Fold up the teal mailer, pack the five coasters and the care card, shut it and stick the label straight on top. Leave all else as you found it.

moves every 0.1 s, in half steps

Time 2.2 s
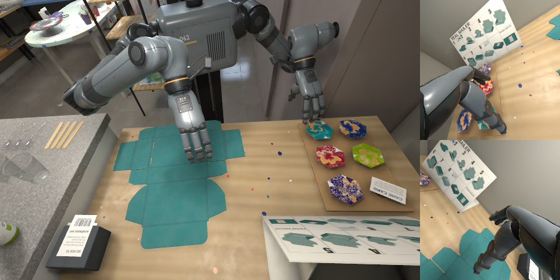C551 R482602336501600500526499403096t517487622i529606624m506607625r482607621e393586372 L568624381500600500473500596096t517513622i529394624m506393625r482393621e584631470

hold
B497500498
B488500493
B476500485
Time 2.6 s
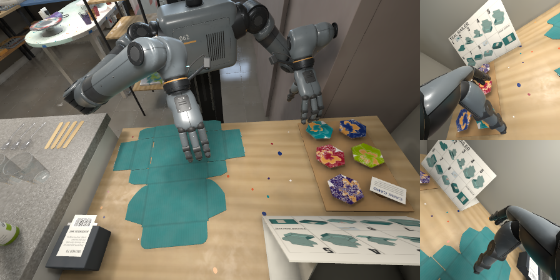C551 R480603338500600500525500403096t517487622i529606623m506607625r482607621e391586375 L566625382500600500474500597096t517513622i529394623m506393625r482393621e584631471

B464501478
R494494509 B454501472
B446502468
L498498502 B441502465
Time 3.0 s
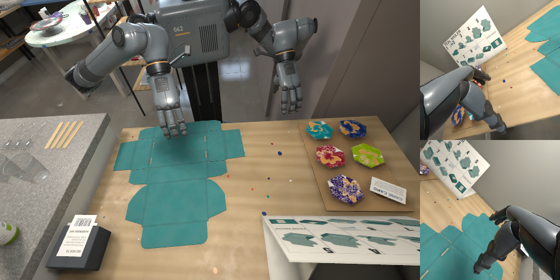C551 R462602360501600500516500401096t517487622i529606623m506607625r482607621e379586401 L552624396500600500483500599096t517513622i529394623m506393625r482393621e579631481

B438502463
B437502464
B438502464
B442502466
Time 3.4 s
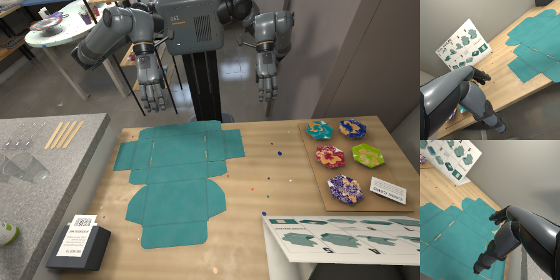C551 R444602390501600499504499400096t517487622i529606623m506607625r482607621e366586440 L538624415501600500495500600096t517513622i529394623m506393625r482393621e574631496

B449502470
B457501475
B467501482
R504502496 L504502496 B478501488
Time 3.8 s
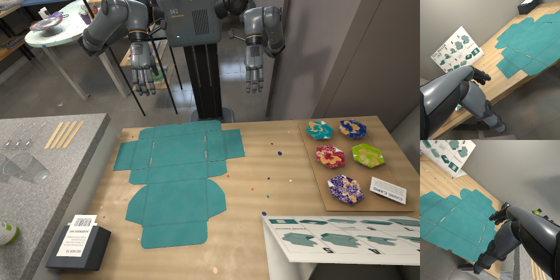C551 R435602410501600499497499400096t517487622i529606623m506607625r482607621e360586468 L530624428500600499502501600096t517513622i529394623m506393625r482393621e571631507

B490500495
hold
hold
L500502498
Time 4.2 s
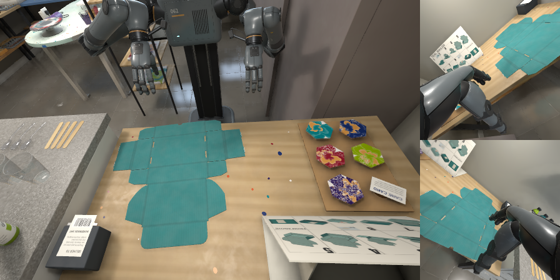C551 R435602411500600500497500400096t517487622i529606623m506607625r482607621e360586471 L530624428500600500502500600096t517513622i529394623m506393625r482393621e571631509

hold
hold
hold
hold
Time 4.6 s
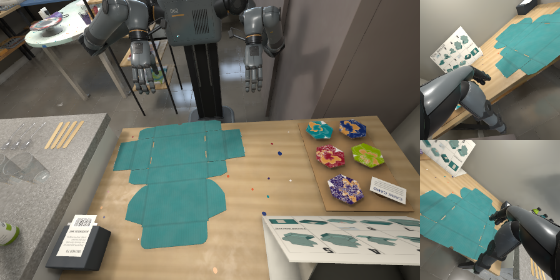C551 R435602411500600499497499400096t517487622i529606623m506607625r482607621e360586471 L530624429500600500502500600096t517513622i529394623m506393625r482393621e571631509

hold
hold
E500499
E507486
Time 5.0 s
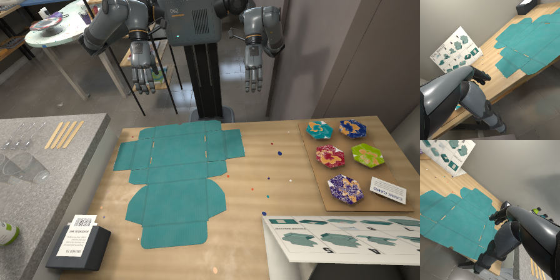C551 R434602411500600499497499400096t517487622i529606623m506607625r482607621e360586471 L530624429500600500502500600096t517513622i529394623m506393625r482393621e571631509

E519460
E532433
E538421
E533432
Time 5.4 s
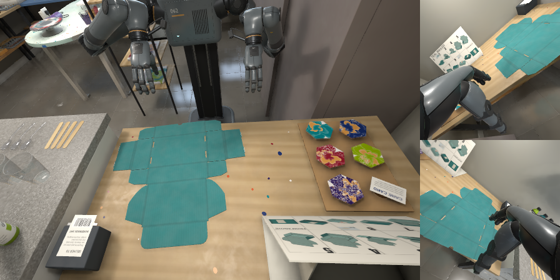C551 R434602411500600499497499400096t517487622i529606623m506607625r482607621e360586471 L530624429500600500502500600096t517513622i529394623m506393625r482393621e571631509

hold
hold
hold
hold
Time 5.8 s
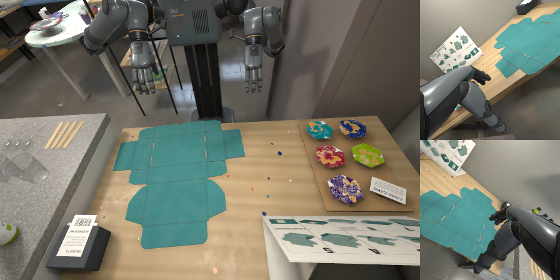C551 R434602411500600499497499400096t517487622i529606623m506607625r482607621e360586471 L530624429500600500502500600096t517513622i529394623m506393625r482393621e571631509

hold
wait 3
Lm500513500r500505501
Lm500539491r502527499
Li500501500m500556469r505559478
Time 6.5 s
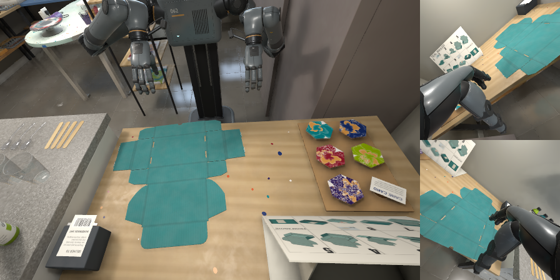C551 R434602411500600499497499400096t517487622i529606623m506607625r482607621e360586471 L530624429500600500502500600088t517513622i529394624m506422620r484412621e571631509

Lm500546455r504558453
Lm500522462r502534450
hold
Lm500501493r500500490
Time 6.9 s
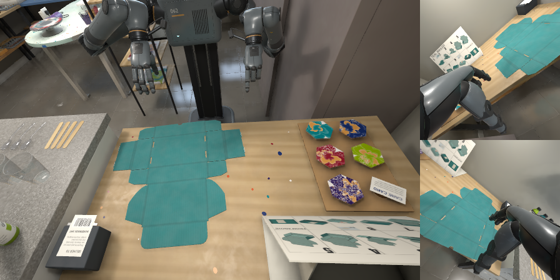C551 R434602411500600499497499400096t517487622i529606623m506607625r482607621e360586471 L530624429500600500502500600071t517513622i529395624m506456576r487460569e571631509

Lr500500496
hold
Rm500487500r500495501
Rm500461491r502473499
Ri500499500m500444469r505441478
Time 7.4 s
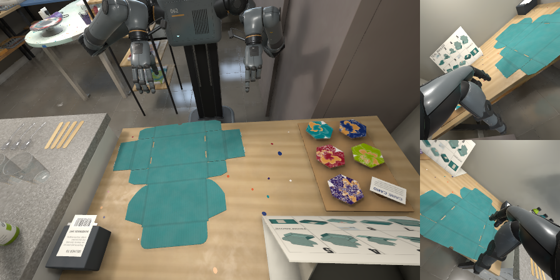C551 R434602411500600499497499400094t517487622i529606623m506589623r483597622e360586471 L530624429500600500502500600071t517513622i529395624m506456575r487460567e571631509

Rm500454455r504442453
Rm500478462r502467449
Rr500492468
Rm500499493r500498491
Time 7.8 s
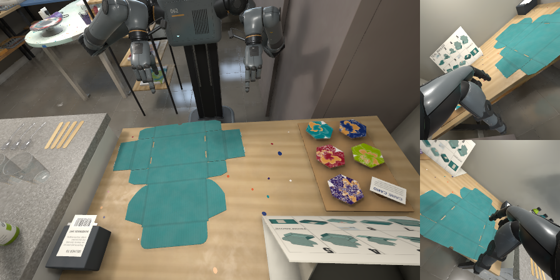C551 R434602411500600499497499400071t517487622i529605624m506544577r487540570e360586471 L530624429500600500502500600071t517513622i529395624m506456575r487460567e571631509

Rr500500497
hold
L496500498500500502500
L486500495499502506500e500500498
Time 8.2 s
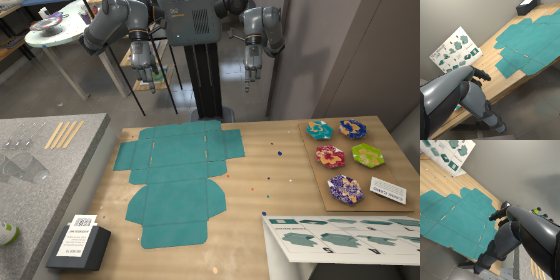C551 R434602411500600499497499400071t517487622i529605624m506544575r487540567e360586471 L529624428499600500503500600071t517513622i529395624m506456575r487460567e571631509

L475502490499504512500e502498498
L465502487498506518500e502498496
L455500484498506524500e501500494
L443498481497508530500e501500494
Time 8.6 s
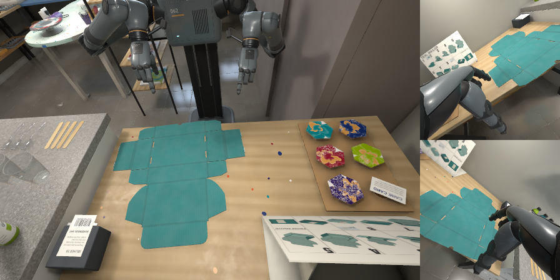C551 R434602411500600499497499400071t517487622i529605624m506544575r487540567e360586471 L519624425484599499507502600071t517513622i529395624m506456575r487460567e571631507

L436498480499508538500e501498494
L427494481500506544500e501498494
L421488481503504551500e501498492
L420482479507502559500e501496490
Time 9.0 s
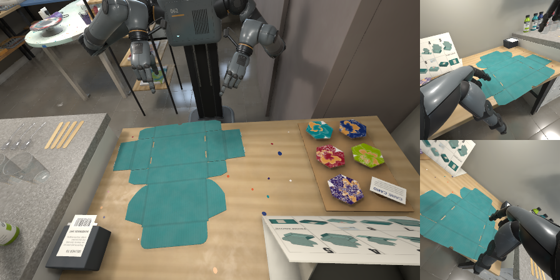C551 R434602411500600499497499400071t517487622i529605624m506544575r487540567e360586471 L502622421451587502510503599071t517513622i529395624m506456575r487460567e572630505

L422476477512498563500e501496490
L426472473518494570500e499496490
L435468468523488574500e499496490
L450466457529482577500e501496490
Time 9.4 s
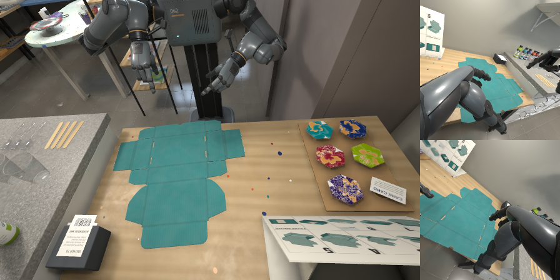C551 R434602411500600499497499400071t517487622i529605624m506544575r487540567e360586471 L484615414414550508505492600071t517513622i529395624m506456575r487460567e572629502

L467468445535476579500e501496488
L486478430541470580500e501496488
L509482419547464583500e501494488
L532472415550458589500e503492490
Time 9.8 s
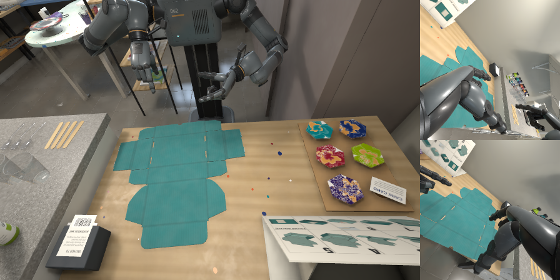C551 R434602411500600499497499400071t517487622i529605624m506544575r487540567e360586471 L482608398401490492497460592071t517513622i529395624m506456575r487460567e572627498

L556470411554454593500e505490490
L581486407558450596500e507488491
L599490405561450602500e505488484
L609474405560454616500e498490476
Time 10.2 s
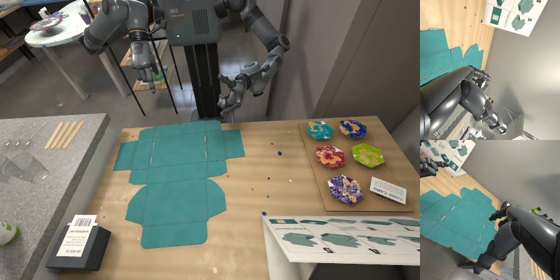C551 R435602411500600499497499400071t517487622i529605624m506544575r487540567e360586471 L501601376441440445513426566071t517513622i529395624m506456575r487460567e573625496

L615470410559456626500e495486467
L612496420559458626500e495486465
L600528435559458624500e495486467
L587552450557458620500e493486467
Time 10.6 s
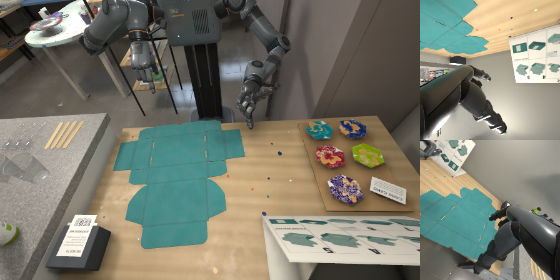C551 R434602411500600499497499400071t517487622i529605624m506544575r487540567e360586471 L527601359521455413565440547071t517513622i529395624m506456575r487460567e571623489

L569570466556458616500e493486469
L548582482554456609500e493486469
L526588496555456601500e491484469
L510582501552456593500e485486467
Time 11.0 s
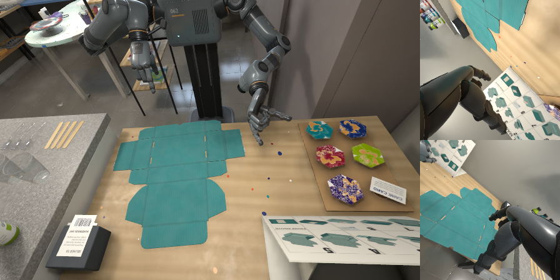C551 R434602411500600499497499400071t517487622i529605624m506544575r487540567e360586471 L538622355558526423581481555071t517513622i529395624m506456575r487460567e570620482

L496568498548456587500e478486460
L482556496545458580500e474486457
L472544501544460572500e474484459
L461534509542462564500e475484464
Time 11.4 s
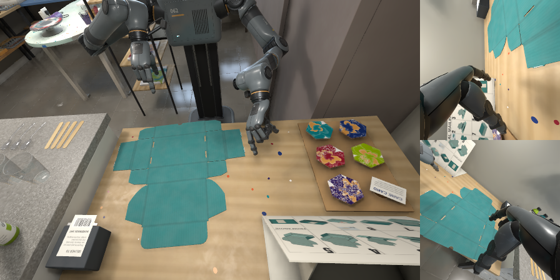C551 R434602411500600499497499400071t517487622i529605624m506544575r487540567e360586471 L534636356546579460564502577071t517513622i529395624m506456575r487460567e564617473

L455526514539466558500e477486468
L454518516536472549500e480488472
L456510516532476541500e482486474
L458506516529478533500e484488478
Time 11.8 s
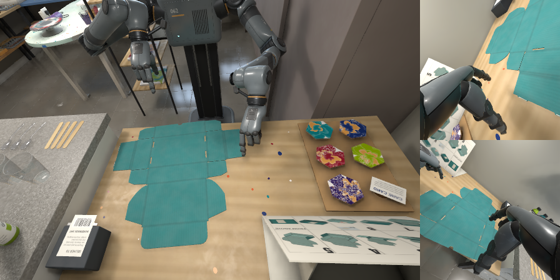C551 R434602411500600499497499400071t517487622i529605624m506544575r487540567e360586471 L523641360519598491545499589071t517513622i529395624m506456575r487460567e560614467

L465502515526482526500e486490483
L471500511520488522500e487492487
L477498508515490515500e491492489
L485498507511494509500
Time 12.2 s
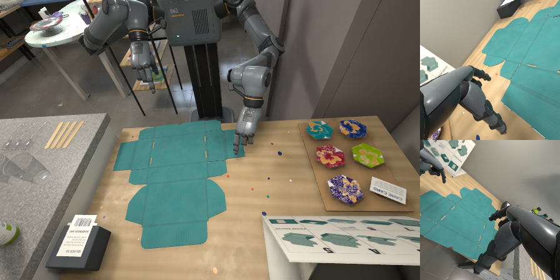C551 R434602411500600499497499400071t517487622i529605624m506544575r487540567e360586471 L517641363505600506537492593071t517513622i529395624m506456575r487460567e557612464

L494498503506498505500
hold
hold
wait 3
R504500500502500496500
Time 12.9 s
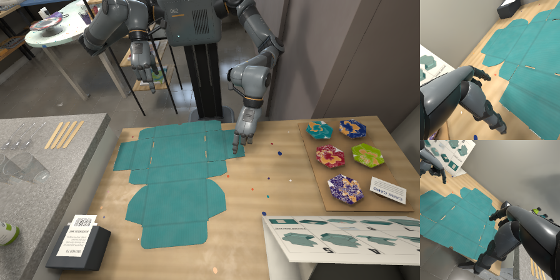C551 R434602411500600499497499400071t517487622i529605624m506544575r487540567e360586471 L516641363504600508536491593071t517513622i529395624m506456575r487460567e556612463

R508502499505500490500
R514502495506500482500e498506504
R521502492509502473500e500510504
R527500490513504465500e500514504
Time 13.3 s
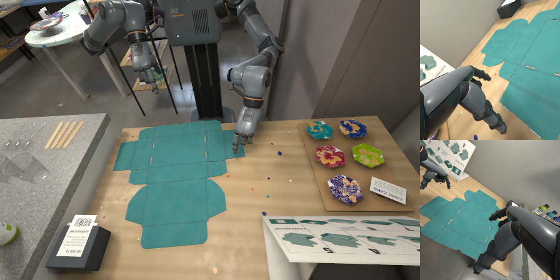C551 R438602410514599504496505400071t517487622i529605624m506544575r487540567e360587472 L516641363504600508536491593071t517513622i529395624m506456575r487460567e556612463

R531496487516506457500e500516504
R534490483519508449500e499522506
R532480477522512440500e499524508
R527468466524518430500e501530510
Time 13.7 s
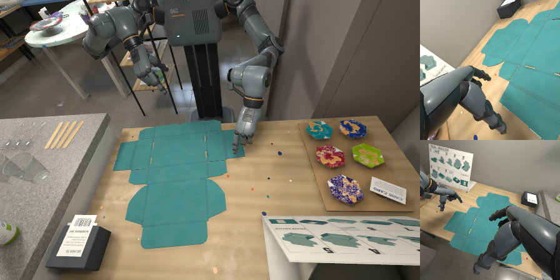C551 R447599407550585516495521402071t517487622i529605624m506544575r487540567e360592472 L516641363504600508536491593071t517513622i529395624m506456575r487460567e556612463

R516456455527524422500e501534512 L500500502
R499444440530530416500e501534514
R475436421530536408500e501536516
R443434402535544401500e500538518
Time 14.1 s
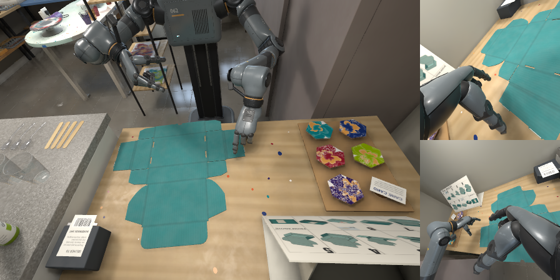C551 R449585393593534513496546411071t517487622i529605624m506544575r487540567e361599475 L516641364504600508536491593071t517513622i529395624m506456575r487460567e557612463

R402438387537552397500e502540520
R367452377542558393500e504540520
R350474384544558392500e506538519
R367494400548552394500e509532513
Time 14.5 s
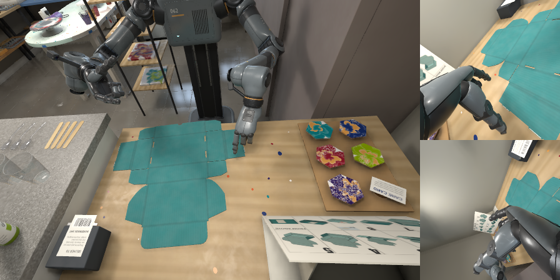C551 R422572366587459472510570430071t517487622i529605624m506544575r487540567e362607479 L516641364504600508536491593071t517513622i529395624m506456575r487460567e557612463

R411508420552540394500e510522503
R472520437556526397500e512512495
R517534449561514399500e515504485
R538546455565510403500e516498481
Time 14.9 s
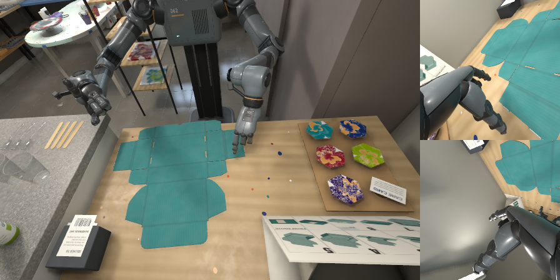C551 R410574349531433433556570456071t517487622i529605624m506544575r487540567e364609477 L516641364504600508536491593071t517513622i529395624m506456575r487460567e556612463

R542560458569510408500e516492477
R541570464572512412500
R545578472576514417500
R546586484575516422500e514480473
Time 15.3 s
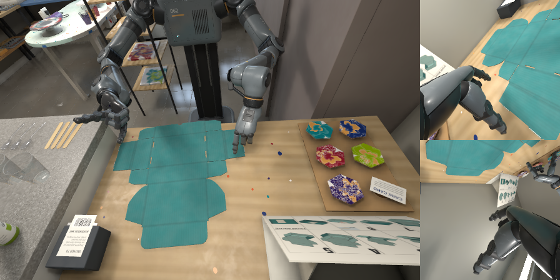C551 R416591339488473405591536479071t517487622i529605624m506544575r487540567e368607472 L516641364504600508536491593071t517513622i529395624m506456575r487460567e556612463

R537594493577522431500e514480475 L500500500
R516592499578530435500e514476475
R480572502576540439500e512476477
R443550505569548444500e510480483
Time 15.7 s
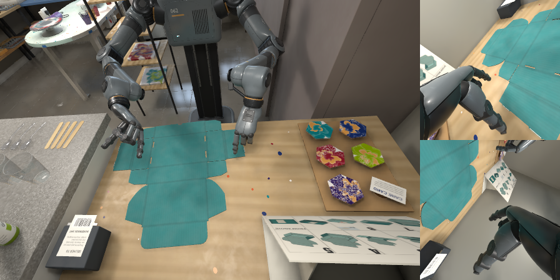C551 R418613339469539413594501467071t517487622i529605624m506544575r487540567e372603467 L516641364504600508536491593071t517513622i529395624m506456575r487460567e556612463

R423530511561552451500e507484487
R420516519554550457500e505484488
R427512526552546459500e507486489
R443508531548540460500e507488491
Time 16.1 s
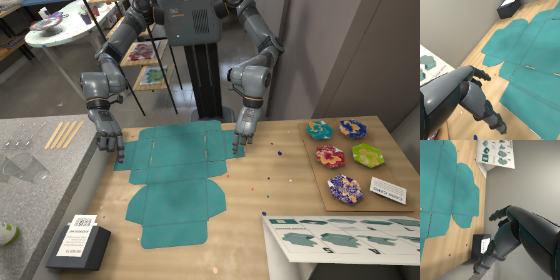C551 R401620344465581453573492432071t517487622i529605624m506544575r487540567e373600464 L516641364504600508536491593071t517513622i529395624m506456575r487460567e556612463

R459506536543534464500e505490492
R469504537539528469500e505492492
R477502536535522473500e505492492
R485500535532518475500e505492494
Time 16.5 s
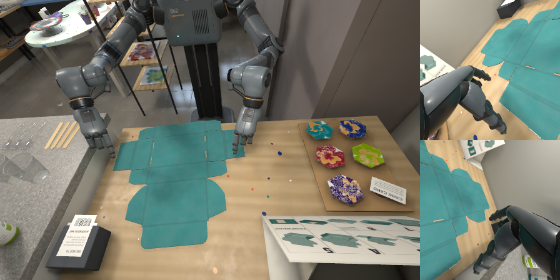C551 R394623354482597487555499417071t517487622i529605624m506544575r487540567e373598463 L516641364504600508536491593071t517513622i529395624m506456575r487460567e556612463

R491496529526514478500
R496496524522512484500
R498498520517508489500
R499498514511504493500
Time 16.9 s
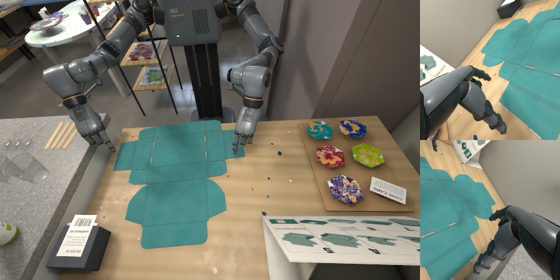C551 R394622360495600505548507412071t517487622i529605624m506544575r487540567e374597462 L516641364504600508536491593071t517513622i529395624m506456575r487460567e556612463

R499498506504502496500
hold
R500500500
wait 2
R495544493t500504501i500496501 L500524500t500496501i499509501
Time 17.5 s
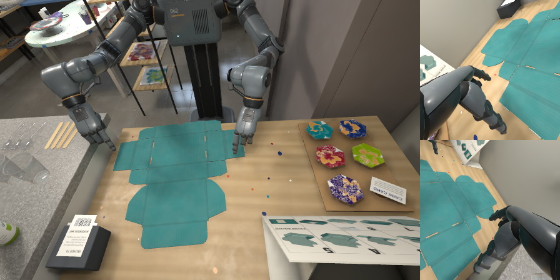C551 R393622361496600507547508412071t517487622i529605624m506544575r487540567e374596462 L516641364504600508536491593071t517513622i529395624m506456575r487460567e556612463

R489588487t500505502i499490503 L502548500t500493502i499510502
R485606485t500517504i498478504m500500498r500500498 L500556498t500490501i499508501
R483600486t500508501i500494500m500500501r500499500 L500550496498498500500t500490502i499513501m500500499r500500499
R487596491500500500500t500502500m500500501r500500501 L500542500t500498500i500501500m500500501r500499500
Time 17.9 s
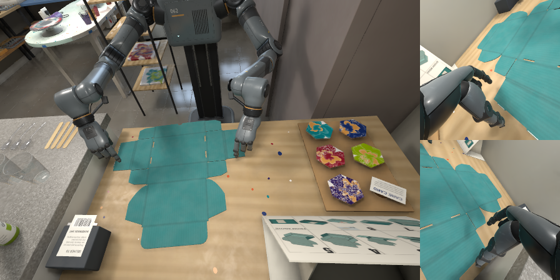C551 R390643358496600508547508412050t517499625i527588627m506544574r487540566e377602463 L517652363504600508536492593054t517503624i528408625m506456575r487460566e555615465

R492588495i501506498m500500501r500500501 L500536504t500495500i500504500m500500501
R500572500 L500532504t500500499i501495499r500500501
R504556504t500501499 L500524504
R511532513t500505501i499493501m500500499r500500499 L499512514
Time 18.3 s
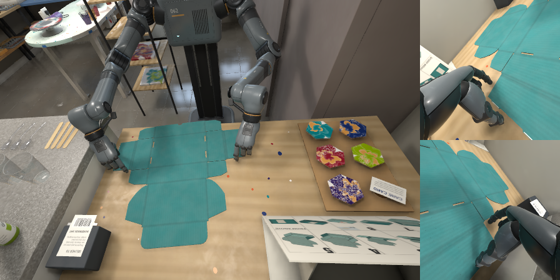C551 R390659358497600508547508412055t517497624i528594625m506544575r487540567e381607463 L517659364504600507536492593052t517501624i528407625m506456575r487460567e555618467

R518510522t500515502i499483501m500500497r500500497 L500504524i500499500
R519504538500502500500t500523501i498475499 L507502529500502500500
R520504548502504500500t501516500i499481499m500500497r500500497 L516502528502506500500
R517502552502506500500t500488498i502516499m500500502r500500502 L520502528502506500500i500502501
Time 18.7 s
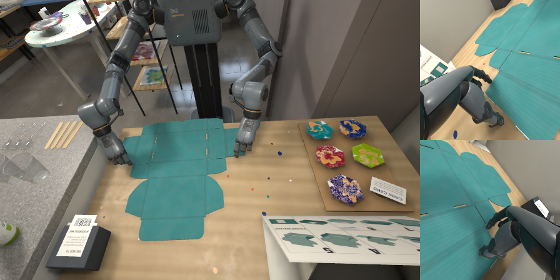C551 R394660365497600506546507411025t517517626i526573625m506544572r487540564e375613470 L518659369504600507538493592055t517502623i528404625m506456575r487460567e559620471

R517500552502506500500i503527499m500500503r500500503 L519504530502504500500i500503501
R519502552502504500500i503528497 L521504532502504500500
R522502550502504500500i502516497 L523506532502506500500
R524502548502504500500 L523504530502506498500i500504500
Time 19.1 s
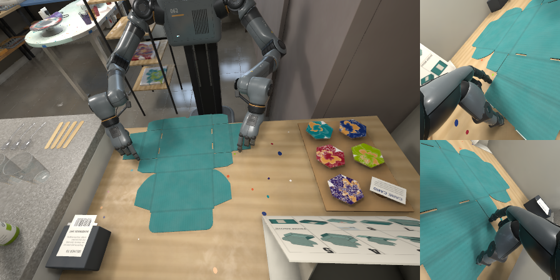C551 R398660376497600506542507410057t517499624i529603623m506544575r487540566e369619480 L522659376503600506541493591055t517501623i528404625m506456575r487460567e564621477

R526502550502504500500i500501500 L521502530502504498500
R526502550502504500500i500496501 L521502532502504498500
R520502548502504500500i499493502 L519502530502506500500
R511502531i499492502 L511502517
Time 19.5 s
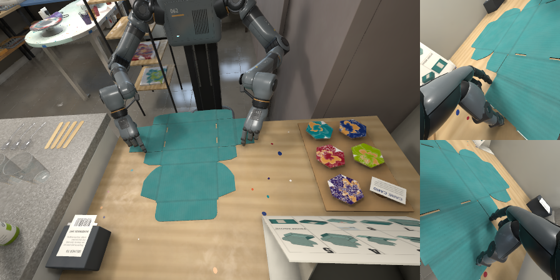C551 R403660386497600506539507408059t517499624i529604623m506544575r487540567e366622488 L527659382504600506544493589053t517501623i528407625m506456575r487460567e569621483

R503500510i499491502 L504500504i500502501
R496492496i499492502 L505490494
R493482491504502498500i499493501 L507480489500500498500
R497476492509512493500 L492474495494506497500i500499500
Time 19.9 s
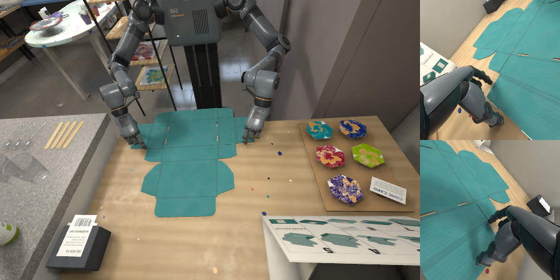C551 R403658387498600508538508408054t517498624i528594625m506544575r487540567e366622488 L528657382504600506545492589053t517501623i528408626m506456575r487460567e570620483

R503474492515524487500i500499500 L475476508490510495500
R505476492517528486500i500501500 L469478511488512495500i500498499
R505478490517528486500 L467480511488512495500
R503480490519528486500 L467482511488512495500
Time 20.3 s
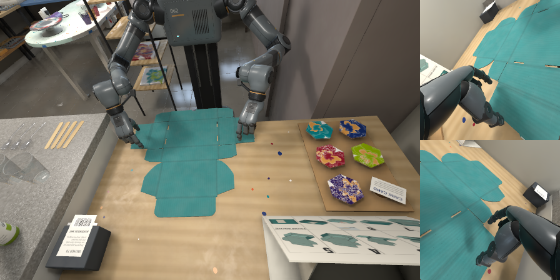C551 R404653386511597519521517404054t517498624i528593625m506544575r487540567e369621483 L522652384508600498552498585053t517501623i528407625m506456575r487460567e570620484

R503480492518528484500 L469482511488514495500
R505480494518528484500 L471480513488514495500
R505480494517528486500 L468478515488512497500
R505480492517528486500 L469480513488512497500
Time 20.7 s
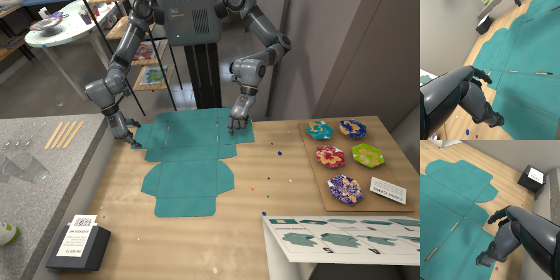C551 R406648385528592528502529404054t517498624i528594625m506544575r487540567e371619479 L515647386511599487560504580054t517501623i528406625m506456575r487460567e571621485

R503480492517528486500 L469484511488514495500
R503480494517526486500 L470494515486514495500
R503480494517526486500 L474500522486512495500
R503480494518528484500 L473504528488512495500
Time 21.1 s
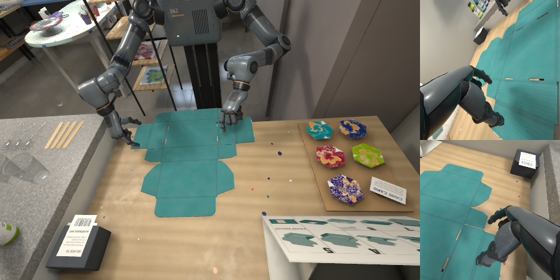C551 R407644383545583533487542410054t517498624i528594625m506544575r487540567e374618475 L508645389513596476568509573054t517501623i528406625m506456575r487460567e571622487

R505480492518528484500t500499500i500502500 L471504528488512495500
R501488486519528486500 L471504528488514497500
R500496478519528486500t500498500i500502500 L469504527488514497500
R496500476517528486500 L472504524488512495500
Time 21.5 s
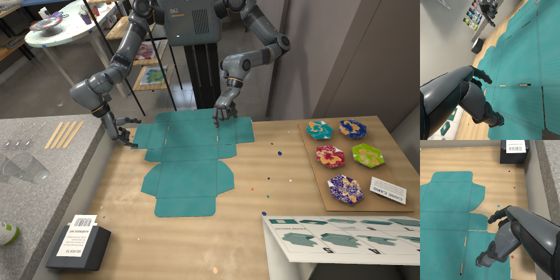C551 R409641380562572532474557422056t517497624i528596625m506544575r487540567e378616471 L502646395513593466576513564054t517501623i528406625m506456575r487460567e572624491

R496498478515528485500t500497500i500502500 L472504522488512495500
R498498478517528486500t500498500 L472504524488514495500
R500498478517528486500t500498500i500503500 L474504526488514495500
R500498476517528486500 L476504526488512495500
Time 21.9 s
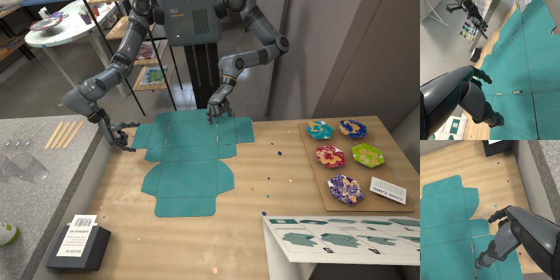C551 R409640375576560526466570437060t516494624i528598625m506544575r487540567e381613466 L495646400513589456582515555054t517501623i528406625m506456575r487460567e572625494

R500498476517528486500t500498500i500502500 L476504526488512495500
R500498476517528486500 L472504524486512497500
R502498478517528486500t500498500i500502500 L470506525488512497500
R504498480517528486500 L470502525488514495500
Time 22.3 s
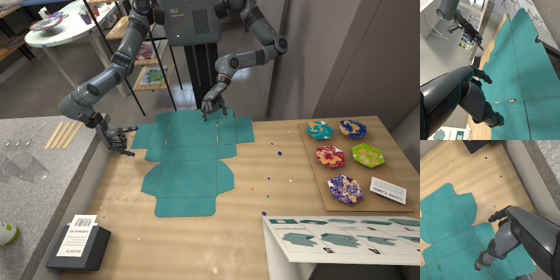C551 R409639369587547516464582456064t516492623i529601625m506544575r487540567e385609462 L489647405512584447587517546054t517501623i528406625m506456575r487460567e571628498

R502498480515528485500t500497499i500502499 L474502524488514495500
R500498478515528485500i500501500 L474502526488512495500
R500496476517528486500t500497499i500502499 L471500528488512495500
R500496478517528486500t501498500 L474502526488514495500
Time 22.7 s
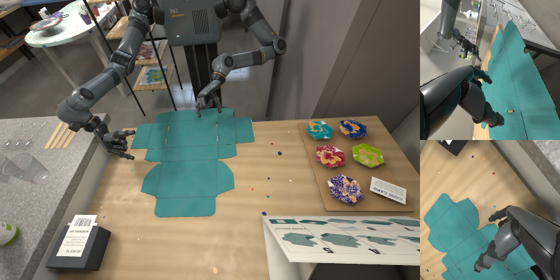C551 R410638363594535502467591475068t516489622i529603624m506544575r487540567e388606459 L483647411510578438592517535054t517501623i528406625m506456575r487460567e571629500

R500496478517528486500t501500500i500499500 L474504524486514495500
R500498476518528484500t500499500i500502500 L474504526486512495500
R500500476518528484500t500499500 L474502524488512497500
R500504482517528486500 L474506520488514497500
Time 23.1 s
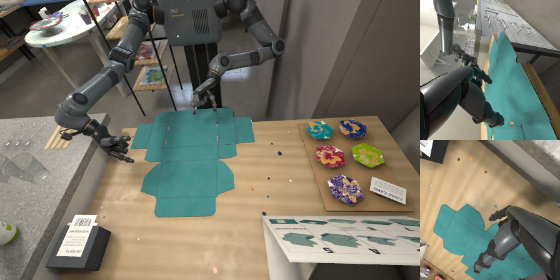C551 R410637357596524486475597494070t517488622i529605624m506544575r487540567e391600455 L477648416506571430596516524054t517501623i528406625m506456575r487460567e570631503

R499506488517528486500 L476512518488514495500
R499508492519528486500 L478514516488512495500
R501508492519528486500 L478514516488512495500
R501508494517528486500 L481512514488512495500
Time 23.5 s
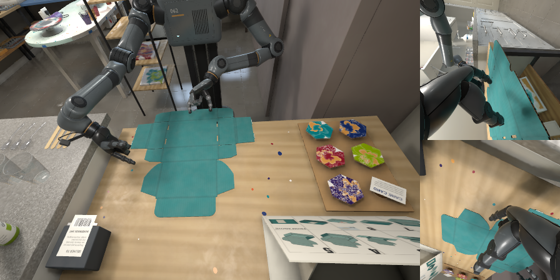C551 R410638354593517468487598513071t517487622i529605624m506544575r487540567e392601455 L471650420501565424598514513054t517501623i528406625m506456575r487460567e569632505

R501508494517528486500 L481512514488514495500
R501508492517528486500 L479512514486514495500
R503506492515526485500 L479512512488512497500
R500504496509516491500 L487508507
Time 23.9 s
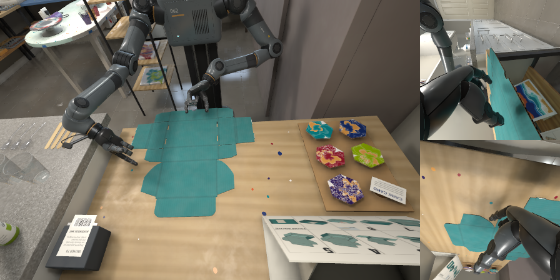C551 R410640352586512451502596527071t517487622i529605624m506544575r487540567e392606457 L466652422496557418599511503054t517501623i528406625m506456575r487460567e568633506

L496502504498502500500
hold
R502500502500500500500
L500500500
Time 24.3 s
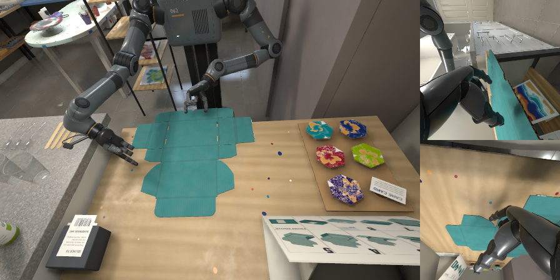C551 R410640352585511449504596528071t517487622i529605624m506544575r487540567e392607458 L466653423495556418599511501054t517501623i528406625m506456575r487460567e568633506

R500500500
hold
hold
hold
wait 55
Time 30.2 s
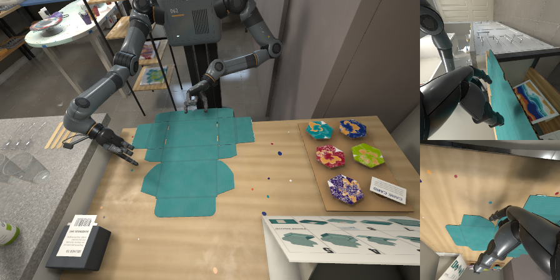C551 R410640352585511449504596528071t517487622i529605624m506544575r487540567e392607458 L466653423495556418599511502054t517501623i528406625m506456575r487460567e568634506

L502520498
L505538494
L505534494
L502524496
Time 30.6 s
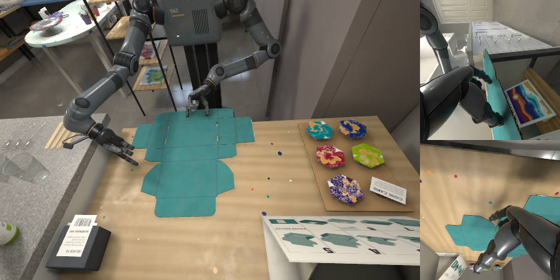C551 R410640352585511449504596528071t517487622i529605624m506544575r487540567e392607458 L466659422495556418599511502054t516501623i528406625m506456575r487460567e567635508

L502522498
L502522496
L502514496
hold
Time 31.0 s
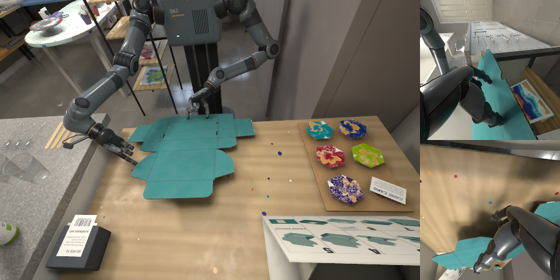C551 R410640352585511449504596528071t517487622i529605624m506544575r487540567e392607458 L467662421495556418599511502053t516501623i528406625m506456575r487460567e566636510

hold
L500502500
Lt502501500
Lt502501501
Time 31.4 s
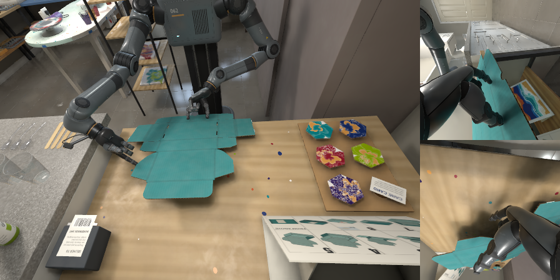C551 R410640352585511449504596528071t517487622i529605624m506544575r487540567e392607458 L467662421495556418599511502053t516501623i528406625m506456575r487460567e566636510

Lt503501501
hold
hold
hold
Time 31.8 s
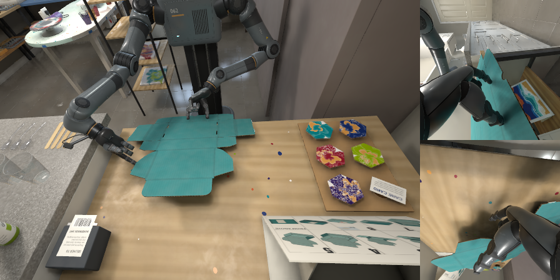C551 R410640352585511449504596528071t517487622i529605624m506544575r487540567e392607458 L467662421495556418599511502053t517501624i528406625m506456575r487460567e566636510

R513484493500506500500e496508502
R529470487500510500500
R555478493496506496500 Lt502501499
R578496499493502489500
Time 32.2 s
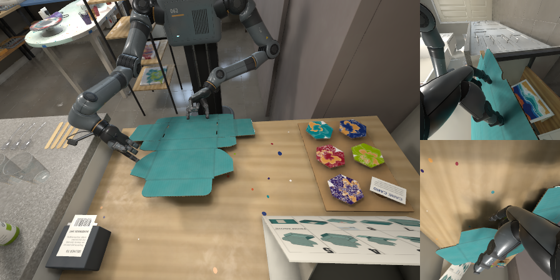C551 R419635350583508445508596526071t517487622i529605624m506544575r487540567e393611459 L467662421495556418599511502054t517501624i528406625m506456575r487460567e566636510

R586506504493500487500
R580508505493500489500 L500498498
R548514502 L500486496
R516520499498500498500 L501476490
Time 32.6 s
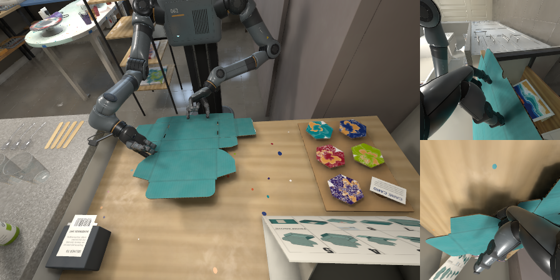C551 R433638350583501444514597522071t517487622i529605624m506544575r487540567e400618462 L467660421495557418599511502054t518502623i528406625m506456575r487460567e566635509

R502522498 L499472468496500500500t499500500
R498524500 L497474445492500499500
R498524498 L497478423488498501500
R500522498 L496486413484498501500t499499500
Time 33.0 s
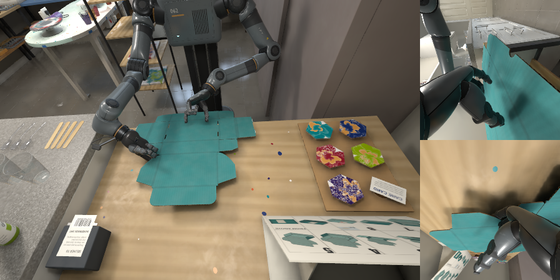C551 R432643350583501444514597522071t517487622i529605624m506544575r487540567e400618462 L466655407496551414599511502054t517502623i528406625m506456575r487460567e565634501

L496504431488498501500
R500502500 L500522458494498501500
L502538480496500500500
L503546492
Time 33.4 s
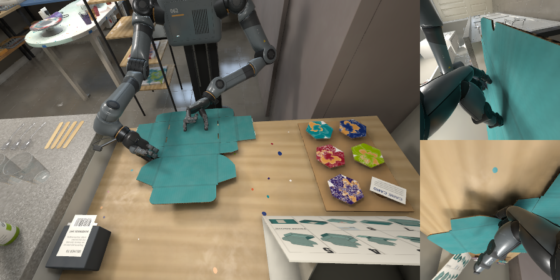C551 R432644350583501444514597522072t517487622i529607623m506544575r487540567e400618462 L466658399496545411599512501054t515502623i528406625m506456575r487460567e559637498

L504542496
Lt503500501
L504534496t504500501i500500501
Ri500497501 Lt505500501
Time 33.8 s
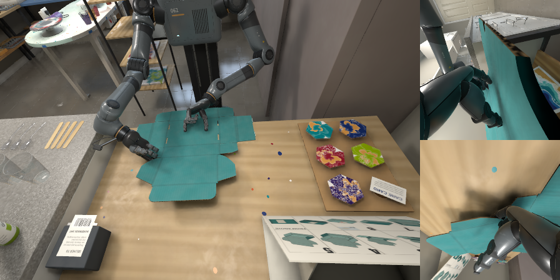C551 R433644351583500444514597522072t517487622i529607623m506544575r487540567e400618462 L466659399495544410599514501054t513502623i528407625m506456575r487460567e557639500

Lt506500501
hold
Ri500497501 Lt507500501i500499500
Lt505494501i500504500m500500499r500500499
Ri500497501 Lt504485501i499514500m500501497r500500497
Ri499496501 Lt504475500i498524499
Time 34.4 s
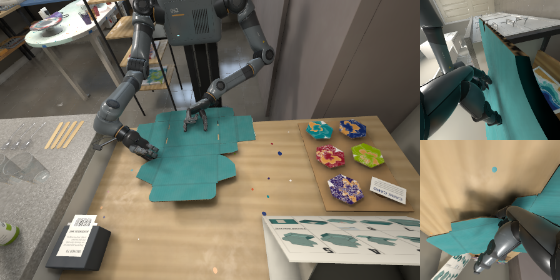C551 R432644350583500444514597522071t517487622i529605623m506544575r487540567e400618462 L465659399494544410599514501046t514495624i528408625m506457574r487460565e557639500

Ri499495501 Lt504475499i498525499m500500497r500500497
Ri499495501 Lt503490500i499517500m500500497r500500497
R502504496i499495501 L514534495t502505500i500509500m500500497r500500497
R504504496i499495501 Lt501512501i500504501m500500497r500500497
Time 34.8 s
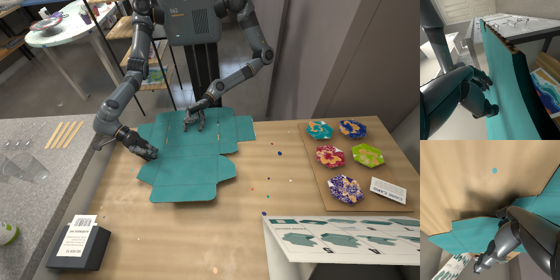C551 R432644350583500444514597521069t517487622i529601624m506544575r487540567e400618462 L464659399493544410599515500029t515480624i527412625m506457570r487460561e557639499

Ri499495502 L516534495t501514500i500502500m500500497r500500497
Ri499494502 Lt502513500i500501500m500500497
Ri499493502 Lt502511500i500501500m500499498r500499499
Lt503509500i500501500m500499500r500499501
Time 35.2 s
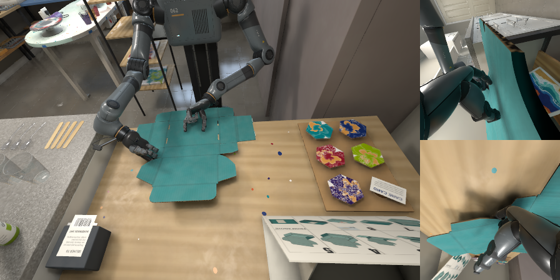C551 R432644351583501444514597522067t517487622i528598626m506544575r487540567e400618462 L465659399494544410599515500043t514492624i528408625m506456567r487459559e557639500

Lt503508500i500500501m500500502r500499502
L508534497m500500503r500500503
R502500496 L506534497t503507500m500500503
R510498501502498500500 Li500500499m500500503r500501503
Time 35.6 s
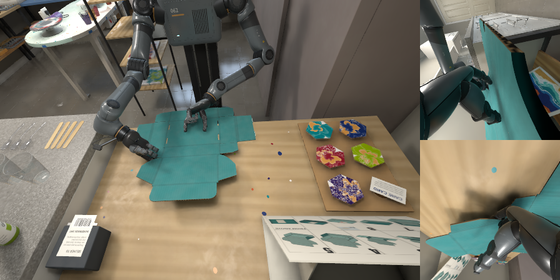C551 R432644351583501444513597522066t517487622i528597626m506544575r487540567e400618462 L466659399494544410599515500047t513496624i528408626m506456570r487459562e557639500

R518494506500496500500 Lt504504500i500501500
R517486512498494500500 Lt504499500i500504500r500500501
R511480513494492499500 Lm500500498r500499498
R507484513488484501500 Lt504500500i500502500m500500497
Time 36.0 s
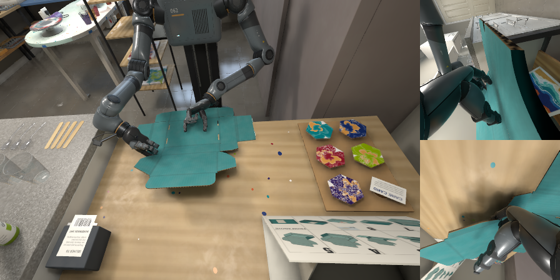C551 R434640354586500449511598518066t517487622i528596626m506544575r487540567e400620464 L465659399494544410599515500048t513497624i528408625m506456570r487459562e557639500

R505494512480476502500i500498500 Lt504501500m500500498
R505498512476472504500 Lt504502500i500501500
R503500512476472504500 Lm500500501r500500501
R501500512477472506500 Lt504503500i500500501m500500502
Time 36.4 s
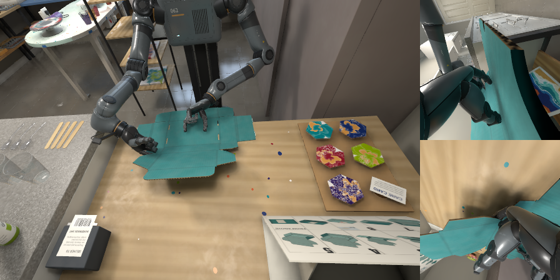C551 R435639358595495468505600501066t517487622i528596626m506544575r487540567e398620464 L465659399494544410599515500048t513497624i528408625m506456569r487459562e557639500

R501500512477472506500 Lr500501502
R499500510475472506500 Lm500500502
R499500510475472506500 Lm500500502r500501502
R499500514478472504500i500497501 Lt504504500
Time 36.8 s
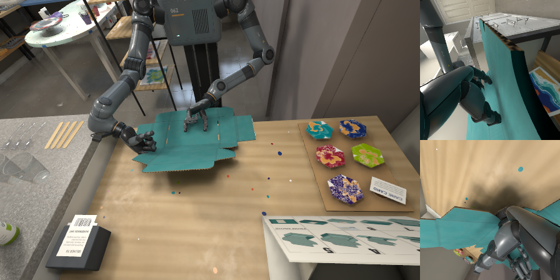C551 R435638362599496490502598483066t517487622i528597625m506544575r487540567e397617462 L466659399494544410599515500048t513497624i528408626m506456572r487460564e558638500

R498500520482470504500
R499496534483472509500i499495501 Li500499500m500500501
R500492548481476512500
R499488552475482512500
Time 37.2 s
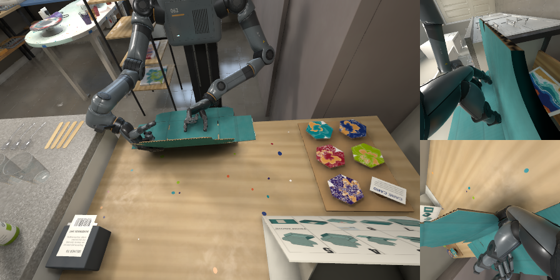C551 R435636372600503509500594467066t517487622i528596626m506544575r487540567e394619465 L466659399494544410599515500048t513497624i528408626m506456573r487460565e558638500

R498486548471484507500 Lr500500501
R496492548469484505500
R496498548467486505500e477540554
R496504546465490505500
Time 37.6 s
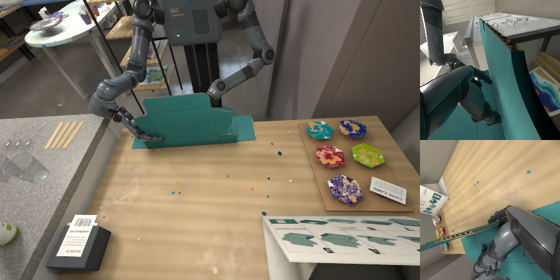C551 R434634383598512517500583444066t517487622i528596626m506544575r487540567e390629476 L466659399494544410599515500048t513497624i528407626m506456573r487460566e558638500

R496508542465492505500
R497512536465494505500
R499514532463494505500
R499516530463498505500
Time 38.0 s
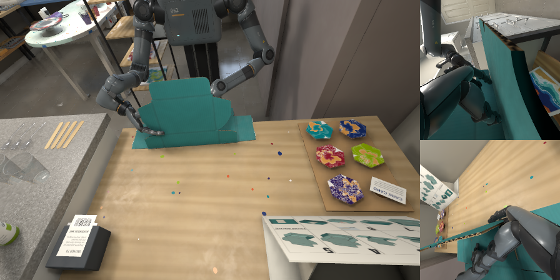C551 R434636392596521516499564423067t517487622i528597626m506544575r487540567e388637488 L466659399494544410599515500048t513497624i528408626m506456573r487460566e557638500

R499518530465500505500
R499522530465502507500
R501524528463502507500
R502526526463502507500
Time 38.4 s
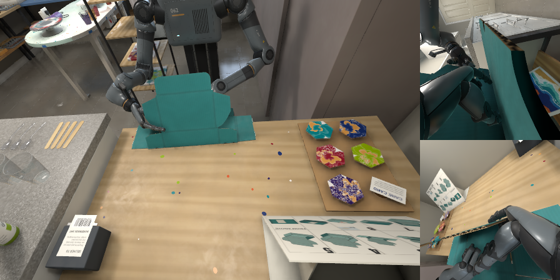C551 R434641399595529508495539408067t517487622i528597626m506544575r487540567e389643502 L466659399494544410599515500048t513497624i528408626m506456573r487460566e557638500

R502528524465502507500i499494501
R502532524465502505500
R502534526463502505500
R501540528463502507500
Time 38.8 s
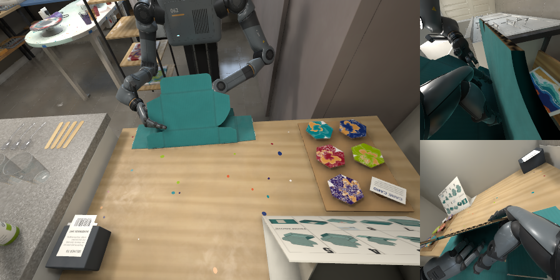C551 R435647405594534497492512401067t517487622i528597626m506544575r487540567e393647516 L466659399494544410599515500048t513497624i528408626m506456573r487460566e558638500

R500540524469500505500i499493501
R500514504496498502500
R500486482524498496500i499491502
R499474468537500493500
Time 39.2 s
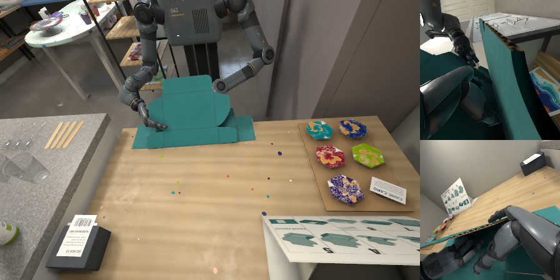C551 R435647405594534498493514401066t517487622i528597626m506544575r487540567e393648519 L466659399494544410599515500049t513497624i528408626m506456573r487460566e557638499

R499472464539500493500
R499474464539498495500
R499478464539496495500
R499480466539496493500i500497500
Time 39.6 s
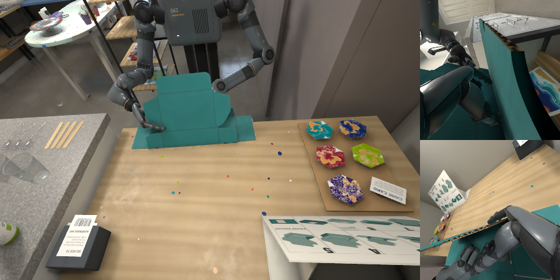C551 R434640398596528508495542409065t517487622i528594626m506544575r487540567e389644505 L466659399494544410599515500049t513497624i528408626m506456573r487460566e557638500

R499482466539498493500m500500501
R499484464537498495500i500499500
R498488460537498493500
R498490460537500493500
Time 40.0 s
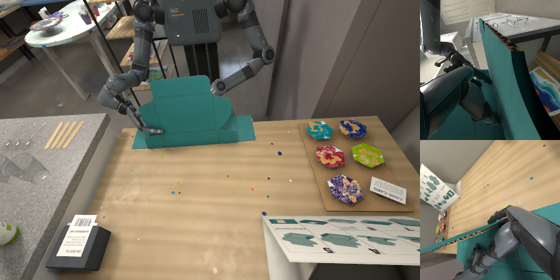C551 R434636391597519516499566425065t517487622i528594626m506543575r487540567e388638491 L466659399494544410599515500049t513497624i528408626m506456573r487460566e557638500

R498492460537500495500
R498496456537504495500i500499500
R500500452537508495500m500501500
R499504450537510495500i500501500
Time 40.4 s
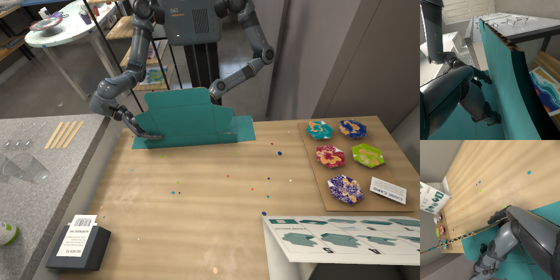C551 R434634383598511517500584446065t517487622i528593626m506544575r487540567e388630478 L466659399494544410599515500049t513497624i528407626m506456573r487460566e557639500

R495508447537510495500i500501500
R491512445533512495500
R485514446527512494500t500502500i500505499 L506530497
R469516467504504502500t500502501i501508499 L508516499
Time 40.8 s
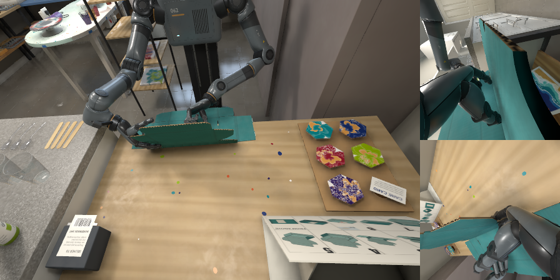C551 R431635372599503511501594465066t517489622i528597626m506544575r487540567e391620466 L466659399494544411599514501049t513497624i528406625m506456573r487460566e558638499

R455514490479496510500t500503501i501506499m500499500 L510500501
R450514501469492513500 L508484505t503502500i500503500
R449510503465492513500t500503501i500498500 L508474505504498496500t502497500i499508500m500500499r500499498
R453508504465492513500 L504478500508500499500t500502500i500499500m500500502r500500501
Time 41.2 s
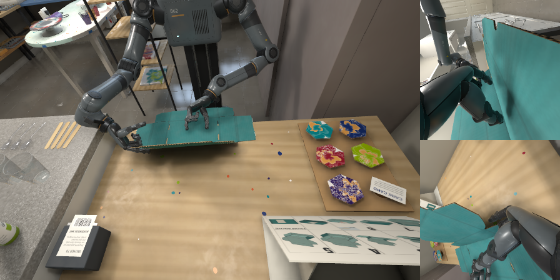C551 R420638372598516514495582443064t517491623i528600625m506543575r487540567e387620469 L467655399496548412599512502048t517497624i527410625m506456573r487459565e561635497

R457508504467490513500t500503501i500498500 L502492496510500499500t500503500
R461506507467488511500t500506501i500496501m500500499 L501500494512500499500
R465504513469486511500t500502500i500499500 L499500494514500499500
R472502522473482514500t500505501i500494501r500500499 L499498494514500499500
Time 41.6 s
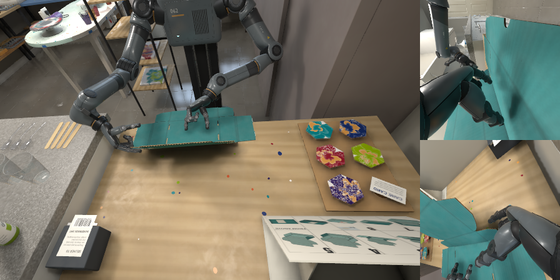C551 R412640374594529519494565425058t517496624i528597625m506543575r487540567e383622473 L468655398497556417599511503054t516501624i528406625m506456575r487460566e564630490

R477498530474478516500t500499499i500500499r500500501 L501500494514500499500
R481496532475478514500t500505501i500496501r500500499 L501500494514500499500
R481494532475478514500t499499499i500502499r500500501 L501500494514500499500
R483492533475476514500 L501498494514500501500
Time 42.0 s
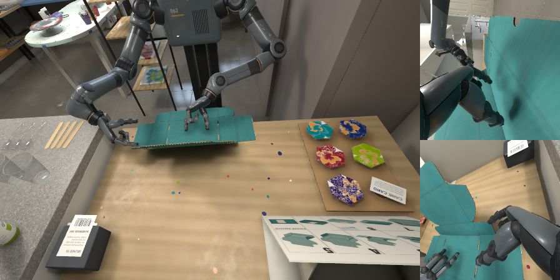C551 R407640382585545526502549413055t517498624i528595625m506543574r487540567e378624477 L468655396497564424599510505054t516501624i528406625m506456575r487460566e566625484

R485492533477476514500t500498499i500501499 L501498494514500501500
R483494533476476516500 L500498496514500499500
R483496533474476516500t500501500i500499500 L501498494514500499500
R483496535475478514500 L501500492514500499500
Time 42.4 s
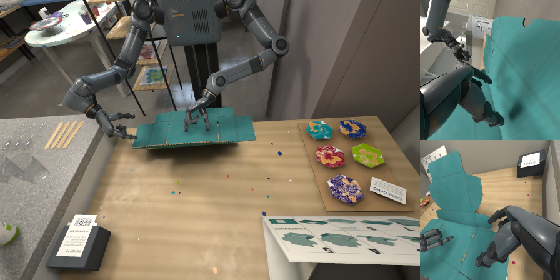C551 R403639389574560531513532406056t517497623i528595625m506543574r487540567e374625483 L468655395497572431599509506054t516501624i528406625m506456575r487460566e567620479

R483494535475478514500i500499500 L501500494514500499500
R483494535477476514500t500501500 L501500494512500501500
R485494533477476514500t500503500i500498500 L501500492512500501500
R497500532475478512500t500507501i499493501r500500499 L501500492514500499500
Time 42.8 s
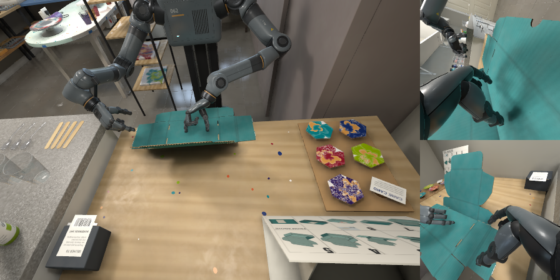C551 R399638397561573529527516405052t517499624i528593625m506543574r487540567e370626489 L468656394497579438599509507054t516501624i528406625m506456575r487460566e567615474

R511508531473478512500t500502500i500497500 L501500494514500499500
R527514531471478509500t500506500i499494500 L499500494514500499500
R539516530471480509500t501515500i499486500m500500497r500500497 L499498492514500501500
R543520534471480509500t500501498i500499497m500500501r500500501 L501498492514498501500
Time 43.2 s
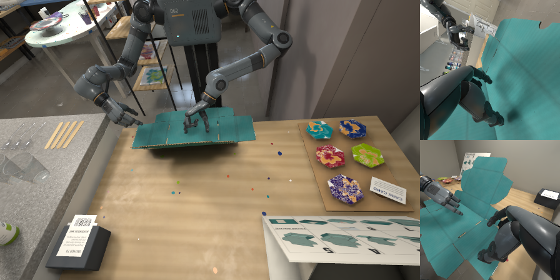C551 R405642403550584521542497409036t517510624i527581625m506544573r487540565e370631497 L468656392497585447599508508054t516501624i528406625m506456575r487460566e566610469

R543520536471480507500t500502500i500499500m500500501r500500501 L501500494514498499500
R541522538471480507500t500511499i499490499m500500499r500500499 L499500494514500499500
R537522533473480508500t500498496i500501495m500500501r500500501 L499498492512500499500
R522514520484488505500t500503497i500499499m500501500r500500501 L500498496508500501500
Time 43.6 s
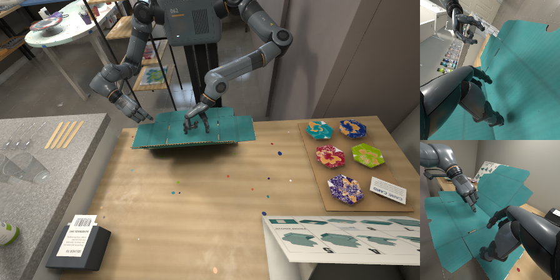C551 R413647410543590509555482418032t517513621i527579622m506543574r487540566e373636507 L468656391498589455599507509054t516501624i528406625m506456575r487460566e564606466

Rt501513498i499489498m500500498r500500498 L500500498
Rt500496496i501504497m500500501r500501500
Rt500502499i500497498m500499500r500500499
R504500502498498500500t499487499i501512498m500500502r500500502
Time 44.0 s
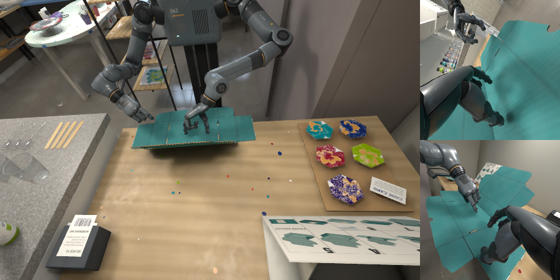C551 R413647410543590509555481419029t517515620i527578620m506543574r487540566e373637508 L468656391497590456599507509054t516501624i528406625m506456575r487460566e564606465

R519508514488490503500t500496496i501504498 L500500498504500498500
R536518527475484508500t500503499i500497499m500500499r500500499 L501500494510500499500e493480483
R543522534471480509500t500497498i500501497m500501500r500500501 L501498492514500501500
R541520534471480509500t500500494i500499493r500500501 L503498492514500501500
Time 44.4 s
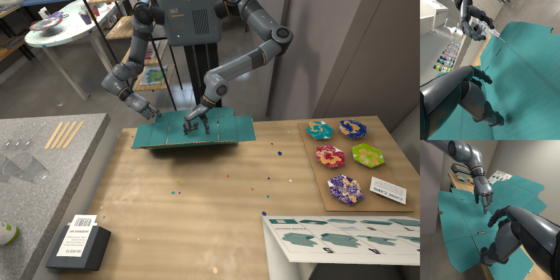C551 R421651416537593497566471431034t517511618i527580617m506544574r487540566e374639514 L468656389497593463599507510054t516501624i528406625m506456575r487460566e563603463

R541520534469480509500t500498494m500500501r500500501 L501500494514500499500
R543520534469480507500t500502494i500497494 L499500494514500499500
R549522535474486504500t500504495i500497497e524514546 L499498494514500499500
R557522535478494502500t500502500i500498500e532516551 L501498492512500499500
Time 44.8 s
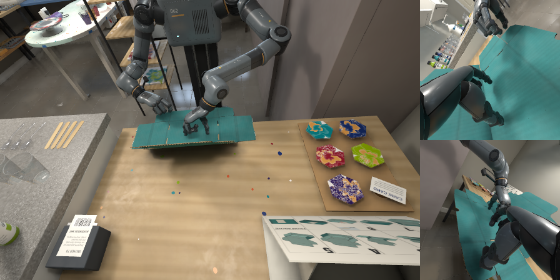C551 R431656422534592481575461447030t517514609i527578610m506544575r487540567e378642525 L468656388498596473599505510054t516501624i528406625m506456575r487460566e561600460

R573520539484504497500t500510499i499491498m500500498r500500498e543516560 L501500492514500499500
R584516544489514491500t500501500i500499500m500500499r500500499e560516572 L501498492514500501500
R592512547491518487500t501510496i500491496m500500498r500500498e573514579 L501498492512500501500
R588510546491518487500t500497498i500504500m500500501r500500501e578508575 L501500494512500499500
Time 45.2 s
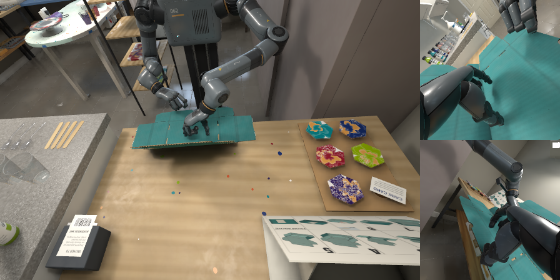C551 R450659432538587470567452444019t518521608i526571608m506544573r487540565e390645540 L468656387498599483599504511054t516501624i528406625m506456575r487460566e557599457

R554504529495512493500 L500498496
R517500510 L500500498502498500500
Ri500502500
hold
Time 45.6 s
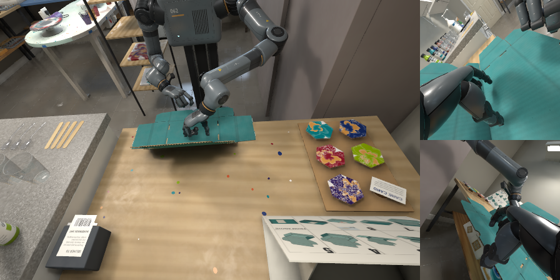C551 R454659434538586467564450442027t517516608i527576609m506544575r487540567e397646546 L468656386498599485599504511054t516501624i528406625m506456575r487460566e556599456

hold
hold
L502498500
hold
hold
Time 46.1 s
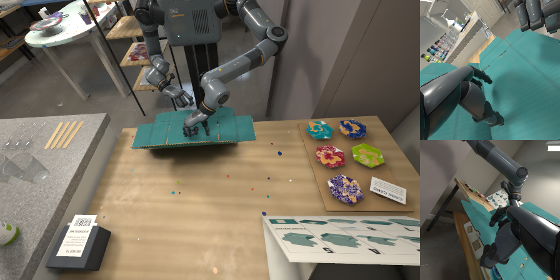C551 R454659434538586467564450442027t517516608i527576609m506544575r487540567e397646546 L468656386498599485599504511054t516501624i528406625m506456575r487460566e556599456

hold
R519520494 L498516502
R534536483 L496532502
R530520463 L496538500
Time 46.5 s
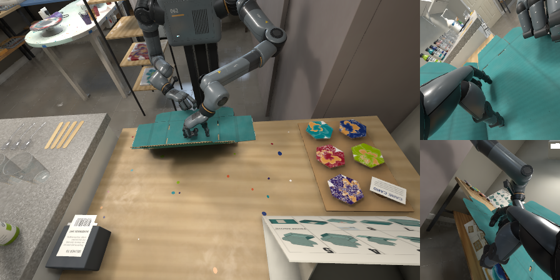C551 R459664431538586467564450442028t517516608i527576609m506544575r487540567e399647544 L467659387498599485599504511056t516504623i528406625m506456575r487460566e555600457

R518494451e503512448 L498542500
R508478461500506500500e493506463 L500542502
R502470478500510500500e505504488 Lt503495501
R501464484t499502499 L504542502504502498500t503493501i500499499
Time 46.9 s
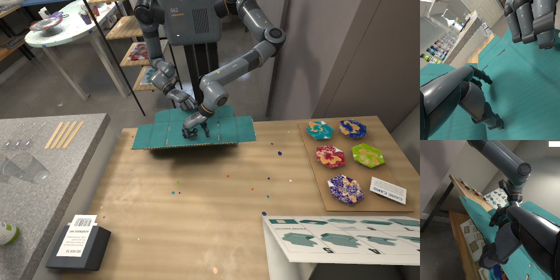C551 R460659426537586465561449439029t518514609i527576609m506544575r487540567e400648537 L466659386497599484599505512058t514506623i528407625m506456575r487460566e554601456

R504466482500500498500 Lt504492501
R503470484500490500500t498503498
R503476486500482500500 Lt505490502
R503482484500478500500
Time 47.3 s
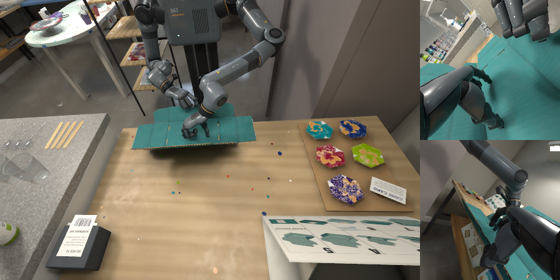C551 R461653424540586468566449445028t517515608i527576609m506544575r487540567e397648531 L467659386498599484599504511058t515506623i528406624m506456575r487460566e554601456

R503484484500476500500t499503498 Lt505489502
R501484486494476501500 Lt505488502
R499486486486478501500 Lt506487502i500500501
R499486486482478500500
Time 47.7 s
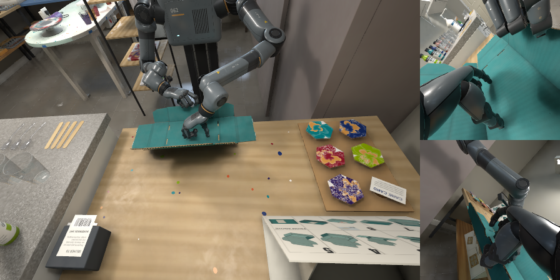C551 R462651422544584469575446461027t517517607i527576609m506544575r487540567e389647523 L467659386498599484599504511058t515505623i528405625m506456575r487460566e554601456

R499486486482476502500t499501499 Lt506486502
R497486484482476502500 Lt506486502
R497490484480478504500t499501499e482492474 Lt506485502
R495492486477478506500
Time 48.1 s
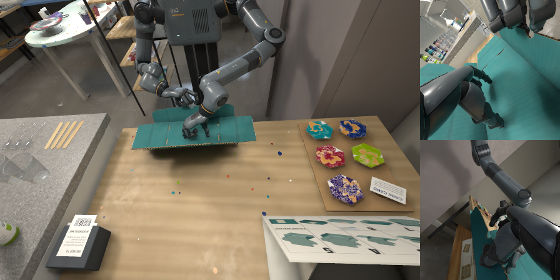C551 R462648420548580464581444483027t518517607i527576609m506544575r487540567e384644517 L467659386498599484599503511057t516504623i528405625m506456575r487460566e554601456

R495494486477478506500 Lt507484502i500502501
R496498482479480510500 Li500502500
R498504482480482516500t497500499 Lt507484501
R498506480480482520500 Lt507483501i500503500
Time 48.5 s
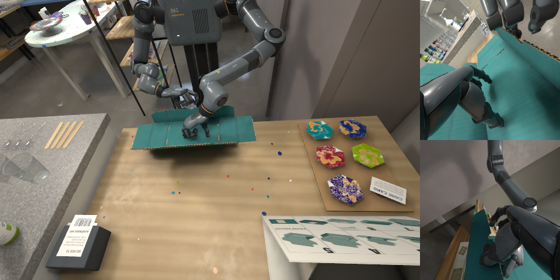C551 R462648418546578458587451504026t519517607i527576609m506544575r487540567e380642512 L467659386499599484599503511057t516504623i528404625m506456575r487460566e554601456

R496506476480484520500t496499500
R495510467484490521500 Lt507482502
R495518461490496523500 Li499505501
R492522457496504524500t496499500 Lt508482502
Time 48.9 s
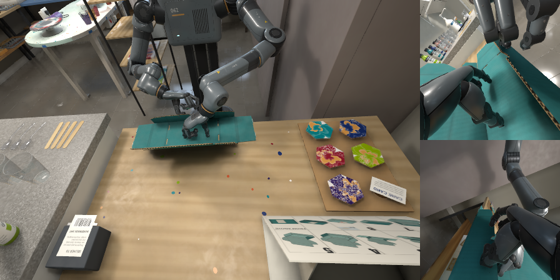C551 R461650412535580452593466512026t517518607i527576609m506544575r487540567e379639504 L467659386499599484599503511057t516503623i528404625m506456575r487460566e554600456

R493522465500506518500t497498500 Li500506501
R498502500500498500500
R502484540500490482500t498497500 Lt508481501i499506501
R502484566502490482500 Lt508480501i499507501
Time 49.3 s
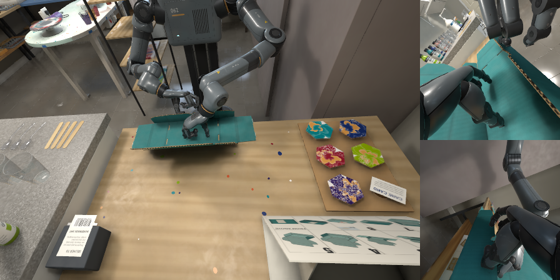C551 R461648416539579452592464514028t515515608i527576609m506544575r487540567e378639505 L467659386499599484599503511057t516504623i528404625m506456575r487460566e554600456

R497486572505496492500t500499500e492510566
R471464556512506499500e493506554
R441442535520512502500t501496502i500503502e479494530 Lt508479502i499508501
R420460519526516504500t502497503i500504503e470484521
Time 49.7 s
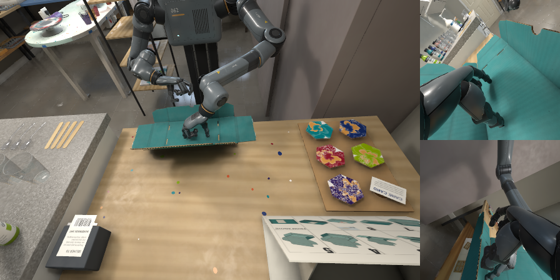C551 R453639428536583458592462505031t515513609i527578610m506544575r487540567e375640516 L467659386499599484599503511057t516504623i528404625m506456575r487460566e554600456

R411490512532518505500t502498502i500503502e470482525
R407512508532520505500t501496507i500506507 Li499509502
R405522505532522507500t500498503i500503503
R403526503533522507500t500494508i500507509
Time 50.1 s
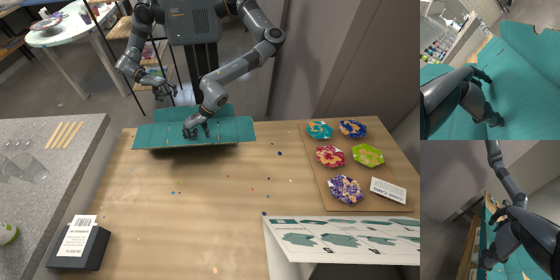C551 R432642432527592473593468482037t517510614i527584616m506544575r487540567e368636523 L467659386498599484599503510056t517504623i528405625m506456575r487460566e554600456

R401526503534522505500t500496506i500502503 Li499509501
R401526501532522505500t500494507i500505507 Lt508479502
R410524500530520507500t500492505i500506505e483484511
R444516497520512506500i500506504 Lt508478502i499509500
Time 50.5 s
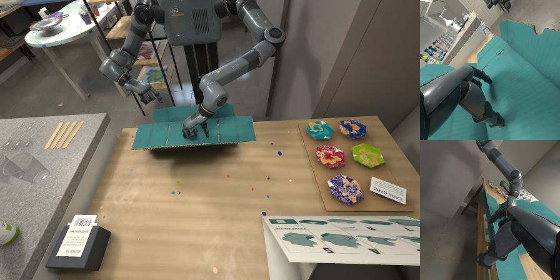C551 R412646434521597490589477461051t516500623i528592625m506544575r487540567e363631527 L467659386498599484599503510056t517504624i528406625m506456575r487460566e554600456

hold
Li499509500
hold
Li499510501
hold
R499504492
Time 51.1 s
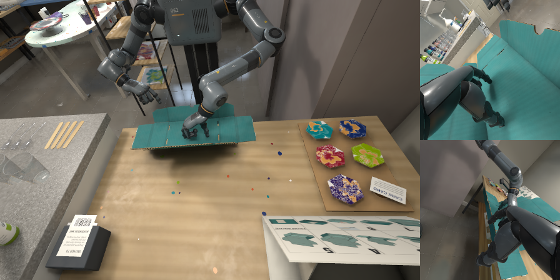C551 R411647434520598492589478461054t517498624i528594625m506544575r487540567e363631527 L467659386499599484599503511056t517504624i528405624m506456575r487460566e554600456

R499506488 Lt507478501
hold
hold
Li499511501
Lt507478501i499511502
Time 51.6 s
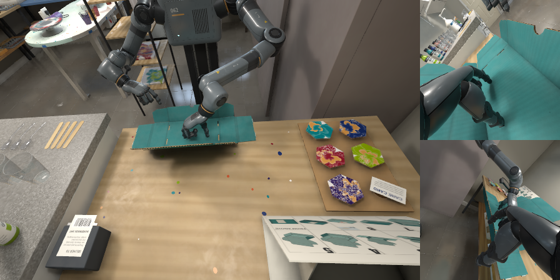C551 R411647433520598491589478461054t517498624i528594625m506544575r487540567e363631526 L467659386499599484599503511056t517503624i528405624m506456575r487460566e554600456

R499504492
R497536490 Li499512502
R493582485 Lt507478501
R485572468
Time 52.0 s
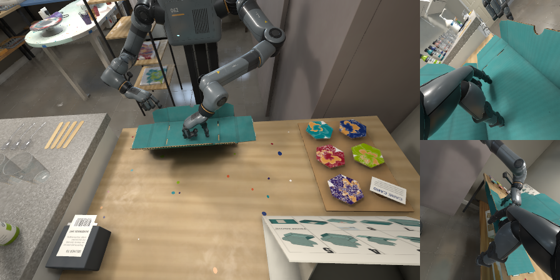C551 R410657432520598492589478461054t517498624i528594625m506544575r487540567e364632527 L467659386499599484599503511055t517503624i528405625m506456575r487460566e554600456

R479520446 Li499512501
R488484433
R507476428502502500500 L502544504
R530478434
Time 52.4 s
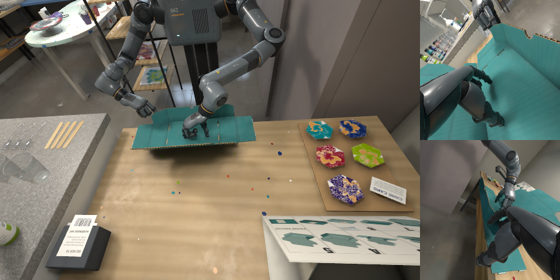C551 R410654418520598492589478460053t517498624i528593625m506544575r487540567e364632515 L467659386499599484599503511055t517503624i528406625m506456575r487460566e554600456

R551484446 Li499512500
R564500464i500502499
R570516478i500503499
R568530498
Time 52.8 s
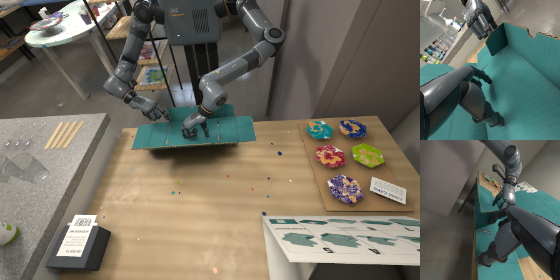C551 R424654413520598492589479460053t517498624i528592625m506544575r487540567e368633505 L466659386499599484599503511055t517503624i528406625m506456575r487460566e554600456

R561538518i500504499
R521524508
R466496475i500502500
R427486465e485486487
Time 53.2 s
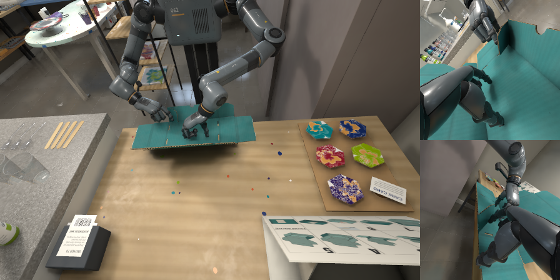C551 R424656412520598492589478460055t517498624i528596624m506544575r487540567e370634506 L467659386499599484599503511055t517502624i528406625m506456575r487460566e554600456

R405494481i500499501
R408496474i500498500 Li499511501
R419488442502502502500i500498500 Lt506479502
R437486420505512509500
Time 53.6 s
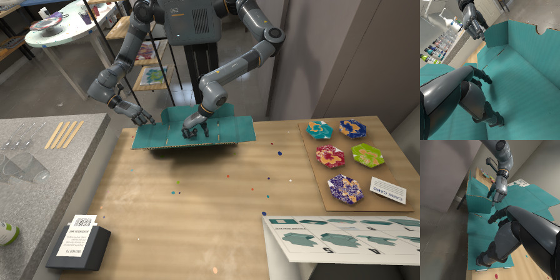C551 R405653404519598492588479458054t517498624i528594625m506544575r487540567e366629502 L466659386499599484599503511054t517503624i528407625m506456575r487460566e554600456

R452492413511524515500
R463500416512530519500
R471504419512530521500 Lt506479501
R482512414511524517500 Li499510502
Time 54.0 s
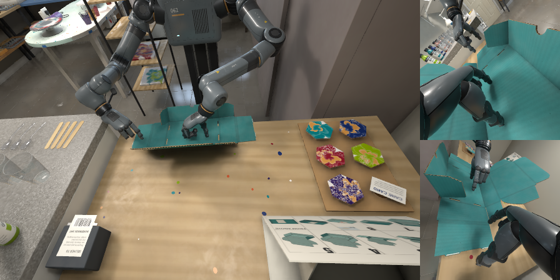C551 R396652387505600499580495440054t517498624i528594625m506544575r487540567e367622488 L467659386499599484599503511054t517502624i528407625m506456575r487460566e554600456

R497520401505516511500 Lt506480501
R519524403501508506500
R539528419
R553526453
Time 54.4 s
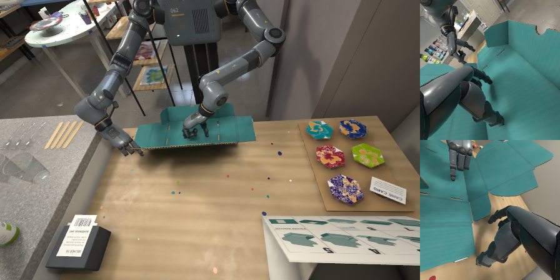C551 R402657370502600501577499436054t517498624i528594625m506544575r487540567e377616471 L467659386499599484599503511054t517502624i528407626m506456575r487460566e554600456

R561522490 Lt506481501
R544504522 Li499509500
R512480545
R507468557 Lt506482501
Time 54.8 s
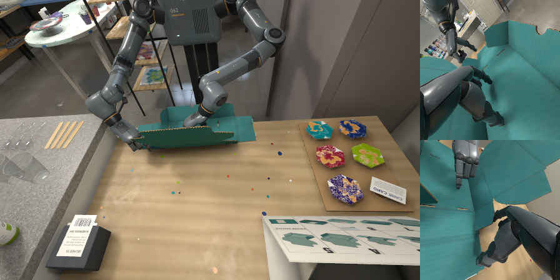C551 R408654377501600500576499435054t517498624i528594625m506544575r487540567e377620475 L467659386499599484599503511054t517502624i528407625m506456575r487460566e554600456

R525466556
R546476544
R560490529
R571510516 Li499508501
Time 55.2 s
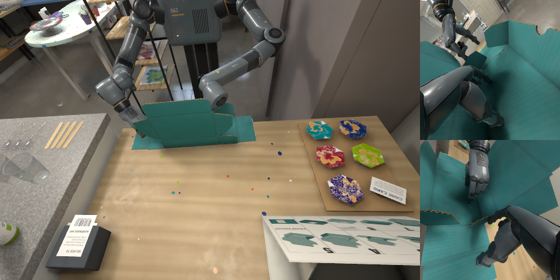C551 R419649387501600499576499435053t517498624i528593625m506544575r487540567e374624482 L466659386499599484599503511054t517503624i528407625m506456575r487460566e554600456

R576528503i500501500
R563534488 Li499507501
R540530478
R493512489i500502500
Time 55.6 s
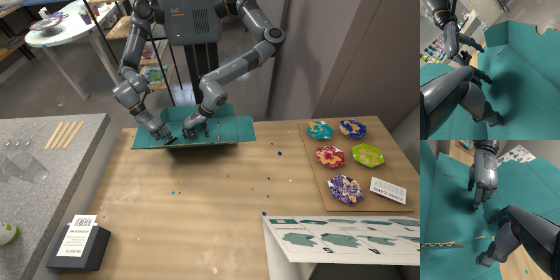C551 R430654386501600500577499436053t517498624i528593625m506544575r487540567e379626479 L467659386499599484599503511054t517502624i528406625m506456575r487460566e554600456

R443488511
R409488510
R397506489
R396516470504502500500 Lt505483501
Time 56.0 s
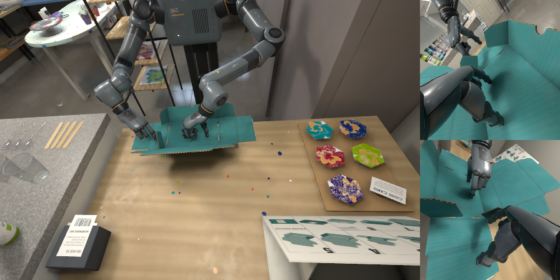C551 R411652387501600500576499435054t517498624i528595625m506544575r487540567e372624484 L467659386499599484599503511054t517502624i528407625m506456575r487460566e554600456

R403514463504506502500i500499500
R419520465505516507500 L502540504i499507500
R437532466511528509500 L504534502
R460544476509524509500 L504528502
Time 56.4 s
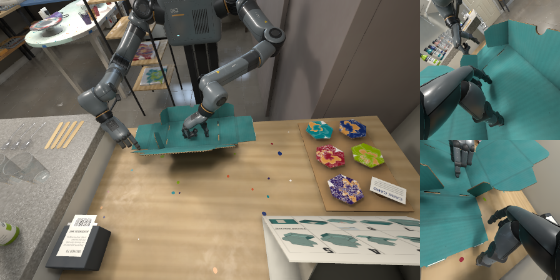C551 R394657381497600506566506425054t517498624i528594625m506544575r487540567e370620481 L467659386499599484599502511054t517501624i528406625m506456575r487460566e554600456

R483546490503512506500 L502520502
R497538510 L502518502502502504500t505484501
R500526522i500501500 L500518502502506504500
R501524528 L498520500502508502500t505488501i500502501
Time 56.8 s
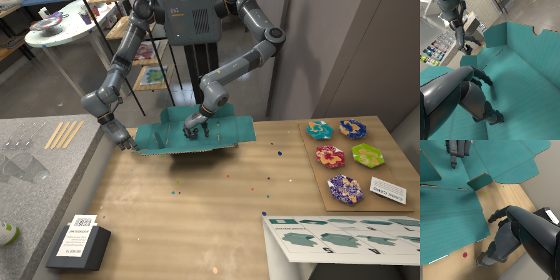C551 R393660383497600504563505423056t517498624i528599624m506544575r487540567e370622483 L467659386499599485600503508047t518498624i527412625m506456575r487460566e554600456

R501524530506498503500 L496520500502508502500t504489501i500500501
R502508526504498500500t500504501i499492502 Lt503490500i500498500
R504482524500498498500t500507501i499486502m500500498r500500498 L498522502t501491500i500497500
R507474535491498491500t500507501m500500497r500500497 Lt500493500i500496499
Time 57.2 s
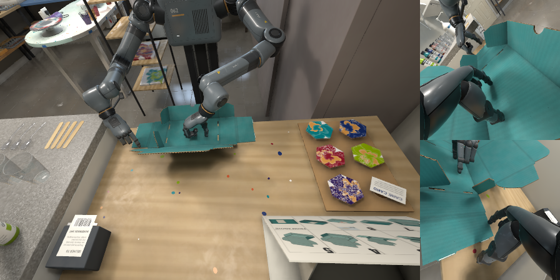C551 R394658388499600502564502423047t517503624i528590626m506544574r487540566e367624489 L467659386499599485600502506046t520497624i527411626m506456575r487460566e554600455

R511486557480498482500t500506500i499493500
R511500573474498478500t501507500i500494500m500500498r500500498e494544612 L500526500t499495500i500496499
R509506577474500478500t500496499i500500497m500500503r500500503 L500534500t499496501
R509510577474500476500t500498496i500499493r500500503 L502536500i500498500
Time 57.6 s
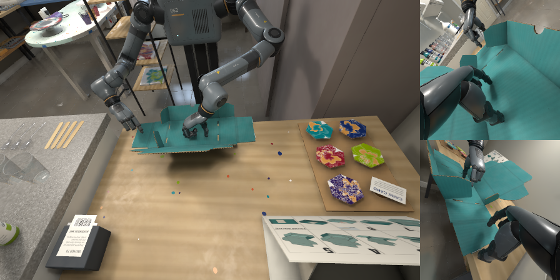C551 R397657405515597482562476425041t517506624i527585624m506544573r487540565e366632512 L467659387499599485600502506050t519499624i528408625m506456575r487460566e553600455

R509512577474500476500t500500492i500500492 L504538498502502504500t498496501i500497500
R509514577474500476500t500508485i500494487 Li500497500
R509514575474498476500t500509487i500496493 Lt498497500
R505510551482500482500t500503493i500496493 Li500496500
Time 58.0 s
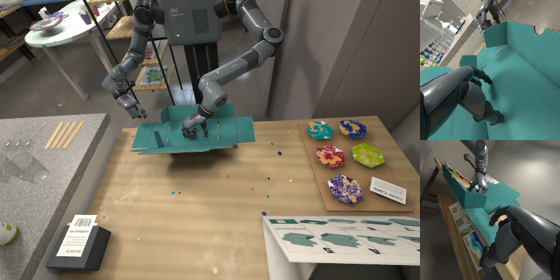C551 R399658422532587463556452433031t517514609i527580611m506544575r487540567e371636538 L466659387499599485600502506050t519499624i528407625m506456575r487460566e553600455

R502506518493500493500t500502500i500497499 Lt497498500
Rt500508500i499490497m500500498r500500498
Rt500502498i500499499m500500499r500499500 Li500498500
Rm500500501r500500501 Lt496499500
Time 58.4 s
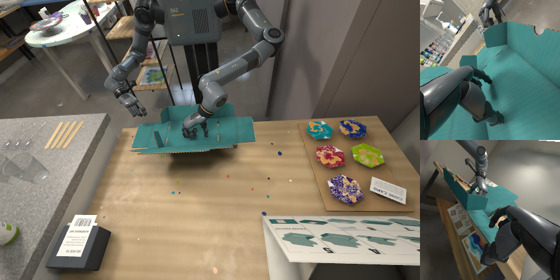C551 R399658423533586462555449434024t517518608i526574609m506544574r487540566e373636543 L466659387499599485600502506051t518499624i528406625m506456575r487460566e553600455

R508522483502502500500m500500501r500500501
R517550465502504500500
R521550450500504500500 Lt496500500
R518530439500504500500 Li500497499
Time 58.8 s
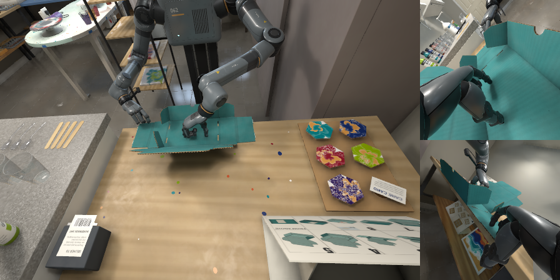C551 R402666415532586461554449433028t517516607i527577609m506544575r487540567e375639538 L466659387499599485600502506052t518500624i528406625m506456575r487460566e553600455

R511496445 Lt496501500
R506464460
R506444476500496500500e490498473
R512432483500490500500 Lt496500500i500499500
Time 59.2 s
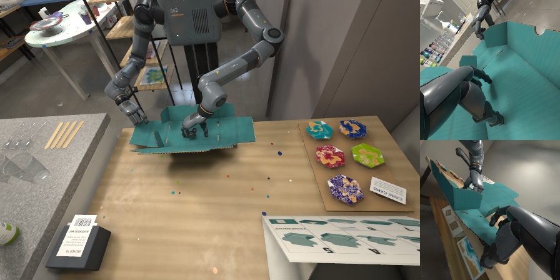C551 R404657409533586461555449434028t517516607i527577609m506544575r487540567e374640530 L466659387499599485600502506053t517501624i528405625m506456575r487460566e553600455

R518430484498486498500 Lt496501500
R526432484495480493500
R533438485491476489500 Lt495501500i500499500
R543442486491476487500 Li500499500
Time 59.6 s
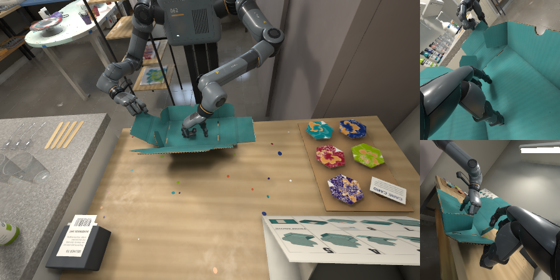C551 R411641407544582462561442446028t517516608i527577609m506544575r487540567e371638522 L466659387499599485600502506053t517501624i528405625m506456575r487460566e553600455

R555448489491474487500 Lt495501499i500499500
R563454494489472485500 Li500499500
R567462496489474483500 Li500500499
R567470496493478485500 Li500501500
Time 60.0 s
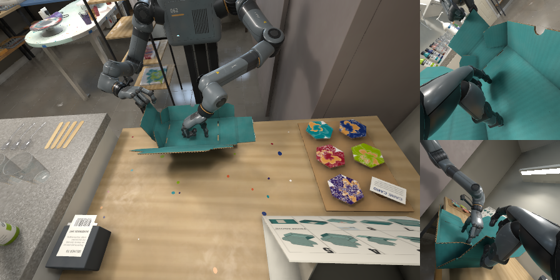C551 R425630407560573466563432463028t517516608i527577609m506544575r487540567e373638514 L466659387498599485600503506055t515502623i528405624m506456575r487460566e553601455

R571480494495480488500 Lt498500500
R575486491495482490500
R553494491499492494500
R515500491502504500500 Li500502501
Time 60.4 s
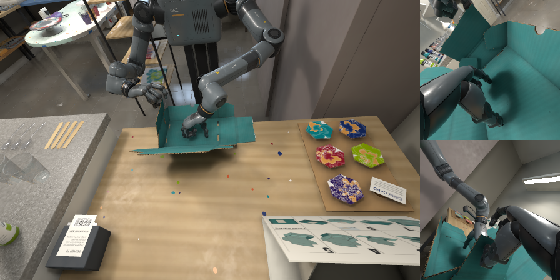C551 R438627407567568470562427471028t517516607i527577609m506544575r487540567e377639508 L466659387498599485600503506055t516502623i528405625m506456575r487460566e553600455

R493504491502510502500t501501500 Lt499499500
R487506491504514504500
R487508491504514504500t501500501
R487508493504512504500t500500501
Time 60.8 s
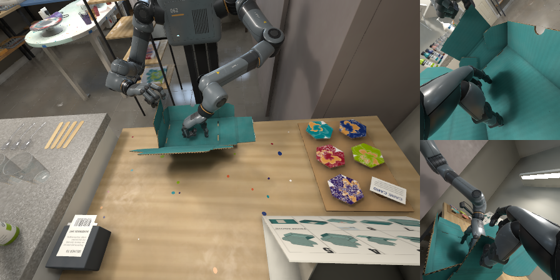C551 R435627407561571465561429464027t518516608i527577609m506544575r487540567e376640511 L466659387498599485600503506055t516502623i528405625m506456575r487460566e553601455

R483506492504512504500 Li500503500
R479506492504514504500 Lt500499501
R476506494504514504500
R474508494504512504500
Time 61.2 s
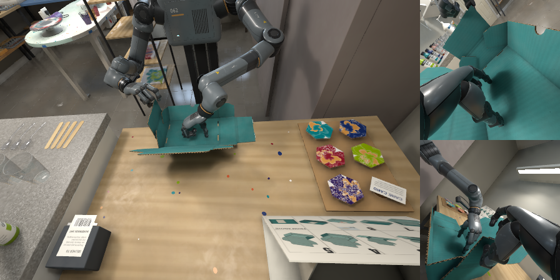C551 R429628407555574461559432456028t517516608i527577609m506544575r487540567e374639515 L466659387498599485600503506055t516502624i528405625m506456575r487460566e553601455

R474508494506512505500 L510514499502498502500i500503500
R476506496506512505500t500500499 L512482501500494502500t500498500e522486506
R476502496504512504500 L507458509498484500500t501500500
R474500500504512504500 L500446520496474498500i500500501
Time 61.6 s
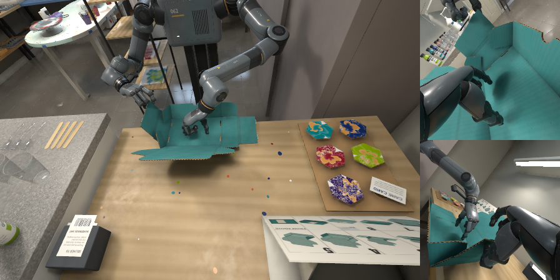C551 R423629405549577459557436449028t517516608i527577609m506544575r487540567e373639518 L468653388501599485599501515052t516501624i528408625m506456575r487460566e557598456

R472500503504512504500 L499452528494468495500i500498500
R472502501504514504500 L500456526494466495500t501501500
R474506498504514504500e503504512 L500460524496466496500
R476506498504512504500 L502460524496466496500t501502500i500498500
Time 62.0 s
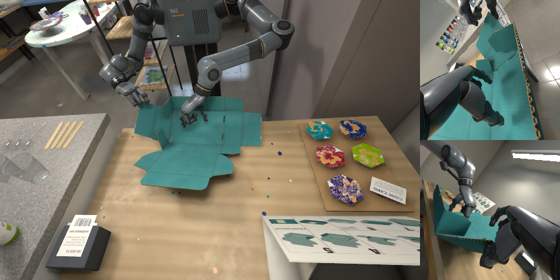C551 R417630405543579457553439441028t518516607i527577609m506544575r487540567e372638521 L468643394509598482592499540054t517501624i528406625m506456575r487460566e562595459

R474502502504512504500 L500468526496466496500i500499500
R472502501504512504500 L495478528496466496500i500499500
R470504501504512504500 L493490528495466493500t500501500i500499500
R470504501506512505500 L495496528495466493500
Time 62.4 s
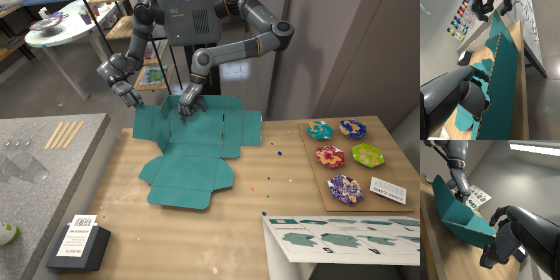C551 R410630406536582456549443435028t518516607i527577609m506544575r487540567e372638523 L468639400517597482578498563056t517503624i528404625m506456575r487460566e562596459

R470504501508512505500 L497498528496466496500t500502500i500497500e485506493
R470502503506512505500 L497496528496464496500i500499500
R468502503506510505500 L495494530495466493500t500503500i500497500
R468504501508510505500 L495496532497466494500t500501500i500499500
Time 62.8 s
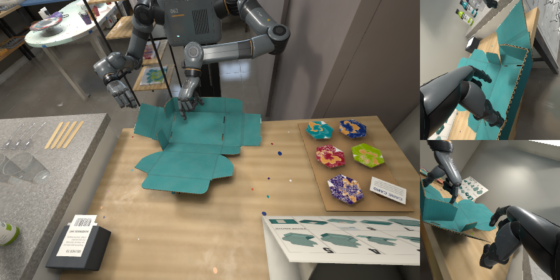C551 R403631406529585457545448428028t518516607i527577609m506544575r487540567e370637524 L468638406525595484558498581061t517506624i528401625m506456575r487460566e559598458

R468506501508512505500 L497496530497466494500t500503499i500497500
R466506501506512505500 L499496530495466493500t500501500i500499500
R468504501506512505500 L499496530495466493500t500503499i500497500
R468504503506512505500 L499496530497466494500t500501500i500499500
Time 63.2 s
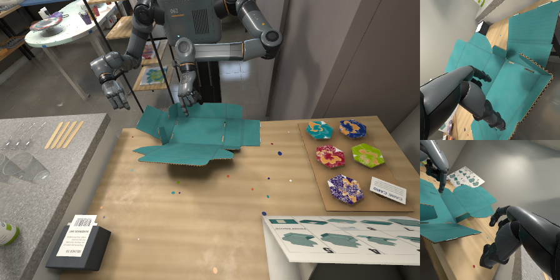C551 R395632407523588459540453421028t518516607i527577609m506544575r487540567e369636525 L468637413532594489535499594065t517508623i529398625m506456575r487460566e552601455

R470504503508510505500 L499496530497466494500t500503499i500498499
R472504501508510505500 L499494528497466494500
R478502500504508502500 L498496520496476496500
L499498510498490498500i500499500
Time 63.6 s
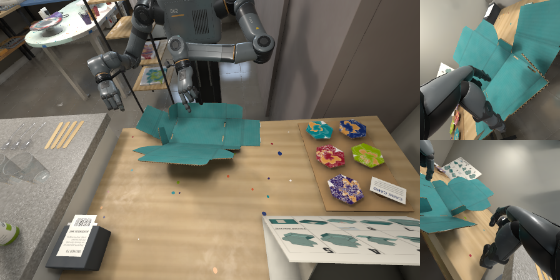C551 R389633407518590461536457417028t518516607i527577609m506544575r487540567e368635526 L468635419537593493515502599067t516511622i529397624m506456575r487460566e544604453

hold
hold
hold
hold
R500500502
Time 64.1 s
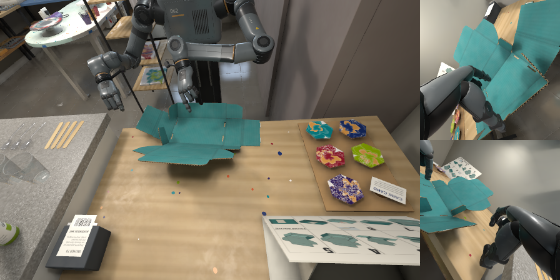C551 R389633407518590461536457417028t518516607i527577609m506544575r487540567e368635526 L468635419537593493514501599068t516511622i529397624m506456575r487460566e543604453

R500498504 L498502500
R499496506
L500502500
hold
hold
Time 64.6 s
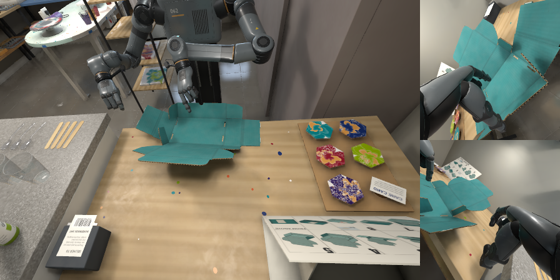C551 R389632408518590461536457417028t518516607i527577609m506544575r487540567e368635527 L468636419537593493514501599068t516511622i529397624m506456575r487460566e543605453

hold
Rt500499501i500501502m500500501
Rt500496508i500507510m500501512r500499505
Rt499486514i501518515m500510531r500501524
Rt499476513i502522512m500538545r499527549
Rt500477506i501516505m500559535r496555548
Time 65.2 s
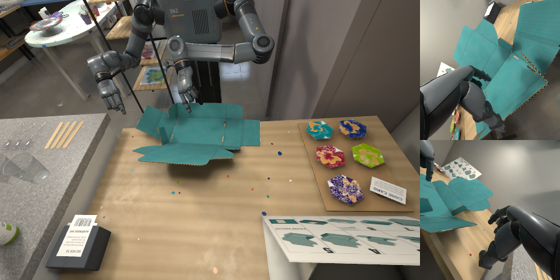C551 R389632408518590461536457417057t516502622i528596624m506555608r487542595e368635527 L468636419537593493514501599068t516511622i529397624m506456575r487460566e543605453

Rm500551516r495563526
Rt501494499i500504499m500525502r497535506
Ri500503499m500510499r498517498
Rt500499500r499508499
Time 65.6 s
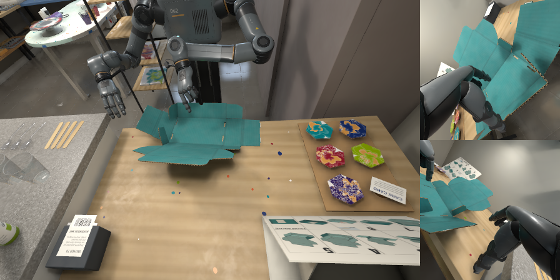C551 R389632408518590461536457417096t517487622i529605624m506604625r483601622e368635527 L468636419537593493514501599068t516511622i529397624m506456575r487460566e543605453

hold
hold
hold
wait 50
R515518532500512500500t500507502i499495501m500494500r501494499e529518537 L526538498502510500500e537500513
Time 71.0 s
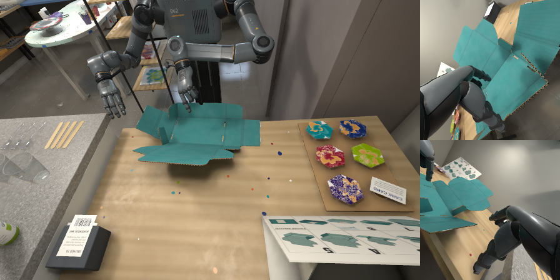C551 R389633409518590461535457417096t517487622i529605624m506607624r482607622e368635527 L468637419537593493516501599068t516511622i529397624m506456575r487460566e543605453

R527536561500520500500t500512502i499489501m500488500r501489499e554528573 L549578496502518500500e570504530
R529548553500518502500t500514501i499489500m500488500r501489500 L545590496500516500500
R523560530500510502500i499489500m500488500r501489500 L527588494500510500500
R515578511i499488500m500488500r501488500 L509574491500506500500
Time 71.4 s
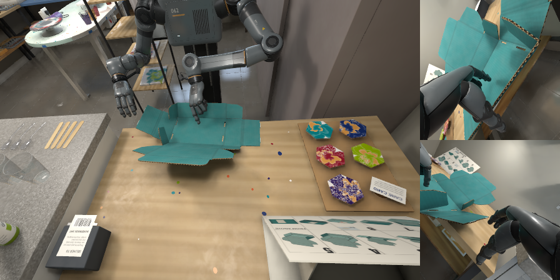C551 R395645418513590459526457413071t517503626i528590625m506591624r483592621e379640541 L477656417537592490526500597068t516511622i529397624m506456575r487460566e554607459

R514580501i499487500m500488500r501488500 L501550492500504500500
R539542493500496500500t499503498i499488500m500488500r501488500 L505520494504514498500
R563498488500490500500t499509499i500495500m500495500r500495500 L512512495510528497500e528474503
R562468485502486500500t500512500i500496500m500495500r500495500 L515508489512534495500
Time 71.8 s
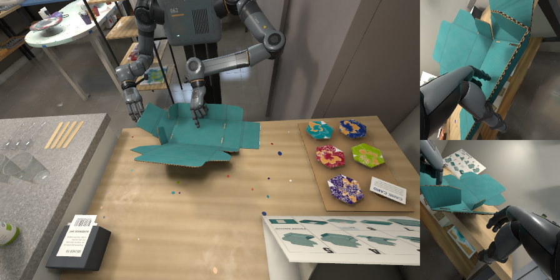C551 R405651417515590460530457415053t516509623i526578625m506580624r484580621e383642542 L477658415536592486538499592070t518512622i529394623m506456575r487460566e558606461

R549452486502482500500t500503500m500499500r500498500 L515506489515534493500
R545446488500478500500t501514499i499492499m500494499 L515506491515536493500i499504501
R545446488500476500500t501519497i499489498m500494499 L515506491513534493500
R547456486500472498500t501514498i500495499m500497499r500501500e473490443 L509508495511522495500i499505502
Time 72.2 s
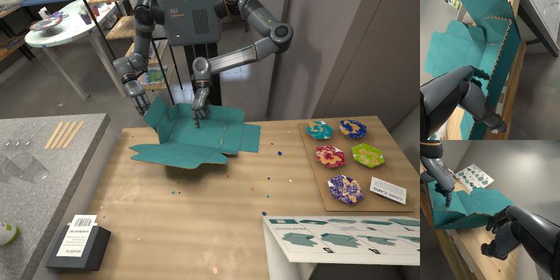C551 R416639415521591463544458421028t517526622i525568623m506573624r485578621e377641532 L480657413536592483558492581070t517511622i529393623m506456575r487460566e564600462

R548468484500468498500t500498501i500504501m500502501e475488444 L504508498508512497500t499499500i499507502
R546478484500466500500t499484502i501514501m500509501r500504500e477486444 L504508496509516493500i499507502
R543484488500468500500t499484502i501514501 L507506493511526491500i499508502
R527490492500480498500i501512500r500503500 L509508491511530489500
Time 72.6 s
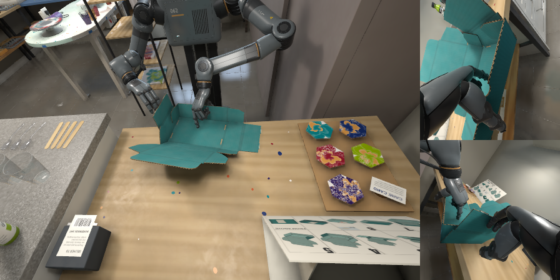C551 R425635412529591469562458434051t517513624i527581625m506581625r484582621e373638519 L480656410536591480569488572069t517511622i529395624m506456575r487460566e566597462

Rt500496500i501508500m500502500 L511508493511532489500i499507502
L511508493511532489500t499499499i499508502
L509510493511530489500i499509502
Ri500501500 L506512497509518491500t500497500i499511503
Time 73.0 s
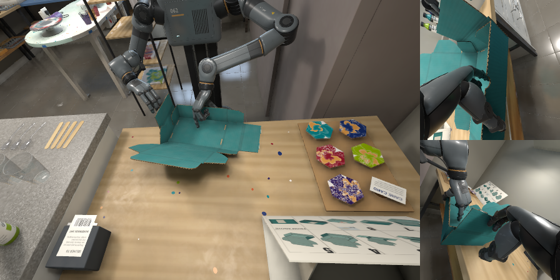C551 R426634412530590470562457434056t517511624i527586625m506582624r484582621e372638518 L481655408536590475582482555067t517510621i529396624m506456575r487460566e568592462

Lt500495502i499512503
Ri500499500 Li499513503
R502500498 L508514505t500497501i499514503
Ri500499500 Li499514503
Ri500499500
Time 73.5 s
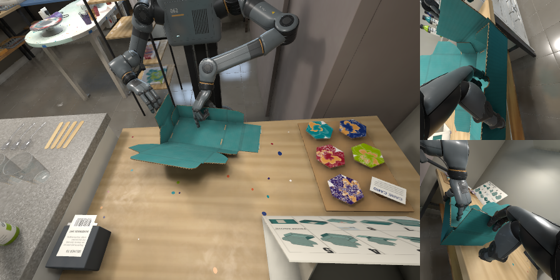C551 R426634412530590469562457434056t517511624i527584625m506582624r484582621e372638518 L481655408536590475582482554061t517506623i528400625m506456575r487460566e568591462

Ri500499500 Lt500500499
Ri500499500
hold
Ri500499500 Lt500500501
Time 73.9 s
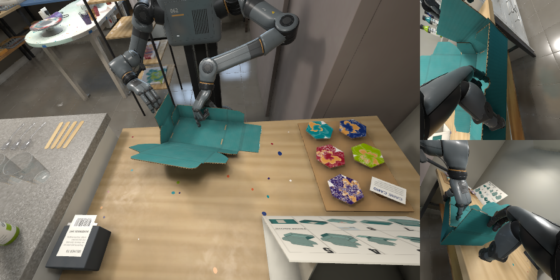C551 R426634412530590469562457434055t517511624i527583625m506582624r484582621e372638518 L481655408535590475582482554059t518506622i528404626m506456575r487460566e568591462

hold
R500502498
Lt500499500
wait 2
Li499507501
hold
Ri500501501
hold
Lt499500500
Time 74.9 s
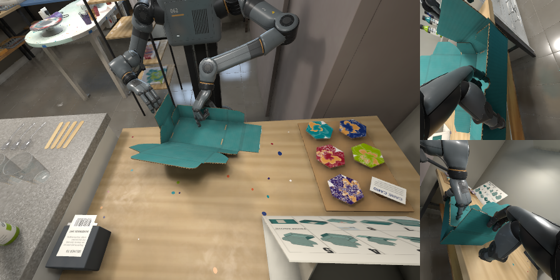C551 R426634412530590469562457434054t517511624i527582625m506582624r484582621e372638518 L481655408535590476582482554060t517507623i528404626m506456575r487460566e568591462

hold
Ri500500499
hold
Ri500501499
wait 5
R504500498i500502500m500501500
R524500498500494500500t500497500i500504500m500503500r500503500
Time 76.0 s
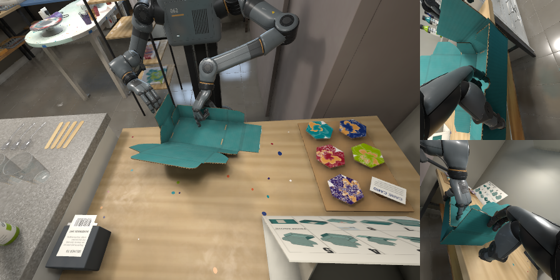C551 R427634412531590470562457435055t517511624i527583624m506583624r484582621e372638518 L481655408536590475582482554060t517507623i528404626m506456575r487460566e568591462

R546502498500488500500i500505500
R551508489500478500500t500498500
R546512478500466500500
R540522476500462500500i500502501
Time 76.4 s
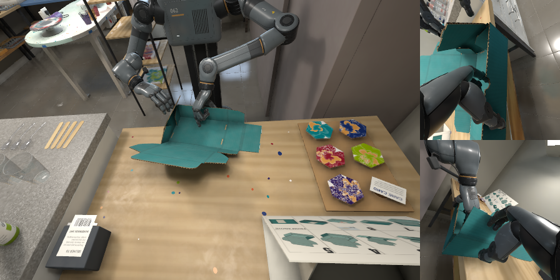C551 R437636410536590476574457449059t517509624i527584624m506585624r484585621e372637510 L481655408536590475582482554060t517507623i528404626m506456575r487460566e568591462

R540532480500466500500i500503501
R533536493502474500500
R524536506502482500500
R511526507500490500500
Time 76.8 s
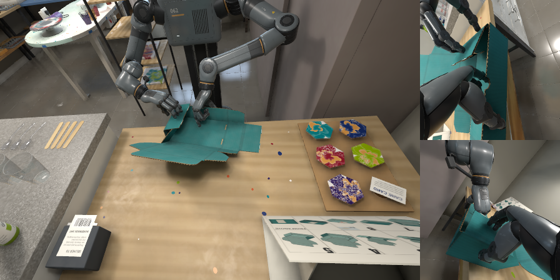C551 R443643409540590483582457462061t517509624i527588625m506585624r484585621e373635503 L481655408535590475582482554061t517507623i528404626m506456575r487460566e568591462

R504512502 L506514503505500492500
Ri500498499
hold
Ri500497499
Rm500499501
hold
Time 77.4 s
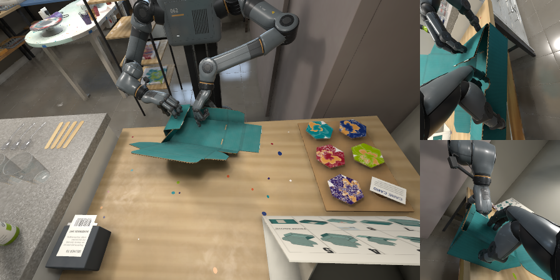C551 R443643409540590483582456463060t517509624i527585624m506586624r484585621e373636503 L481655408536590475582482554060t517507623i528404626m506456575r487460566e568591462

hold
hold
Ri500500501 Lt500499500
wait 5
Rm500499500
Ri500500499
hold
Lt499499500
hold
Ri500500501
Rm500498501 Lt499500500
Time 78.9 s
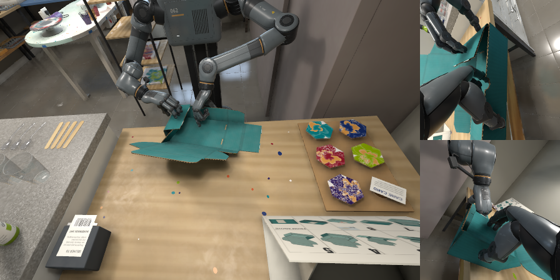C551 R443643409540590483582456463060t517509624i527585625m506585624r484585621e373636503 L481655408536590475582482554059t518506623i528404626m506456575r487460566e568591462

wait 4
Rm500499500
hold
hold
hold
Rm500499500 Lt500499500
hold
Ri500500499 Lt499500500
Lt499500500
hold
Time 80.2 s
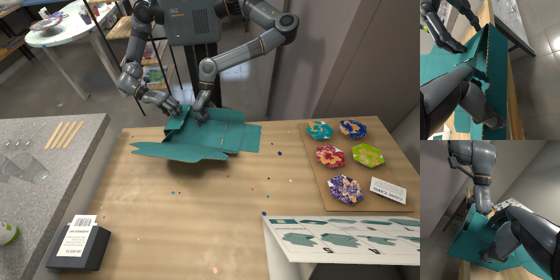C551 R443643409540590483582456463060t517509624i527585625m506585624r484585621e373636503 L481655408536590475582482554059t517506623i528404626m506456575r487460566e568591462

hold
hold
Ri500500501
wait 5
Ri500500499
hold
hold
hold
Ri500500501
hold
hold
hold
hold
Lt500501500
Ri500500499 Lt500501500
Lt500499500
L510496505504492500500t500499500
L513466509503482510500
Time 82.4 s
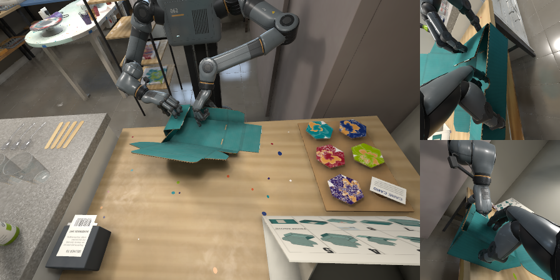C551 R443643409541590483582456463060t517509624i527585624m506585624r484585621e373636503 L482655408536591477581482555057t518506623i528408627m506456575r487460566e569591462

L507436511503474516500t499503500i500498500e523474512
Ri500500501 L503428514504470518500t499505500i501489498e515470507
L514428497508472519500i501488498
L537426469514478519500i501492498
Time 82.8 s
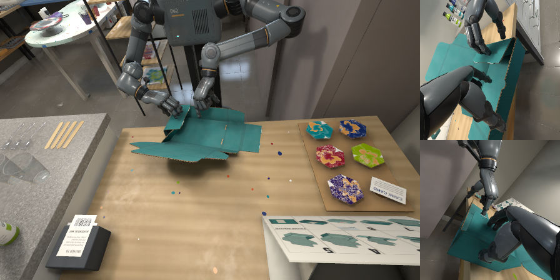C551 R443643409540590483582456463060t517509624i527585625m506585625r484585621e373636503 L484640410526596486570491571066t517511622i528400625m506456575r487460566e574585466

L551424450518482522500i500496499
L553424443518482522500t500501500
L547430442518482522500t500499500
L537438443518480522500t500499500i500501500
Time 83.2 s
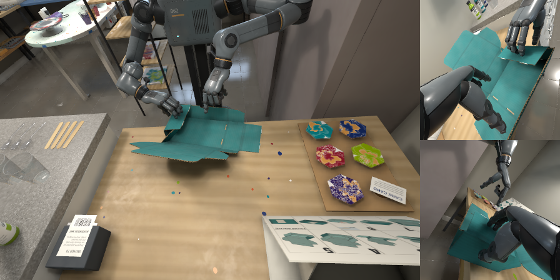C551 R444643409540590483582456463060t517509624i527585625m506585625r484585621e373636503 L495624399510599502561492579069t517512622i529396624m506456575r487460566e579576470

L523454450518478524500i500501500
L510472457516478524500t500499501
L502486458516476524500
L500488458514476523500t500499500i500501500
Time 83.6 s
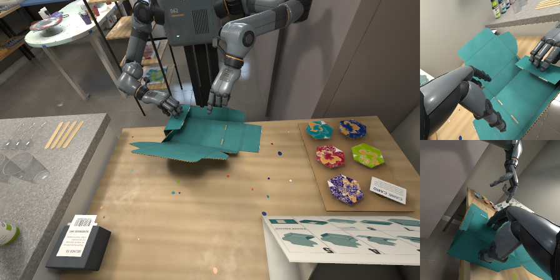C551 R444643409540590483582456463060t517509624i527585625m506585625r484585621e373636503 L497617389490598516548491587066t517509623i529397624m506456575r487460566e577575468

L500490458514476523500i500501501
L498488456516476524500t500498501i500501501e485502485
L498488456516474524500t500499500
L498488456514474523500i500502500
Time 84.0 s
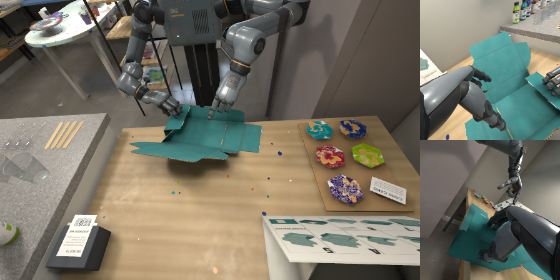C551 R444643409540590483582456463060t517509624i527585625m506585625r484585621e373636503 L496614380469592524533487594064t517508623i529399625m506456575r487460566e573576464

L500490458514476523500
L498490460514476523500t500499501i500500499
L498490460514476523500i500498499
L498492460514476523500i501496499
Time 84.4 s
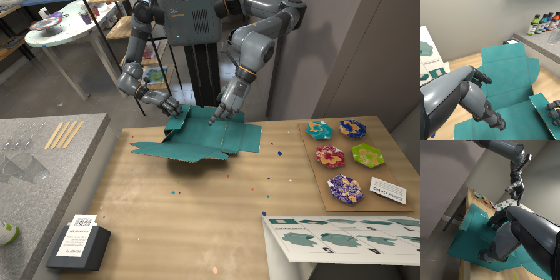C551 R443643409540590483582456463060t517509624i527585625m506585625r484585621e373636503 L495612371449582526518481597061t517507623i528404627m506456575r487460566e570579461

L498492460516476524500t500497501
L499490462516474524500t500491502i500502501m500500498r500500499
L499490462514474523500t499499500i500499499m500499500r500500501
L499492462514476523500t500495501i500505501m500500499r500500499
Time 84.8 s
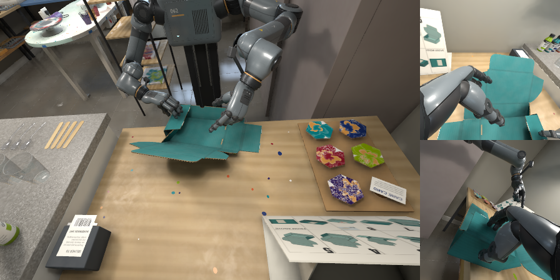C551 R443643409540590483582456463060t517509624i527585625m506585625r484585621e373636503 L494609363430568523504471596055t517502625i528404626m506456574r487460566e566581458

L499490462514476523500t500485502i499514502m500500498r500500498
L497490462516476524500t500501500i500501500m500500501r500499500
L498492460516474524500t500493500i500507500m500500499r500500499
L500492460514474523500t500510497i501490497m500500502r500500502
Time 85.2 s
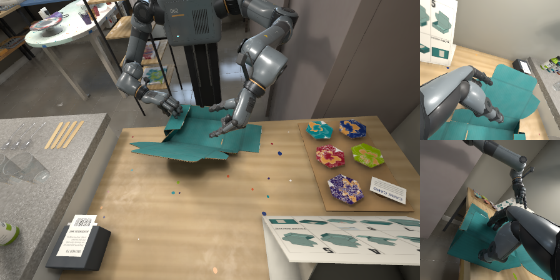C551 R444643409540590483582456463060t517509624i527585625m506585625r484585621e373636503 L493607354415551516493459591047t517497626i527410627m506456574r487459566e561582455

L499492462514476523500t500505499i501495499m500500501r500500501
L500492460516476524500t500492500i499509500m500500499r500500499e479494488
L493502461516476522500t500497500i500504500m500500499r500500499e477498488
Rm500498501 L485518465514474521500t500487500i499512500m500500498r500500498
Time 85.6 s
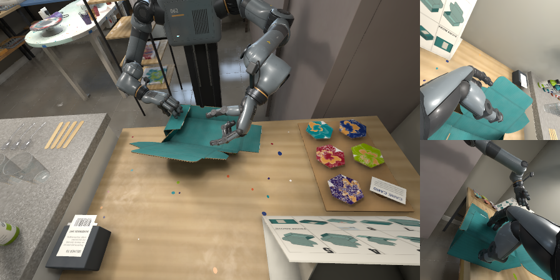C551 R444643409540590483582456463060t517509624i527585625m506585625r484585621e373636503 L492605345406534505485446583042t517494625i527414627m506456573r487460565e556583452

L479532466514474523500t500510498i501490498m500500501r500500501
L479538468516476524500i501490499r500500502
Rm500498500 L478540472516476524500m500500502r500500502
L480538472514474523500
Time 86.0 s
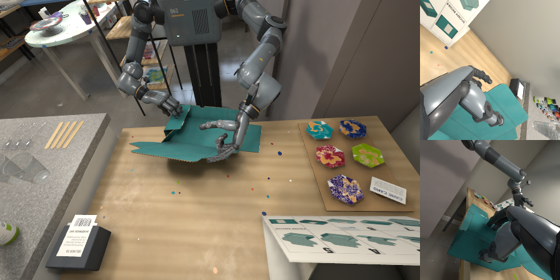C551 R443643409540590483582456463060t517509624i527585625m506585625r484585621e373636503 L487612338402516489481434573055t517502624i528405625m506456574r487460567e550588450

L473528484511480517500
L460512500
L449502509
Rm500499500 L447498511
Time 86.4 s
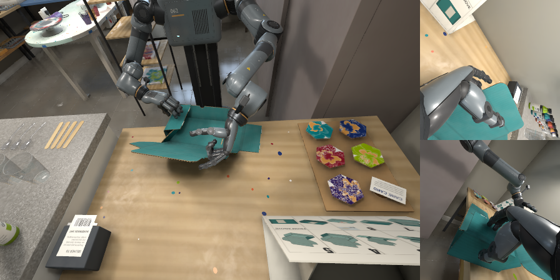C551 R444643409540590483582456463060t517509624i527585625m506585625r484585621e373636503 L479616337402509482480429568057t517504623i528404625m506456575r487460567e547590450

L466484523494504495500
L494464542487512487500e549476516
L511456555482518480500
L513460555480520480500
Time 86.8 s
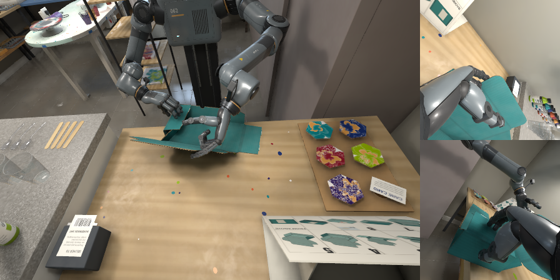C551 R443644409540590483582456463060t517509624i527585625m506585625r484585621e373636503 L475610345402517488480437575057t517504623i528403625m506456575r487460567e555586452

L512472545478520478500
Rm500499500 L511480537478520478500
L511484533478522478500i500501500
L511484533478522478500
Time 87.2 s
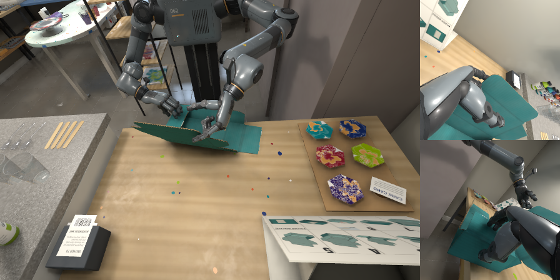C551 R444644409540590483582456463060t517509624i527585625m506585624r484585621e373636503 L478605354405532498483454587057t517504623i528404625m506456575r487460567e563583457

L511484531478520478500
L511486529478520478500
L512486527478520478500
L514488525478520478500
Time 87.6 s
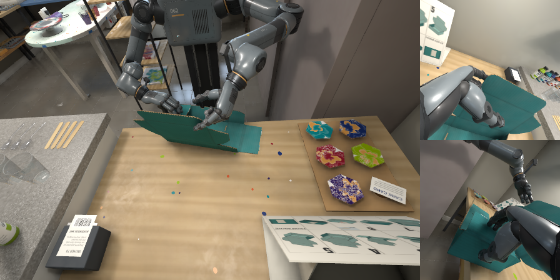C551 R444644409540590483582456463060t517509624i527585625m506585624r484585621e373636503 L481602361413549505490473596057t517504623i528404625m506456575r487460567e568580460

L514492523478522478500
L512494523480522478500
Rm500499500 L512494525478520478500e517482514
L512494525478520478500
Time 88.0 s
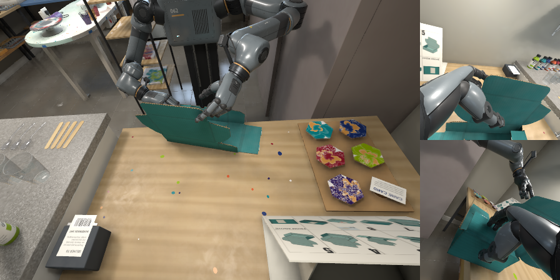C551 R444644409540590483582456463060t517509624i527585625m506585624r484585621e373636503 L485601366424564508502490599057t517504623i528404625m506456575r487460567e572578463

L512494527478520478500
L510492527478520478500
L510494525480520478500
L510494523478520478500
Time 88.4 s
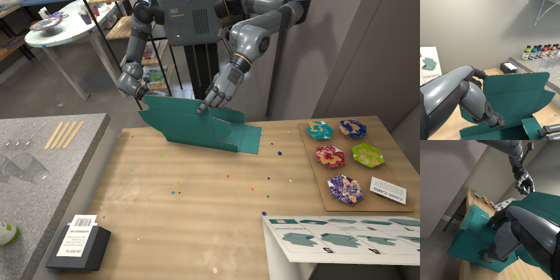C551 R444644409540590483582456463060t517509624i527585625m506585624r484585621e373636503 L488600372437577507517505598057t517504623i528404625m506456575r487460567e575575466

L510496521478520478500
L512496519478520478500
L512496519478520478500
Rm500500501 L512498519478520476500
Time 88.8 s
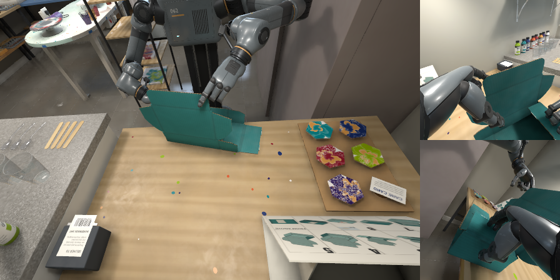C551 R443644409540590483582456463059t517509624i527585625m506584624r484585621e373636503 L491599376452588501534518592057t517504623i528404625m506456575r487460567e578573469

L510498519480520476500
L510498519480520478500
Rm500501501 L510496521478520478500
L512496519478520478500
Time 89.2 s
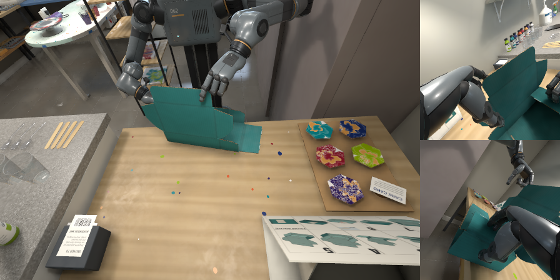C551 R443644409540590483582456463059t517509624i527585625m506584625r484585621e373636503 L494598380468594491551525582057t517504623i528404625m506456575r487460567e580571472

L513496517478520478500i500499500
Rm500501500 L511496517478520478500
L507496515485514485500
Rm500501500 L503498506495506493500i500501500
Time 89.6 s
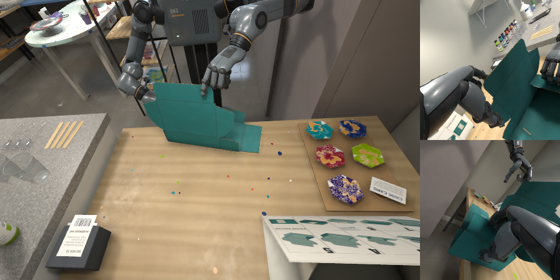C551 R443644409540590483582456463060t517509624i527585625m506585625r484585621e373636503 L496597383481596480566528570058t517504623i528403625m506456575r487460567e582569475

Rm500501500
hold
Ri500501500
R507512495503496508500t500501500r500497500
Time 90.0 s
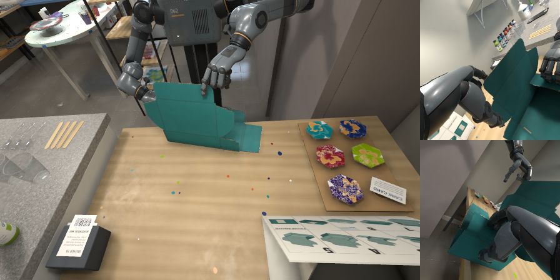C551 R443644409540590483582457463060t517509624i527585625m506586625r484585621e373636503 L496597383481596480566528570057t517504623i528404625m506456575r487460567e582569475

R513528487508490519500t501511500i500495500m500497500r500495500
R512538483512488527500t501522497i499489499m500493499
R504540480511486531500t502534493i499481498m500489499r500496500
R500538482509486531500t501520495i499487498r500497500
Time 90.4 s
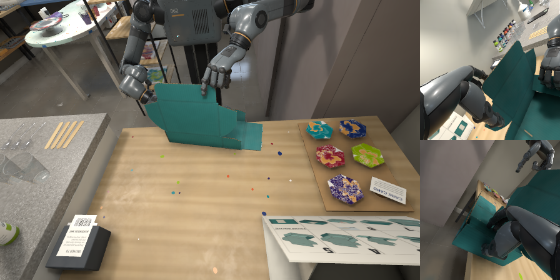C551 R445650407525597493591474469035t517527622i526577625m506580624r484580621e374632493 L496597383481596480566528570057t517504623i528404625m506456575r487460567e582569475

R497536484509488529500i499487498m500489499r500495500
R499538488510490527500t500507499i499489498m500491499r501490500
R499540488508494527500t499501501i500495499m500495500r501491500
R495532493504498518500t501511498i499490498m500495500
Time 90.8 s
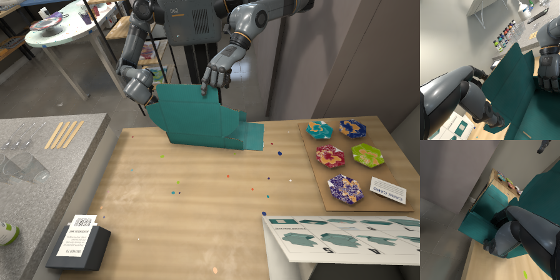C551 R444657404505600500597495475021t518532621i526569623m506571623r485572621e376627483 L496597383481596480566528570057t517504623i528404625m506456575r487460567e582569475

R486524499t501514496r500496499
R480518500502502504500t502519494i499487498m500493499
R478516500i499486497m500492499
R480514500t502519493i499485496m500491498
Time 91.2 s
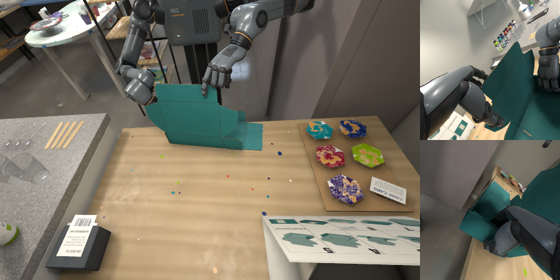C551 R442657404502600500597498475020t517533621i526569624m506571624r485571621e375626483 L496597384481596480566528570057t517504623i528404625m506456575r487460567e582569475

R484512501t502520492i499485496
R486508501t503521492i499485496m500491498r500496499
R488504501t503522491i499485496
R494504501t503523491i499485496 Li500501500
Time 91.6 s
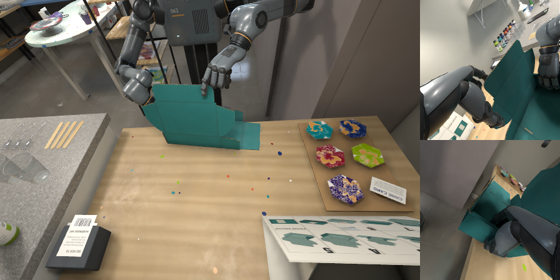C551 R440657404502600500597499475019t517533622i525567623m506569624r485571621e374626484 L496597383481596480566528570057t517504623i528404625m506456575r487460567e582569475

R502504500t504526489i499483495m500489497
Rt504527489i499482495m500489497r500496499
R502504500t504529488m500489497
R504504498t504528487i499484495m500490497r500497500 L502502500
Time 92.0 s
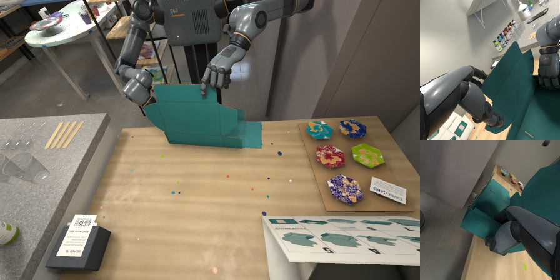C551 R440658404501600501597499474004t517542619i525561622m506563623r486567620e374626484 L496597383481596480566528570057t517504623i528405625m506456575r487460567e582569475

R504500498500500500500t504522490i499485495m500489497r500497500
Rt504523489i499484494m500489496
Rt505524488m500489496r500496499 L500500500i500499500
Rt505526487i499484494m500488495 L493500493502498498500
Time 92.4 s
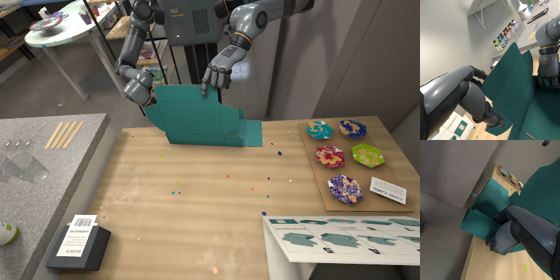C551 R440657404501600501597499474004t516541620i525560623m506562623r486566620e375626483 L496597383481596480566528570057t517504623i528404625m506456575r487460567e582569475

L474496478505494494500
L459494464509490491500e457496446
R498502500 L451496461511490489500
Rm500490496r500498500 L455490464511490491500
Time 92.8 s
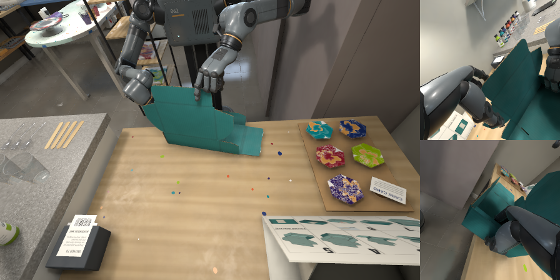C551 R440657404501600501597499474003t518540621i525560623m506560623r486563619e375626483 L490596377487598485563520575057t517504623i528403625m506456575r487460567e574568465

L469478469509492493500
L480458476505494494500
R500502500i499483493r500498500 L489432489
L492428517
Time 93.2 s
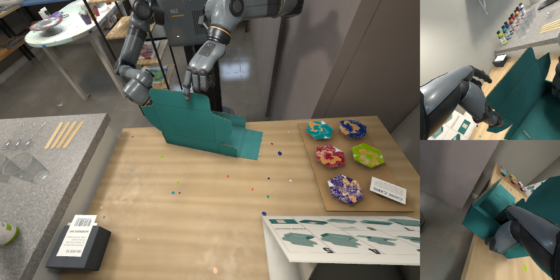C551 R440657404501600501597499474003t518540621i525560623m506560623r486561619e375626483 L485587372492599489560514579057t517504623i528403625m506456575r487460567e566565458

L498454562500500500500
Rt503526487r500498500 L503478595e546478544
L503490603
R498502498500498500500 L497498602
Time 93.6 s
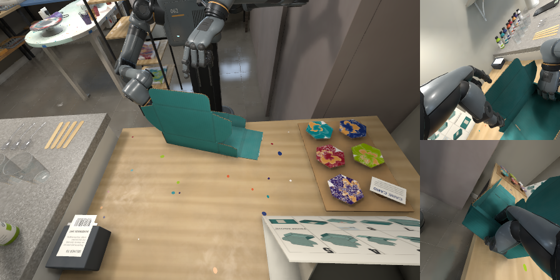C551 R440657404501600501597499474003t518540621i525560623m506560623r486560620e375626483 L485579390492599488560515579057t517504623i528403625m506456575r487460567e574560466

R491504489500492500500r500497499 L485516599
R484504482500488500500 L478538588t500494500i500505500
R480504478500488500500 L482570565t500491497i499510495
R480506478500486502500 L488594545t500488490i499512491
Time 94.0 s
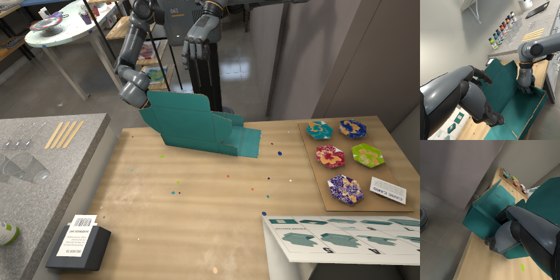C551 R438657401502600501598498481003t518540621i525560623m506560623r486559620e375624480 L481588408492599488560515579049t517498623i528410624m506456575r487460567e580561474

R480506476500486502500 L493600537t500487485i499512485e513528513
R480506478500488500500t502525488m500490495 L482592524496496502500t500489488i499511489
R480508478500488500500 L451578504487486507500t500490493i499511494
R480508476500486500500 L423570487483478510500t500490497i499510498
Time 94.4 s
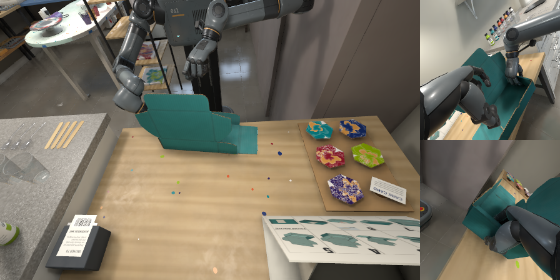C551 R434657397501600500600499491003t518540621i525560623m506560623r486559620e376621476 L476607414490598483556519581026t517483609i526426610m506456575r487460567e580571472

R478508476502486502500 L415566480481476510500t500489499i499511499
R482508480502488502500 L413564482479476510500t500490500i499512500
R489508491 L411564484477476510500i499511500
L409566484477476510500t500503500i499505500e401584457
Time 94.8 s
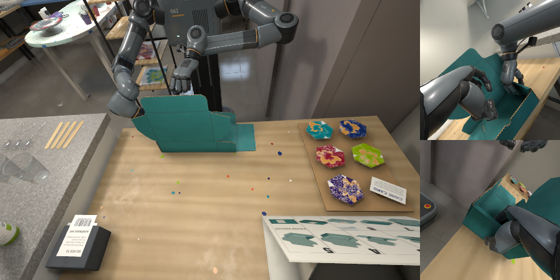C551 R431657393501600501600499499003t518540621i525560623m506560623r486559620e378618472 L457621410487593467538535585006t517471608i525440609m506456575r487460567e562592458

R496510500500500500500 L411564482477478510500t500502500i499505500e396570469
L415564482481480508500t500500499i499505500e400562479
L417568482487486507500t500497500i499505500e405550487
L431560484492494503500t500496500i499505500
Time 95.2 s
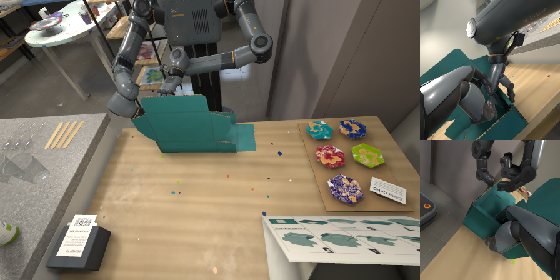C551 R431657393502600501600498499003t518540621i525560623m506560623r486559620e378618472 L438636406487587453523549584004t517471607i525446609m506456575r487460567e540605453

L465534489t500496500
R496508500 Lt500495500
Rt501524488m500489494r500497499 Lt500495500
Lt500495500
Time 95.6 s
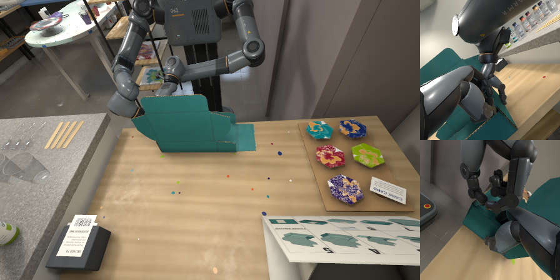C551 R431657393501600501600499500003t517540621i525560623m506560623r486559620e378618472 L434640405487586451522550583000t517466608i524449609m506456575r487460567e536607453

L498500498t500495500
Lt500495500
L498500496t500495500
Lt500499499i500502499
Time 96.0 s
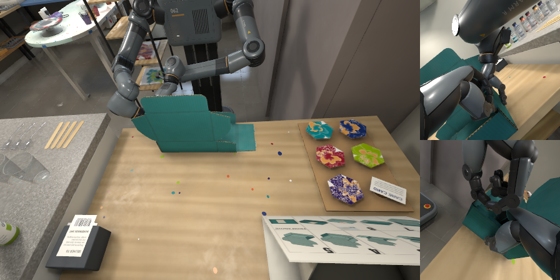C551 R431657393501600501600499500003t517540621i525560623m506560623r486559620e378618472 L434640405487586451522550583000t517461608i524449610m506456575r487460567e536607453

Rt501524489i499484494 L498500496t501493496i499508495m500500498r500500498
Lt503485491i499515489m500500497r500500497
Lt505478485i499519483m500500497r500500497
Lt505480487i499517485m500500497r500500497
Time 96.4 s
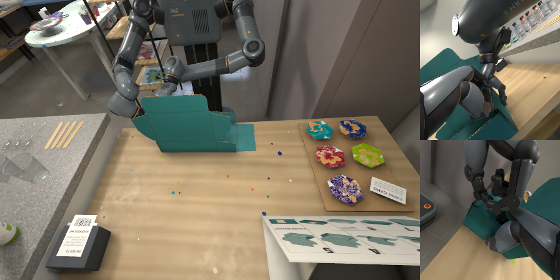C551 R431657393502600501600498500003t517541621i525561624m506560623r486559620e378618472 L434639404487586451522550583000t515458606i524452608m506456572r487460564e535607452

Lt504487493i499512491m500500497r500500497
Lt505491496i500508495m500500497r500500497
Li499509494m500500497
Lt505492497i500508495m500500497r500499498
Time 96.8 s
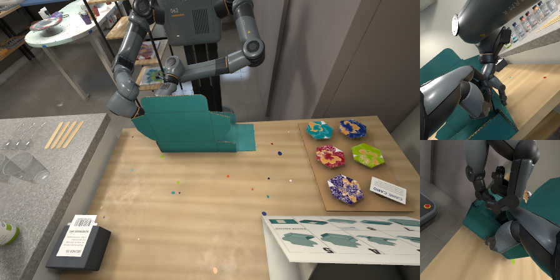C551 R431657393501600501600499500003t517541621i525561624m506560623r486559620e378618472 L434639404487586451522550583000t514457606i524452608m506456569r487460561e535607452

Lt504493497i499506496m500500499r500499499
Lt504496499i500503498r500499500
Lt504497499m500500502r500500502
Rt501523489i499484494r500496498 Lt504493496i500506495
Lt504490494i499510493m500500501r500500501
Lt504488493i499511492m500500499r500500499
Lt504487492i499512491
Lt504492496i499508495
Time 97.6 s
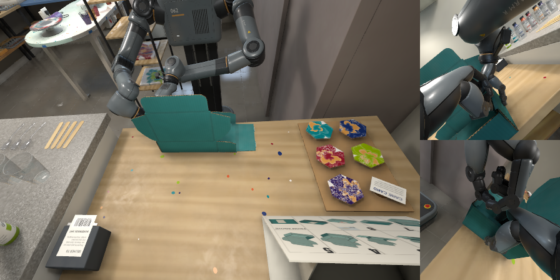C551 R431657393501600501600499500003t517540621i525561624m506560623r486559619e378618472 L434639404487586451522550583000t515457607i524451608m506456569r487459561e535607452

Lt504495498i500505497
Lt504495498m500500501
Lt504495498r500500501
Lt504494497i500506496
hold
hold
hold
Ri499484494m500488493
hold
Rt500522490i499484494
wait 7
L506516482502506500500
L511530469502512500500
L509534473500510500500
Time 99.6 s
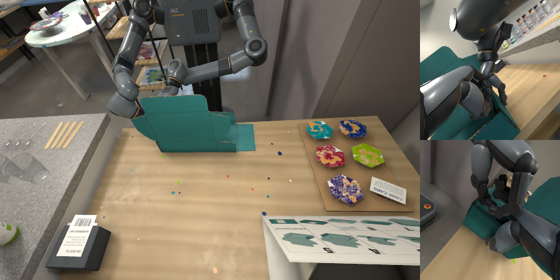C551 R431658393501600502600499499003t517540621i525560624m506560622r486559619e378618472 L434641401484586451527551581000t515457607i524451608m506457568r487459561e538607453

R498508500 L506542480
L504554482e498510504
L502560480e496510504
L502544480t507481488i499520484m500499501r500500499e498506502
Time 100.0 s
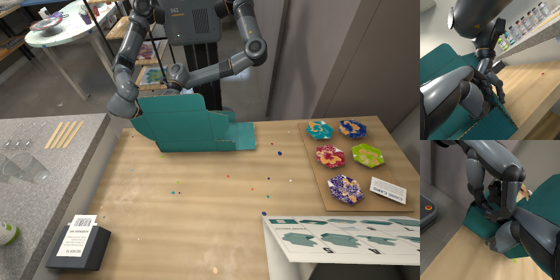C551 R431658393501600504600499498003t517540621i525560624m506560622r486559619e379617471 L434645401483584449527554580000t514456606i524451607m506457567r487459561e538608454

Rt501517493i499488496m500491496r500497499 Lt506484490i498517487m500498500r500499498
Rt500506498i500496499m500497499r500499500 Lt506488493i499515490m500498499
Rt500499500i500501500m500501500r500501500 Lt505493496i499511493
Rt500499500i500501500m500501500r500501500 Lt505497499i499508497m500499502
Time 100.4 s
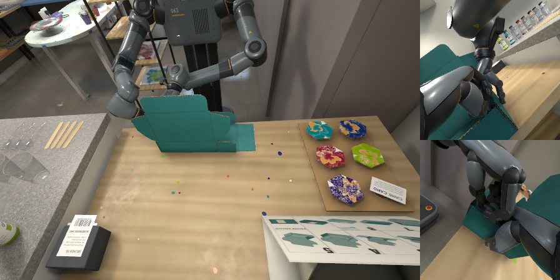C551 R431658393501600504600499498006t517539622i525562624m506561622r486560619e379617471 L434645400483584449527553580000t513453603i524454604m506457564r487458559e538608453

Rt500499500i500502500m500502500r500502500 Lt505500501i500505500m500499504r500501501
Rt500498500i500502500m500502500r500502500 Lt505502502i500503501m500499505r500501502
Rt500492500i501506500m500506500r499506500 Li500502502m500499506r500501503
Rt500483501i501513500m500513501r499512501 Lt505501502
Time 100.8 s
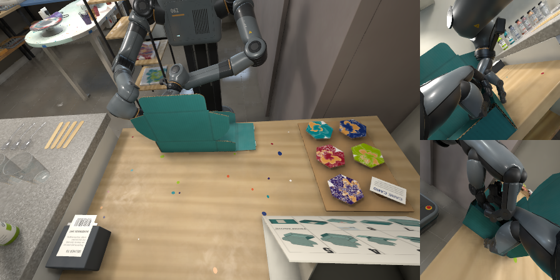C551 R431658393501600504600499498016t517534622i525567624m506566622r486565619e379618471 L434645401483585450527553580000t513455604i524453605m506459566r487459562e538608453

Rt500484502i501515500m500512502r499511502 Lm500498505r500500502
Ri501513500r499508501 Lm500497505
Rt500495501i501509500m500501501
hold
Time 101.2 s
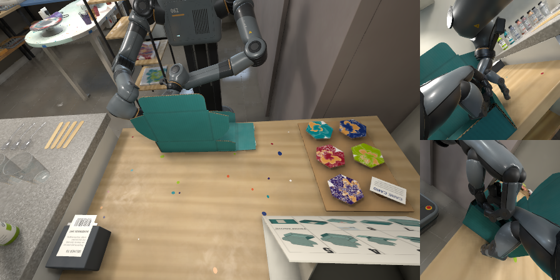C551 R431658393501600504600499498043t517520624i527583624m506575624r485575621e379617471 L434645401483585450527553581000t513455604i524453605m506459567r487459563e538608453

Ri500501500
Rt500499500i500499500 L507542485
Ri500497501 L505548484
Ri500496501m500501500
Ri500496501 L507542487
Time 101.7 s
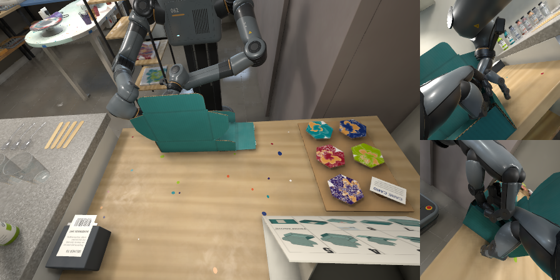C551 R430658393501600505600499498042t517519624i527581625m506575625r485575620e379617471 L434645401483585450527553580000t513454604i524452605m506459567r487459563e537608453

Ri500496500 L507512493
R502496500t500498500i500499500m500502500r500502500 L512478499
R503470494 L536456505e538474497
R505442486t500498500i500499500m500502500r500502500 L563442514t503502501i500498500m500499503r500501501e566462504
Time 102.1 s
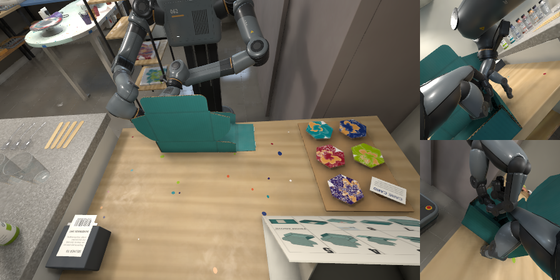C551 R431656392501600504600499499043t517518624i526578625m506577625r485576620e379617470 L437641401485586452528550582000t514457606i524453608m506456570r487459563e542606453

R507424489i500499500 L584446524t503502501i500497501m500500503r500501502e585464518
R500426496t500501500i500497500m500498500r500499500 L594450523502502500500e594464531
R476446504498508500500t501506500i500497500 L589470512507512495500t503504501i500496501m500500502r500500502e595452537
R453472510500514500500t500501500 L576488503513524491500t502502501i500497500
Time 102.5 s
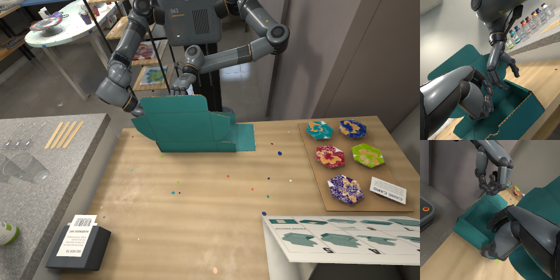C551 R430641390501600501600499497041t517519624i526576625m506576625r485576620e377612469 L457631406484588455531548582000t515460607i524449609m506457573r487460565e562597459

R463508509500510500500 L568494500515530489500t502507500i501492500m500500502r500500502
R488532503 L568496500515532487500t501502500i500497500r500500501
R502542500 L570498498515532489500t501506500i501493500
R502550498i500501500 L573500496517532489500t500502500i500498500
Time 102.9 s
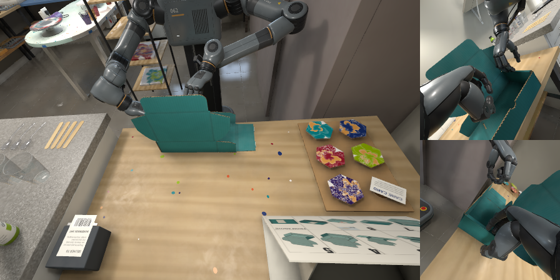C551 R426642392502600500600498493038t517518624i526572624m506574624r485576620e374614472 L472630406482593468554536576000t517464608i525443609m506457575r487460567e578582470

R496552498i500503500e503512506 L569502494517532487500t500507500i501493500e534412541
R492544499i500506502m500503501e503512506 L563504492517532487500t500502500i500498500e521410534
R492518499i501507502m500504502 L557502491517528489500t500507501i501494500e506418525
R494486499i501507503 L553502491515524491500t500511500i501490500e496420518
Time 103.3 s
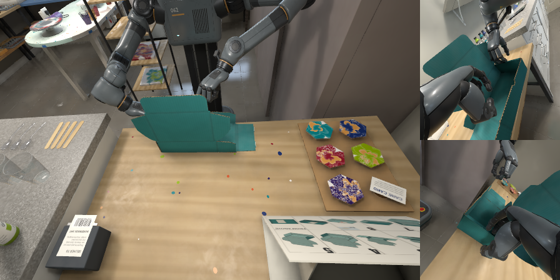C551 R426642392503600500600497493039t517518624i526572624m506575624r485576620e375614472 L486630407485597484573522564006t517470608i525437609m506457575r487460567e583564477

R516470499t500499500i501509502m500504502r500501500 L541498494511520493500t500514501i501485500e489430509
R556472497i500503500m500503500 L520496500t500516506i502483507
R587488498t500497500r500503500 Lt499516512i501483514
R597500495 Lt500517514i501484514
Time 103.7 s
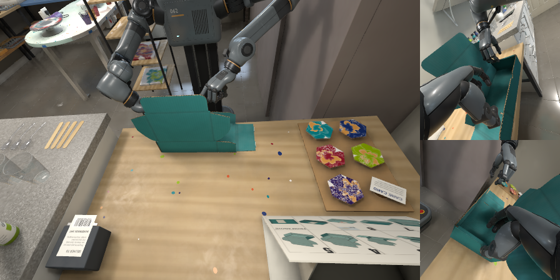C551 R436638391501600501600499493045t517517624i526579625m506578625r485577620e379613468 L491629406486598489579518558036t517488615i527416617m506457575r487460567e582555479

R591510492t500497500i500501500m500502500r500503500 L500502498
R577520493 Li500496502
R555540495t500498500 Lt500502500
R526570496 Lt500502500
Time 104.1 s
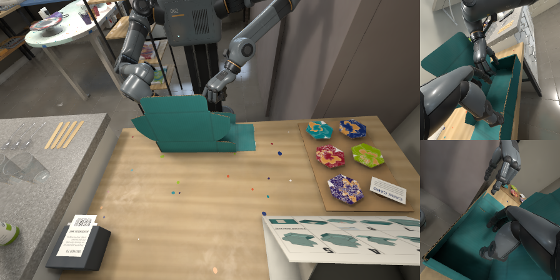C551 R453643390501600501600500493049t517514624i527580625m506580625r484580620e388614464 L491630406486599490579517558052t517500624i528407625m506457575r487460567e582555479

R506584499
R498576500 L500500500
R500562500
R502550500
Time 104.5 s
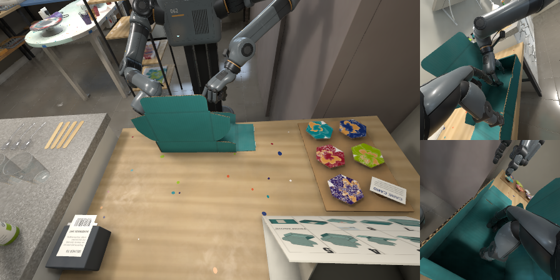C551 R454659389501600501600499493050t517513624i527580625m506580625r484580620e390619466 L491630406486599490579517558054t517502624i528406625m506457575r487460567e582555479

R500536500
R498532502
Rt500502500i500501500m500501500
hold
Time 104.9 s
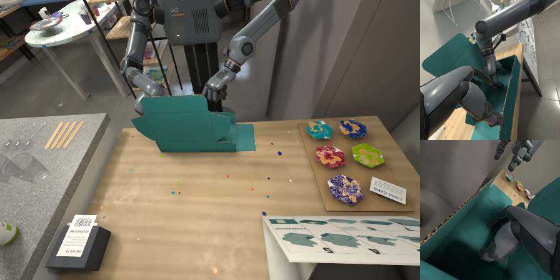C551 R454660389501600500600499492051t517512623i526579625m506579624r484580620e391619466 L491629407486598489579517558054t517502624i528406625m506457575r487460567e582555479

hold
Rt500503500i500502500m500502500
hold
R496532502t500504501 L501504492
Ri500502501m500502501
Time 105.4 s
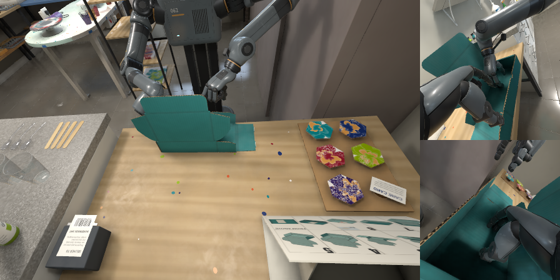C551 R454660389501600500600499492051t517512623i527580624m506580624r484580620e391619466 L492629406486598489579517558054t517502624i528406625m506457575r487460567e582555479

Rt500504501
Rt500504501
hold
Rt500504500
Rt500504500 Le506516503
Le512534505
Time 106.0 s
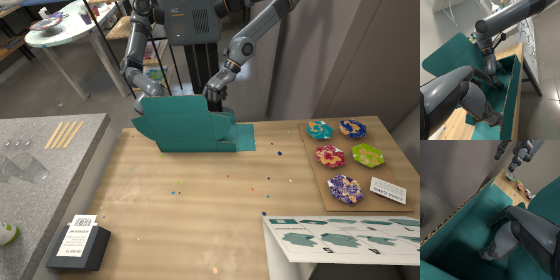C551 R454660389501600500600499492051t517513624i527580625m506580625r484580620e391619466 L491629406486598489579517558054t517502624i528406625m506457575r487460567e582556479

Le512538505
Rt501505499i500502500 L501504494e512542505
L499504494e513546507
Le511546507
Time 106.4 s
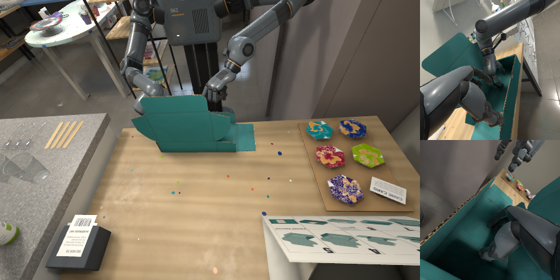C551 R454660389501600500600499492051t517513623i527580625m506581624r484580620e391619466 L491629406486598489579517558054t517502624i528406625m506457575r487460567e585566480

Le506548505
Le507550507
Rm500500501e501510508 Le505554507
Le503556508
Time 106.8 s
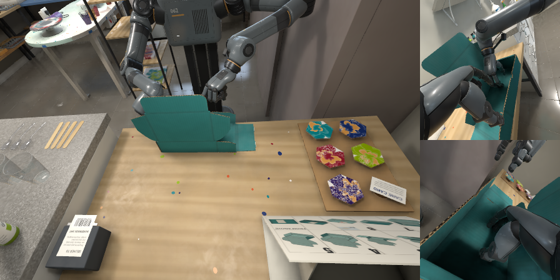C551 R454660389501600500600499493051t517513623i527580624m506581624r484580620e391620466 L491629406486598489579517558054t517502624i528406625m506457575r487460567e586577482

Rt501506501 Le499564508
Ri500502501 Le495568508
Le491574509
Le485578509
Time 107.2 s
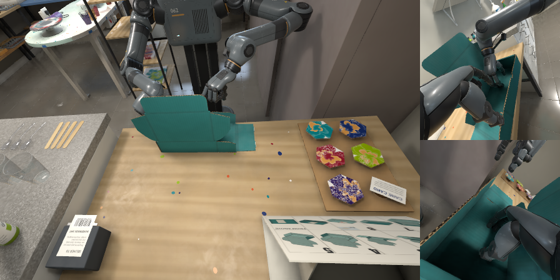C551 R454660389501600499600499493051t517513624i527580625m506580625r484580620e391619466 L491629406486598489579518558054t517502624i528406625m506457575r487460567e585592483

Le477584510
Rt501507500 Le469586509
Le461586509
Le453586510
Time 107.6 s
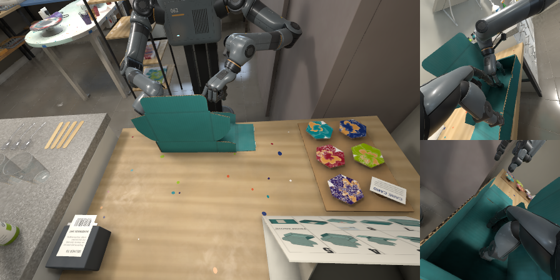C551 R454660389501600500600499493050t517513624i527580625m506580625r484580620e391619466 L491629406486598489579518558054t517502624i528406625m506457575r487460567e579611486

Rt500507499 Le443584509
Le451562506
Ri500503500m500499500
hold
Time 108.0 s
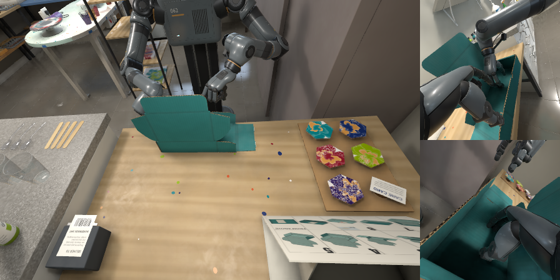C551 R454660389501600500600499493051t517513623i527580625m506581625r484580620e391620466 L491629406486598489579518558054t517502624i528406625m506457575r487460567e570623487

hold
Ri500502500m500499500 L548514500500512502500
Rt501507500 L594526504500522504500
Rm500498500 L604534509497524506500e535494559
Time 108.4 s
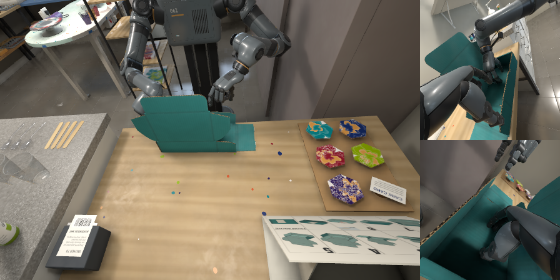C551 R454660389501600500600499493051t517513623i527581625m506581625r484580620e391619466 L501632407484598490584519552054t517502624i528406625m506457575r487460567e575622493

L589540516500526504500e523500552
Ri500502500 L563558532500524502500
Rt501508500 L541574538500520500500
L523580508502512498500
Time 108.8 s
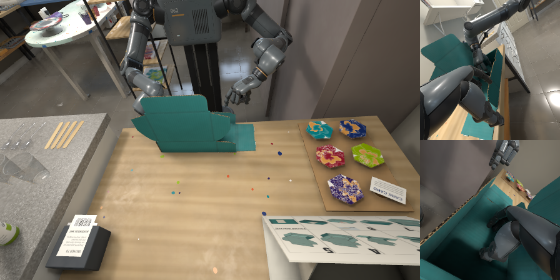C551 R454660389501600500600499493051t517513623i527580624m506580624r484580620e391619466 L516644415480598491591522536054t517502624i528406625m506457575r487460567e578623506

L511572467
L504544436502502500500
L501516424
Rt501508500 L481504424
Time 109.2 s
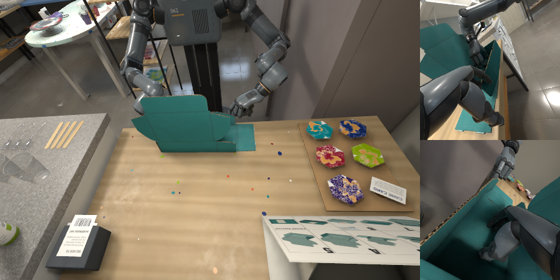C551 R454660389501600499600499493051t517513624i527580624m506580624r484580620e391619466 L517653404480598493592521533054t517502624i528406625m506457575r487460567e574625497

L458506432
Rt501509500 L440512450i500499500
Ri500502501 L430516472
L426520497i500498500
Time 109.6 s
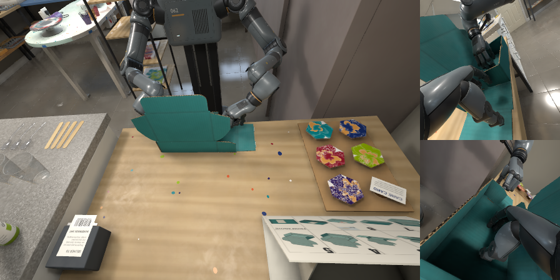C551 R454660389500600499600500493051t517513624i527580624m506580624r484580620e391619466 L505655394480598493592521534053t517502624i528407625m506457575r487460567e567625486

L430522520
Rm500498500 L442524541
Rt501508499 L462522545
L493520505t503497501
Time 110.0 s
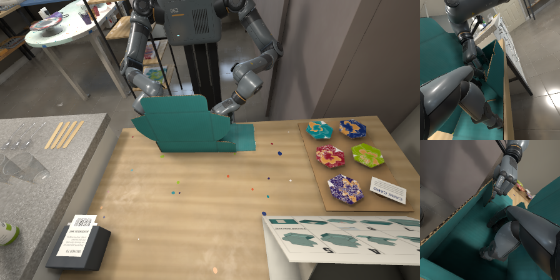C551 R454660389501600500600499492049t517514624i527581625m506579625r484580620e391619466 L493657402482598492592520534057t513505623i528406625m506457575r487460567e565629489

Ri500501500m500501500 L528516460i500501500
L567512450t501491502i499507501m500500498r500500499
L596506460t497487501i499513501m500500497r500500497
Rt501506500i500499500 L603486467t497489500i499513500m500500497
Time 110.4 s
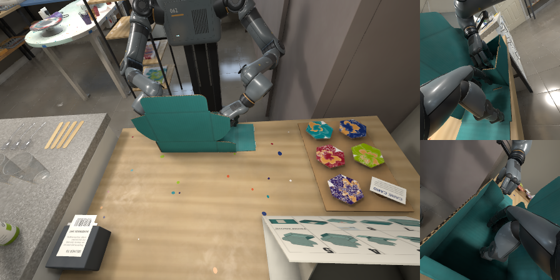C551 R454660389501600500600499492049t517515623i527582625m506579624r484580620e391619466 L504657395482598493592520534043t518494625i527412626m506456574r487460565e567626486

R502532500i500499500 L594466464500498502500t498508498i500494499m500500501r500500501
Ri500499500 L569466448503488494500
Rt501507500i500499501m500502501 L548482432507478485500t500510499
L535494423512474481500
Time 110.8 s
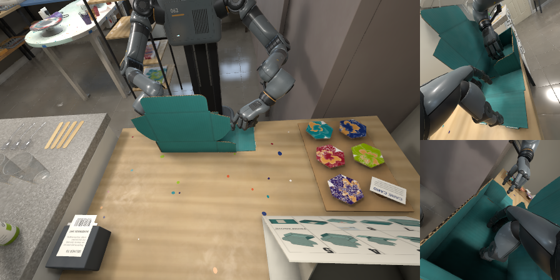C551 R454660389501600500600499493050t517513623i527580624m506579624r484580620e391619466 L521650385487599494589515542052t517501623i528407625m506456574r487460566e569619481

R498532502 L528498418512472481500
L520506413508476483500
Rm500502500 L510512409505482486500
L493520403503490492500
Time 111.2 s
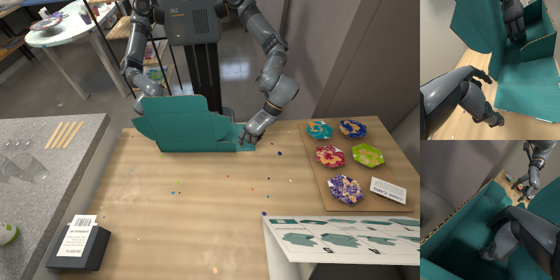C551 R454660389501600500600499493050t517513624i527580625m506580625r484580620e391620466 L526651367499600500582501558054t517502624i528407625m506456574r487460566e560612466

Rm500502500 L472522411
Rt501508500 L443508463
Rm500501500 L426492515
Ri500499500 L455494550498498500500
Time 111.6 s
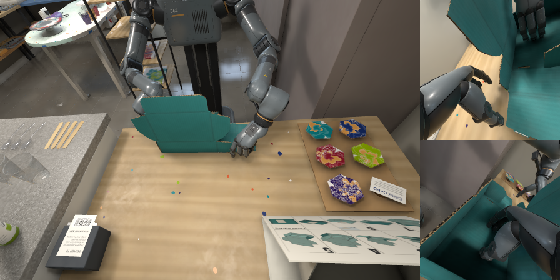C551 R454660389501600500600499493050t517514624i527580625m506581625r484580620e391619466 L515651359500600500581500559054t517502624i528407625m506456574r487460566e551609459

L494502566500496500500
Rt501507500m500499500 L504508571500488502500
L492508570498478504500
Ri500499500m500499500 L472512564496472504500
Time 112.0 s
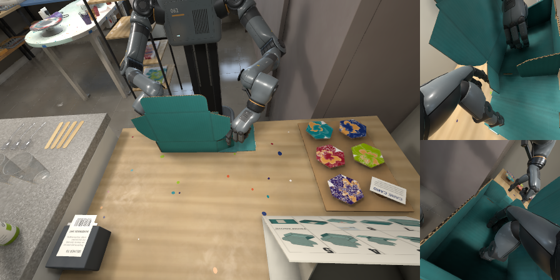C551 R454660389501600500600499493051t517513624i527580625m506581625r484580620e391619466 L513651375499600498575502567054t517502624i528406625m506456574r487460566e562619473

Rm500499500 L459514555496466504500
L450518544496464504500
L443520535495464506500
Rm500499500 L436522520495464506500
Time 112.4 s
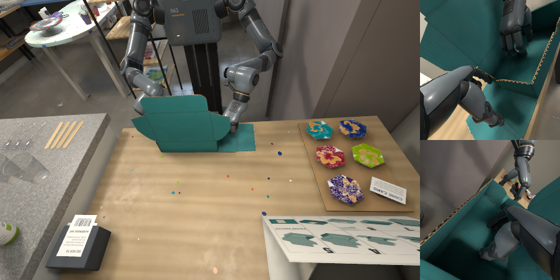C551 R454660389501600500600499493051t517513624i527580625m506581624r484580620e391619466 L503653386497600493553508584054t517502624i528406625m506456574r487460566e562628484

L433524506496464504500
Rt501508499m500498500 L432522492494464503500
L436520478494466503500
L445514459496478502500
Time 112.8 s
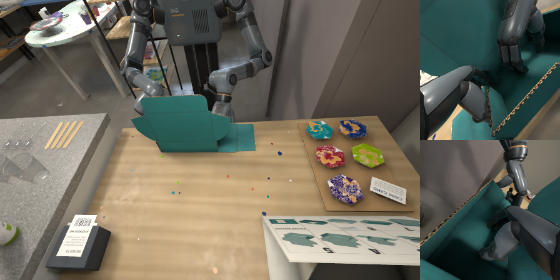C551 R454660389501600500600499493050t517513624i527580625m506580624r484580620e391619466 L489657386496599487528513595054t517502624i528407625m506456574r487460566e550636485

L464508453i500499500
L507506489502506498500
Rt501508500 L550504529504518496500
L570504530506530497500i500498500
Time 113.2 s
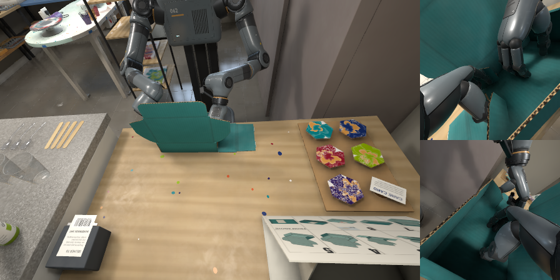C551 R454660389501600500600499493050t517514623i527581625m506580624r484580620e391619466 L490657385497599488531512594054t517502624i528407625m506456574r487460566e550635484

L567502510506536497500
L563502490509538495500i500499500
L562498476508534497500i500501500
Rm500500501 L568484456504522498500
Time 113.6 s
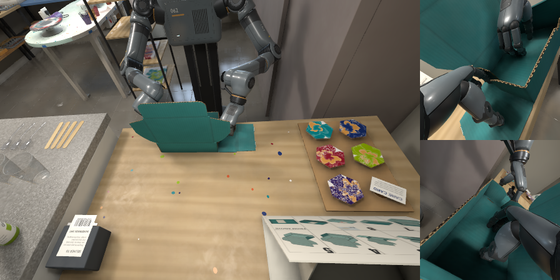C551 R454660389501600500600499492050t517513623i527580625m506579624r484580620e391619466 L504657385498600493556507583054t517502624i528405625m506456574r487460566e562628484

L573474442502510498500
L574476434504506498500
Rt502509500m500501500 L574488432509508495500
R498528500 L570512436515514489500
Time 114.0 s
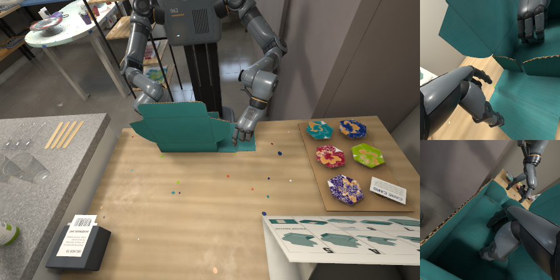C551 R454660389501600499600499492050t517513623i527580625m506579625r484580620e391620466 L520651372500600497562503578054t517502624i528406625m506456574r487460566e564619475

R496522500 L561534445519518486500
R498516500m500501501 L535544467513514491500
R498512502i500498500 L513544491504506496500
R498510502502496498500 L505530514
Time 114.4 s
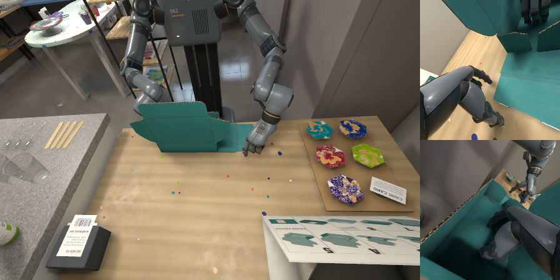C551 R454660389501600500600499493048t517516624i527580625m506580625r484580620e391619466 L529659365506600506569492572054t517502624i528407625m506456574r487460566e559613466

R498512502502492498500t501506499m500501500 L505514529
R500512502500488500500t500503500i500501500 L503514534502498498500
R500512500500488500500i500501500 L501514536
R500512500502488500500t499501500 L503514536i500505501
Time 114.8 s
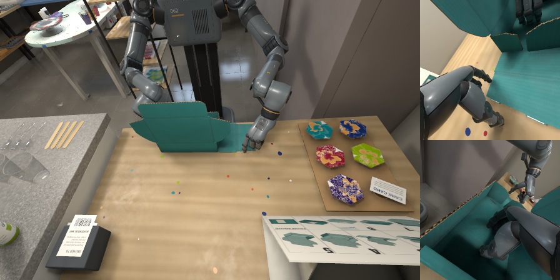C551 R453660389501600500600499500045t519518624i527579625m506581625r484580620e391618465 L529659372505600504569493572056t517502624i528402624m506456574r487460566e564616472

R498512500502488500500t498500500 L503514536
R498512498500488498500t498499500 L501514538i500507501
R498512498500488498500t497498500i500501500 L498510540504502498500t500498500
L497488534500502502500t500493501i499510502
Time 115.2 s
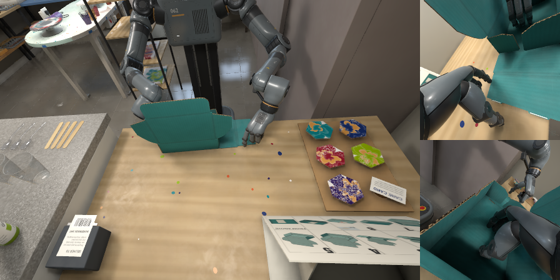C551 R453660390501600501600499509047t519517624i527580625m506580625r484580620e393617463 L530659379505600504568493573054t517501624i528404625m506456574r487460566e569618479

Rt496498499 L497468530495502508500t500483501i499518501m500500497r500500497
L498474546487502515500t501471499i498527499
R498514498t496498500m500500501 L498492568478500522500t502470496i498528496m500500497r500500497
R498522498t497498500 L495502580476500526500t500511497i501489496m500500503r500500503
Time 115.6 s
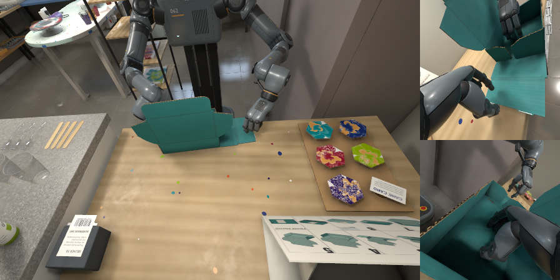C551 R454660390501600501599499510048t518515623i527580625m506580624r484580620e393617463 L529654390494600493569509572013t518474623i525433624m506456572r487460563e576621494

R498528498t497497501 L493506582476500526500t499518494i502482494
R498530498 L493510580476500526500t499518494i502483494r500500503
R496532498t496498501 L495512580476500526500t499502490i500500491
Ri500502501 L495514578476500526500t500498493i500503493
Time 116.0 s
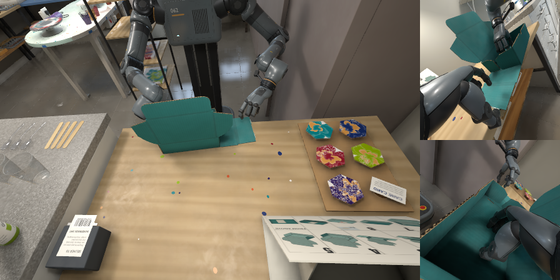C551 R454660390501600500600499510048t517514623i526579624m506578624r484580620e393617463 L527655408476593474564536568037t517490616i527417617m506456575r487460567e578626521

L494514570478500524500t500496493i500504493
Ri500503500m500503500 L495510538487500515500t500496495i500504495
Rm500503500 L497506508t500495499i500505499m500500499r500500499
Rt496498500i500504500m500503500 Lt501488498i499511497m500500497r500500497
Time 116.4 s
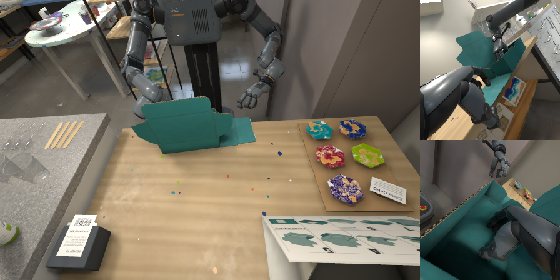C551 R454660390500600500600500510048t517514624i526579624m506580624r484580620e394617463 L526656418466586463559551563028t517485609i527423609m506456575r487460567e575627536

Lt500499499i500502499m500499500r500499500
Ri500504501 Li500497499m500500501r500500501
hold
Rt496497500i500505501m500502501 L491520485502494500500i500497501
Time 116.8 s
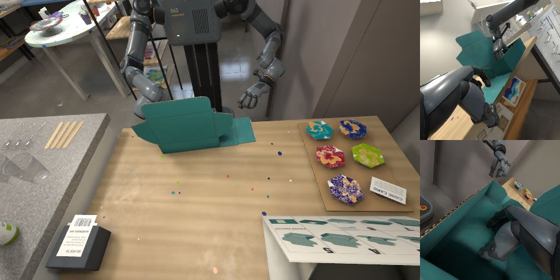C551 R454660390501600500600499510049t517514624i526579625m506581624r484580620e393617463 L526656418465586463560550563026t517483608i527424608m506456575r487460566e575627536

L477548470502482500500
L470556455500480500500
L473540445500484498500
Ri501506500 L483514444500490498500
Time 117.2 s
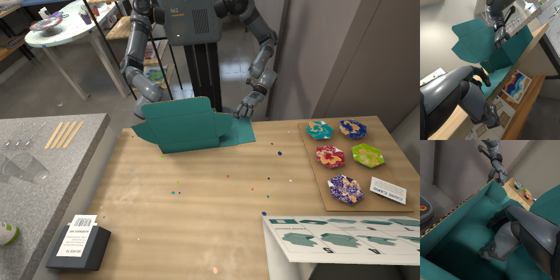C551 R454660390501600500600499510049t517514624i526579625m506581625r484580620e393617463 L521665410470587460552550570027t517484608i527423609m506456575r487460567e567635532

Rt495496500 L494488451
Rm500501501 L501462464500500500500
L496442478500504500500e508496475
R494532497m500501501 L485432485498510502500e512490473
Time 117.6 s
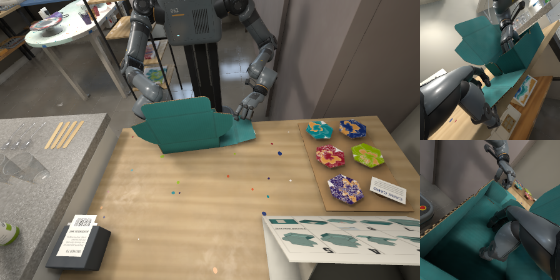C551 R454660390501600500600499510050t517514624i527581625m506580625r484580620e393617463 L520657404470587460551550570028t518484608i527423609m506456575r487460567e567636525

L473432484496516504500e519486466
L465434483493522507500e520484462
L459438486491524509500
Ri500503500 L455442490491524511500t500500499
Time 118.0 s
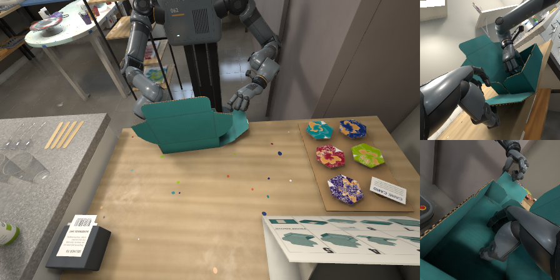C551 R454660390501600500600499510051t517513624i527582625m506580625r484580620e393617463 L512641402460583460558556558028t517484608i527423609m506456575r487460567e570633517

Ri500502500 L453450490491526513500
L449456491491526515500
Ri500501500 L444460495491524515500
L436468496491522513500
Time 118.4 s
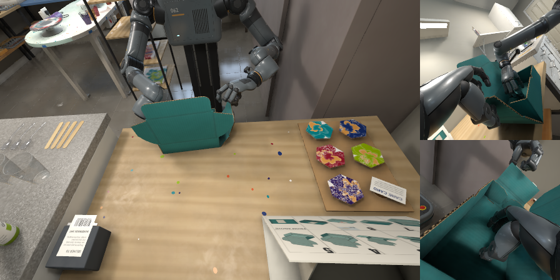C551 R454660390501600500600499510051t517513624i527582625m506580625r484580620e393617463 L501630402445574463562567542028t517484607i527423609m506456575r487460567e569633509

Ri500501500 L428482493493520511500
L423494489497516510500
Ri500500501m500502500 L421502489499510506500
Ri500499500 L457506488500498500500
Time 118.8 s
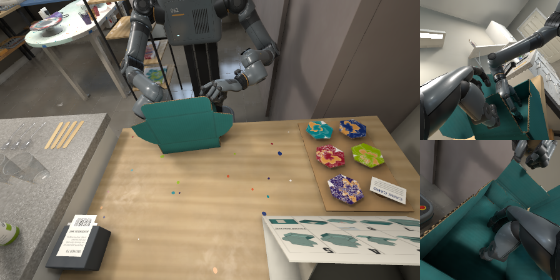C551 R454660390501600500600499510051t517513624i527582625m506580625r484580620e393617463 L484627401436569467561572532028t517484607i527423609m506456575r487460567e563635501

Rt495498499 L519506490505480494500
R492532497502498500500t497499500m500500501 L563508494507470491500
Rt499506500i500496500m500498500 L577508497509466491500
Rt500513499i499493500m500496500 L575508495511466489500
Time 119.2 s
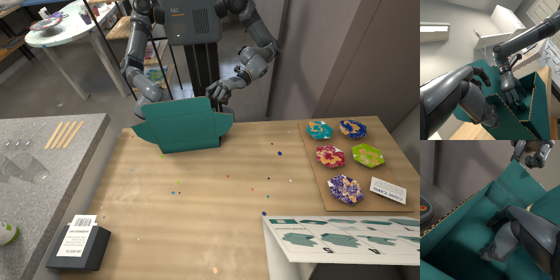C551 R454660390501600500600499510052t517513623i527581625m506581624r484580620e394616463 L494627401447574459558567546027t517484607i527423609m506456575r487460567e567634508

Rt500516498i499491499m500495499 L571508494511466489500e502506542
L573510497511466489500t500500501e492512539
Rt500512499i499492500m500499500 L572510499511466489500
Rt500507500i500495500m500501501 L576510499513468489500
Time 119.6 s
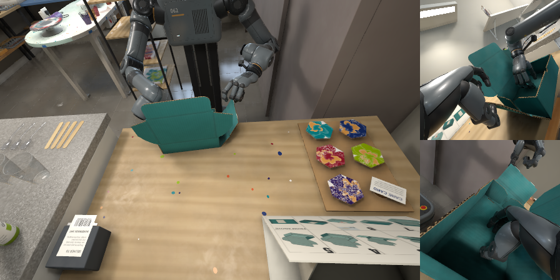C551 R453660389501600500600499510045t518516623i527579624m506576624r484580620e393616463 L511629401464581454549559565028t517484608i527423609m506456575r487460567e567636517

R500530498t500504500i500497500m500502500 L584512504517468489500
Rt499502500i500498500m500502500 L586512504519468488500
Rt499502500 L588510502519468488500
Rt499501501i500500501 L568508500515476491500
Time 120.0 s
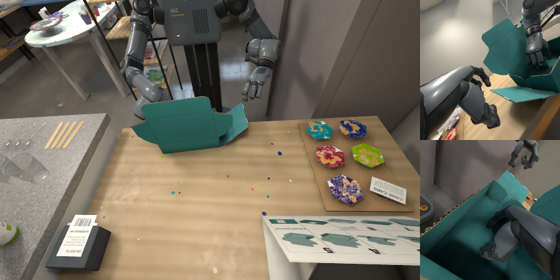C551 R454660390501600500599499510046t518515623i526578624m506578624r484580620e394616463 L530631403482589458535546582028t517484608i527423609m506456575r487460567e568635522

Rm500502501 L532506497
Rt499501500
R494532497t499501500i500502500 L499504492
hold
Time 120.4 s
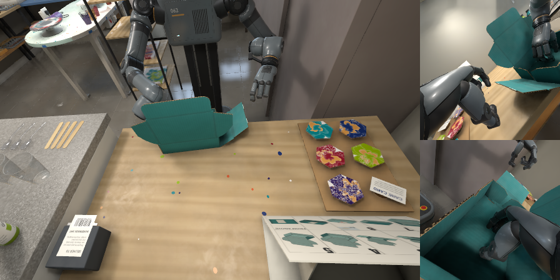C551 R454660390501600500599499511047t518515623i526577624m506579624r484580620e394616463 L534631404485590460532543584028t517484608i527423609m506456575r487460567e569635522

Rt499500500 L499504494502500500500i500499502m500500501
Lt500504506i500493509m500499511r500501505
Lt500514513i501482514m500485534r500499524
Lt500524513i502477511m500463545r499473549
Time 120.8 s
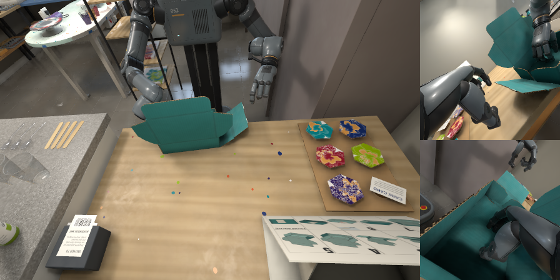C551 R454660390501600500599499511047t518514623i526577624m506579624r484580620e394616463 L534631404485591460532543585038t517489615i527414619m506455590r487462575e569635522

Lt500524507i501483505m500443535r496446548
Lm500458515r495437526
Li500496499m500475501r497465507
Lm500488499r498483498
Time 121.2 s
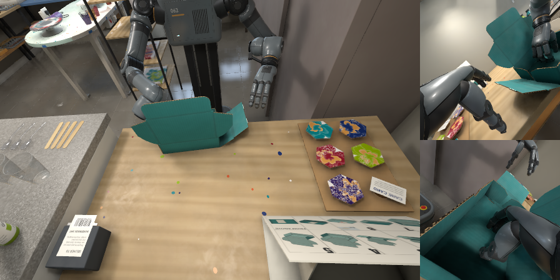C551 R454660390501600500599499511047t518514623i526577624m506579624r484580620e394616463 L534631404485590460532543585096t517512622i529396624m506401625r483401623e569634522

Lr499492498
hold
hold
hold
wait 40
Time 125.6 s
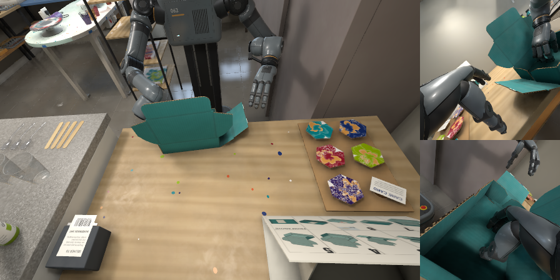C551 R454660390501600500599499511047t518514623i526577624m506579624r484580620e394616463 L534631404485590460532543585096t517513622i529394623m506393624r482393621e569634522

L503542490t500491502i499506501m500503500r500503500
L505578486t500486502i499513502m500508500r501509500
L491582487t500483501i499516501m500513500r501513500
L473564491500504500500t500488500i499513500m500512500r501512500
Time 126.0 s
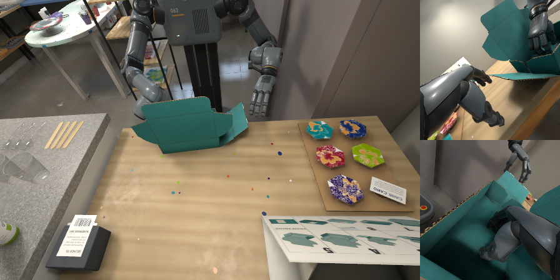C551 R454660390501600500599499511047t518514623i526577624m506579624r484580620e394616463 L534643403485590460532543585079t517499624i528407625m506401624r483402621e566637525

L449524489500512498500t500489500i499511500m500512500r501513500
L433484484502518500500i499511500m500512500r501513500e497502462
L431462484502526500500t500492500i500505500m500512500r501512500e511490447
L435454486502534500500t500496500i500501500m500501500r500505500e525478442
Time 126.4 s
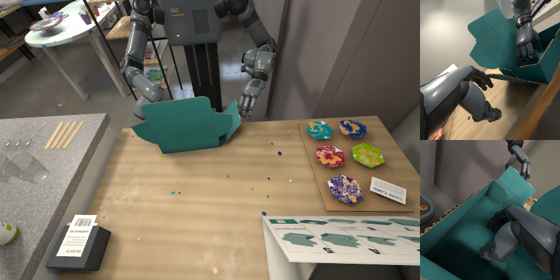C551 R454660390501600500599499511047t518514623i526578624m506579624r484580620e394616463 L521641401480591463544542579053t517488624i527420625m506417624r484418621e566637518

L437460486502536500500t501484498i500507499m500501500
L439468486500538500500t501480497i499511499m500502500
L443478485500538500500t500488498i500506499r500499500
L447488483502538502500t499505501i500497501m500502500
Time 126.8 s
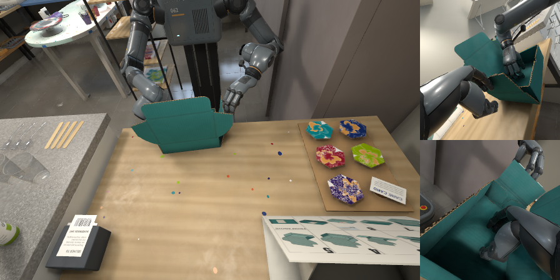C551 R454660390501600500599499511047t518514623i526578624m506579624r484580620e394616463 L507633399471591470565542564030t518471622i526429624m506419624r484419621e570631505

L452498480502538502500t499520502i501487501m500496500r500496500
L454508476500538500500t499519502i501487501
L454518474500538500500i501488500
L454526478502538502500i501491500
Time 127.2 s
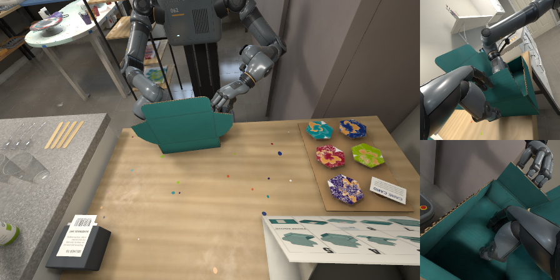C551 R454660390501600500599499511047t518514623i526577624m506579624r484580620e394616463 L496634396463591479580542542056t516490624i527419625m506416624r484416621e569627491

L459532486502534502500i501491499
L469538491502528498500t500499499i500495499m500501500r500501500
L478544494503522492500
L483546492503518486500i500502500m500503500r500503500
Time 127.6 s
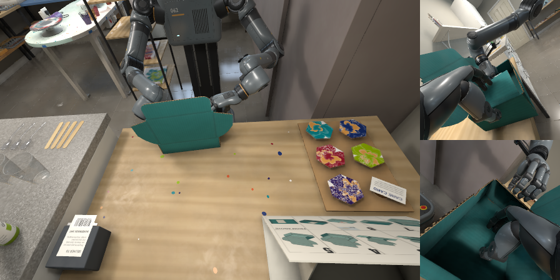C551 R454660390501600500599499511047t518514623i526577624m506579624r484580620e394616463 L489641395461591489588541523060t516490623i527411624m506416624r484416621e563626483

L487548487506516476500t500496500i499506500m500504500r500504500
L492546481507518468500t500495500i499507500m500505500r500505500
L498544476507516467500t500495500i499506500m500504500r500504500
L502544476505514464500t500496500i499505500m500499500r500504500
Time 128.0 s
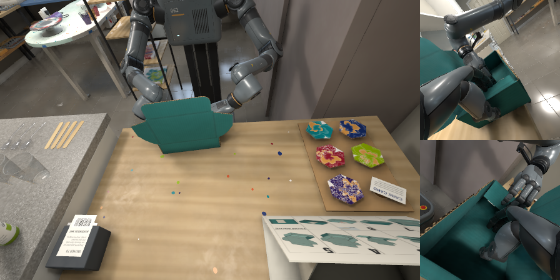C551 R454660390501600500599499511047t518514623i526578624m506579624r484580620e394616463 L487650393480598497597521512050t517486623i527418624m506420624r485421621e559621473

L504548480503510466500t500497500i499505500
R494524499 L503546484503504472500t500497500i500502500m500501500r500501500
R494486499502502500500 L507532491504500482500t501496500i500502500m500503500
R494440501502504500500 L510512495t501495500i500503500m500504500r500501500
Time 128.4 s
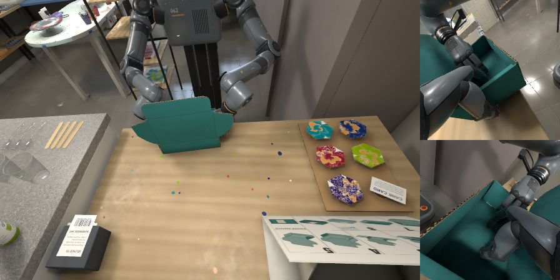C551 R453659390500600501599500510048t517515623i526579624m506580625r484580620e393616463 L489659390500600500600500508045t517482623i526421624m506420624r485423621e555618467

R494400503500506498500t500499500i500501500 L512500501t500495500i500504500m500503500
R495396508500506498500 L514496505498500500500t500495499i500504500m500503500
R497426510498512496500 L510494503t500494499i500505500m500504500
R499458512497522492500 L504492498t501493499i500505500r500501500
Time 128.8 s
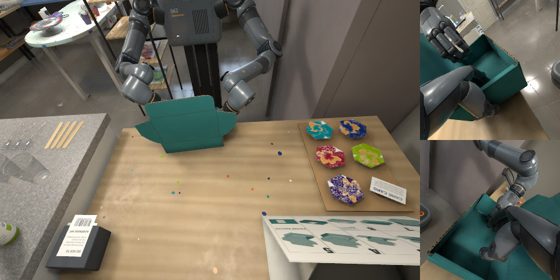C551 R453639391502600500600498504049t517514623i527580624m506580625r484580620e388613463 L491658391500600500600500508038t517478623i526424624m506423624r485423621e557618468

R501480516497530490500 L502492498t501492499i500506500m500504500
R504488518497532488500e468528537 L502492500t501491498i500507499m500504499r500501500
R504490520495532488500 L498496502t501491498i499507499m500505499r500502500
R504490520495532488500 L494498499t500491498i499507498m500505499
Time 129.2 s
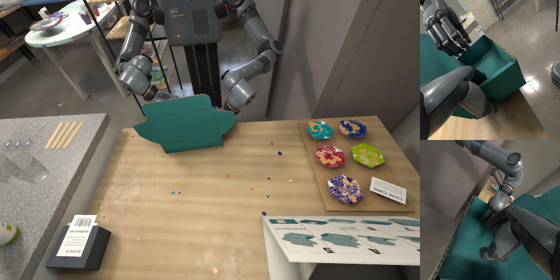C551 R454636394510599495597489480049t517514623i527580624m506580625r484580620e382619470 L492657390500600500600500508029t518473622i526428624m506427624r485425621e557617468

R502490518495532488500 Lt500491499i500507499r500502500
R502490518495532488500 L498502500t500491499i500507499m500504500r500502500
R502492520495534488500 Lt501490498i499508499m500504499r500502500
R502492520495534488500 Lt501488497i499509498m500506499r500502500
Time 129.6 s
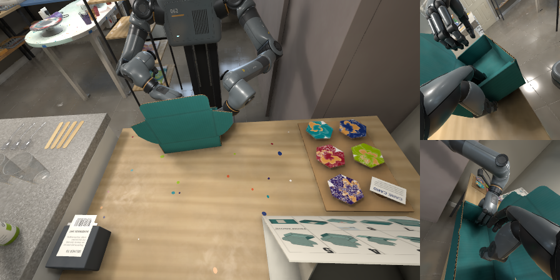C551 R454633398518598488587479456049t517514623i527580624m506580625r484580620e378626480 L491657390500600500600500508024t517471623i526431624m506430624r485427621e557617467

R502490518495532488500 Lt501486496i499510498m500506499r500502500
R504490518495532488500 Lt501485496i499510498m500506499r500502500
R504492518495532488500 L500500500t502484495i499511497m500506498r500502500
R505494516495530488500 Lt502482495i499512497m500507498r500503500
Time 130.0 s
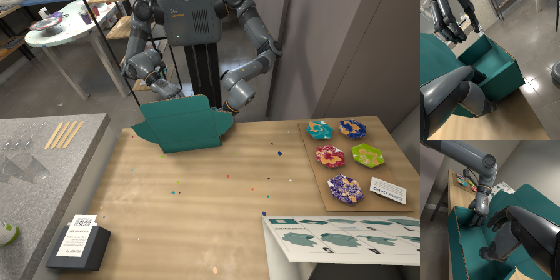C551 R455631402523595479571469437049t517514623i527580624m506580625r484580620e379633490 L491657390500600500600500508022t517470622i525432624m506431624r485430621e557617468

R503496510497518492500 Lt502482494m500507498
Lt502481494i499512497m500507498r500503499
Lt502481494i499513497m500507498r500503499
R500502500
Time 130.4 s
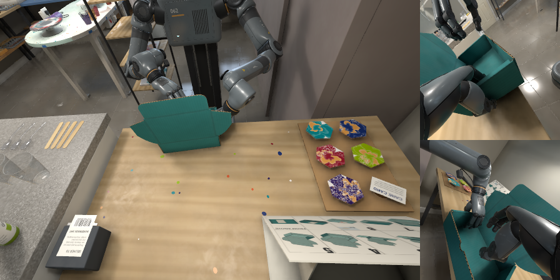C551 R456630403525594476565465432049t517514623i527580624m506580625r484580620e380635493 L491657390500600500600500508015t517466622i525435624m506434624r486433620e557617468

Lt503480493i499514496m500508498
Lt503479492i499514495m500508498r500502500
L500500502t503479491i499515495m500508497
L499498506t503482493i499513496m500507498
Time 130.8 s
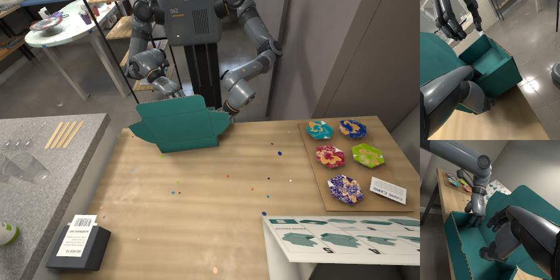C551 R456630404525594476565465432049t517514623i527580624m506580625r484580620e380635493 L491657390500600500600500508004t517460621i525440623m506439623r486435620e557617468

Lt503482492i499514495r500502500
Lt503480492i499515495m500508498
Lt503478490i499516494m500509497r500502500
Lt503477489r500502500
Lt504475488i499518493m500510496r500502500
Rt500498501i500503501m500498499
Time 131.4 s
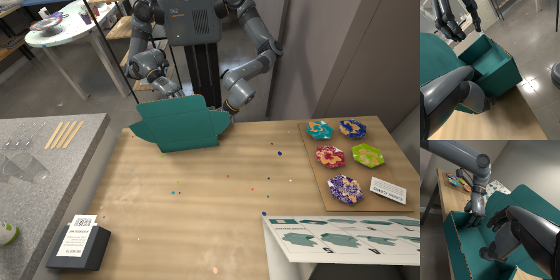C551 R456630403525594476565465432049t517514623i527580624m506580625r484580620e380635493 L491657391500600500600500508003t517460621i525441624m506440624r486438620e557617468

Rt500491502i501511502m500484491r501489497 Lt504473487i498519492m500511496r500503499
Rt500482500i502517501m500472476r502471483 Lt505472486i498519492
Rt500478498i502518499m500470460r502464463 Lt505470485i498520491m500512495r500503499
Rt500482497i501514497m500482465r501474453
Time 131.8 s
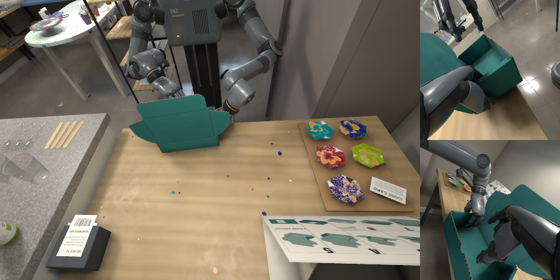C551 R456630403525594476565465432061t517497624i528597626m506551599r487550602e380635493 L491657391500600500600500508003t517460622i525441624m506440624r486439620e557617468

Rt500490498i501508498m500493480r500489469
Rm500497493
Rm500499494r500500495
Rr500501496
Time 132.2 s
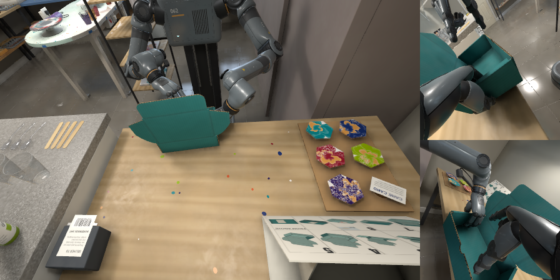C551 R456630403525594476565465432071t517487622i529606624m506543578r487540570e380635493 L491657391500600500600500508003t517460622i525441624m506440624r486439620e557617468

B505500500
B516500500
B530500501
B542500501
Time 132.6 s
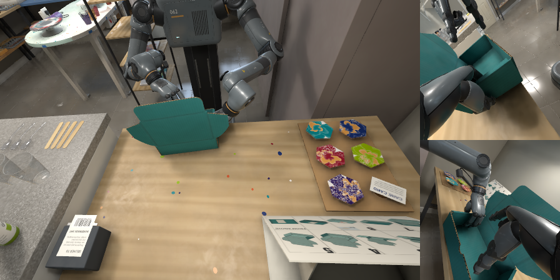C551 R455630398525594475565465432071t517487622i529605624m506544575r487541567e379635486 L490656385500600499600500508003t516460622i525441624m506440624r486439620e557617461

B551500501
B557500501
B560500501
Lm500513494 B560500501
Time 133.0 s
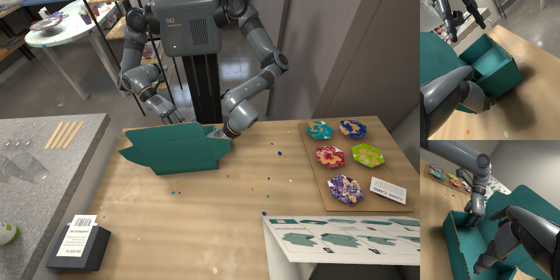C551 R455630372525594476565465432071t517487622i529605624m506544575r487541567e379635462 L490657360500600500600500508003t516460622i525441624m506440624r486439620e556617436

L500500500 B557500501
B551500501
B542500500
B531500500
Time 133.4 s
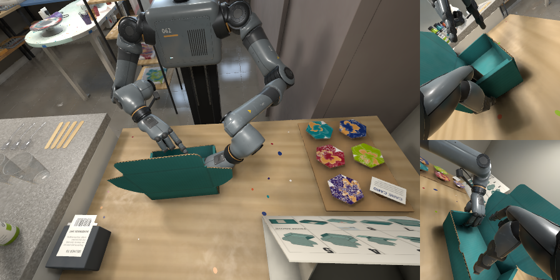C551 R454631349525594476565466432071t517487622i529605624m506544575r487541567e378635439 L489657336500600500600500508003t516461622i525442624m506440624r486439620e555617414

B518500500
hold
hold
hold
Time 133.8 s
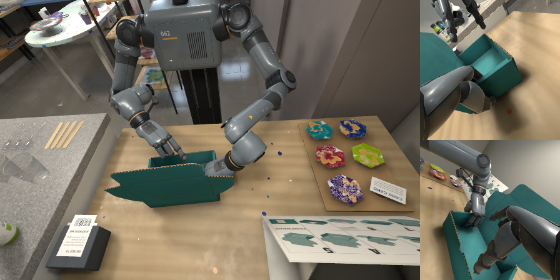C551 R454630345525594476565465432071t517487622i529605624m506544575r487541567e378635434 L490657332500600500600500508003t516461622i525441624m506441624r486439620e555617410

hold
hold
hold
hold
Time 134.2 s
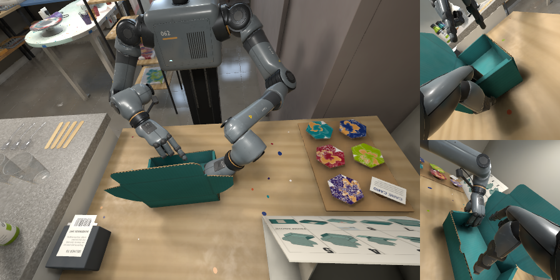C551 R454631345525594476565465432071t517487622i529605624m506544575r487541567e378635434 L489657332500600500600500508003t516461622i525441624m506441624r486439620e555617410

R526504502496514498500t500502501i500498501 L496500496500506500500
R550510499492530495500t500505501i499495501 L493504489500512500500t506471485m500513493
R560510500490534495500t500504501 L493506485500514500500
R560510501488534495500t500504501i500495500 L497504486500512500500
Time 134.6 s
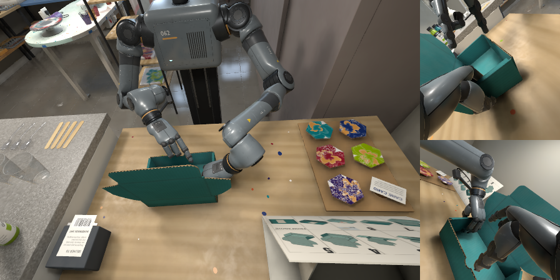C551 R462632344523592468551461424064t517491623i529601625m506544575r487541567e387641436 L488658330500600500600500501003t517461622i525441624m506441624r486440620e552616407

R562510504488534495500t500508501i500494500 L497502494500508500500
R562508506490534497500i500494500e566518508
R562508504490534497500i500494500e545504490
R562514500490532495500t500503500i500494499e528494474
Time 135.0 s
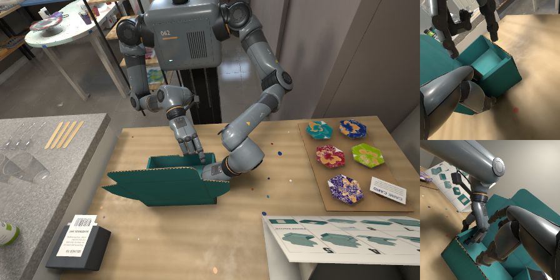C551 R476634345515589456529453416053t517499624i528593625m506544575r487541567e401644437 L488658330500600500600500497003t517461622i525441624m506441624r486440620e551615405

R565532492492522495500t500503500i500494497e512484459
R562546486494510497500t500503499i500494493e503476448
R537540487t500504498i500496493e499482466
Rt501502494i500499493e499494488
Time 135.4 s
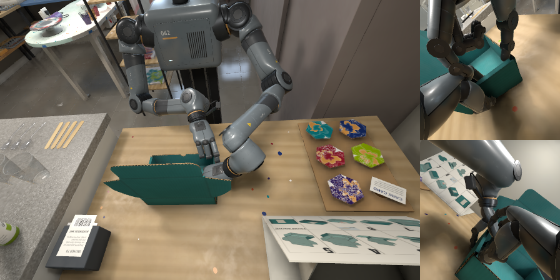C551 R487640343512586450519448416038t516507623i527580617m506544575r487541567e403641429 L488659329500600501600500497003t517461622i525442624m506441623r486440619e551615405

Rt501501493i500499493
Rt501501493i500498493
Rt501502493i500496496 L498496500
Rt501503493i499495498
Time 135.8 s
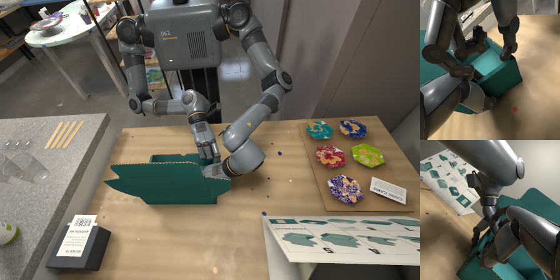C551 R488641343513586451519449416033t516511614i527577609m506544575r487541567e403641428 L488658330500600501600500497003t517461622i525442624m506441623r486440619e551615405

Rt501504494i499495500
Rt501504496i500495500
Rt501505498i500495501
Rt500504499i499495500
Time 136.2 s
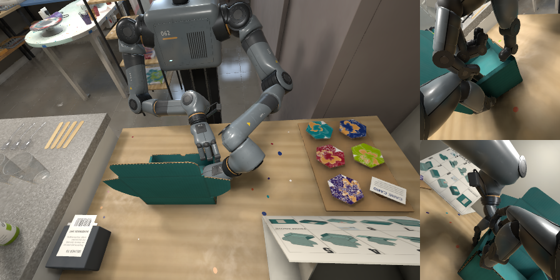C551 R488641342513586451519449416025t517515608i526571609m506544575r487541567e403641428 L488658329500600500600500497003t517461622i525442624m506441623r486440619e551615405

Rt500505499i500495500 Lt504471486m500513493
Rt500506500i500495500
Ri499495500
Rt500505500i499495500
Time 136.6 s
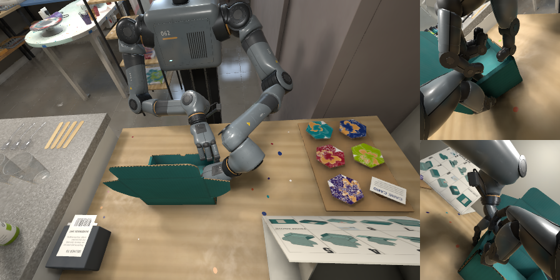C551 R487641342512586451519450416018t517520608i526565609m506544575r487541567e403641428 L488658329500600500600500497003t516461622i525442624m506441623r486440619e551615405

Rt500505500i499495500
Rt500505500i500495500
Rt500505500i499495500
Rt500505500i499495500
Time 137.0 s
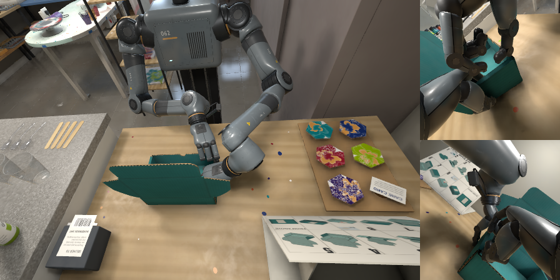C551 R487641342512586451519450416009t517525608i525558609m506544575r487541567e403641428 L488658329500600500600500497003t516461622i525442624m506441623r486440619e551615405

Rt500505500i499495500
Rt500505500i499495500
Rt500504499i499495499
Rt500504499
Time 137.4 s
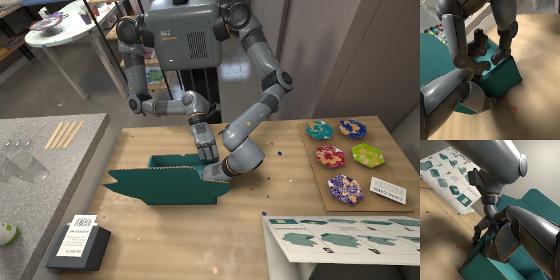C551 R487641342512586451519450416000t517531608i524552609m506544575r487541567e403641429 L488658329500600500600500497003t516461622i525442624m506441623r486440620e551615405

Rt500505500i500498500
Rt500505500
Rt500505500
R498510498500502502500t500505500
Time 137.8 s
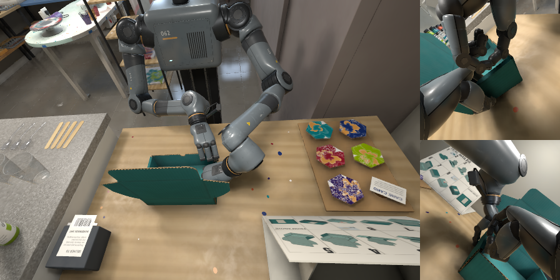C551 R487641342513586451519449416000t517537608i524550609m506544575r487541567e403641429 L488658329500600500600500497003t516461622i525442624m506441623r486440620e551615405

R497530490500504502500t500505500
R497546486t501501499i500499499
R495552489502502500500t501507496i499492494m500500498r500500498
R495554491t503512493i499484489m500500497r500500497
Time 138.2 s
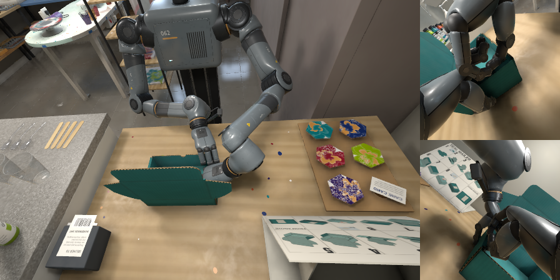C551 R487645340512585449518448416000t517542605i524553609m506544574r487541567e403641429 L488659329501600500600499498003t516461622i525442624m506441623r486440619e551615405

R495554491t504518489i498478483m500500497r500500497
R495552491i498479485m500500497r500500497 Lt503483494i500511496m500508496r499500500
Rt506514492i499482488m500500497r500500497 Lt501498500i500501500m500501500
R493542491t506509496i499485493m500500497r500500497 Lt500501500i500499500m500499500r500499500
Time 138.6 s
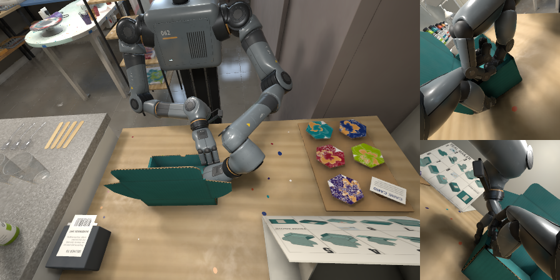C551 R488647340512585449517448416000t514549601i524547603m506543569r487541562e403641430 L488659329500600501600500498005t516462623i525441624m506441624r486440620e550615405

Rt505505499i499488497m500500497r500500497 Lt500501500i500499500m500499500r500498500
Rt505503500i499491498r500500497 Lt500501499i500499499m500498499r500497500
Rt505500501i499493500m500501499r500501498 Lt500502499i500498499m500498499r500497500
Rt505498502i500496501m500501501r500501500 Lt500510500i501492500m500492500r499492501
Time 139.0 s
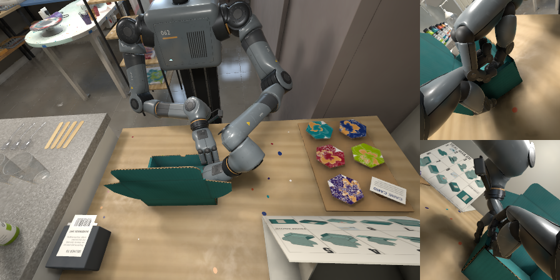C551 R488647340512585449517448416000t513547602i524547603m506543566r487541559e404641430 L488658330500600501600500498010t516465622i525439624m506438623r486437620e551615405

Rt505496504i500498503m500501502r500500502 Lt501518501i501486501m500487501r499488501
R493542493t504495504i500499503m500500504r500500503 Lt501515501r499488501
Ri500499503 Lr499494500
Rm500500504r500500502 Li500498500r500499500
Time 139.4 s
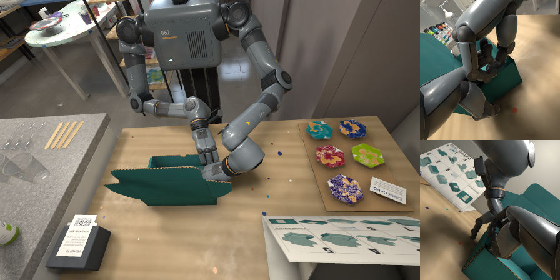C551 R488647341512585449517448416000t514547602i524548604m506543568r487541561e403641430 L488658330500600501600500498039t517481623i526425625m506426624r485424621e550615405

Lm500499500
R493544491r500499501
R491548491
R491550493r500500501
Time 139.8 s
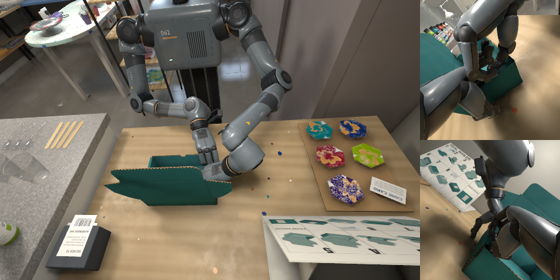C551 R488647341512585449517448417000t513546602i524548604m506543570r487540563e403641430 L488658330500600501600500498040t517482623i526425625m506425624r485425621e550615405

hold
R491532493
R490496497e495496491
R477464506e485494493 L498486496t500502500i500498500m500498500r500498500
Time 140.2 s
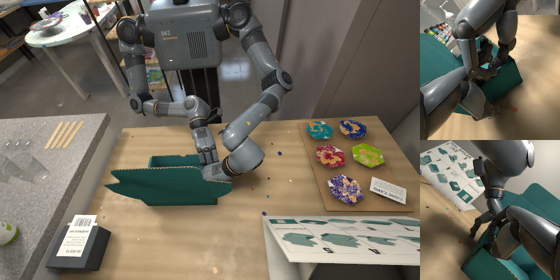C551 R486645341511587451517450415000t514543605i524548607m506543571r487541564e403641429 L488658329500600501600500497041t517482623i526425625m506425624r485425621e551615405

R450444521m500501501e463498509 L496456498
R426440537t504501500e446500523 L494428501i500498500m500498500r500498500
R414446538e437498530 L496424504
R407456526t504500501i500500499e433494534 L512438505t500497500i500501500m500501500r500501500
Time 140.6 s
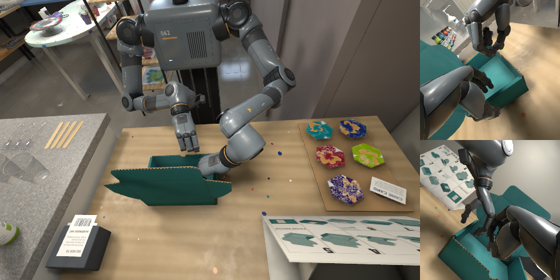C551 R470633348511586451517450415000t514542605i524548607m506544571r487541564e392641433 L487643330500600499600500497044t517484623i526423625m506423624r485423621e552611403

R399474505t503495502i500506501m500500501r500500501e426490535 L540458504500502500500t501489499i500506499m500503499
R394484492t503496502i501506501m500500503r500499503e424484537 L548486502t500497500i500502500m500501500
R392484490t502490502i501512501m500500503e424478541 L528516501500502500500t500501500m500501500
R392484490t501496501i501505501e426472541 L506536503
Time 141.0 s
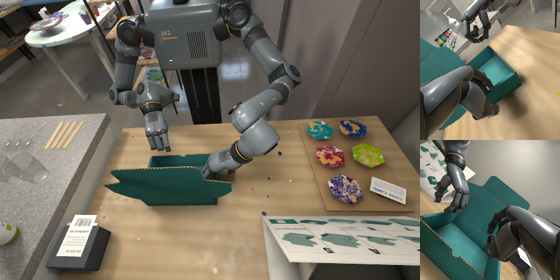C551 R446629347511587451518450415000t517535607i525557608m506544574r487540566e376637442 L494641330499600499600501496037t517480623i526427624m506425624r485424621e556610405

R394486490502498500500t501492501i501508501m500500501 L498544502
R406486491506490503500t500497500i500503500 L500554502
R426486493511480507500t500492500i501508500 Li500496502m500498501
R442486497517472510500t500497500i500503500 L506534501t500501500i501493503m500496502
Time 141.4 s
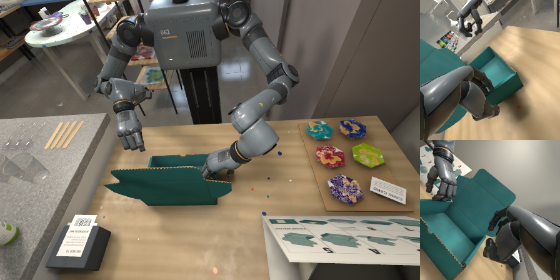C551 R427625347513590457529455415009t517529608i526564609m506544575r487540566e360627449 L493641330497600498600503496036t517481623i526430623m506428623r485424621e556611405

R448484497519468510500t500493501i501507500 L506494499505498492500i501492503m500495502
R450482499519466510500t500496500i500503500 L508470501503490494500t500505500i501486502m500490502r500496500
R449482505519468508500t500492500i501508500 L510468503498476496500
R447482511519468508500t500497499i500503500 L515484507498466498500i500497500m500497500
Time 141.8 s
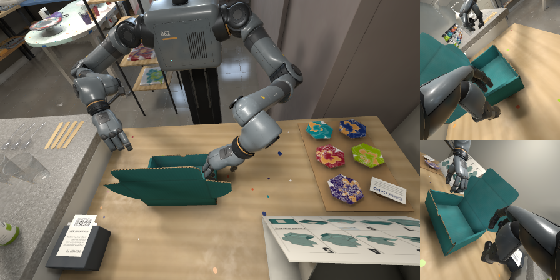C551 R416622348515595474552470420019t517522608i526571609m506544575r487540566e346607450 L496637330500600500600500509051t517485623i527417625m506418625r485421621e558610406

R449482511519468508500t500493500i501507500 L517496510500462498500t500506500i500498499m500497499r500494500
R461486506516474505500t500489505i501510505 L520500506500462500500t500506500m500497499
R480496502508486503500t500485512i501515513 L518500506500462500500t500508501i501495500m500493500r499492500
Rt500483514i501517514 L517500508500462500500t500503500i500498500m500497500r500497500
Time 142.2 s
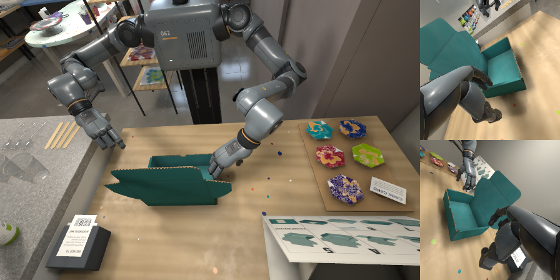C551 R409619350514598484565479427039t517509617i527586619m506544575r487540566e342597449 L500637332500600500593500538063t517493624i527414625m506413625r484414621e565612413

Rt500482510i501513509 L517498510500462500500t500507500i501494500m500493500r499493500
Rt500484503i501515502 L517498508500462500500t500503500i500497500m500497500r500497500
Rt500488499i501511500 L518498506500464500500t500508500i501492500m500492500r499492500
Ri501508499 L516498505498464500500t500503500i500497500m500497500r500497500
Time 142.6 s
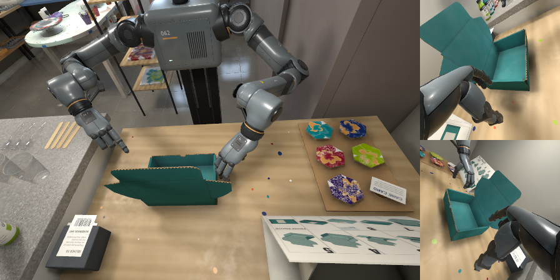C551 R409619350514598484565479427068t517489622i529604624m506544575r487540566e342597449 L504636333500600500578500563075t517499624i528407625m506407625r483407621e569614419

L516500505500462498500t500507500i501493500m500493500r499493500
L517500508500462498500t500504500i500496500m500497500r500496500
L515500507500462500500t500508499i501492500m500492500r499492500
L523500510500462500500t500504500i500497500m500496500r500496500
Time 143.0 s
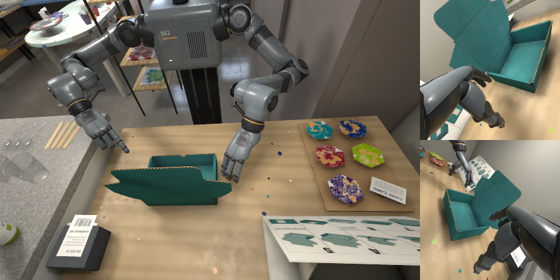C551 R409619350514598485565479427070t517488622i529606624m506544575r487540566e342597449 L508636335500600500556500583090t516506623i529399625m506400625r483400621e571616424

L544504520500462500500t500507499i501494499m500492500r499494500
L560504530500464500500r500495500
L563502534500464500500
L563502534500462498500
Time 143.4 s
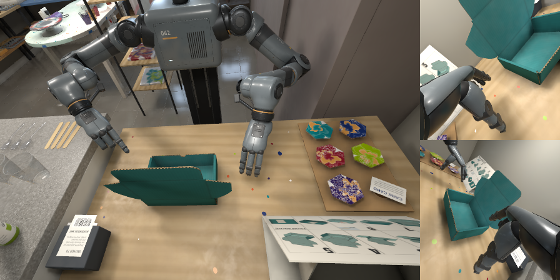C551 R409619350514598484565479427070t517488622i529606624m506544575r487540566e342597449 L521636342500600500530500595096t516511622i529395624m506394625r482394621e576618435

R500500500 L563504532500462498500
L563504532500462500500
L563504532500462500500
L563504532500462498500
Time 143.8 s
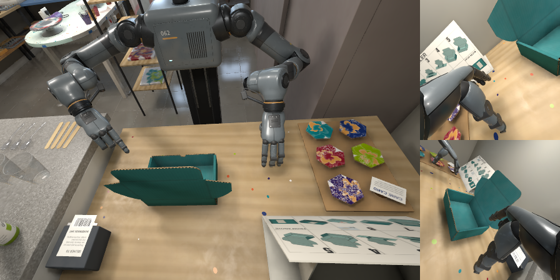C551 R409619350515598485565479427070t517488622i529606624m506544575r487540566e342597449 L536637349500600499500501600096t516511622i529395624m506394625r482394621e580619447

L561504536502464498500
L561506536502464500500
L563506532500462500500
L565508532500462498500
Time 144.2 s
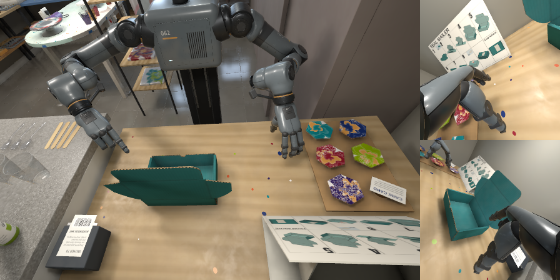C551 R409619350515598485565479427070t517488622i529606624m506544575r487540566e342597449 L550638357500600499472501596096t516511622i529395624m506394625r482394621e581620457

L563508534502462498500
L561506534502462498500
L561502534500462498500
L563500534500462500500
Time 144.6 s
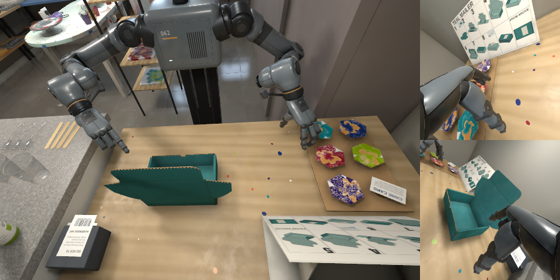C551 R409619350515598485565479427070t517488622i529606624m506544575r487540566e342597449 L564639365501600499445501583096t516511622i529395624m506394625r482394621e580621466

L567500534502462500500
L567502534502462500500e498500526
L563506532502462498500
L561506532500464498500
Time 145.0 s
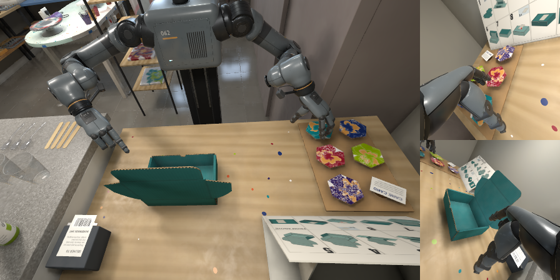C551 R409619350514598484565479427070t517488622i529606624m506544575r487540566e342597449 L578639373501600500423500564096t516511622i529395624m506394625r482394621e579622472

L561508532500466500500
L563514534500474500500
L565526536502488498500
L553528531
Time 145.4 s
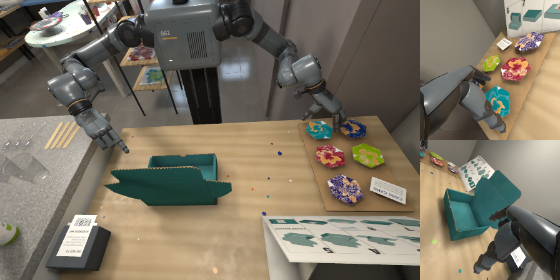C551 R409619350514598485565479427070t517488622i529606624m506544575r487540566e342597449 L592644381501600501414500551096t516511622i529395624m506394625r482394621e576623479

L527514516
hold
L498500498
hold
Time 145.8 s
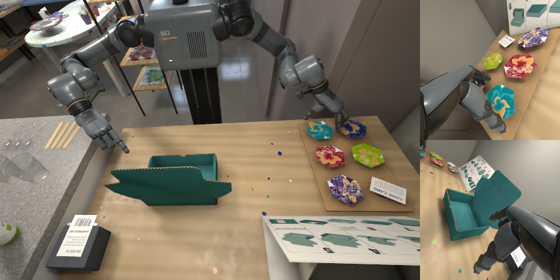C551 R409619350514598485565479427070t517488622i529606624m506544575r487540566e342597449 L594645382501600501414500551096t516511622i529395624m506394625r482394621e576623481

hold
Lr500502500
Lt501501500r502519501
Li500499500m500499500r504551487
Lt500501500r505561458
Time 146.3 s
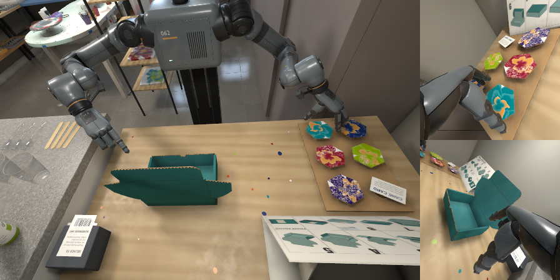C551 R409619350514598484565479427070t517488622i529606624m506544575r487540566e342597449 L594645382501600501414500551096t517512622i529395624m506394625r484419621e576623481

Lr503541448
Lr500513462
Lr500502487
Lr500500495
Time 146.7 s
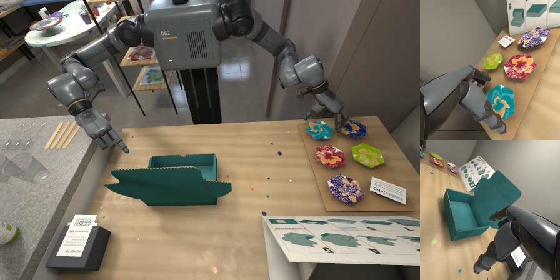C551 R409619350514598484565479427070t517488622i529606624m506544575r487540566e342597449 L594645382501600501414500551096t517512622i529395624m506393625r487460569e576623481

hold
hold
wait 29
Rm500500501
Rm500501511
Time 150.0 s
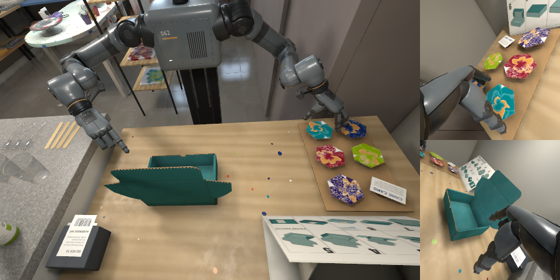C551 R409619350514598484565479427070t517488622i529606624m506544576r487540566e342597449 L594645382501600501414500551096t517513622i529395624m506393625r487460567e576623481

Rm500515534
Ri500501500m500538545
Rm500557535
Rm500543515
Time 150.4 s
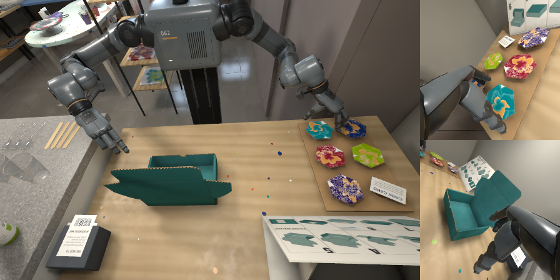C551 R409619350514598485565479427093t517488622i529605624m506589625r487540566e342597449 L594645382501600501414500551096t517513622i529395624m506393625r487460567e576623481

Rm500526502
Rm500512499
hold
hold
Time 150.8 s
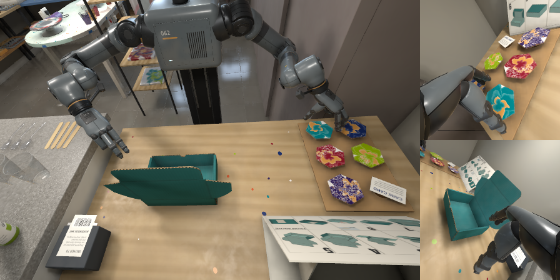C551 R409619350514598484565479427096t517487622i529605624m506607625r487540566e342597449 L594645382501600501414500551096t517513622i529395624m506393625r487460567e576623481

Le480524494
Le461548484
Le452554478
Le450552475
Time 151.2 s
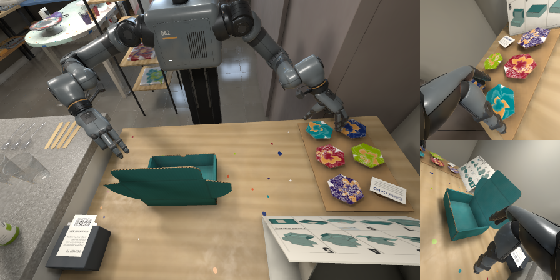C551 R409619350514598485565479427096t517488622i529605624m506607624r487540566e342597449 L594645382501600501414500551096t517513622i529395624m506393625r487460567e569631478

Le454544476
hold
hold
hold
hold
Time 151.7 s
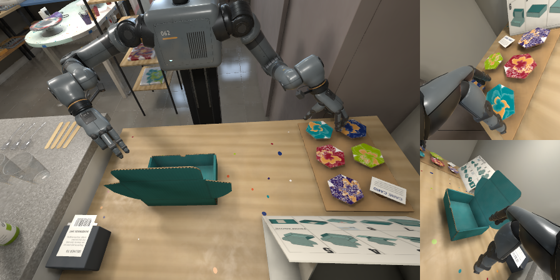C551 R409619350514598484565479427096t517488622i529605624m506607624r487540566e342597449 L594645382501600501414501551096t517513622i529395624m506393625r487460567e563636475

hold
hold
L506526501498502502500
L512552499
L508552499500502500500
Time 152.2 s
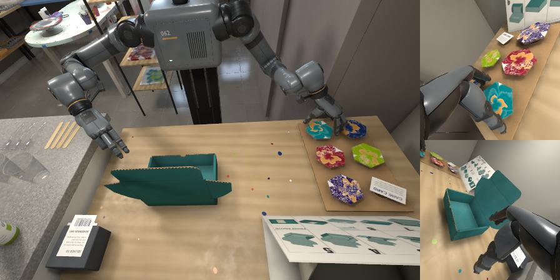C551 R409619350514598484565479427096t517488622i529605624m506607624r487540566e342597449 L595652382500600500415500552096t517513622i529395624m506393625r487460567e561637477

L502540500
L500522500
hold
hold
Lt500492502i500503501m500503500
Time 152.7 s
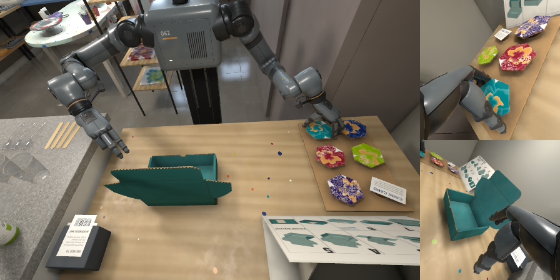C551 R409619350514598484565479427096t517488622i529605624m506607624r487540566e342597449 L596656382501600500415500553096t517513622i529395624m506393625r487460567e560637479

Lt500489502i499508501m500508500
Li499510500m500511499
Lt500496501i500501500m500499500
Lt501490502i500501500m500498500r500500498
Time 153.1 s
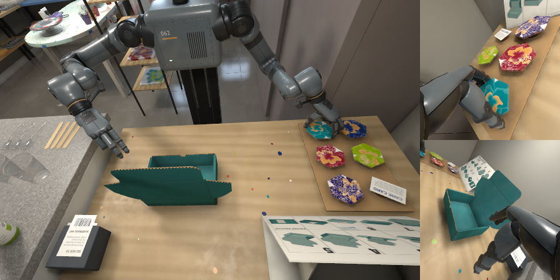C551 R409619350514598485565479427096t517488622i529605624m506607624r487540566e342597449 L596656382501600500415500553088t516506623i528402625m506401625r487460567e560637479

Lt501484503i500502502m500501501r500500497
L498494500t500485502i500507502m500505501r500500497
L492464499500504500500t500486501i499513503m500506501r500500497
L482436496500510500500t501486501r500500497
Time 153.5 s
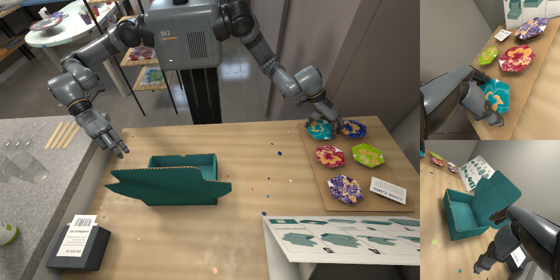C551 R409619350514598485565479427096t517488622i529605624m506607624r487540566e342597449 L595653382501600500416500554086t516503624i529399625m506400626r487460563e561637478

L457430484500522500500t502485501i499509502m500504500r500500497
L432440470500532500500t503483502r500500497
L418462456500534500500
L410480448500534500500i500507501m500502500r500499497
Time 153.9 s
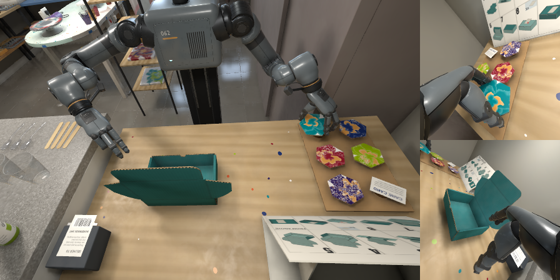C551 R409619350514598484565479427096t517488622i529605624m506607624r487540566e342597449 L582640375501600500429501570086t516504624i528401626m506402626r487460559e564636471

L404490449500534502500
L400494453500532502500e506498456
L402492451500532500500r500499499
L406492449500534500500
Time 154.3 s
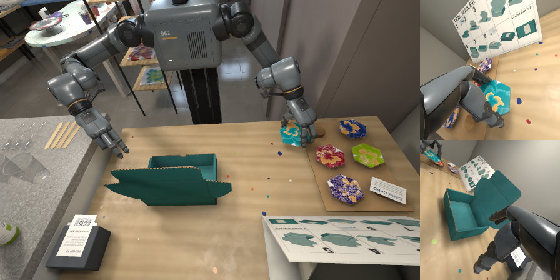C551 R409619350514598484565479427096t517488622i529605624m506607624r487540566e342597449 L560638364501600500449501586086t516504624i528401626m506402626r487459557e565636460

L406496447500534502500
L404496447498532502500
L402494451498532502500
L404492453500534502500
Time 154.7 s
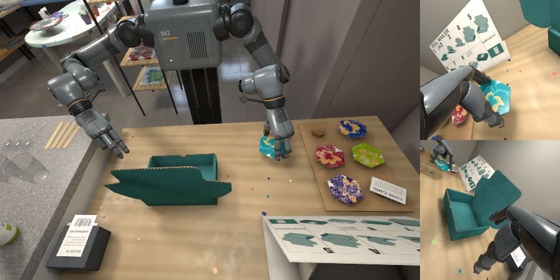C551 R409619350514598485565479427096t517488622i529605624m506607624r487540566e342597449 L539637352501600500472501596086t516504624i528401626m506402626r487458557e563635447

L406494451500534502500
L406496449500532502500
L402494451500532502500
L400492455498534502500
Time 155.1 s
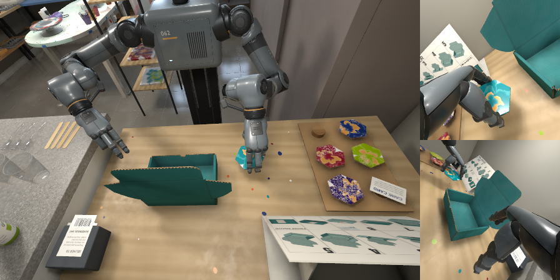C551 R409619350514598484565479427096t517488622i529605624m506607624r487540566e342597449 L518636341501600500497500600086t516504624i528401626m506402626r487458557e558633431

L402494469498536502500
L407500487500536500500
L408502494500538502500
L408500494498538502500
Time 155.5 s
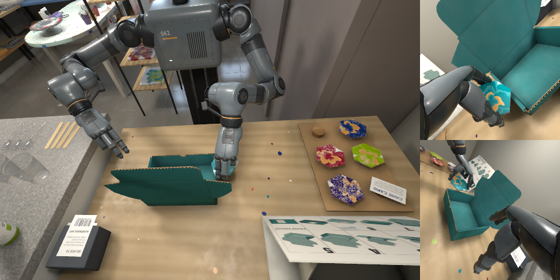C551 R409619350514598484565479427096t517488622i529605624m506607624r487540566e342597449 L496636336501600500525500597085t517503624i528401626m506401626r487458557e551631421

L406500493498538502500
L406502491500538502500
L408502492500536502500
L410504492500532502500
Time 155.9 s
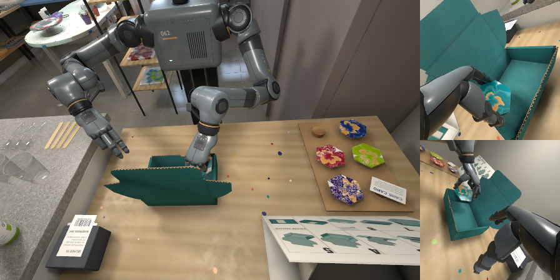C551 R409619350514598485565479427096t517488622i529605624m506607624r487540566e342597449 L475636334501600499552500586085t517503624i528401626m506401626r487458557e543628413

L413514490500520500500
L421520489
L453514492
L486504497
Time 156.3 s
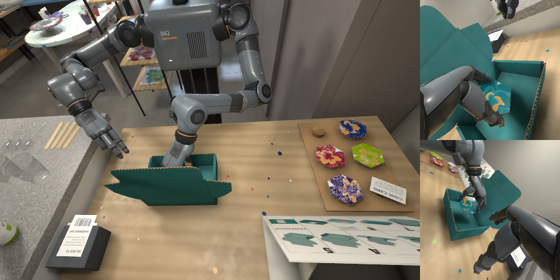C551 R408619350514598485565479427096t517488622i529605624m506607624r487540566e342597449 L459639332501600500559500580085t517503624i528401626m506401626r487458557e534626408

hold
L502500502
hold
hold
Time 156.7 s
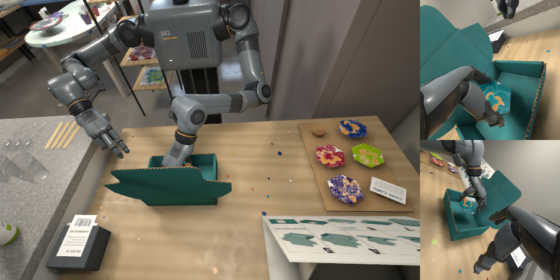C551 R409619350514598484565479427096t517488622i529605624m506607624r487540566e342597449 L459640332501600499559500581085t517503624i528401626m506401626r487458557e534627408

hold
hold
hold
hold
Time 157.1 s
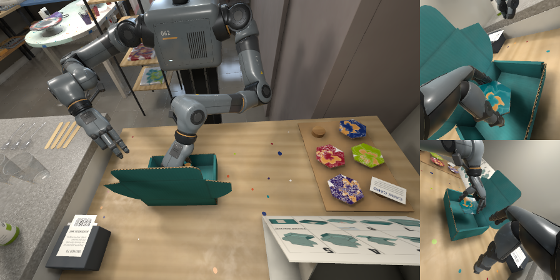C551 R409619350514598485565479427096t517488622i529605624m506607624r487540566e342597449 L459639332500600499559500581085t517503624i528401626m506401626r487458557e534627408

L498532500
L498564502
L498574504
L500570504
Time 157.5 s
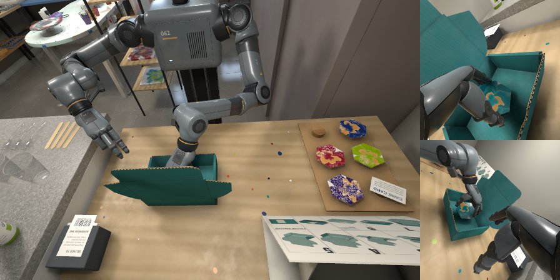C551 R409619350514598485565479427096t517488622i529605624m506607624r487540566e342597449 L459651332501600500559500581085t517503624i528401626m506401625r487458557e534630411

L500556504
L500536504t501488501i500504501r500499500
L500518502t500496501i500501501m500501500r500499500
Lt500501500i500499500m500500501r500501500
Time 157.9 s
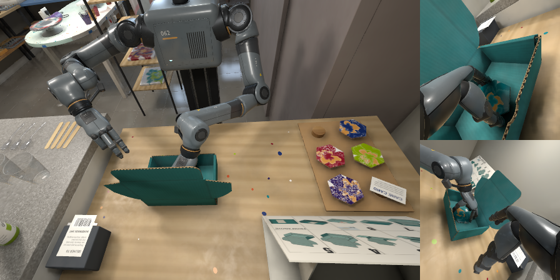C551 R409619350514598484565479427096t517488622i529605624m506607624r487540566e342597449 L458659332500600499559501581086t517504624i528401626m506401625r486457557e534632414

Lt500501500i500499499m500499500r500501500
Lt500501500i500498499m500498500
Lt500501500i500498499m500497500
Lt500503500i500496499m500494501
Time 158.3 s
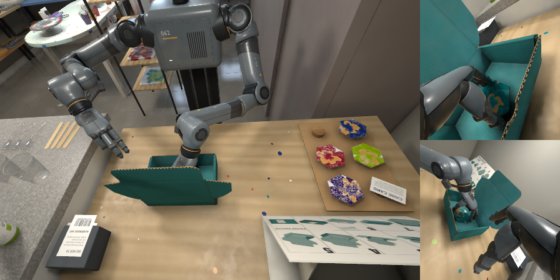C551 R409619350514598484565479427096t517488622i529605624m506607624r487540566e342597449 L458659332500600499559501581089t516507623i528402626m506401625r487458557e534632415

Lm500493500
Lm500494500
Lm500495499
L500504500i500501500
Li500501500m500497500
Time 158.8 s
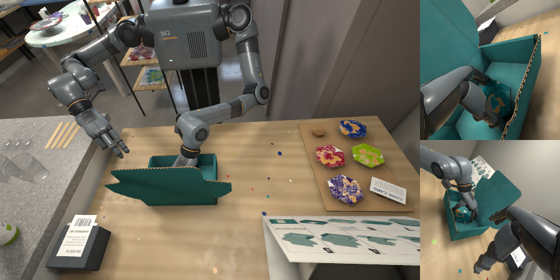C551 R409619350514598484565479427096t517488622i529605624m506607624r487540566e342597449 L458659333500600499559501581096t516509623i529399625m506393625r487458557e534632415

hold
Lm500499500
hold
Lm500501500
hold
hold
Lm500501501
Lm500502501
hold
hold
Lm500503500
hold
hold
Lm500503501
hold
Lm500504501
hold
hold
Lm500505501
hold
hold
hold
hold
Lm500505501
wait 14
L502498502m500505500
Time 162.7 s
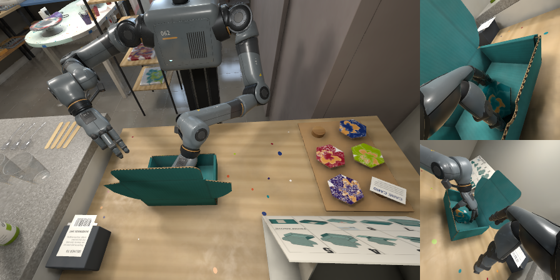C551 R409619350514598484565479427096t517488622i529605624m506607624r487540566e342597449 L458659332500600498559501581095t516509623i529399625m506396626r487458557e534632415

L502464502
L504424502
L520410506t500502500i500498500m500497500r500501504
L541420510500498500500t501503499i500497499m500495499r500501505
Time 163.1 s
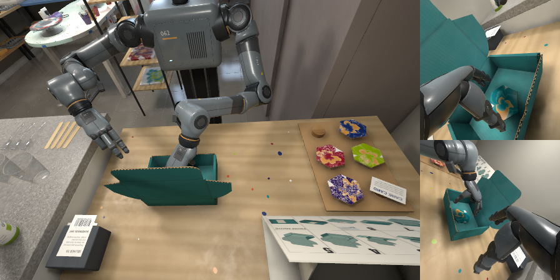C551 R408619350515598485565479427096t517488622i529605624m506607624r487540566e342597449 L461644333500600499559501581096t516510623i529397624m506398626r487459559e535630412

L561446510500490500500m500495499r500501505e538490503
L574472507502478500500i500498500r500500506
L578486503502470500500r500500505
L580494503500466500500
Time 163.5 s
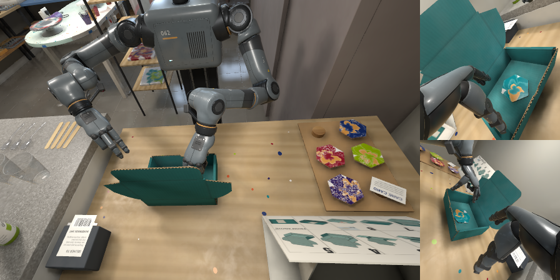C551 R409619350514598485565479427096t517488622i529605624m506607624r487540566e342597449 L478638335500600499543501590096t517512622i529396624m506395625r487459566e544629415

L578498505500464500500
L576502505502462498500
L576500503502462498500i500498499
L578498503500464500500
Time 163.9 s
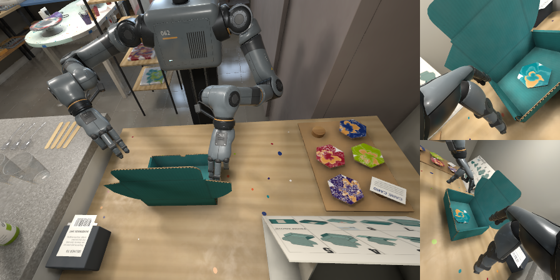C551 R409619350515598485565479427096t517488622i529605624m506607624r487540566e342597449 L495638336500600500516500599096t517512622i529398625m506394625r487459566e549632421

L578498503500464500500
L578498505500464498500
L583500516500466498500
L590502528500468500500
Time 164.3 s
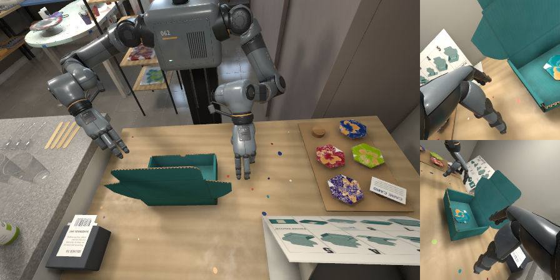C551 R409619350515598485565479427096t517488622i529605624m506607624r487540566e342597449 L514637339500600499489501599096t517512622i529399625m506394625r487459566e554634428

L597502535500470500500
L601502535502472498500
L601502537502474498500
L599502541500472500500
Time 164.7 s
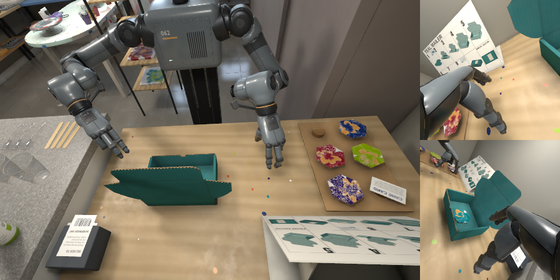C551 R409619350515598485565479427096t517488622i529605624m506607624r487540566e342597449 L536638348500600500468500595096t517512622i529399625m506394625r487459566e560635440

L599506539500472500500e527500557
L599508535500472498500e524496550
L599506533500472498500e516498548
L597506533502472498500e512498543
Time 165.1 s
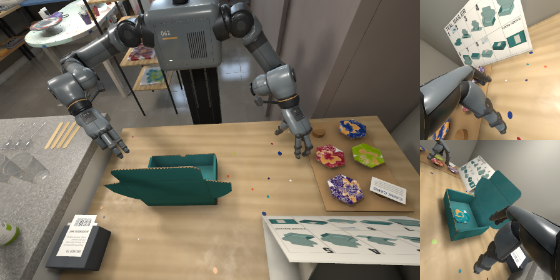C551 R409619350515598484565479427096t517488622i529605624m506607624r487540566e342597449 L558639356500600499448501585096t517512622i529399625m506394625r487459566e565635453

L597506535502472500500e510496539
L599506535500472500500
L601506535500472498500
L601506535500470498500
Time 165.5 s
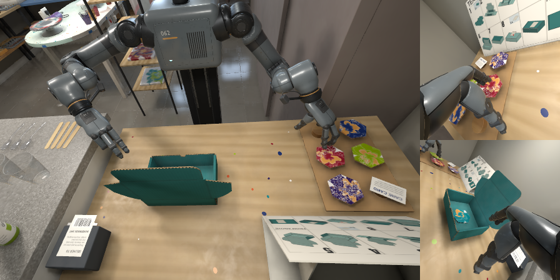C551 R409619350515598484565479427096t517488622i529605624m506607624r487540566e342597449 L581641364500600500431500572096t517512622i529399625m506394625r487459566e567635461

L599504533500470498500
L598504531500472500500
L597502533500472500500
L599502535502472498500e513488511
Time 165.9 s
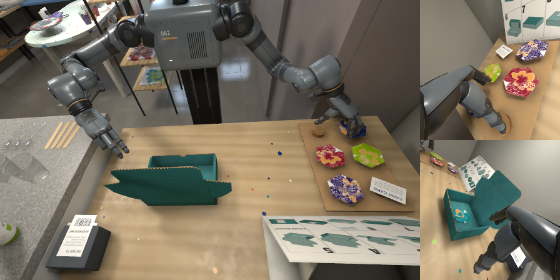C551 R409619350515598484565479427096t517488622i529605624m506607624r487540566e342597449 L602641372499600500417500555096t517512622i529399625m506394625r487459566e567634465

L599502533502474498500e517486508
L594508531500478498500e514490505
L584522528500486498500e507492513
L572530527
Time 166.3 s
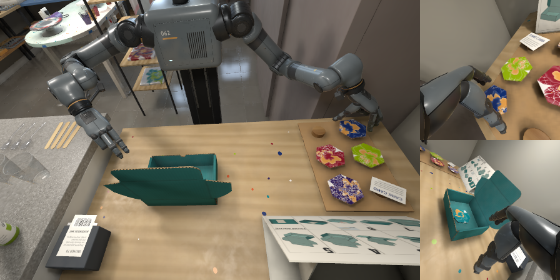C551 R409619350514598484565479427096t517488622i529605624m506607624r487540566e342597449 L622645379500600501410500543096t517512622i529399625m506394625r487459566e570631467

L543522518
hold
hold
hold
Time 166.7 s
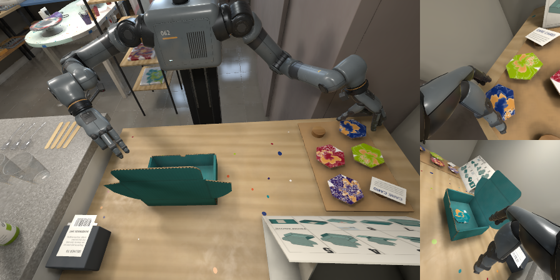C551 R409619350514598485565479427096t517488622i529605624m506607624r487540566e342597449 L626646380500600500410500543096t517512622i529399625m506394625r487459566e571631468

hold
hold
hold
hold
hold
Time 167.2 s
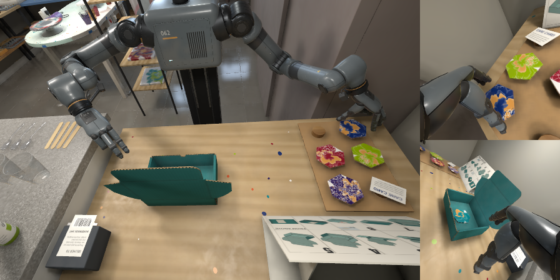C551 R409619350514598484565479427096t517488622i529605624m506607624r487540566e342597449 L626647380500600500410500543096t517512622i529399625m506394625r487459566e570631468

L502520502500502500500
L502540504498504500500
L502542502
L500536500500500500500
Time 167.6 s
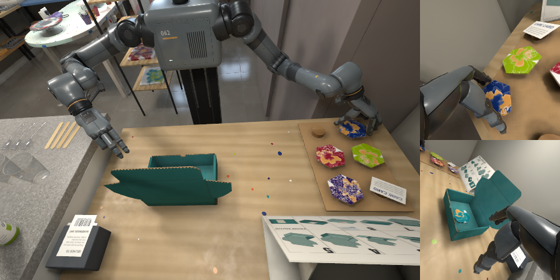C551 R409619350514598484565479427096t517488622i529605624m506607624r487540566e342597449 L626654380500600500411500545096t517512622i529399625m506394625r487459566e568633470

L498520500
L498506500
Li500495498
Lt500495502i500497499m500502500
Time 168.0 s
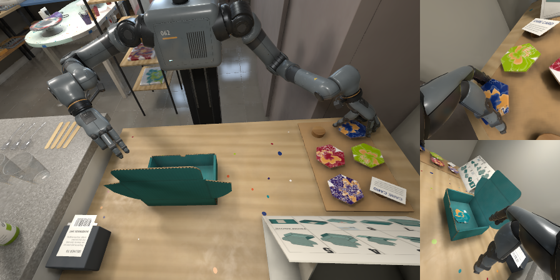C551 R409619350514598484565479427096t517488622i529605624m506607624r487540566e342597449 L626656380500600500411500545096t517512622i529398625m506394625r487459566e568633471

Lt500492502m500508500
Li500498499m500511499
Li500502500m500500501
L500496500t500494502i500504501r500500498
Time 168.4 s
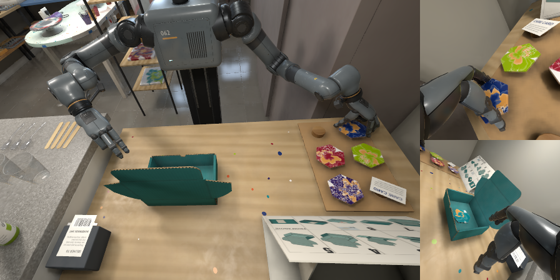C551 R409619350514598484565479427096t517488622i529605624m506607624r487540566e342597449 L626655380500600500411500545093t517508623i529398625m506399625r487459566e568633471

L494470497500504500500t500492502i500504501m500499500r500500497
L484440495500510500500
L463430487500520500500t500495501r500500497
L438440478500530500500t500496500i500499499m500502500
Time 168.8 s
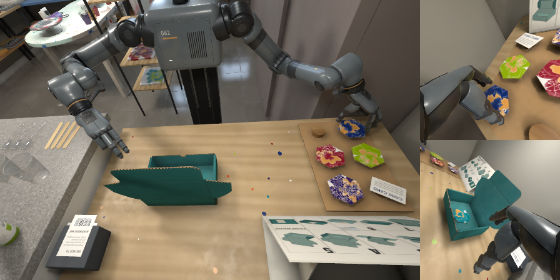C551 R409619350514598485565479427096t517488622i529605624m506607624r487540566e342597449 L620644378500600500416500555081t517500625i528405627m506400625r487459562e570632470

L418462472500532500500t500495500i500499499m500503500r500499498e506496503
L406484471500528500500t500501499i500496498m500504500r500500505
L401496467500526500500i501495498m500504500r500501505
L399498465500526502500i501495498m500503500
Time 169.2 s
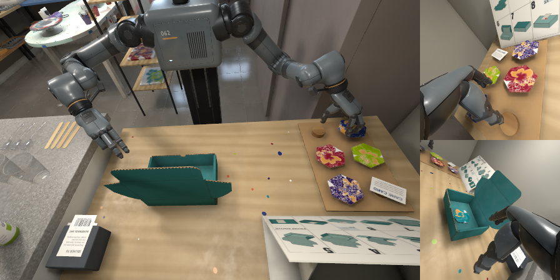C551 R409619350514598484565479427096t517488622i529605624m506607624r487540566e342597449 L599640371501600500430501571078t517500624i528407627m506405625r487460566e570632469

L399496465500526502500t500501499i500496498
L401494465500526500500i500496498
L403494465500526500500i500496498e502500474
L403496465500526502500t500495501i501494499m500503500e503498470
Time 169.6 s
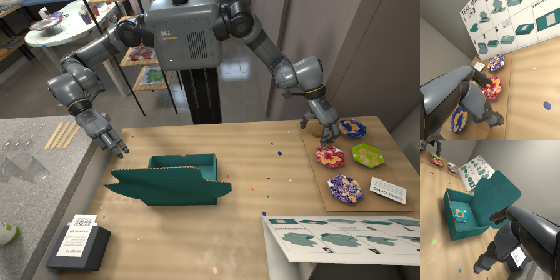C551 R409619350514598485565479427096t517488622i529605624m506607624r487540566e342597449 L577639363501600500446501584077t517500623i528407627m506406625r487460566e569633465

L403496465500526502500t500501500i501493498m500501500
L401494463500526502500t500501500i500496498
L401494463500526502500i500498499m500499500
L403494463500526500500i500498498
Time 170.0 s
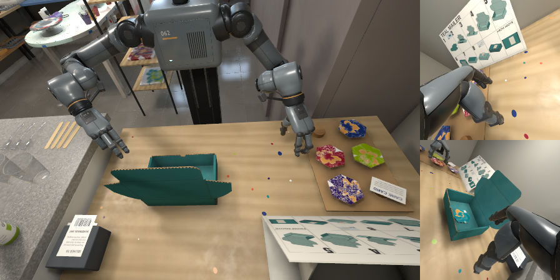C551 R409619350514598484565479427096t517488622i529605624m506607624r487540566e342597449 L555638354501600500464501593077t517500624i528406627m506407625r487460566e568633455

L401494463500524500500i500497498
L399496461500524502500i500496498
L399496461500526502500t500498500i501492498m500501500
L399494465500526502500t500492501i501495499m500504500r500500499
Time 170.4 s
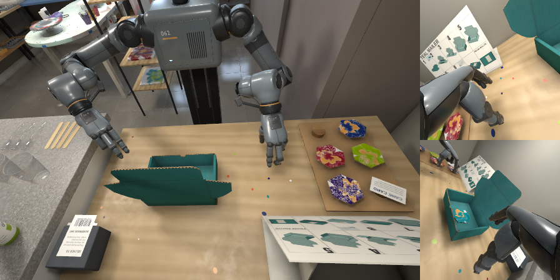C551 R409619350514598484565479427096t517488622i529605624m506607624r487540566e342597449 L532637346501600500482500598078t517499624i528403626m506407625r487460566e564633442

L399494465500526502500t500486501i501500500m500507500r500500497
L399494465498526502500t500503500i500498499m500498500r500500501
L404494471498528500500i500500499
L408496477500530500500i500500499r500500502
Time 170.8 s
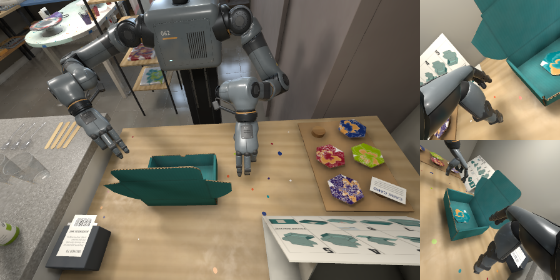C551 R409619350514598485565479427096t517488622i529605624m506607624r487540566e342597449 L510636338501600500503500600077t517498624i528402625m506407625r487460567e557632429

L411498484500532502500i500502499
L414500492500536502500i500503500
L414504496500538502500i500499500m500501500
L414504498498536502500t500493501i500501501m500504500r500500498
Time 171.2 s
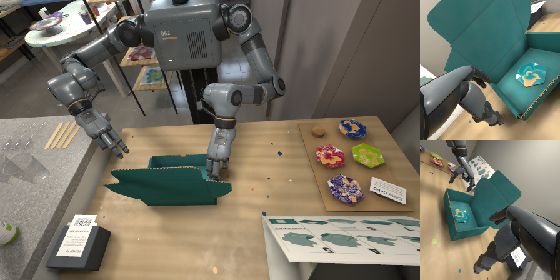C551 R409619350514598484565479427096t517488622i529605624m506607624r487540566e342597449 L491636336501600500530500595079t517500624i528403625m506406625r487460567e551630420

L414502498498536502500t500486501i500505501m500507500r500500497
L416502496500536500500t500484501i500507501m500507500r500500497
L416504496500536500500t500488499i500506500r500500497
L418506496500532502500t500512499i500498499m500494500r500500503
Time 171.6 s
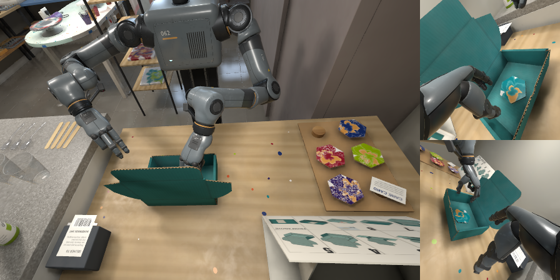C551 R409619350514598484565479427096t517488622i529605624m506607624r487540566e342597449 L471637335501600499555500583055t517484625i527411626m506414625r487460563e544628413

L420512493500518502500t500516499r500500503
L429516487t500514499
L457512490
L486504497
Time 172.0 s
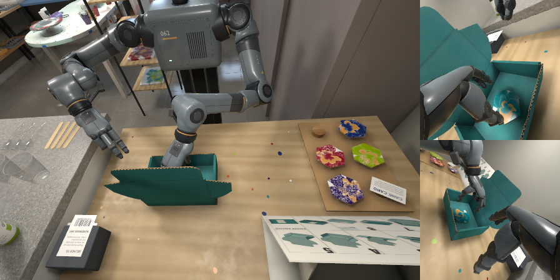C551 R408619350514598485565479427096t517488622i529605624m506607624r487540566e342597449 L459640333501600500559500581077t517500624i528407625m506406625r487460566e535626408

hold
hold
hold
hold
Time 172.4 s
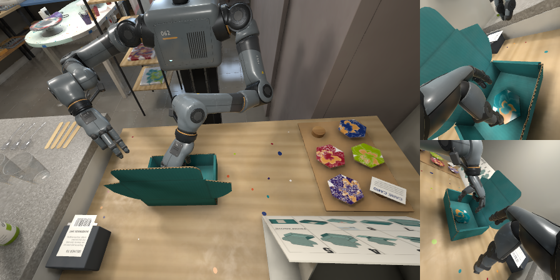C551 R409619350514598484565479427096t517488622i529605624m506607624r487540566e342597449 L459640333500600499559500581077t517500624i528407625m506406625r487460566e535627408

L500500498
hold
hold
hold
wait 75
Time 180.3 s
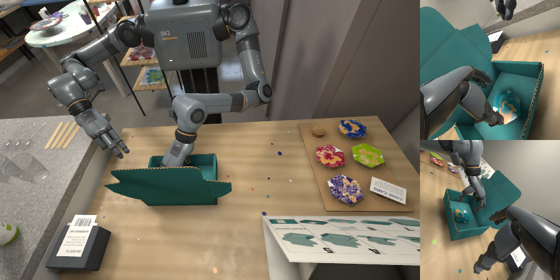C551 R409619350514598485565479427096t517488622i529605624m506607624r487540566e342597449 L459640333500600499559500581077t517500624i528407625m506406625r487460566e535627408

L542498504500484500500t500503500i500497500m500497500
L584496506500468500500
L602492509500462500500t500505500i500495500m500495500
R504498500 L604490509500462500500t500503500i500497500
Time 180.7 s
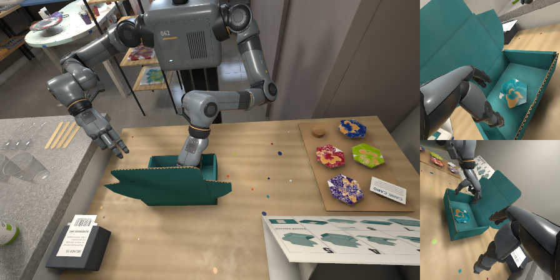C551 R409619350514598485565479427096t517488622i529605624m506607624r487540566e342597449 L474639334500600499542501591084t517504624i528403625m506403625r487460566e542629414

R500500500 L600492509500462500500t500505500i500496500m500495500e545508534
L596494509500462500500t500503500
L596494505502462498500t500504499i500496499m500495500
L598494505502462498500
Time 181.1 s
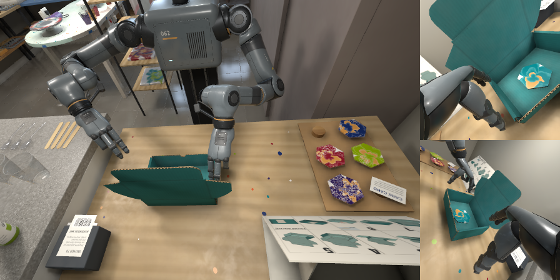C551 R409619350515598485565479427096t517488622i529605624m506607624r487540566e342597449 L496637336500600499515501599094t517509623i529398625m506398625r487460566e551631422

L602494509500464500500t500503499i500497499m500496500
L603498517500466500500
L602502527500468498500
L599504535500472498500
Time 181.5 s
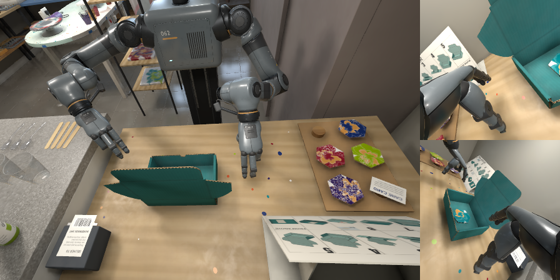C551 R409619350515598485565479427096t517488622i529605624m506607624r487540566e342597449 L518637340500600499488501599096t516511622i529395624m506394625r487460566e558633431

L601506537500472498500
L603506540502472500500
L605506538502472500500
L605504534500472498500e527494555
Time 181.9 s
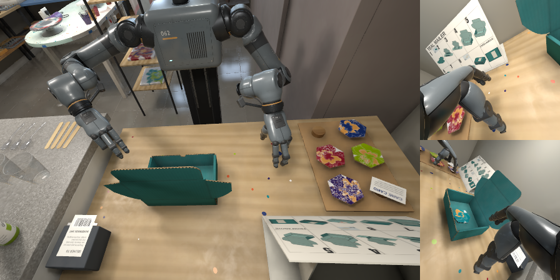C551 R409619350515598485565479427096t517488622i529605624m506607624r487540566e342597449 L541638349500600499467501594096t516512622i529395624m506394625r487460566e564634445

L603502534500472498500
L601500535502474500500
L601504537502474500500
L603508538500472498500
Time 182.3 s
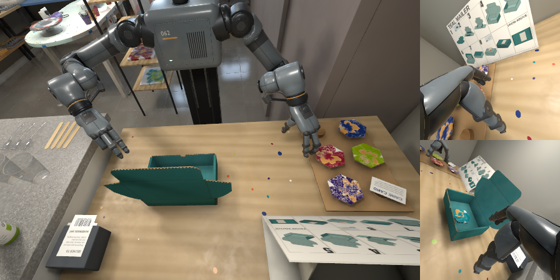C551 R409619350515598485565479427096t517488622i529605624m506607624r487540566e342597449 L564638357499600500448500586096t516512622i529395624m506394625r487460566e568633456

L603506538500472498500
L599504537500472498500
L599506537500472498500
L603506538502472500500e510492527
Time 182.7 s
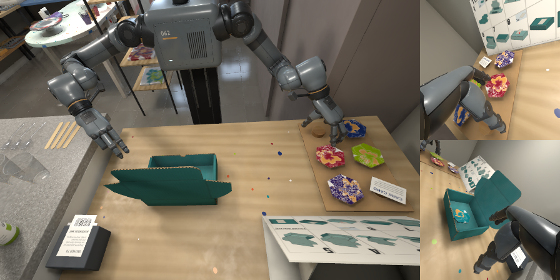C551 R409619350515598485565479427096t517488622i529605624m506607624r487540566e342597449 L587640366500600499431501572096t516512622i529395624m506394625r487460566e569633464

L603504536502472500500
L599504533500472498500
L597506533500474498500
L595510535500478498500
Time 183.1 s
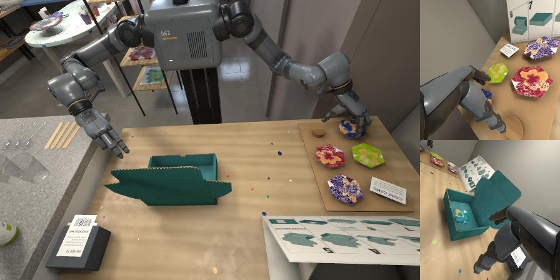C551 R409619350515598484565479427096t517488622i529605624m506607624r487540566e342597449 L609641374500600500418500557096t516512622i529395624m506394625r487460566e570631467

L585524532500486498500
L572536527
L543526516
hold
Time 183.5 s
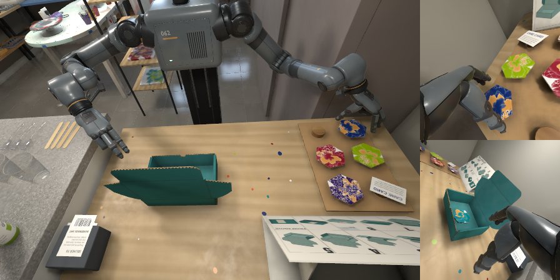C551 R409619350514598484565479427096t517488622i529605624m506607624r487540566e342597449 L625646379500600500414500551096t516512622i529395624m506394625r487460566e571631470

hold
hold
hold
hold
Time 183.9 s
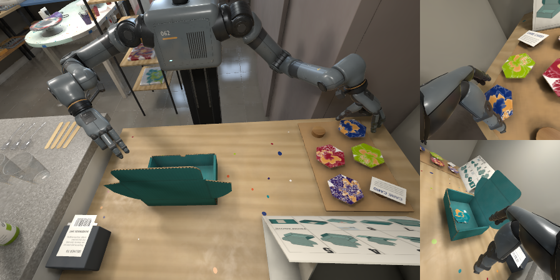C551 R409619350514598485565479427096t517488622i529605624m506607624r487540566e342597449 L625646379501600500414500551096t516512622i529395624m506394625r487460566e571631470

hold
hold
hold
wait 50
L505522507e499500512
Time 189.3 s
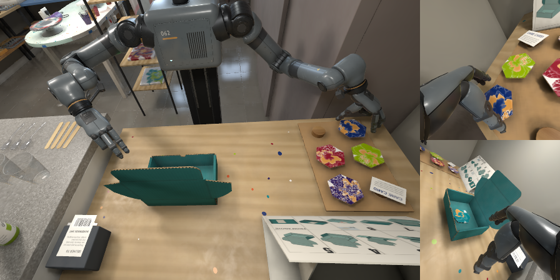C551 R409619350514598485565479427096t517488622i529605624m506607624r487540566e342597449 L625647379501600500414501551096t516512622i529395624m506394625r487460566e571631470

L509542511500502500500
L505544507
L500534502
L498520500
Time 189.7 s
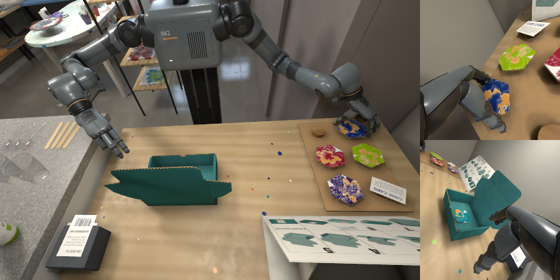C551 R409619350514598484565479427096t517488622i529605624m506607624r487540566e342597449 L626656381500600500415500552096t516512622i529395624m506394625r487460566e569632473

hold
L500500500
Lt500492502i500503501m500502500
Lt500490502i499508501m500508500
Lt500492501i499511501m500511500
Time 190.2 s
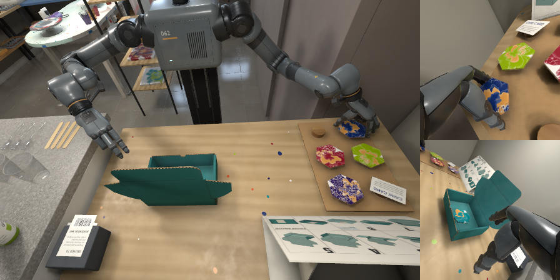C551 R409619350514598484565479427096t517488622i529605624m506607624r487540566e342597449 L626656381501600500415500552092t516506624i529398625m506397625r487460566e569632473

Lt500498501i500501500m500499500
Lt501491502i500500501m500498500r500500499
Lt501484503i500503502m500501501r500500497
Lt501483502i500508502m500505500
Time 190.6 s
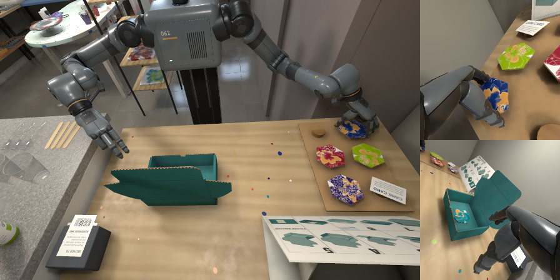C551 R409619350514598484565479427096t517488622i529605624m506607624r487540566e342597449 L626656381501600500415500552088t516503625i529397624m506399625r487460565e569632473

Li499512503m500506500r500500497
L500500500t501487501r500500497
L500492500r500500497
L500482500r500500497
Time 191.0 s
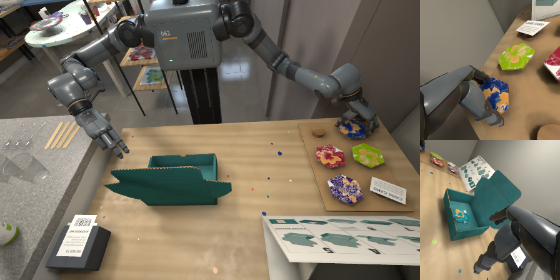C551 R409619350514598485565479427096t517488622i529605624m506607624r487540566e342597449 L626655381500600500415500552086t516502624i529398625m506401625r487460561e569632473

L502464500
L502456500m500503500r500499497
L502468500
hold
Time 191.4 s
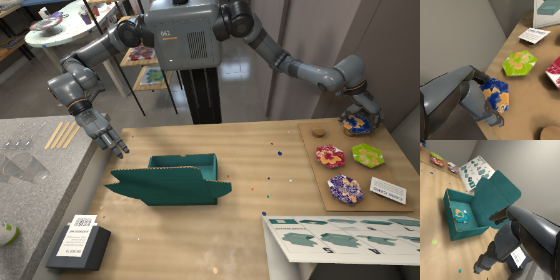C551 R409619350514598484565479427096t517488622i529605624m506607624r487540566e342597449 L626648381501600500415501552086t516502624i529398625m506401625r487459558e571631472

Lr500499499
hold
hold
hold
L500500502
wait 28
L467474487500516500500
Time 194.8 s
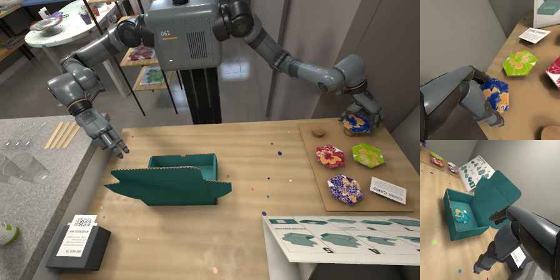C551 R409619350514598485565479427096t517488622i529605624m506607624r487540566e342597449 L626648381501600500415500552086t516502624i529398625m506401625r487458557e571631472

L432452476500532500500
L412458472500532500500e504494502
L402478471500530500500
L396490468500528500500
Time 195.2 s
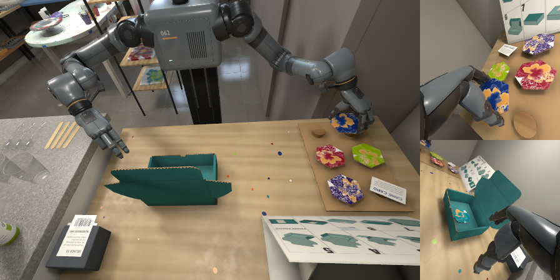C551 R409619350514598484565479427096t517488622i529605624m506607624r487540566e342597449 L608640375501600500429501570086t516502624i529398625m506401625r487458557e571630472

L395494464500526502500
L397494462500524502500t502487501m499504501r500499499
L399494463500524502500
L401494461500526502500e503500470
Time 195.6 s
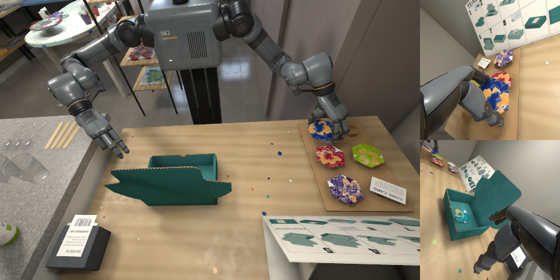C551 R409619350514598485565479427096t517488622i529605624m506607624r487540566e342597449 L585639366501600500444501583086t517502624i529399625m506401625r486457556e570632468

L401498461500526500500e505500466
L399498463500526500500e500502460
L397494462500526502500e496502455
L397490460500524502500
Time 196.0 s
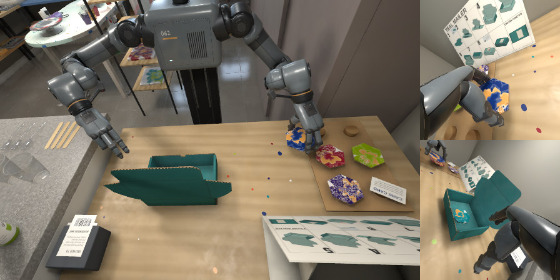C551 R409619350514598484565479427096t517488622i529605624m506607624r487540566e342597449 L563638358501600500462500592086t517502624i529399625m506401626r486457556e570632459

L399488459500524502500
L397488458500526502500
L395490458500526500500
L395496460498526500500
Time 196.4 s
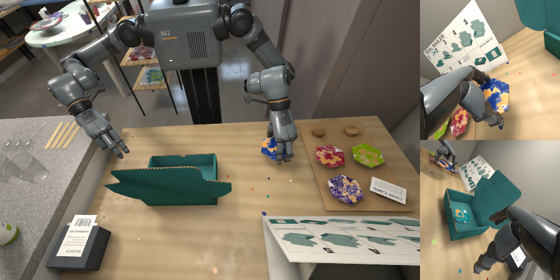C551 R409619350514598484565479427096t517488622i529605624m506607624r487540566e342597449 L540636348501600500480500598086t517502624i529399625m506401626r486457556e567631444

L395500464498526502500
L397498464500524502500
L399492465500526502500
L398496469500528502500
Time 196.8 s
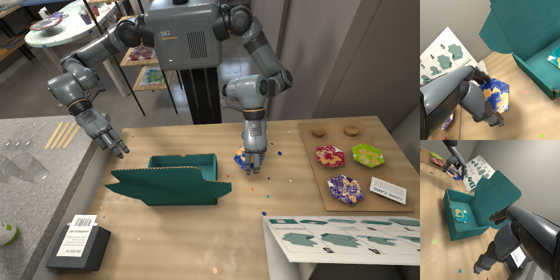C551 R409619350514598484565479427096t517488622i529605624m506607624r487540566e342597449 L517636340501600500500500600086t517502624i529399625m506401626r486457556e560631430

L400502473498532502500
L403504481498536502500
L409502490500536500500
L410502496500536500500
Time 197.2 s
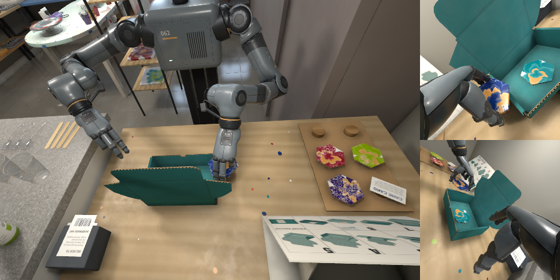C551 R409619350514598484565479427096t517488622i529605624m506607624r487540566e342597449 L495636335501600500525500597086t517502624i529399625m506401626r486457556e553629420

L406500499500538502500
L405500501500540502500
L406500499498538502500
L408504494500526502500t500487502i500509502
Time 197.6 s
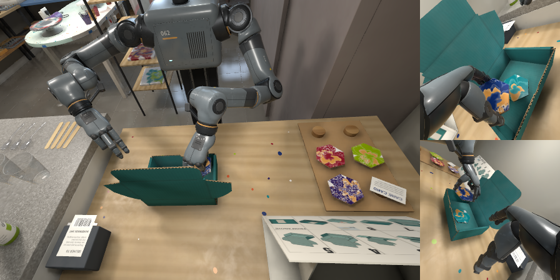C551 R409619350514598484565479427096t517488622i529605624m506607624r487540566e342597449 L473637334501600499553500585086t517502624i529399625m506401626r486457556e545627412

L417512490500516502500
L438534492
L462556495
L486574499500500500500
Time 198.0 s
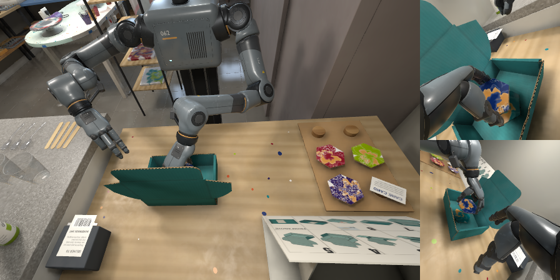C551 R408619350514598485565479427096t517488622i529605624m506607624r487540566e342597449 L459644333500600500559500581086t516502624i529399625m506401626r486457556e536627409

L502582502
L506570501
L502548500t501490501i500507501m500503500
L502522500t500497500i500502500m500501500
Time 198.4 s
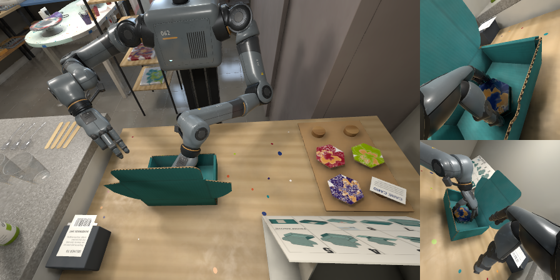C551 R409619350514598485565479427096t517488622i529605624m506607624r487540566e342597449 L459659332500600500559500581086t516502624i529399625m506401626r486457556e536631413

L502506500t500501500i500499500m500499500
Lt500501500m500499500
L502504500500500500500t500501501i500498500m500498501
Lt500501500i500498499m500497500
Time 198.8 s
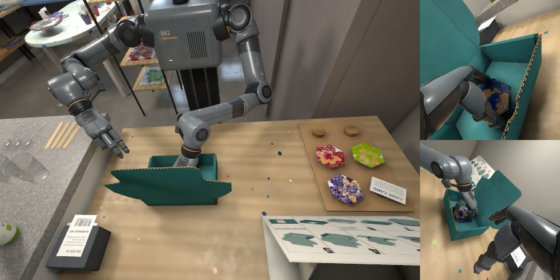C551 R409619350514598484565479427096t517488622i529605624m506607624r487540566e342597449 L459659332500600499559501581090t516505624i529397625m506401625r486457556e537631414

Lt501505499i500497499m500494500r500501502
L500504500t501506498m500492499r500501505
Lm500492499r500501506
Lm500493499r500501505
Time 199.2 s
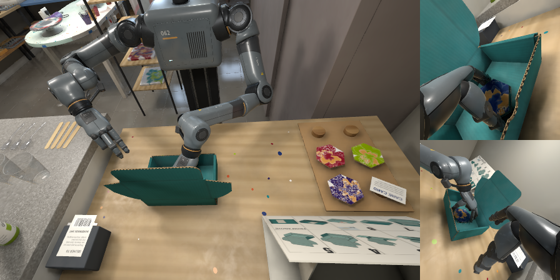C551 R409619350514598484565479427096t517488622i529605624m506607624r487540566e342597449 L459659333500600499559501581096t516511622i529394624m506394625r487458560e537631414

Lm500495499r500501505
Lr500501504
Lr500501503
Lm500500501
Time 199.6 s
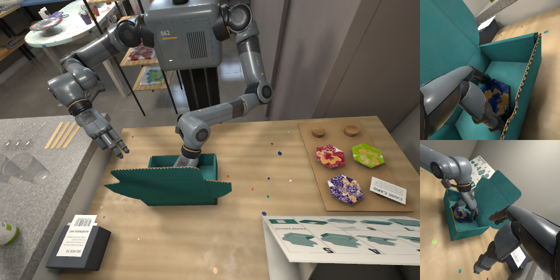C551 R409619350514598484565479427096t517488622i529605624m506607624r487540566e342597449 L459659333500600499559501581096t516512622i529394624m506389624r487460566e537631414

Lm500501500r500500501
Lm500502500
hold
Lm500503500
Lm500503501
Lm500503501
hold
Lm500503501
hold
Lm500503501
hold
hold
hold
Lm500503500
hold
Lm500503500
Lm500503501
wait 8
Lm500502500
hold
hold
hold
Lm500502501
hold
hold
hold
hold
hold
hold
L500494500
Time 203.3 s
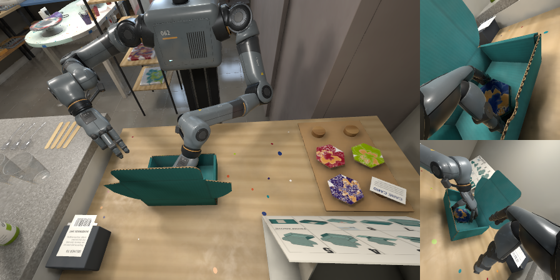C551 R409619350514598484565479427096t517488622i529605624m506607624r487540566e342597449 L459659333500600499559501581096t516512622i529394624m506393625r487460567e537631414

L500458500
L502418502
L520408506m500499499
L543416510500498500500e531478489
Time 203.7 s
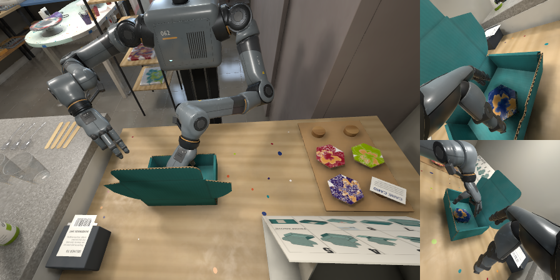C551 R408619350515598485565479427096t517488622i529605624m506607624r487540566e342597449 L461645333500600499559501581096t516512622i529394623m506395625r487460567e538628411

L571442511500492500500
L594466509502484500500
L604486507502478500500
L606494506500476500500
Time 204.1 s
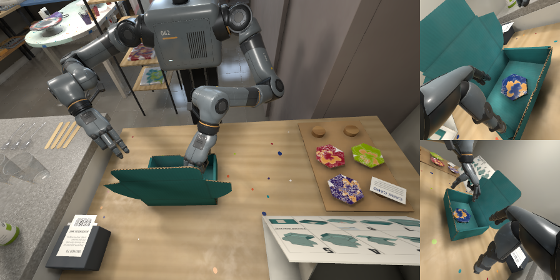C551 R409619350515598485565479427096t517488622i529605624m506607624r487540566e342597449 L480636335500600499550501587096t516512622i529394623m506394624r487460567e549627415

L608496506500474500500
L612494506502474498500
L614496506502476498500
L614500508500476500500
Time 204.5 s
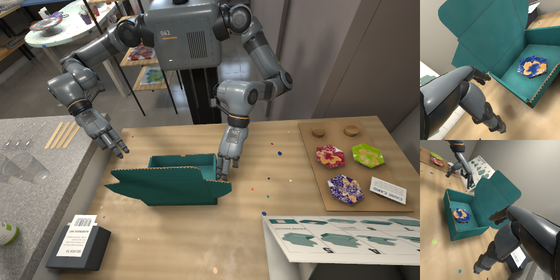C551 R409619350515598484565479427096t517488622i529605624m506607624r487540566e342597449 L505635337500600499532501595096t516512622i529394623m506394624r487460567e560628425

L611502512500476500500
L609504516500478498500
L609508518500478498500
L607508518502478500500
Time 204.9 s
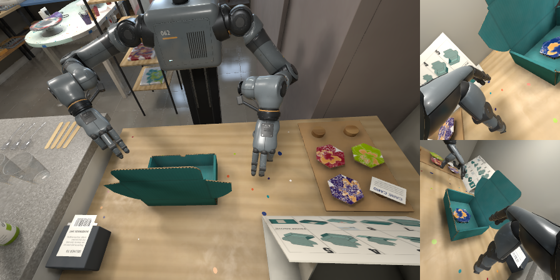C551 R409619350515598485565479427096t517488622i529605624m506607624r487540566e342597449 L529636340500600499515501599096t516512622i529394623m506394624r487460567e568628438

L607510518502478500500
L607512516500478498500
L607514514500478498500
L607514514500478498500
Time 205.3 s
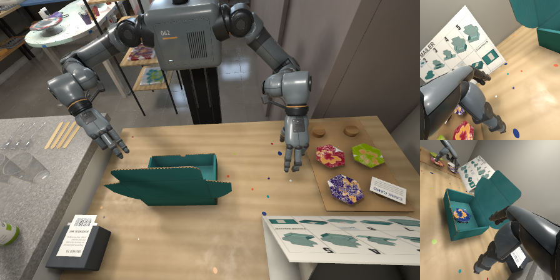C551 R409619350515598484565479427096t517488622i529605624m506607624r487540566e342597449 L553639344500600499498501600096t516512622i529394623m506394624r487460567e573627449

L607510514500478498500
L605506514500478500500
L603508513500480500500
L599512513500482498500
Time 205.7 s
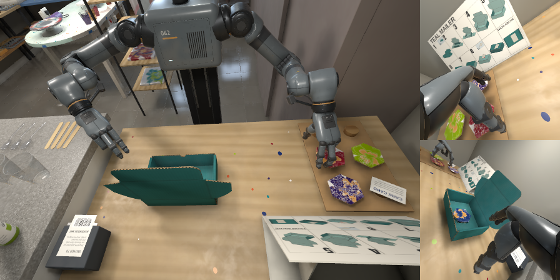C551 R409619350515598484565479427096t517488622i529605624m506607624r487540566e342597449 L577641347500600499482501598096t516512622i529394623m506394624r487460567e575626456

L591526512
L579536511500496498500
L547524508
L514506503500500500500
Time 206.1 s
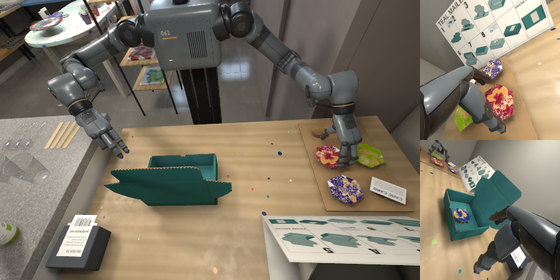C551 R409619350514598484565479427096t517488622i529605624m506607624r487540566e342597449 L593647350500600500477500597096t516512622i529394623m506394624r487460567e576625459

L500500500
hold
hold
hold
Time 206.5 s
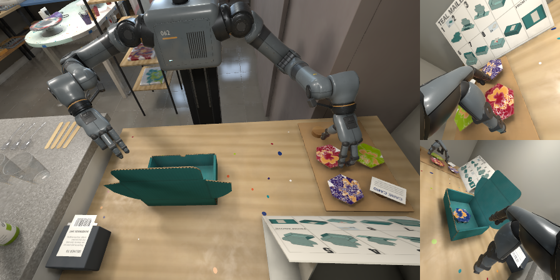C551 R409619350514598485565479427096t517488622i529605624m506607624r487540566e342597449 L594647350500600500477500597096t516512622i529394623m506394624r487460567e576625459

hold
hold
hold
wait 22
L500518500500504500500
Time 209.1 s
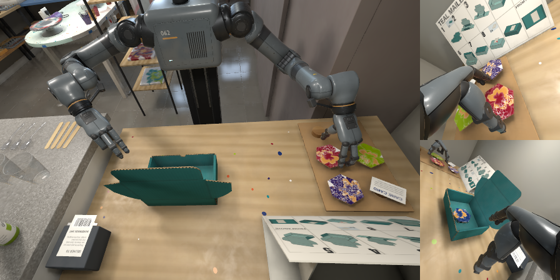C551 R409619350514598484565479427096t517488622i529605624m506607624r487540566e342597449 L593647350500600499477501597096t516512622i529394623m506394624r487460567e576625459

L498538500500506500500
L498542500500504500500
L498534500500502500500
L498520500
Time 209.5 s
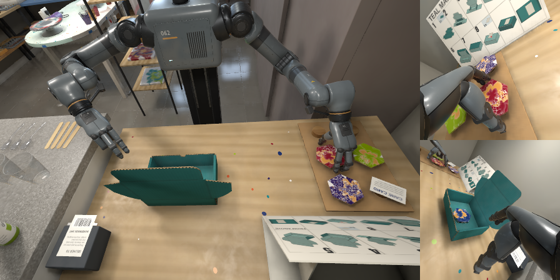C551 R409619350514598485565479427096t517488622i529605624m506607624r487540566e342597449 L593655350500600500480500598096t516512622i529394623m506394624r487460567e575627460

hold
hold
Lt500490502i500502501m500504500
Lt500489502i499508501m500509500
Li499511501m500511500
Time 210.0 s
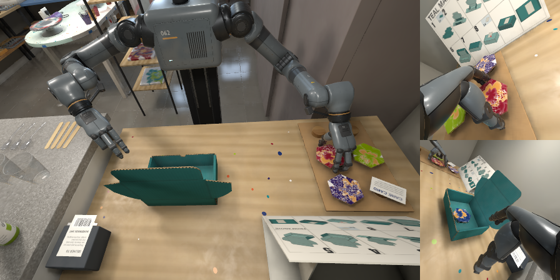C551 R409619350514598484565479427096t517488622i529605624m506607624r487540566e342597449 L593656350500600500480500598091t516505623i529398625m506398624r487460567e575627460

Lt500498500i500504500m500506500
Lt501494501m500501500
Lt501487502i500502502m500502501r500500498
Lt501481502i500506502m500506501r500500497
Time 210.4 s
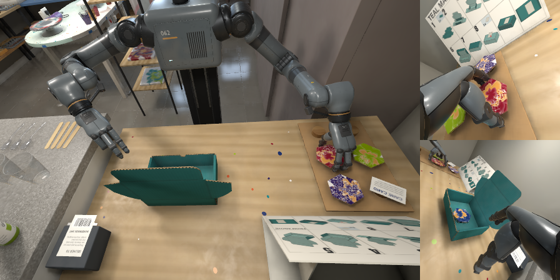C551 R409619350514598485565479427096t517488622i529605624m506607624r487540566e342597449 L593656350500600500480500598087t517503623i529399624m506401624r487460566e575627460

Lt500482501i499509502m500509500
Lt500483501i499510502m500509500r500500497
Lr500500497
L502498500t501483501r500500497
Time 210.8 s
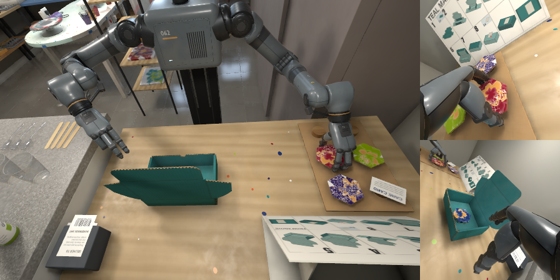C551 R409619350514598485565479427096t517488622i529605624m506607624r487540566e342597449 L593655350500600500480500598085t516502624i528400625m506402624r487460562e575627460

L502492500r500500497
L500482500
L498468500r500499497
L498460500
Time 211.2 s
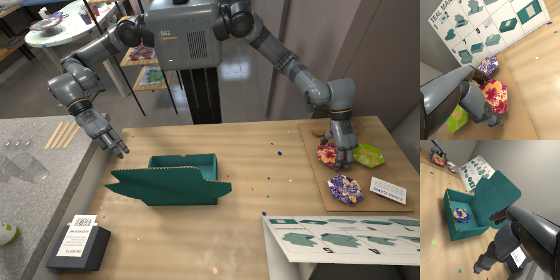C551 R409619350514598485565479427096t517488622i529605624m506607624r487540566e342597449 L593652349500600500480500598084t516502624i529399625m506402624r487459559e575626460

L500472500
L500490500t502483501r500499499
hold
hold
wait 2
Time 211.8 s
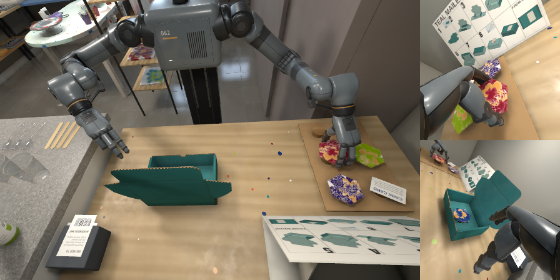C551 R409619350514598485565479427096t517488622i529605624m506607624r487540566e342597449 L593648349500600500480500598084t516502624i529399625m506402624r487458557e576626459

hold
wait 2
L462470497500510500500
L424444491500518500500
L405454487500520500500
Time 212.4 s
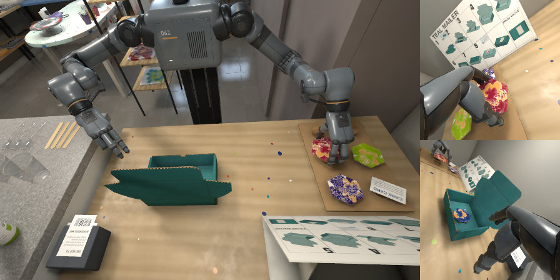C551 R409619350514598484565479427096t517488622i529605624m506607624r487540566e342597449 L582641348500600499489501599084t516502624i529399625m506402624r487458557e577625457

L399478485500520500500
L395488482500520500500
L393488482500518500500
L389490484500518502500
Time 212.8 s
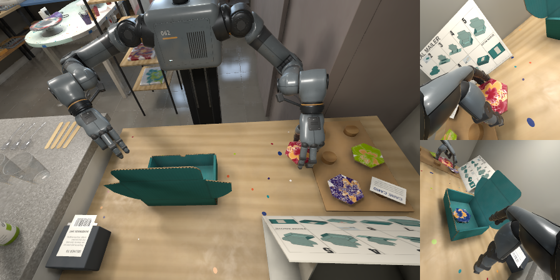C551 R409619350514598485565479427096t517488622i529605624m506607624r487540566e342597449 L559638344501600499503501600084t516502624i529399625m506402624r487458557e575625451

L389492484500520502500
L389490486500520500500
L389486486500520500500
L391488488500520502500
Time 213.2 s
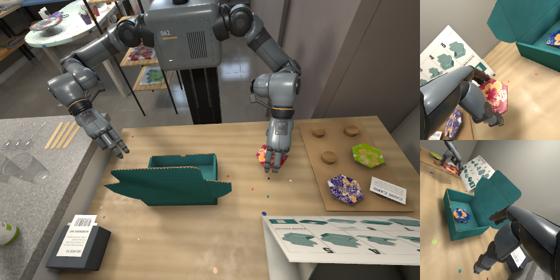C551 R409619350514598484565479427096t517488622i529605624m506607624r487540566e342597449 L534636341501600500519500598084t516502624i529399625m506402624r487458557e571626441

L393488488500518502500
L395488488500518500500
L397490487500520500500
L397496487498522502500
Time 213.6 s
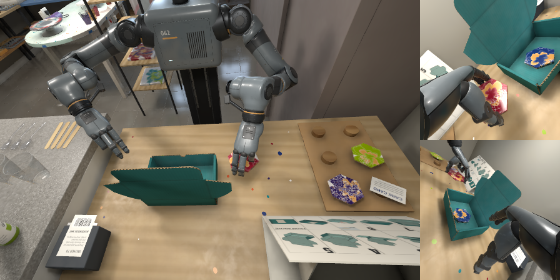C551 R409619350514598484565479427096t517488622i529605624m506607624r487540566e342597449 L510634338501600500533500594084t516502624i529399625m506402624r487458557e565626429

L394500490498522502500
L390504494500522502500
L390506494500522502500
L390504494500522500500
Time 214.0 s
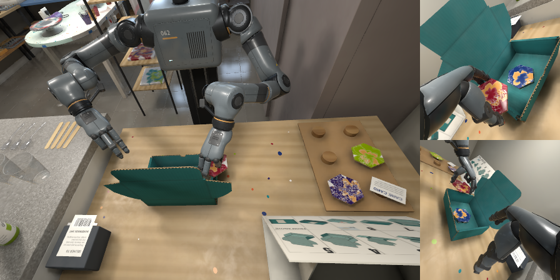C551 R409619350514598485565479427096t517488622i529605624m506607624r487540566e342597449 L486635336500600500549500587084t516502624i529399625m506402624r487458557e555626418

L394500494500522500500
L398504493498518502500
L404512491498512502500
L427528489
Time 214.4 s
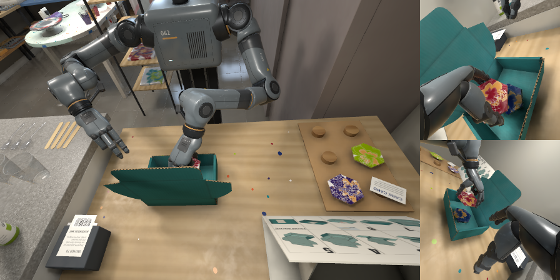C551 R409619350514598485565479427096t517488622i529605624m506607624r487540566e342597449 L463637334501600499559500581084t516501624i529399625m506403624r487458557e542624409

L451546489500502502500
L477566492
L496578498
L504568498
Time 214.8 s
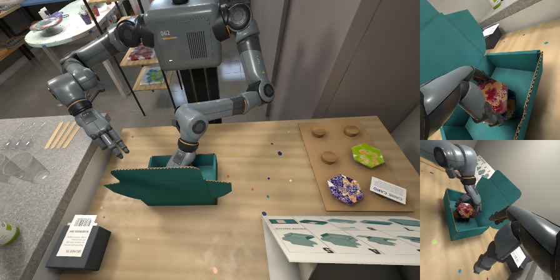C551 R409619350514598485565479427096t517488622i529605624m506607624r487540566e342597449 L459652333500600500559500581084t516501624i529399625m506403624r487458557e537627410

L502550498t501488501i499508501m500505500
L500526500t500496500i500503500m500502500
Lt500501500i500499500m500499500
Lt500501500i500498500m500498500
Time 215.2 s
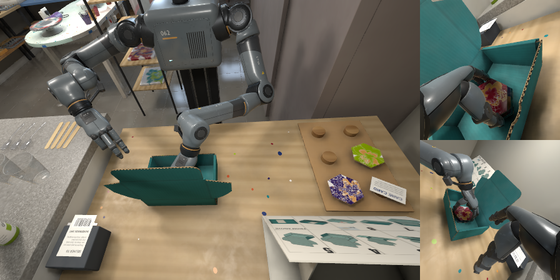C551 R409619350514598485565479427096t517488622i529605624m506607624r487540566e342597449 L459657332500600499559501581087t516504623i529398624m506402624r487458557e538629412

L502500500t500501500m500498500
Lt500501501i500498500m500498500
Lt501506500i500496499m500494500r500501501
Lt501508498m500492500r500501505
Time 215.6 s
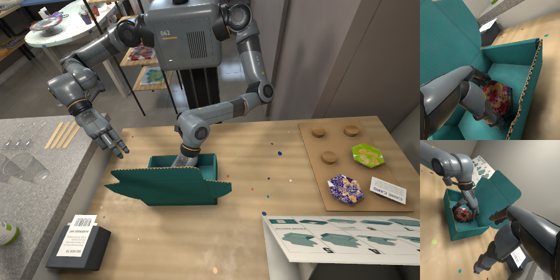C551 R409619350514598485565479427096t517488622i529605624m506607624r487540566e342597449 L459657332500600499559501581096t516508623i529394624m506397625r487458558e538629412

Lm500494500r500501505
Lt500502499m500498500r500501506
L500492500i500501500r500501505
L500460500i500501500
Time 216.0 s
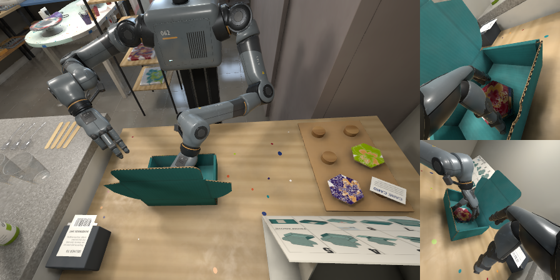C551 R409619350514598485565479427096t517488622i529605624m506607624r487540566e342597449 L459655332500600499559501581096t517512622i529396624m506393625r487460565e538629412

L504424502i500499500r500500502
L521414510
L543424516500498498500
L561450514500486498500
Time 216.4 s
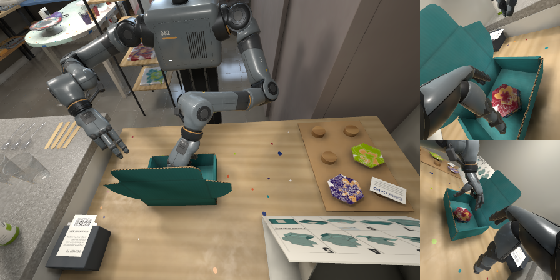C551 R409619350515598484565479427096t517488622i529605624m506607624r487540566e342597449 L465638334500600498557501582096t517512622i529396624m506393625r487460566e541626409

L570476506502474500500
L568492502502468500500
L564498502500466500500
L566500502500464500500
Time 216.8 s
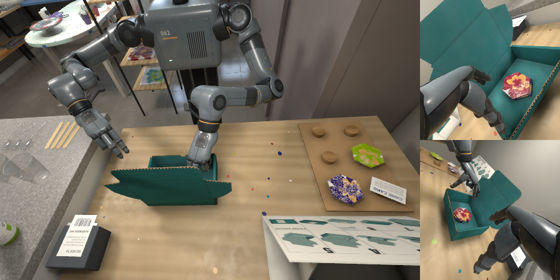C551 R409619350515598485565479427096t517488622i529605624m506607624r487540566e342597449 L481636335500600499535501594096t517512622i529396624m506393625r487460566e547628415

L568500504502464500500
L568500504500464498500
L566502504500462498500
L566500502500462500500
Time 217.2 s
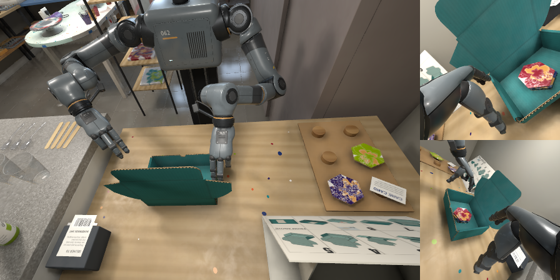C551 R409619350515598485565479427096t517488622i529605624m506607624r487540566e342597449 L496636336500600499507501600096t517512622i529396624m506393625r487460566e552630420

L568496502500464500500
L572496505500464498500e521500516
L576498507502464498500e522498518
L588500508502466500500e524502526
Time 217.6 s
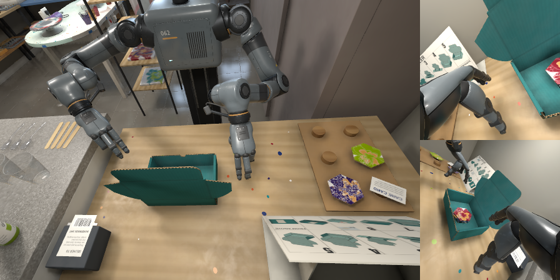C551 R409619350515598484565479427096t517488622i529605624m506607624r487540566e342597449 L513636338500600500479500598096t517512622i529396624m506393625r487460566e556630425

L600504509500466500500e527504533
L604506509500466498500e527502533
L602504507500466498500e523498530
L602504509500464498500e521498530
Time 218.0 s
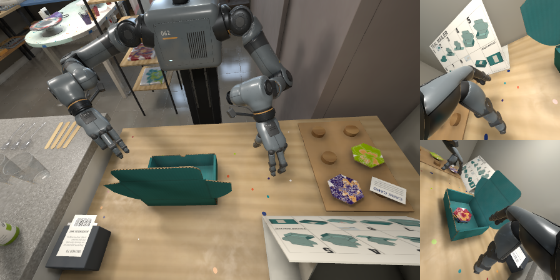C551 R409619350514598484565479427096t517488622i529605624m506607624r487540566e342597449 L535637340500600499454501589096t517512622i529396624m506393625r487460566e562631432

L603506513500464500500e521498530
L605506514500466500500
L606504510500466498500
L602504507500466498500
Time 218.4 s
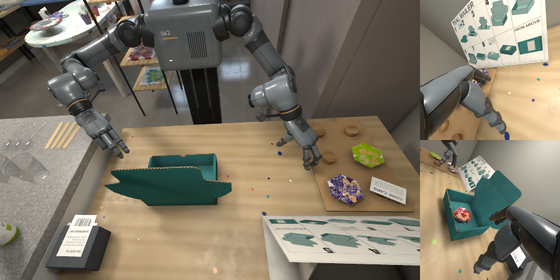C551 R409619350514598484565479427096t517488622i529605624m506607624r487540566e342597449 L559638343500600500432500573096t517512622i529396624m506393625r487460566e566631438

L600506507500464500500
L604506510500464500500
L607506512502466498500e519486508
L607504512500466498500e520484504
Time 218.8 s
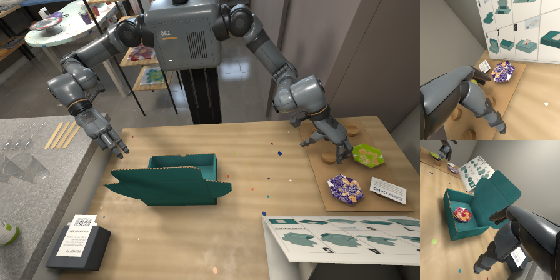C551 R409619350515598484565479427096t517488622i529605624m506607624r487540566e342597449 L582639346500600500415500553096t517512622i529396624m506393625r487460566e569629440

L608502510500466498500e514486499
L606502510500466498500e513484493
L604502509500466500500e513482489
L602506509500468500500e511482487
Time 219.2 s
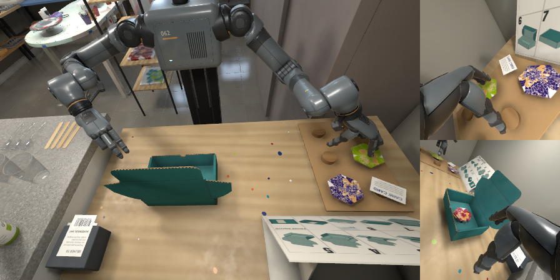C551 R409619350514598484565479427096t517488622i529605624m506607624r487540566e342597449 L605640348499600500404499529096t517512622i529396624m506393625r487460566e572625439

L598512507500472498500e511482487
L588524504500484498500e512484495
L574530505
L544520504498500498500
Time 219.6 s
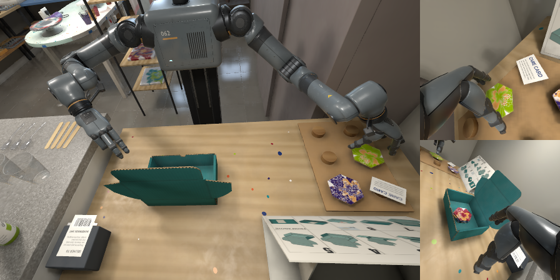C551 R409619350514598485565479427096t517488622i529605624m506607624r487540566e342597449 L623645349499600501402499518096t517512622i529396624m506393625r487460566e574622437

hold
hold
L496500498
hold
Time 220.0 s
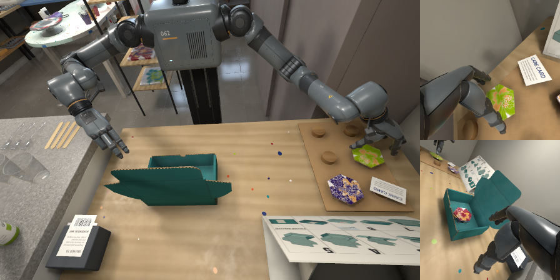C551 R409619350514598484565479427096t517488622i529605624m506607624r487540566e342597449 L624645349500600500402500519096t517512622i529396624m506393625r487460566e575622438

hold
L500500500
hold
L500506500
L500526500500498500500
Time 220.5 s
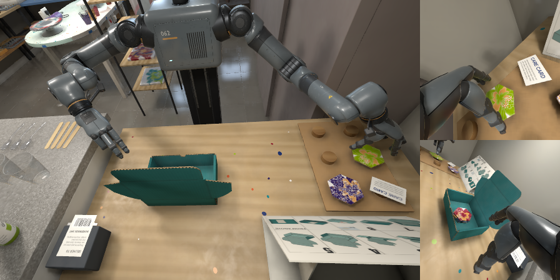C551 R409619350514598484565479427096t517488622i529605624m506607624r487540566e342597449 L624646349500600500402500519096t517512622i529396624m506393625r487460566e574622438

L500542500
L500544500
L500534500
L500518502
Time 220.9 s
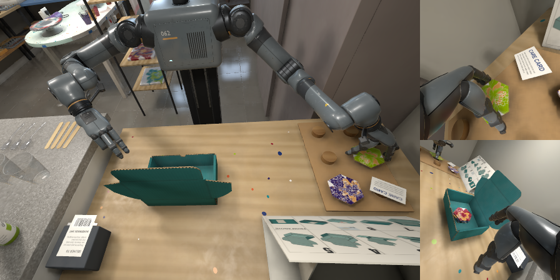C551 R409619350514598485565479427096t517488622i529605624m506607624r487540566e342597449 L624654349500600500402500518096t517512622i529396624m506393625r487460566e573624439

hold
hold
Lt500494502i500504501m500504500
Lt500493502i499509501m500510500
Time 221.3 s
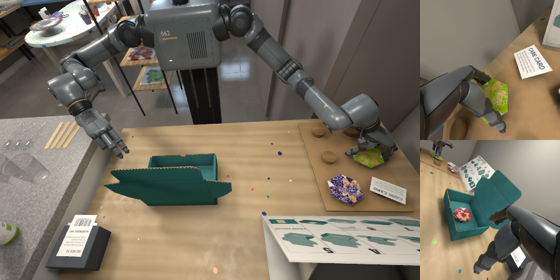C551 R409619350514598484565479427096t517488622i529605624m506607624r487540566e342597449 L624655349500600500402500518096t517509623i529399625m506395625r487460566e573624439

Li500505501m500512500
Lt500498501i500498499m500499500
Lt500492502i500499500m500498500r500500499
Lt500486503i500504502m500502501r500500497
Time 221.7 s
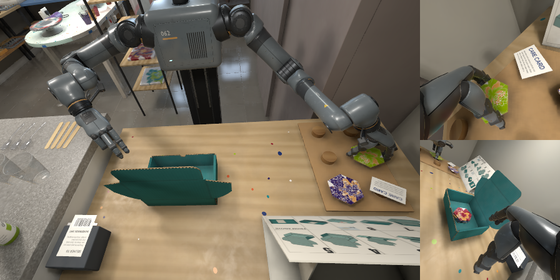C551 R409619350514598485565479427096t517488622i529605624m506607624r487540566e342597449 L624655349500600500402500518089t517505624i529399625m506399625r487460566e573624439

Lt500487503i500508503m500506501
Lt500487502i499510503m500509501r500500497
L500498500i499512502m500508500r500500497
L498492500t501486502
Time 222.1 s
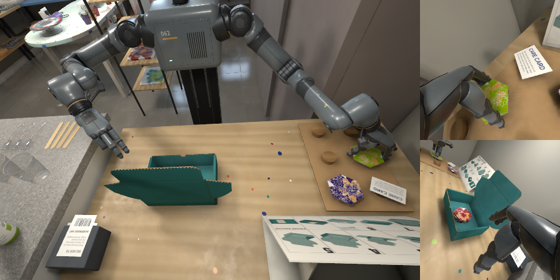C551 R409619350514598484565479427096t517488622i529605624m506607624r487540566e342597449 L624655349500600500402500518087t516505624i528401626m506401625r487460562e573624439

L498482498i499509501m500506500r500500497
L498466498t502485502
L498460500r500499497
L498474502
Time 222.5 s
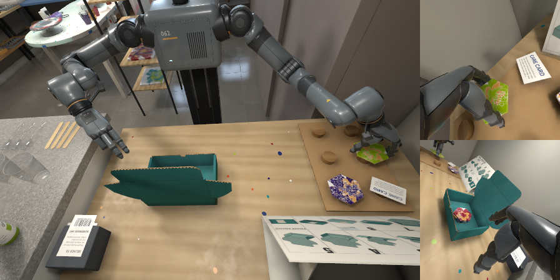C551 R409619350514598485565479427096t517488622i529605624m506607624r487540566e342597449 L623648349500600500402500518086t517504624i528402625m506401625r487459558e573623438

hold
Lt500486502r500499499
hold
L500500500
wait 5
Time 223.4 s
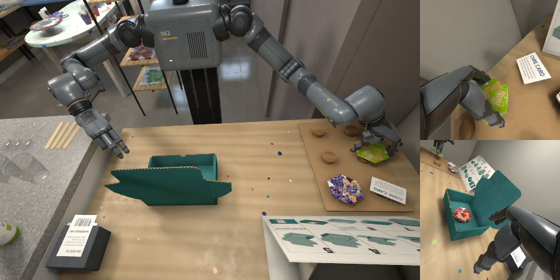C551 R409619350514598485565479427096t517488622i529605624m506607624r487540566e342597449 L623648349500600500402500518086t516504624i528402625m506401625r487458557e574623438

L474480498500514500500
L446462497500530500500
L426460499500536500500e506504527
L412470496500534500500e502506522
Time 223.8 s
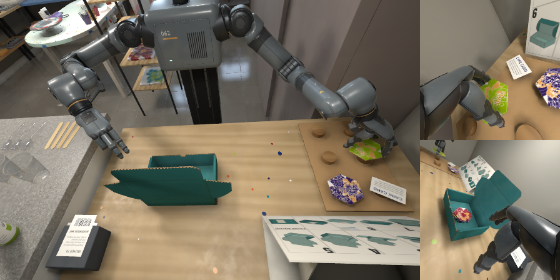C551 R409619350514598485565479427096t517488622i529605624m506607624r487540566e342597449 L613642348500600500407501535086t516504624i528402625m506401625r487458557e574624442

L400480491502532500500
L393486486502534500500
L391490486500534502500
L391492488500532502500
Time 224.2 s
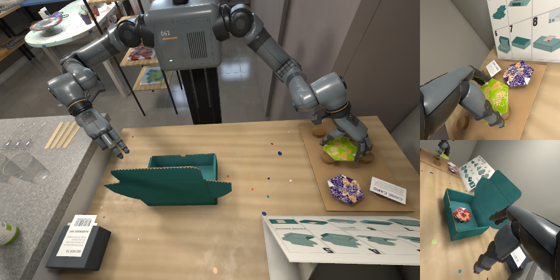C551 R409619350514598485565479427096t517488622i529605624m506607624r487540566e342597449 L591639346501600500418501558086t516504624i528402625m506401625r487458557e572627443

L394492490500532500500
L398492493500532500500e492504495
L398496493502532502500e493504493
L398498493502532502500e489506487
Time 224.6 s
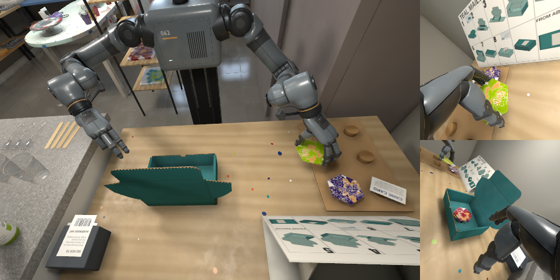C551 R409619350514598484565479427096t517488622i529605624m506607624r487540566e342597449 L568637343501600500435501576086t516504624i528402625m506401625r487458557e570628442

L398498493500532502500t502487502r500499499
L401496489500532502500
L401496487500532500500
L399496487500532500500
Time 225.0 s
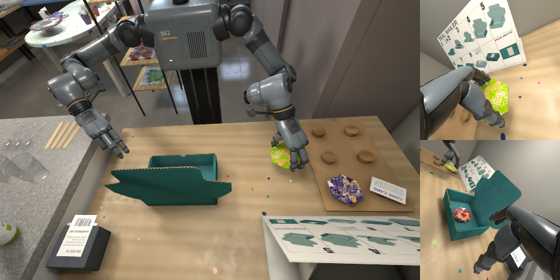C551 R409619350514598485565479427096t517488622i529605624m506607624r487540566e342597449 L545637341501600500456501590086t517504624i528402625m506401625r486457556e566630437

L395496488500532502500
L392494490500532502500
L394492490500532502500
L400492491500532500500e477494462
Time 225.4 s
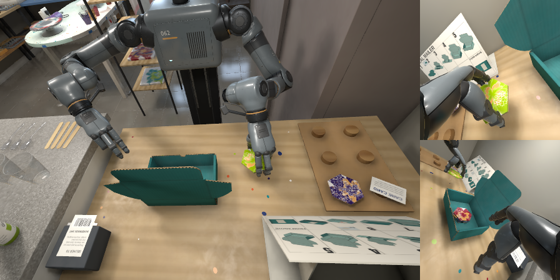C551 R409619350514598484565479427096t517488622i529605624m506607624r487540566e342597449 L522636338501600500479500598086t517504624i528402625m506401625r486457556e560630429

L408496492500532500500e481492466
L414498494500534502500t500487502
L420500493500534502500
L424504491500536502500
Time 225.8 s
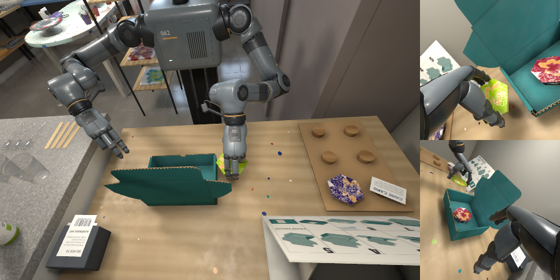C551 R409619350514598484565479427096t517488622i529605624m506607624r487540566e342597449 L502635336501600500505500600086t517504624i528402625m506401625r486457556e555629422

L428506493500536502500
L432504496500536500500
L432500498500536500500
L430498500500536502500
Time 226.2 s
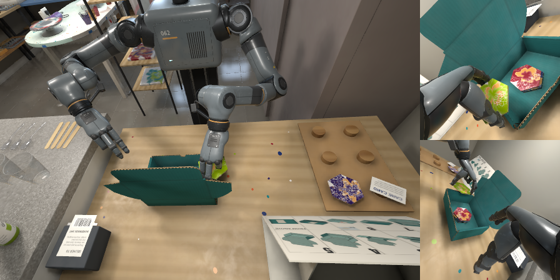C551 R409619350514598484565479427096t517488622i529605624m506607624r487540566e342597449 L486636335501600500533500595086t517504624i528402625m506401625r486457556e550627416

L430500500498536502500
L430502500498536502500
L428506495500528502500
L428514493500518500500
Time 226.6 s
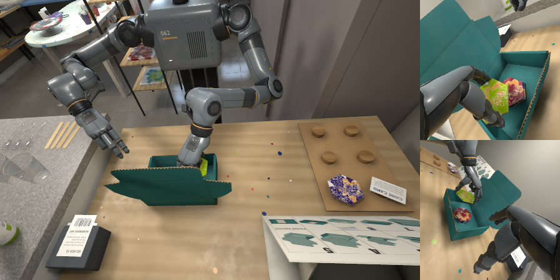C551 R409619350514598484565479427096t517488622i529605624m506607624r487540566e342597449 L470637334500600499555500583086t517504624i528402625m506401625r486457556e544625410

L436530492500510500500
L450546493
L472564497
L492576501
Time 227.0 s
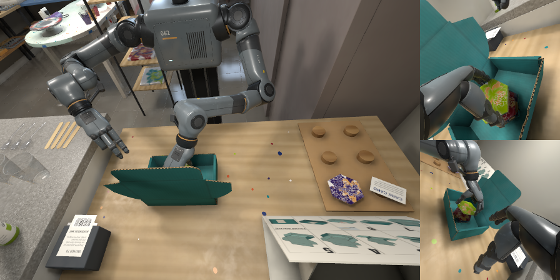C551 R408619350514598485565479427096t517488622i529605624m506607624r487540566e342597449 L458647332501600500559500581086t517504624i528402625m506401625r486457556e537626409

L502562500
L504540500t500491501i500507501m500504500
L502520500t500497500i500502500m500501500
Lt500501500i500499500m500499500
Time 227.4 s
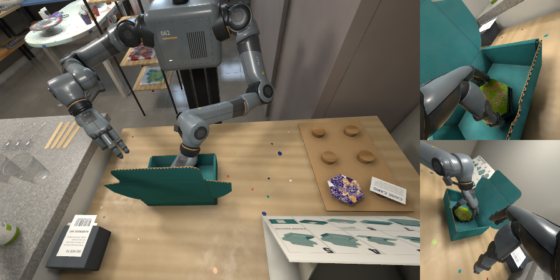C551 R409619350514598485565479427096t517488622i529605624m506607624r487540566e342597449 L459657332500600499559500581087t516505624i528402625m506401625r486457556e537629412

Lt500501500i500498500m500498500
Lt500501500i500498500m500498500
Lt500501500m500497500
Lt501504499i500496499m500495500r500501502
Lt501505499i500496499r500501505
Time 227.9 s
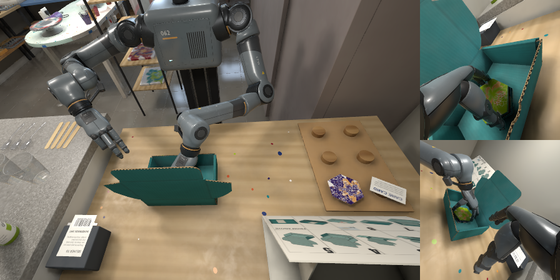C551 R409619350514598485565479427096t517488622i529605624m506607624r487540566e342597449 L459657332500600499559500581094t516508623i529398625m506397625r486457557e538629412

Lm500497500r500501505
Lr500501505
Li500499500r500501505
Lr500501505
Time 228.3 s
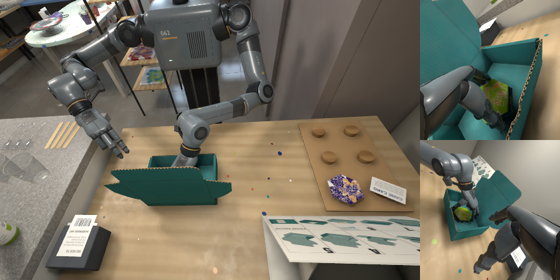C551 R409619350514598485565479427096t517488622i529605624m506607624r487540566e342597449 L459657332500600499559500581096t517512622i529395624m506394625r487459563e538629412

L500492500
L498460500
L502426502
L527416511
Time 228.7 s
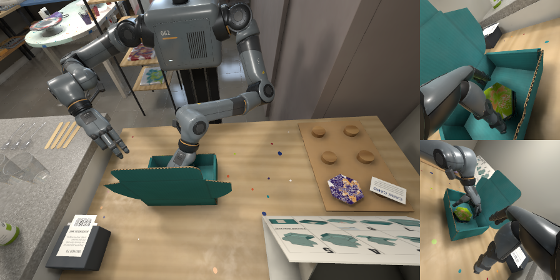C551 R409619350514598485565479427096t517488622i529605624m506607624r487540566e342597449 L459648332500600499559501581096t517512622i529396624m506394625r487460566e538627410

L557424515500498500500
L585454512500486500500
L602480505502474500500
L610492504502468500500
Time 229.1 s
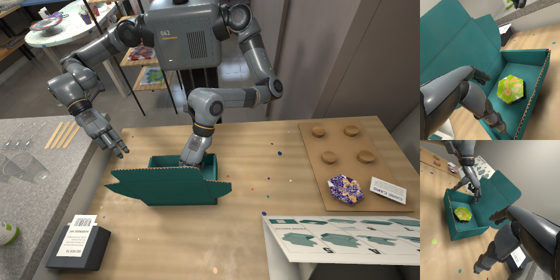C551 R409619350515598484565479427096t517488622i529605624m506607624r487540566e342597449 L476637335500600499550501586096t517512622i529396624m506394625r487459567e547627414

L610496504502468500500e556502541
L612500506500468498500
L614500506500468498500
L612502500502470500500
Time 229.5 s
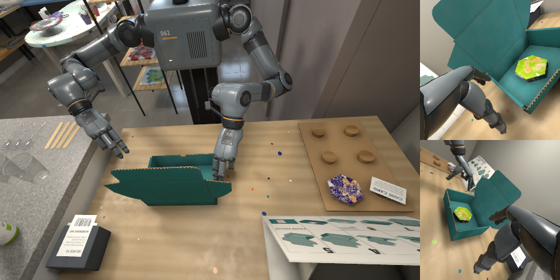C551 R409619350515598485565479427096t517488622i529605624m506607624r487540566e342597449 L501637336500600499528501596096t517512622i529396624m506394625r487459567e559627424

L609506490502472500500
L604506479500472498500
L603504475500472498500
L605506475500474498500
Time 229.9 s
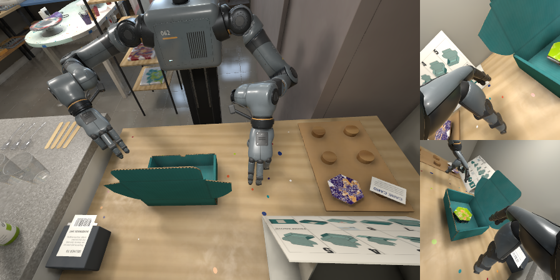C551 R409619350515598485565479427096t517488622i529605624m506607624r487540566e342597449 L525637333500600500506500600096t517512622i529396624m506394625r487459567e566626430

L604508477500474498500
L604506477500472500500
L604506477500472500500
L603506477500474498500
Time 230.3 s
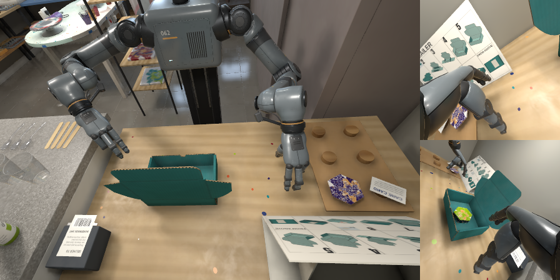C551 R409619350514598484565479427096t517488622i529605624m506607624r487540566e342597449 L548639328500600500486500599096t517512622i529396624m506394625r487459567e569625433

L603504475498474498500
L603504473498474500500
L603504473500474500500
L603506473500476498500
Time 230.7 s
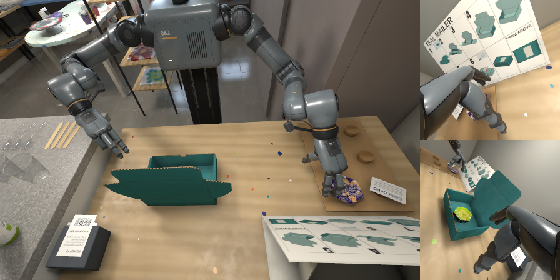C551 R409619350514598484565479427096t517488622i529605624m506607624r487540566e342597449 L571640322500600500466500594096t517512622i529396624m506394625r487459567e571621431

L601510475498478498500
L588524478
L574532483
L543522490
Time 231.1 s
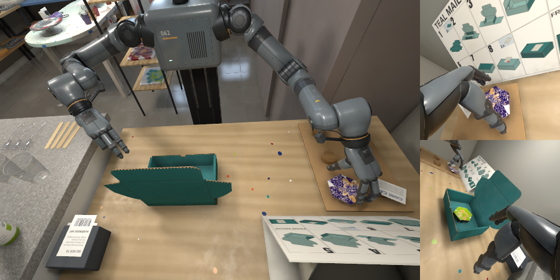C551 R409619350514598484565479427096t517488622i529605624m506607624r487540566e342597449 L591645318500600500457500590096t517512622i529396624m506394625r487459567e572618427

hold
L498500500500498498500
hold
L498500500500500500500
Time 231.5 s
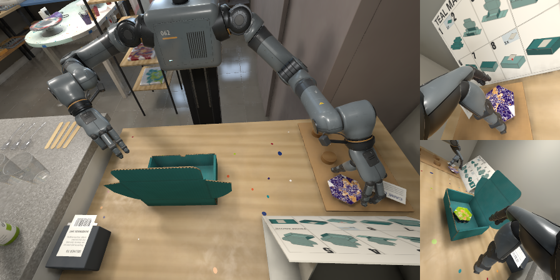C551 R409619350514598484565479427096t517488622i529605624m506607624r487540566e342597449 L593646317501600500456500590096t517512622i529396624m506394625r487459567e572618427

L500500500
hold
hold
hold
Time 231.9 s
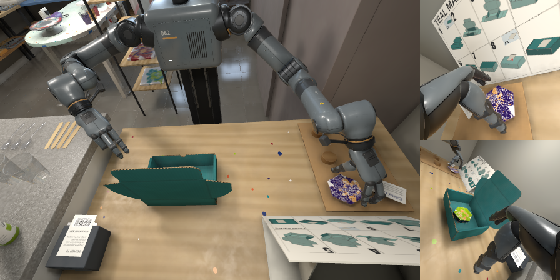C551 R409619350514598484565479427096t517488622i529605624m506607624r487540566e342597449 L593646317500600500456500590096t517512622i529396624m506394625r487459567e572618427

L504522504500504500500
L507544509500506500500
L505548509
L502536504
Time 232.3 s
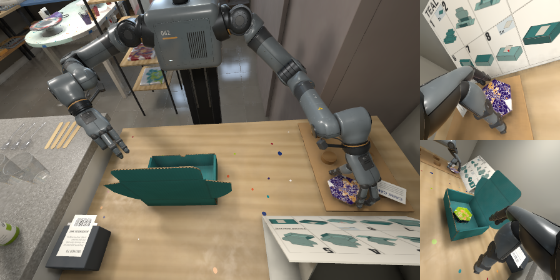C551 R409619350514598484565479427096t517488622i529605624m506607624r487540566e342597449 L594654318500600500459500591096t517512622i529396624m506394625r487459567e571620429

L500520502
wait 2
L500500500t500495502i500502501m500502500
Lt500492502i499508501m500507500
Li499510500m500511499
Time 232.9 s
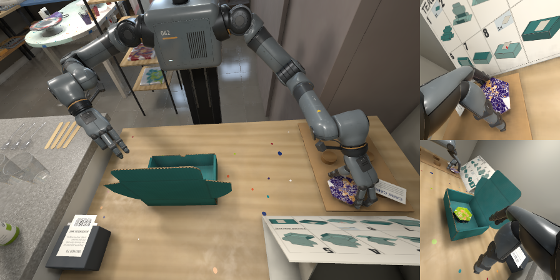C551 R409619350514598484565479427096t517488622i529605624m506607624r487540566e342597449 L594656319500600500459500591094t517508623i529399625m506397625r487459567e571621429

Lt500498501i500499500m500499500
Lt500492502i500499501m500498500r500500499
Lt500486503i500503502m500500501r500500497
Lt500484502i499510502m500506500
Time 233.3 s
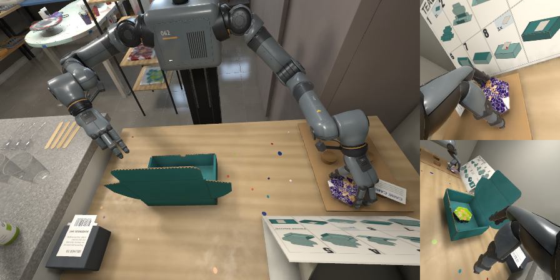C551 R409619350514598484565479427096t517488622i529605624m506607624r487540566e342597449 L594656319500600500459500591090t517504624i529397625m506399625r487459565e571621429

Lt501487502r500500497
L500500500t501487501i499512502r500500497
L500492502t501486502i499510502r500500497e508494503
L500482502r500500497
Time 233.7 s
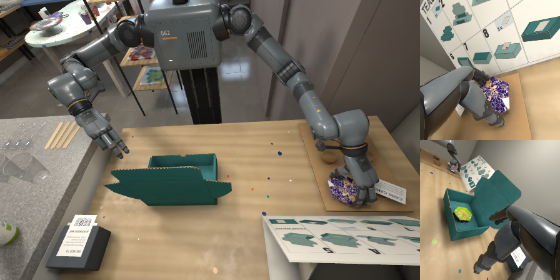C551 R409619350514598485565479427096t517488622i529605624m506607624r487540566e342597449 L594655319500600500459500591086t516503624i528400625m506401625r487459561e571620430

L500468502r500500497
L500458500
L500472500t502487502r500499498
L498490500
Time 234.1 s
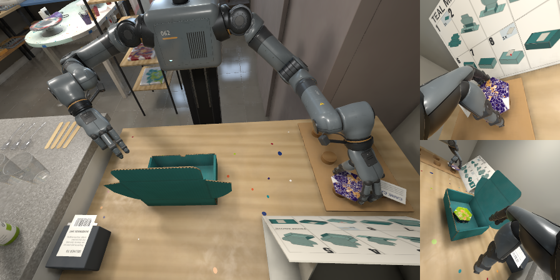C551 R409619350514598484565479427096t517488622i529605624m506607624r487540566e342597449 L594649319500600500459500591086t516503624i529399625m506401625r487459558e573618429

hold
Lr500499499
hold
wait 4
L465470507500512500500
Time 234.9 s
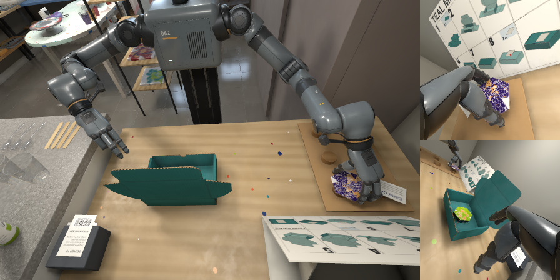C551 R409619350514598485565479427096t517488622i529605624m506607624r487540566e342597449 L594648319500600500459500591086t517503624i529399625m506401625r486458557e573618429

L430444514500524500500
L410454522500526500500
L399478525500524500500
L397490527500524500500
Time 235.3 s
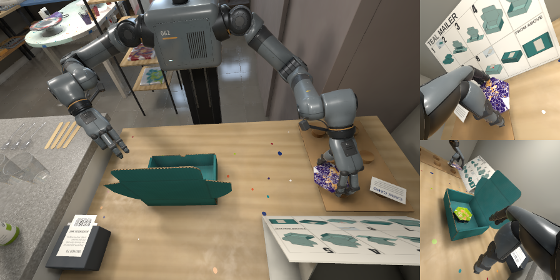C551 R409619350514598485565479427096t517488622i529605624m506607624r487540566e342597449 L575640323501600499476501597086t517503624i529399625m506401625r486458557e573620433

L399492525502524502500
L395496525502524502500
L392496522500524500500
L389494524502524500500
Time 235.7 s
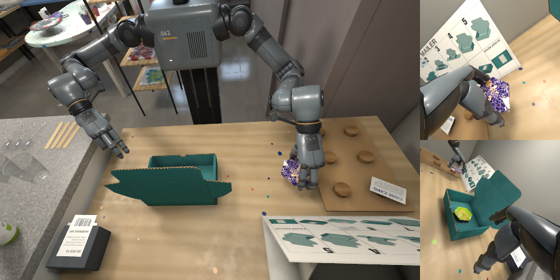C551 R409619350514598485565479427096t517488622i529605624m506607624r487540566e342597449 L553639328501600499494501600086t517503624i529399625m506401625r486458557e571623434

L389490526502524502500
L394490522500524502500e489504487
L394490518500524500500
L396492521500524500500
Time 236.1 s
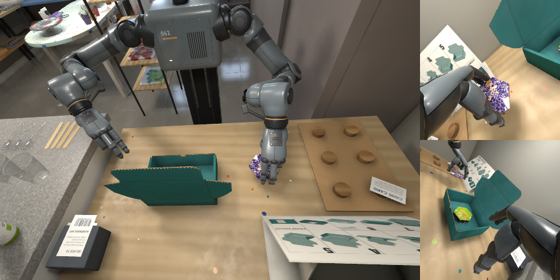C551 R409619350514598485565479427096t517488622i529605624m506607624r487540566e342597449 L528637332501600499512501599086t517503624i529399625m506401625r486458557e568625431

L397496523500524502500
L398494517502524502500
L397494511502526500500
L393496504500528500500
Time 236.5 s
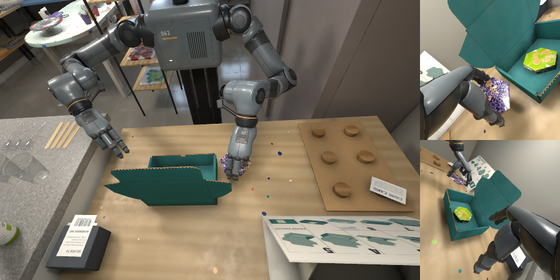C551 R409619350514598484565479427096t517488622i529605624m506607624r487540566e342597449 L505636336501600500531500595086t517503624i529399625m506401625r486458557e562626424

L390498498500528502500
L390500498500528502500
L392500498500528500500
L396502495500526500500
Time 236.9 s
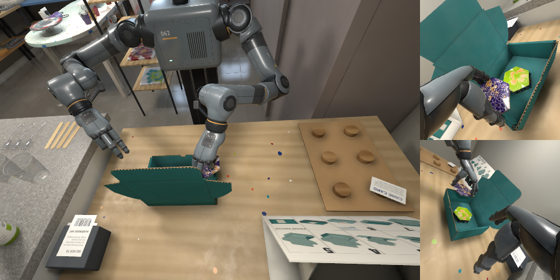C551 R409619350514598485565479427096t517488622i529605624m506607624r487540566e342597449 L480636335501600500551500586086t517503624i529399625m506401625r486458557e551625414

L401508489500522502500
L413522488498512502500
L429538487
L459562492
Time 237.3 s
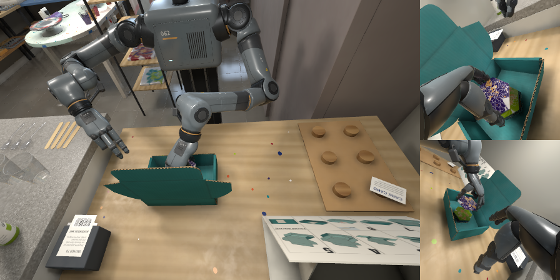C551 R409619350514598485565479427096t517488622i529605624m506607624r487540566e342597449 L461641333501600499559500580086t517503624i529399625m506401625r486458557e539624407

L482578498500500502500
L496568502t502488502i499510502m499504501
L502544500t501491502i499507502m500503501
L502524500t500497501i500502501m500501500
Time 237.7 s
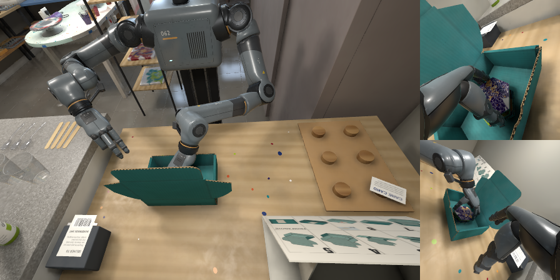C551 R409619350514598485565479427096t517488622i529605624m506607624r487540566e342597449 L458654333500600500559500580087t517504624i528400625m506402625r486458557e538628411

Lt500499500i500499500m500499499
Lt500499500m500498499
Lt501500500i500499500m500498500
Lt500501500i500498499m500497500
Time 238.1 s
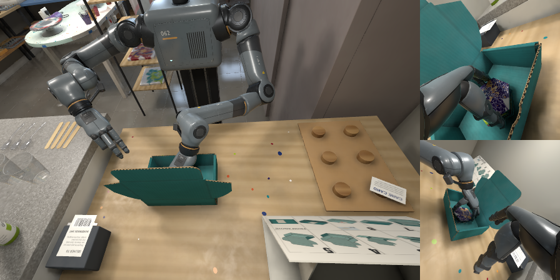C551 R409619350514598485565479427096t517488622i529605624m506607624r487540566e342597449 L458655333500600499559500580091t517506624i529397625m506399625r486458557e538628411

Lt500504499i500497499m500495500r500501501
Lt500505499i500496499m500495500r500501505
Lt500505499r500502506
Lt500503499r500501506
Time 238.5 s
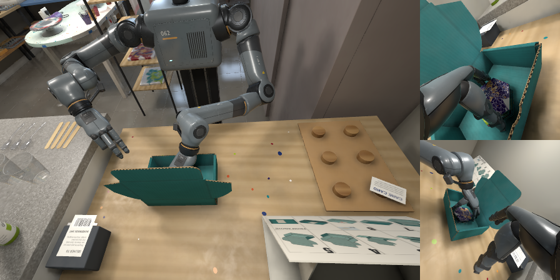C551 R409619350514598485565479427096t517488622i529605624m506607624r487540566e342597449 L458655332500600499559501580096t517511623i529394624m506394625r487459561e538628411

Lr500501505
hold
Li500501500r500500502
hold
L500492502
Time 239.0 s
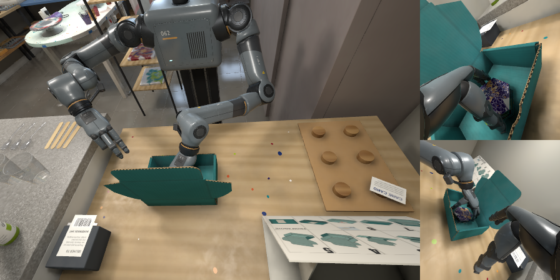C551 R409619350514598485565479427096t517488622i529605624m506607624r487540566e342597449 L458655332500600499559501580096t517513622i529395623m506394625r487460566e538628411

L500460502
L504426504
L529418509500498500500
L559432515500494500500
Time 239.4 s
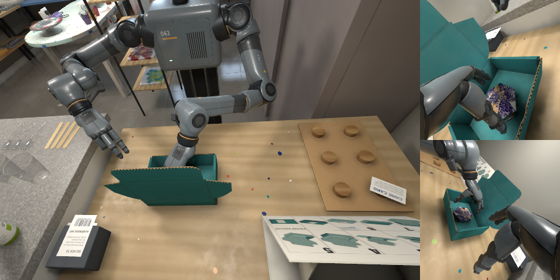C551 R408619350515598485565479427096t517488622i529605624m506607624r487540566e342597449 L461642334500600499559501581096t517512622i529395623m506394625r487460566e540626409

L575460513500484500500
L581486509502470500500
L584496504502464500500
L584496500500464498500
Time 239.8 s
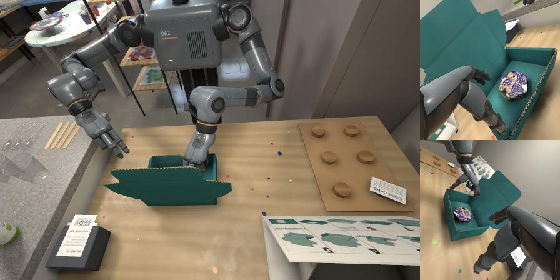C551 R409619350515598485565479427096t517488622i529605624m506607624r487540566e342597449 L478637336499600499542501591096t517512622i529395623m506394625r487460566e549627415

L586498500500464498500
L586500502502464500500
L586500506502464500500
L586500504500464498500
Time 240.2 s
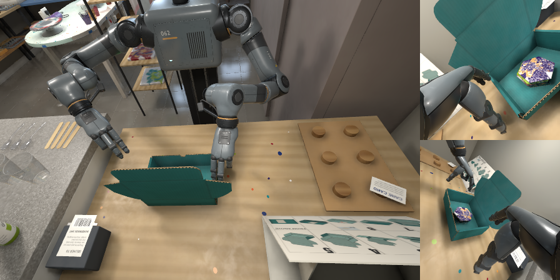C551 R409619350515598485565479427096t517488622i529605624m506607624r487540566e342597449 L498636337499600500515501599096t517512622i529395623m506394625r487460566e556629422

L587500498500466498500e530496525
L589498492500468498500
L595500489500470498500
L600506487500470500500
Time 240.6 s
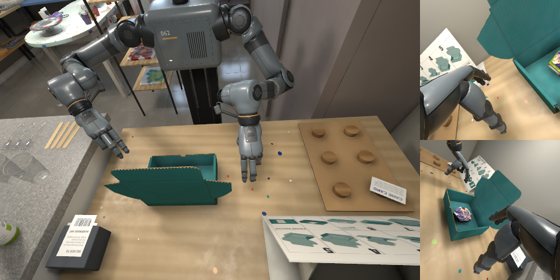C551 R409619350515598484565479427096t517488622i529605624m506607624r487540566e342597449 L518636335500600499490501600096t517512622i529395623m506394625r487460566e562628427

L600508483500472500500
L600508479500472500500
L603508477500472498500
L604508477500474498500
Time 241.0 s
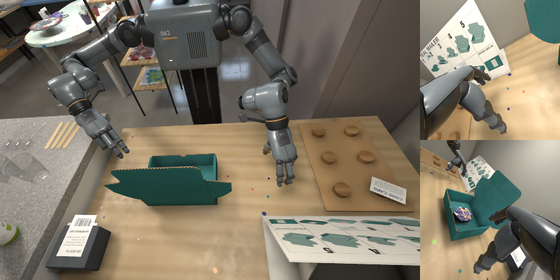C551 R409619350515598484565479427096t517488622i529605624m506607624r487540566e342597449 L541638331500600500469500595096t517512622i529395623m506394625r487460566e566627431

L602508481500474500500
L600508483500472500500e516486503
L600504481500472498500e516482497
L598500481500472498500
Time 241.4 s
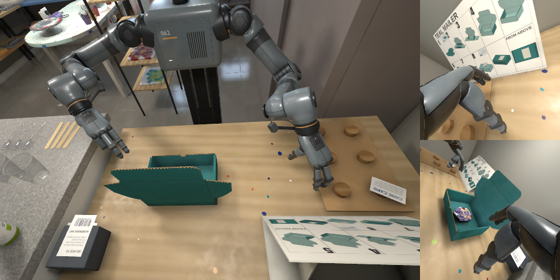C551 R409619350514598484565479427096t517488622i529605624m506607624r487540566e342597449 L564640327500600500450500586096t517512622i529395623m506394625r487460566e569624431

L598502481498472498500
L600506481498472498500
L602506483500472500500
L602500483500474500500
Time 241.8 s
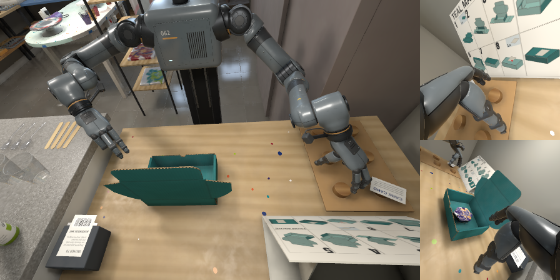C551 R409619350514598484565479427096t517488622i529605624m506607624r487540566e342597449 L586641324500600500432499573096t517512622i529395623m506394625r487460566e570620428

L602500485498474498500
L602500485498472498500
L602504485500474498500
L600512485500480498500
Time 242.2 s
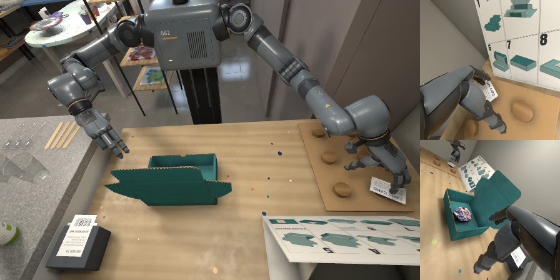C551 R409619350514598484565479427096t517488622i529605624m506607624r487540566e342597449 L609641320500600501419499558096t517512622i529395623m506394625r487460566e570614421

L588526482498488498500
L570534482
L539522488
L511508495
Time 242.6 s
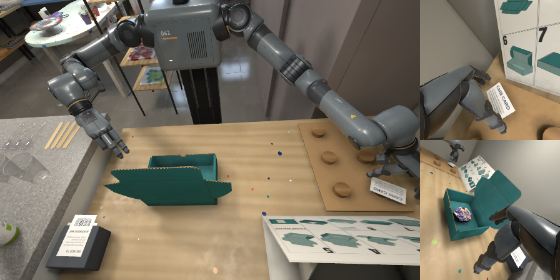C551 R409619350514598484565479427096t517488622i529605624m506607624r487540566e342597449 L624647317500600501416500554096t517512622i529395623m506394625r487460566e569608414

hold
hold
hold
L500500500
hold
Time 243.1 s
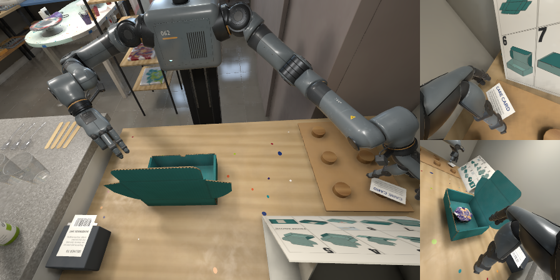C551 R409619350514598485565479427096t517488622i529605624m506607624r487540566e342597449 L624647317501600500416501554096t517512622i529395623m506394625r487460566e569608414

hold
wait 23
L502518496500498500500
L503536492
L501540494500498500500
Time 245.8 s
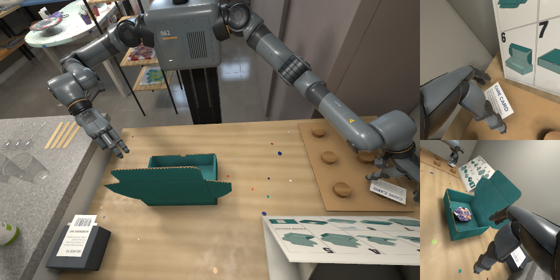C551 R409619350514598484565479427096t517488622i529605624m506607624r487540566e342597449 L624651316500600500415500553096t517512622i529395623m506394625r487460566e567608412

L500532498
L500518502
hold
L500500500
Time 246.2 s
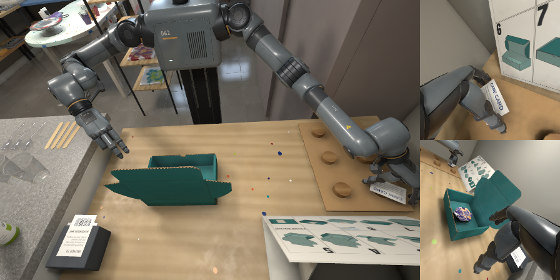C551 R409619350514598484565479427096t517488622i529605624m506607624r487540566e342597449 L624655316501600500415500553096t517512622i529395623m506394625r487460566e566609412

Lt500498501i499507502m500502500
Lt500493502i499509502m500508500
Lt500498500i500505501m500501500
Lt500498501i500503500m500501500r500500499
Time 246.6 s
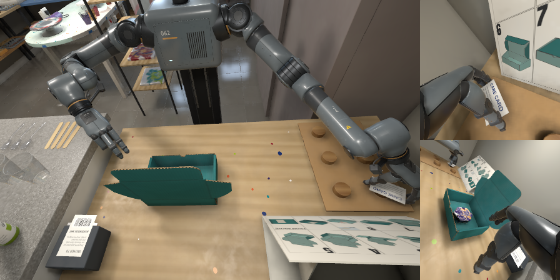C551 R409619350514598485565479427096t517488622i529605624m506607624r487540566e342597449 L624655316501600500415500553092t517509623i528402625m506399625r487460566e566609412

Lt500496501m500504500r500500501
Lm500504500
Lt500501500i500499500m500504500r500500501
Lt500500501i500501500m500499500r500500499
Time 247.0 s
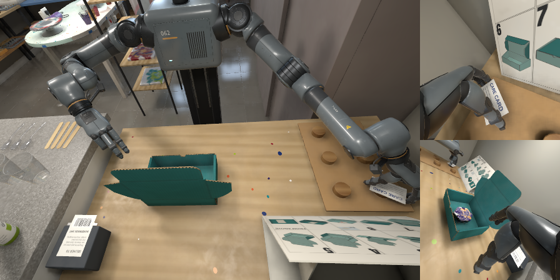C551 R409619350514598484565479427096t517488622i529605624m506607624r487540566e342597449 L624655316501600500415500553089t517507623i528402625m506401625r487460567e566609412

Li500502500r500500498
hold
Lt500498501i500502501m500501500r500500498
Li500502500
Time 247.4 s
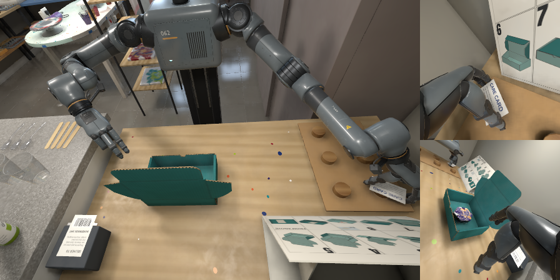C551 R409619350514598485565479427096t517488622i529605624m506607624r487540566e342597449 L624655316501600500415500553090t517508623i528403625m506400625r487460565e566609412

L500498500
L500492500
L500482500
L502466500
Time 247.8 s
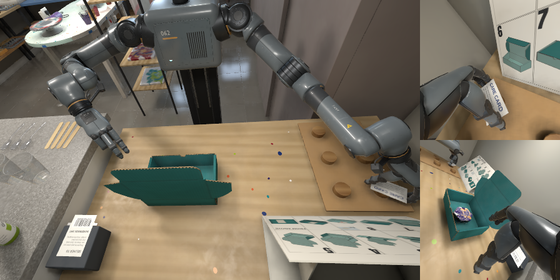C551 R409619350514598485565479427096t517488622i529605624m506607624r487540566e342597449 L625654316501600500415500552089t517508624i528404624m506401625r487460564e566608412

L502456500
L500468500
hold
hold
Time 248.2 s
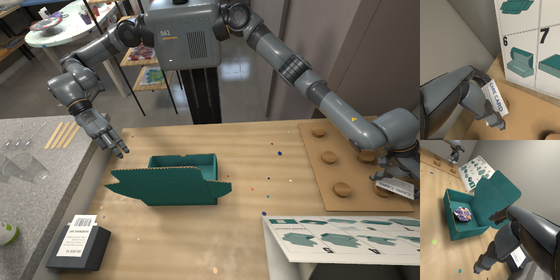C551 R409619350514598484565479427096t517488622i529605624m506607624r487540566e342597449 L625647316501600500415501553089t517508624i528403624m506401625r487460564e567607412

hold
hold
hold
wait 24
L494496501500504500500e509500507
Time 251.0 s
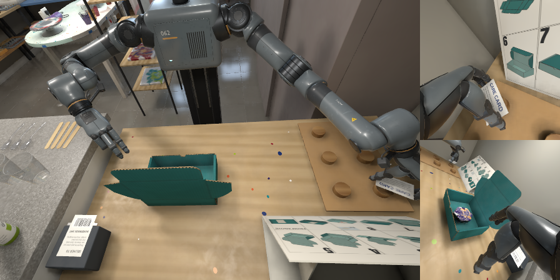C551 R409619350514598485565479427096t517488622i529605624m506607624r487540566e342597449 L624647316501600500415500553089t517508624i528403624m506401625r487460564e567607412

L465472505500516500500e521510530
L435450510500530500500
L412456514500532500500
L400474517500530502500
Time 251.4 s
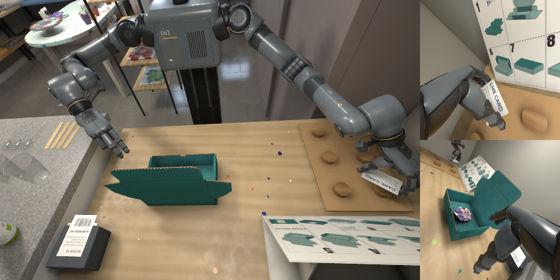C551 R409619350514598484565479427096t517488622i529605624m506607624r487540566e342597449 L609639318501600499427501569088t517507624i528403624m506401625r487460564e572611420

L394490518502528502500
L392500518502528502500
L390500518502528502500
L390498520502526502500e498522524
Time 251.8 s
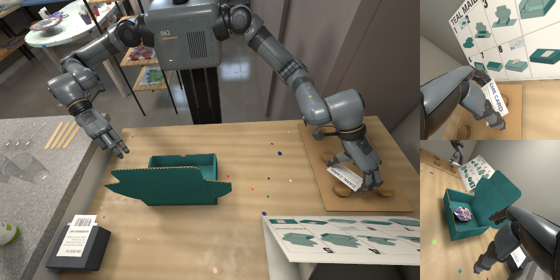C551 R409619350514598485565479427096t517488622i529605624m506607624r487540566e342597449 L586638322501600500444501583088t517507624i528403624m506401625r487460564e572619428

L394496522500526500500
L397494525500528500500
L391492524502528502500
L388492522502526502500
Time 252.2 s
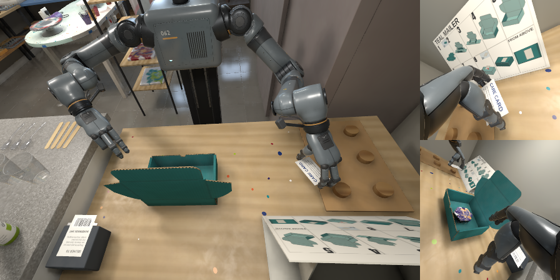C551 R409619350514598485565479427096t517488622i529605624m506607624r487540566e342597449 L562637327501600499461501592088t517507624i528403624m506401625r487460564e571623432

L390494522502526500500
L392496522502528500500
L392496520500528502500
L392498518500526502500
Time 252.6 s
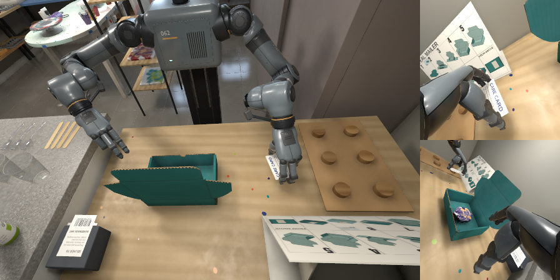C551 R409619350514598485565479427096t517488622i529605624m506607624r487540566e342597449 L538636331501600499481501598088t517507624i528403624m506401625r487460564e567626431

L392498518500526502500e482506482
L394498518500526500500
L396496521502528500500
L398494521502528502500
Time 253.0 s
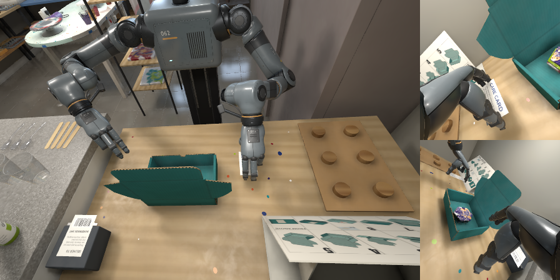C551 R409619350514598485565479427096t517488622i529605624m506607624r487540566e342597449 L514636335501600500502500600088t517507624i528403624m506401625r487460564e562627427

L401498511500532502500
L406500499500536500500
L408502496500538500500
L410502496500538502500
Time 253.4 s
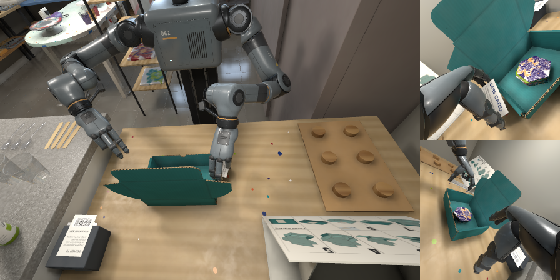C551 R409619350514598484565479427096t517488622i529605624m506607624r487540566e342597449 L493636335501600500529500596088t517507624i528403624m506401625r487460564e556627420

L412500498500536502500
L412498500500536502500
L412500498500536502500
L410504494500534500500
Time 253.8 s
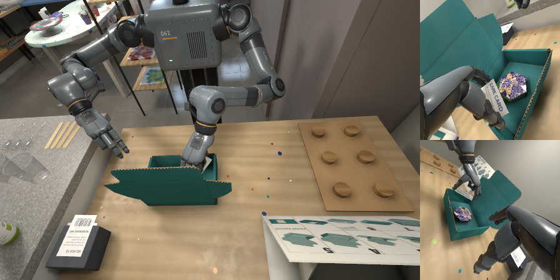C551 R409619350514598484565479427096t517488622i529605624m506607624r487540566e342597449 L472636335500600500554500584088t517507624i528403624m506401625r487460564e548625412

L411514488500520500500
L419520485
L451514491
L484504499498500502500
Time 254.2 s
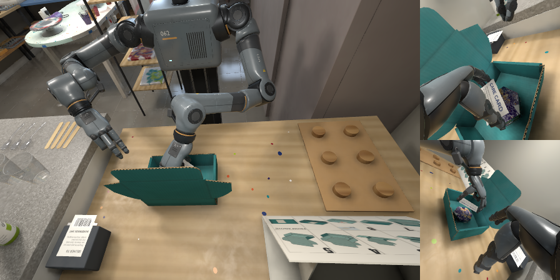C551 R408620350514598485565479427096t517488622i529605624m506607624r487540566e342597449 L458639332501600500559500581088t517507624i528403624m506401625r487460564e537623406

hold
L506500501
hold
hold
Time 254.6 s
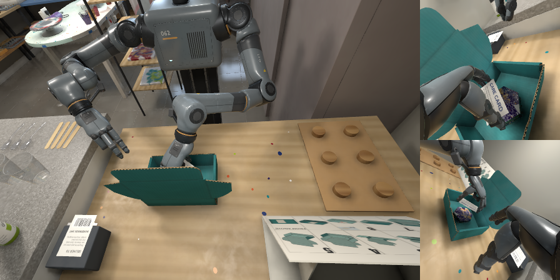C551 R409619350514598484565479427096t517488622i529605624m506607624r487540566e342597449 L459639332500600499559501580088t517507624i528403624m506401625r487460564e538624406

L498500500
R500498500 L500498500
R500488500e500486500 L500488500e502484498
R500470500e500470500 L500472500e502468498
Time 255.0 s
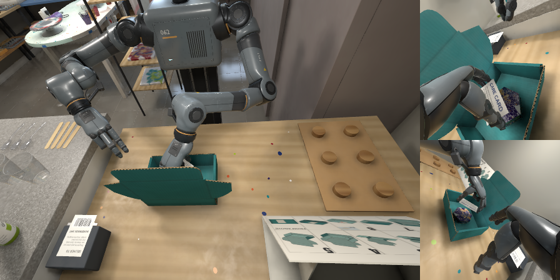C551 R409617350514598485565479427096t517488622i529605624m506607624r487540566e342596449 L458637332500600499559501581088t517507624i528403624m506401625r487460564e538623406

R500458502e500460500 L500458500e500460498
R502456502e500460500 L502456502e500460498
R500462500e500462500 L500462500e500462500
R500476500e500472500 L500476500e500470502
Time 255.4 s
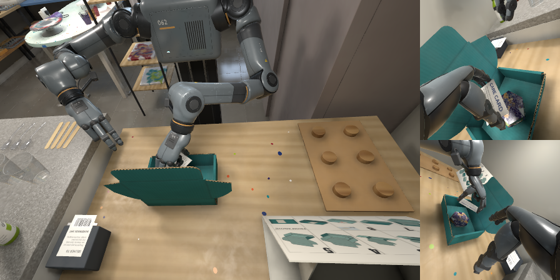C551 R409608350514598484565479427096t517488622i529605624m506607624r487540566e342587449 L459628332500600499559501581088t517507624i528403624m506401625r487460564e538614406

L500492500
hold
hold
hold
hold
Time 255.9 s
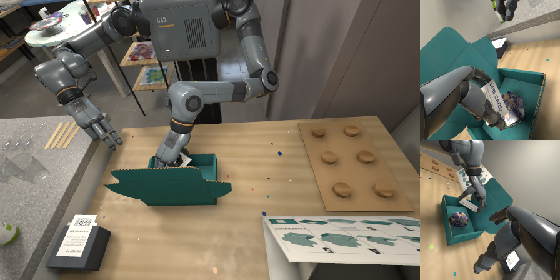C551 R409608350514598485565479427096t517488622i529605624m506607624r487540566e342586449 L459628332500600499559501581088t517507624i528403624m506401625r487460564e538612406

hold
Re513532493
Re525566490
Re535578487
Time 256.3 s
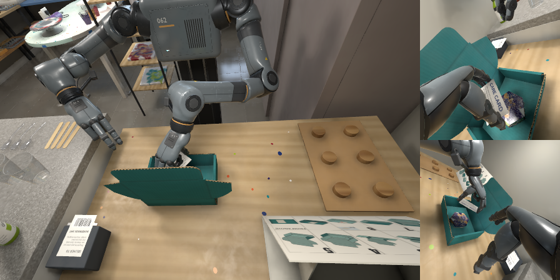C551 R409608350515598484565479427096t517488622i529605624m506607624r487540566e344593448 L459628332500600499559501581088t517507624i528403624m506401625r487460564e538612406

Re541576486
Re546570484
Re552566481
Re556564479
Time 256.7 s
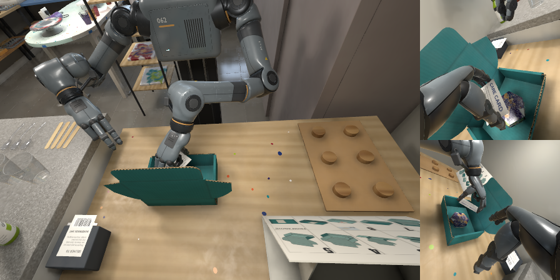C551 R408608350515598484565479427096t517488622i529605624m506607624r487540566e355609445 L459628332500600499559501581088t517507624i528403624m506401625r487460564e538612406

Re560558477
Re564552478
Re566546476
Re569540474
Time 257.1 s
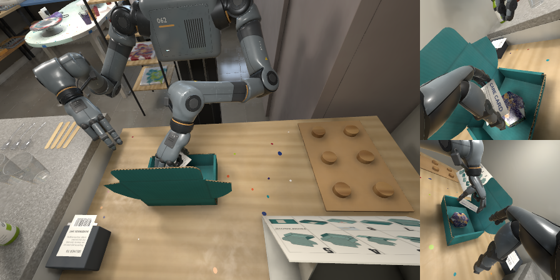C551 R409608350515598484565478427096t517488622i529605624m506607624r487540566e369621441 L459628332500600499559501581088t517507624i528403624m506401625r487460564e538612406

Re558530479
hold
hold
hold
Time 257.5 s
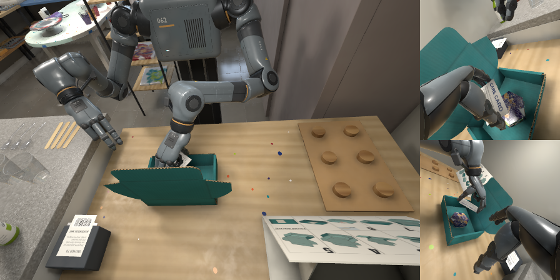C551 R409608350515598484565479427096t517488622i529605624m506607624r487540566e376625438 L459628332500600499559501581088t517507624i528403624m506401625r487460564e538612406

hold
hold
hold
hold
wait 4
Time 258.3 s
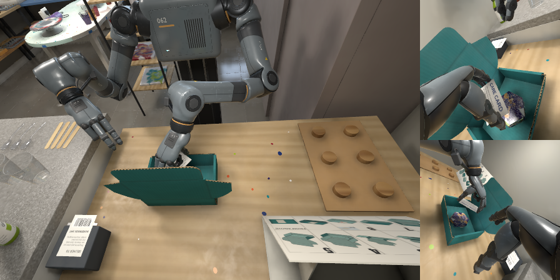C551 R409608350514598485565479427096t517488622i529605624m506607624r487540566e376625438 L459628332500600499559501581088t517507624i528403624m506401625r487460564e538612406

L500528500
L498556500
L498568500
L498568498
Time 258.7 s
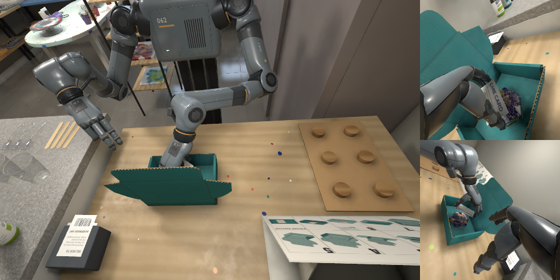C551 R409608350514598485565479427096t517488622i529605624m506607624r487540566e376625438 L458640332500600499559500581088t517507624i528403624m506401625r487460564e538615409

L498564498
L498560498
L500546498
L502532500
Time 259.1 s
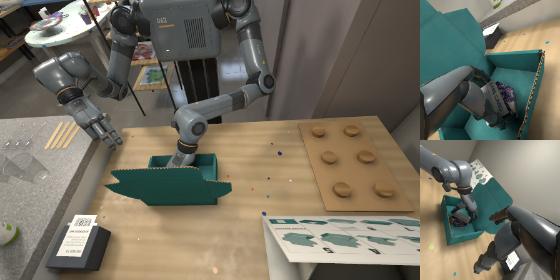C551 R409608350514598485565479427096t517488622i529605624m506607624r487540566e376625438 L458651332500600499559500581088t517507624i528403624m506401625r487460564e537618412

L502516500t500499500i500501500
Lt500501500i500499500m500499500
Lt500502500i500498500m500498500
Lt500502499i500498500m500497500
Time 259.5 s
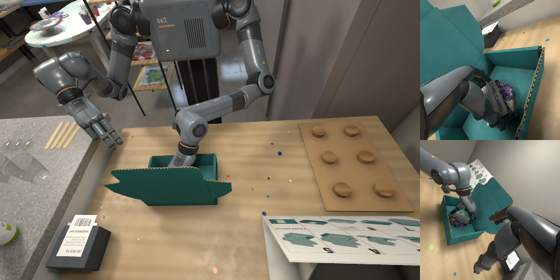C551 R409608350514598484565479427096t517488622i529605624m506607624r487540566e376625438 L458653332500600499559501581091t517509623i528402624m506400625r487460564e537619413

Lt500503499i500496500m500496500
Lt500503499i501493500m500496500r500500501
Lm500497500r500500502
Li500498500r500500502
hold
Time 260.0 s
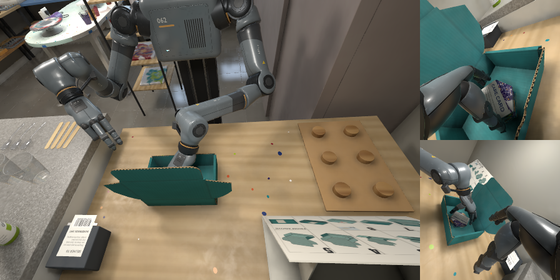C551 R409608350514598485565479427096t517488622i529605624m506607624r487540566e376625438 L458653332500600499559501581096t517512622i529395624m506396625r487460566e537619413

Lr500500501
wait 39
R502498498500502500500t500503501i500498501m500496500 L500494500
R513488489496510498500 L502464500
R524478478492518495500t500505502i500498501 L508434499502498502500
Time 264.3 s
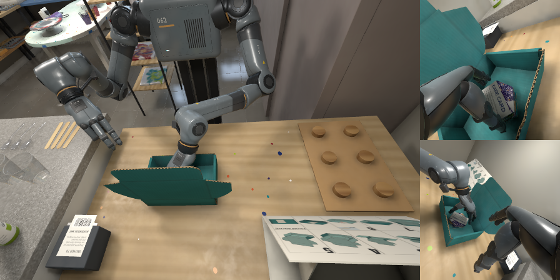C551 R410607349515597483562478425096t517490623i529603624m506604624r487540566e377625438 L458650332500600499559501581096t517512622i529395624m506396625r487460567e538618412

R527472472492522495500t500505501i500498500 L532436501503494510500
R525470472492524495500t500510502i500496501m500497501r500500499 L560456503506488521500
R527472470492524497500t500501500i500500499m500497500r500501500 L580466505508482527500
R527472470490522497500t500501500i500500499m500495500 L588468506509482529500
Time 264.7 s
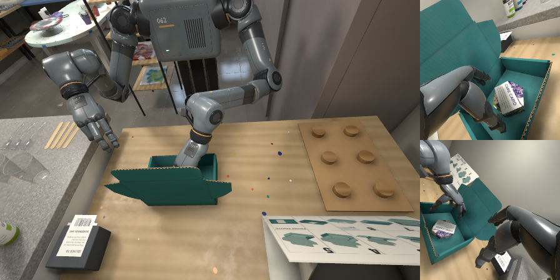C551 R415601342514596475547471417086t517497624i528597626m506601625r487540566e380624433 L469638332486599502551505586096t517512622i529395624m506395625r487460567e546619417

R523472472490522495500i500501499m500496500r500500501 L586470506509482529500
R520470474490524495500t500503500i500499498m500493500 L582470504509482529500t500499501i500501501
R522470474490524495500t500507499i500496498m500495500 L578472501509482529500
R527472472492520497500t500504499m500495500 L575474497507480529500t500492502i500502501m500502500
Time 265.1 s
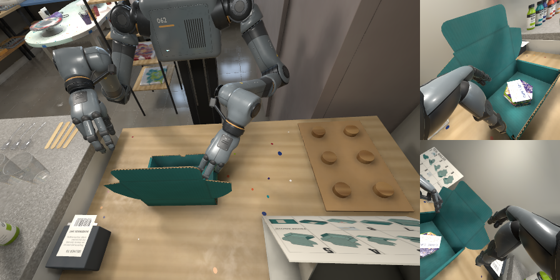C551 R420594335512593466531464412078t517499624i528593626m506594625r487540567e384623428 L487632333464593505537509592096t517511622i529397624m506395625r487460567e556621427

R543478468496512498500i500500499m500496500 L561476488507480529500t500495501i499506500m500504499
R557484465t500503500i500500499m500498500 L548476478507480529500t500492501i499509501m500507500
R564488462t500515500i500494500m500493499r500500498 L541478474507480529500t500491500i499510500m500511500
R564488464t500504500i500498500m500498500r500500499 L541480472507480529500t500501500i500499500m500501500
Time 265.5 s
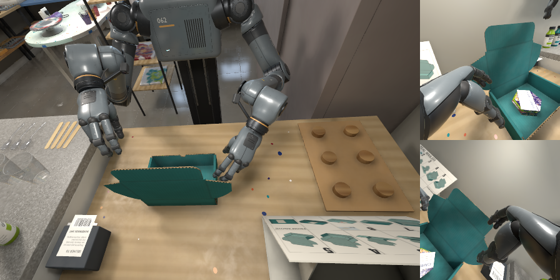C551 R432590328511593464526463411067t517506624i527590624m506590624r487540567e390619419 L499626329443582502520511597081t517502625i528406625m506403625r487460567e557623432

R563488466t500498500m500501500r500500501 L541478472507480529500t500503499i500497500m500499500r500500499
R563490468m500502500r500500501 L541476474507480529500t500504499i500503500m500504500r500500501
R561492467i500501500m500501500 L540476476507480529500t500495500i499510500m500512500r500500501
R559494467 L537480473507480529500t500489500i499510500m500512500
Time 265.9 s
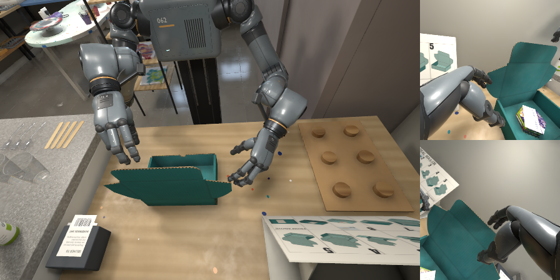C551 R446588320511593465526463411069t517504624i527589625m506590624r487540567e397614410 L507621323426567497503508600077t517503624i528409625m506409625r487460567e556624433

R553498469 L524488462507480529500i499510500m500512500
R546508476 L511498451507480529500t500491499i499510499m500512500r500500499
R532524485 L486502451506484525500t500491500i499510500m500505500
R519534494498500500500 L463504460505488516500t500490500i500505500m500505500
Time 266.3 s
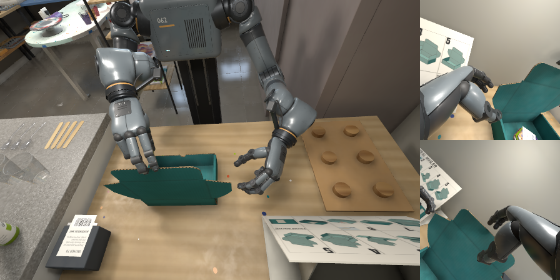C551 R456590314511593464526463411069t517504624i527590625m506590624r487540567e403612407 L509619313414550489488501599051t517490624i526422625m506423625r487460567e551625429

R514540499 L442502477501492508500t500499500i500501500m500502500
R514536501 L432500492t500501500i500501500m500503500r500500499
R510522501 L456498500t500498500m500501500r500500501
L486500501t500495500r500500501
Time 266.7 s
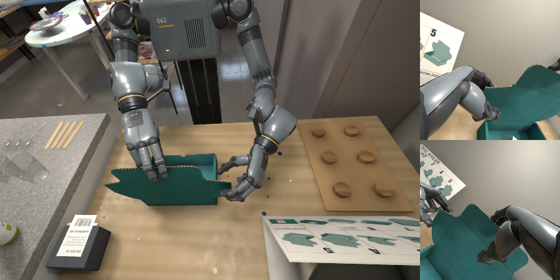C551 R459597314511592464526462411069t517504624i527590625m506590624r487540567e403615410 L497619310413547487484500599046t517487624i526424625m506425625r487460566e544626426

Lt500495500
R502500500 L502500500t500498500i500501500m500501500r500500499
Lt500498500m500499500r500500499
hold
Lt500495500i499506500m500505500
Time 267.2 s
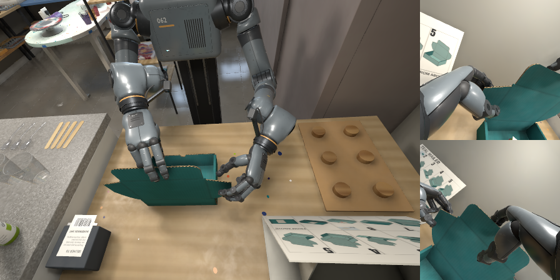C551 R459597314511592464526462411069t517504624i527590625m506590624r487540567e404615410 L497619310413547486484500599040t517482624i526425625m506425625r487460566e544626426

Lt500494500m500505500r500500501
Li499506500m500505500
Lt500495500i499506500m500505500
Lt500495500i499506500m500505500
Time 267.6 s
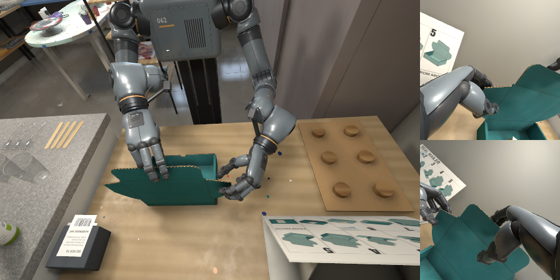C551 R459597314511592464526462411069t517504624i527590625m506590624r487540567e404615410 L497619310413547486484500599028t517476624i525433625m506431625r487460567e544626426

Lt500495500i499506500m500505500
Lt500495500i499507500m500505500
Lt500494500i499507500m500505500
Lt500494500m500505500
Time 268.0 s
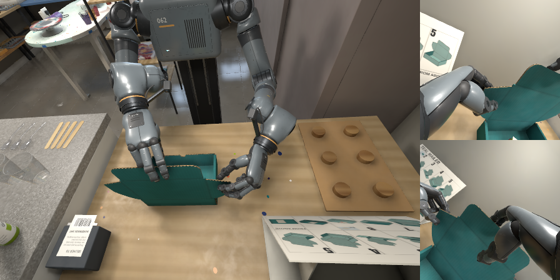C551 R459597314511593464526462411069t517504624i527590625m506590624r487540567e404615410 L497619310413547486484500599014t517470624i525441625m506438625r487460567e544626426

Lt500494500i500501499m500506500
Lt500494499i500499499m500506499
Lt500494500m500506500
Lt500495500m500501500
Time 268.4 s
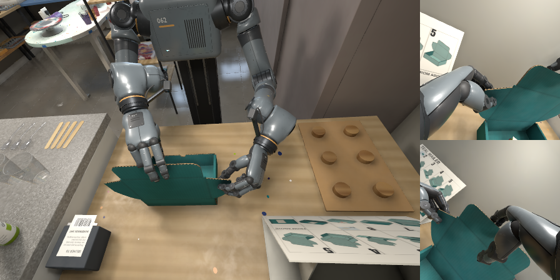C551 R459597314511593464526462411069t517504624i527590625m506590624r487540567e403615410 L497619310413547486484500599003t517462624i525442624m506444625r487460567e544626426

Lt500495500m500499500
Lt500497499i500501500m500503499r500500499
Lt500494497i500504499m500507497r500500497
R499504516494500497500 Lt501491496i500506498m500509496
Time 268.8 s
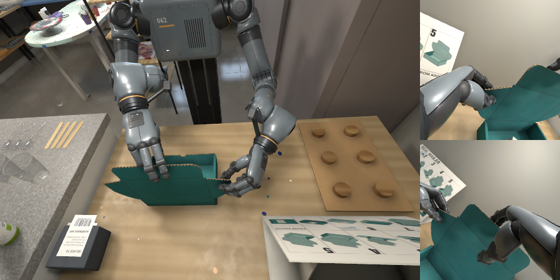C551 R459597314511592464526462411069t517504624i527590625m506590624r487540567e403615410 L497619310413547486484500599000t517460624i524442624m506444625r487460566e544626426

R496510546482500494500 Lr500500497
R496522564470502493500 Lt501490496r500500497
R500536562467502491500 Li500502500r500500497
R504552549467500489500 Lt502488496r500500497
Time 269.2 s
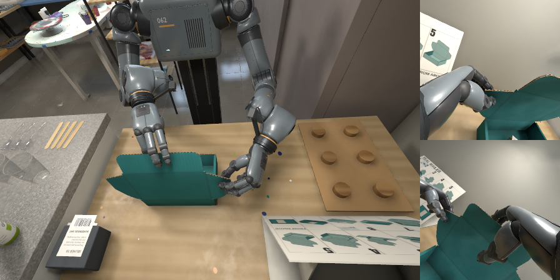C551 R459601325516583446522444420071t517504624i528594624m506590624r487540567e399627425 L497619311413547487485500599000t516461623i524446623m506444625r487460562e544626427

R505572533467500491500i499495501 Li500499500m500508496r500500497
R503588514469500491500i499491501e502542607 Li500501499
R500598496471500491500i499488502e512530589 Lt503489496i500502499r500499497
R491586491477498492500i498484502m500493501e506518565
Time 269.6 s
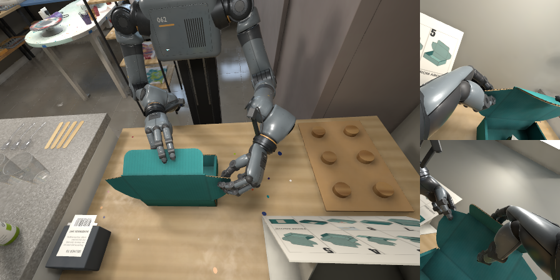C551 R460612329521562425516422440080t517504624i529601623m506599624r487539565e401636447 L497619311413547486485500599000t516460623i524445623m506444625r487460559e544626427

R474552496488496497500i498481503m500488501e486508539 L502500496
R460498498496496496500t500502500i500497501m500498501e461494507 Li500504499m500507497r500499499
R458456500503498494500t500506500i500501500m500498500r500500499e434482476
R456444502511500489500t500506500r500500497e421474467
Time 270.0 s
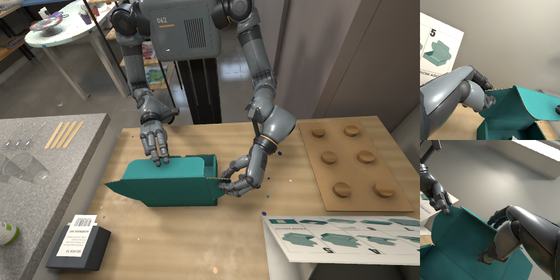C551 R453613329525557422514418445069t517506624i528590625m506593625r487540566e394636451 L497619310413547486484500599000t517460623i524445624m506445625r487458557e544626426

R449460509522498482500t500506500i500498500m500498500e421470481 L500500500
R442472517526496476500t500505500i500496500m500497500r500500497e424470497
R444474523524496474500t500505500i500495500m500496500r500500497e429468506
R446476523524496474500t500506500i500494500m500496500r500500497
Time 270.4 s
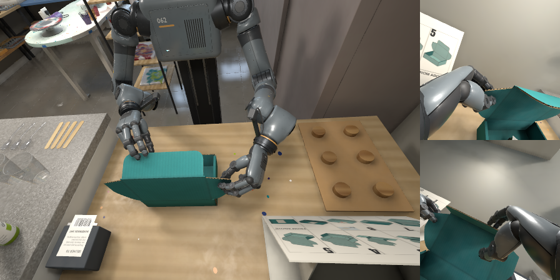C551 R442606333537564433503427432060t517513624i527588625m506590625r487540563e377629449 L497619310413547486484500599000t517460623i524445624m506445625r487458557e544626426

R444478519526498474500t500507500i500494500m500495500r500500497
R443490507526498474500t500506499i500495499m500495499r500500497
R443512491524498474500t500505499i500495499m500494499r500501498
R444526481524498474500t500506499i500495500m500494500r500501498
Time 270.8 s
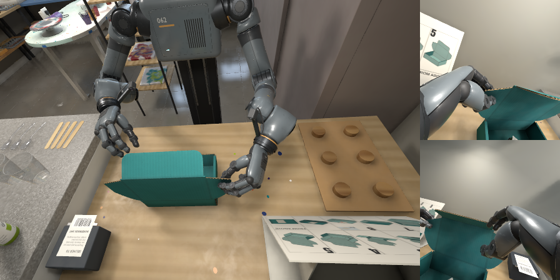C551 R430605335551567447491442419046t517520623i527581624m506585624r487540559e365621451 L497619310413547486484500599000t517460623i524445624m506445625r487458557e544626426

R444528479524498474500t500495501i500498501m500498501r500500508
R446526479524498474500t500495501i500498501m500495501
R448526479525498472500t500497500m500499500
R448526477525498472500t500505499i500498499m500498499r500500501 Lt503490497r500499500
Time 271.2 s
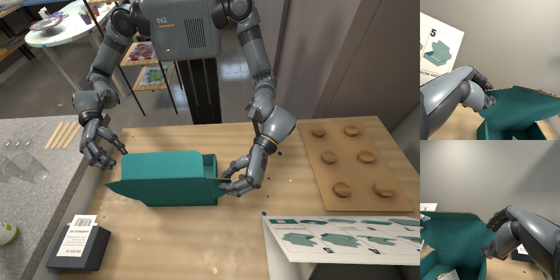C551 R419611330566564461483462409045t517517624i526578625m506580625r487540566e356613451 L497619310413547486484500599000t517460623i524445624m506445625r487458557e544626426

R446530477524500474500t500501500i500498500m500497500r500500501
R448530473524500474500t500501500i500498500m500499500
R455528468524498474500t500503500i500496500m500497500r500500499
R466522453524498474500t500499500i500499500m500499500r500500499
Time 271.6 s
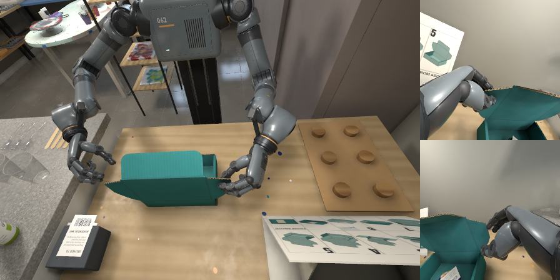C551 R408617325579555473478483404039t517520623i526575625m506578625r487540567e350602447 L497619310413547486484500599000t517460623i524445624m506445625r486457557e544626426

R486514432526500474500m500497500r500499500
R501508440520500480500r500500501
R505504472
R502500496502500498500
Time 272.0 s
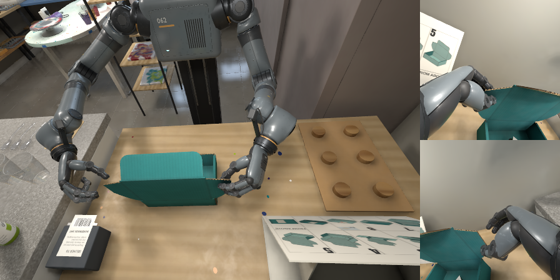C551 R407619314586546480478500402039t517519623i526575625m506575624r487540567e353601436 L497619310413547486484500599000t518460623i524445624m506445625r486457557e544626426

R500498504
hold
R500500500
hold
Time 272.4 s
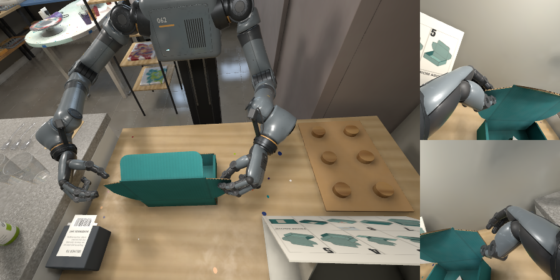C551 R407619314586546480478500403039t517519623i526575625m506575624r487540567e353601436 L497619310413547486484500599000t517460623i524445624m506445625r486457557e544626426

R504500500t500502500i500497500m500497500 Lt502491497m500505498
R524498498t500503500i500498500m500499500r500500499 Lt502492498
R547498494500498502500t500507499i500496499m500497499r500500497 Lt501493498
R555500493t500501500i500499500m500499500r500500499 Lt501494498m500504498
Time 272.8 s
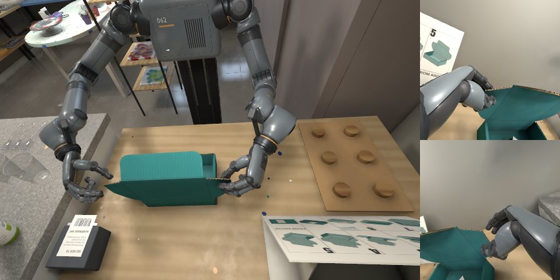C551 R412619313586547481478500402034t517522623i526572625m506573624r487540566e355602434 L497619310413547486484500599000t517460623i524445624m506445625r486457557e544626426

R549498496t500503500i500497500m500497500 Li500503499
R528500501t500498501i500501501m500500501r500500502
Ri500501500 Lt501494499
R500500500t500498500m500501500 Lt501495499
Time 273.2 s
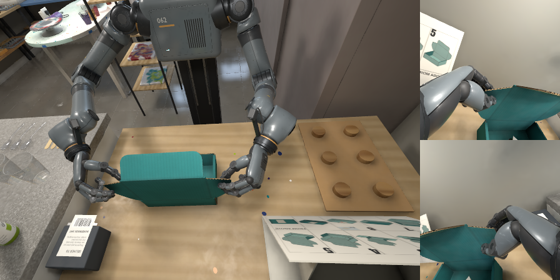C551 R419619313586547481479500402033t517522624i526572625m506572625r487540567e357604432 L497619310413547486484500599000t517461624i524445624m506445625r486457557e544626426

Rt500503500i500496500m500497500 Lm500503499
Rt500506500i500495500m500495500 Lr500500501
Ri499495500m500495500
Rt500505500i499494500m500495500
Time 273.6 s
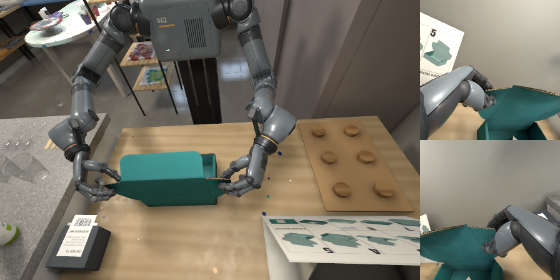C551 R419619313586547481479500402023t517527624i525567625m506567625r487540567e357604432 L497619310413547486484500599000t517461624i524445624m506445625r486457557e544626426

Rt500504500i499494500m500495500
Rt500504500i499494500m500495500
Rt500505500i499494500m500494500
Rt500505500i499494500m500494500
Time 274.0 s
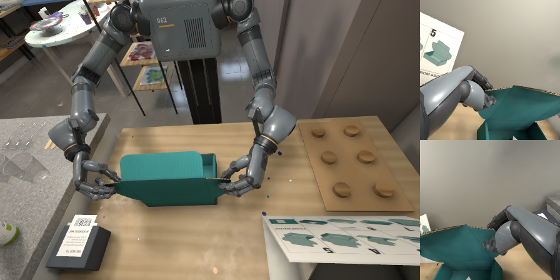C551 R419619313586547481478500402011t517532624i525560625m506560625r487540567e357604432 L497619310413547486484500599000t517461624i524445624m506445625r486457558e544626426

Rt500505500i499493500m500494500
Rt500505500i500499500m500494500
Rt500505500i500501499m500494500 Li500502499r500501500
Rt500505500m500499499
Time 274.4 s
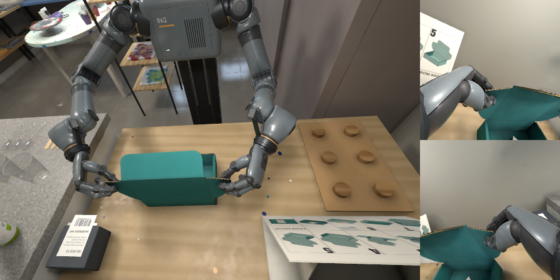C551 R419619313586547481478500402001t517538624i524557625m506555626r487540567e357604432 L497619310413547486484500599000t517461624i524445624m506445625r487458558e544626426

Rt500503500i500498500m500498499
Rt500504498i500495499m500496498r500500499
Rt501505498i499494499m500494498r500500497
hold
Rt501507498m500495498r500500497
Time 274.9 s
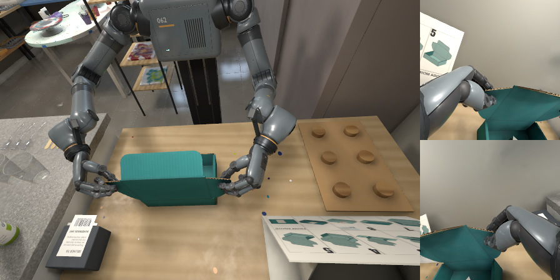C551 R419619313586547481478500402000t517538624i524554625m506554625r487540564e357604432 L497619310413547486484500599000t517461624i524445624m506445625r487458558e544626426

Rr500500497
Rr500500497
Le532488501
Rr500500497 Le562472500
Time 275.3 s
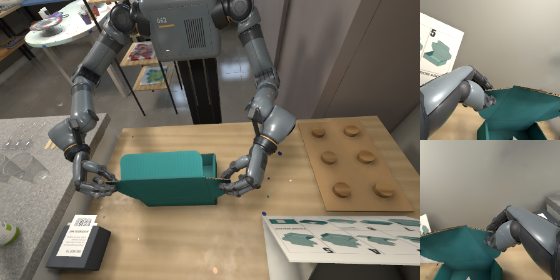C551 R419619313586547481479500402000t517539624i524554625m506554625r487540561e357604432 L497619310413548486484500599000t517461624i524445624m506445625r487458558e547625426

Le570462498
Le567458496
Rr500501499e496494500 Le561454496
Le555448493
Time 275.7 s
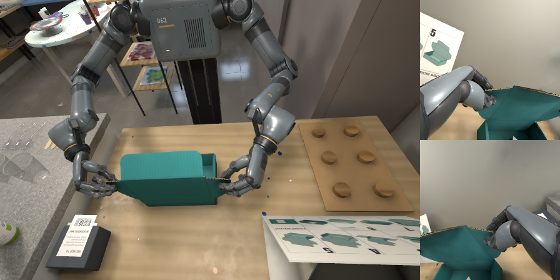C551 R419619313586547481479500402000t517539624i524554625m506554625r487541559e356603432 L497619310413548486484500599000t517461624i524445624m506445625r487458558e562616426

Le551446491
Le545444490
Le539442488
R500500504500504498500 L497500506500496500500e528460497
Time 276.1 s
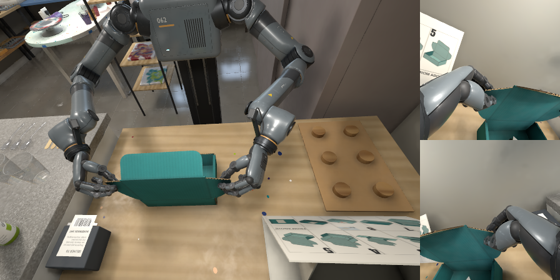C551 R419619313586547481478500402000t517539624i524554625m506554625r487541558e356603432 L497619310413547486484500599000t517461624i524445624m506445625r487458558e572603424

R503502516500518496500 L496502522500482504500e506518527
R508502527499528494500 L493500535499470506500
R511502533497532492500 L492500539497466508500
R513502531495534489500 L491500533495464510500
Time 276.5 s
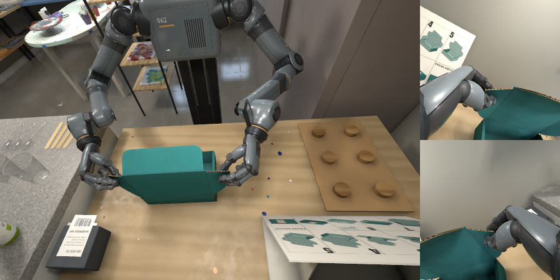C551 R419619318582543462458500409000t516539624i524554625m506554625r487541558e360613441 L497619317416544467463500593000t517460624i524445624m506444625r487458558e568614433

R516504528493536489500 L489502529495464510500
R518504528493534489500 L489506527495464510500
R518504528495534489500 L485506527495464512500
R520506526495534491500 L482508524495464512500e389556554
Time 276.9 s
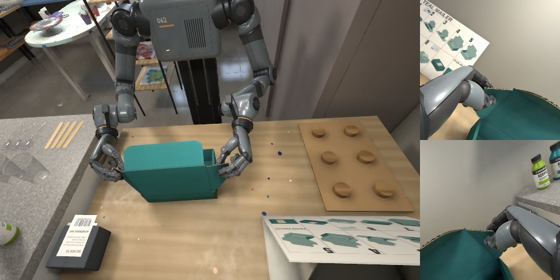C551 R421619323572535440436500423000t516539623i524554625m506555625r487541558e380631452 L495620322425536444440500580000t517459623i524444624m506443626r487458558e549632446

R524508522493534491500e619546541 L478510524493464509500e395540549
R524510520491534491500e613532536 L474512524493464507500e401528545
R525510516493534493500e608520532 L474512522493464507500t501497499i500504499m500506497e410518538
R527512513493534493500e606510528 L472514518491464507500e419510531
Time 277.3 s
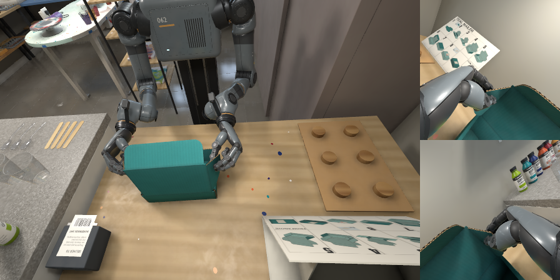C551 R425620327555528421418499443000t517539624i524555625m506554625r487541558e404639460 L491621327442528424421500561000t518460623i524444624m506444625r487458558e529638456

R535514513489534491500e606502530 L466518515491464509500e430504524
R541518518489528493500e585496532 L466522517491470507500e455502514
R532524521494514495500e533498529 L476528520496484504500i500503499m500504499e499500512
R520530522e485502527 L486534523e531500511
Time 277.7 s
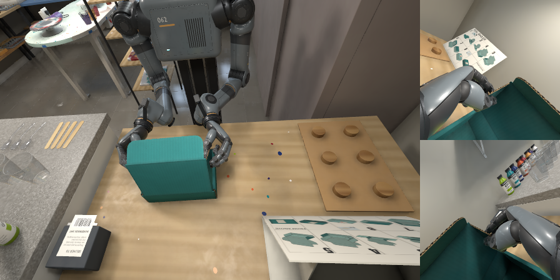C551 R429622332541520411409499458002t517538624i524557626m506556626r487541558e419639467 L487623332456521413411500545003t518461624i525442625m506442626r487458558e521639460

R512536521e464502525 L492538521e543500510
R510538519t501507498i499493498r500501500e458502522 L494540520502502500500e545498508
R509542517e456500518 L496542518e541498508
R509544515e455500514 L499544516e527498515
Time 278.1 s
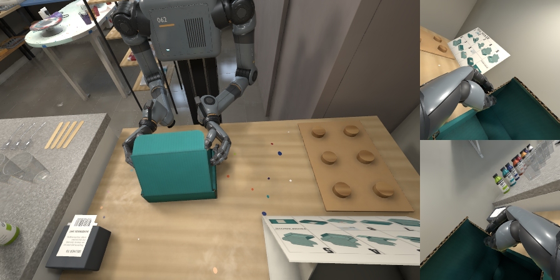C551 R430628337541519411409499458003t516538624i524558626m506557626r487542558e411639472 L487630337456520413411500545003t518461623i525441625m506441627r487458558e530639462

R507544515e453498512 L501544514e516498518
R507540511e459498506 L501540512
R508526505e476498502 L502524504
L502512498
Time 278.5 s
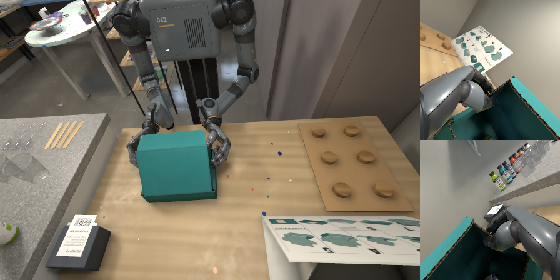C551 R430634340541519411409500458003t517538624i524558626m506557626r487542558e404638474 L487635340455520413411500546005t517462624i525441625m506441627r487458558e532638465

L502508496
hold
L502508496
R506514497 L500512498
R506518497 L498516502m500509496
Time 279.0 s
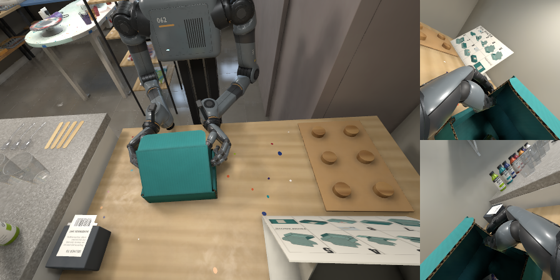C551 R430634340541519411409500458003t517538624i524558626m506557626r487542558e404638475 L487636340456520413411500545005t517463624i525441625m506441627r487458558e533638465

R504520498 L498518502
R506520499 L498516502
R506516497 L498512500
R504512496 L498508498
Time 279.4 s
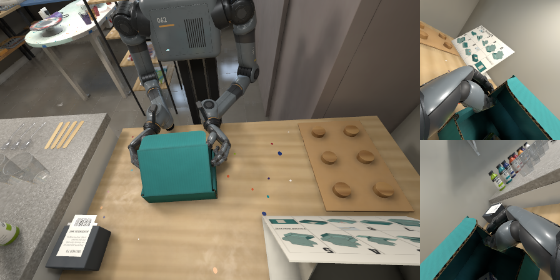C551 R430636340541519411409499458003t517538624i524558626m506557626r487542558e403638475 L486637341456520413411500545006t516463624i525440625m506441627r487458558e533638465

R505510494
hold
Rt501504499i500494498m500495498 L498506498
R507506495t500501500i500499500m500499500
R507504495t500499500i500501500m500501500
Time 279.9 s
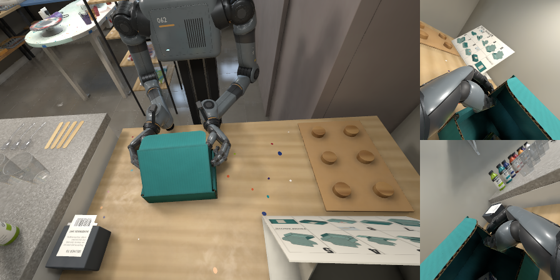C551 R430636340541520411409500458004t517537624i525559626m506558627r487542558e403638475 L486637341456520413411500545006t516463624i525440625m506441627r487458558e533638465

R505504494t500499500i500502500m500502500
Rt500498500i500502500m500502500
Rt500498500i500502500m500502500
Rt500494500i501506499m500507499r500499502
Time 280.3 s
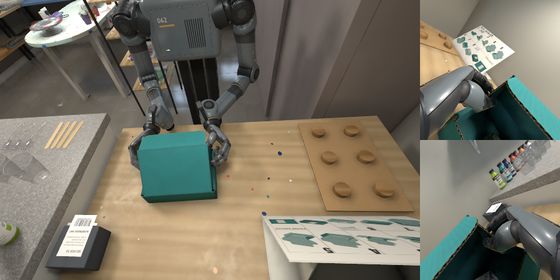C551 R430636340542520412410500457010t517535624i525562626m506561627r487542558e403638475 L486637341456520413411500545006t517463624i525440625m506441627r487458558e533638466

Rt500489500i501513499m500512498r500499505
R499500508502498500500t500485500i502517498m500517497r500499505
R493500535502490502500t500489500i501510499m500511499r500499505
R488500563504484502500i500502499m500504500r500499504
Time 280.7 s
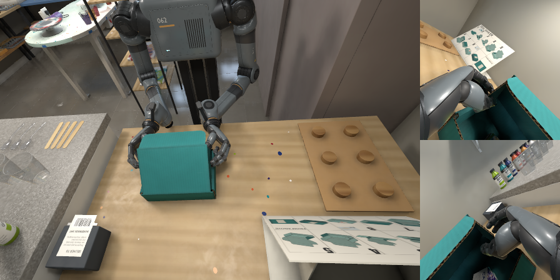C551 R430636345546522414412500452040t517521624i526577624m506577624r487540565e401637479 L486638341455520413411500546005t517463624i525441625m506442626r487458558e532638466

R483498571504484502500i500497500m500498500
R477498558504484502500m500498500e464474563
R457496530507478507500e431472532
R441494507511470511500e378458497
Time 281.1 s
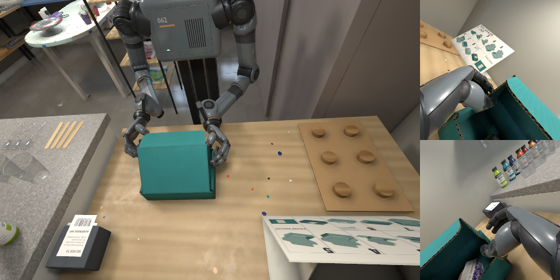C551 R423636356558528424421499439038t517519624i526574624m506575624r487540566e390632491 L486638341455521413411500546004t517462624i525442625m506442626r487458558e532638465

R434494498513468511500e347434478
R436490498515470513500t500499499i500501500m500501500e350410468 L502504498
R451478491514470517500e363396455
R469468483512474519500t500497500i500503500m500503500e381386437
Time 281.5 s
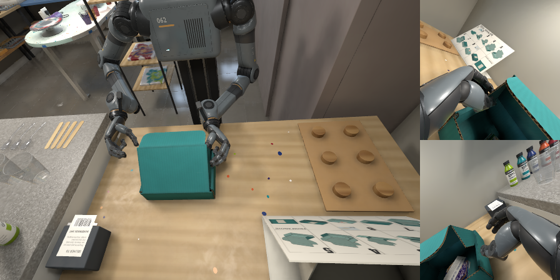C551 R411633356570542443437498422040t517519623i526575625m506575624r487540566e358614484 L486638341455521413411500546004t517462624i525442625m506442626r487458558e532638465

R490458473512476523500e403382421
R503452466512478527500t500496500i500504500m500504500e424378411
R507450467509480529500t500497500e444372411
R507448468509480531500t500497500i500503500m500503500e463368416
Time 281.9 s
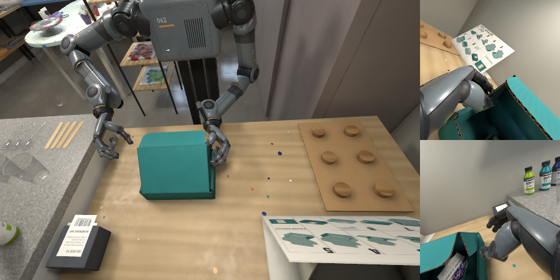C551 R411623349568560458452493412048t517515624i526579625m506580624r487540566e341587466 L486638341455521413411500546003t518462624i524442625m506443626r487458558e532638466

R507444470509480531500t500496500i500503500m500503500e480374430 L502504500
R509444473511480529500i500503500e494394439
R513452473511480529500t500496500i500504500m500503500e503424448 Le502500502
R522462476509480529500e509456451 Le502502502
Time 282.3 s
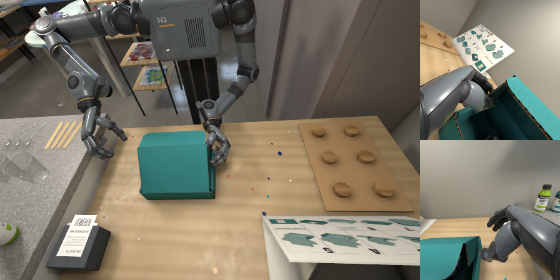C551 R413613344558577473468491406056t517511624i527583625m506583624r487540566e339565452 L486638341455521413411500546003t518462624i524442625m506443626r487458558e532638466

R539476486510480527500
R551488495509478529500
R555492497509478529500
R555492497511480529500
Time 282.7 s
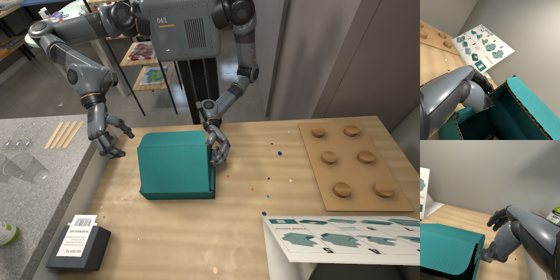C551 R424610343543590488485494401058t517510624i527584625m506584624r487540566e341565440 L486638341455521413411500546003t518462624i524442625m506443626r487458558e532638466

R553494497511480529500
R553494497509478529500
R553494497510478527500
R554494499510480527500
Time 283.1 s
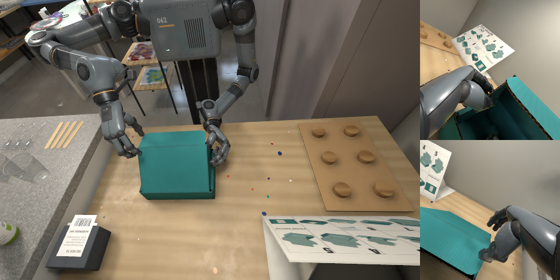C551 R434609343523597501502500400058t517510624i527584625m506584624r487540566e348567424 L486638341455521413411500546003t517462624i524442624m506443625r487458558e532638466

R556496499509480529500
R562502500509480529500
R576520501508480527500e567500428
R574530503506484521500
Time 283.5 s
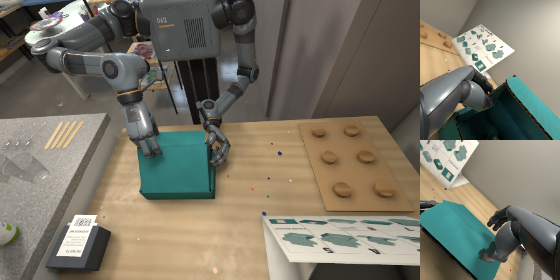C551 R449612344501600510517509402058t517510624i527584625m506584624r487540566e361567408 L486638341455521413411500546003t517462624i524442624m506443625r487458558e532638466

R544518504503492510500
hold
R498500502500500500500
hold
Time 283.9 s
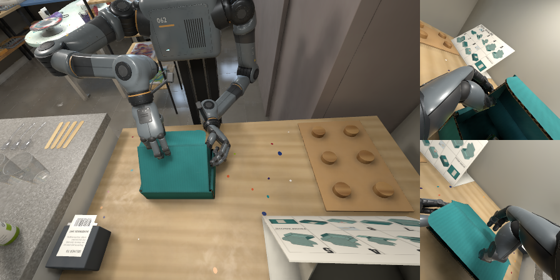C551 R452613344498599511518511402058t517510624i527584625m506584624r487540566e366568404 L486638341455521413411500546002t518462624i524443624m506444625r487458558e532638466

hold
hold
R499512506498502500500 L500500500t500495498m500505497
R499524512496506500500 L500498500t500498499i500502499m500502499
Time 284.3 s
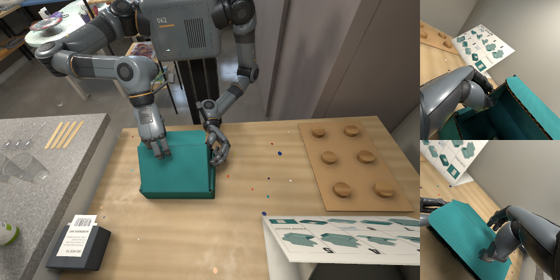C551 R452615345498600510517510402058t517510624i527584625m506584624r487540566e366569404 L486638341455521413411500546002t517462623i524443624m506444625r487458558e532638466

R499530514494508497500 Lt500501500i500499500m500499500
R501526512494508497500 L500498502
R501518510 Lt500502500i500498500m500498500
R502508504500502500500 Lt500502500i500498500m500498500
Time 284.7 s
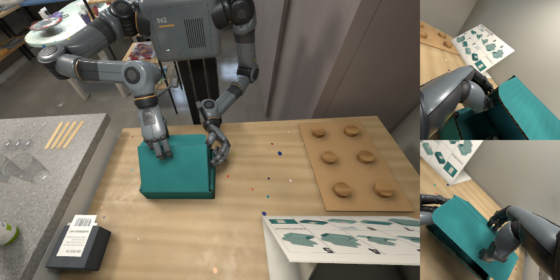C551 R452620347500600507513507401058t516510624i527585624m506584624r487540566e365572405 L486638341455521413411500546006t517464624i525441624m506441625r487458558e532638466

Ri500499500 Lt501504500i500496500m500496500
L502500504500502500500t500510500i501490500m500491499r500501504
Rt501500500 L507498531502508500500t500514500i501486500m500487499r500502506
L514498562504514498500t499512500m500488500r500502506
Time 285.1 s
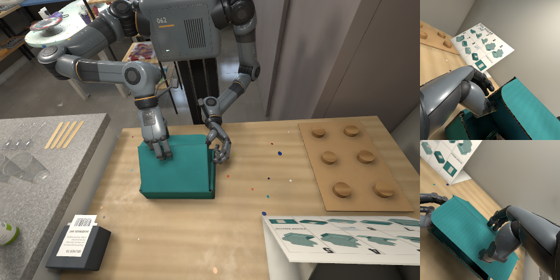C551 R452620347500600507512507401059t517509624i527584624m506584624r487540566e365572405 L487637346451522416413499550029t517475624i526429624m506430624r487460562e534638469

L519498578504516498500m500493500r500500505e556478569
Ri500499501 L524496572502516498500i500499500r500500503e560472564
L536496541507518495500e562468542
Rt501501500 L547496508509524491500t500501500r500500501e562468522
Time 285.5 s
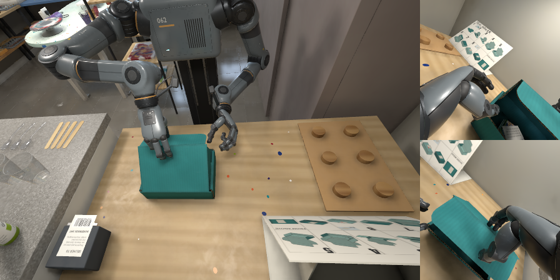C551 R452620347500600507512507401059t517509624i527585625m506584624r487540566e365572405 L493637358441528424421500561037t517480624i526426624m506426624r487460566e547632482

Ri500498500 L555494495511528489500e566466508
R500504500498500500500i500498500 L557492495511528489500e583456494
R499512506490500499500t500502500 L555492497511526489500e600438479
R501520512480500498500 L549490494509524491500e597430473
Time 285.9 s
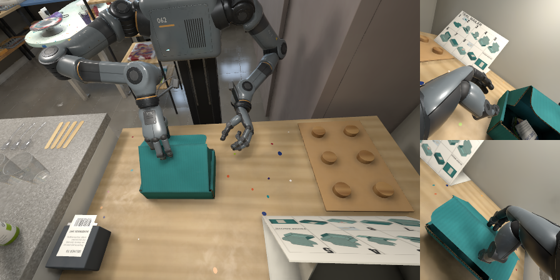C551 R452621348500600501512501401059t517508623i527583625m506584624r487540566e364573406 L505636358429539441436500577038t517480624i526426624m506426624r487460566e566622481

R501526514476500498500t500503500 L528492497507514495500
R499528514476500498500i500499499 L508496499502504498500
R499528510476500496500 L500500498
R500530504474500496500
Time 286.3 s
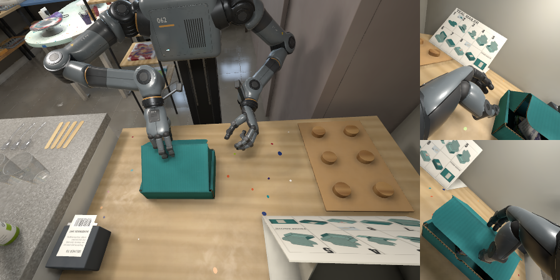C551 R452626349503598483512483402058t516509623i527583624m506584624r487540566e361579410 L507635357428541444439499579038t517480624i526426624m506426624r487460566e573615479

R500534500474500498500t501503500
R500538498476500498500i500501500
R500538498476500496500e499530514
R500536498478500496500t501504500
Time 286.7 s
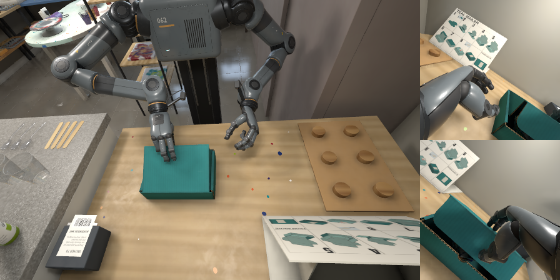C551 R452633349505594465512465407058t517509623i527584624m506584624r487540566e360586414 L507635357428541444439500579038t517480624i526426624m506426624r487460566e573616478

R498532498494500499500i500500501
R498526498510500501500
R500524500520500502500t501503501
R500528502526500504500
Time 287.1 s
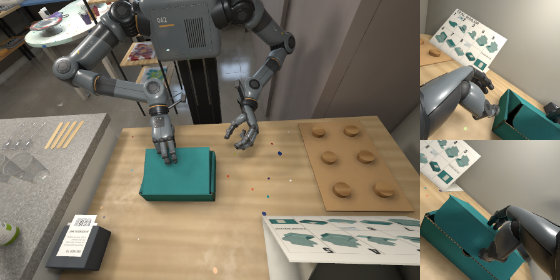C551 R452635349505595470512469406060t517511624i527587625m506588624r487540566e361587414 L507635358428541444439500579038t517480624i526426624m506426624r487460566e573616478

R501534506530500505500i500496500m500496501
R501540508534500505500t500505500i500497501m500497501 L502504496
R503548512538500505500t499506499i500495500m500495501r500500498
R501556512540498506500
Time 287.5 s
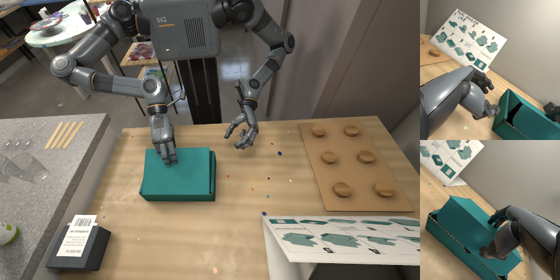C551 R452634350503599483511483402060t517517624i528592624m506593623r487540565e362584411 L507635358428541444439500579038t517480624i526426624m506426624r487460566e573616479

R501564510544498506500r500501498e516490481
R503566510545498508500t500492500m500490502r500500502
R503506490502500500500i499488501m500488502 B500500500
R501508490496500500500i499486502m500486503
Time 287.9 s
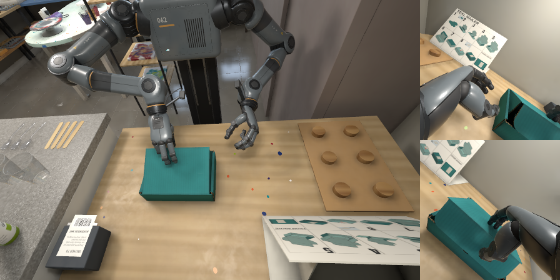C551 R453634349503599485510485402060t517510624i527586624m506587624r487540567e363582410 L508635357428541444439499579038t517480624i526426624m506426624r487460566e573616479

Ri499489501m500487501
Ri499494501m500494501
R500500504i500499500m500497500
Rt500503500i500501500 L498502500
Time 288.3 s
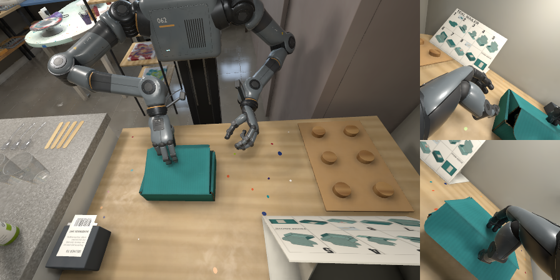C551 R453634349502599489511489401056t517508623i527580625m506581625r487540567e363582409 L507635358428541444439500579038t517480624i526426624m506426624r487460566e573615479

Ri500503499m500499499
Rt499503500
R498496500508500501500t499499500i501507500m500504500
R498484500516498503500t499497500i501508500m500507500 L502500500
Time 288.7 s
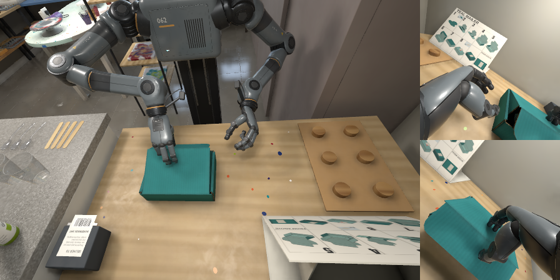C551 R453633349502600494511494401060t517508623i527585625m506583625r487540567e363581409 L507635357428541444439500579038t517480624i526426624m506426624r487460566e573616479

R500472496522498504500t500495500m500508500
R501464486526500504500
R503470486522500502500 L500500500
hold
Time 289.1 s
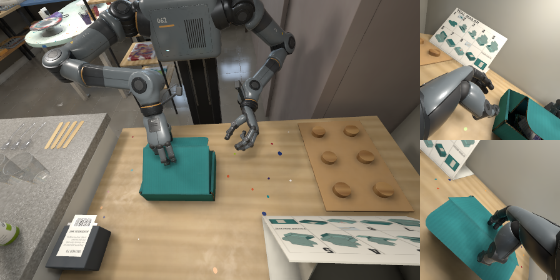C551 R453627348500600510512510401069t517504623i527590625m506590625r487540567e366575405 L507635357428541444439499579038t517480624i526426624m506426624r487460566e573616479

hold
R498500500
hold
Rt500501500i500499500m500499500
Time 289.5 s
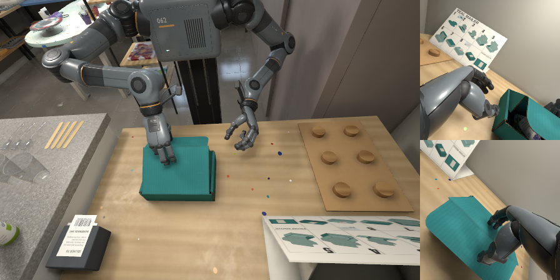C551 R453627348500600510512510401069t517504623i527590625m506590625r487540567e366575405 L507635357428541444439499579038t517480624i526426624m506426624r487460566e573616479

R500502500496500500500t500505500i500497500m500498500
R500504502488500499500t501511500i500494500m500495499r500500498
R498506504482500498500t501523499i499489500m500490499r500500497
R498510502480500498500t502532496i499485500m500485498r500500497
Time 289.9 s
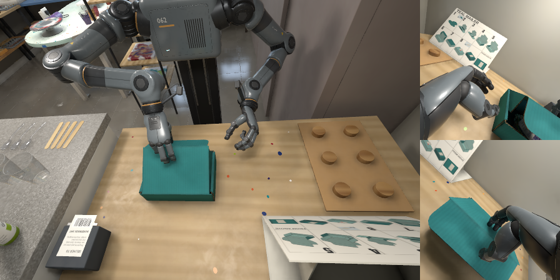C551 R453628348501600500512500401050t517515624i527583625m506582624r487540565e365576406 L507635357428541444439500579038t517480624i526426624m506426624r487460566e573616479

R496512498480500498500t501521497i499490500m500491499r500500497
R496512498482500498500i499490499m500492499r500500497e489512513
R498512498482500496500t500498500i500498499m500500501r500500499e491510511
R498512498480500496500t500495501i500501500r500500502
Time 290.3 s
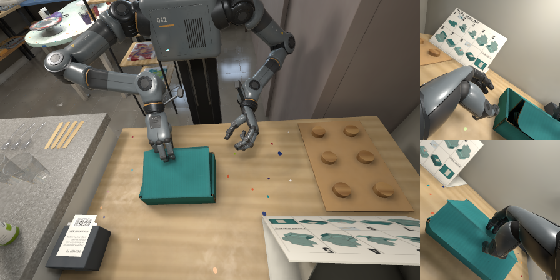C551 R452630347503599485512485402031t518526622i526574624m506574623r487540562e363579409 L507635357428541444439499579038t517480624i526426624m506426624r487460566e573616479

R498512498480500498500t500495501m500503500
R496512498482500498500t500499501i500501501m500500499
R496514498482500498500t499500501i500501501m500501500
R496516498480500498500t499499500i500502500m500502500
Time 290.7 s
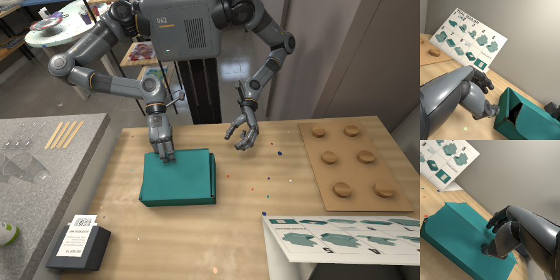C551 R452631346504596471511471405037t517522623i526577625m506576623r487540564e361583412 L507635357428541444439499579038t517480624i526426624m506426624r487460566e573616479

R498514500484500499500t499497500
Rm500501500
hold
hold
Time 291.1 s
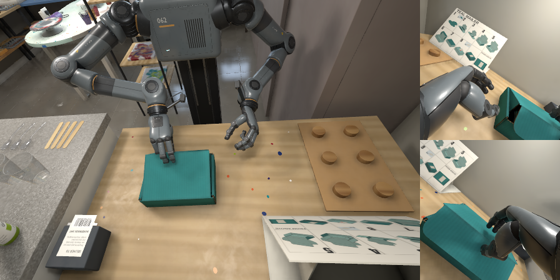C551 R452632346504594467511466406041t517520623i526579625m506577623r487540564e361585413 L507635357428541444439499579038t517480624i526426624m506426624r487460566e573616479

Le494504503
Le472520518
Le451536530
Le441540533
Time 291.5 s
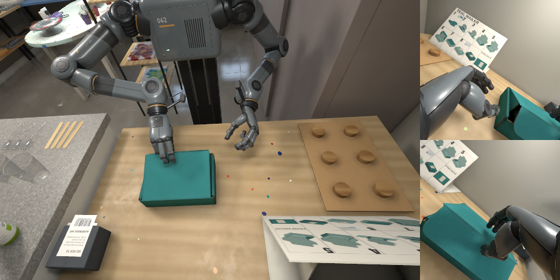C551 R452633346504594467511467406042t517520623i526579625m506577623r487540564e361585413 L507635357428541445439499579038t517480624i526426624m506426624r487460566e567620482

Le437536528
Le435532526
Le434530522
Rt500501500 Le432528520
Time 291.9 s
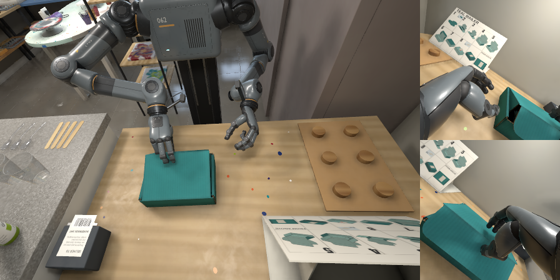C551 R452633346504594467511467406042t517519623i526579625m506577623r487540564e361585413 L507635357427541445439499579038t517480624i526426624m506426624r487460566e553627488

Le428524518
Le426522515
Le435516510
Rt499502500
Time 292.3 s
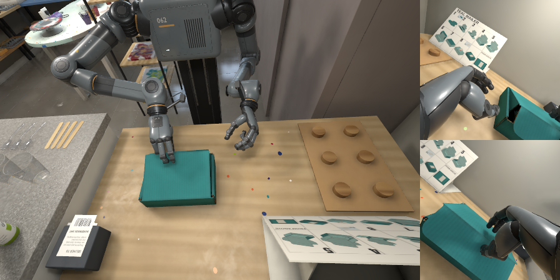C551 R452633346504594467511467406042t518519623i526579625m506577623r487540564e361585413 L507635357427541444439499579038t517480624i526426624m506426624r487460566e538632491

hold
hold
R500500496506500501500 L497494484501506486500t500501500i500498500m500499500
R498498496514500501500t500501500i500501500m500501500 L495490469503514470500t500503500i500497500m500498500
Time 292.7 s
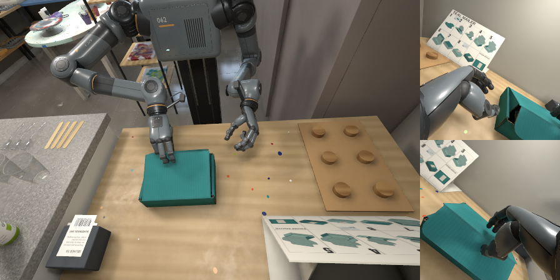C551 R452633346504595470511470405041t517520623i526579625m506577623r487540564e361585413 L507634355429546447442504581039t517481624i526425624m506425624r487460566e540632489

R501496494516500501500 L495488465503516464500m500498500
R504496496516500501500t499500500 L495488465501516466500i500498500m500498500
R504498498516500501500t499499500i500501500m500501500 L493488465501516466500t500502500m500498500
R502496498514500501500 L491488467501516466500t500502500i500498500m500498500
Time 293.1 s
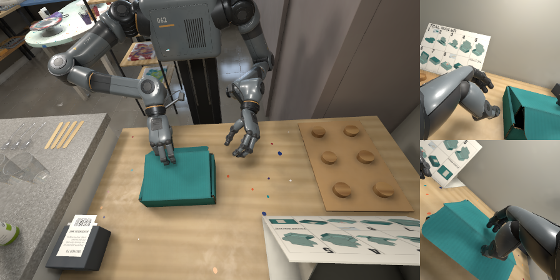C551 R452632346503598482511482402044t516519623i527580625m506578623r487540564e362582410 L506632348438565456455516588044t516484624i526423624m506423625r487460566e552632474

R502498496514500501500t500497500i500502500m500502500e507480487 L491488467503516466500t500502500m500498500
R503498494516500503500t501499500i500501500m500501500 L491488465503516466500t500502500i500498500m500498500
R503496494516502501500t501494500i500505500m500505500 L493488463501516466500t500502500i500498500m500498500
R503494494516504501500t501497500i500501500m500501501r500500501 L495488465501516466500t500502500i500498500m500498500
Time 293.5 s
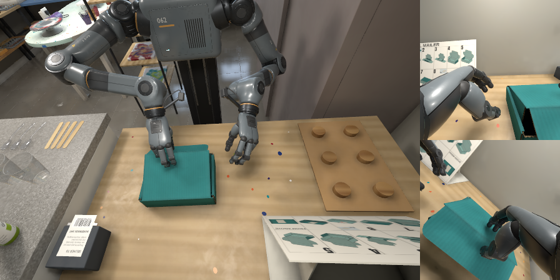C551 R453632345501600494510494401050t517515623i527583625m506582623r487540564e364578407 L505630340452580464472525593049t516486624i527421624m506420625r487460566e561628457

R503494492514506501500t500492500i500505500m500506501 L495488467501516466500t500502500i500498500m500498500
R503494492514506501500t500497500i500501500m500501501r500500501 L493490469501516466500t500502500i500498500m500498500
R503496494514506501500t500491500i501506500m500506500r500500501 L493490469503516466500t500503500i500498500m500498500
R503494494514506501500t500497500i500501500m500501500r500500501 L493488469503516466500i500498500m500498500
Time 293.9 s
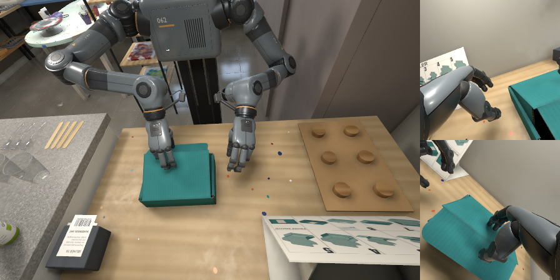C551 R453630344500600505506505400062t517508624i527587625m506586624r487540566e368577404 L504628333471591470491528596054t516488624i527418624m506418625r487460566e565621442

R503494492514506501500t500493500i501505500m500506500r500500501 L491488467501516466500t500502500i500498500m500498500
R503492490514506501500t500498500i500501500m500502500 L487490467501516466500t500502500i500498500m500498500
R503490490514506501500t500493500i501506500m500507500 L487490469501516466500t501502500i500498500m500498500
R505490492514506501500t500489500i501510500m500511500 L489490471501518470500t501502500i500498500m500498500
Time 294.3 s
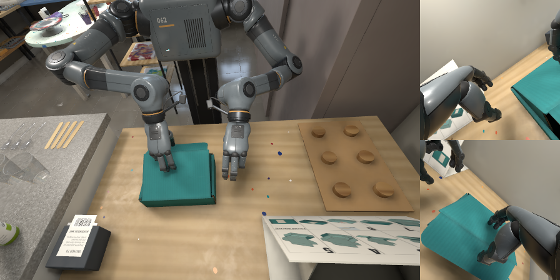C551 R454629343500599516501516401073t517502624i528592625m506592624r487540566e371575401 L502626326492596474510527596058t517491624i527416624m506416625r487460566e566614428

R502492496508504501500t500485499i501514499m500515500 L482494474502524478500t500503500i500497500m500497500
L474498476501532488500
L470498477501536492500t500504500i500496500m500497500
L472496477501538492500i500498500
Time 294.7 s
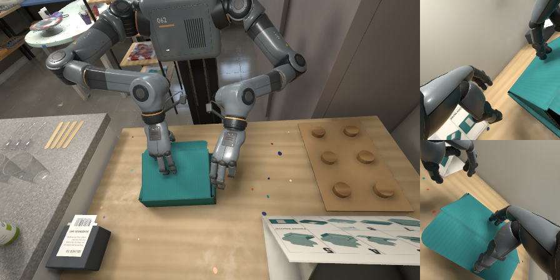C551 R454628343500598518500518402096t517489622i529604624m506605624r487540566e373575400 L497625320497597476536524590065t517494624i527412624m506412625r487460566e565608420

Ri500501500 L474498478501538492500t500504500i500497500m500496500
L474498478501536494500m500497500
L474496478501536494500t500504500i500496500m500496500
L474496478501538492500
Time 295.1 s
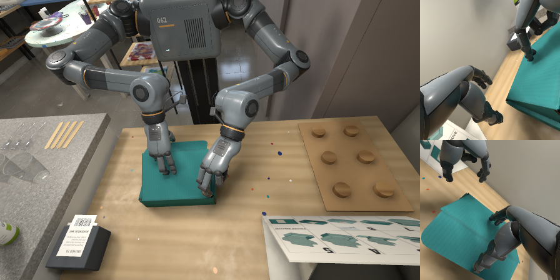C551 R454628342500598518500518402096t517489622i529605624m506605624r487540566e373575400 L490625315496597478562520576073t517498624i528409625m506408625r487460566e564601413

L472496477501538492500t500503500i500496500m500497500
L470500479501536492500t500503500m500497500
L470506479501536492500i500498500
L468514479501536492500
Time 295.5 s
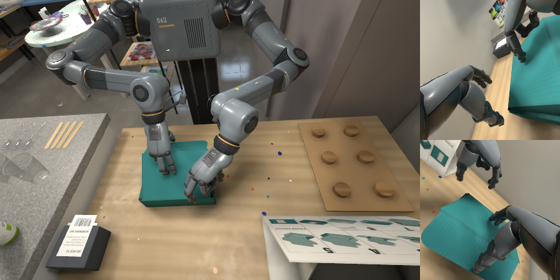C551 R454628343500598518500518402096t517489622i529605624m506605624r487540566e373575400 L483626310496598480582514556080t517502624i528406625m506405625r487460566e559595404

L466520481501536492500
L461526484501536492500
L459528484501536492500
L459528484501536492500
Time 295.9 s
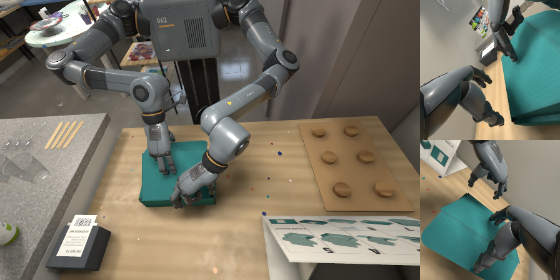C551 R454628342500598518500518402096t517489622i529605624m506605624r487540566e373575400 L474632306497598482595508531080t517502624i528406625m506405625r487460566e548592397

L461526484501536492500
L463528485501534492500
L476542494498522496500
L494554503
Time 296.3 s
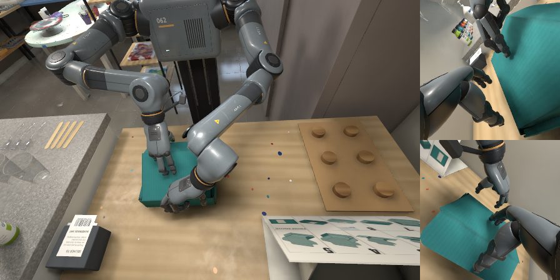C551 R454628342500598518500518402096t517489622i529605624m506605624r487540566e373575400 L468640304498598482599504511080t517502624i528406625m506405625r487460566e534589391

L503546512
L502528518
L503512512
L500504504
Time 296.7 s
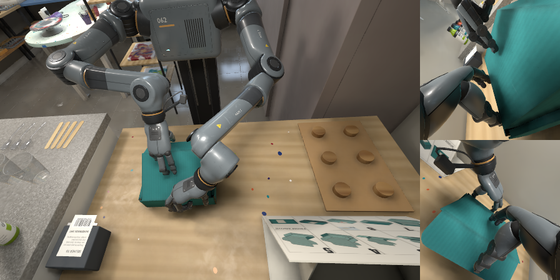C551 R454628343500598518500518402096t517489622i529605624m506605624r487540566e373575400 L468645306497598482599505511080t516502624i528405625m506405625r487460566e536593393

hold
hold
R509512511484500501500t500498499i500501499m500502500 Lt501500500
R514522519470500499500t501500500i500499500m500501500
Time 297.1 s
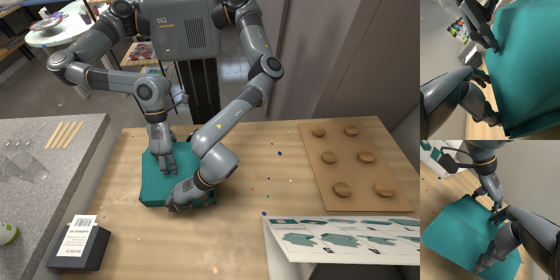C551 R455630344500599510500510401096t517488622i529604624m506606624r487540566e372576401 L468646306497598482599505511080t516502624i528405625m506405625r487460566e536593393

R511520515470500499500m500499500
R505512507476500500500t500504501i500499500m500497500
R504510502478500500500i500501499m500496500
R502510500478500500500t500507501i500500499 Lt502499499
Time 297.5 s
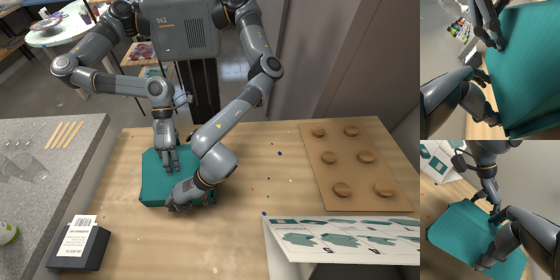C551 R457632344500600491500491400093t516491623i528599626m506602624r487540566e370580403 L468646306497598482599505511080t516502624i528405625m506405625r487460566e536593393

R500508500478500500500t500504501i500504499m500495500e493510507
R498506500478500500500t501510503i500501500e493508507
R498504498478500500500t501509502r500500499
R500504500478500500500t501509501i500498500r500500498 Lt501501501i500499501
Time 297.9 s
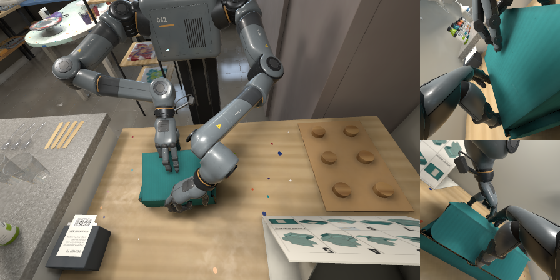C551 R456633343500597474500474403085t517497624i528599626m506598624r487540566e369582405 L468646306497598482599505511079t517501623i528405625m506405625r487460566e535593393

R500502500476500500500
R500502500476500500500m500499501r500500498
R500502498478500500500t500505501i500499500m500498501
R500502498480500500500t500506501m500498500 Lt501498500i500498499m500501500
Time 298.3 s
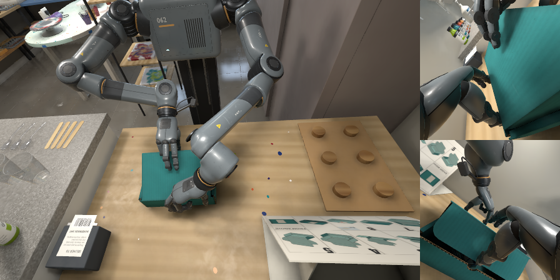C551 R456633343500591458500458409081t516499624i528597626m506597625r487540564e369586406 L468645306497598482599505511081t517502624i528404625m506405625r487460566e535593393

R500502500486500499500 Lt500493501i500501500m500503500r500500499
Lt500486501i500504501m500506500r500500497
R498502498t501504500 Lt501487501i500506501m500506500
Rt501504500i500499500m500499500 Lt501495500i500503500m500502500r500500497
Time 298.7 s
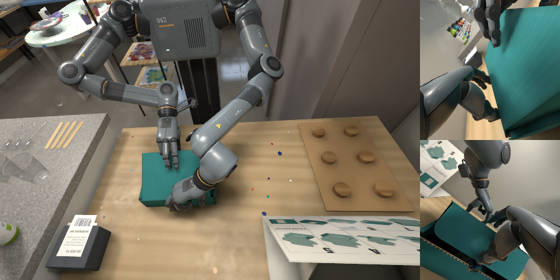C551 R456633343501589455500455411079t516501624i528597626m506596625r487540563e369588407 L468645306497598482599505511063t517489625i528408626m506411625r487460564e535593393

Lt500503500i500502499m500498500r500500497
Rt501505500i500499500 Lt500505500r500500497
Ri500499500m500499500 Lt500506500i500499500m500497500r500500497
Ri500499500m500498500 Lt500505499r500499498
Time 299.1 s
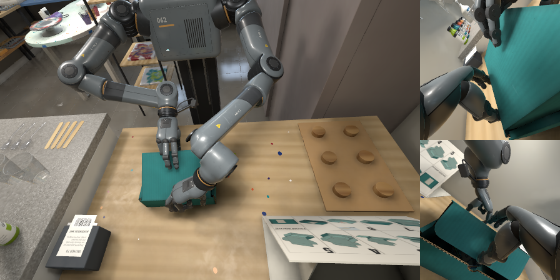C551 R456633343501589455500455411077t516502624i528595626m506595625r487540563e369588407 L468646306497598482599505511070t516494625i528407625m506408625r487460560e535593393

Rt501506501i500498500 Lt500505499i500499500m500498500r500499500
Rm500498500 Lr500500502
Rt501506500 Lt501503500i500499500r500500503
Lm500499500r500500503
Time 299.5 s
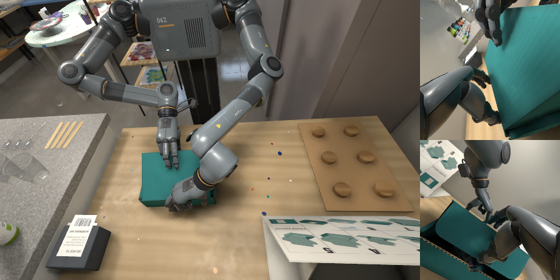C551 R456633343501589455500455411073t516503624i528593626m506593625r487540563e369588407 L468646306497598482599505511075t516498624i528407625m506407625r487459562e536593393

Lt501502500r500500502
Rt501505500i500498499m500498500 Lr500500502
Rt501506500
Ri500498500m500498500
Rt501507500i500498500m500497500
Rt501507500m500497500
Rt501507500i500498500 Lr500501501
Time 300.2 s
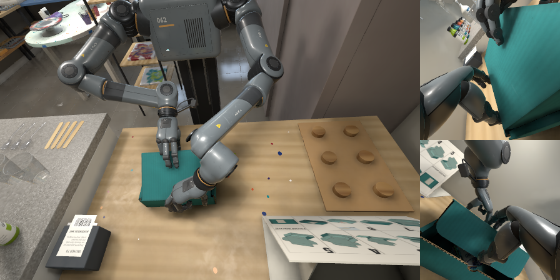C551 R456633343501589455500455411067t517505623i527589625m506589625r487540563e369588407 L468645306497598482599505511076t516499624i528406625m506406625r487459564e535593393

Rt500508500i500498500m500498500
Ri500498500m500498500 Lt500502500
Rt500508500i500498500m500498500
Rt501508500i500498500m500498500
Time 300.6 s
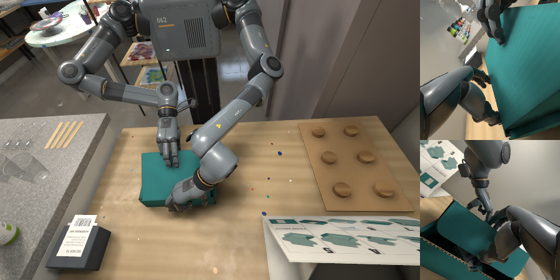C551 R456633343501589455500455411063t516507623i527587625m506587625r487540563e369588407 L468645306497598482599505511077t516500624i528406625m506406625r487460565e535593393

Rt501508500i500498500
Rt501508500i500498500m500498500 Lt501498500m500501500
Rt501508500 Lt501497500i500501500r500499498
Rt501508500i500498500m500498500 Lt501497500
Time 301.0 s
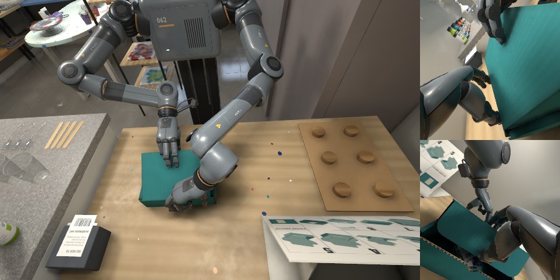C551 R456633343501589455500455411060t517509624i527585625m506585625r487540563e369588407 L468645306497598482599505511076t516499624i528407625m506407625r487460565e536593393

Lt501499500r500500497
Rt500508500m500498500 Lt500501500
Li500499500m500499500r500500499
R500510498i500498500 Lt500502500r500500501
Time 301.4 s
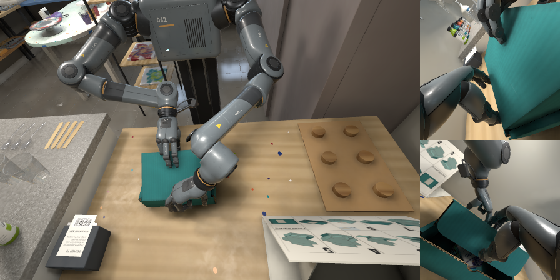C551 R456633343501589455500455411058t516510624i527585625m506584625r487540563e369588407 L468645306497598482599505511075t516499624i528407625m506407625r487460562e536593393

R502520500m500498500e506504497 Lr500500502
R502522502506500501500
R500518500512500501500t501507500i500498500m500497500 Lt501501500
R500514498518500500500 Lr500500501
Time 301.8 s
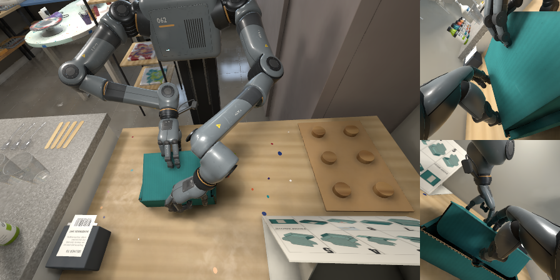C551 R457636344501591457500457409056t516511624i527584625m506584625r487540563e369588407 L468645306497598482599505511077t516500624i528406625m506406625r487460564e536594393

R500512498522500500500r500501499
R498510500524500500500m500499500 Lr500500501
R498510500524500500500r500501498
R498512498524500500500r500500498
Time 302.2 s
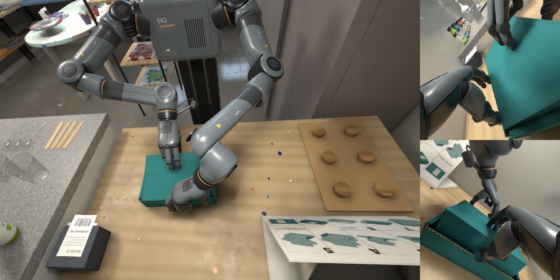C551 R457638345501596472500472404053t517514624i527583625m506584624r487541562e369586406 L468645306497598482599505511077t516500624i528406625m506406625r487460565e536594393

R498512500524500500500t500502500i500501500r500500498
R498510502522500500500t500503499i500499499m500497500
R498510504522500500500t500498500i500499500m500498500e507484491
R500508504524500500500t500494500i500500499m500499500r500500506
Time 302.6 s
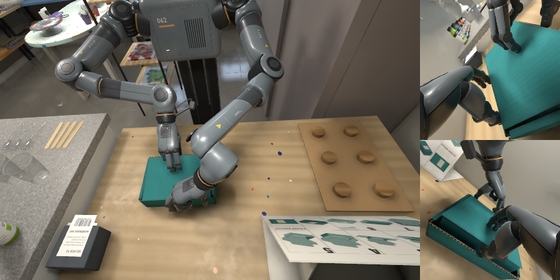C551 R456640345501599488500488401049t517517623i527582625m506583624r487541560e370584404 L468646306497598482599505511077t516500624i528406625m506406625r487460565e536593393

R500508504524500500500i500501500
R500510502524500500500r500499505
R500510502524500500500
R500506502516500499500
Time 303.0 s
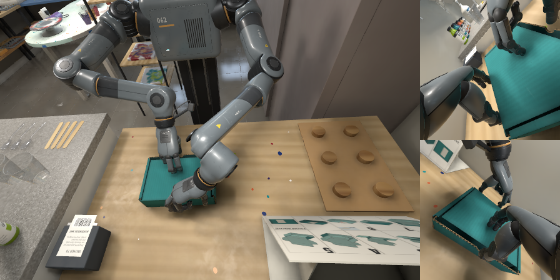C551 R456642347500600506500506400056t517511624i527584624m506583624r487540566e372582403 L468646306497598482599505511077t517500624i528406625m506406625r487460565e536593393

R500500500
R500476502
R500450502
R500456500
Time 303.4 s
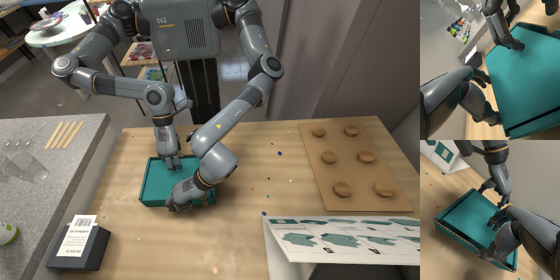C551 R456637347501600509500509400056t517511624i527583625m506583624r487540567e371579402 L468646306497598482599505511077t517500624i528406625m506406625r487460565e536593393

hold
hold
R500500500
R498498500498502502500t500502500i500498500m500498500 L500498500
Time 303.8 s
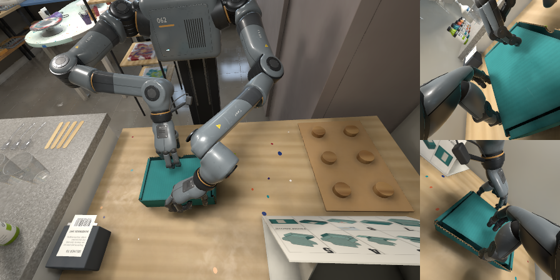C551 R456635347501600509500509400056t517511624i527583625m506583624r487540567e371579402 L468646306497598482599505511077t517500624i528406625m506406625r487460565e536593393

R475494488488506503500t500507500i500497500m500497500 L500482498
R448492473473508506500t500502500i500498500m500499500 L499464494
R435492468467510507500t500503500i500498500m500498500e466494525 L499456494t500501500i500499500m500499500r500500502
R435492468465512507500t501514498i499492500m500492499r500500498e468496525 L502458496t500499500m500502500
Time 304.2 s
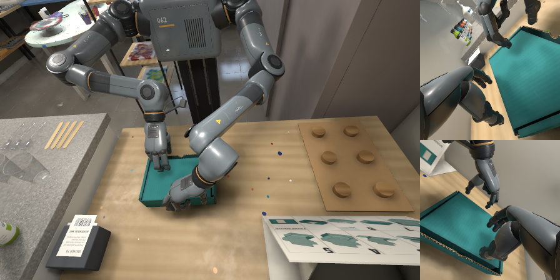C551 R447633341497600493494492400049t517514624i527581625m506580624r487540567e366578406 L468639305497598482599505511078t517500624i528406625m506406625r487460565e536591392

R435492464465512507500t500504500i500496500m500496500r500500501e470498525 L519466508t500496500i500502500m500505500
R435494462465512507500t500503500i500497500m500498500r500500501 L536474523t500494500i500505499m500507500
R435492464465512507500t501513498i499492499m500493499r500500499 L541480532t500490500i499509499m500511500e557500517
R433492466467512507500t500502500i500496500m500496500r500501500 L537480533t500490500i499510500m500506500e555496519
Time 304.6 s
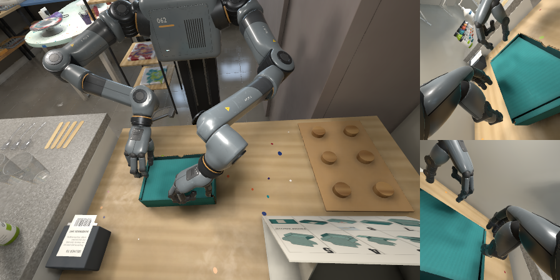C551 R432631332490594467486466407034t517524623i526574624m506574624r487540566e360578411 L474633309498598482599505511065t517494624i527411625m506413625r487460567e545590395

R429496465467512507500i500499500m500500501r500500501 L535478533t500490500i499512500m500509500
R425506463467512507500t499494501i500500501m500500501r500500501 L535478531t500491500i499512500m500511500
R419516459467512505500 L534482527506502499500t500491500i499512500m500512500
R414524452469510505500i500499500e490514517 L532486525510504499500t500491500i499512500m500512500
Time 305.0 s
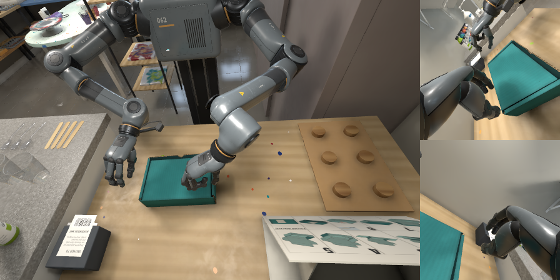C551 R415631323481582446481444420032t517523623i526571625m506572625r487540567e356581417 L482628316498599483599504511039t517482624i526426625m506426625r487460567e555590399

R412528448469510507500e497514510 L526490522514506499500t500490500i499512500m500512500
R412530448469510505500e504522504 L518492522518508500500t500496500i499506500m500505500
R412530452469510505500e508526501 L516492522518506500500t500495500i499506500m500506500
R414526456471510505500 L516494524518506500500t500495500i499506500m500505500
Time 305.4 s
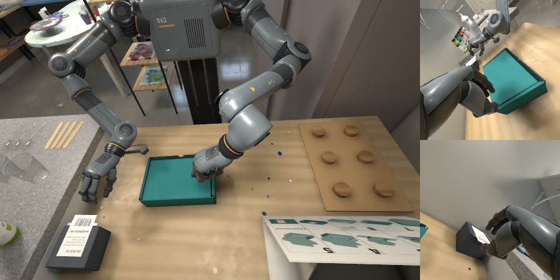C551 R395637311473567431478426437032t517523624i526571625m506571625r487540567e356585418 L487626322497600495600503506021t517474624i525437625m506436625r487460567e557588400

R446516473482506504500 L511496517t500495500i499506500m500505500
R483504492492502501500 L503498506504502500500t500494500i499506500m500506500
Lt500494500i499506500m500506500
Lt500494500i499506500m500506500
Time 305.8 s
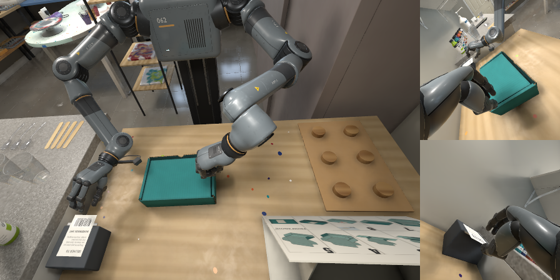C551 R388639307470560426478420444032t517523624i526571625m506571625r487540567e358588418 L488626324497600500600503504007t517467624i524444625m506444625r487460567e557587399

R500500500 Lt500493499i500504499m500505499
Lt500493499
Lt500494500
L500500498t500497499i500502499m500501499
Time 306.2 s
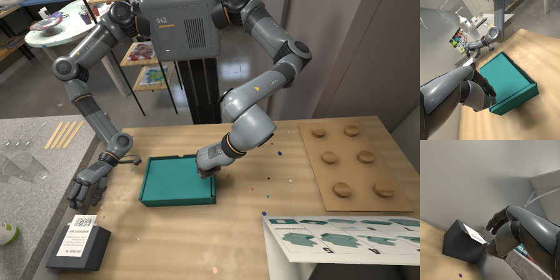C551 R388639307470560426478420444032t517523624i526571625m506571625r487540567e358588418 L488626324497600500600503504000t517460624i524448625m506449624r487460567e557587399

Lt502486494i499509497m500507497r500500498
Lt504473487i499516494m500513493r500500497
Lt506465480i498520490m500517490r500500497
Lr500500497
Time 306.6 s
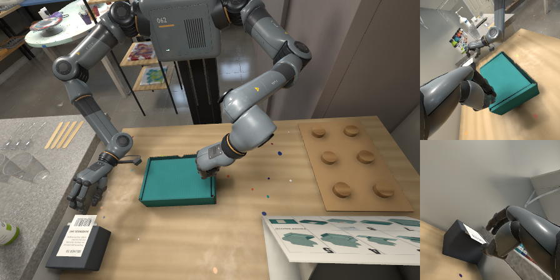C551 R388639307470560426478420444032t517523624i526571625m506571625r487540567e358588418 L488626324497600500600503504000t516457622i524449625m506453622r487460564e557587399

R497506492 Lt506467481r500500497
R488520475 Lt506468481r500500497
R485528463 Lr500500497
R485528463 Lr500500497
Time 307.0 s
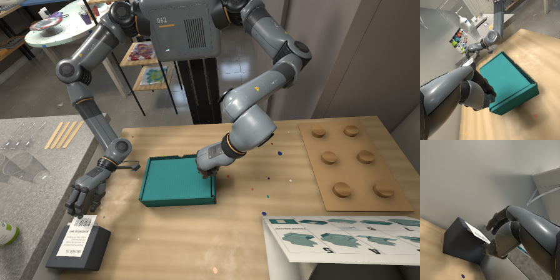C551 R386643302470560426478420444032t517523624i526571625m506571625r487540567e361591416 L488626324497600500600503504000t516456622i524449625m506454622r487459560e557587399

R490520475500502500500
R495508490 Lr500499498
hold
Lr500499499
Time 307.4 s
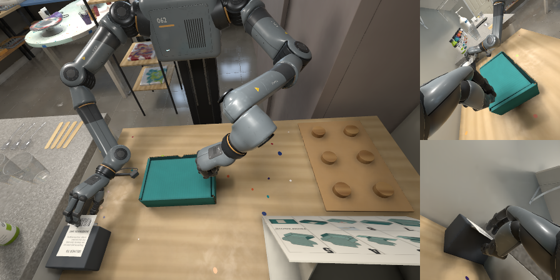C551 R384645299469560426477420444032t517523624i526571625m506571625r487540567e363592414 L488626324497600500600503505000t516456622i524449625m506454622r487459558e557587399

Rt500505500i500495500m500495500 Lr500499499
Lr500499499
Ri500495500m500495500 Lr500499499
Rt500504500i500495500m500495500
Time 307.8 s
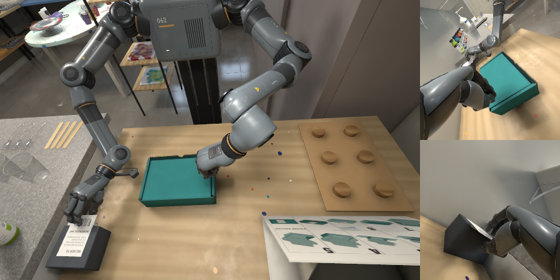C551 R384645299469560426477420444023t517527624i525566625m506566625r487540567e363592414 L488626324497600500600503504000t516456622i524449625m506454622r486457557e557587399

Ri500495500m500495500
Rt500504500i500495500m500495500
Rt500504500i499495500m500495500
Rt500504500i499495500m500495500
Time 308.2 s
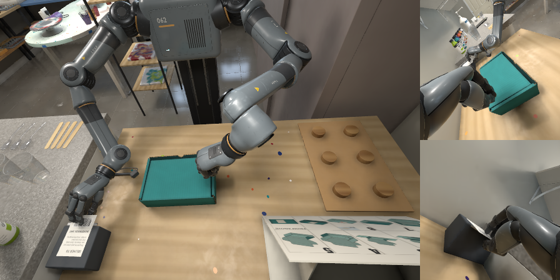C551 R384645299469560426477420444012t517531624i525560625m506560625r487540567e363592414 L488626324497600500600503504000t516456622i524449625m506454622r486457556e557587399

Rt500504500i499494500m500495500
Rt500504500i500499500m500500499
Rt500505500m500501499
Rt500501499i500496499m500498499
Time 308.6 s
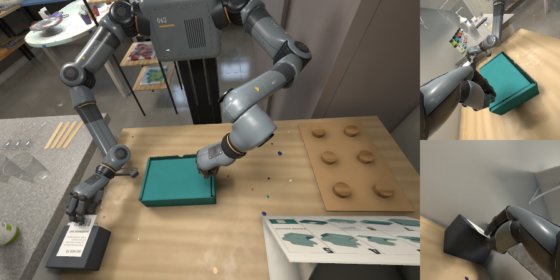C551 R384645299469560426477420444007t517535624i525558625m506559624r487540567e363592414 L488626324497600500600503504000t516456622i524449625m506454622r486457556e557587399

Rt500504498i499493498m500495499r500500498
Rr500500497
Rr500500497
Rr500500497
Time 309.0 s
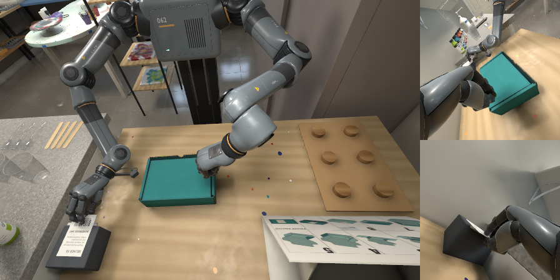C551 R384645299469560426477420445004t517536623i524556625m506558625r487540564e363592414 L488626324497600500600503504000t516456622i524449625m506454622r486457556e557587399

Rr500500497
Rr500500497
hold
hold
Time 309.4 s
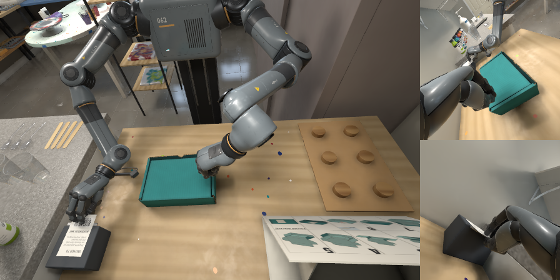C551 R384645299469560426477420445004t517536623i524556625m506558625r487540560e363592414 L488626324497600500600503504000t516456622i524449625m506454622r486457556e557587399

Rr500501499
R500502500
hold
R500500500
R500498500
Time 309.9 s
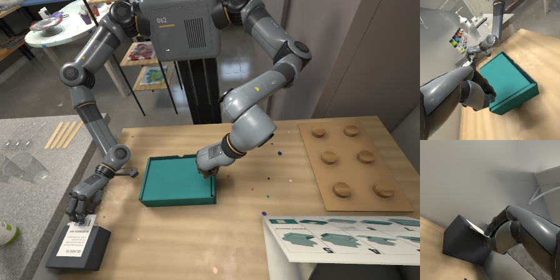C551 R384645299469560426477420445003t517537623i524556625m506557625r487541560e363592414 L488626324497600500600503504000t516456622i524449625m506454622r486457556e557587399

R502496500
R502494500
R500490500
R500486500
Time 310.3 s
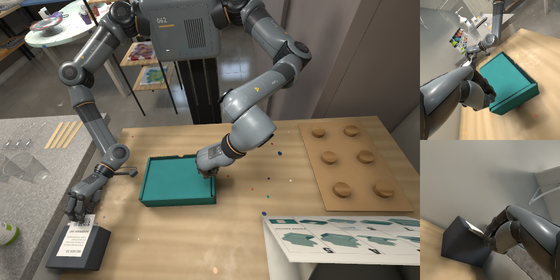C551 R384643298469560426477420444000t517538622i524553624m506555624r487541560e363592414 L488626324497600500600503504000t516456622i524449625m506454622r486457556e557587399

R500484500t501502500i500498500e496486496
R500480498i500499500
R500472498
R498468498m500498500
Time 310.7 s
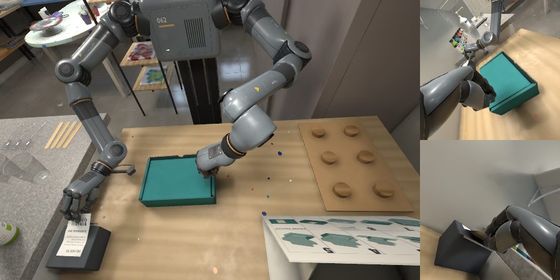C551 R384638298469560426477420444000t517538623i524553624m506555624r487541560e361589414 L488626324497600500600503504000t516456622i524449625m506454622r486457556e557587399

R500466498t501503500i500499500
R500460498
R498450498i500498499m500498499
R496442496t500503499i500496499
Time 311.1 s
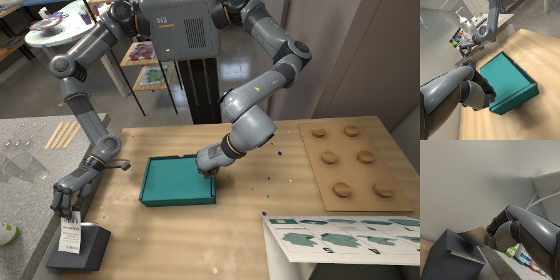C551 R384628297469560426477420444000t517539623i524553624m506554624r487541560e359585415 L488626324497600500600503504000t516456622i524449625m506454622r486457556e557587399

R500442496e488468501
R502454498
R502476500
hold
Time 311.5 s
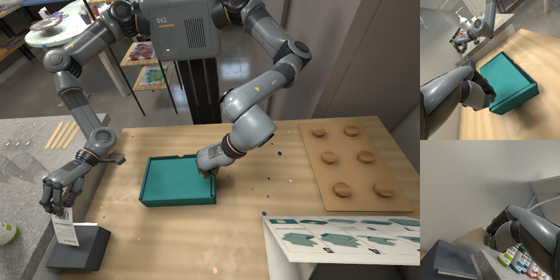C551 R385621297469560426477420444000t517538623i524552624m506553624r487541560e357580416 L488626324497600500600503504000t516456622i524449625m506454622r486457556e557587399

Ri500498499
hold
R517500508498498500500 L496500500
R554498527 L488500499
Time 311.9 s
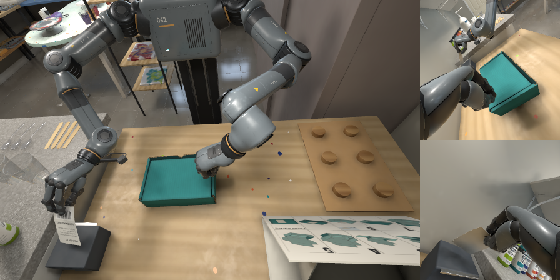C551 R387621298470560426478420445000t517538623i524552624m506553624r487541560e357580416 L487626324497600500600503505000t516456622i524449625m506454622r486457556e557587399

R582498544498498502500 L482500498
R596502551500496502500e515514487 L482502498
R600504551500496500500e520514484 L482502498
R598502549498498500500e528522480 L480502498
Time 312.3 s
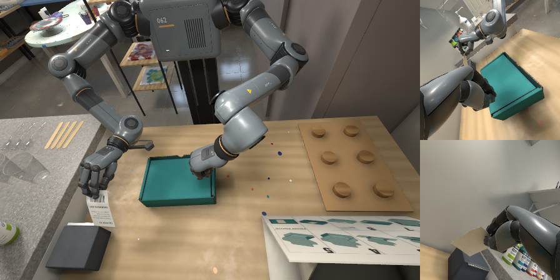C551 R409621309472559424479419445000t517538623i524552624m506553624r487541560e360583413 L483626323497600500600503504000t516456622i524449625m506454622r486457556e554588398

R596502547498498502500e532526479 L480502498
R598502547498496502500e536526477 L480502498
R596504549e540528478 L480502498
R592504552500496500500e544530480 L478500498
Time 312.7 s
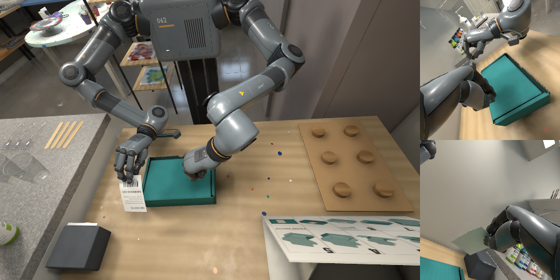C551 R430621320473558423481418445000t517538623i524552624m506553624r487541560e368589409 L479627323497600500600503505000t516456622i524449625m506454622r486457556e551588396

R592504552e548530480 L478502498
R594502549498496500500e556530477 L478502498
R582506544e554528481 L478502498
R559520539 L480502496
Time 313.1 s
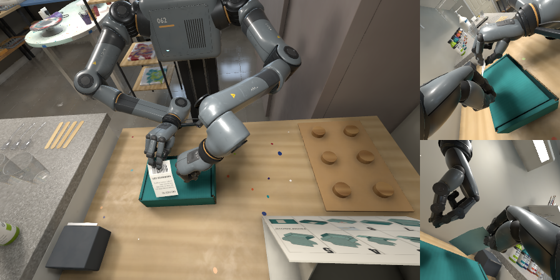C551 R449623331475557422482418446000t517538623i524552624m506553624r487541560e379596404 L474627322497600500600503504000t516456622i524449625m506454622r486457556e548588395

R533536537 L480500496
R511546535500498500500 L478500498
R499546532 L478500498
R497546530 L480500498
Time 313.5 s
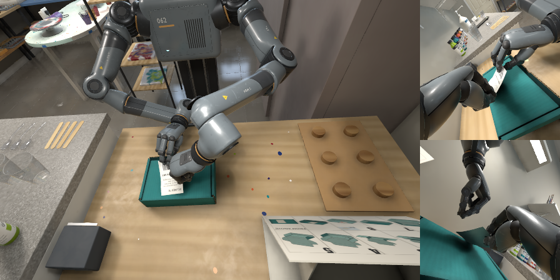C551 R451632338475557422483418446000t517538623i524552624m506553624r487541560e382602406 L469628321497600500600503504000t516456622i524449625m506454622r486457556e545588393

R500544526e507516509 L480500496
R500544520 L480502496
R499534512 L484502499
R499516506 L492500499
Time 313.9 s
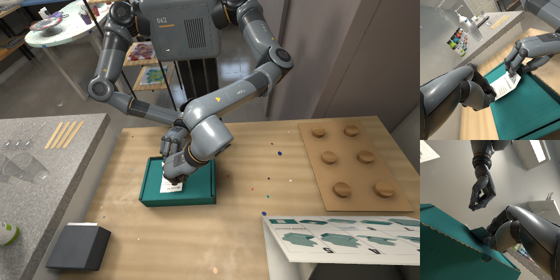C551 R451641342475557422483418446000t517538623i524552624m506553624r487541560e383606408 L465628321497600500600503504000t516456622i524449625m506454622r486457556e541587392

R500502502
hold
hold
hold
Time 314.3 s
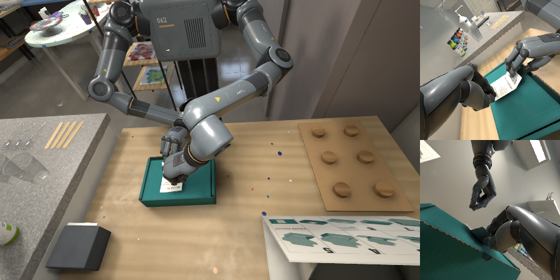C551 R451641342475557422483418446000t517538623i524552624m506553624r487541560e383606409 L465628321497600500600503504000t516456622i524449625m506454622r486457556e541587392

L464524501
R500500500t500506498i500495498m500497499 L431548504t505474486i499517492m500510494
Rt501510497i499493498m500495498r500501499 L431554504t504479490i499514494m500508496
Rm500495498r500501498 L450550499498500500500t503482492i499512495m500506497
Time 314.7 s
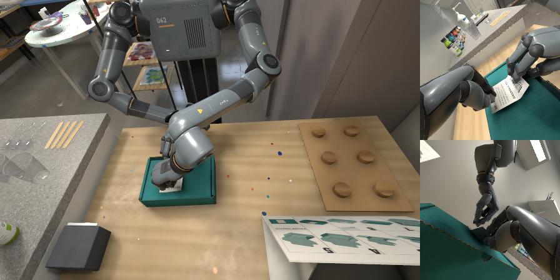C551 R451641342475557422483418446000t517538623i524551624m506552624r487542559e383606409 L453637321497600500600503504000t517456622i524448625m506453623r486457556e533590391

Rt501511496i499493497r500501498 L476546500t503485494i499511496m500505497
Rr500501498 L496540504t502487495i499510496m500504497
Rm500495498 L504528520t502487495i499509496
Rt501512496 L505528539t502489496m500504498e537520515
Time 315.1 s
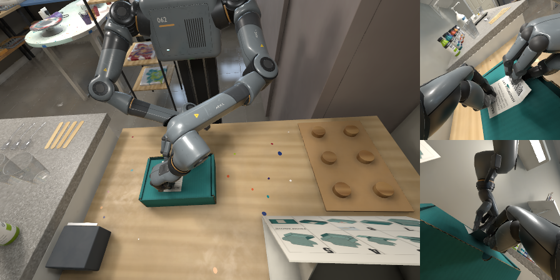C551 R451641342475557422483418446000t516538623i524549623m506552624r486543557e384606409 L451641323496600498600504505000t516457622i524449625m506452623r486457556e531593392

Ri500495498 L504530549t502491497i499507497m500503499
Rt501509497i500497499m500496498 L502532548
R498498498t501503499i500499499m500499499 L501536536
R498496496t500499500i500501500m500501500 L500542520
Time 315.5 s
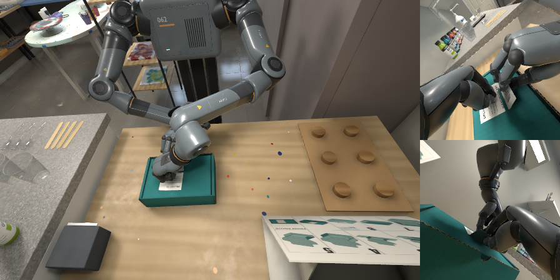C551 R451640343475557422483418446000t516537623i524550623m506553624r486543557e383606409 L451641330496600497600504505000t515457622i524449624m506451624r486457556e537595394

R501494494t500499500m500501500 L501542512
R500494496t500498500i500502500m500502500
R500496498t501498500i500503500m500503500
Rt501496499i501508500m500507500r500499502
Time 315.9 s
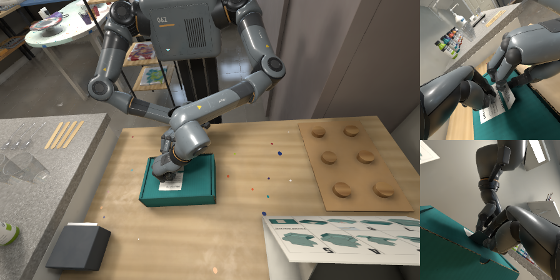C551 R452639343475557422483418446005t516532624i524552623m506556624r486543557e383606408 L451641330496600497600504505000t515457622i524449624m506451624r486457556e538595395

R500494498t501491499i501513501m500510500r500499505
R502490500502500500500t502491499i501512501r500498507
R505480507512500497500m500505501r500498506
R509470513523500492500r500499504
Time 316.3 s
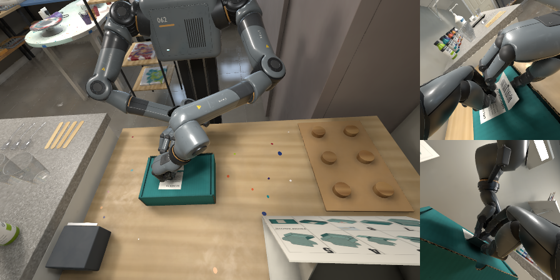C551 R451637343475562425482421441029t516519624i525565624m506565624r487541564e382605408 L451641331496600498600504504000t516457622i524449624m506452623r486457556e538595395

R512464521525500490500r500499503e488488497
R516460526523498490500t502506499i500501500m500501500r500500502
R518456528515498493500t501509498
R515454529t501513498
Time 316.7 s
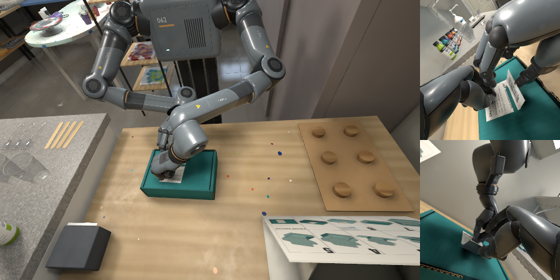C551 R452632347478571434479430432034t518515624i525566624m506566625r487540567e380603408 L450641332496600499600504504000t517457622i524449625m506452623r486457556e538595395

R512460523t500517497
Rt501511498
R502502496504500498500t499503500
Rt499499501
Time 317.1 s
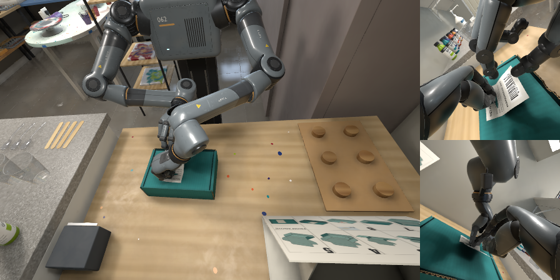C551 R454627350479572434478431431020t518530622i525566624m506566625r487540567e380603408 L450641332496600498600504504000t517457622i524448625m506452623r486457556e537596395

R498508498504498500500
R499524532508488499500t499498501e477500514 L510540499502504496500
R500544566514476497500e457500526 L510536499502508496500
R499552582516470497500e449500536 L508532499502510496500
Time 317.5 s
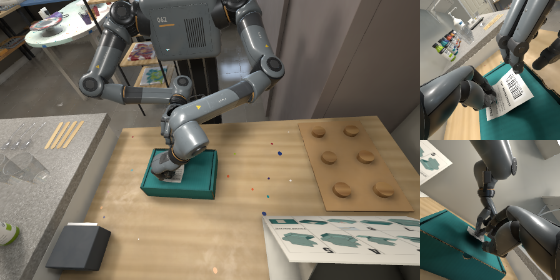C551 R454634361488577437487436424022t517527623i525566624m506566625r487540567e375603411 L450641332496600499600504501000t517457622i524448625m506452623r486457556e537595394

R499558582516470497500e453500536 L508526499500508496500
R503568554512478497500e471506530 L508522501500508496500
R506578521508488499500e492512517 L508518501502510498500
R503568490504494498500e501508506 L508518501502506498500
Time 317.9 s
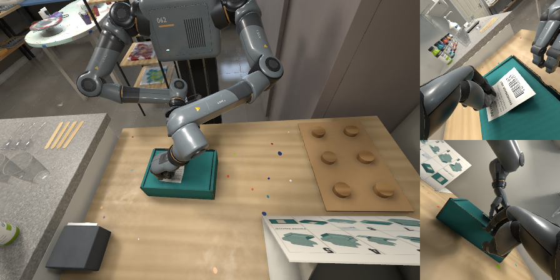C551 R455649371498582442497442418022t517527624i525566624m506566625r487540567e369604417 L450641332496600500600504494000t517456622i524448625m506452623r486457556e536595394

R499548472 L508518503
R496526478 L509518515
L510520527
R499502494m500503501 L509520535
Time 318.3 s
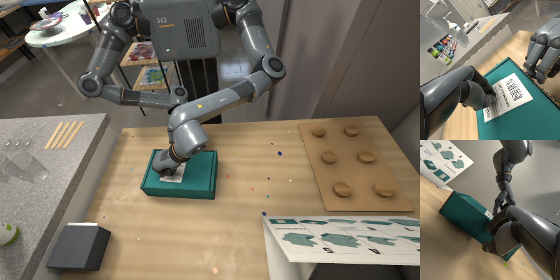C551 R455653368499581442497442419021t517527624i525566624m506564624r487540567e369605417 L451641335496600499600504495000t517457623i524449625m506452623r486457556e538595395

L507520537
Rm500504501 L507518537
L507518537
Rm500505501 L507518535
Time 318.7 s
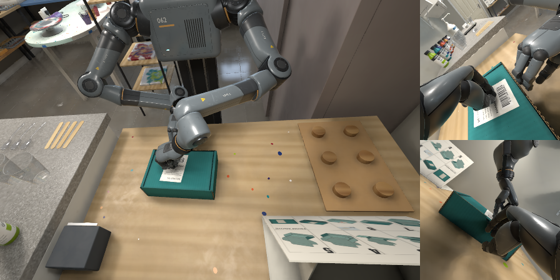C551 R455653368499582442497442419021t517527624i525566624m506564624r487540567e369605417 L452641342496600499600504494000t516457622i524448625m506452623r486457556e543598398

Rm500505502 L507516535
L507516535
Rm500505502 L505514529i499507497
Rm500505501 L502500504t501498499i500500499m500496500r500501502
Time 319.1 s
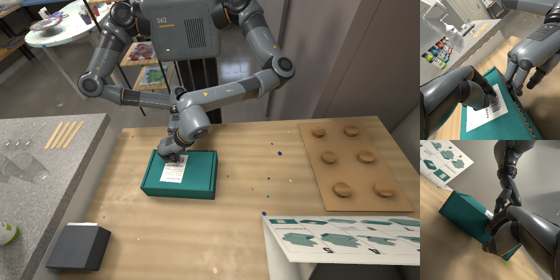C551 R455653368499582442497442418022t517527624i525566624m506565625r487540567e369605417 L453642348497600499600503494000t516457623i524448625m506452623r486457556e547599400

Rm500505501 L500486478t501512501i501490501m500486501r500501505
L496482457t500521501i502479501m500482501r500503507
Rm500503501 L495490449t500521501i501485500m500481501r500502507
L497498449i501489499m500487500r500501505
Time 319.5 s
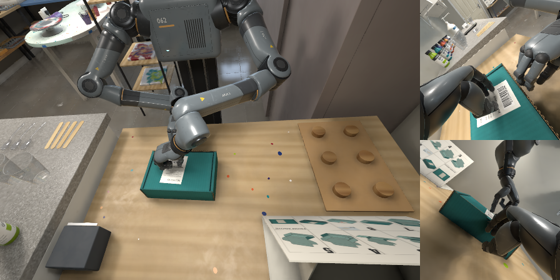C551 R455653368499582442497442418023t517527624i525566624m506568625r487540567e369605417 L452639339497600500600503494028t517476624i526431625m506432624r487460564e543596397

R500500500 L497498449m500493500r500500503
Rm500501500 L495498447
L492498451
Rm500500499 L495498471e477482488
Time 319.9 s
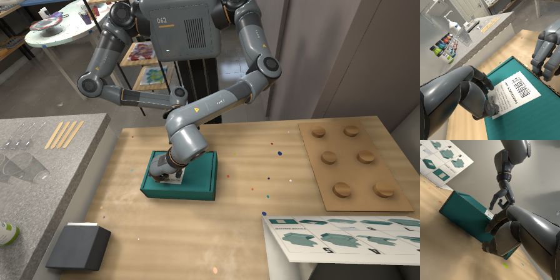C551 R455653368499582442497442418023t517527624i525566624m506568625r487540567e369605417 L450639328497600500600503494035t517479623i526427625m506427624r487460566e534593392

hold
hold
Rm500500501
Rm500499500
hold
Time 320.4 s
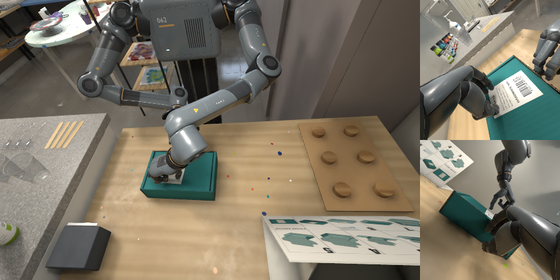C551 R455653368499582442497442418023t517527624i525566624m506567625r487540567e369605417 L451639328497600500600503494035t517479623i526427625m506427624r487460566e533592392

Rm500499500 L500506500
Rm500499500 L500514500
L502518500
L502520500500498500500
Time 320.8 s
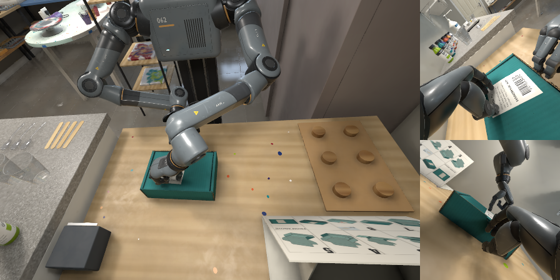C551 R455653368499582442497442418022t517527624i525566624m506566625r487540567e369605417 L451641328497600500600503494035t517479623i526427625m506427624r487460566e533592392

L503520510
L504522526
L507522537
L508522545t505500501
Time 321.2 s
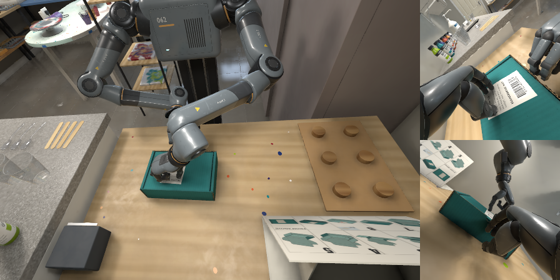C551 R455653368499582442497442418022t517527624i525566624m506566625r487540567e369605417 L451641331498600498600502495034t512478623i526428624m506427624r487460566e536594394

L508522547t506501501
L506522545t507501501
L504524545
L504524549t508502502
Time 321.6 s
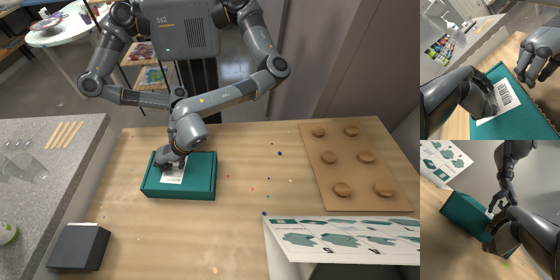C551 R455653368499582442497442418022t517527624i525566624m506566625r487540567e369605417 L452641340498600498600502495034t513478623i526428624m506427624r487460566e543597397

L506524549t508502502
L506524549t509502502
L507524539
Lt508502501
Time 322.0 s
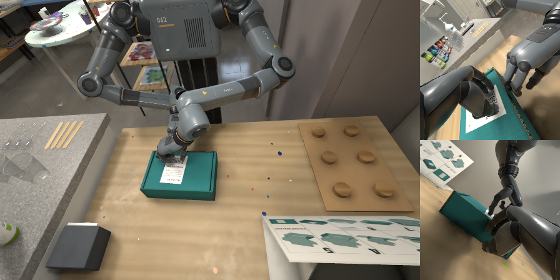C551 R455653368499582442497442418022t517527624i525566624m506566625r487540567e369605417 L453641349498600498600502495034t516478624i526428624m506427624r487460566e548599400

hold
Lt507503500
hold
R499494510t500494500i501506500m500506500 L507504507t507509500i500495500m500495500
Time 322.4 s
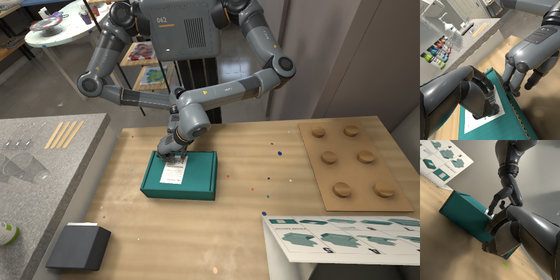C551 R455653368499582442497442418022t517527624i525566624m506566625r487540567e369605417 L453642349498600498600502495034t518478623i526428624m506427624r487460566e548599400

R499482528 L516472501502496504500t507514501i501491500m500492500e522486502
R493468530 L535448489499492508500t503510500i500495500m500495500e537480507
R485458515504500500500t500493500i501507500m500507500 L558448479499486510500t495507500i501493500m500493500
R478454498506500501500t500496500i500504500m500504500 L575462473501482512500t493501499i500496500m500496500
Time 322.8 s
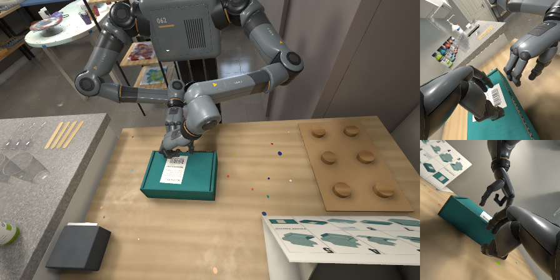C551 R453647373499582443497443418036t517520624i526573624m506573625r487540567e366603419 L460633347494600498600506501054t523491624i527420625m506420624r487460566e556596403

R475452492506498501500t500492500i501508500m500508500e470460501 L579464467501480512500t494505500i501491500m500491500
R475452492506498501500t500497500i500503500m500503500e470456501 L577464467499480510500t497502500i500496500m500496500
R474452494504500500500t500493500i501507500m500507500e471460505 L577462469499482510500t499507500i501492500m500492500
R474452494504500500500t500497500i500503500m500503500 L579460471499482512500t500503500i500497500m500497500
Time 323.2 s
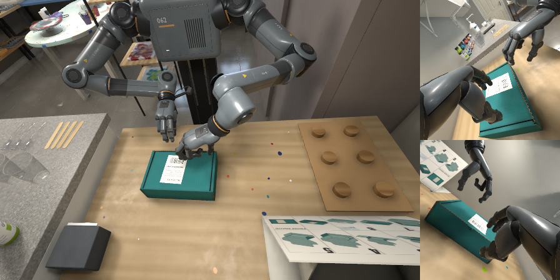C551 R447636371499585447498447415049t516514624i527580624m506580625r487540567e359594420 L478625340485599496598515516066t517495624i527412625m506412624r487460566e567593410

R475452490506500501500t500492500i501507500m500507500 L579460471499482512500t500507500i501493500m500492500
R481464490t500489500i501511500m500511500 L560468477499486508500t500510500i501491500m500490500
R490484495502500500500t500484500i501515500m500515500 L527486488
R496496500t500487500m500513500 L504498496500498500500
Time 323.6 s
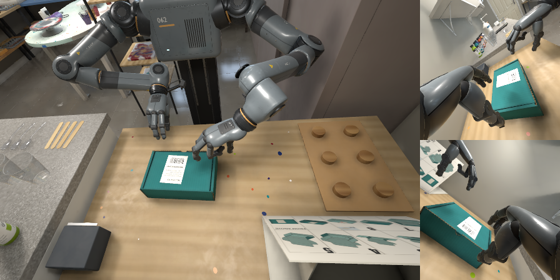C551 R444629370499586450498450414075t516501624i528593625m506593625r487540567e355588422 L490618335480598494594521525088t517506624i528401625m506401625r487460566e573591415

Ri501507500 Li500499500
hold
hold
hold
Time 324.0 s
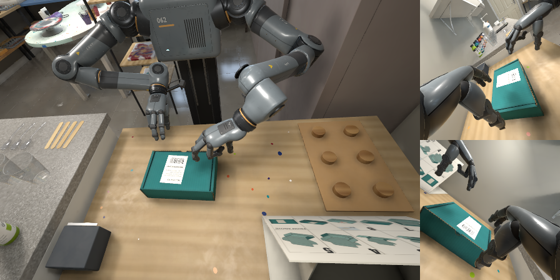C551 R443629370499586450498450414090t516494624i528600625m506600625r487540567e355588422 L490618335480598494594521526090t517507624i528400625m506400624r487460566e573591415

hold
hold
hold
hold
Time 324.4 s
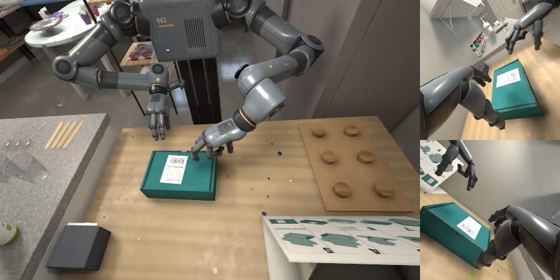C551 R443629370499586450498450414090t516494624i528600625m506600625r487540567e355588422 L490618335480598494594521525090t517507624i528400625m506400624r487460566e573591415

hold
hold
hold
hold
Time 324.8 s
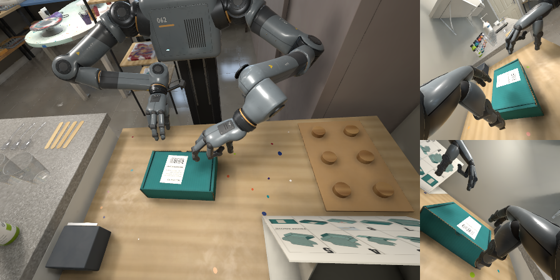C551 R443629370499586450498450414090t516494624i528600625m506600625r487540567e355588422 L490618335480598494594521525090t517507624i528400625m506400624r487460566e573591415

done
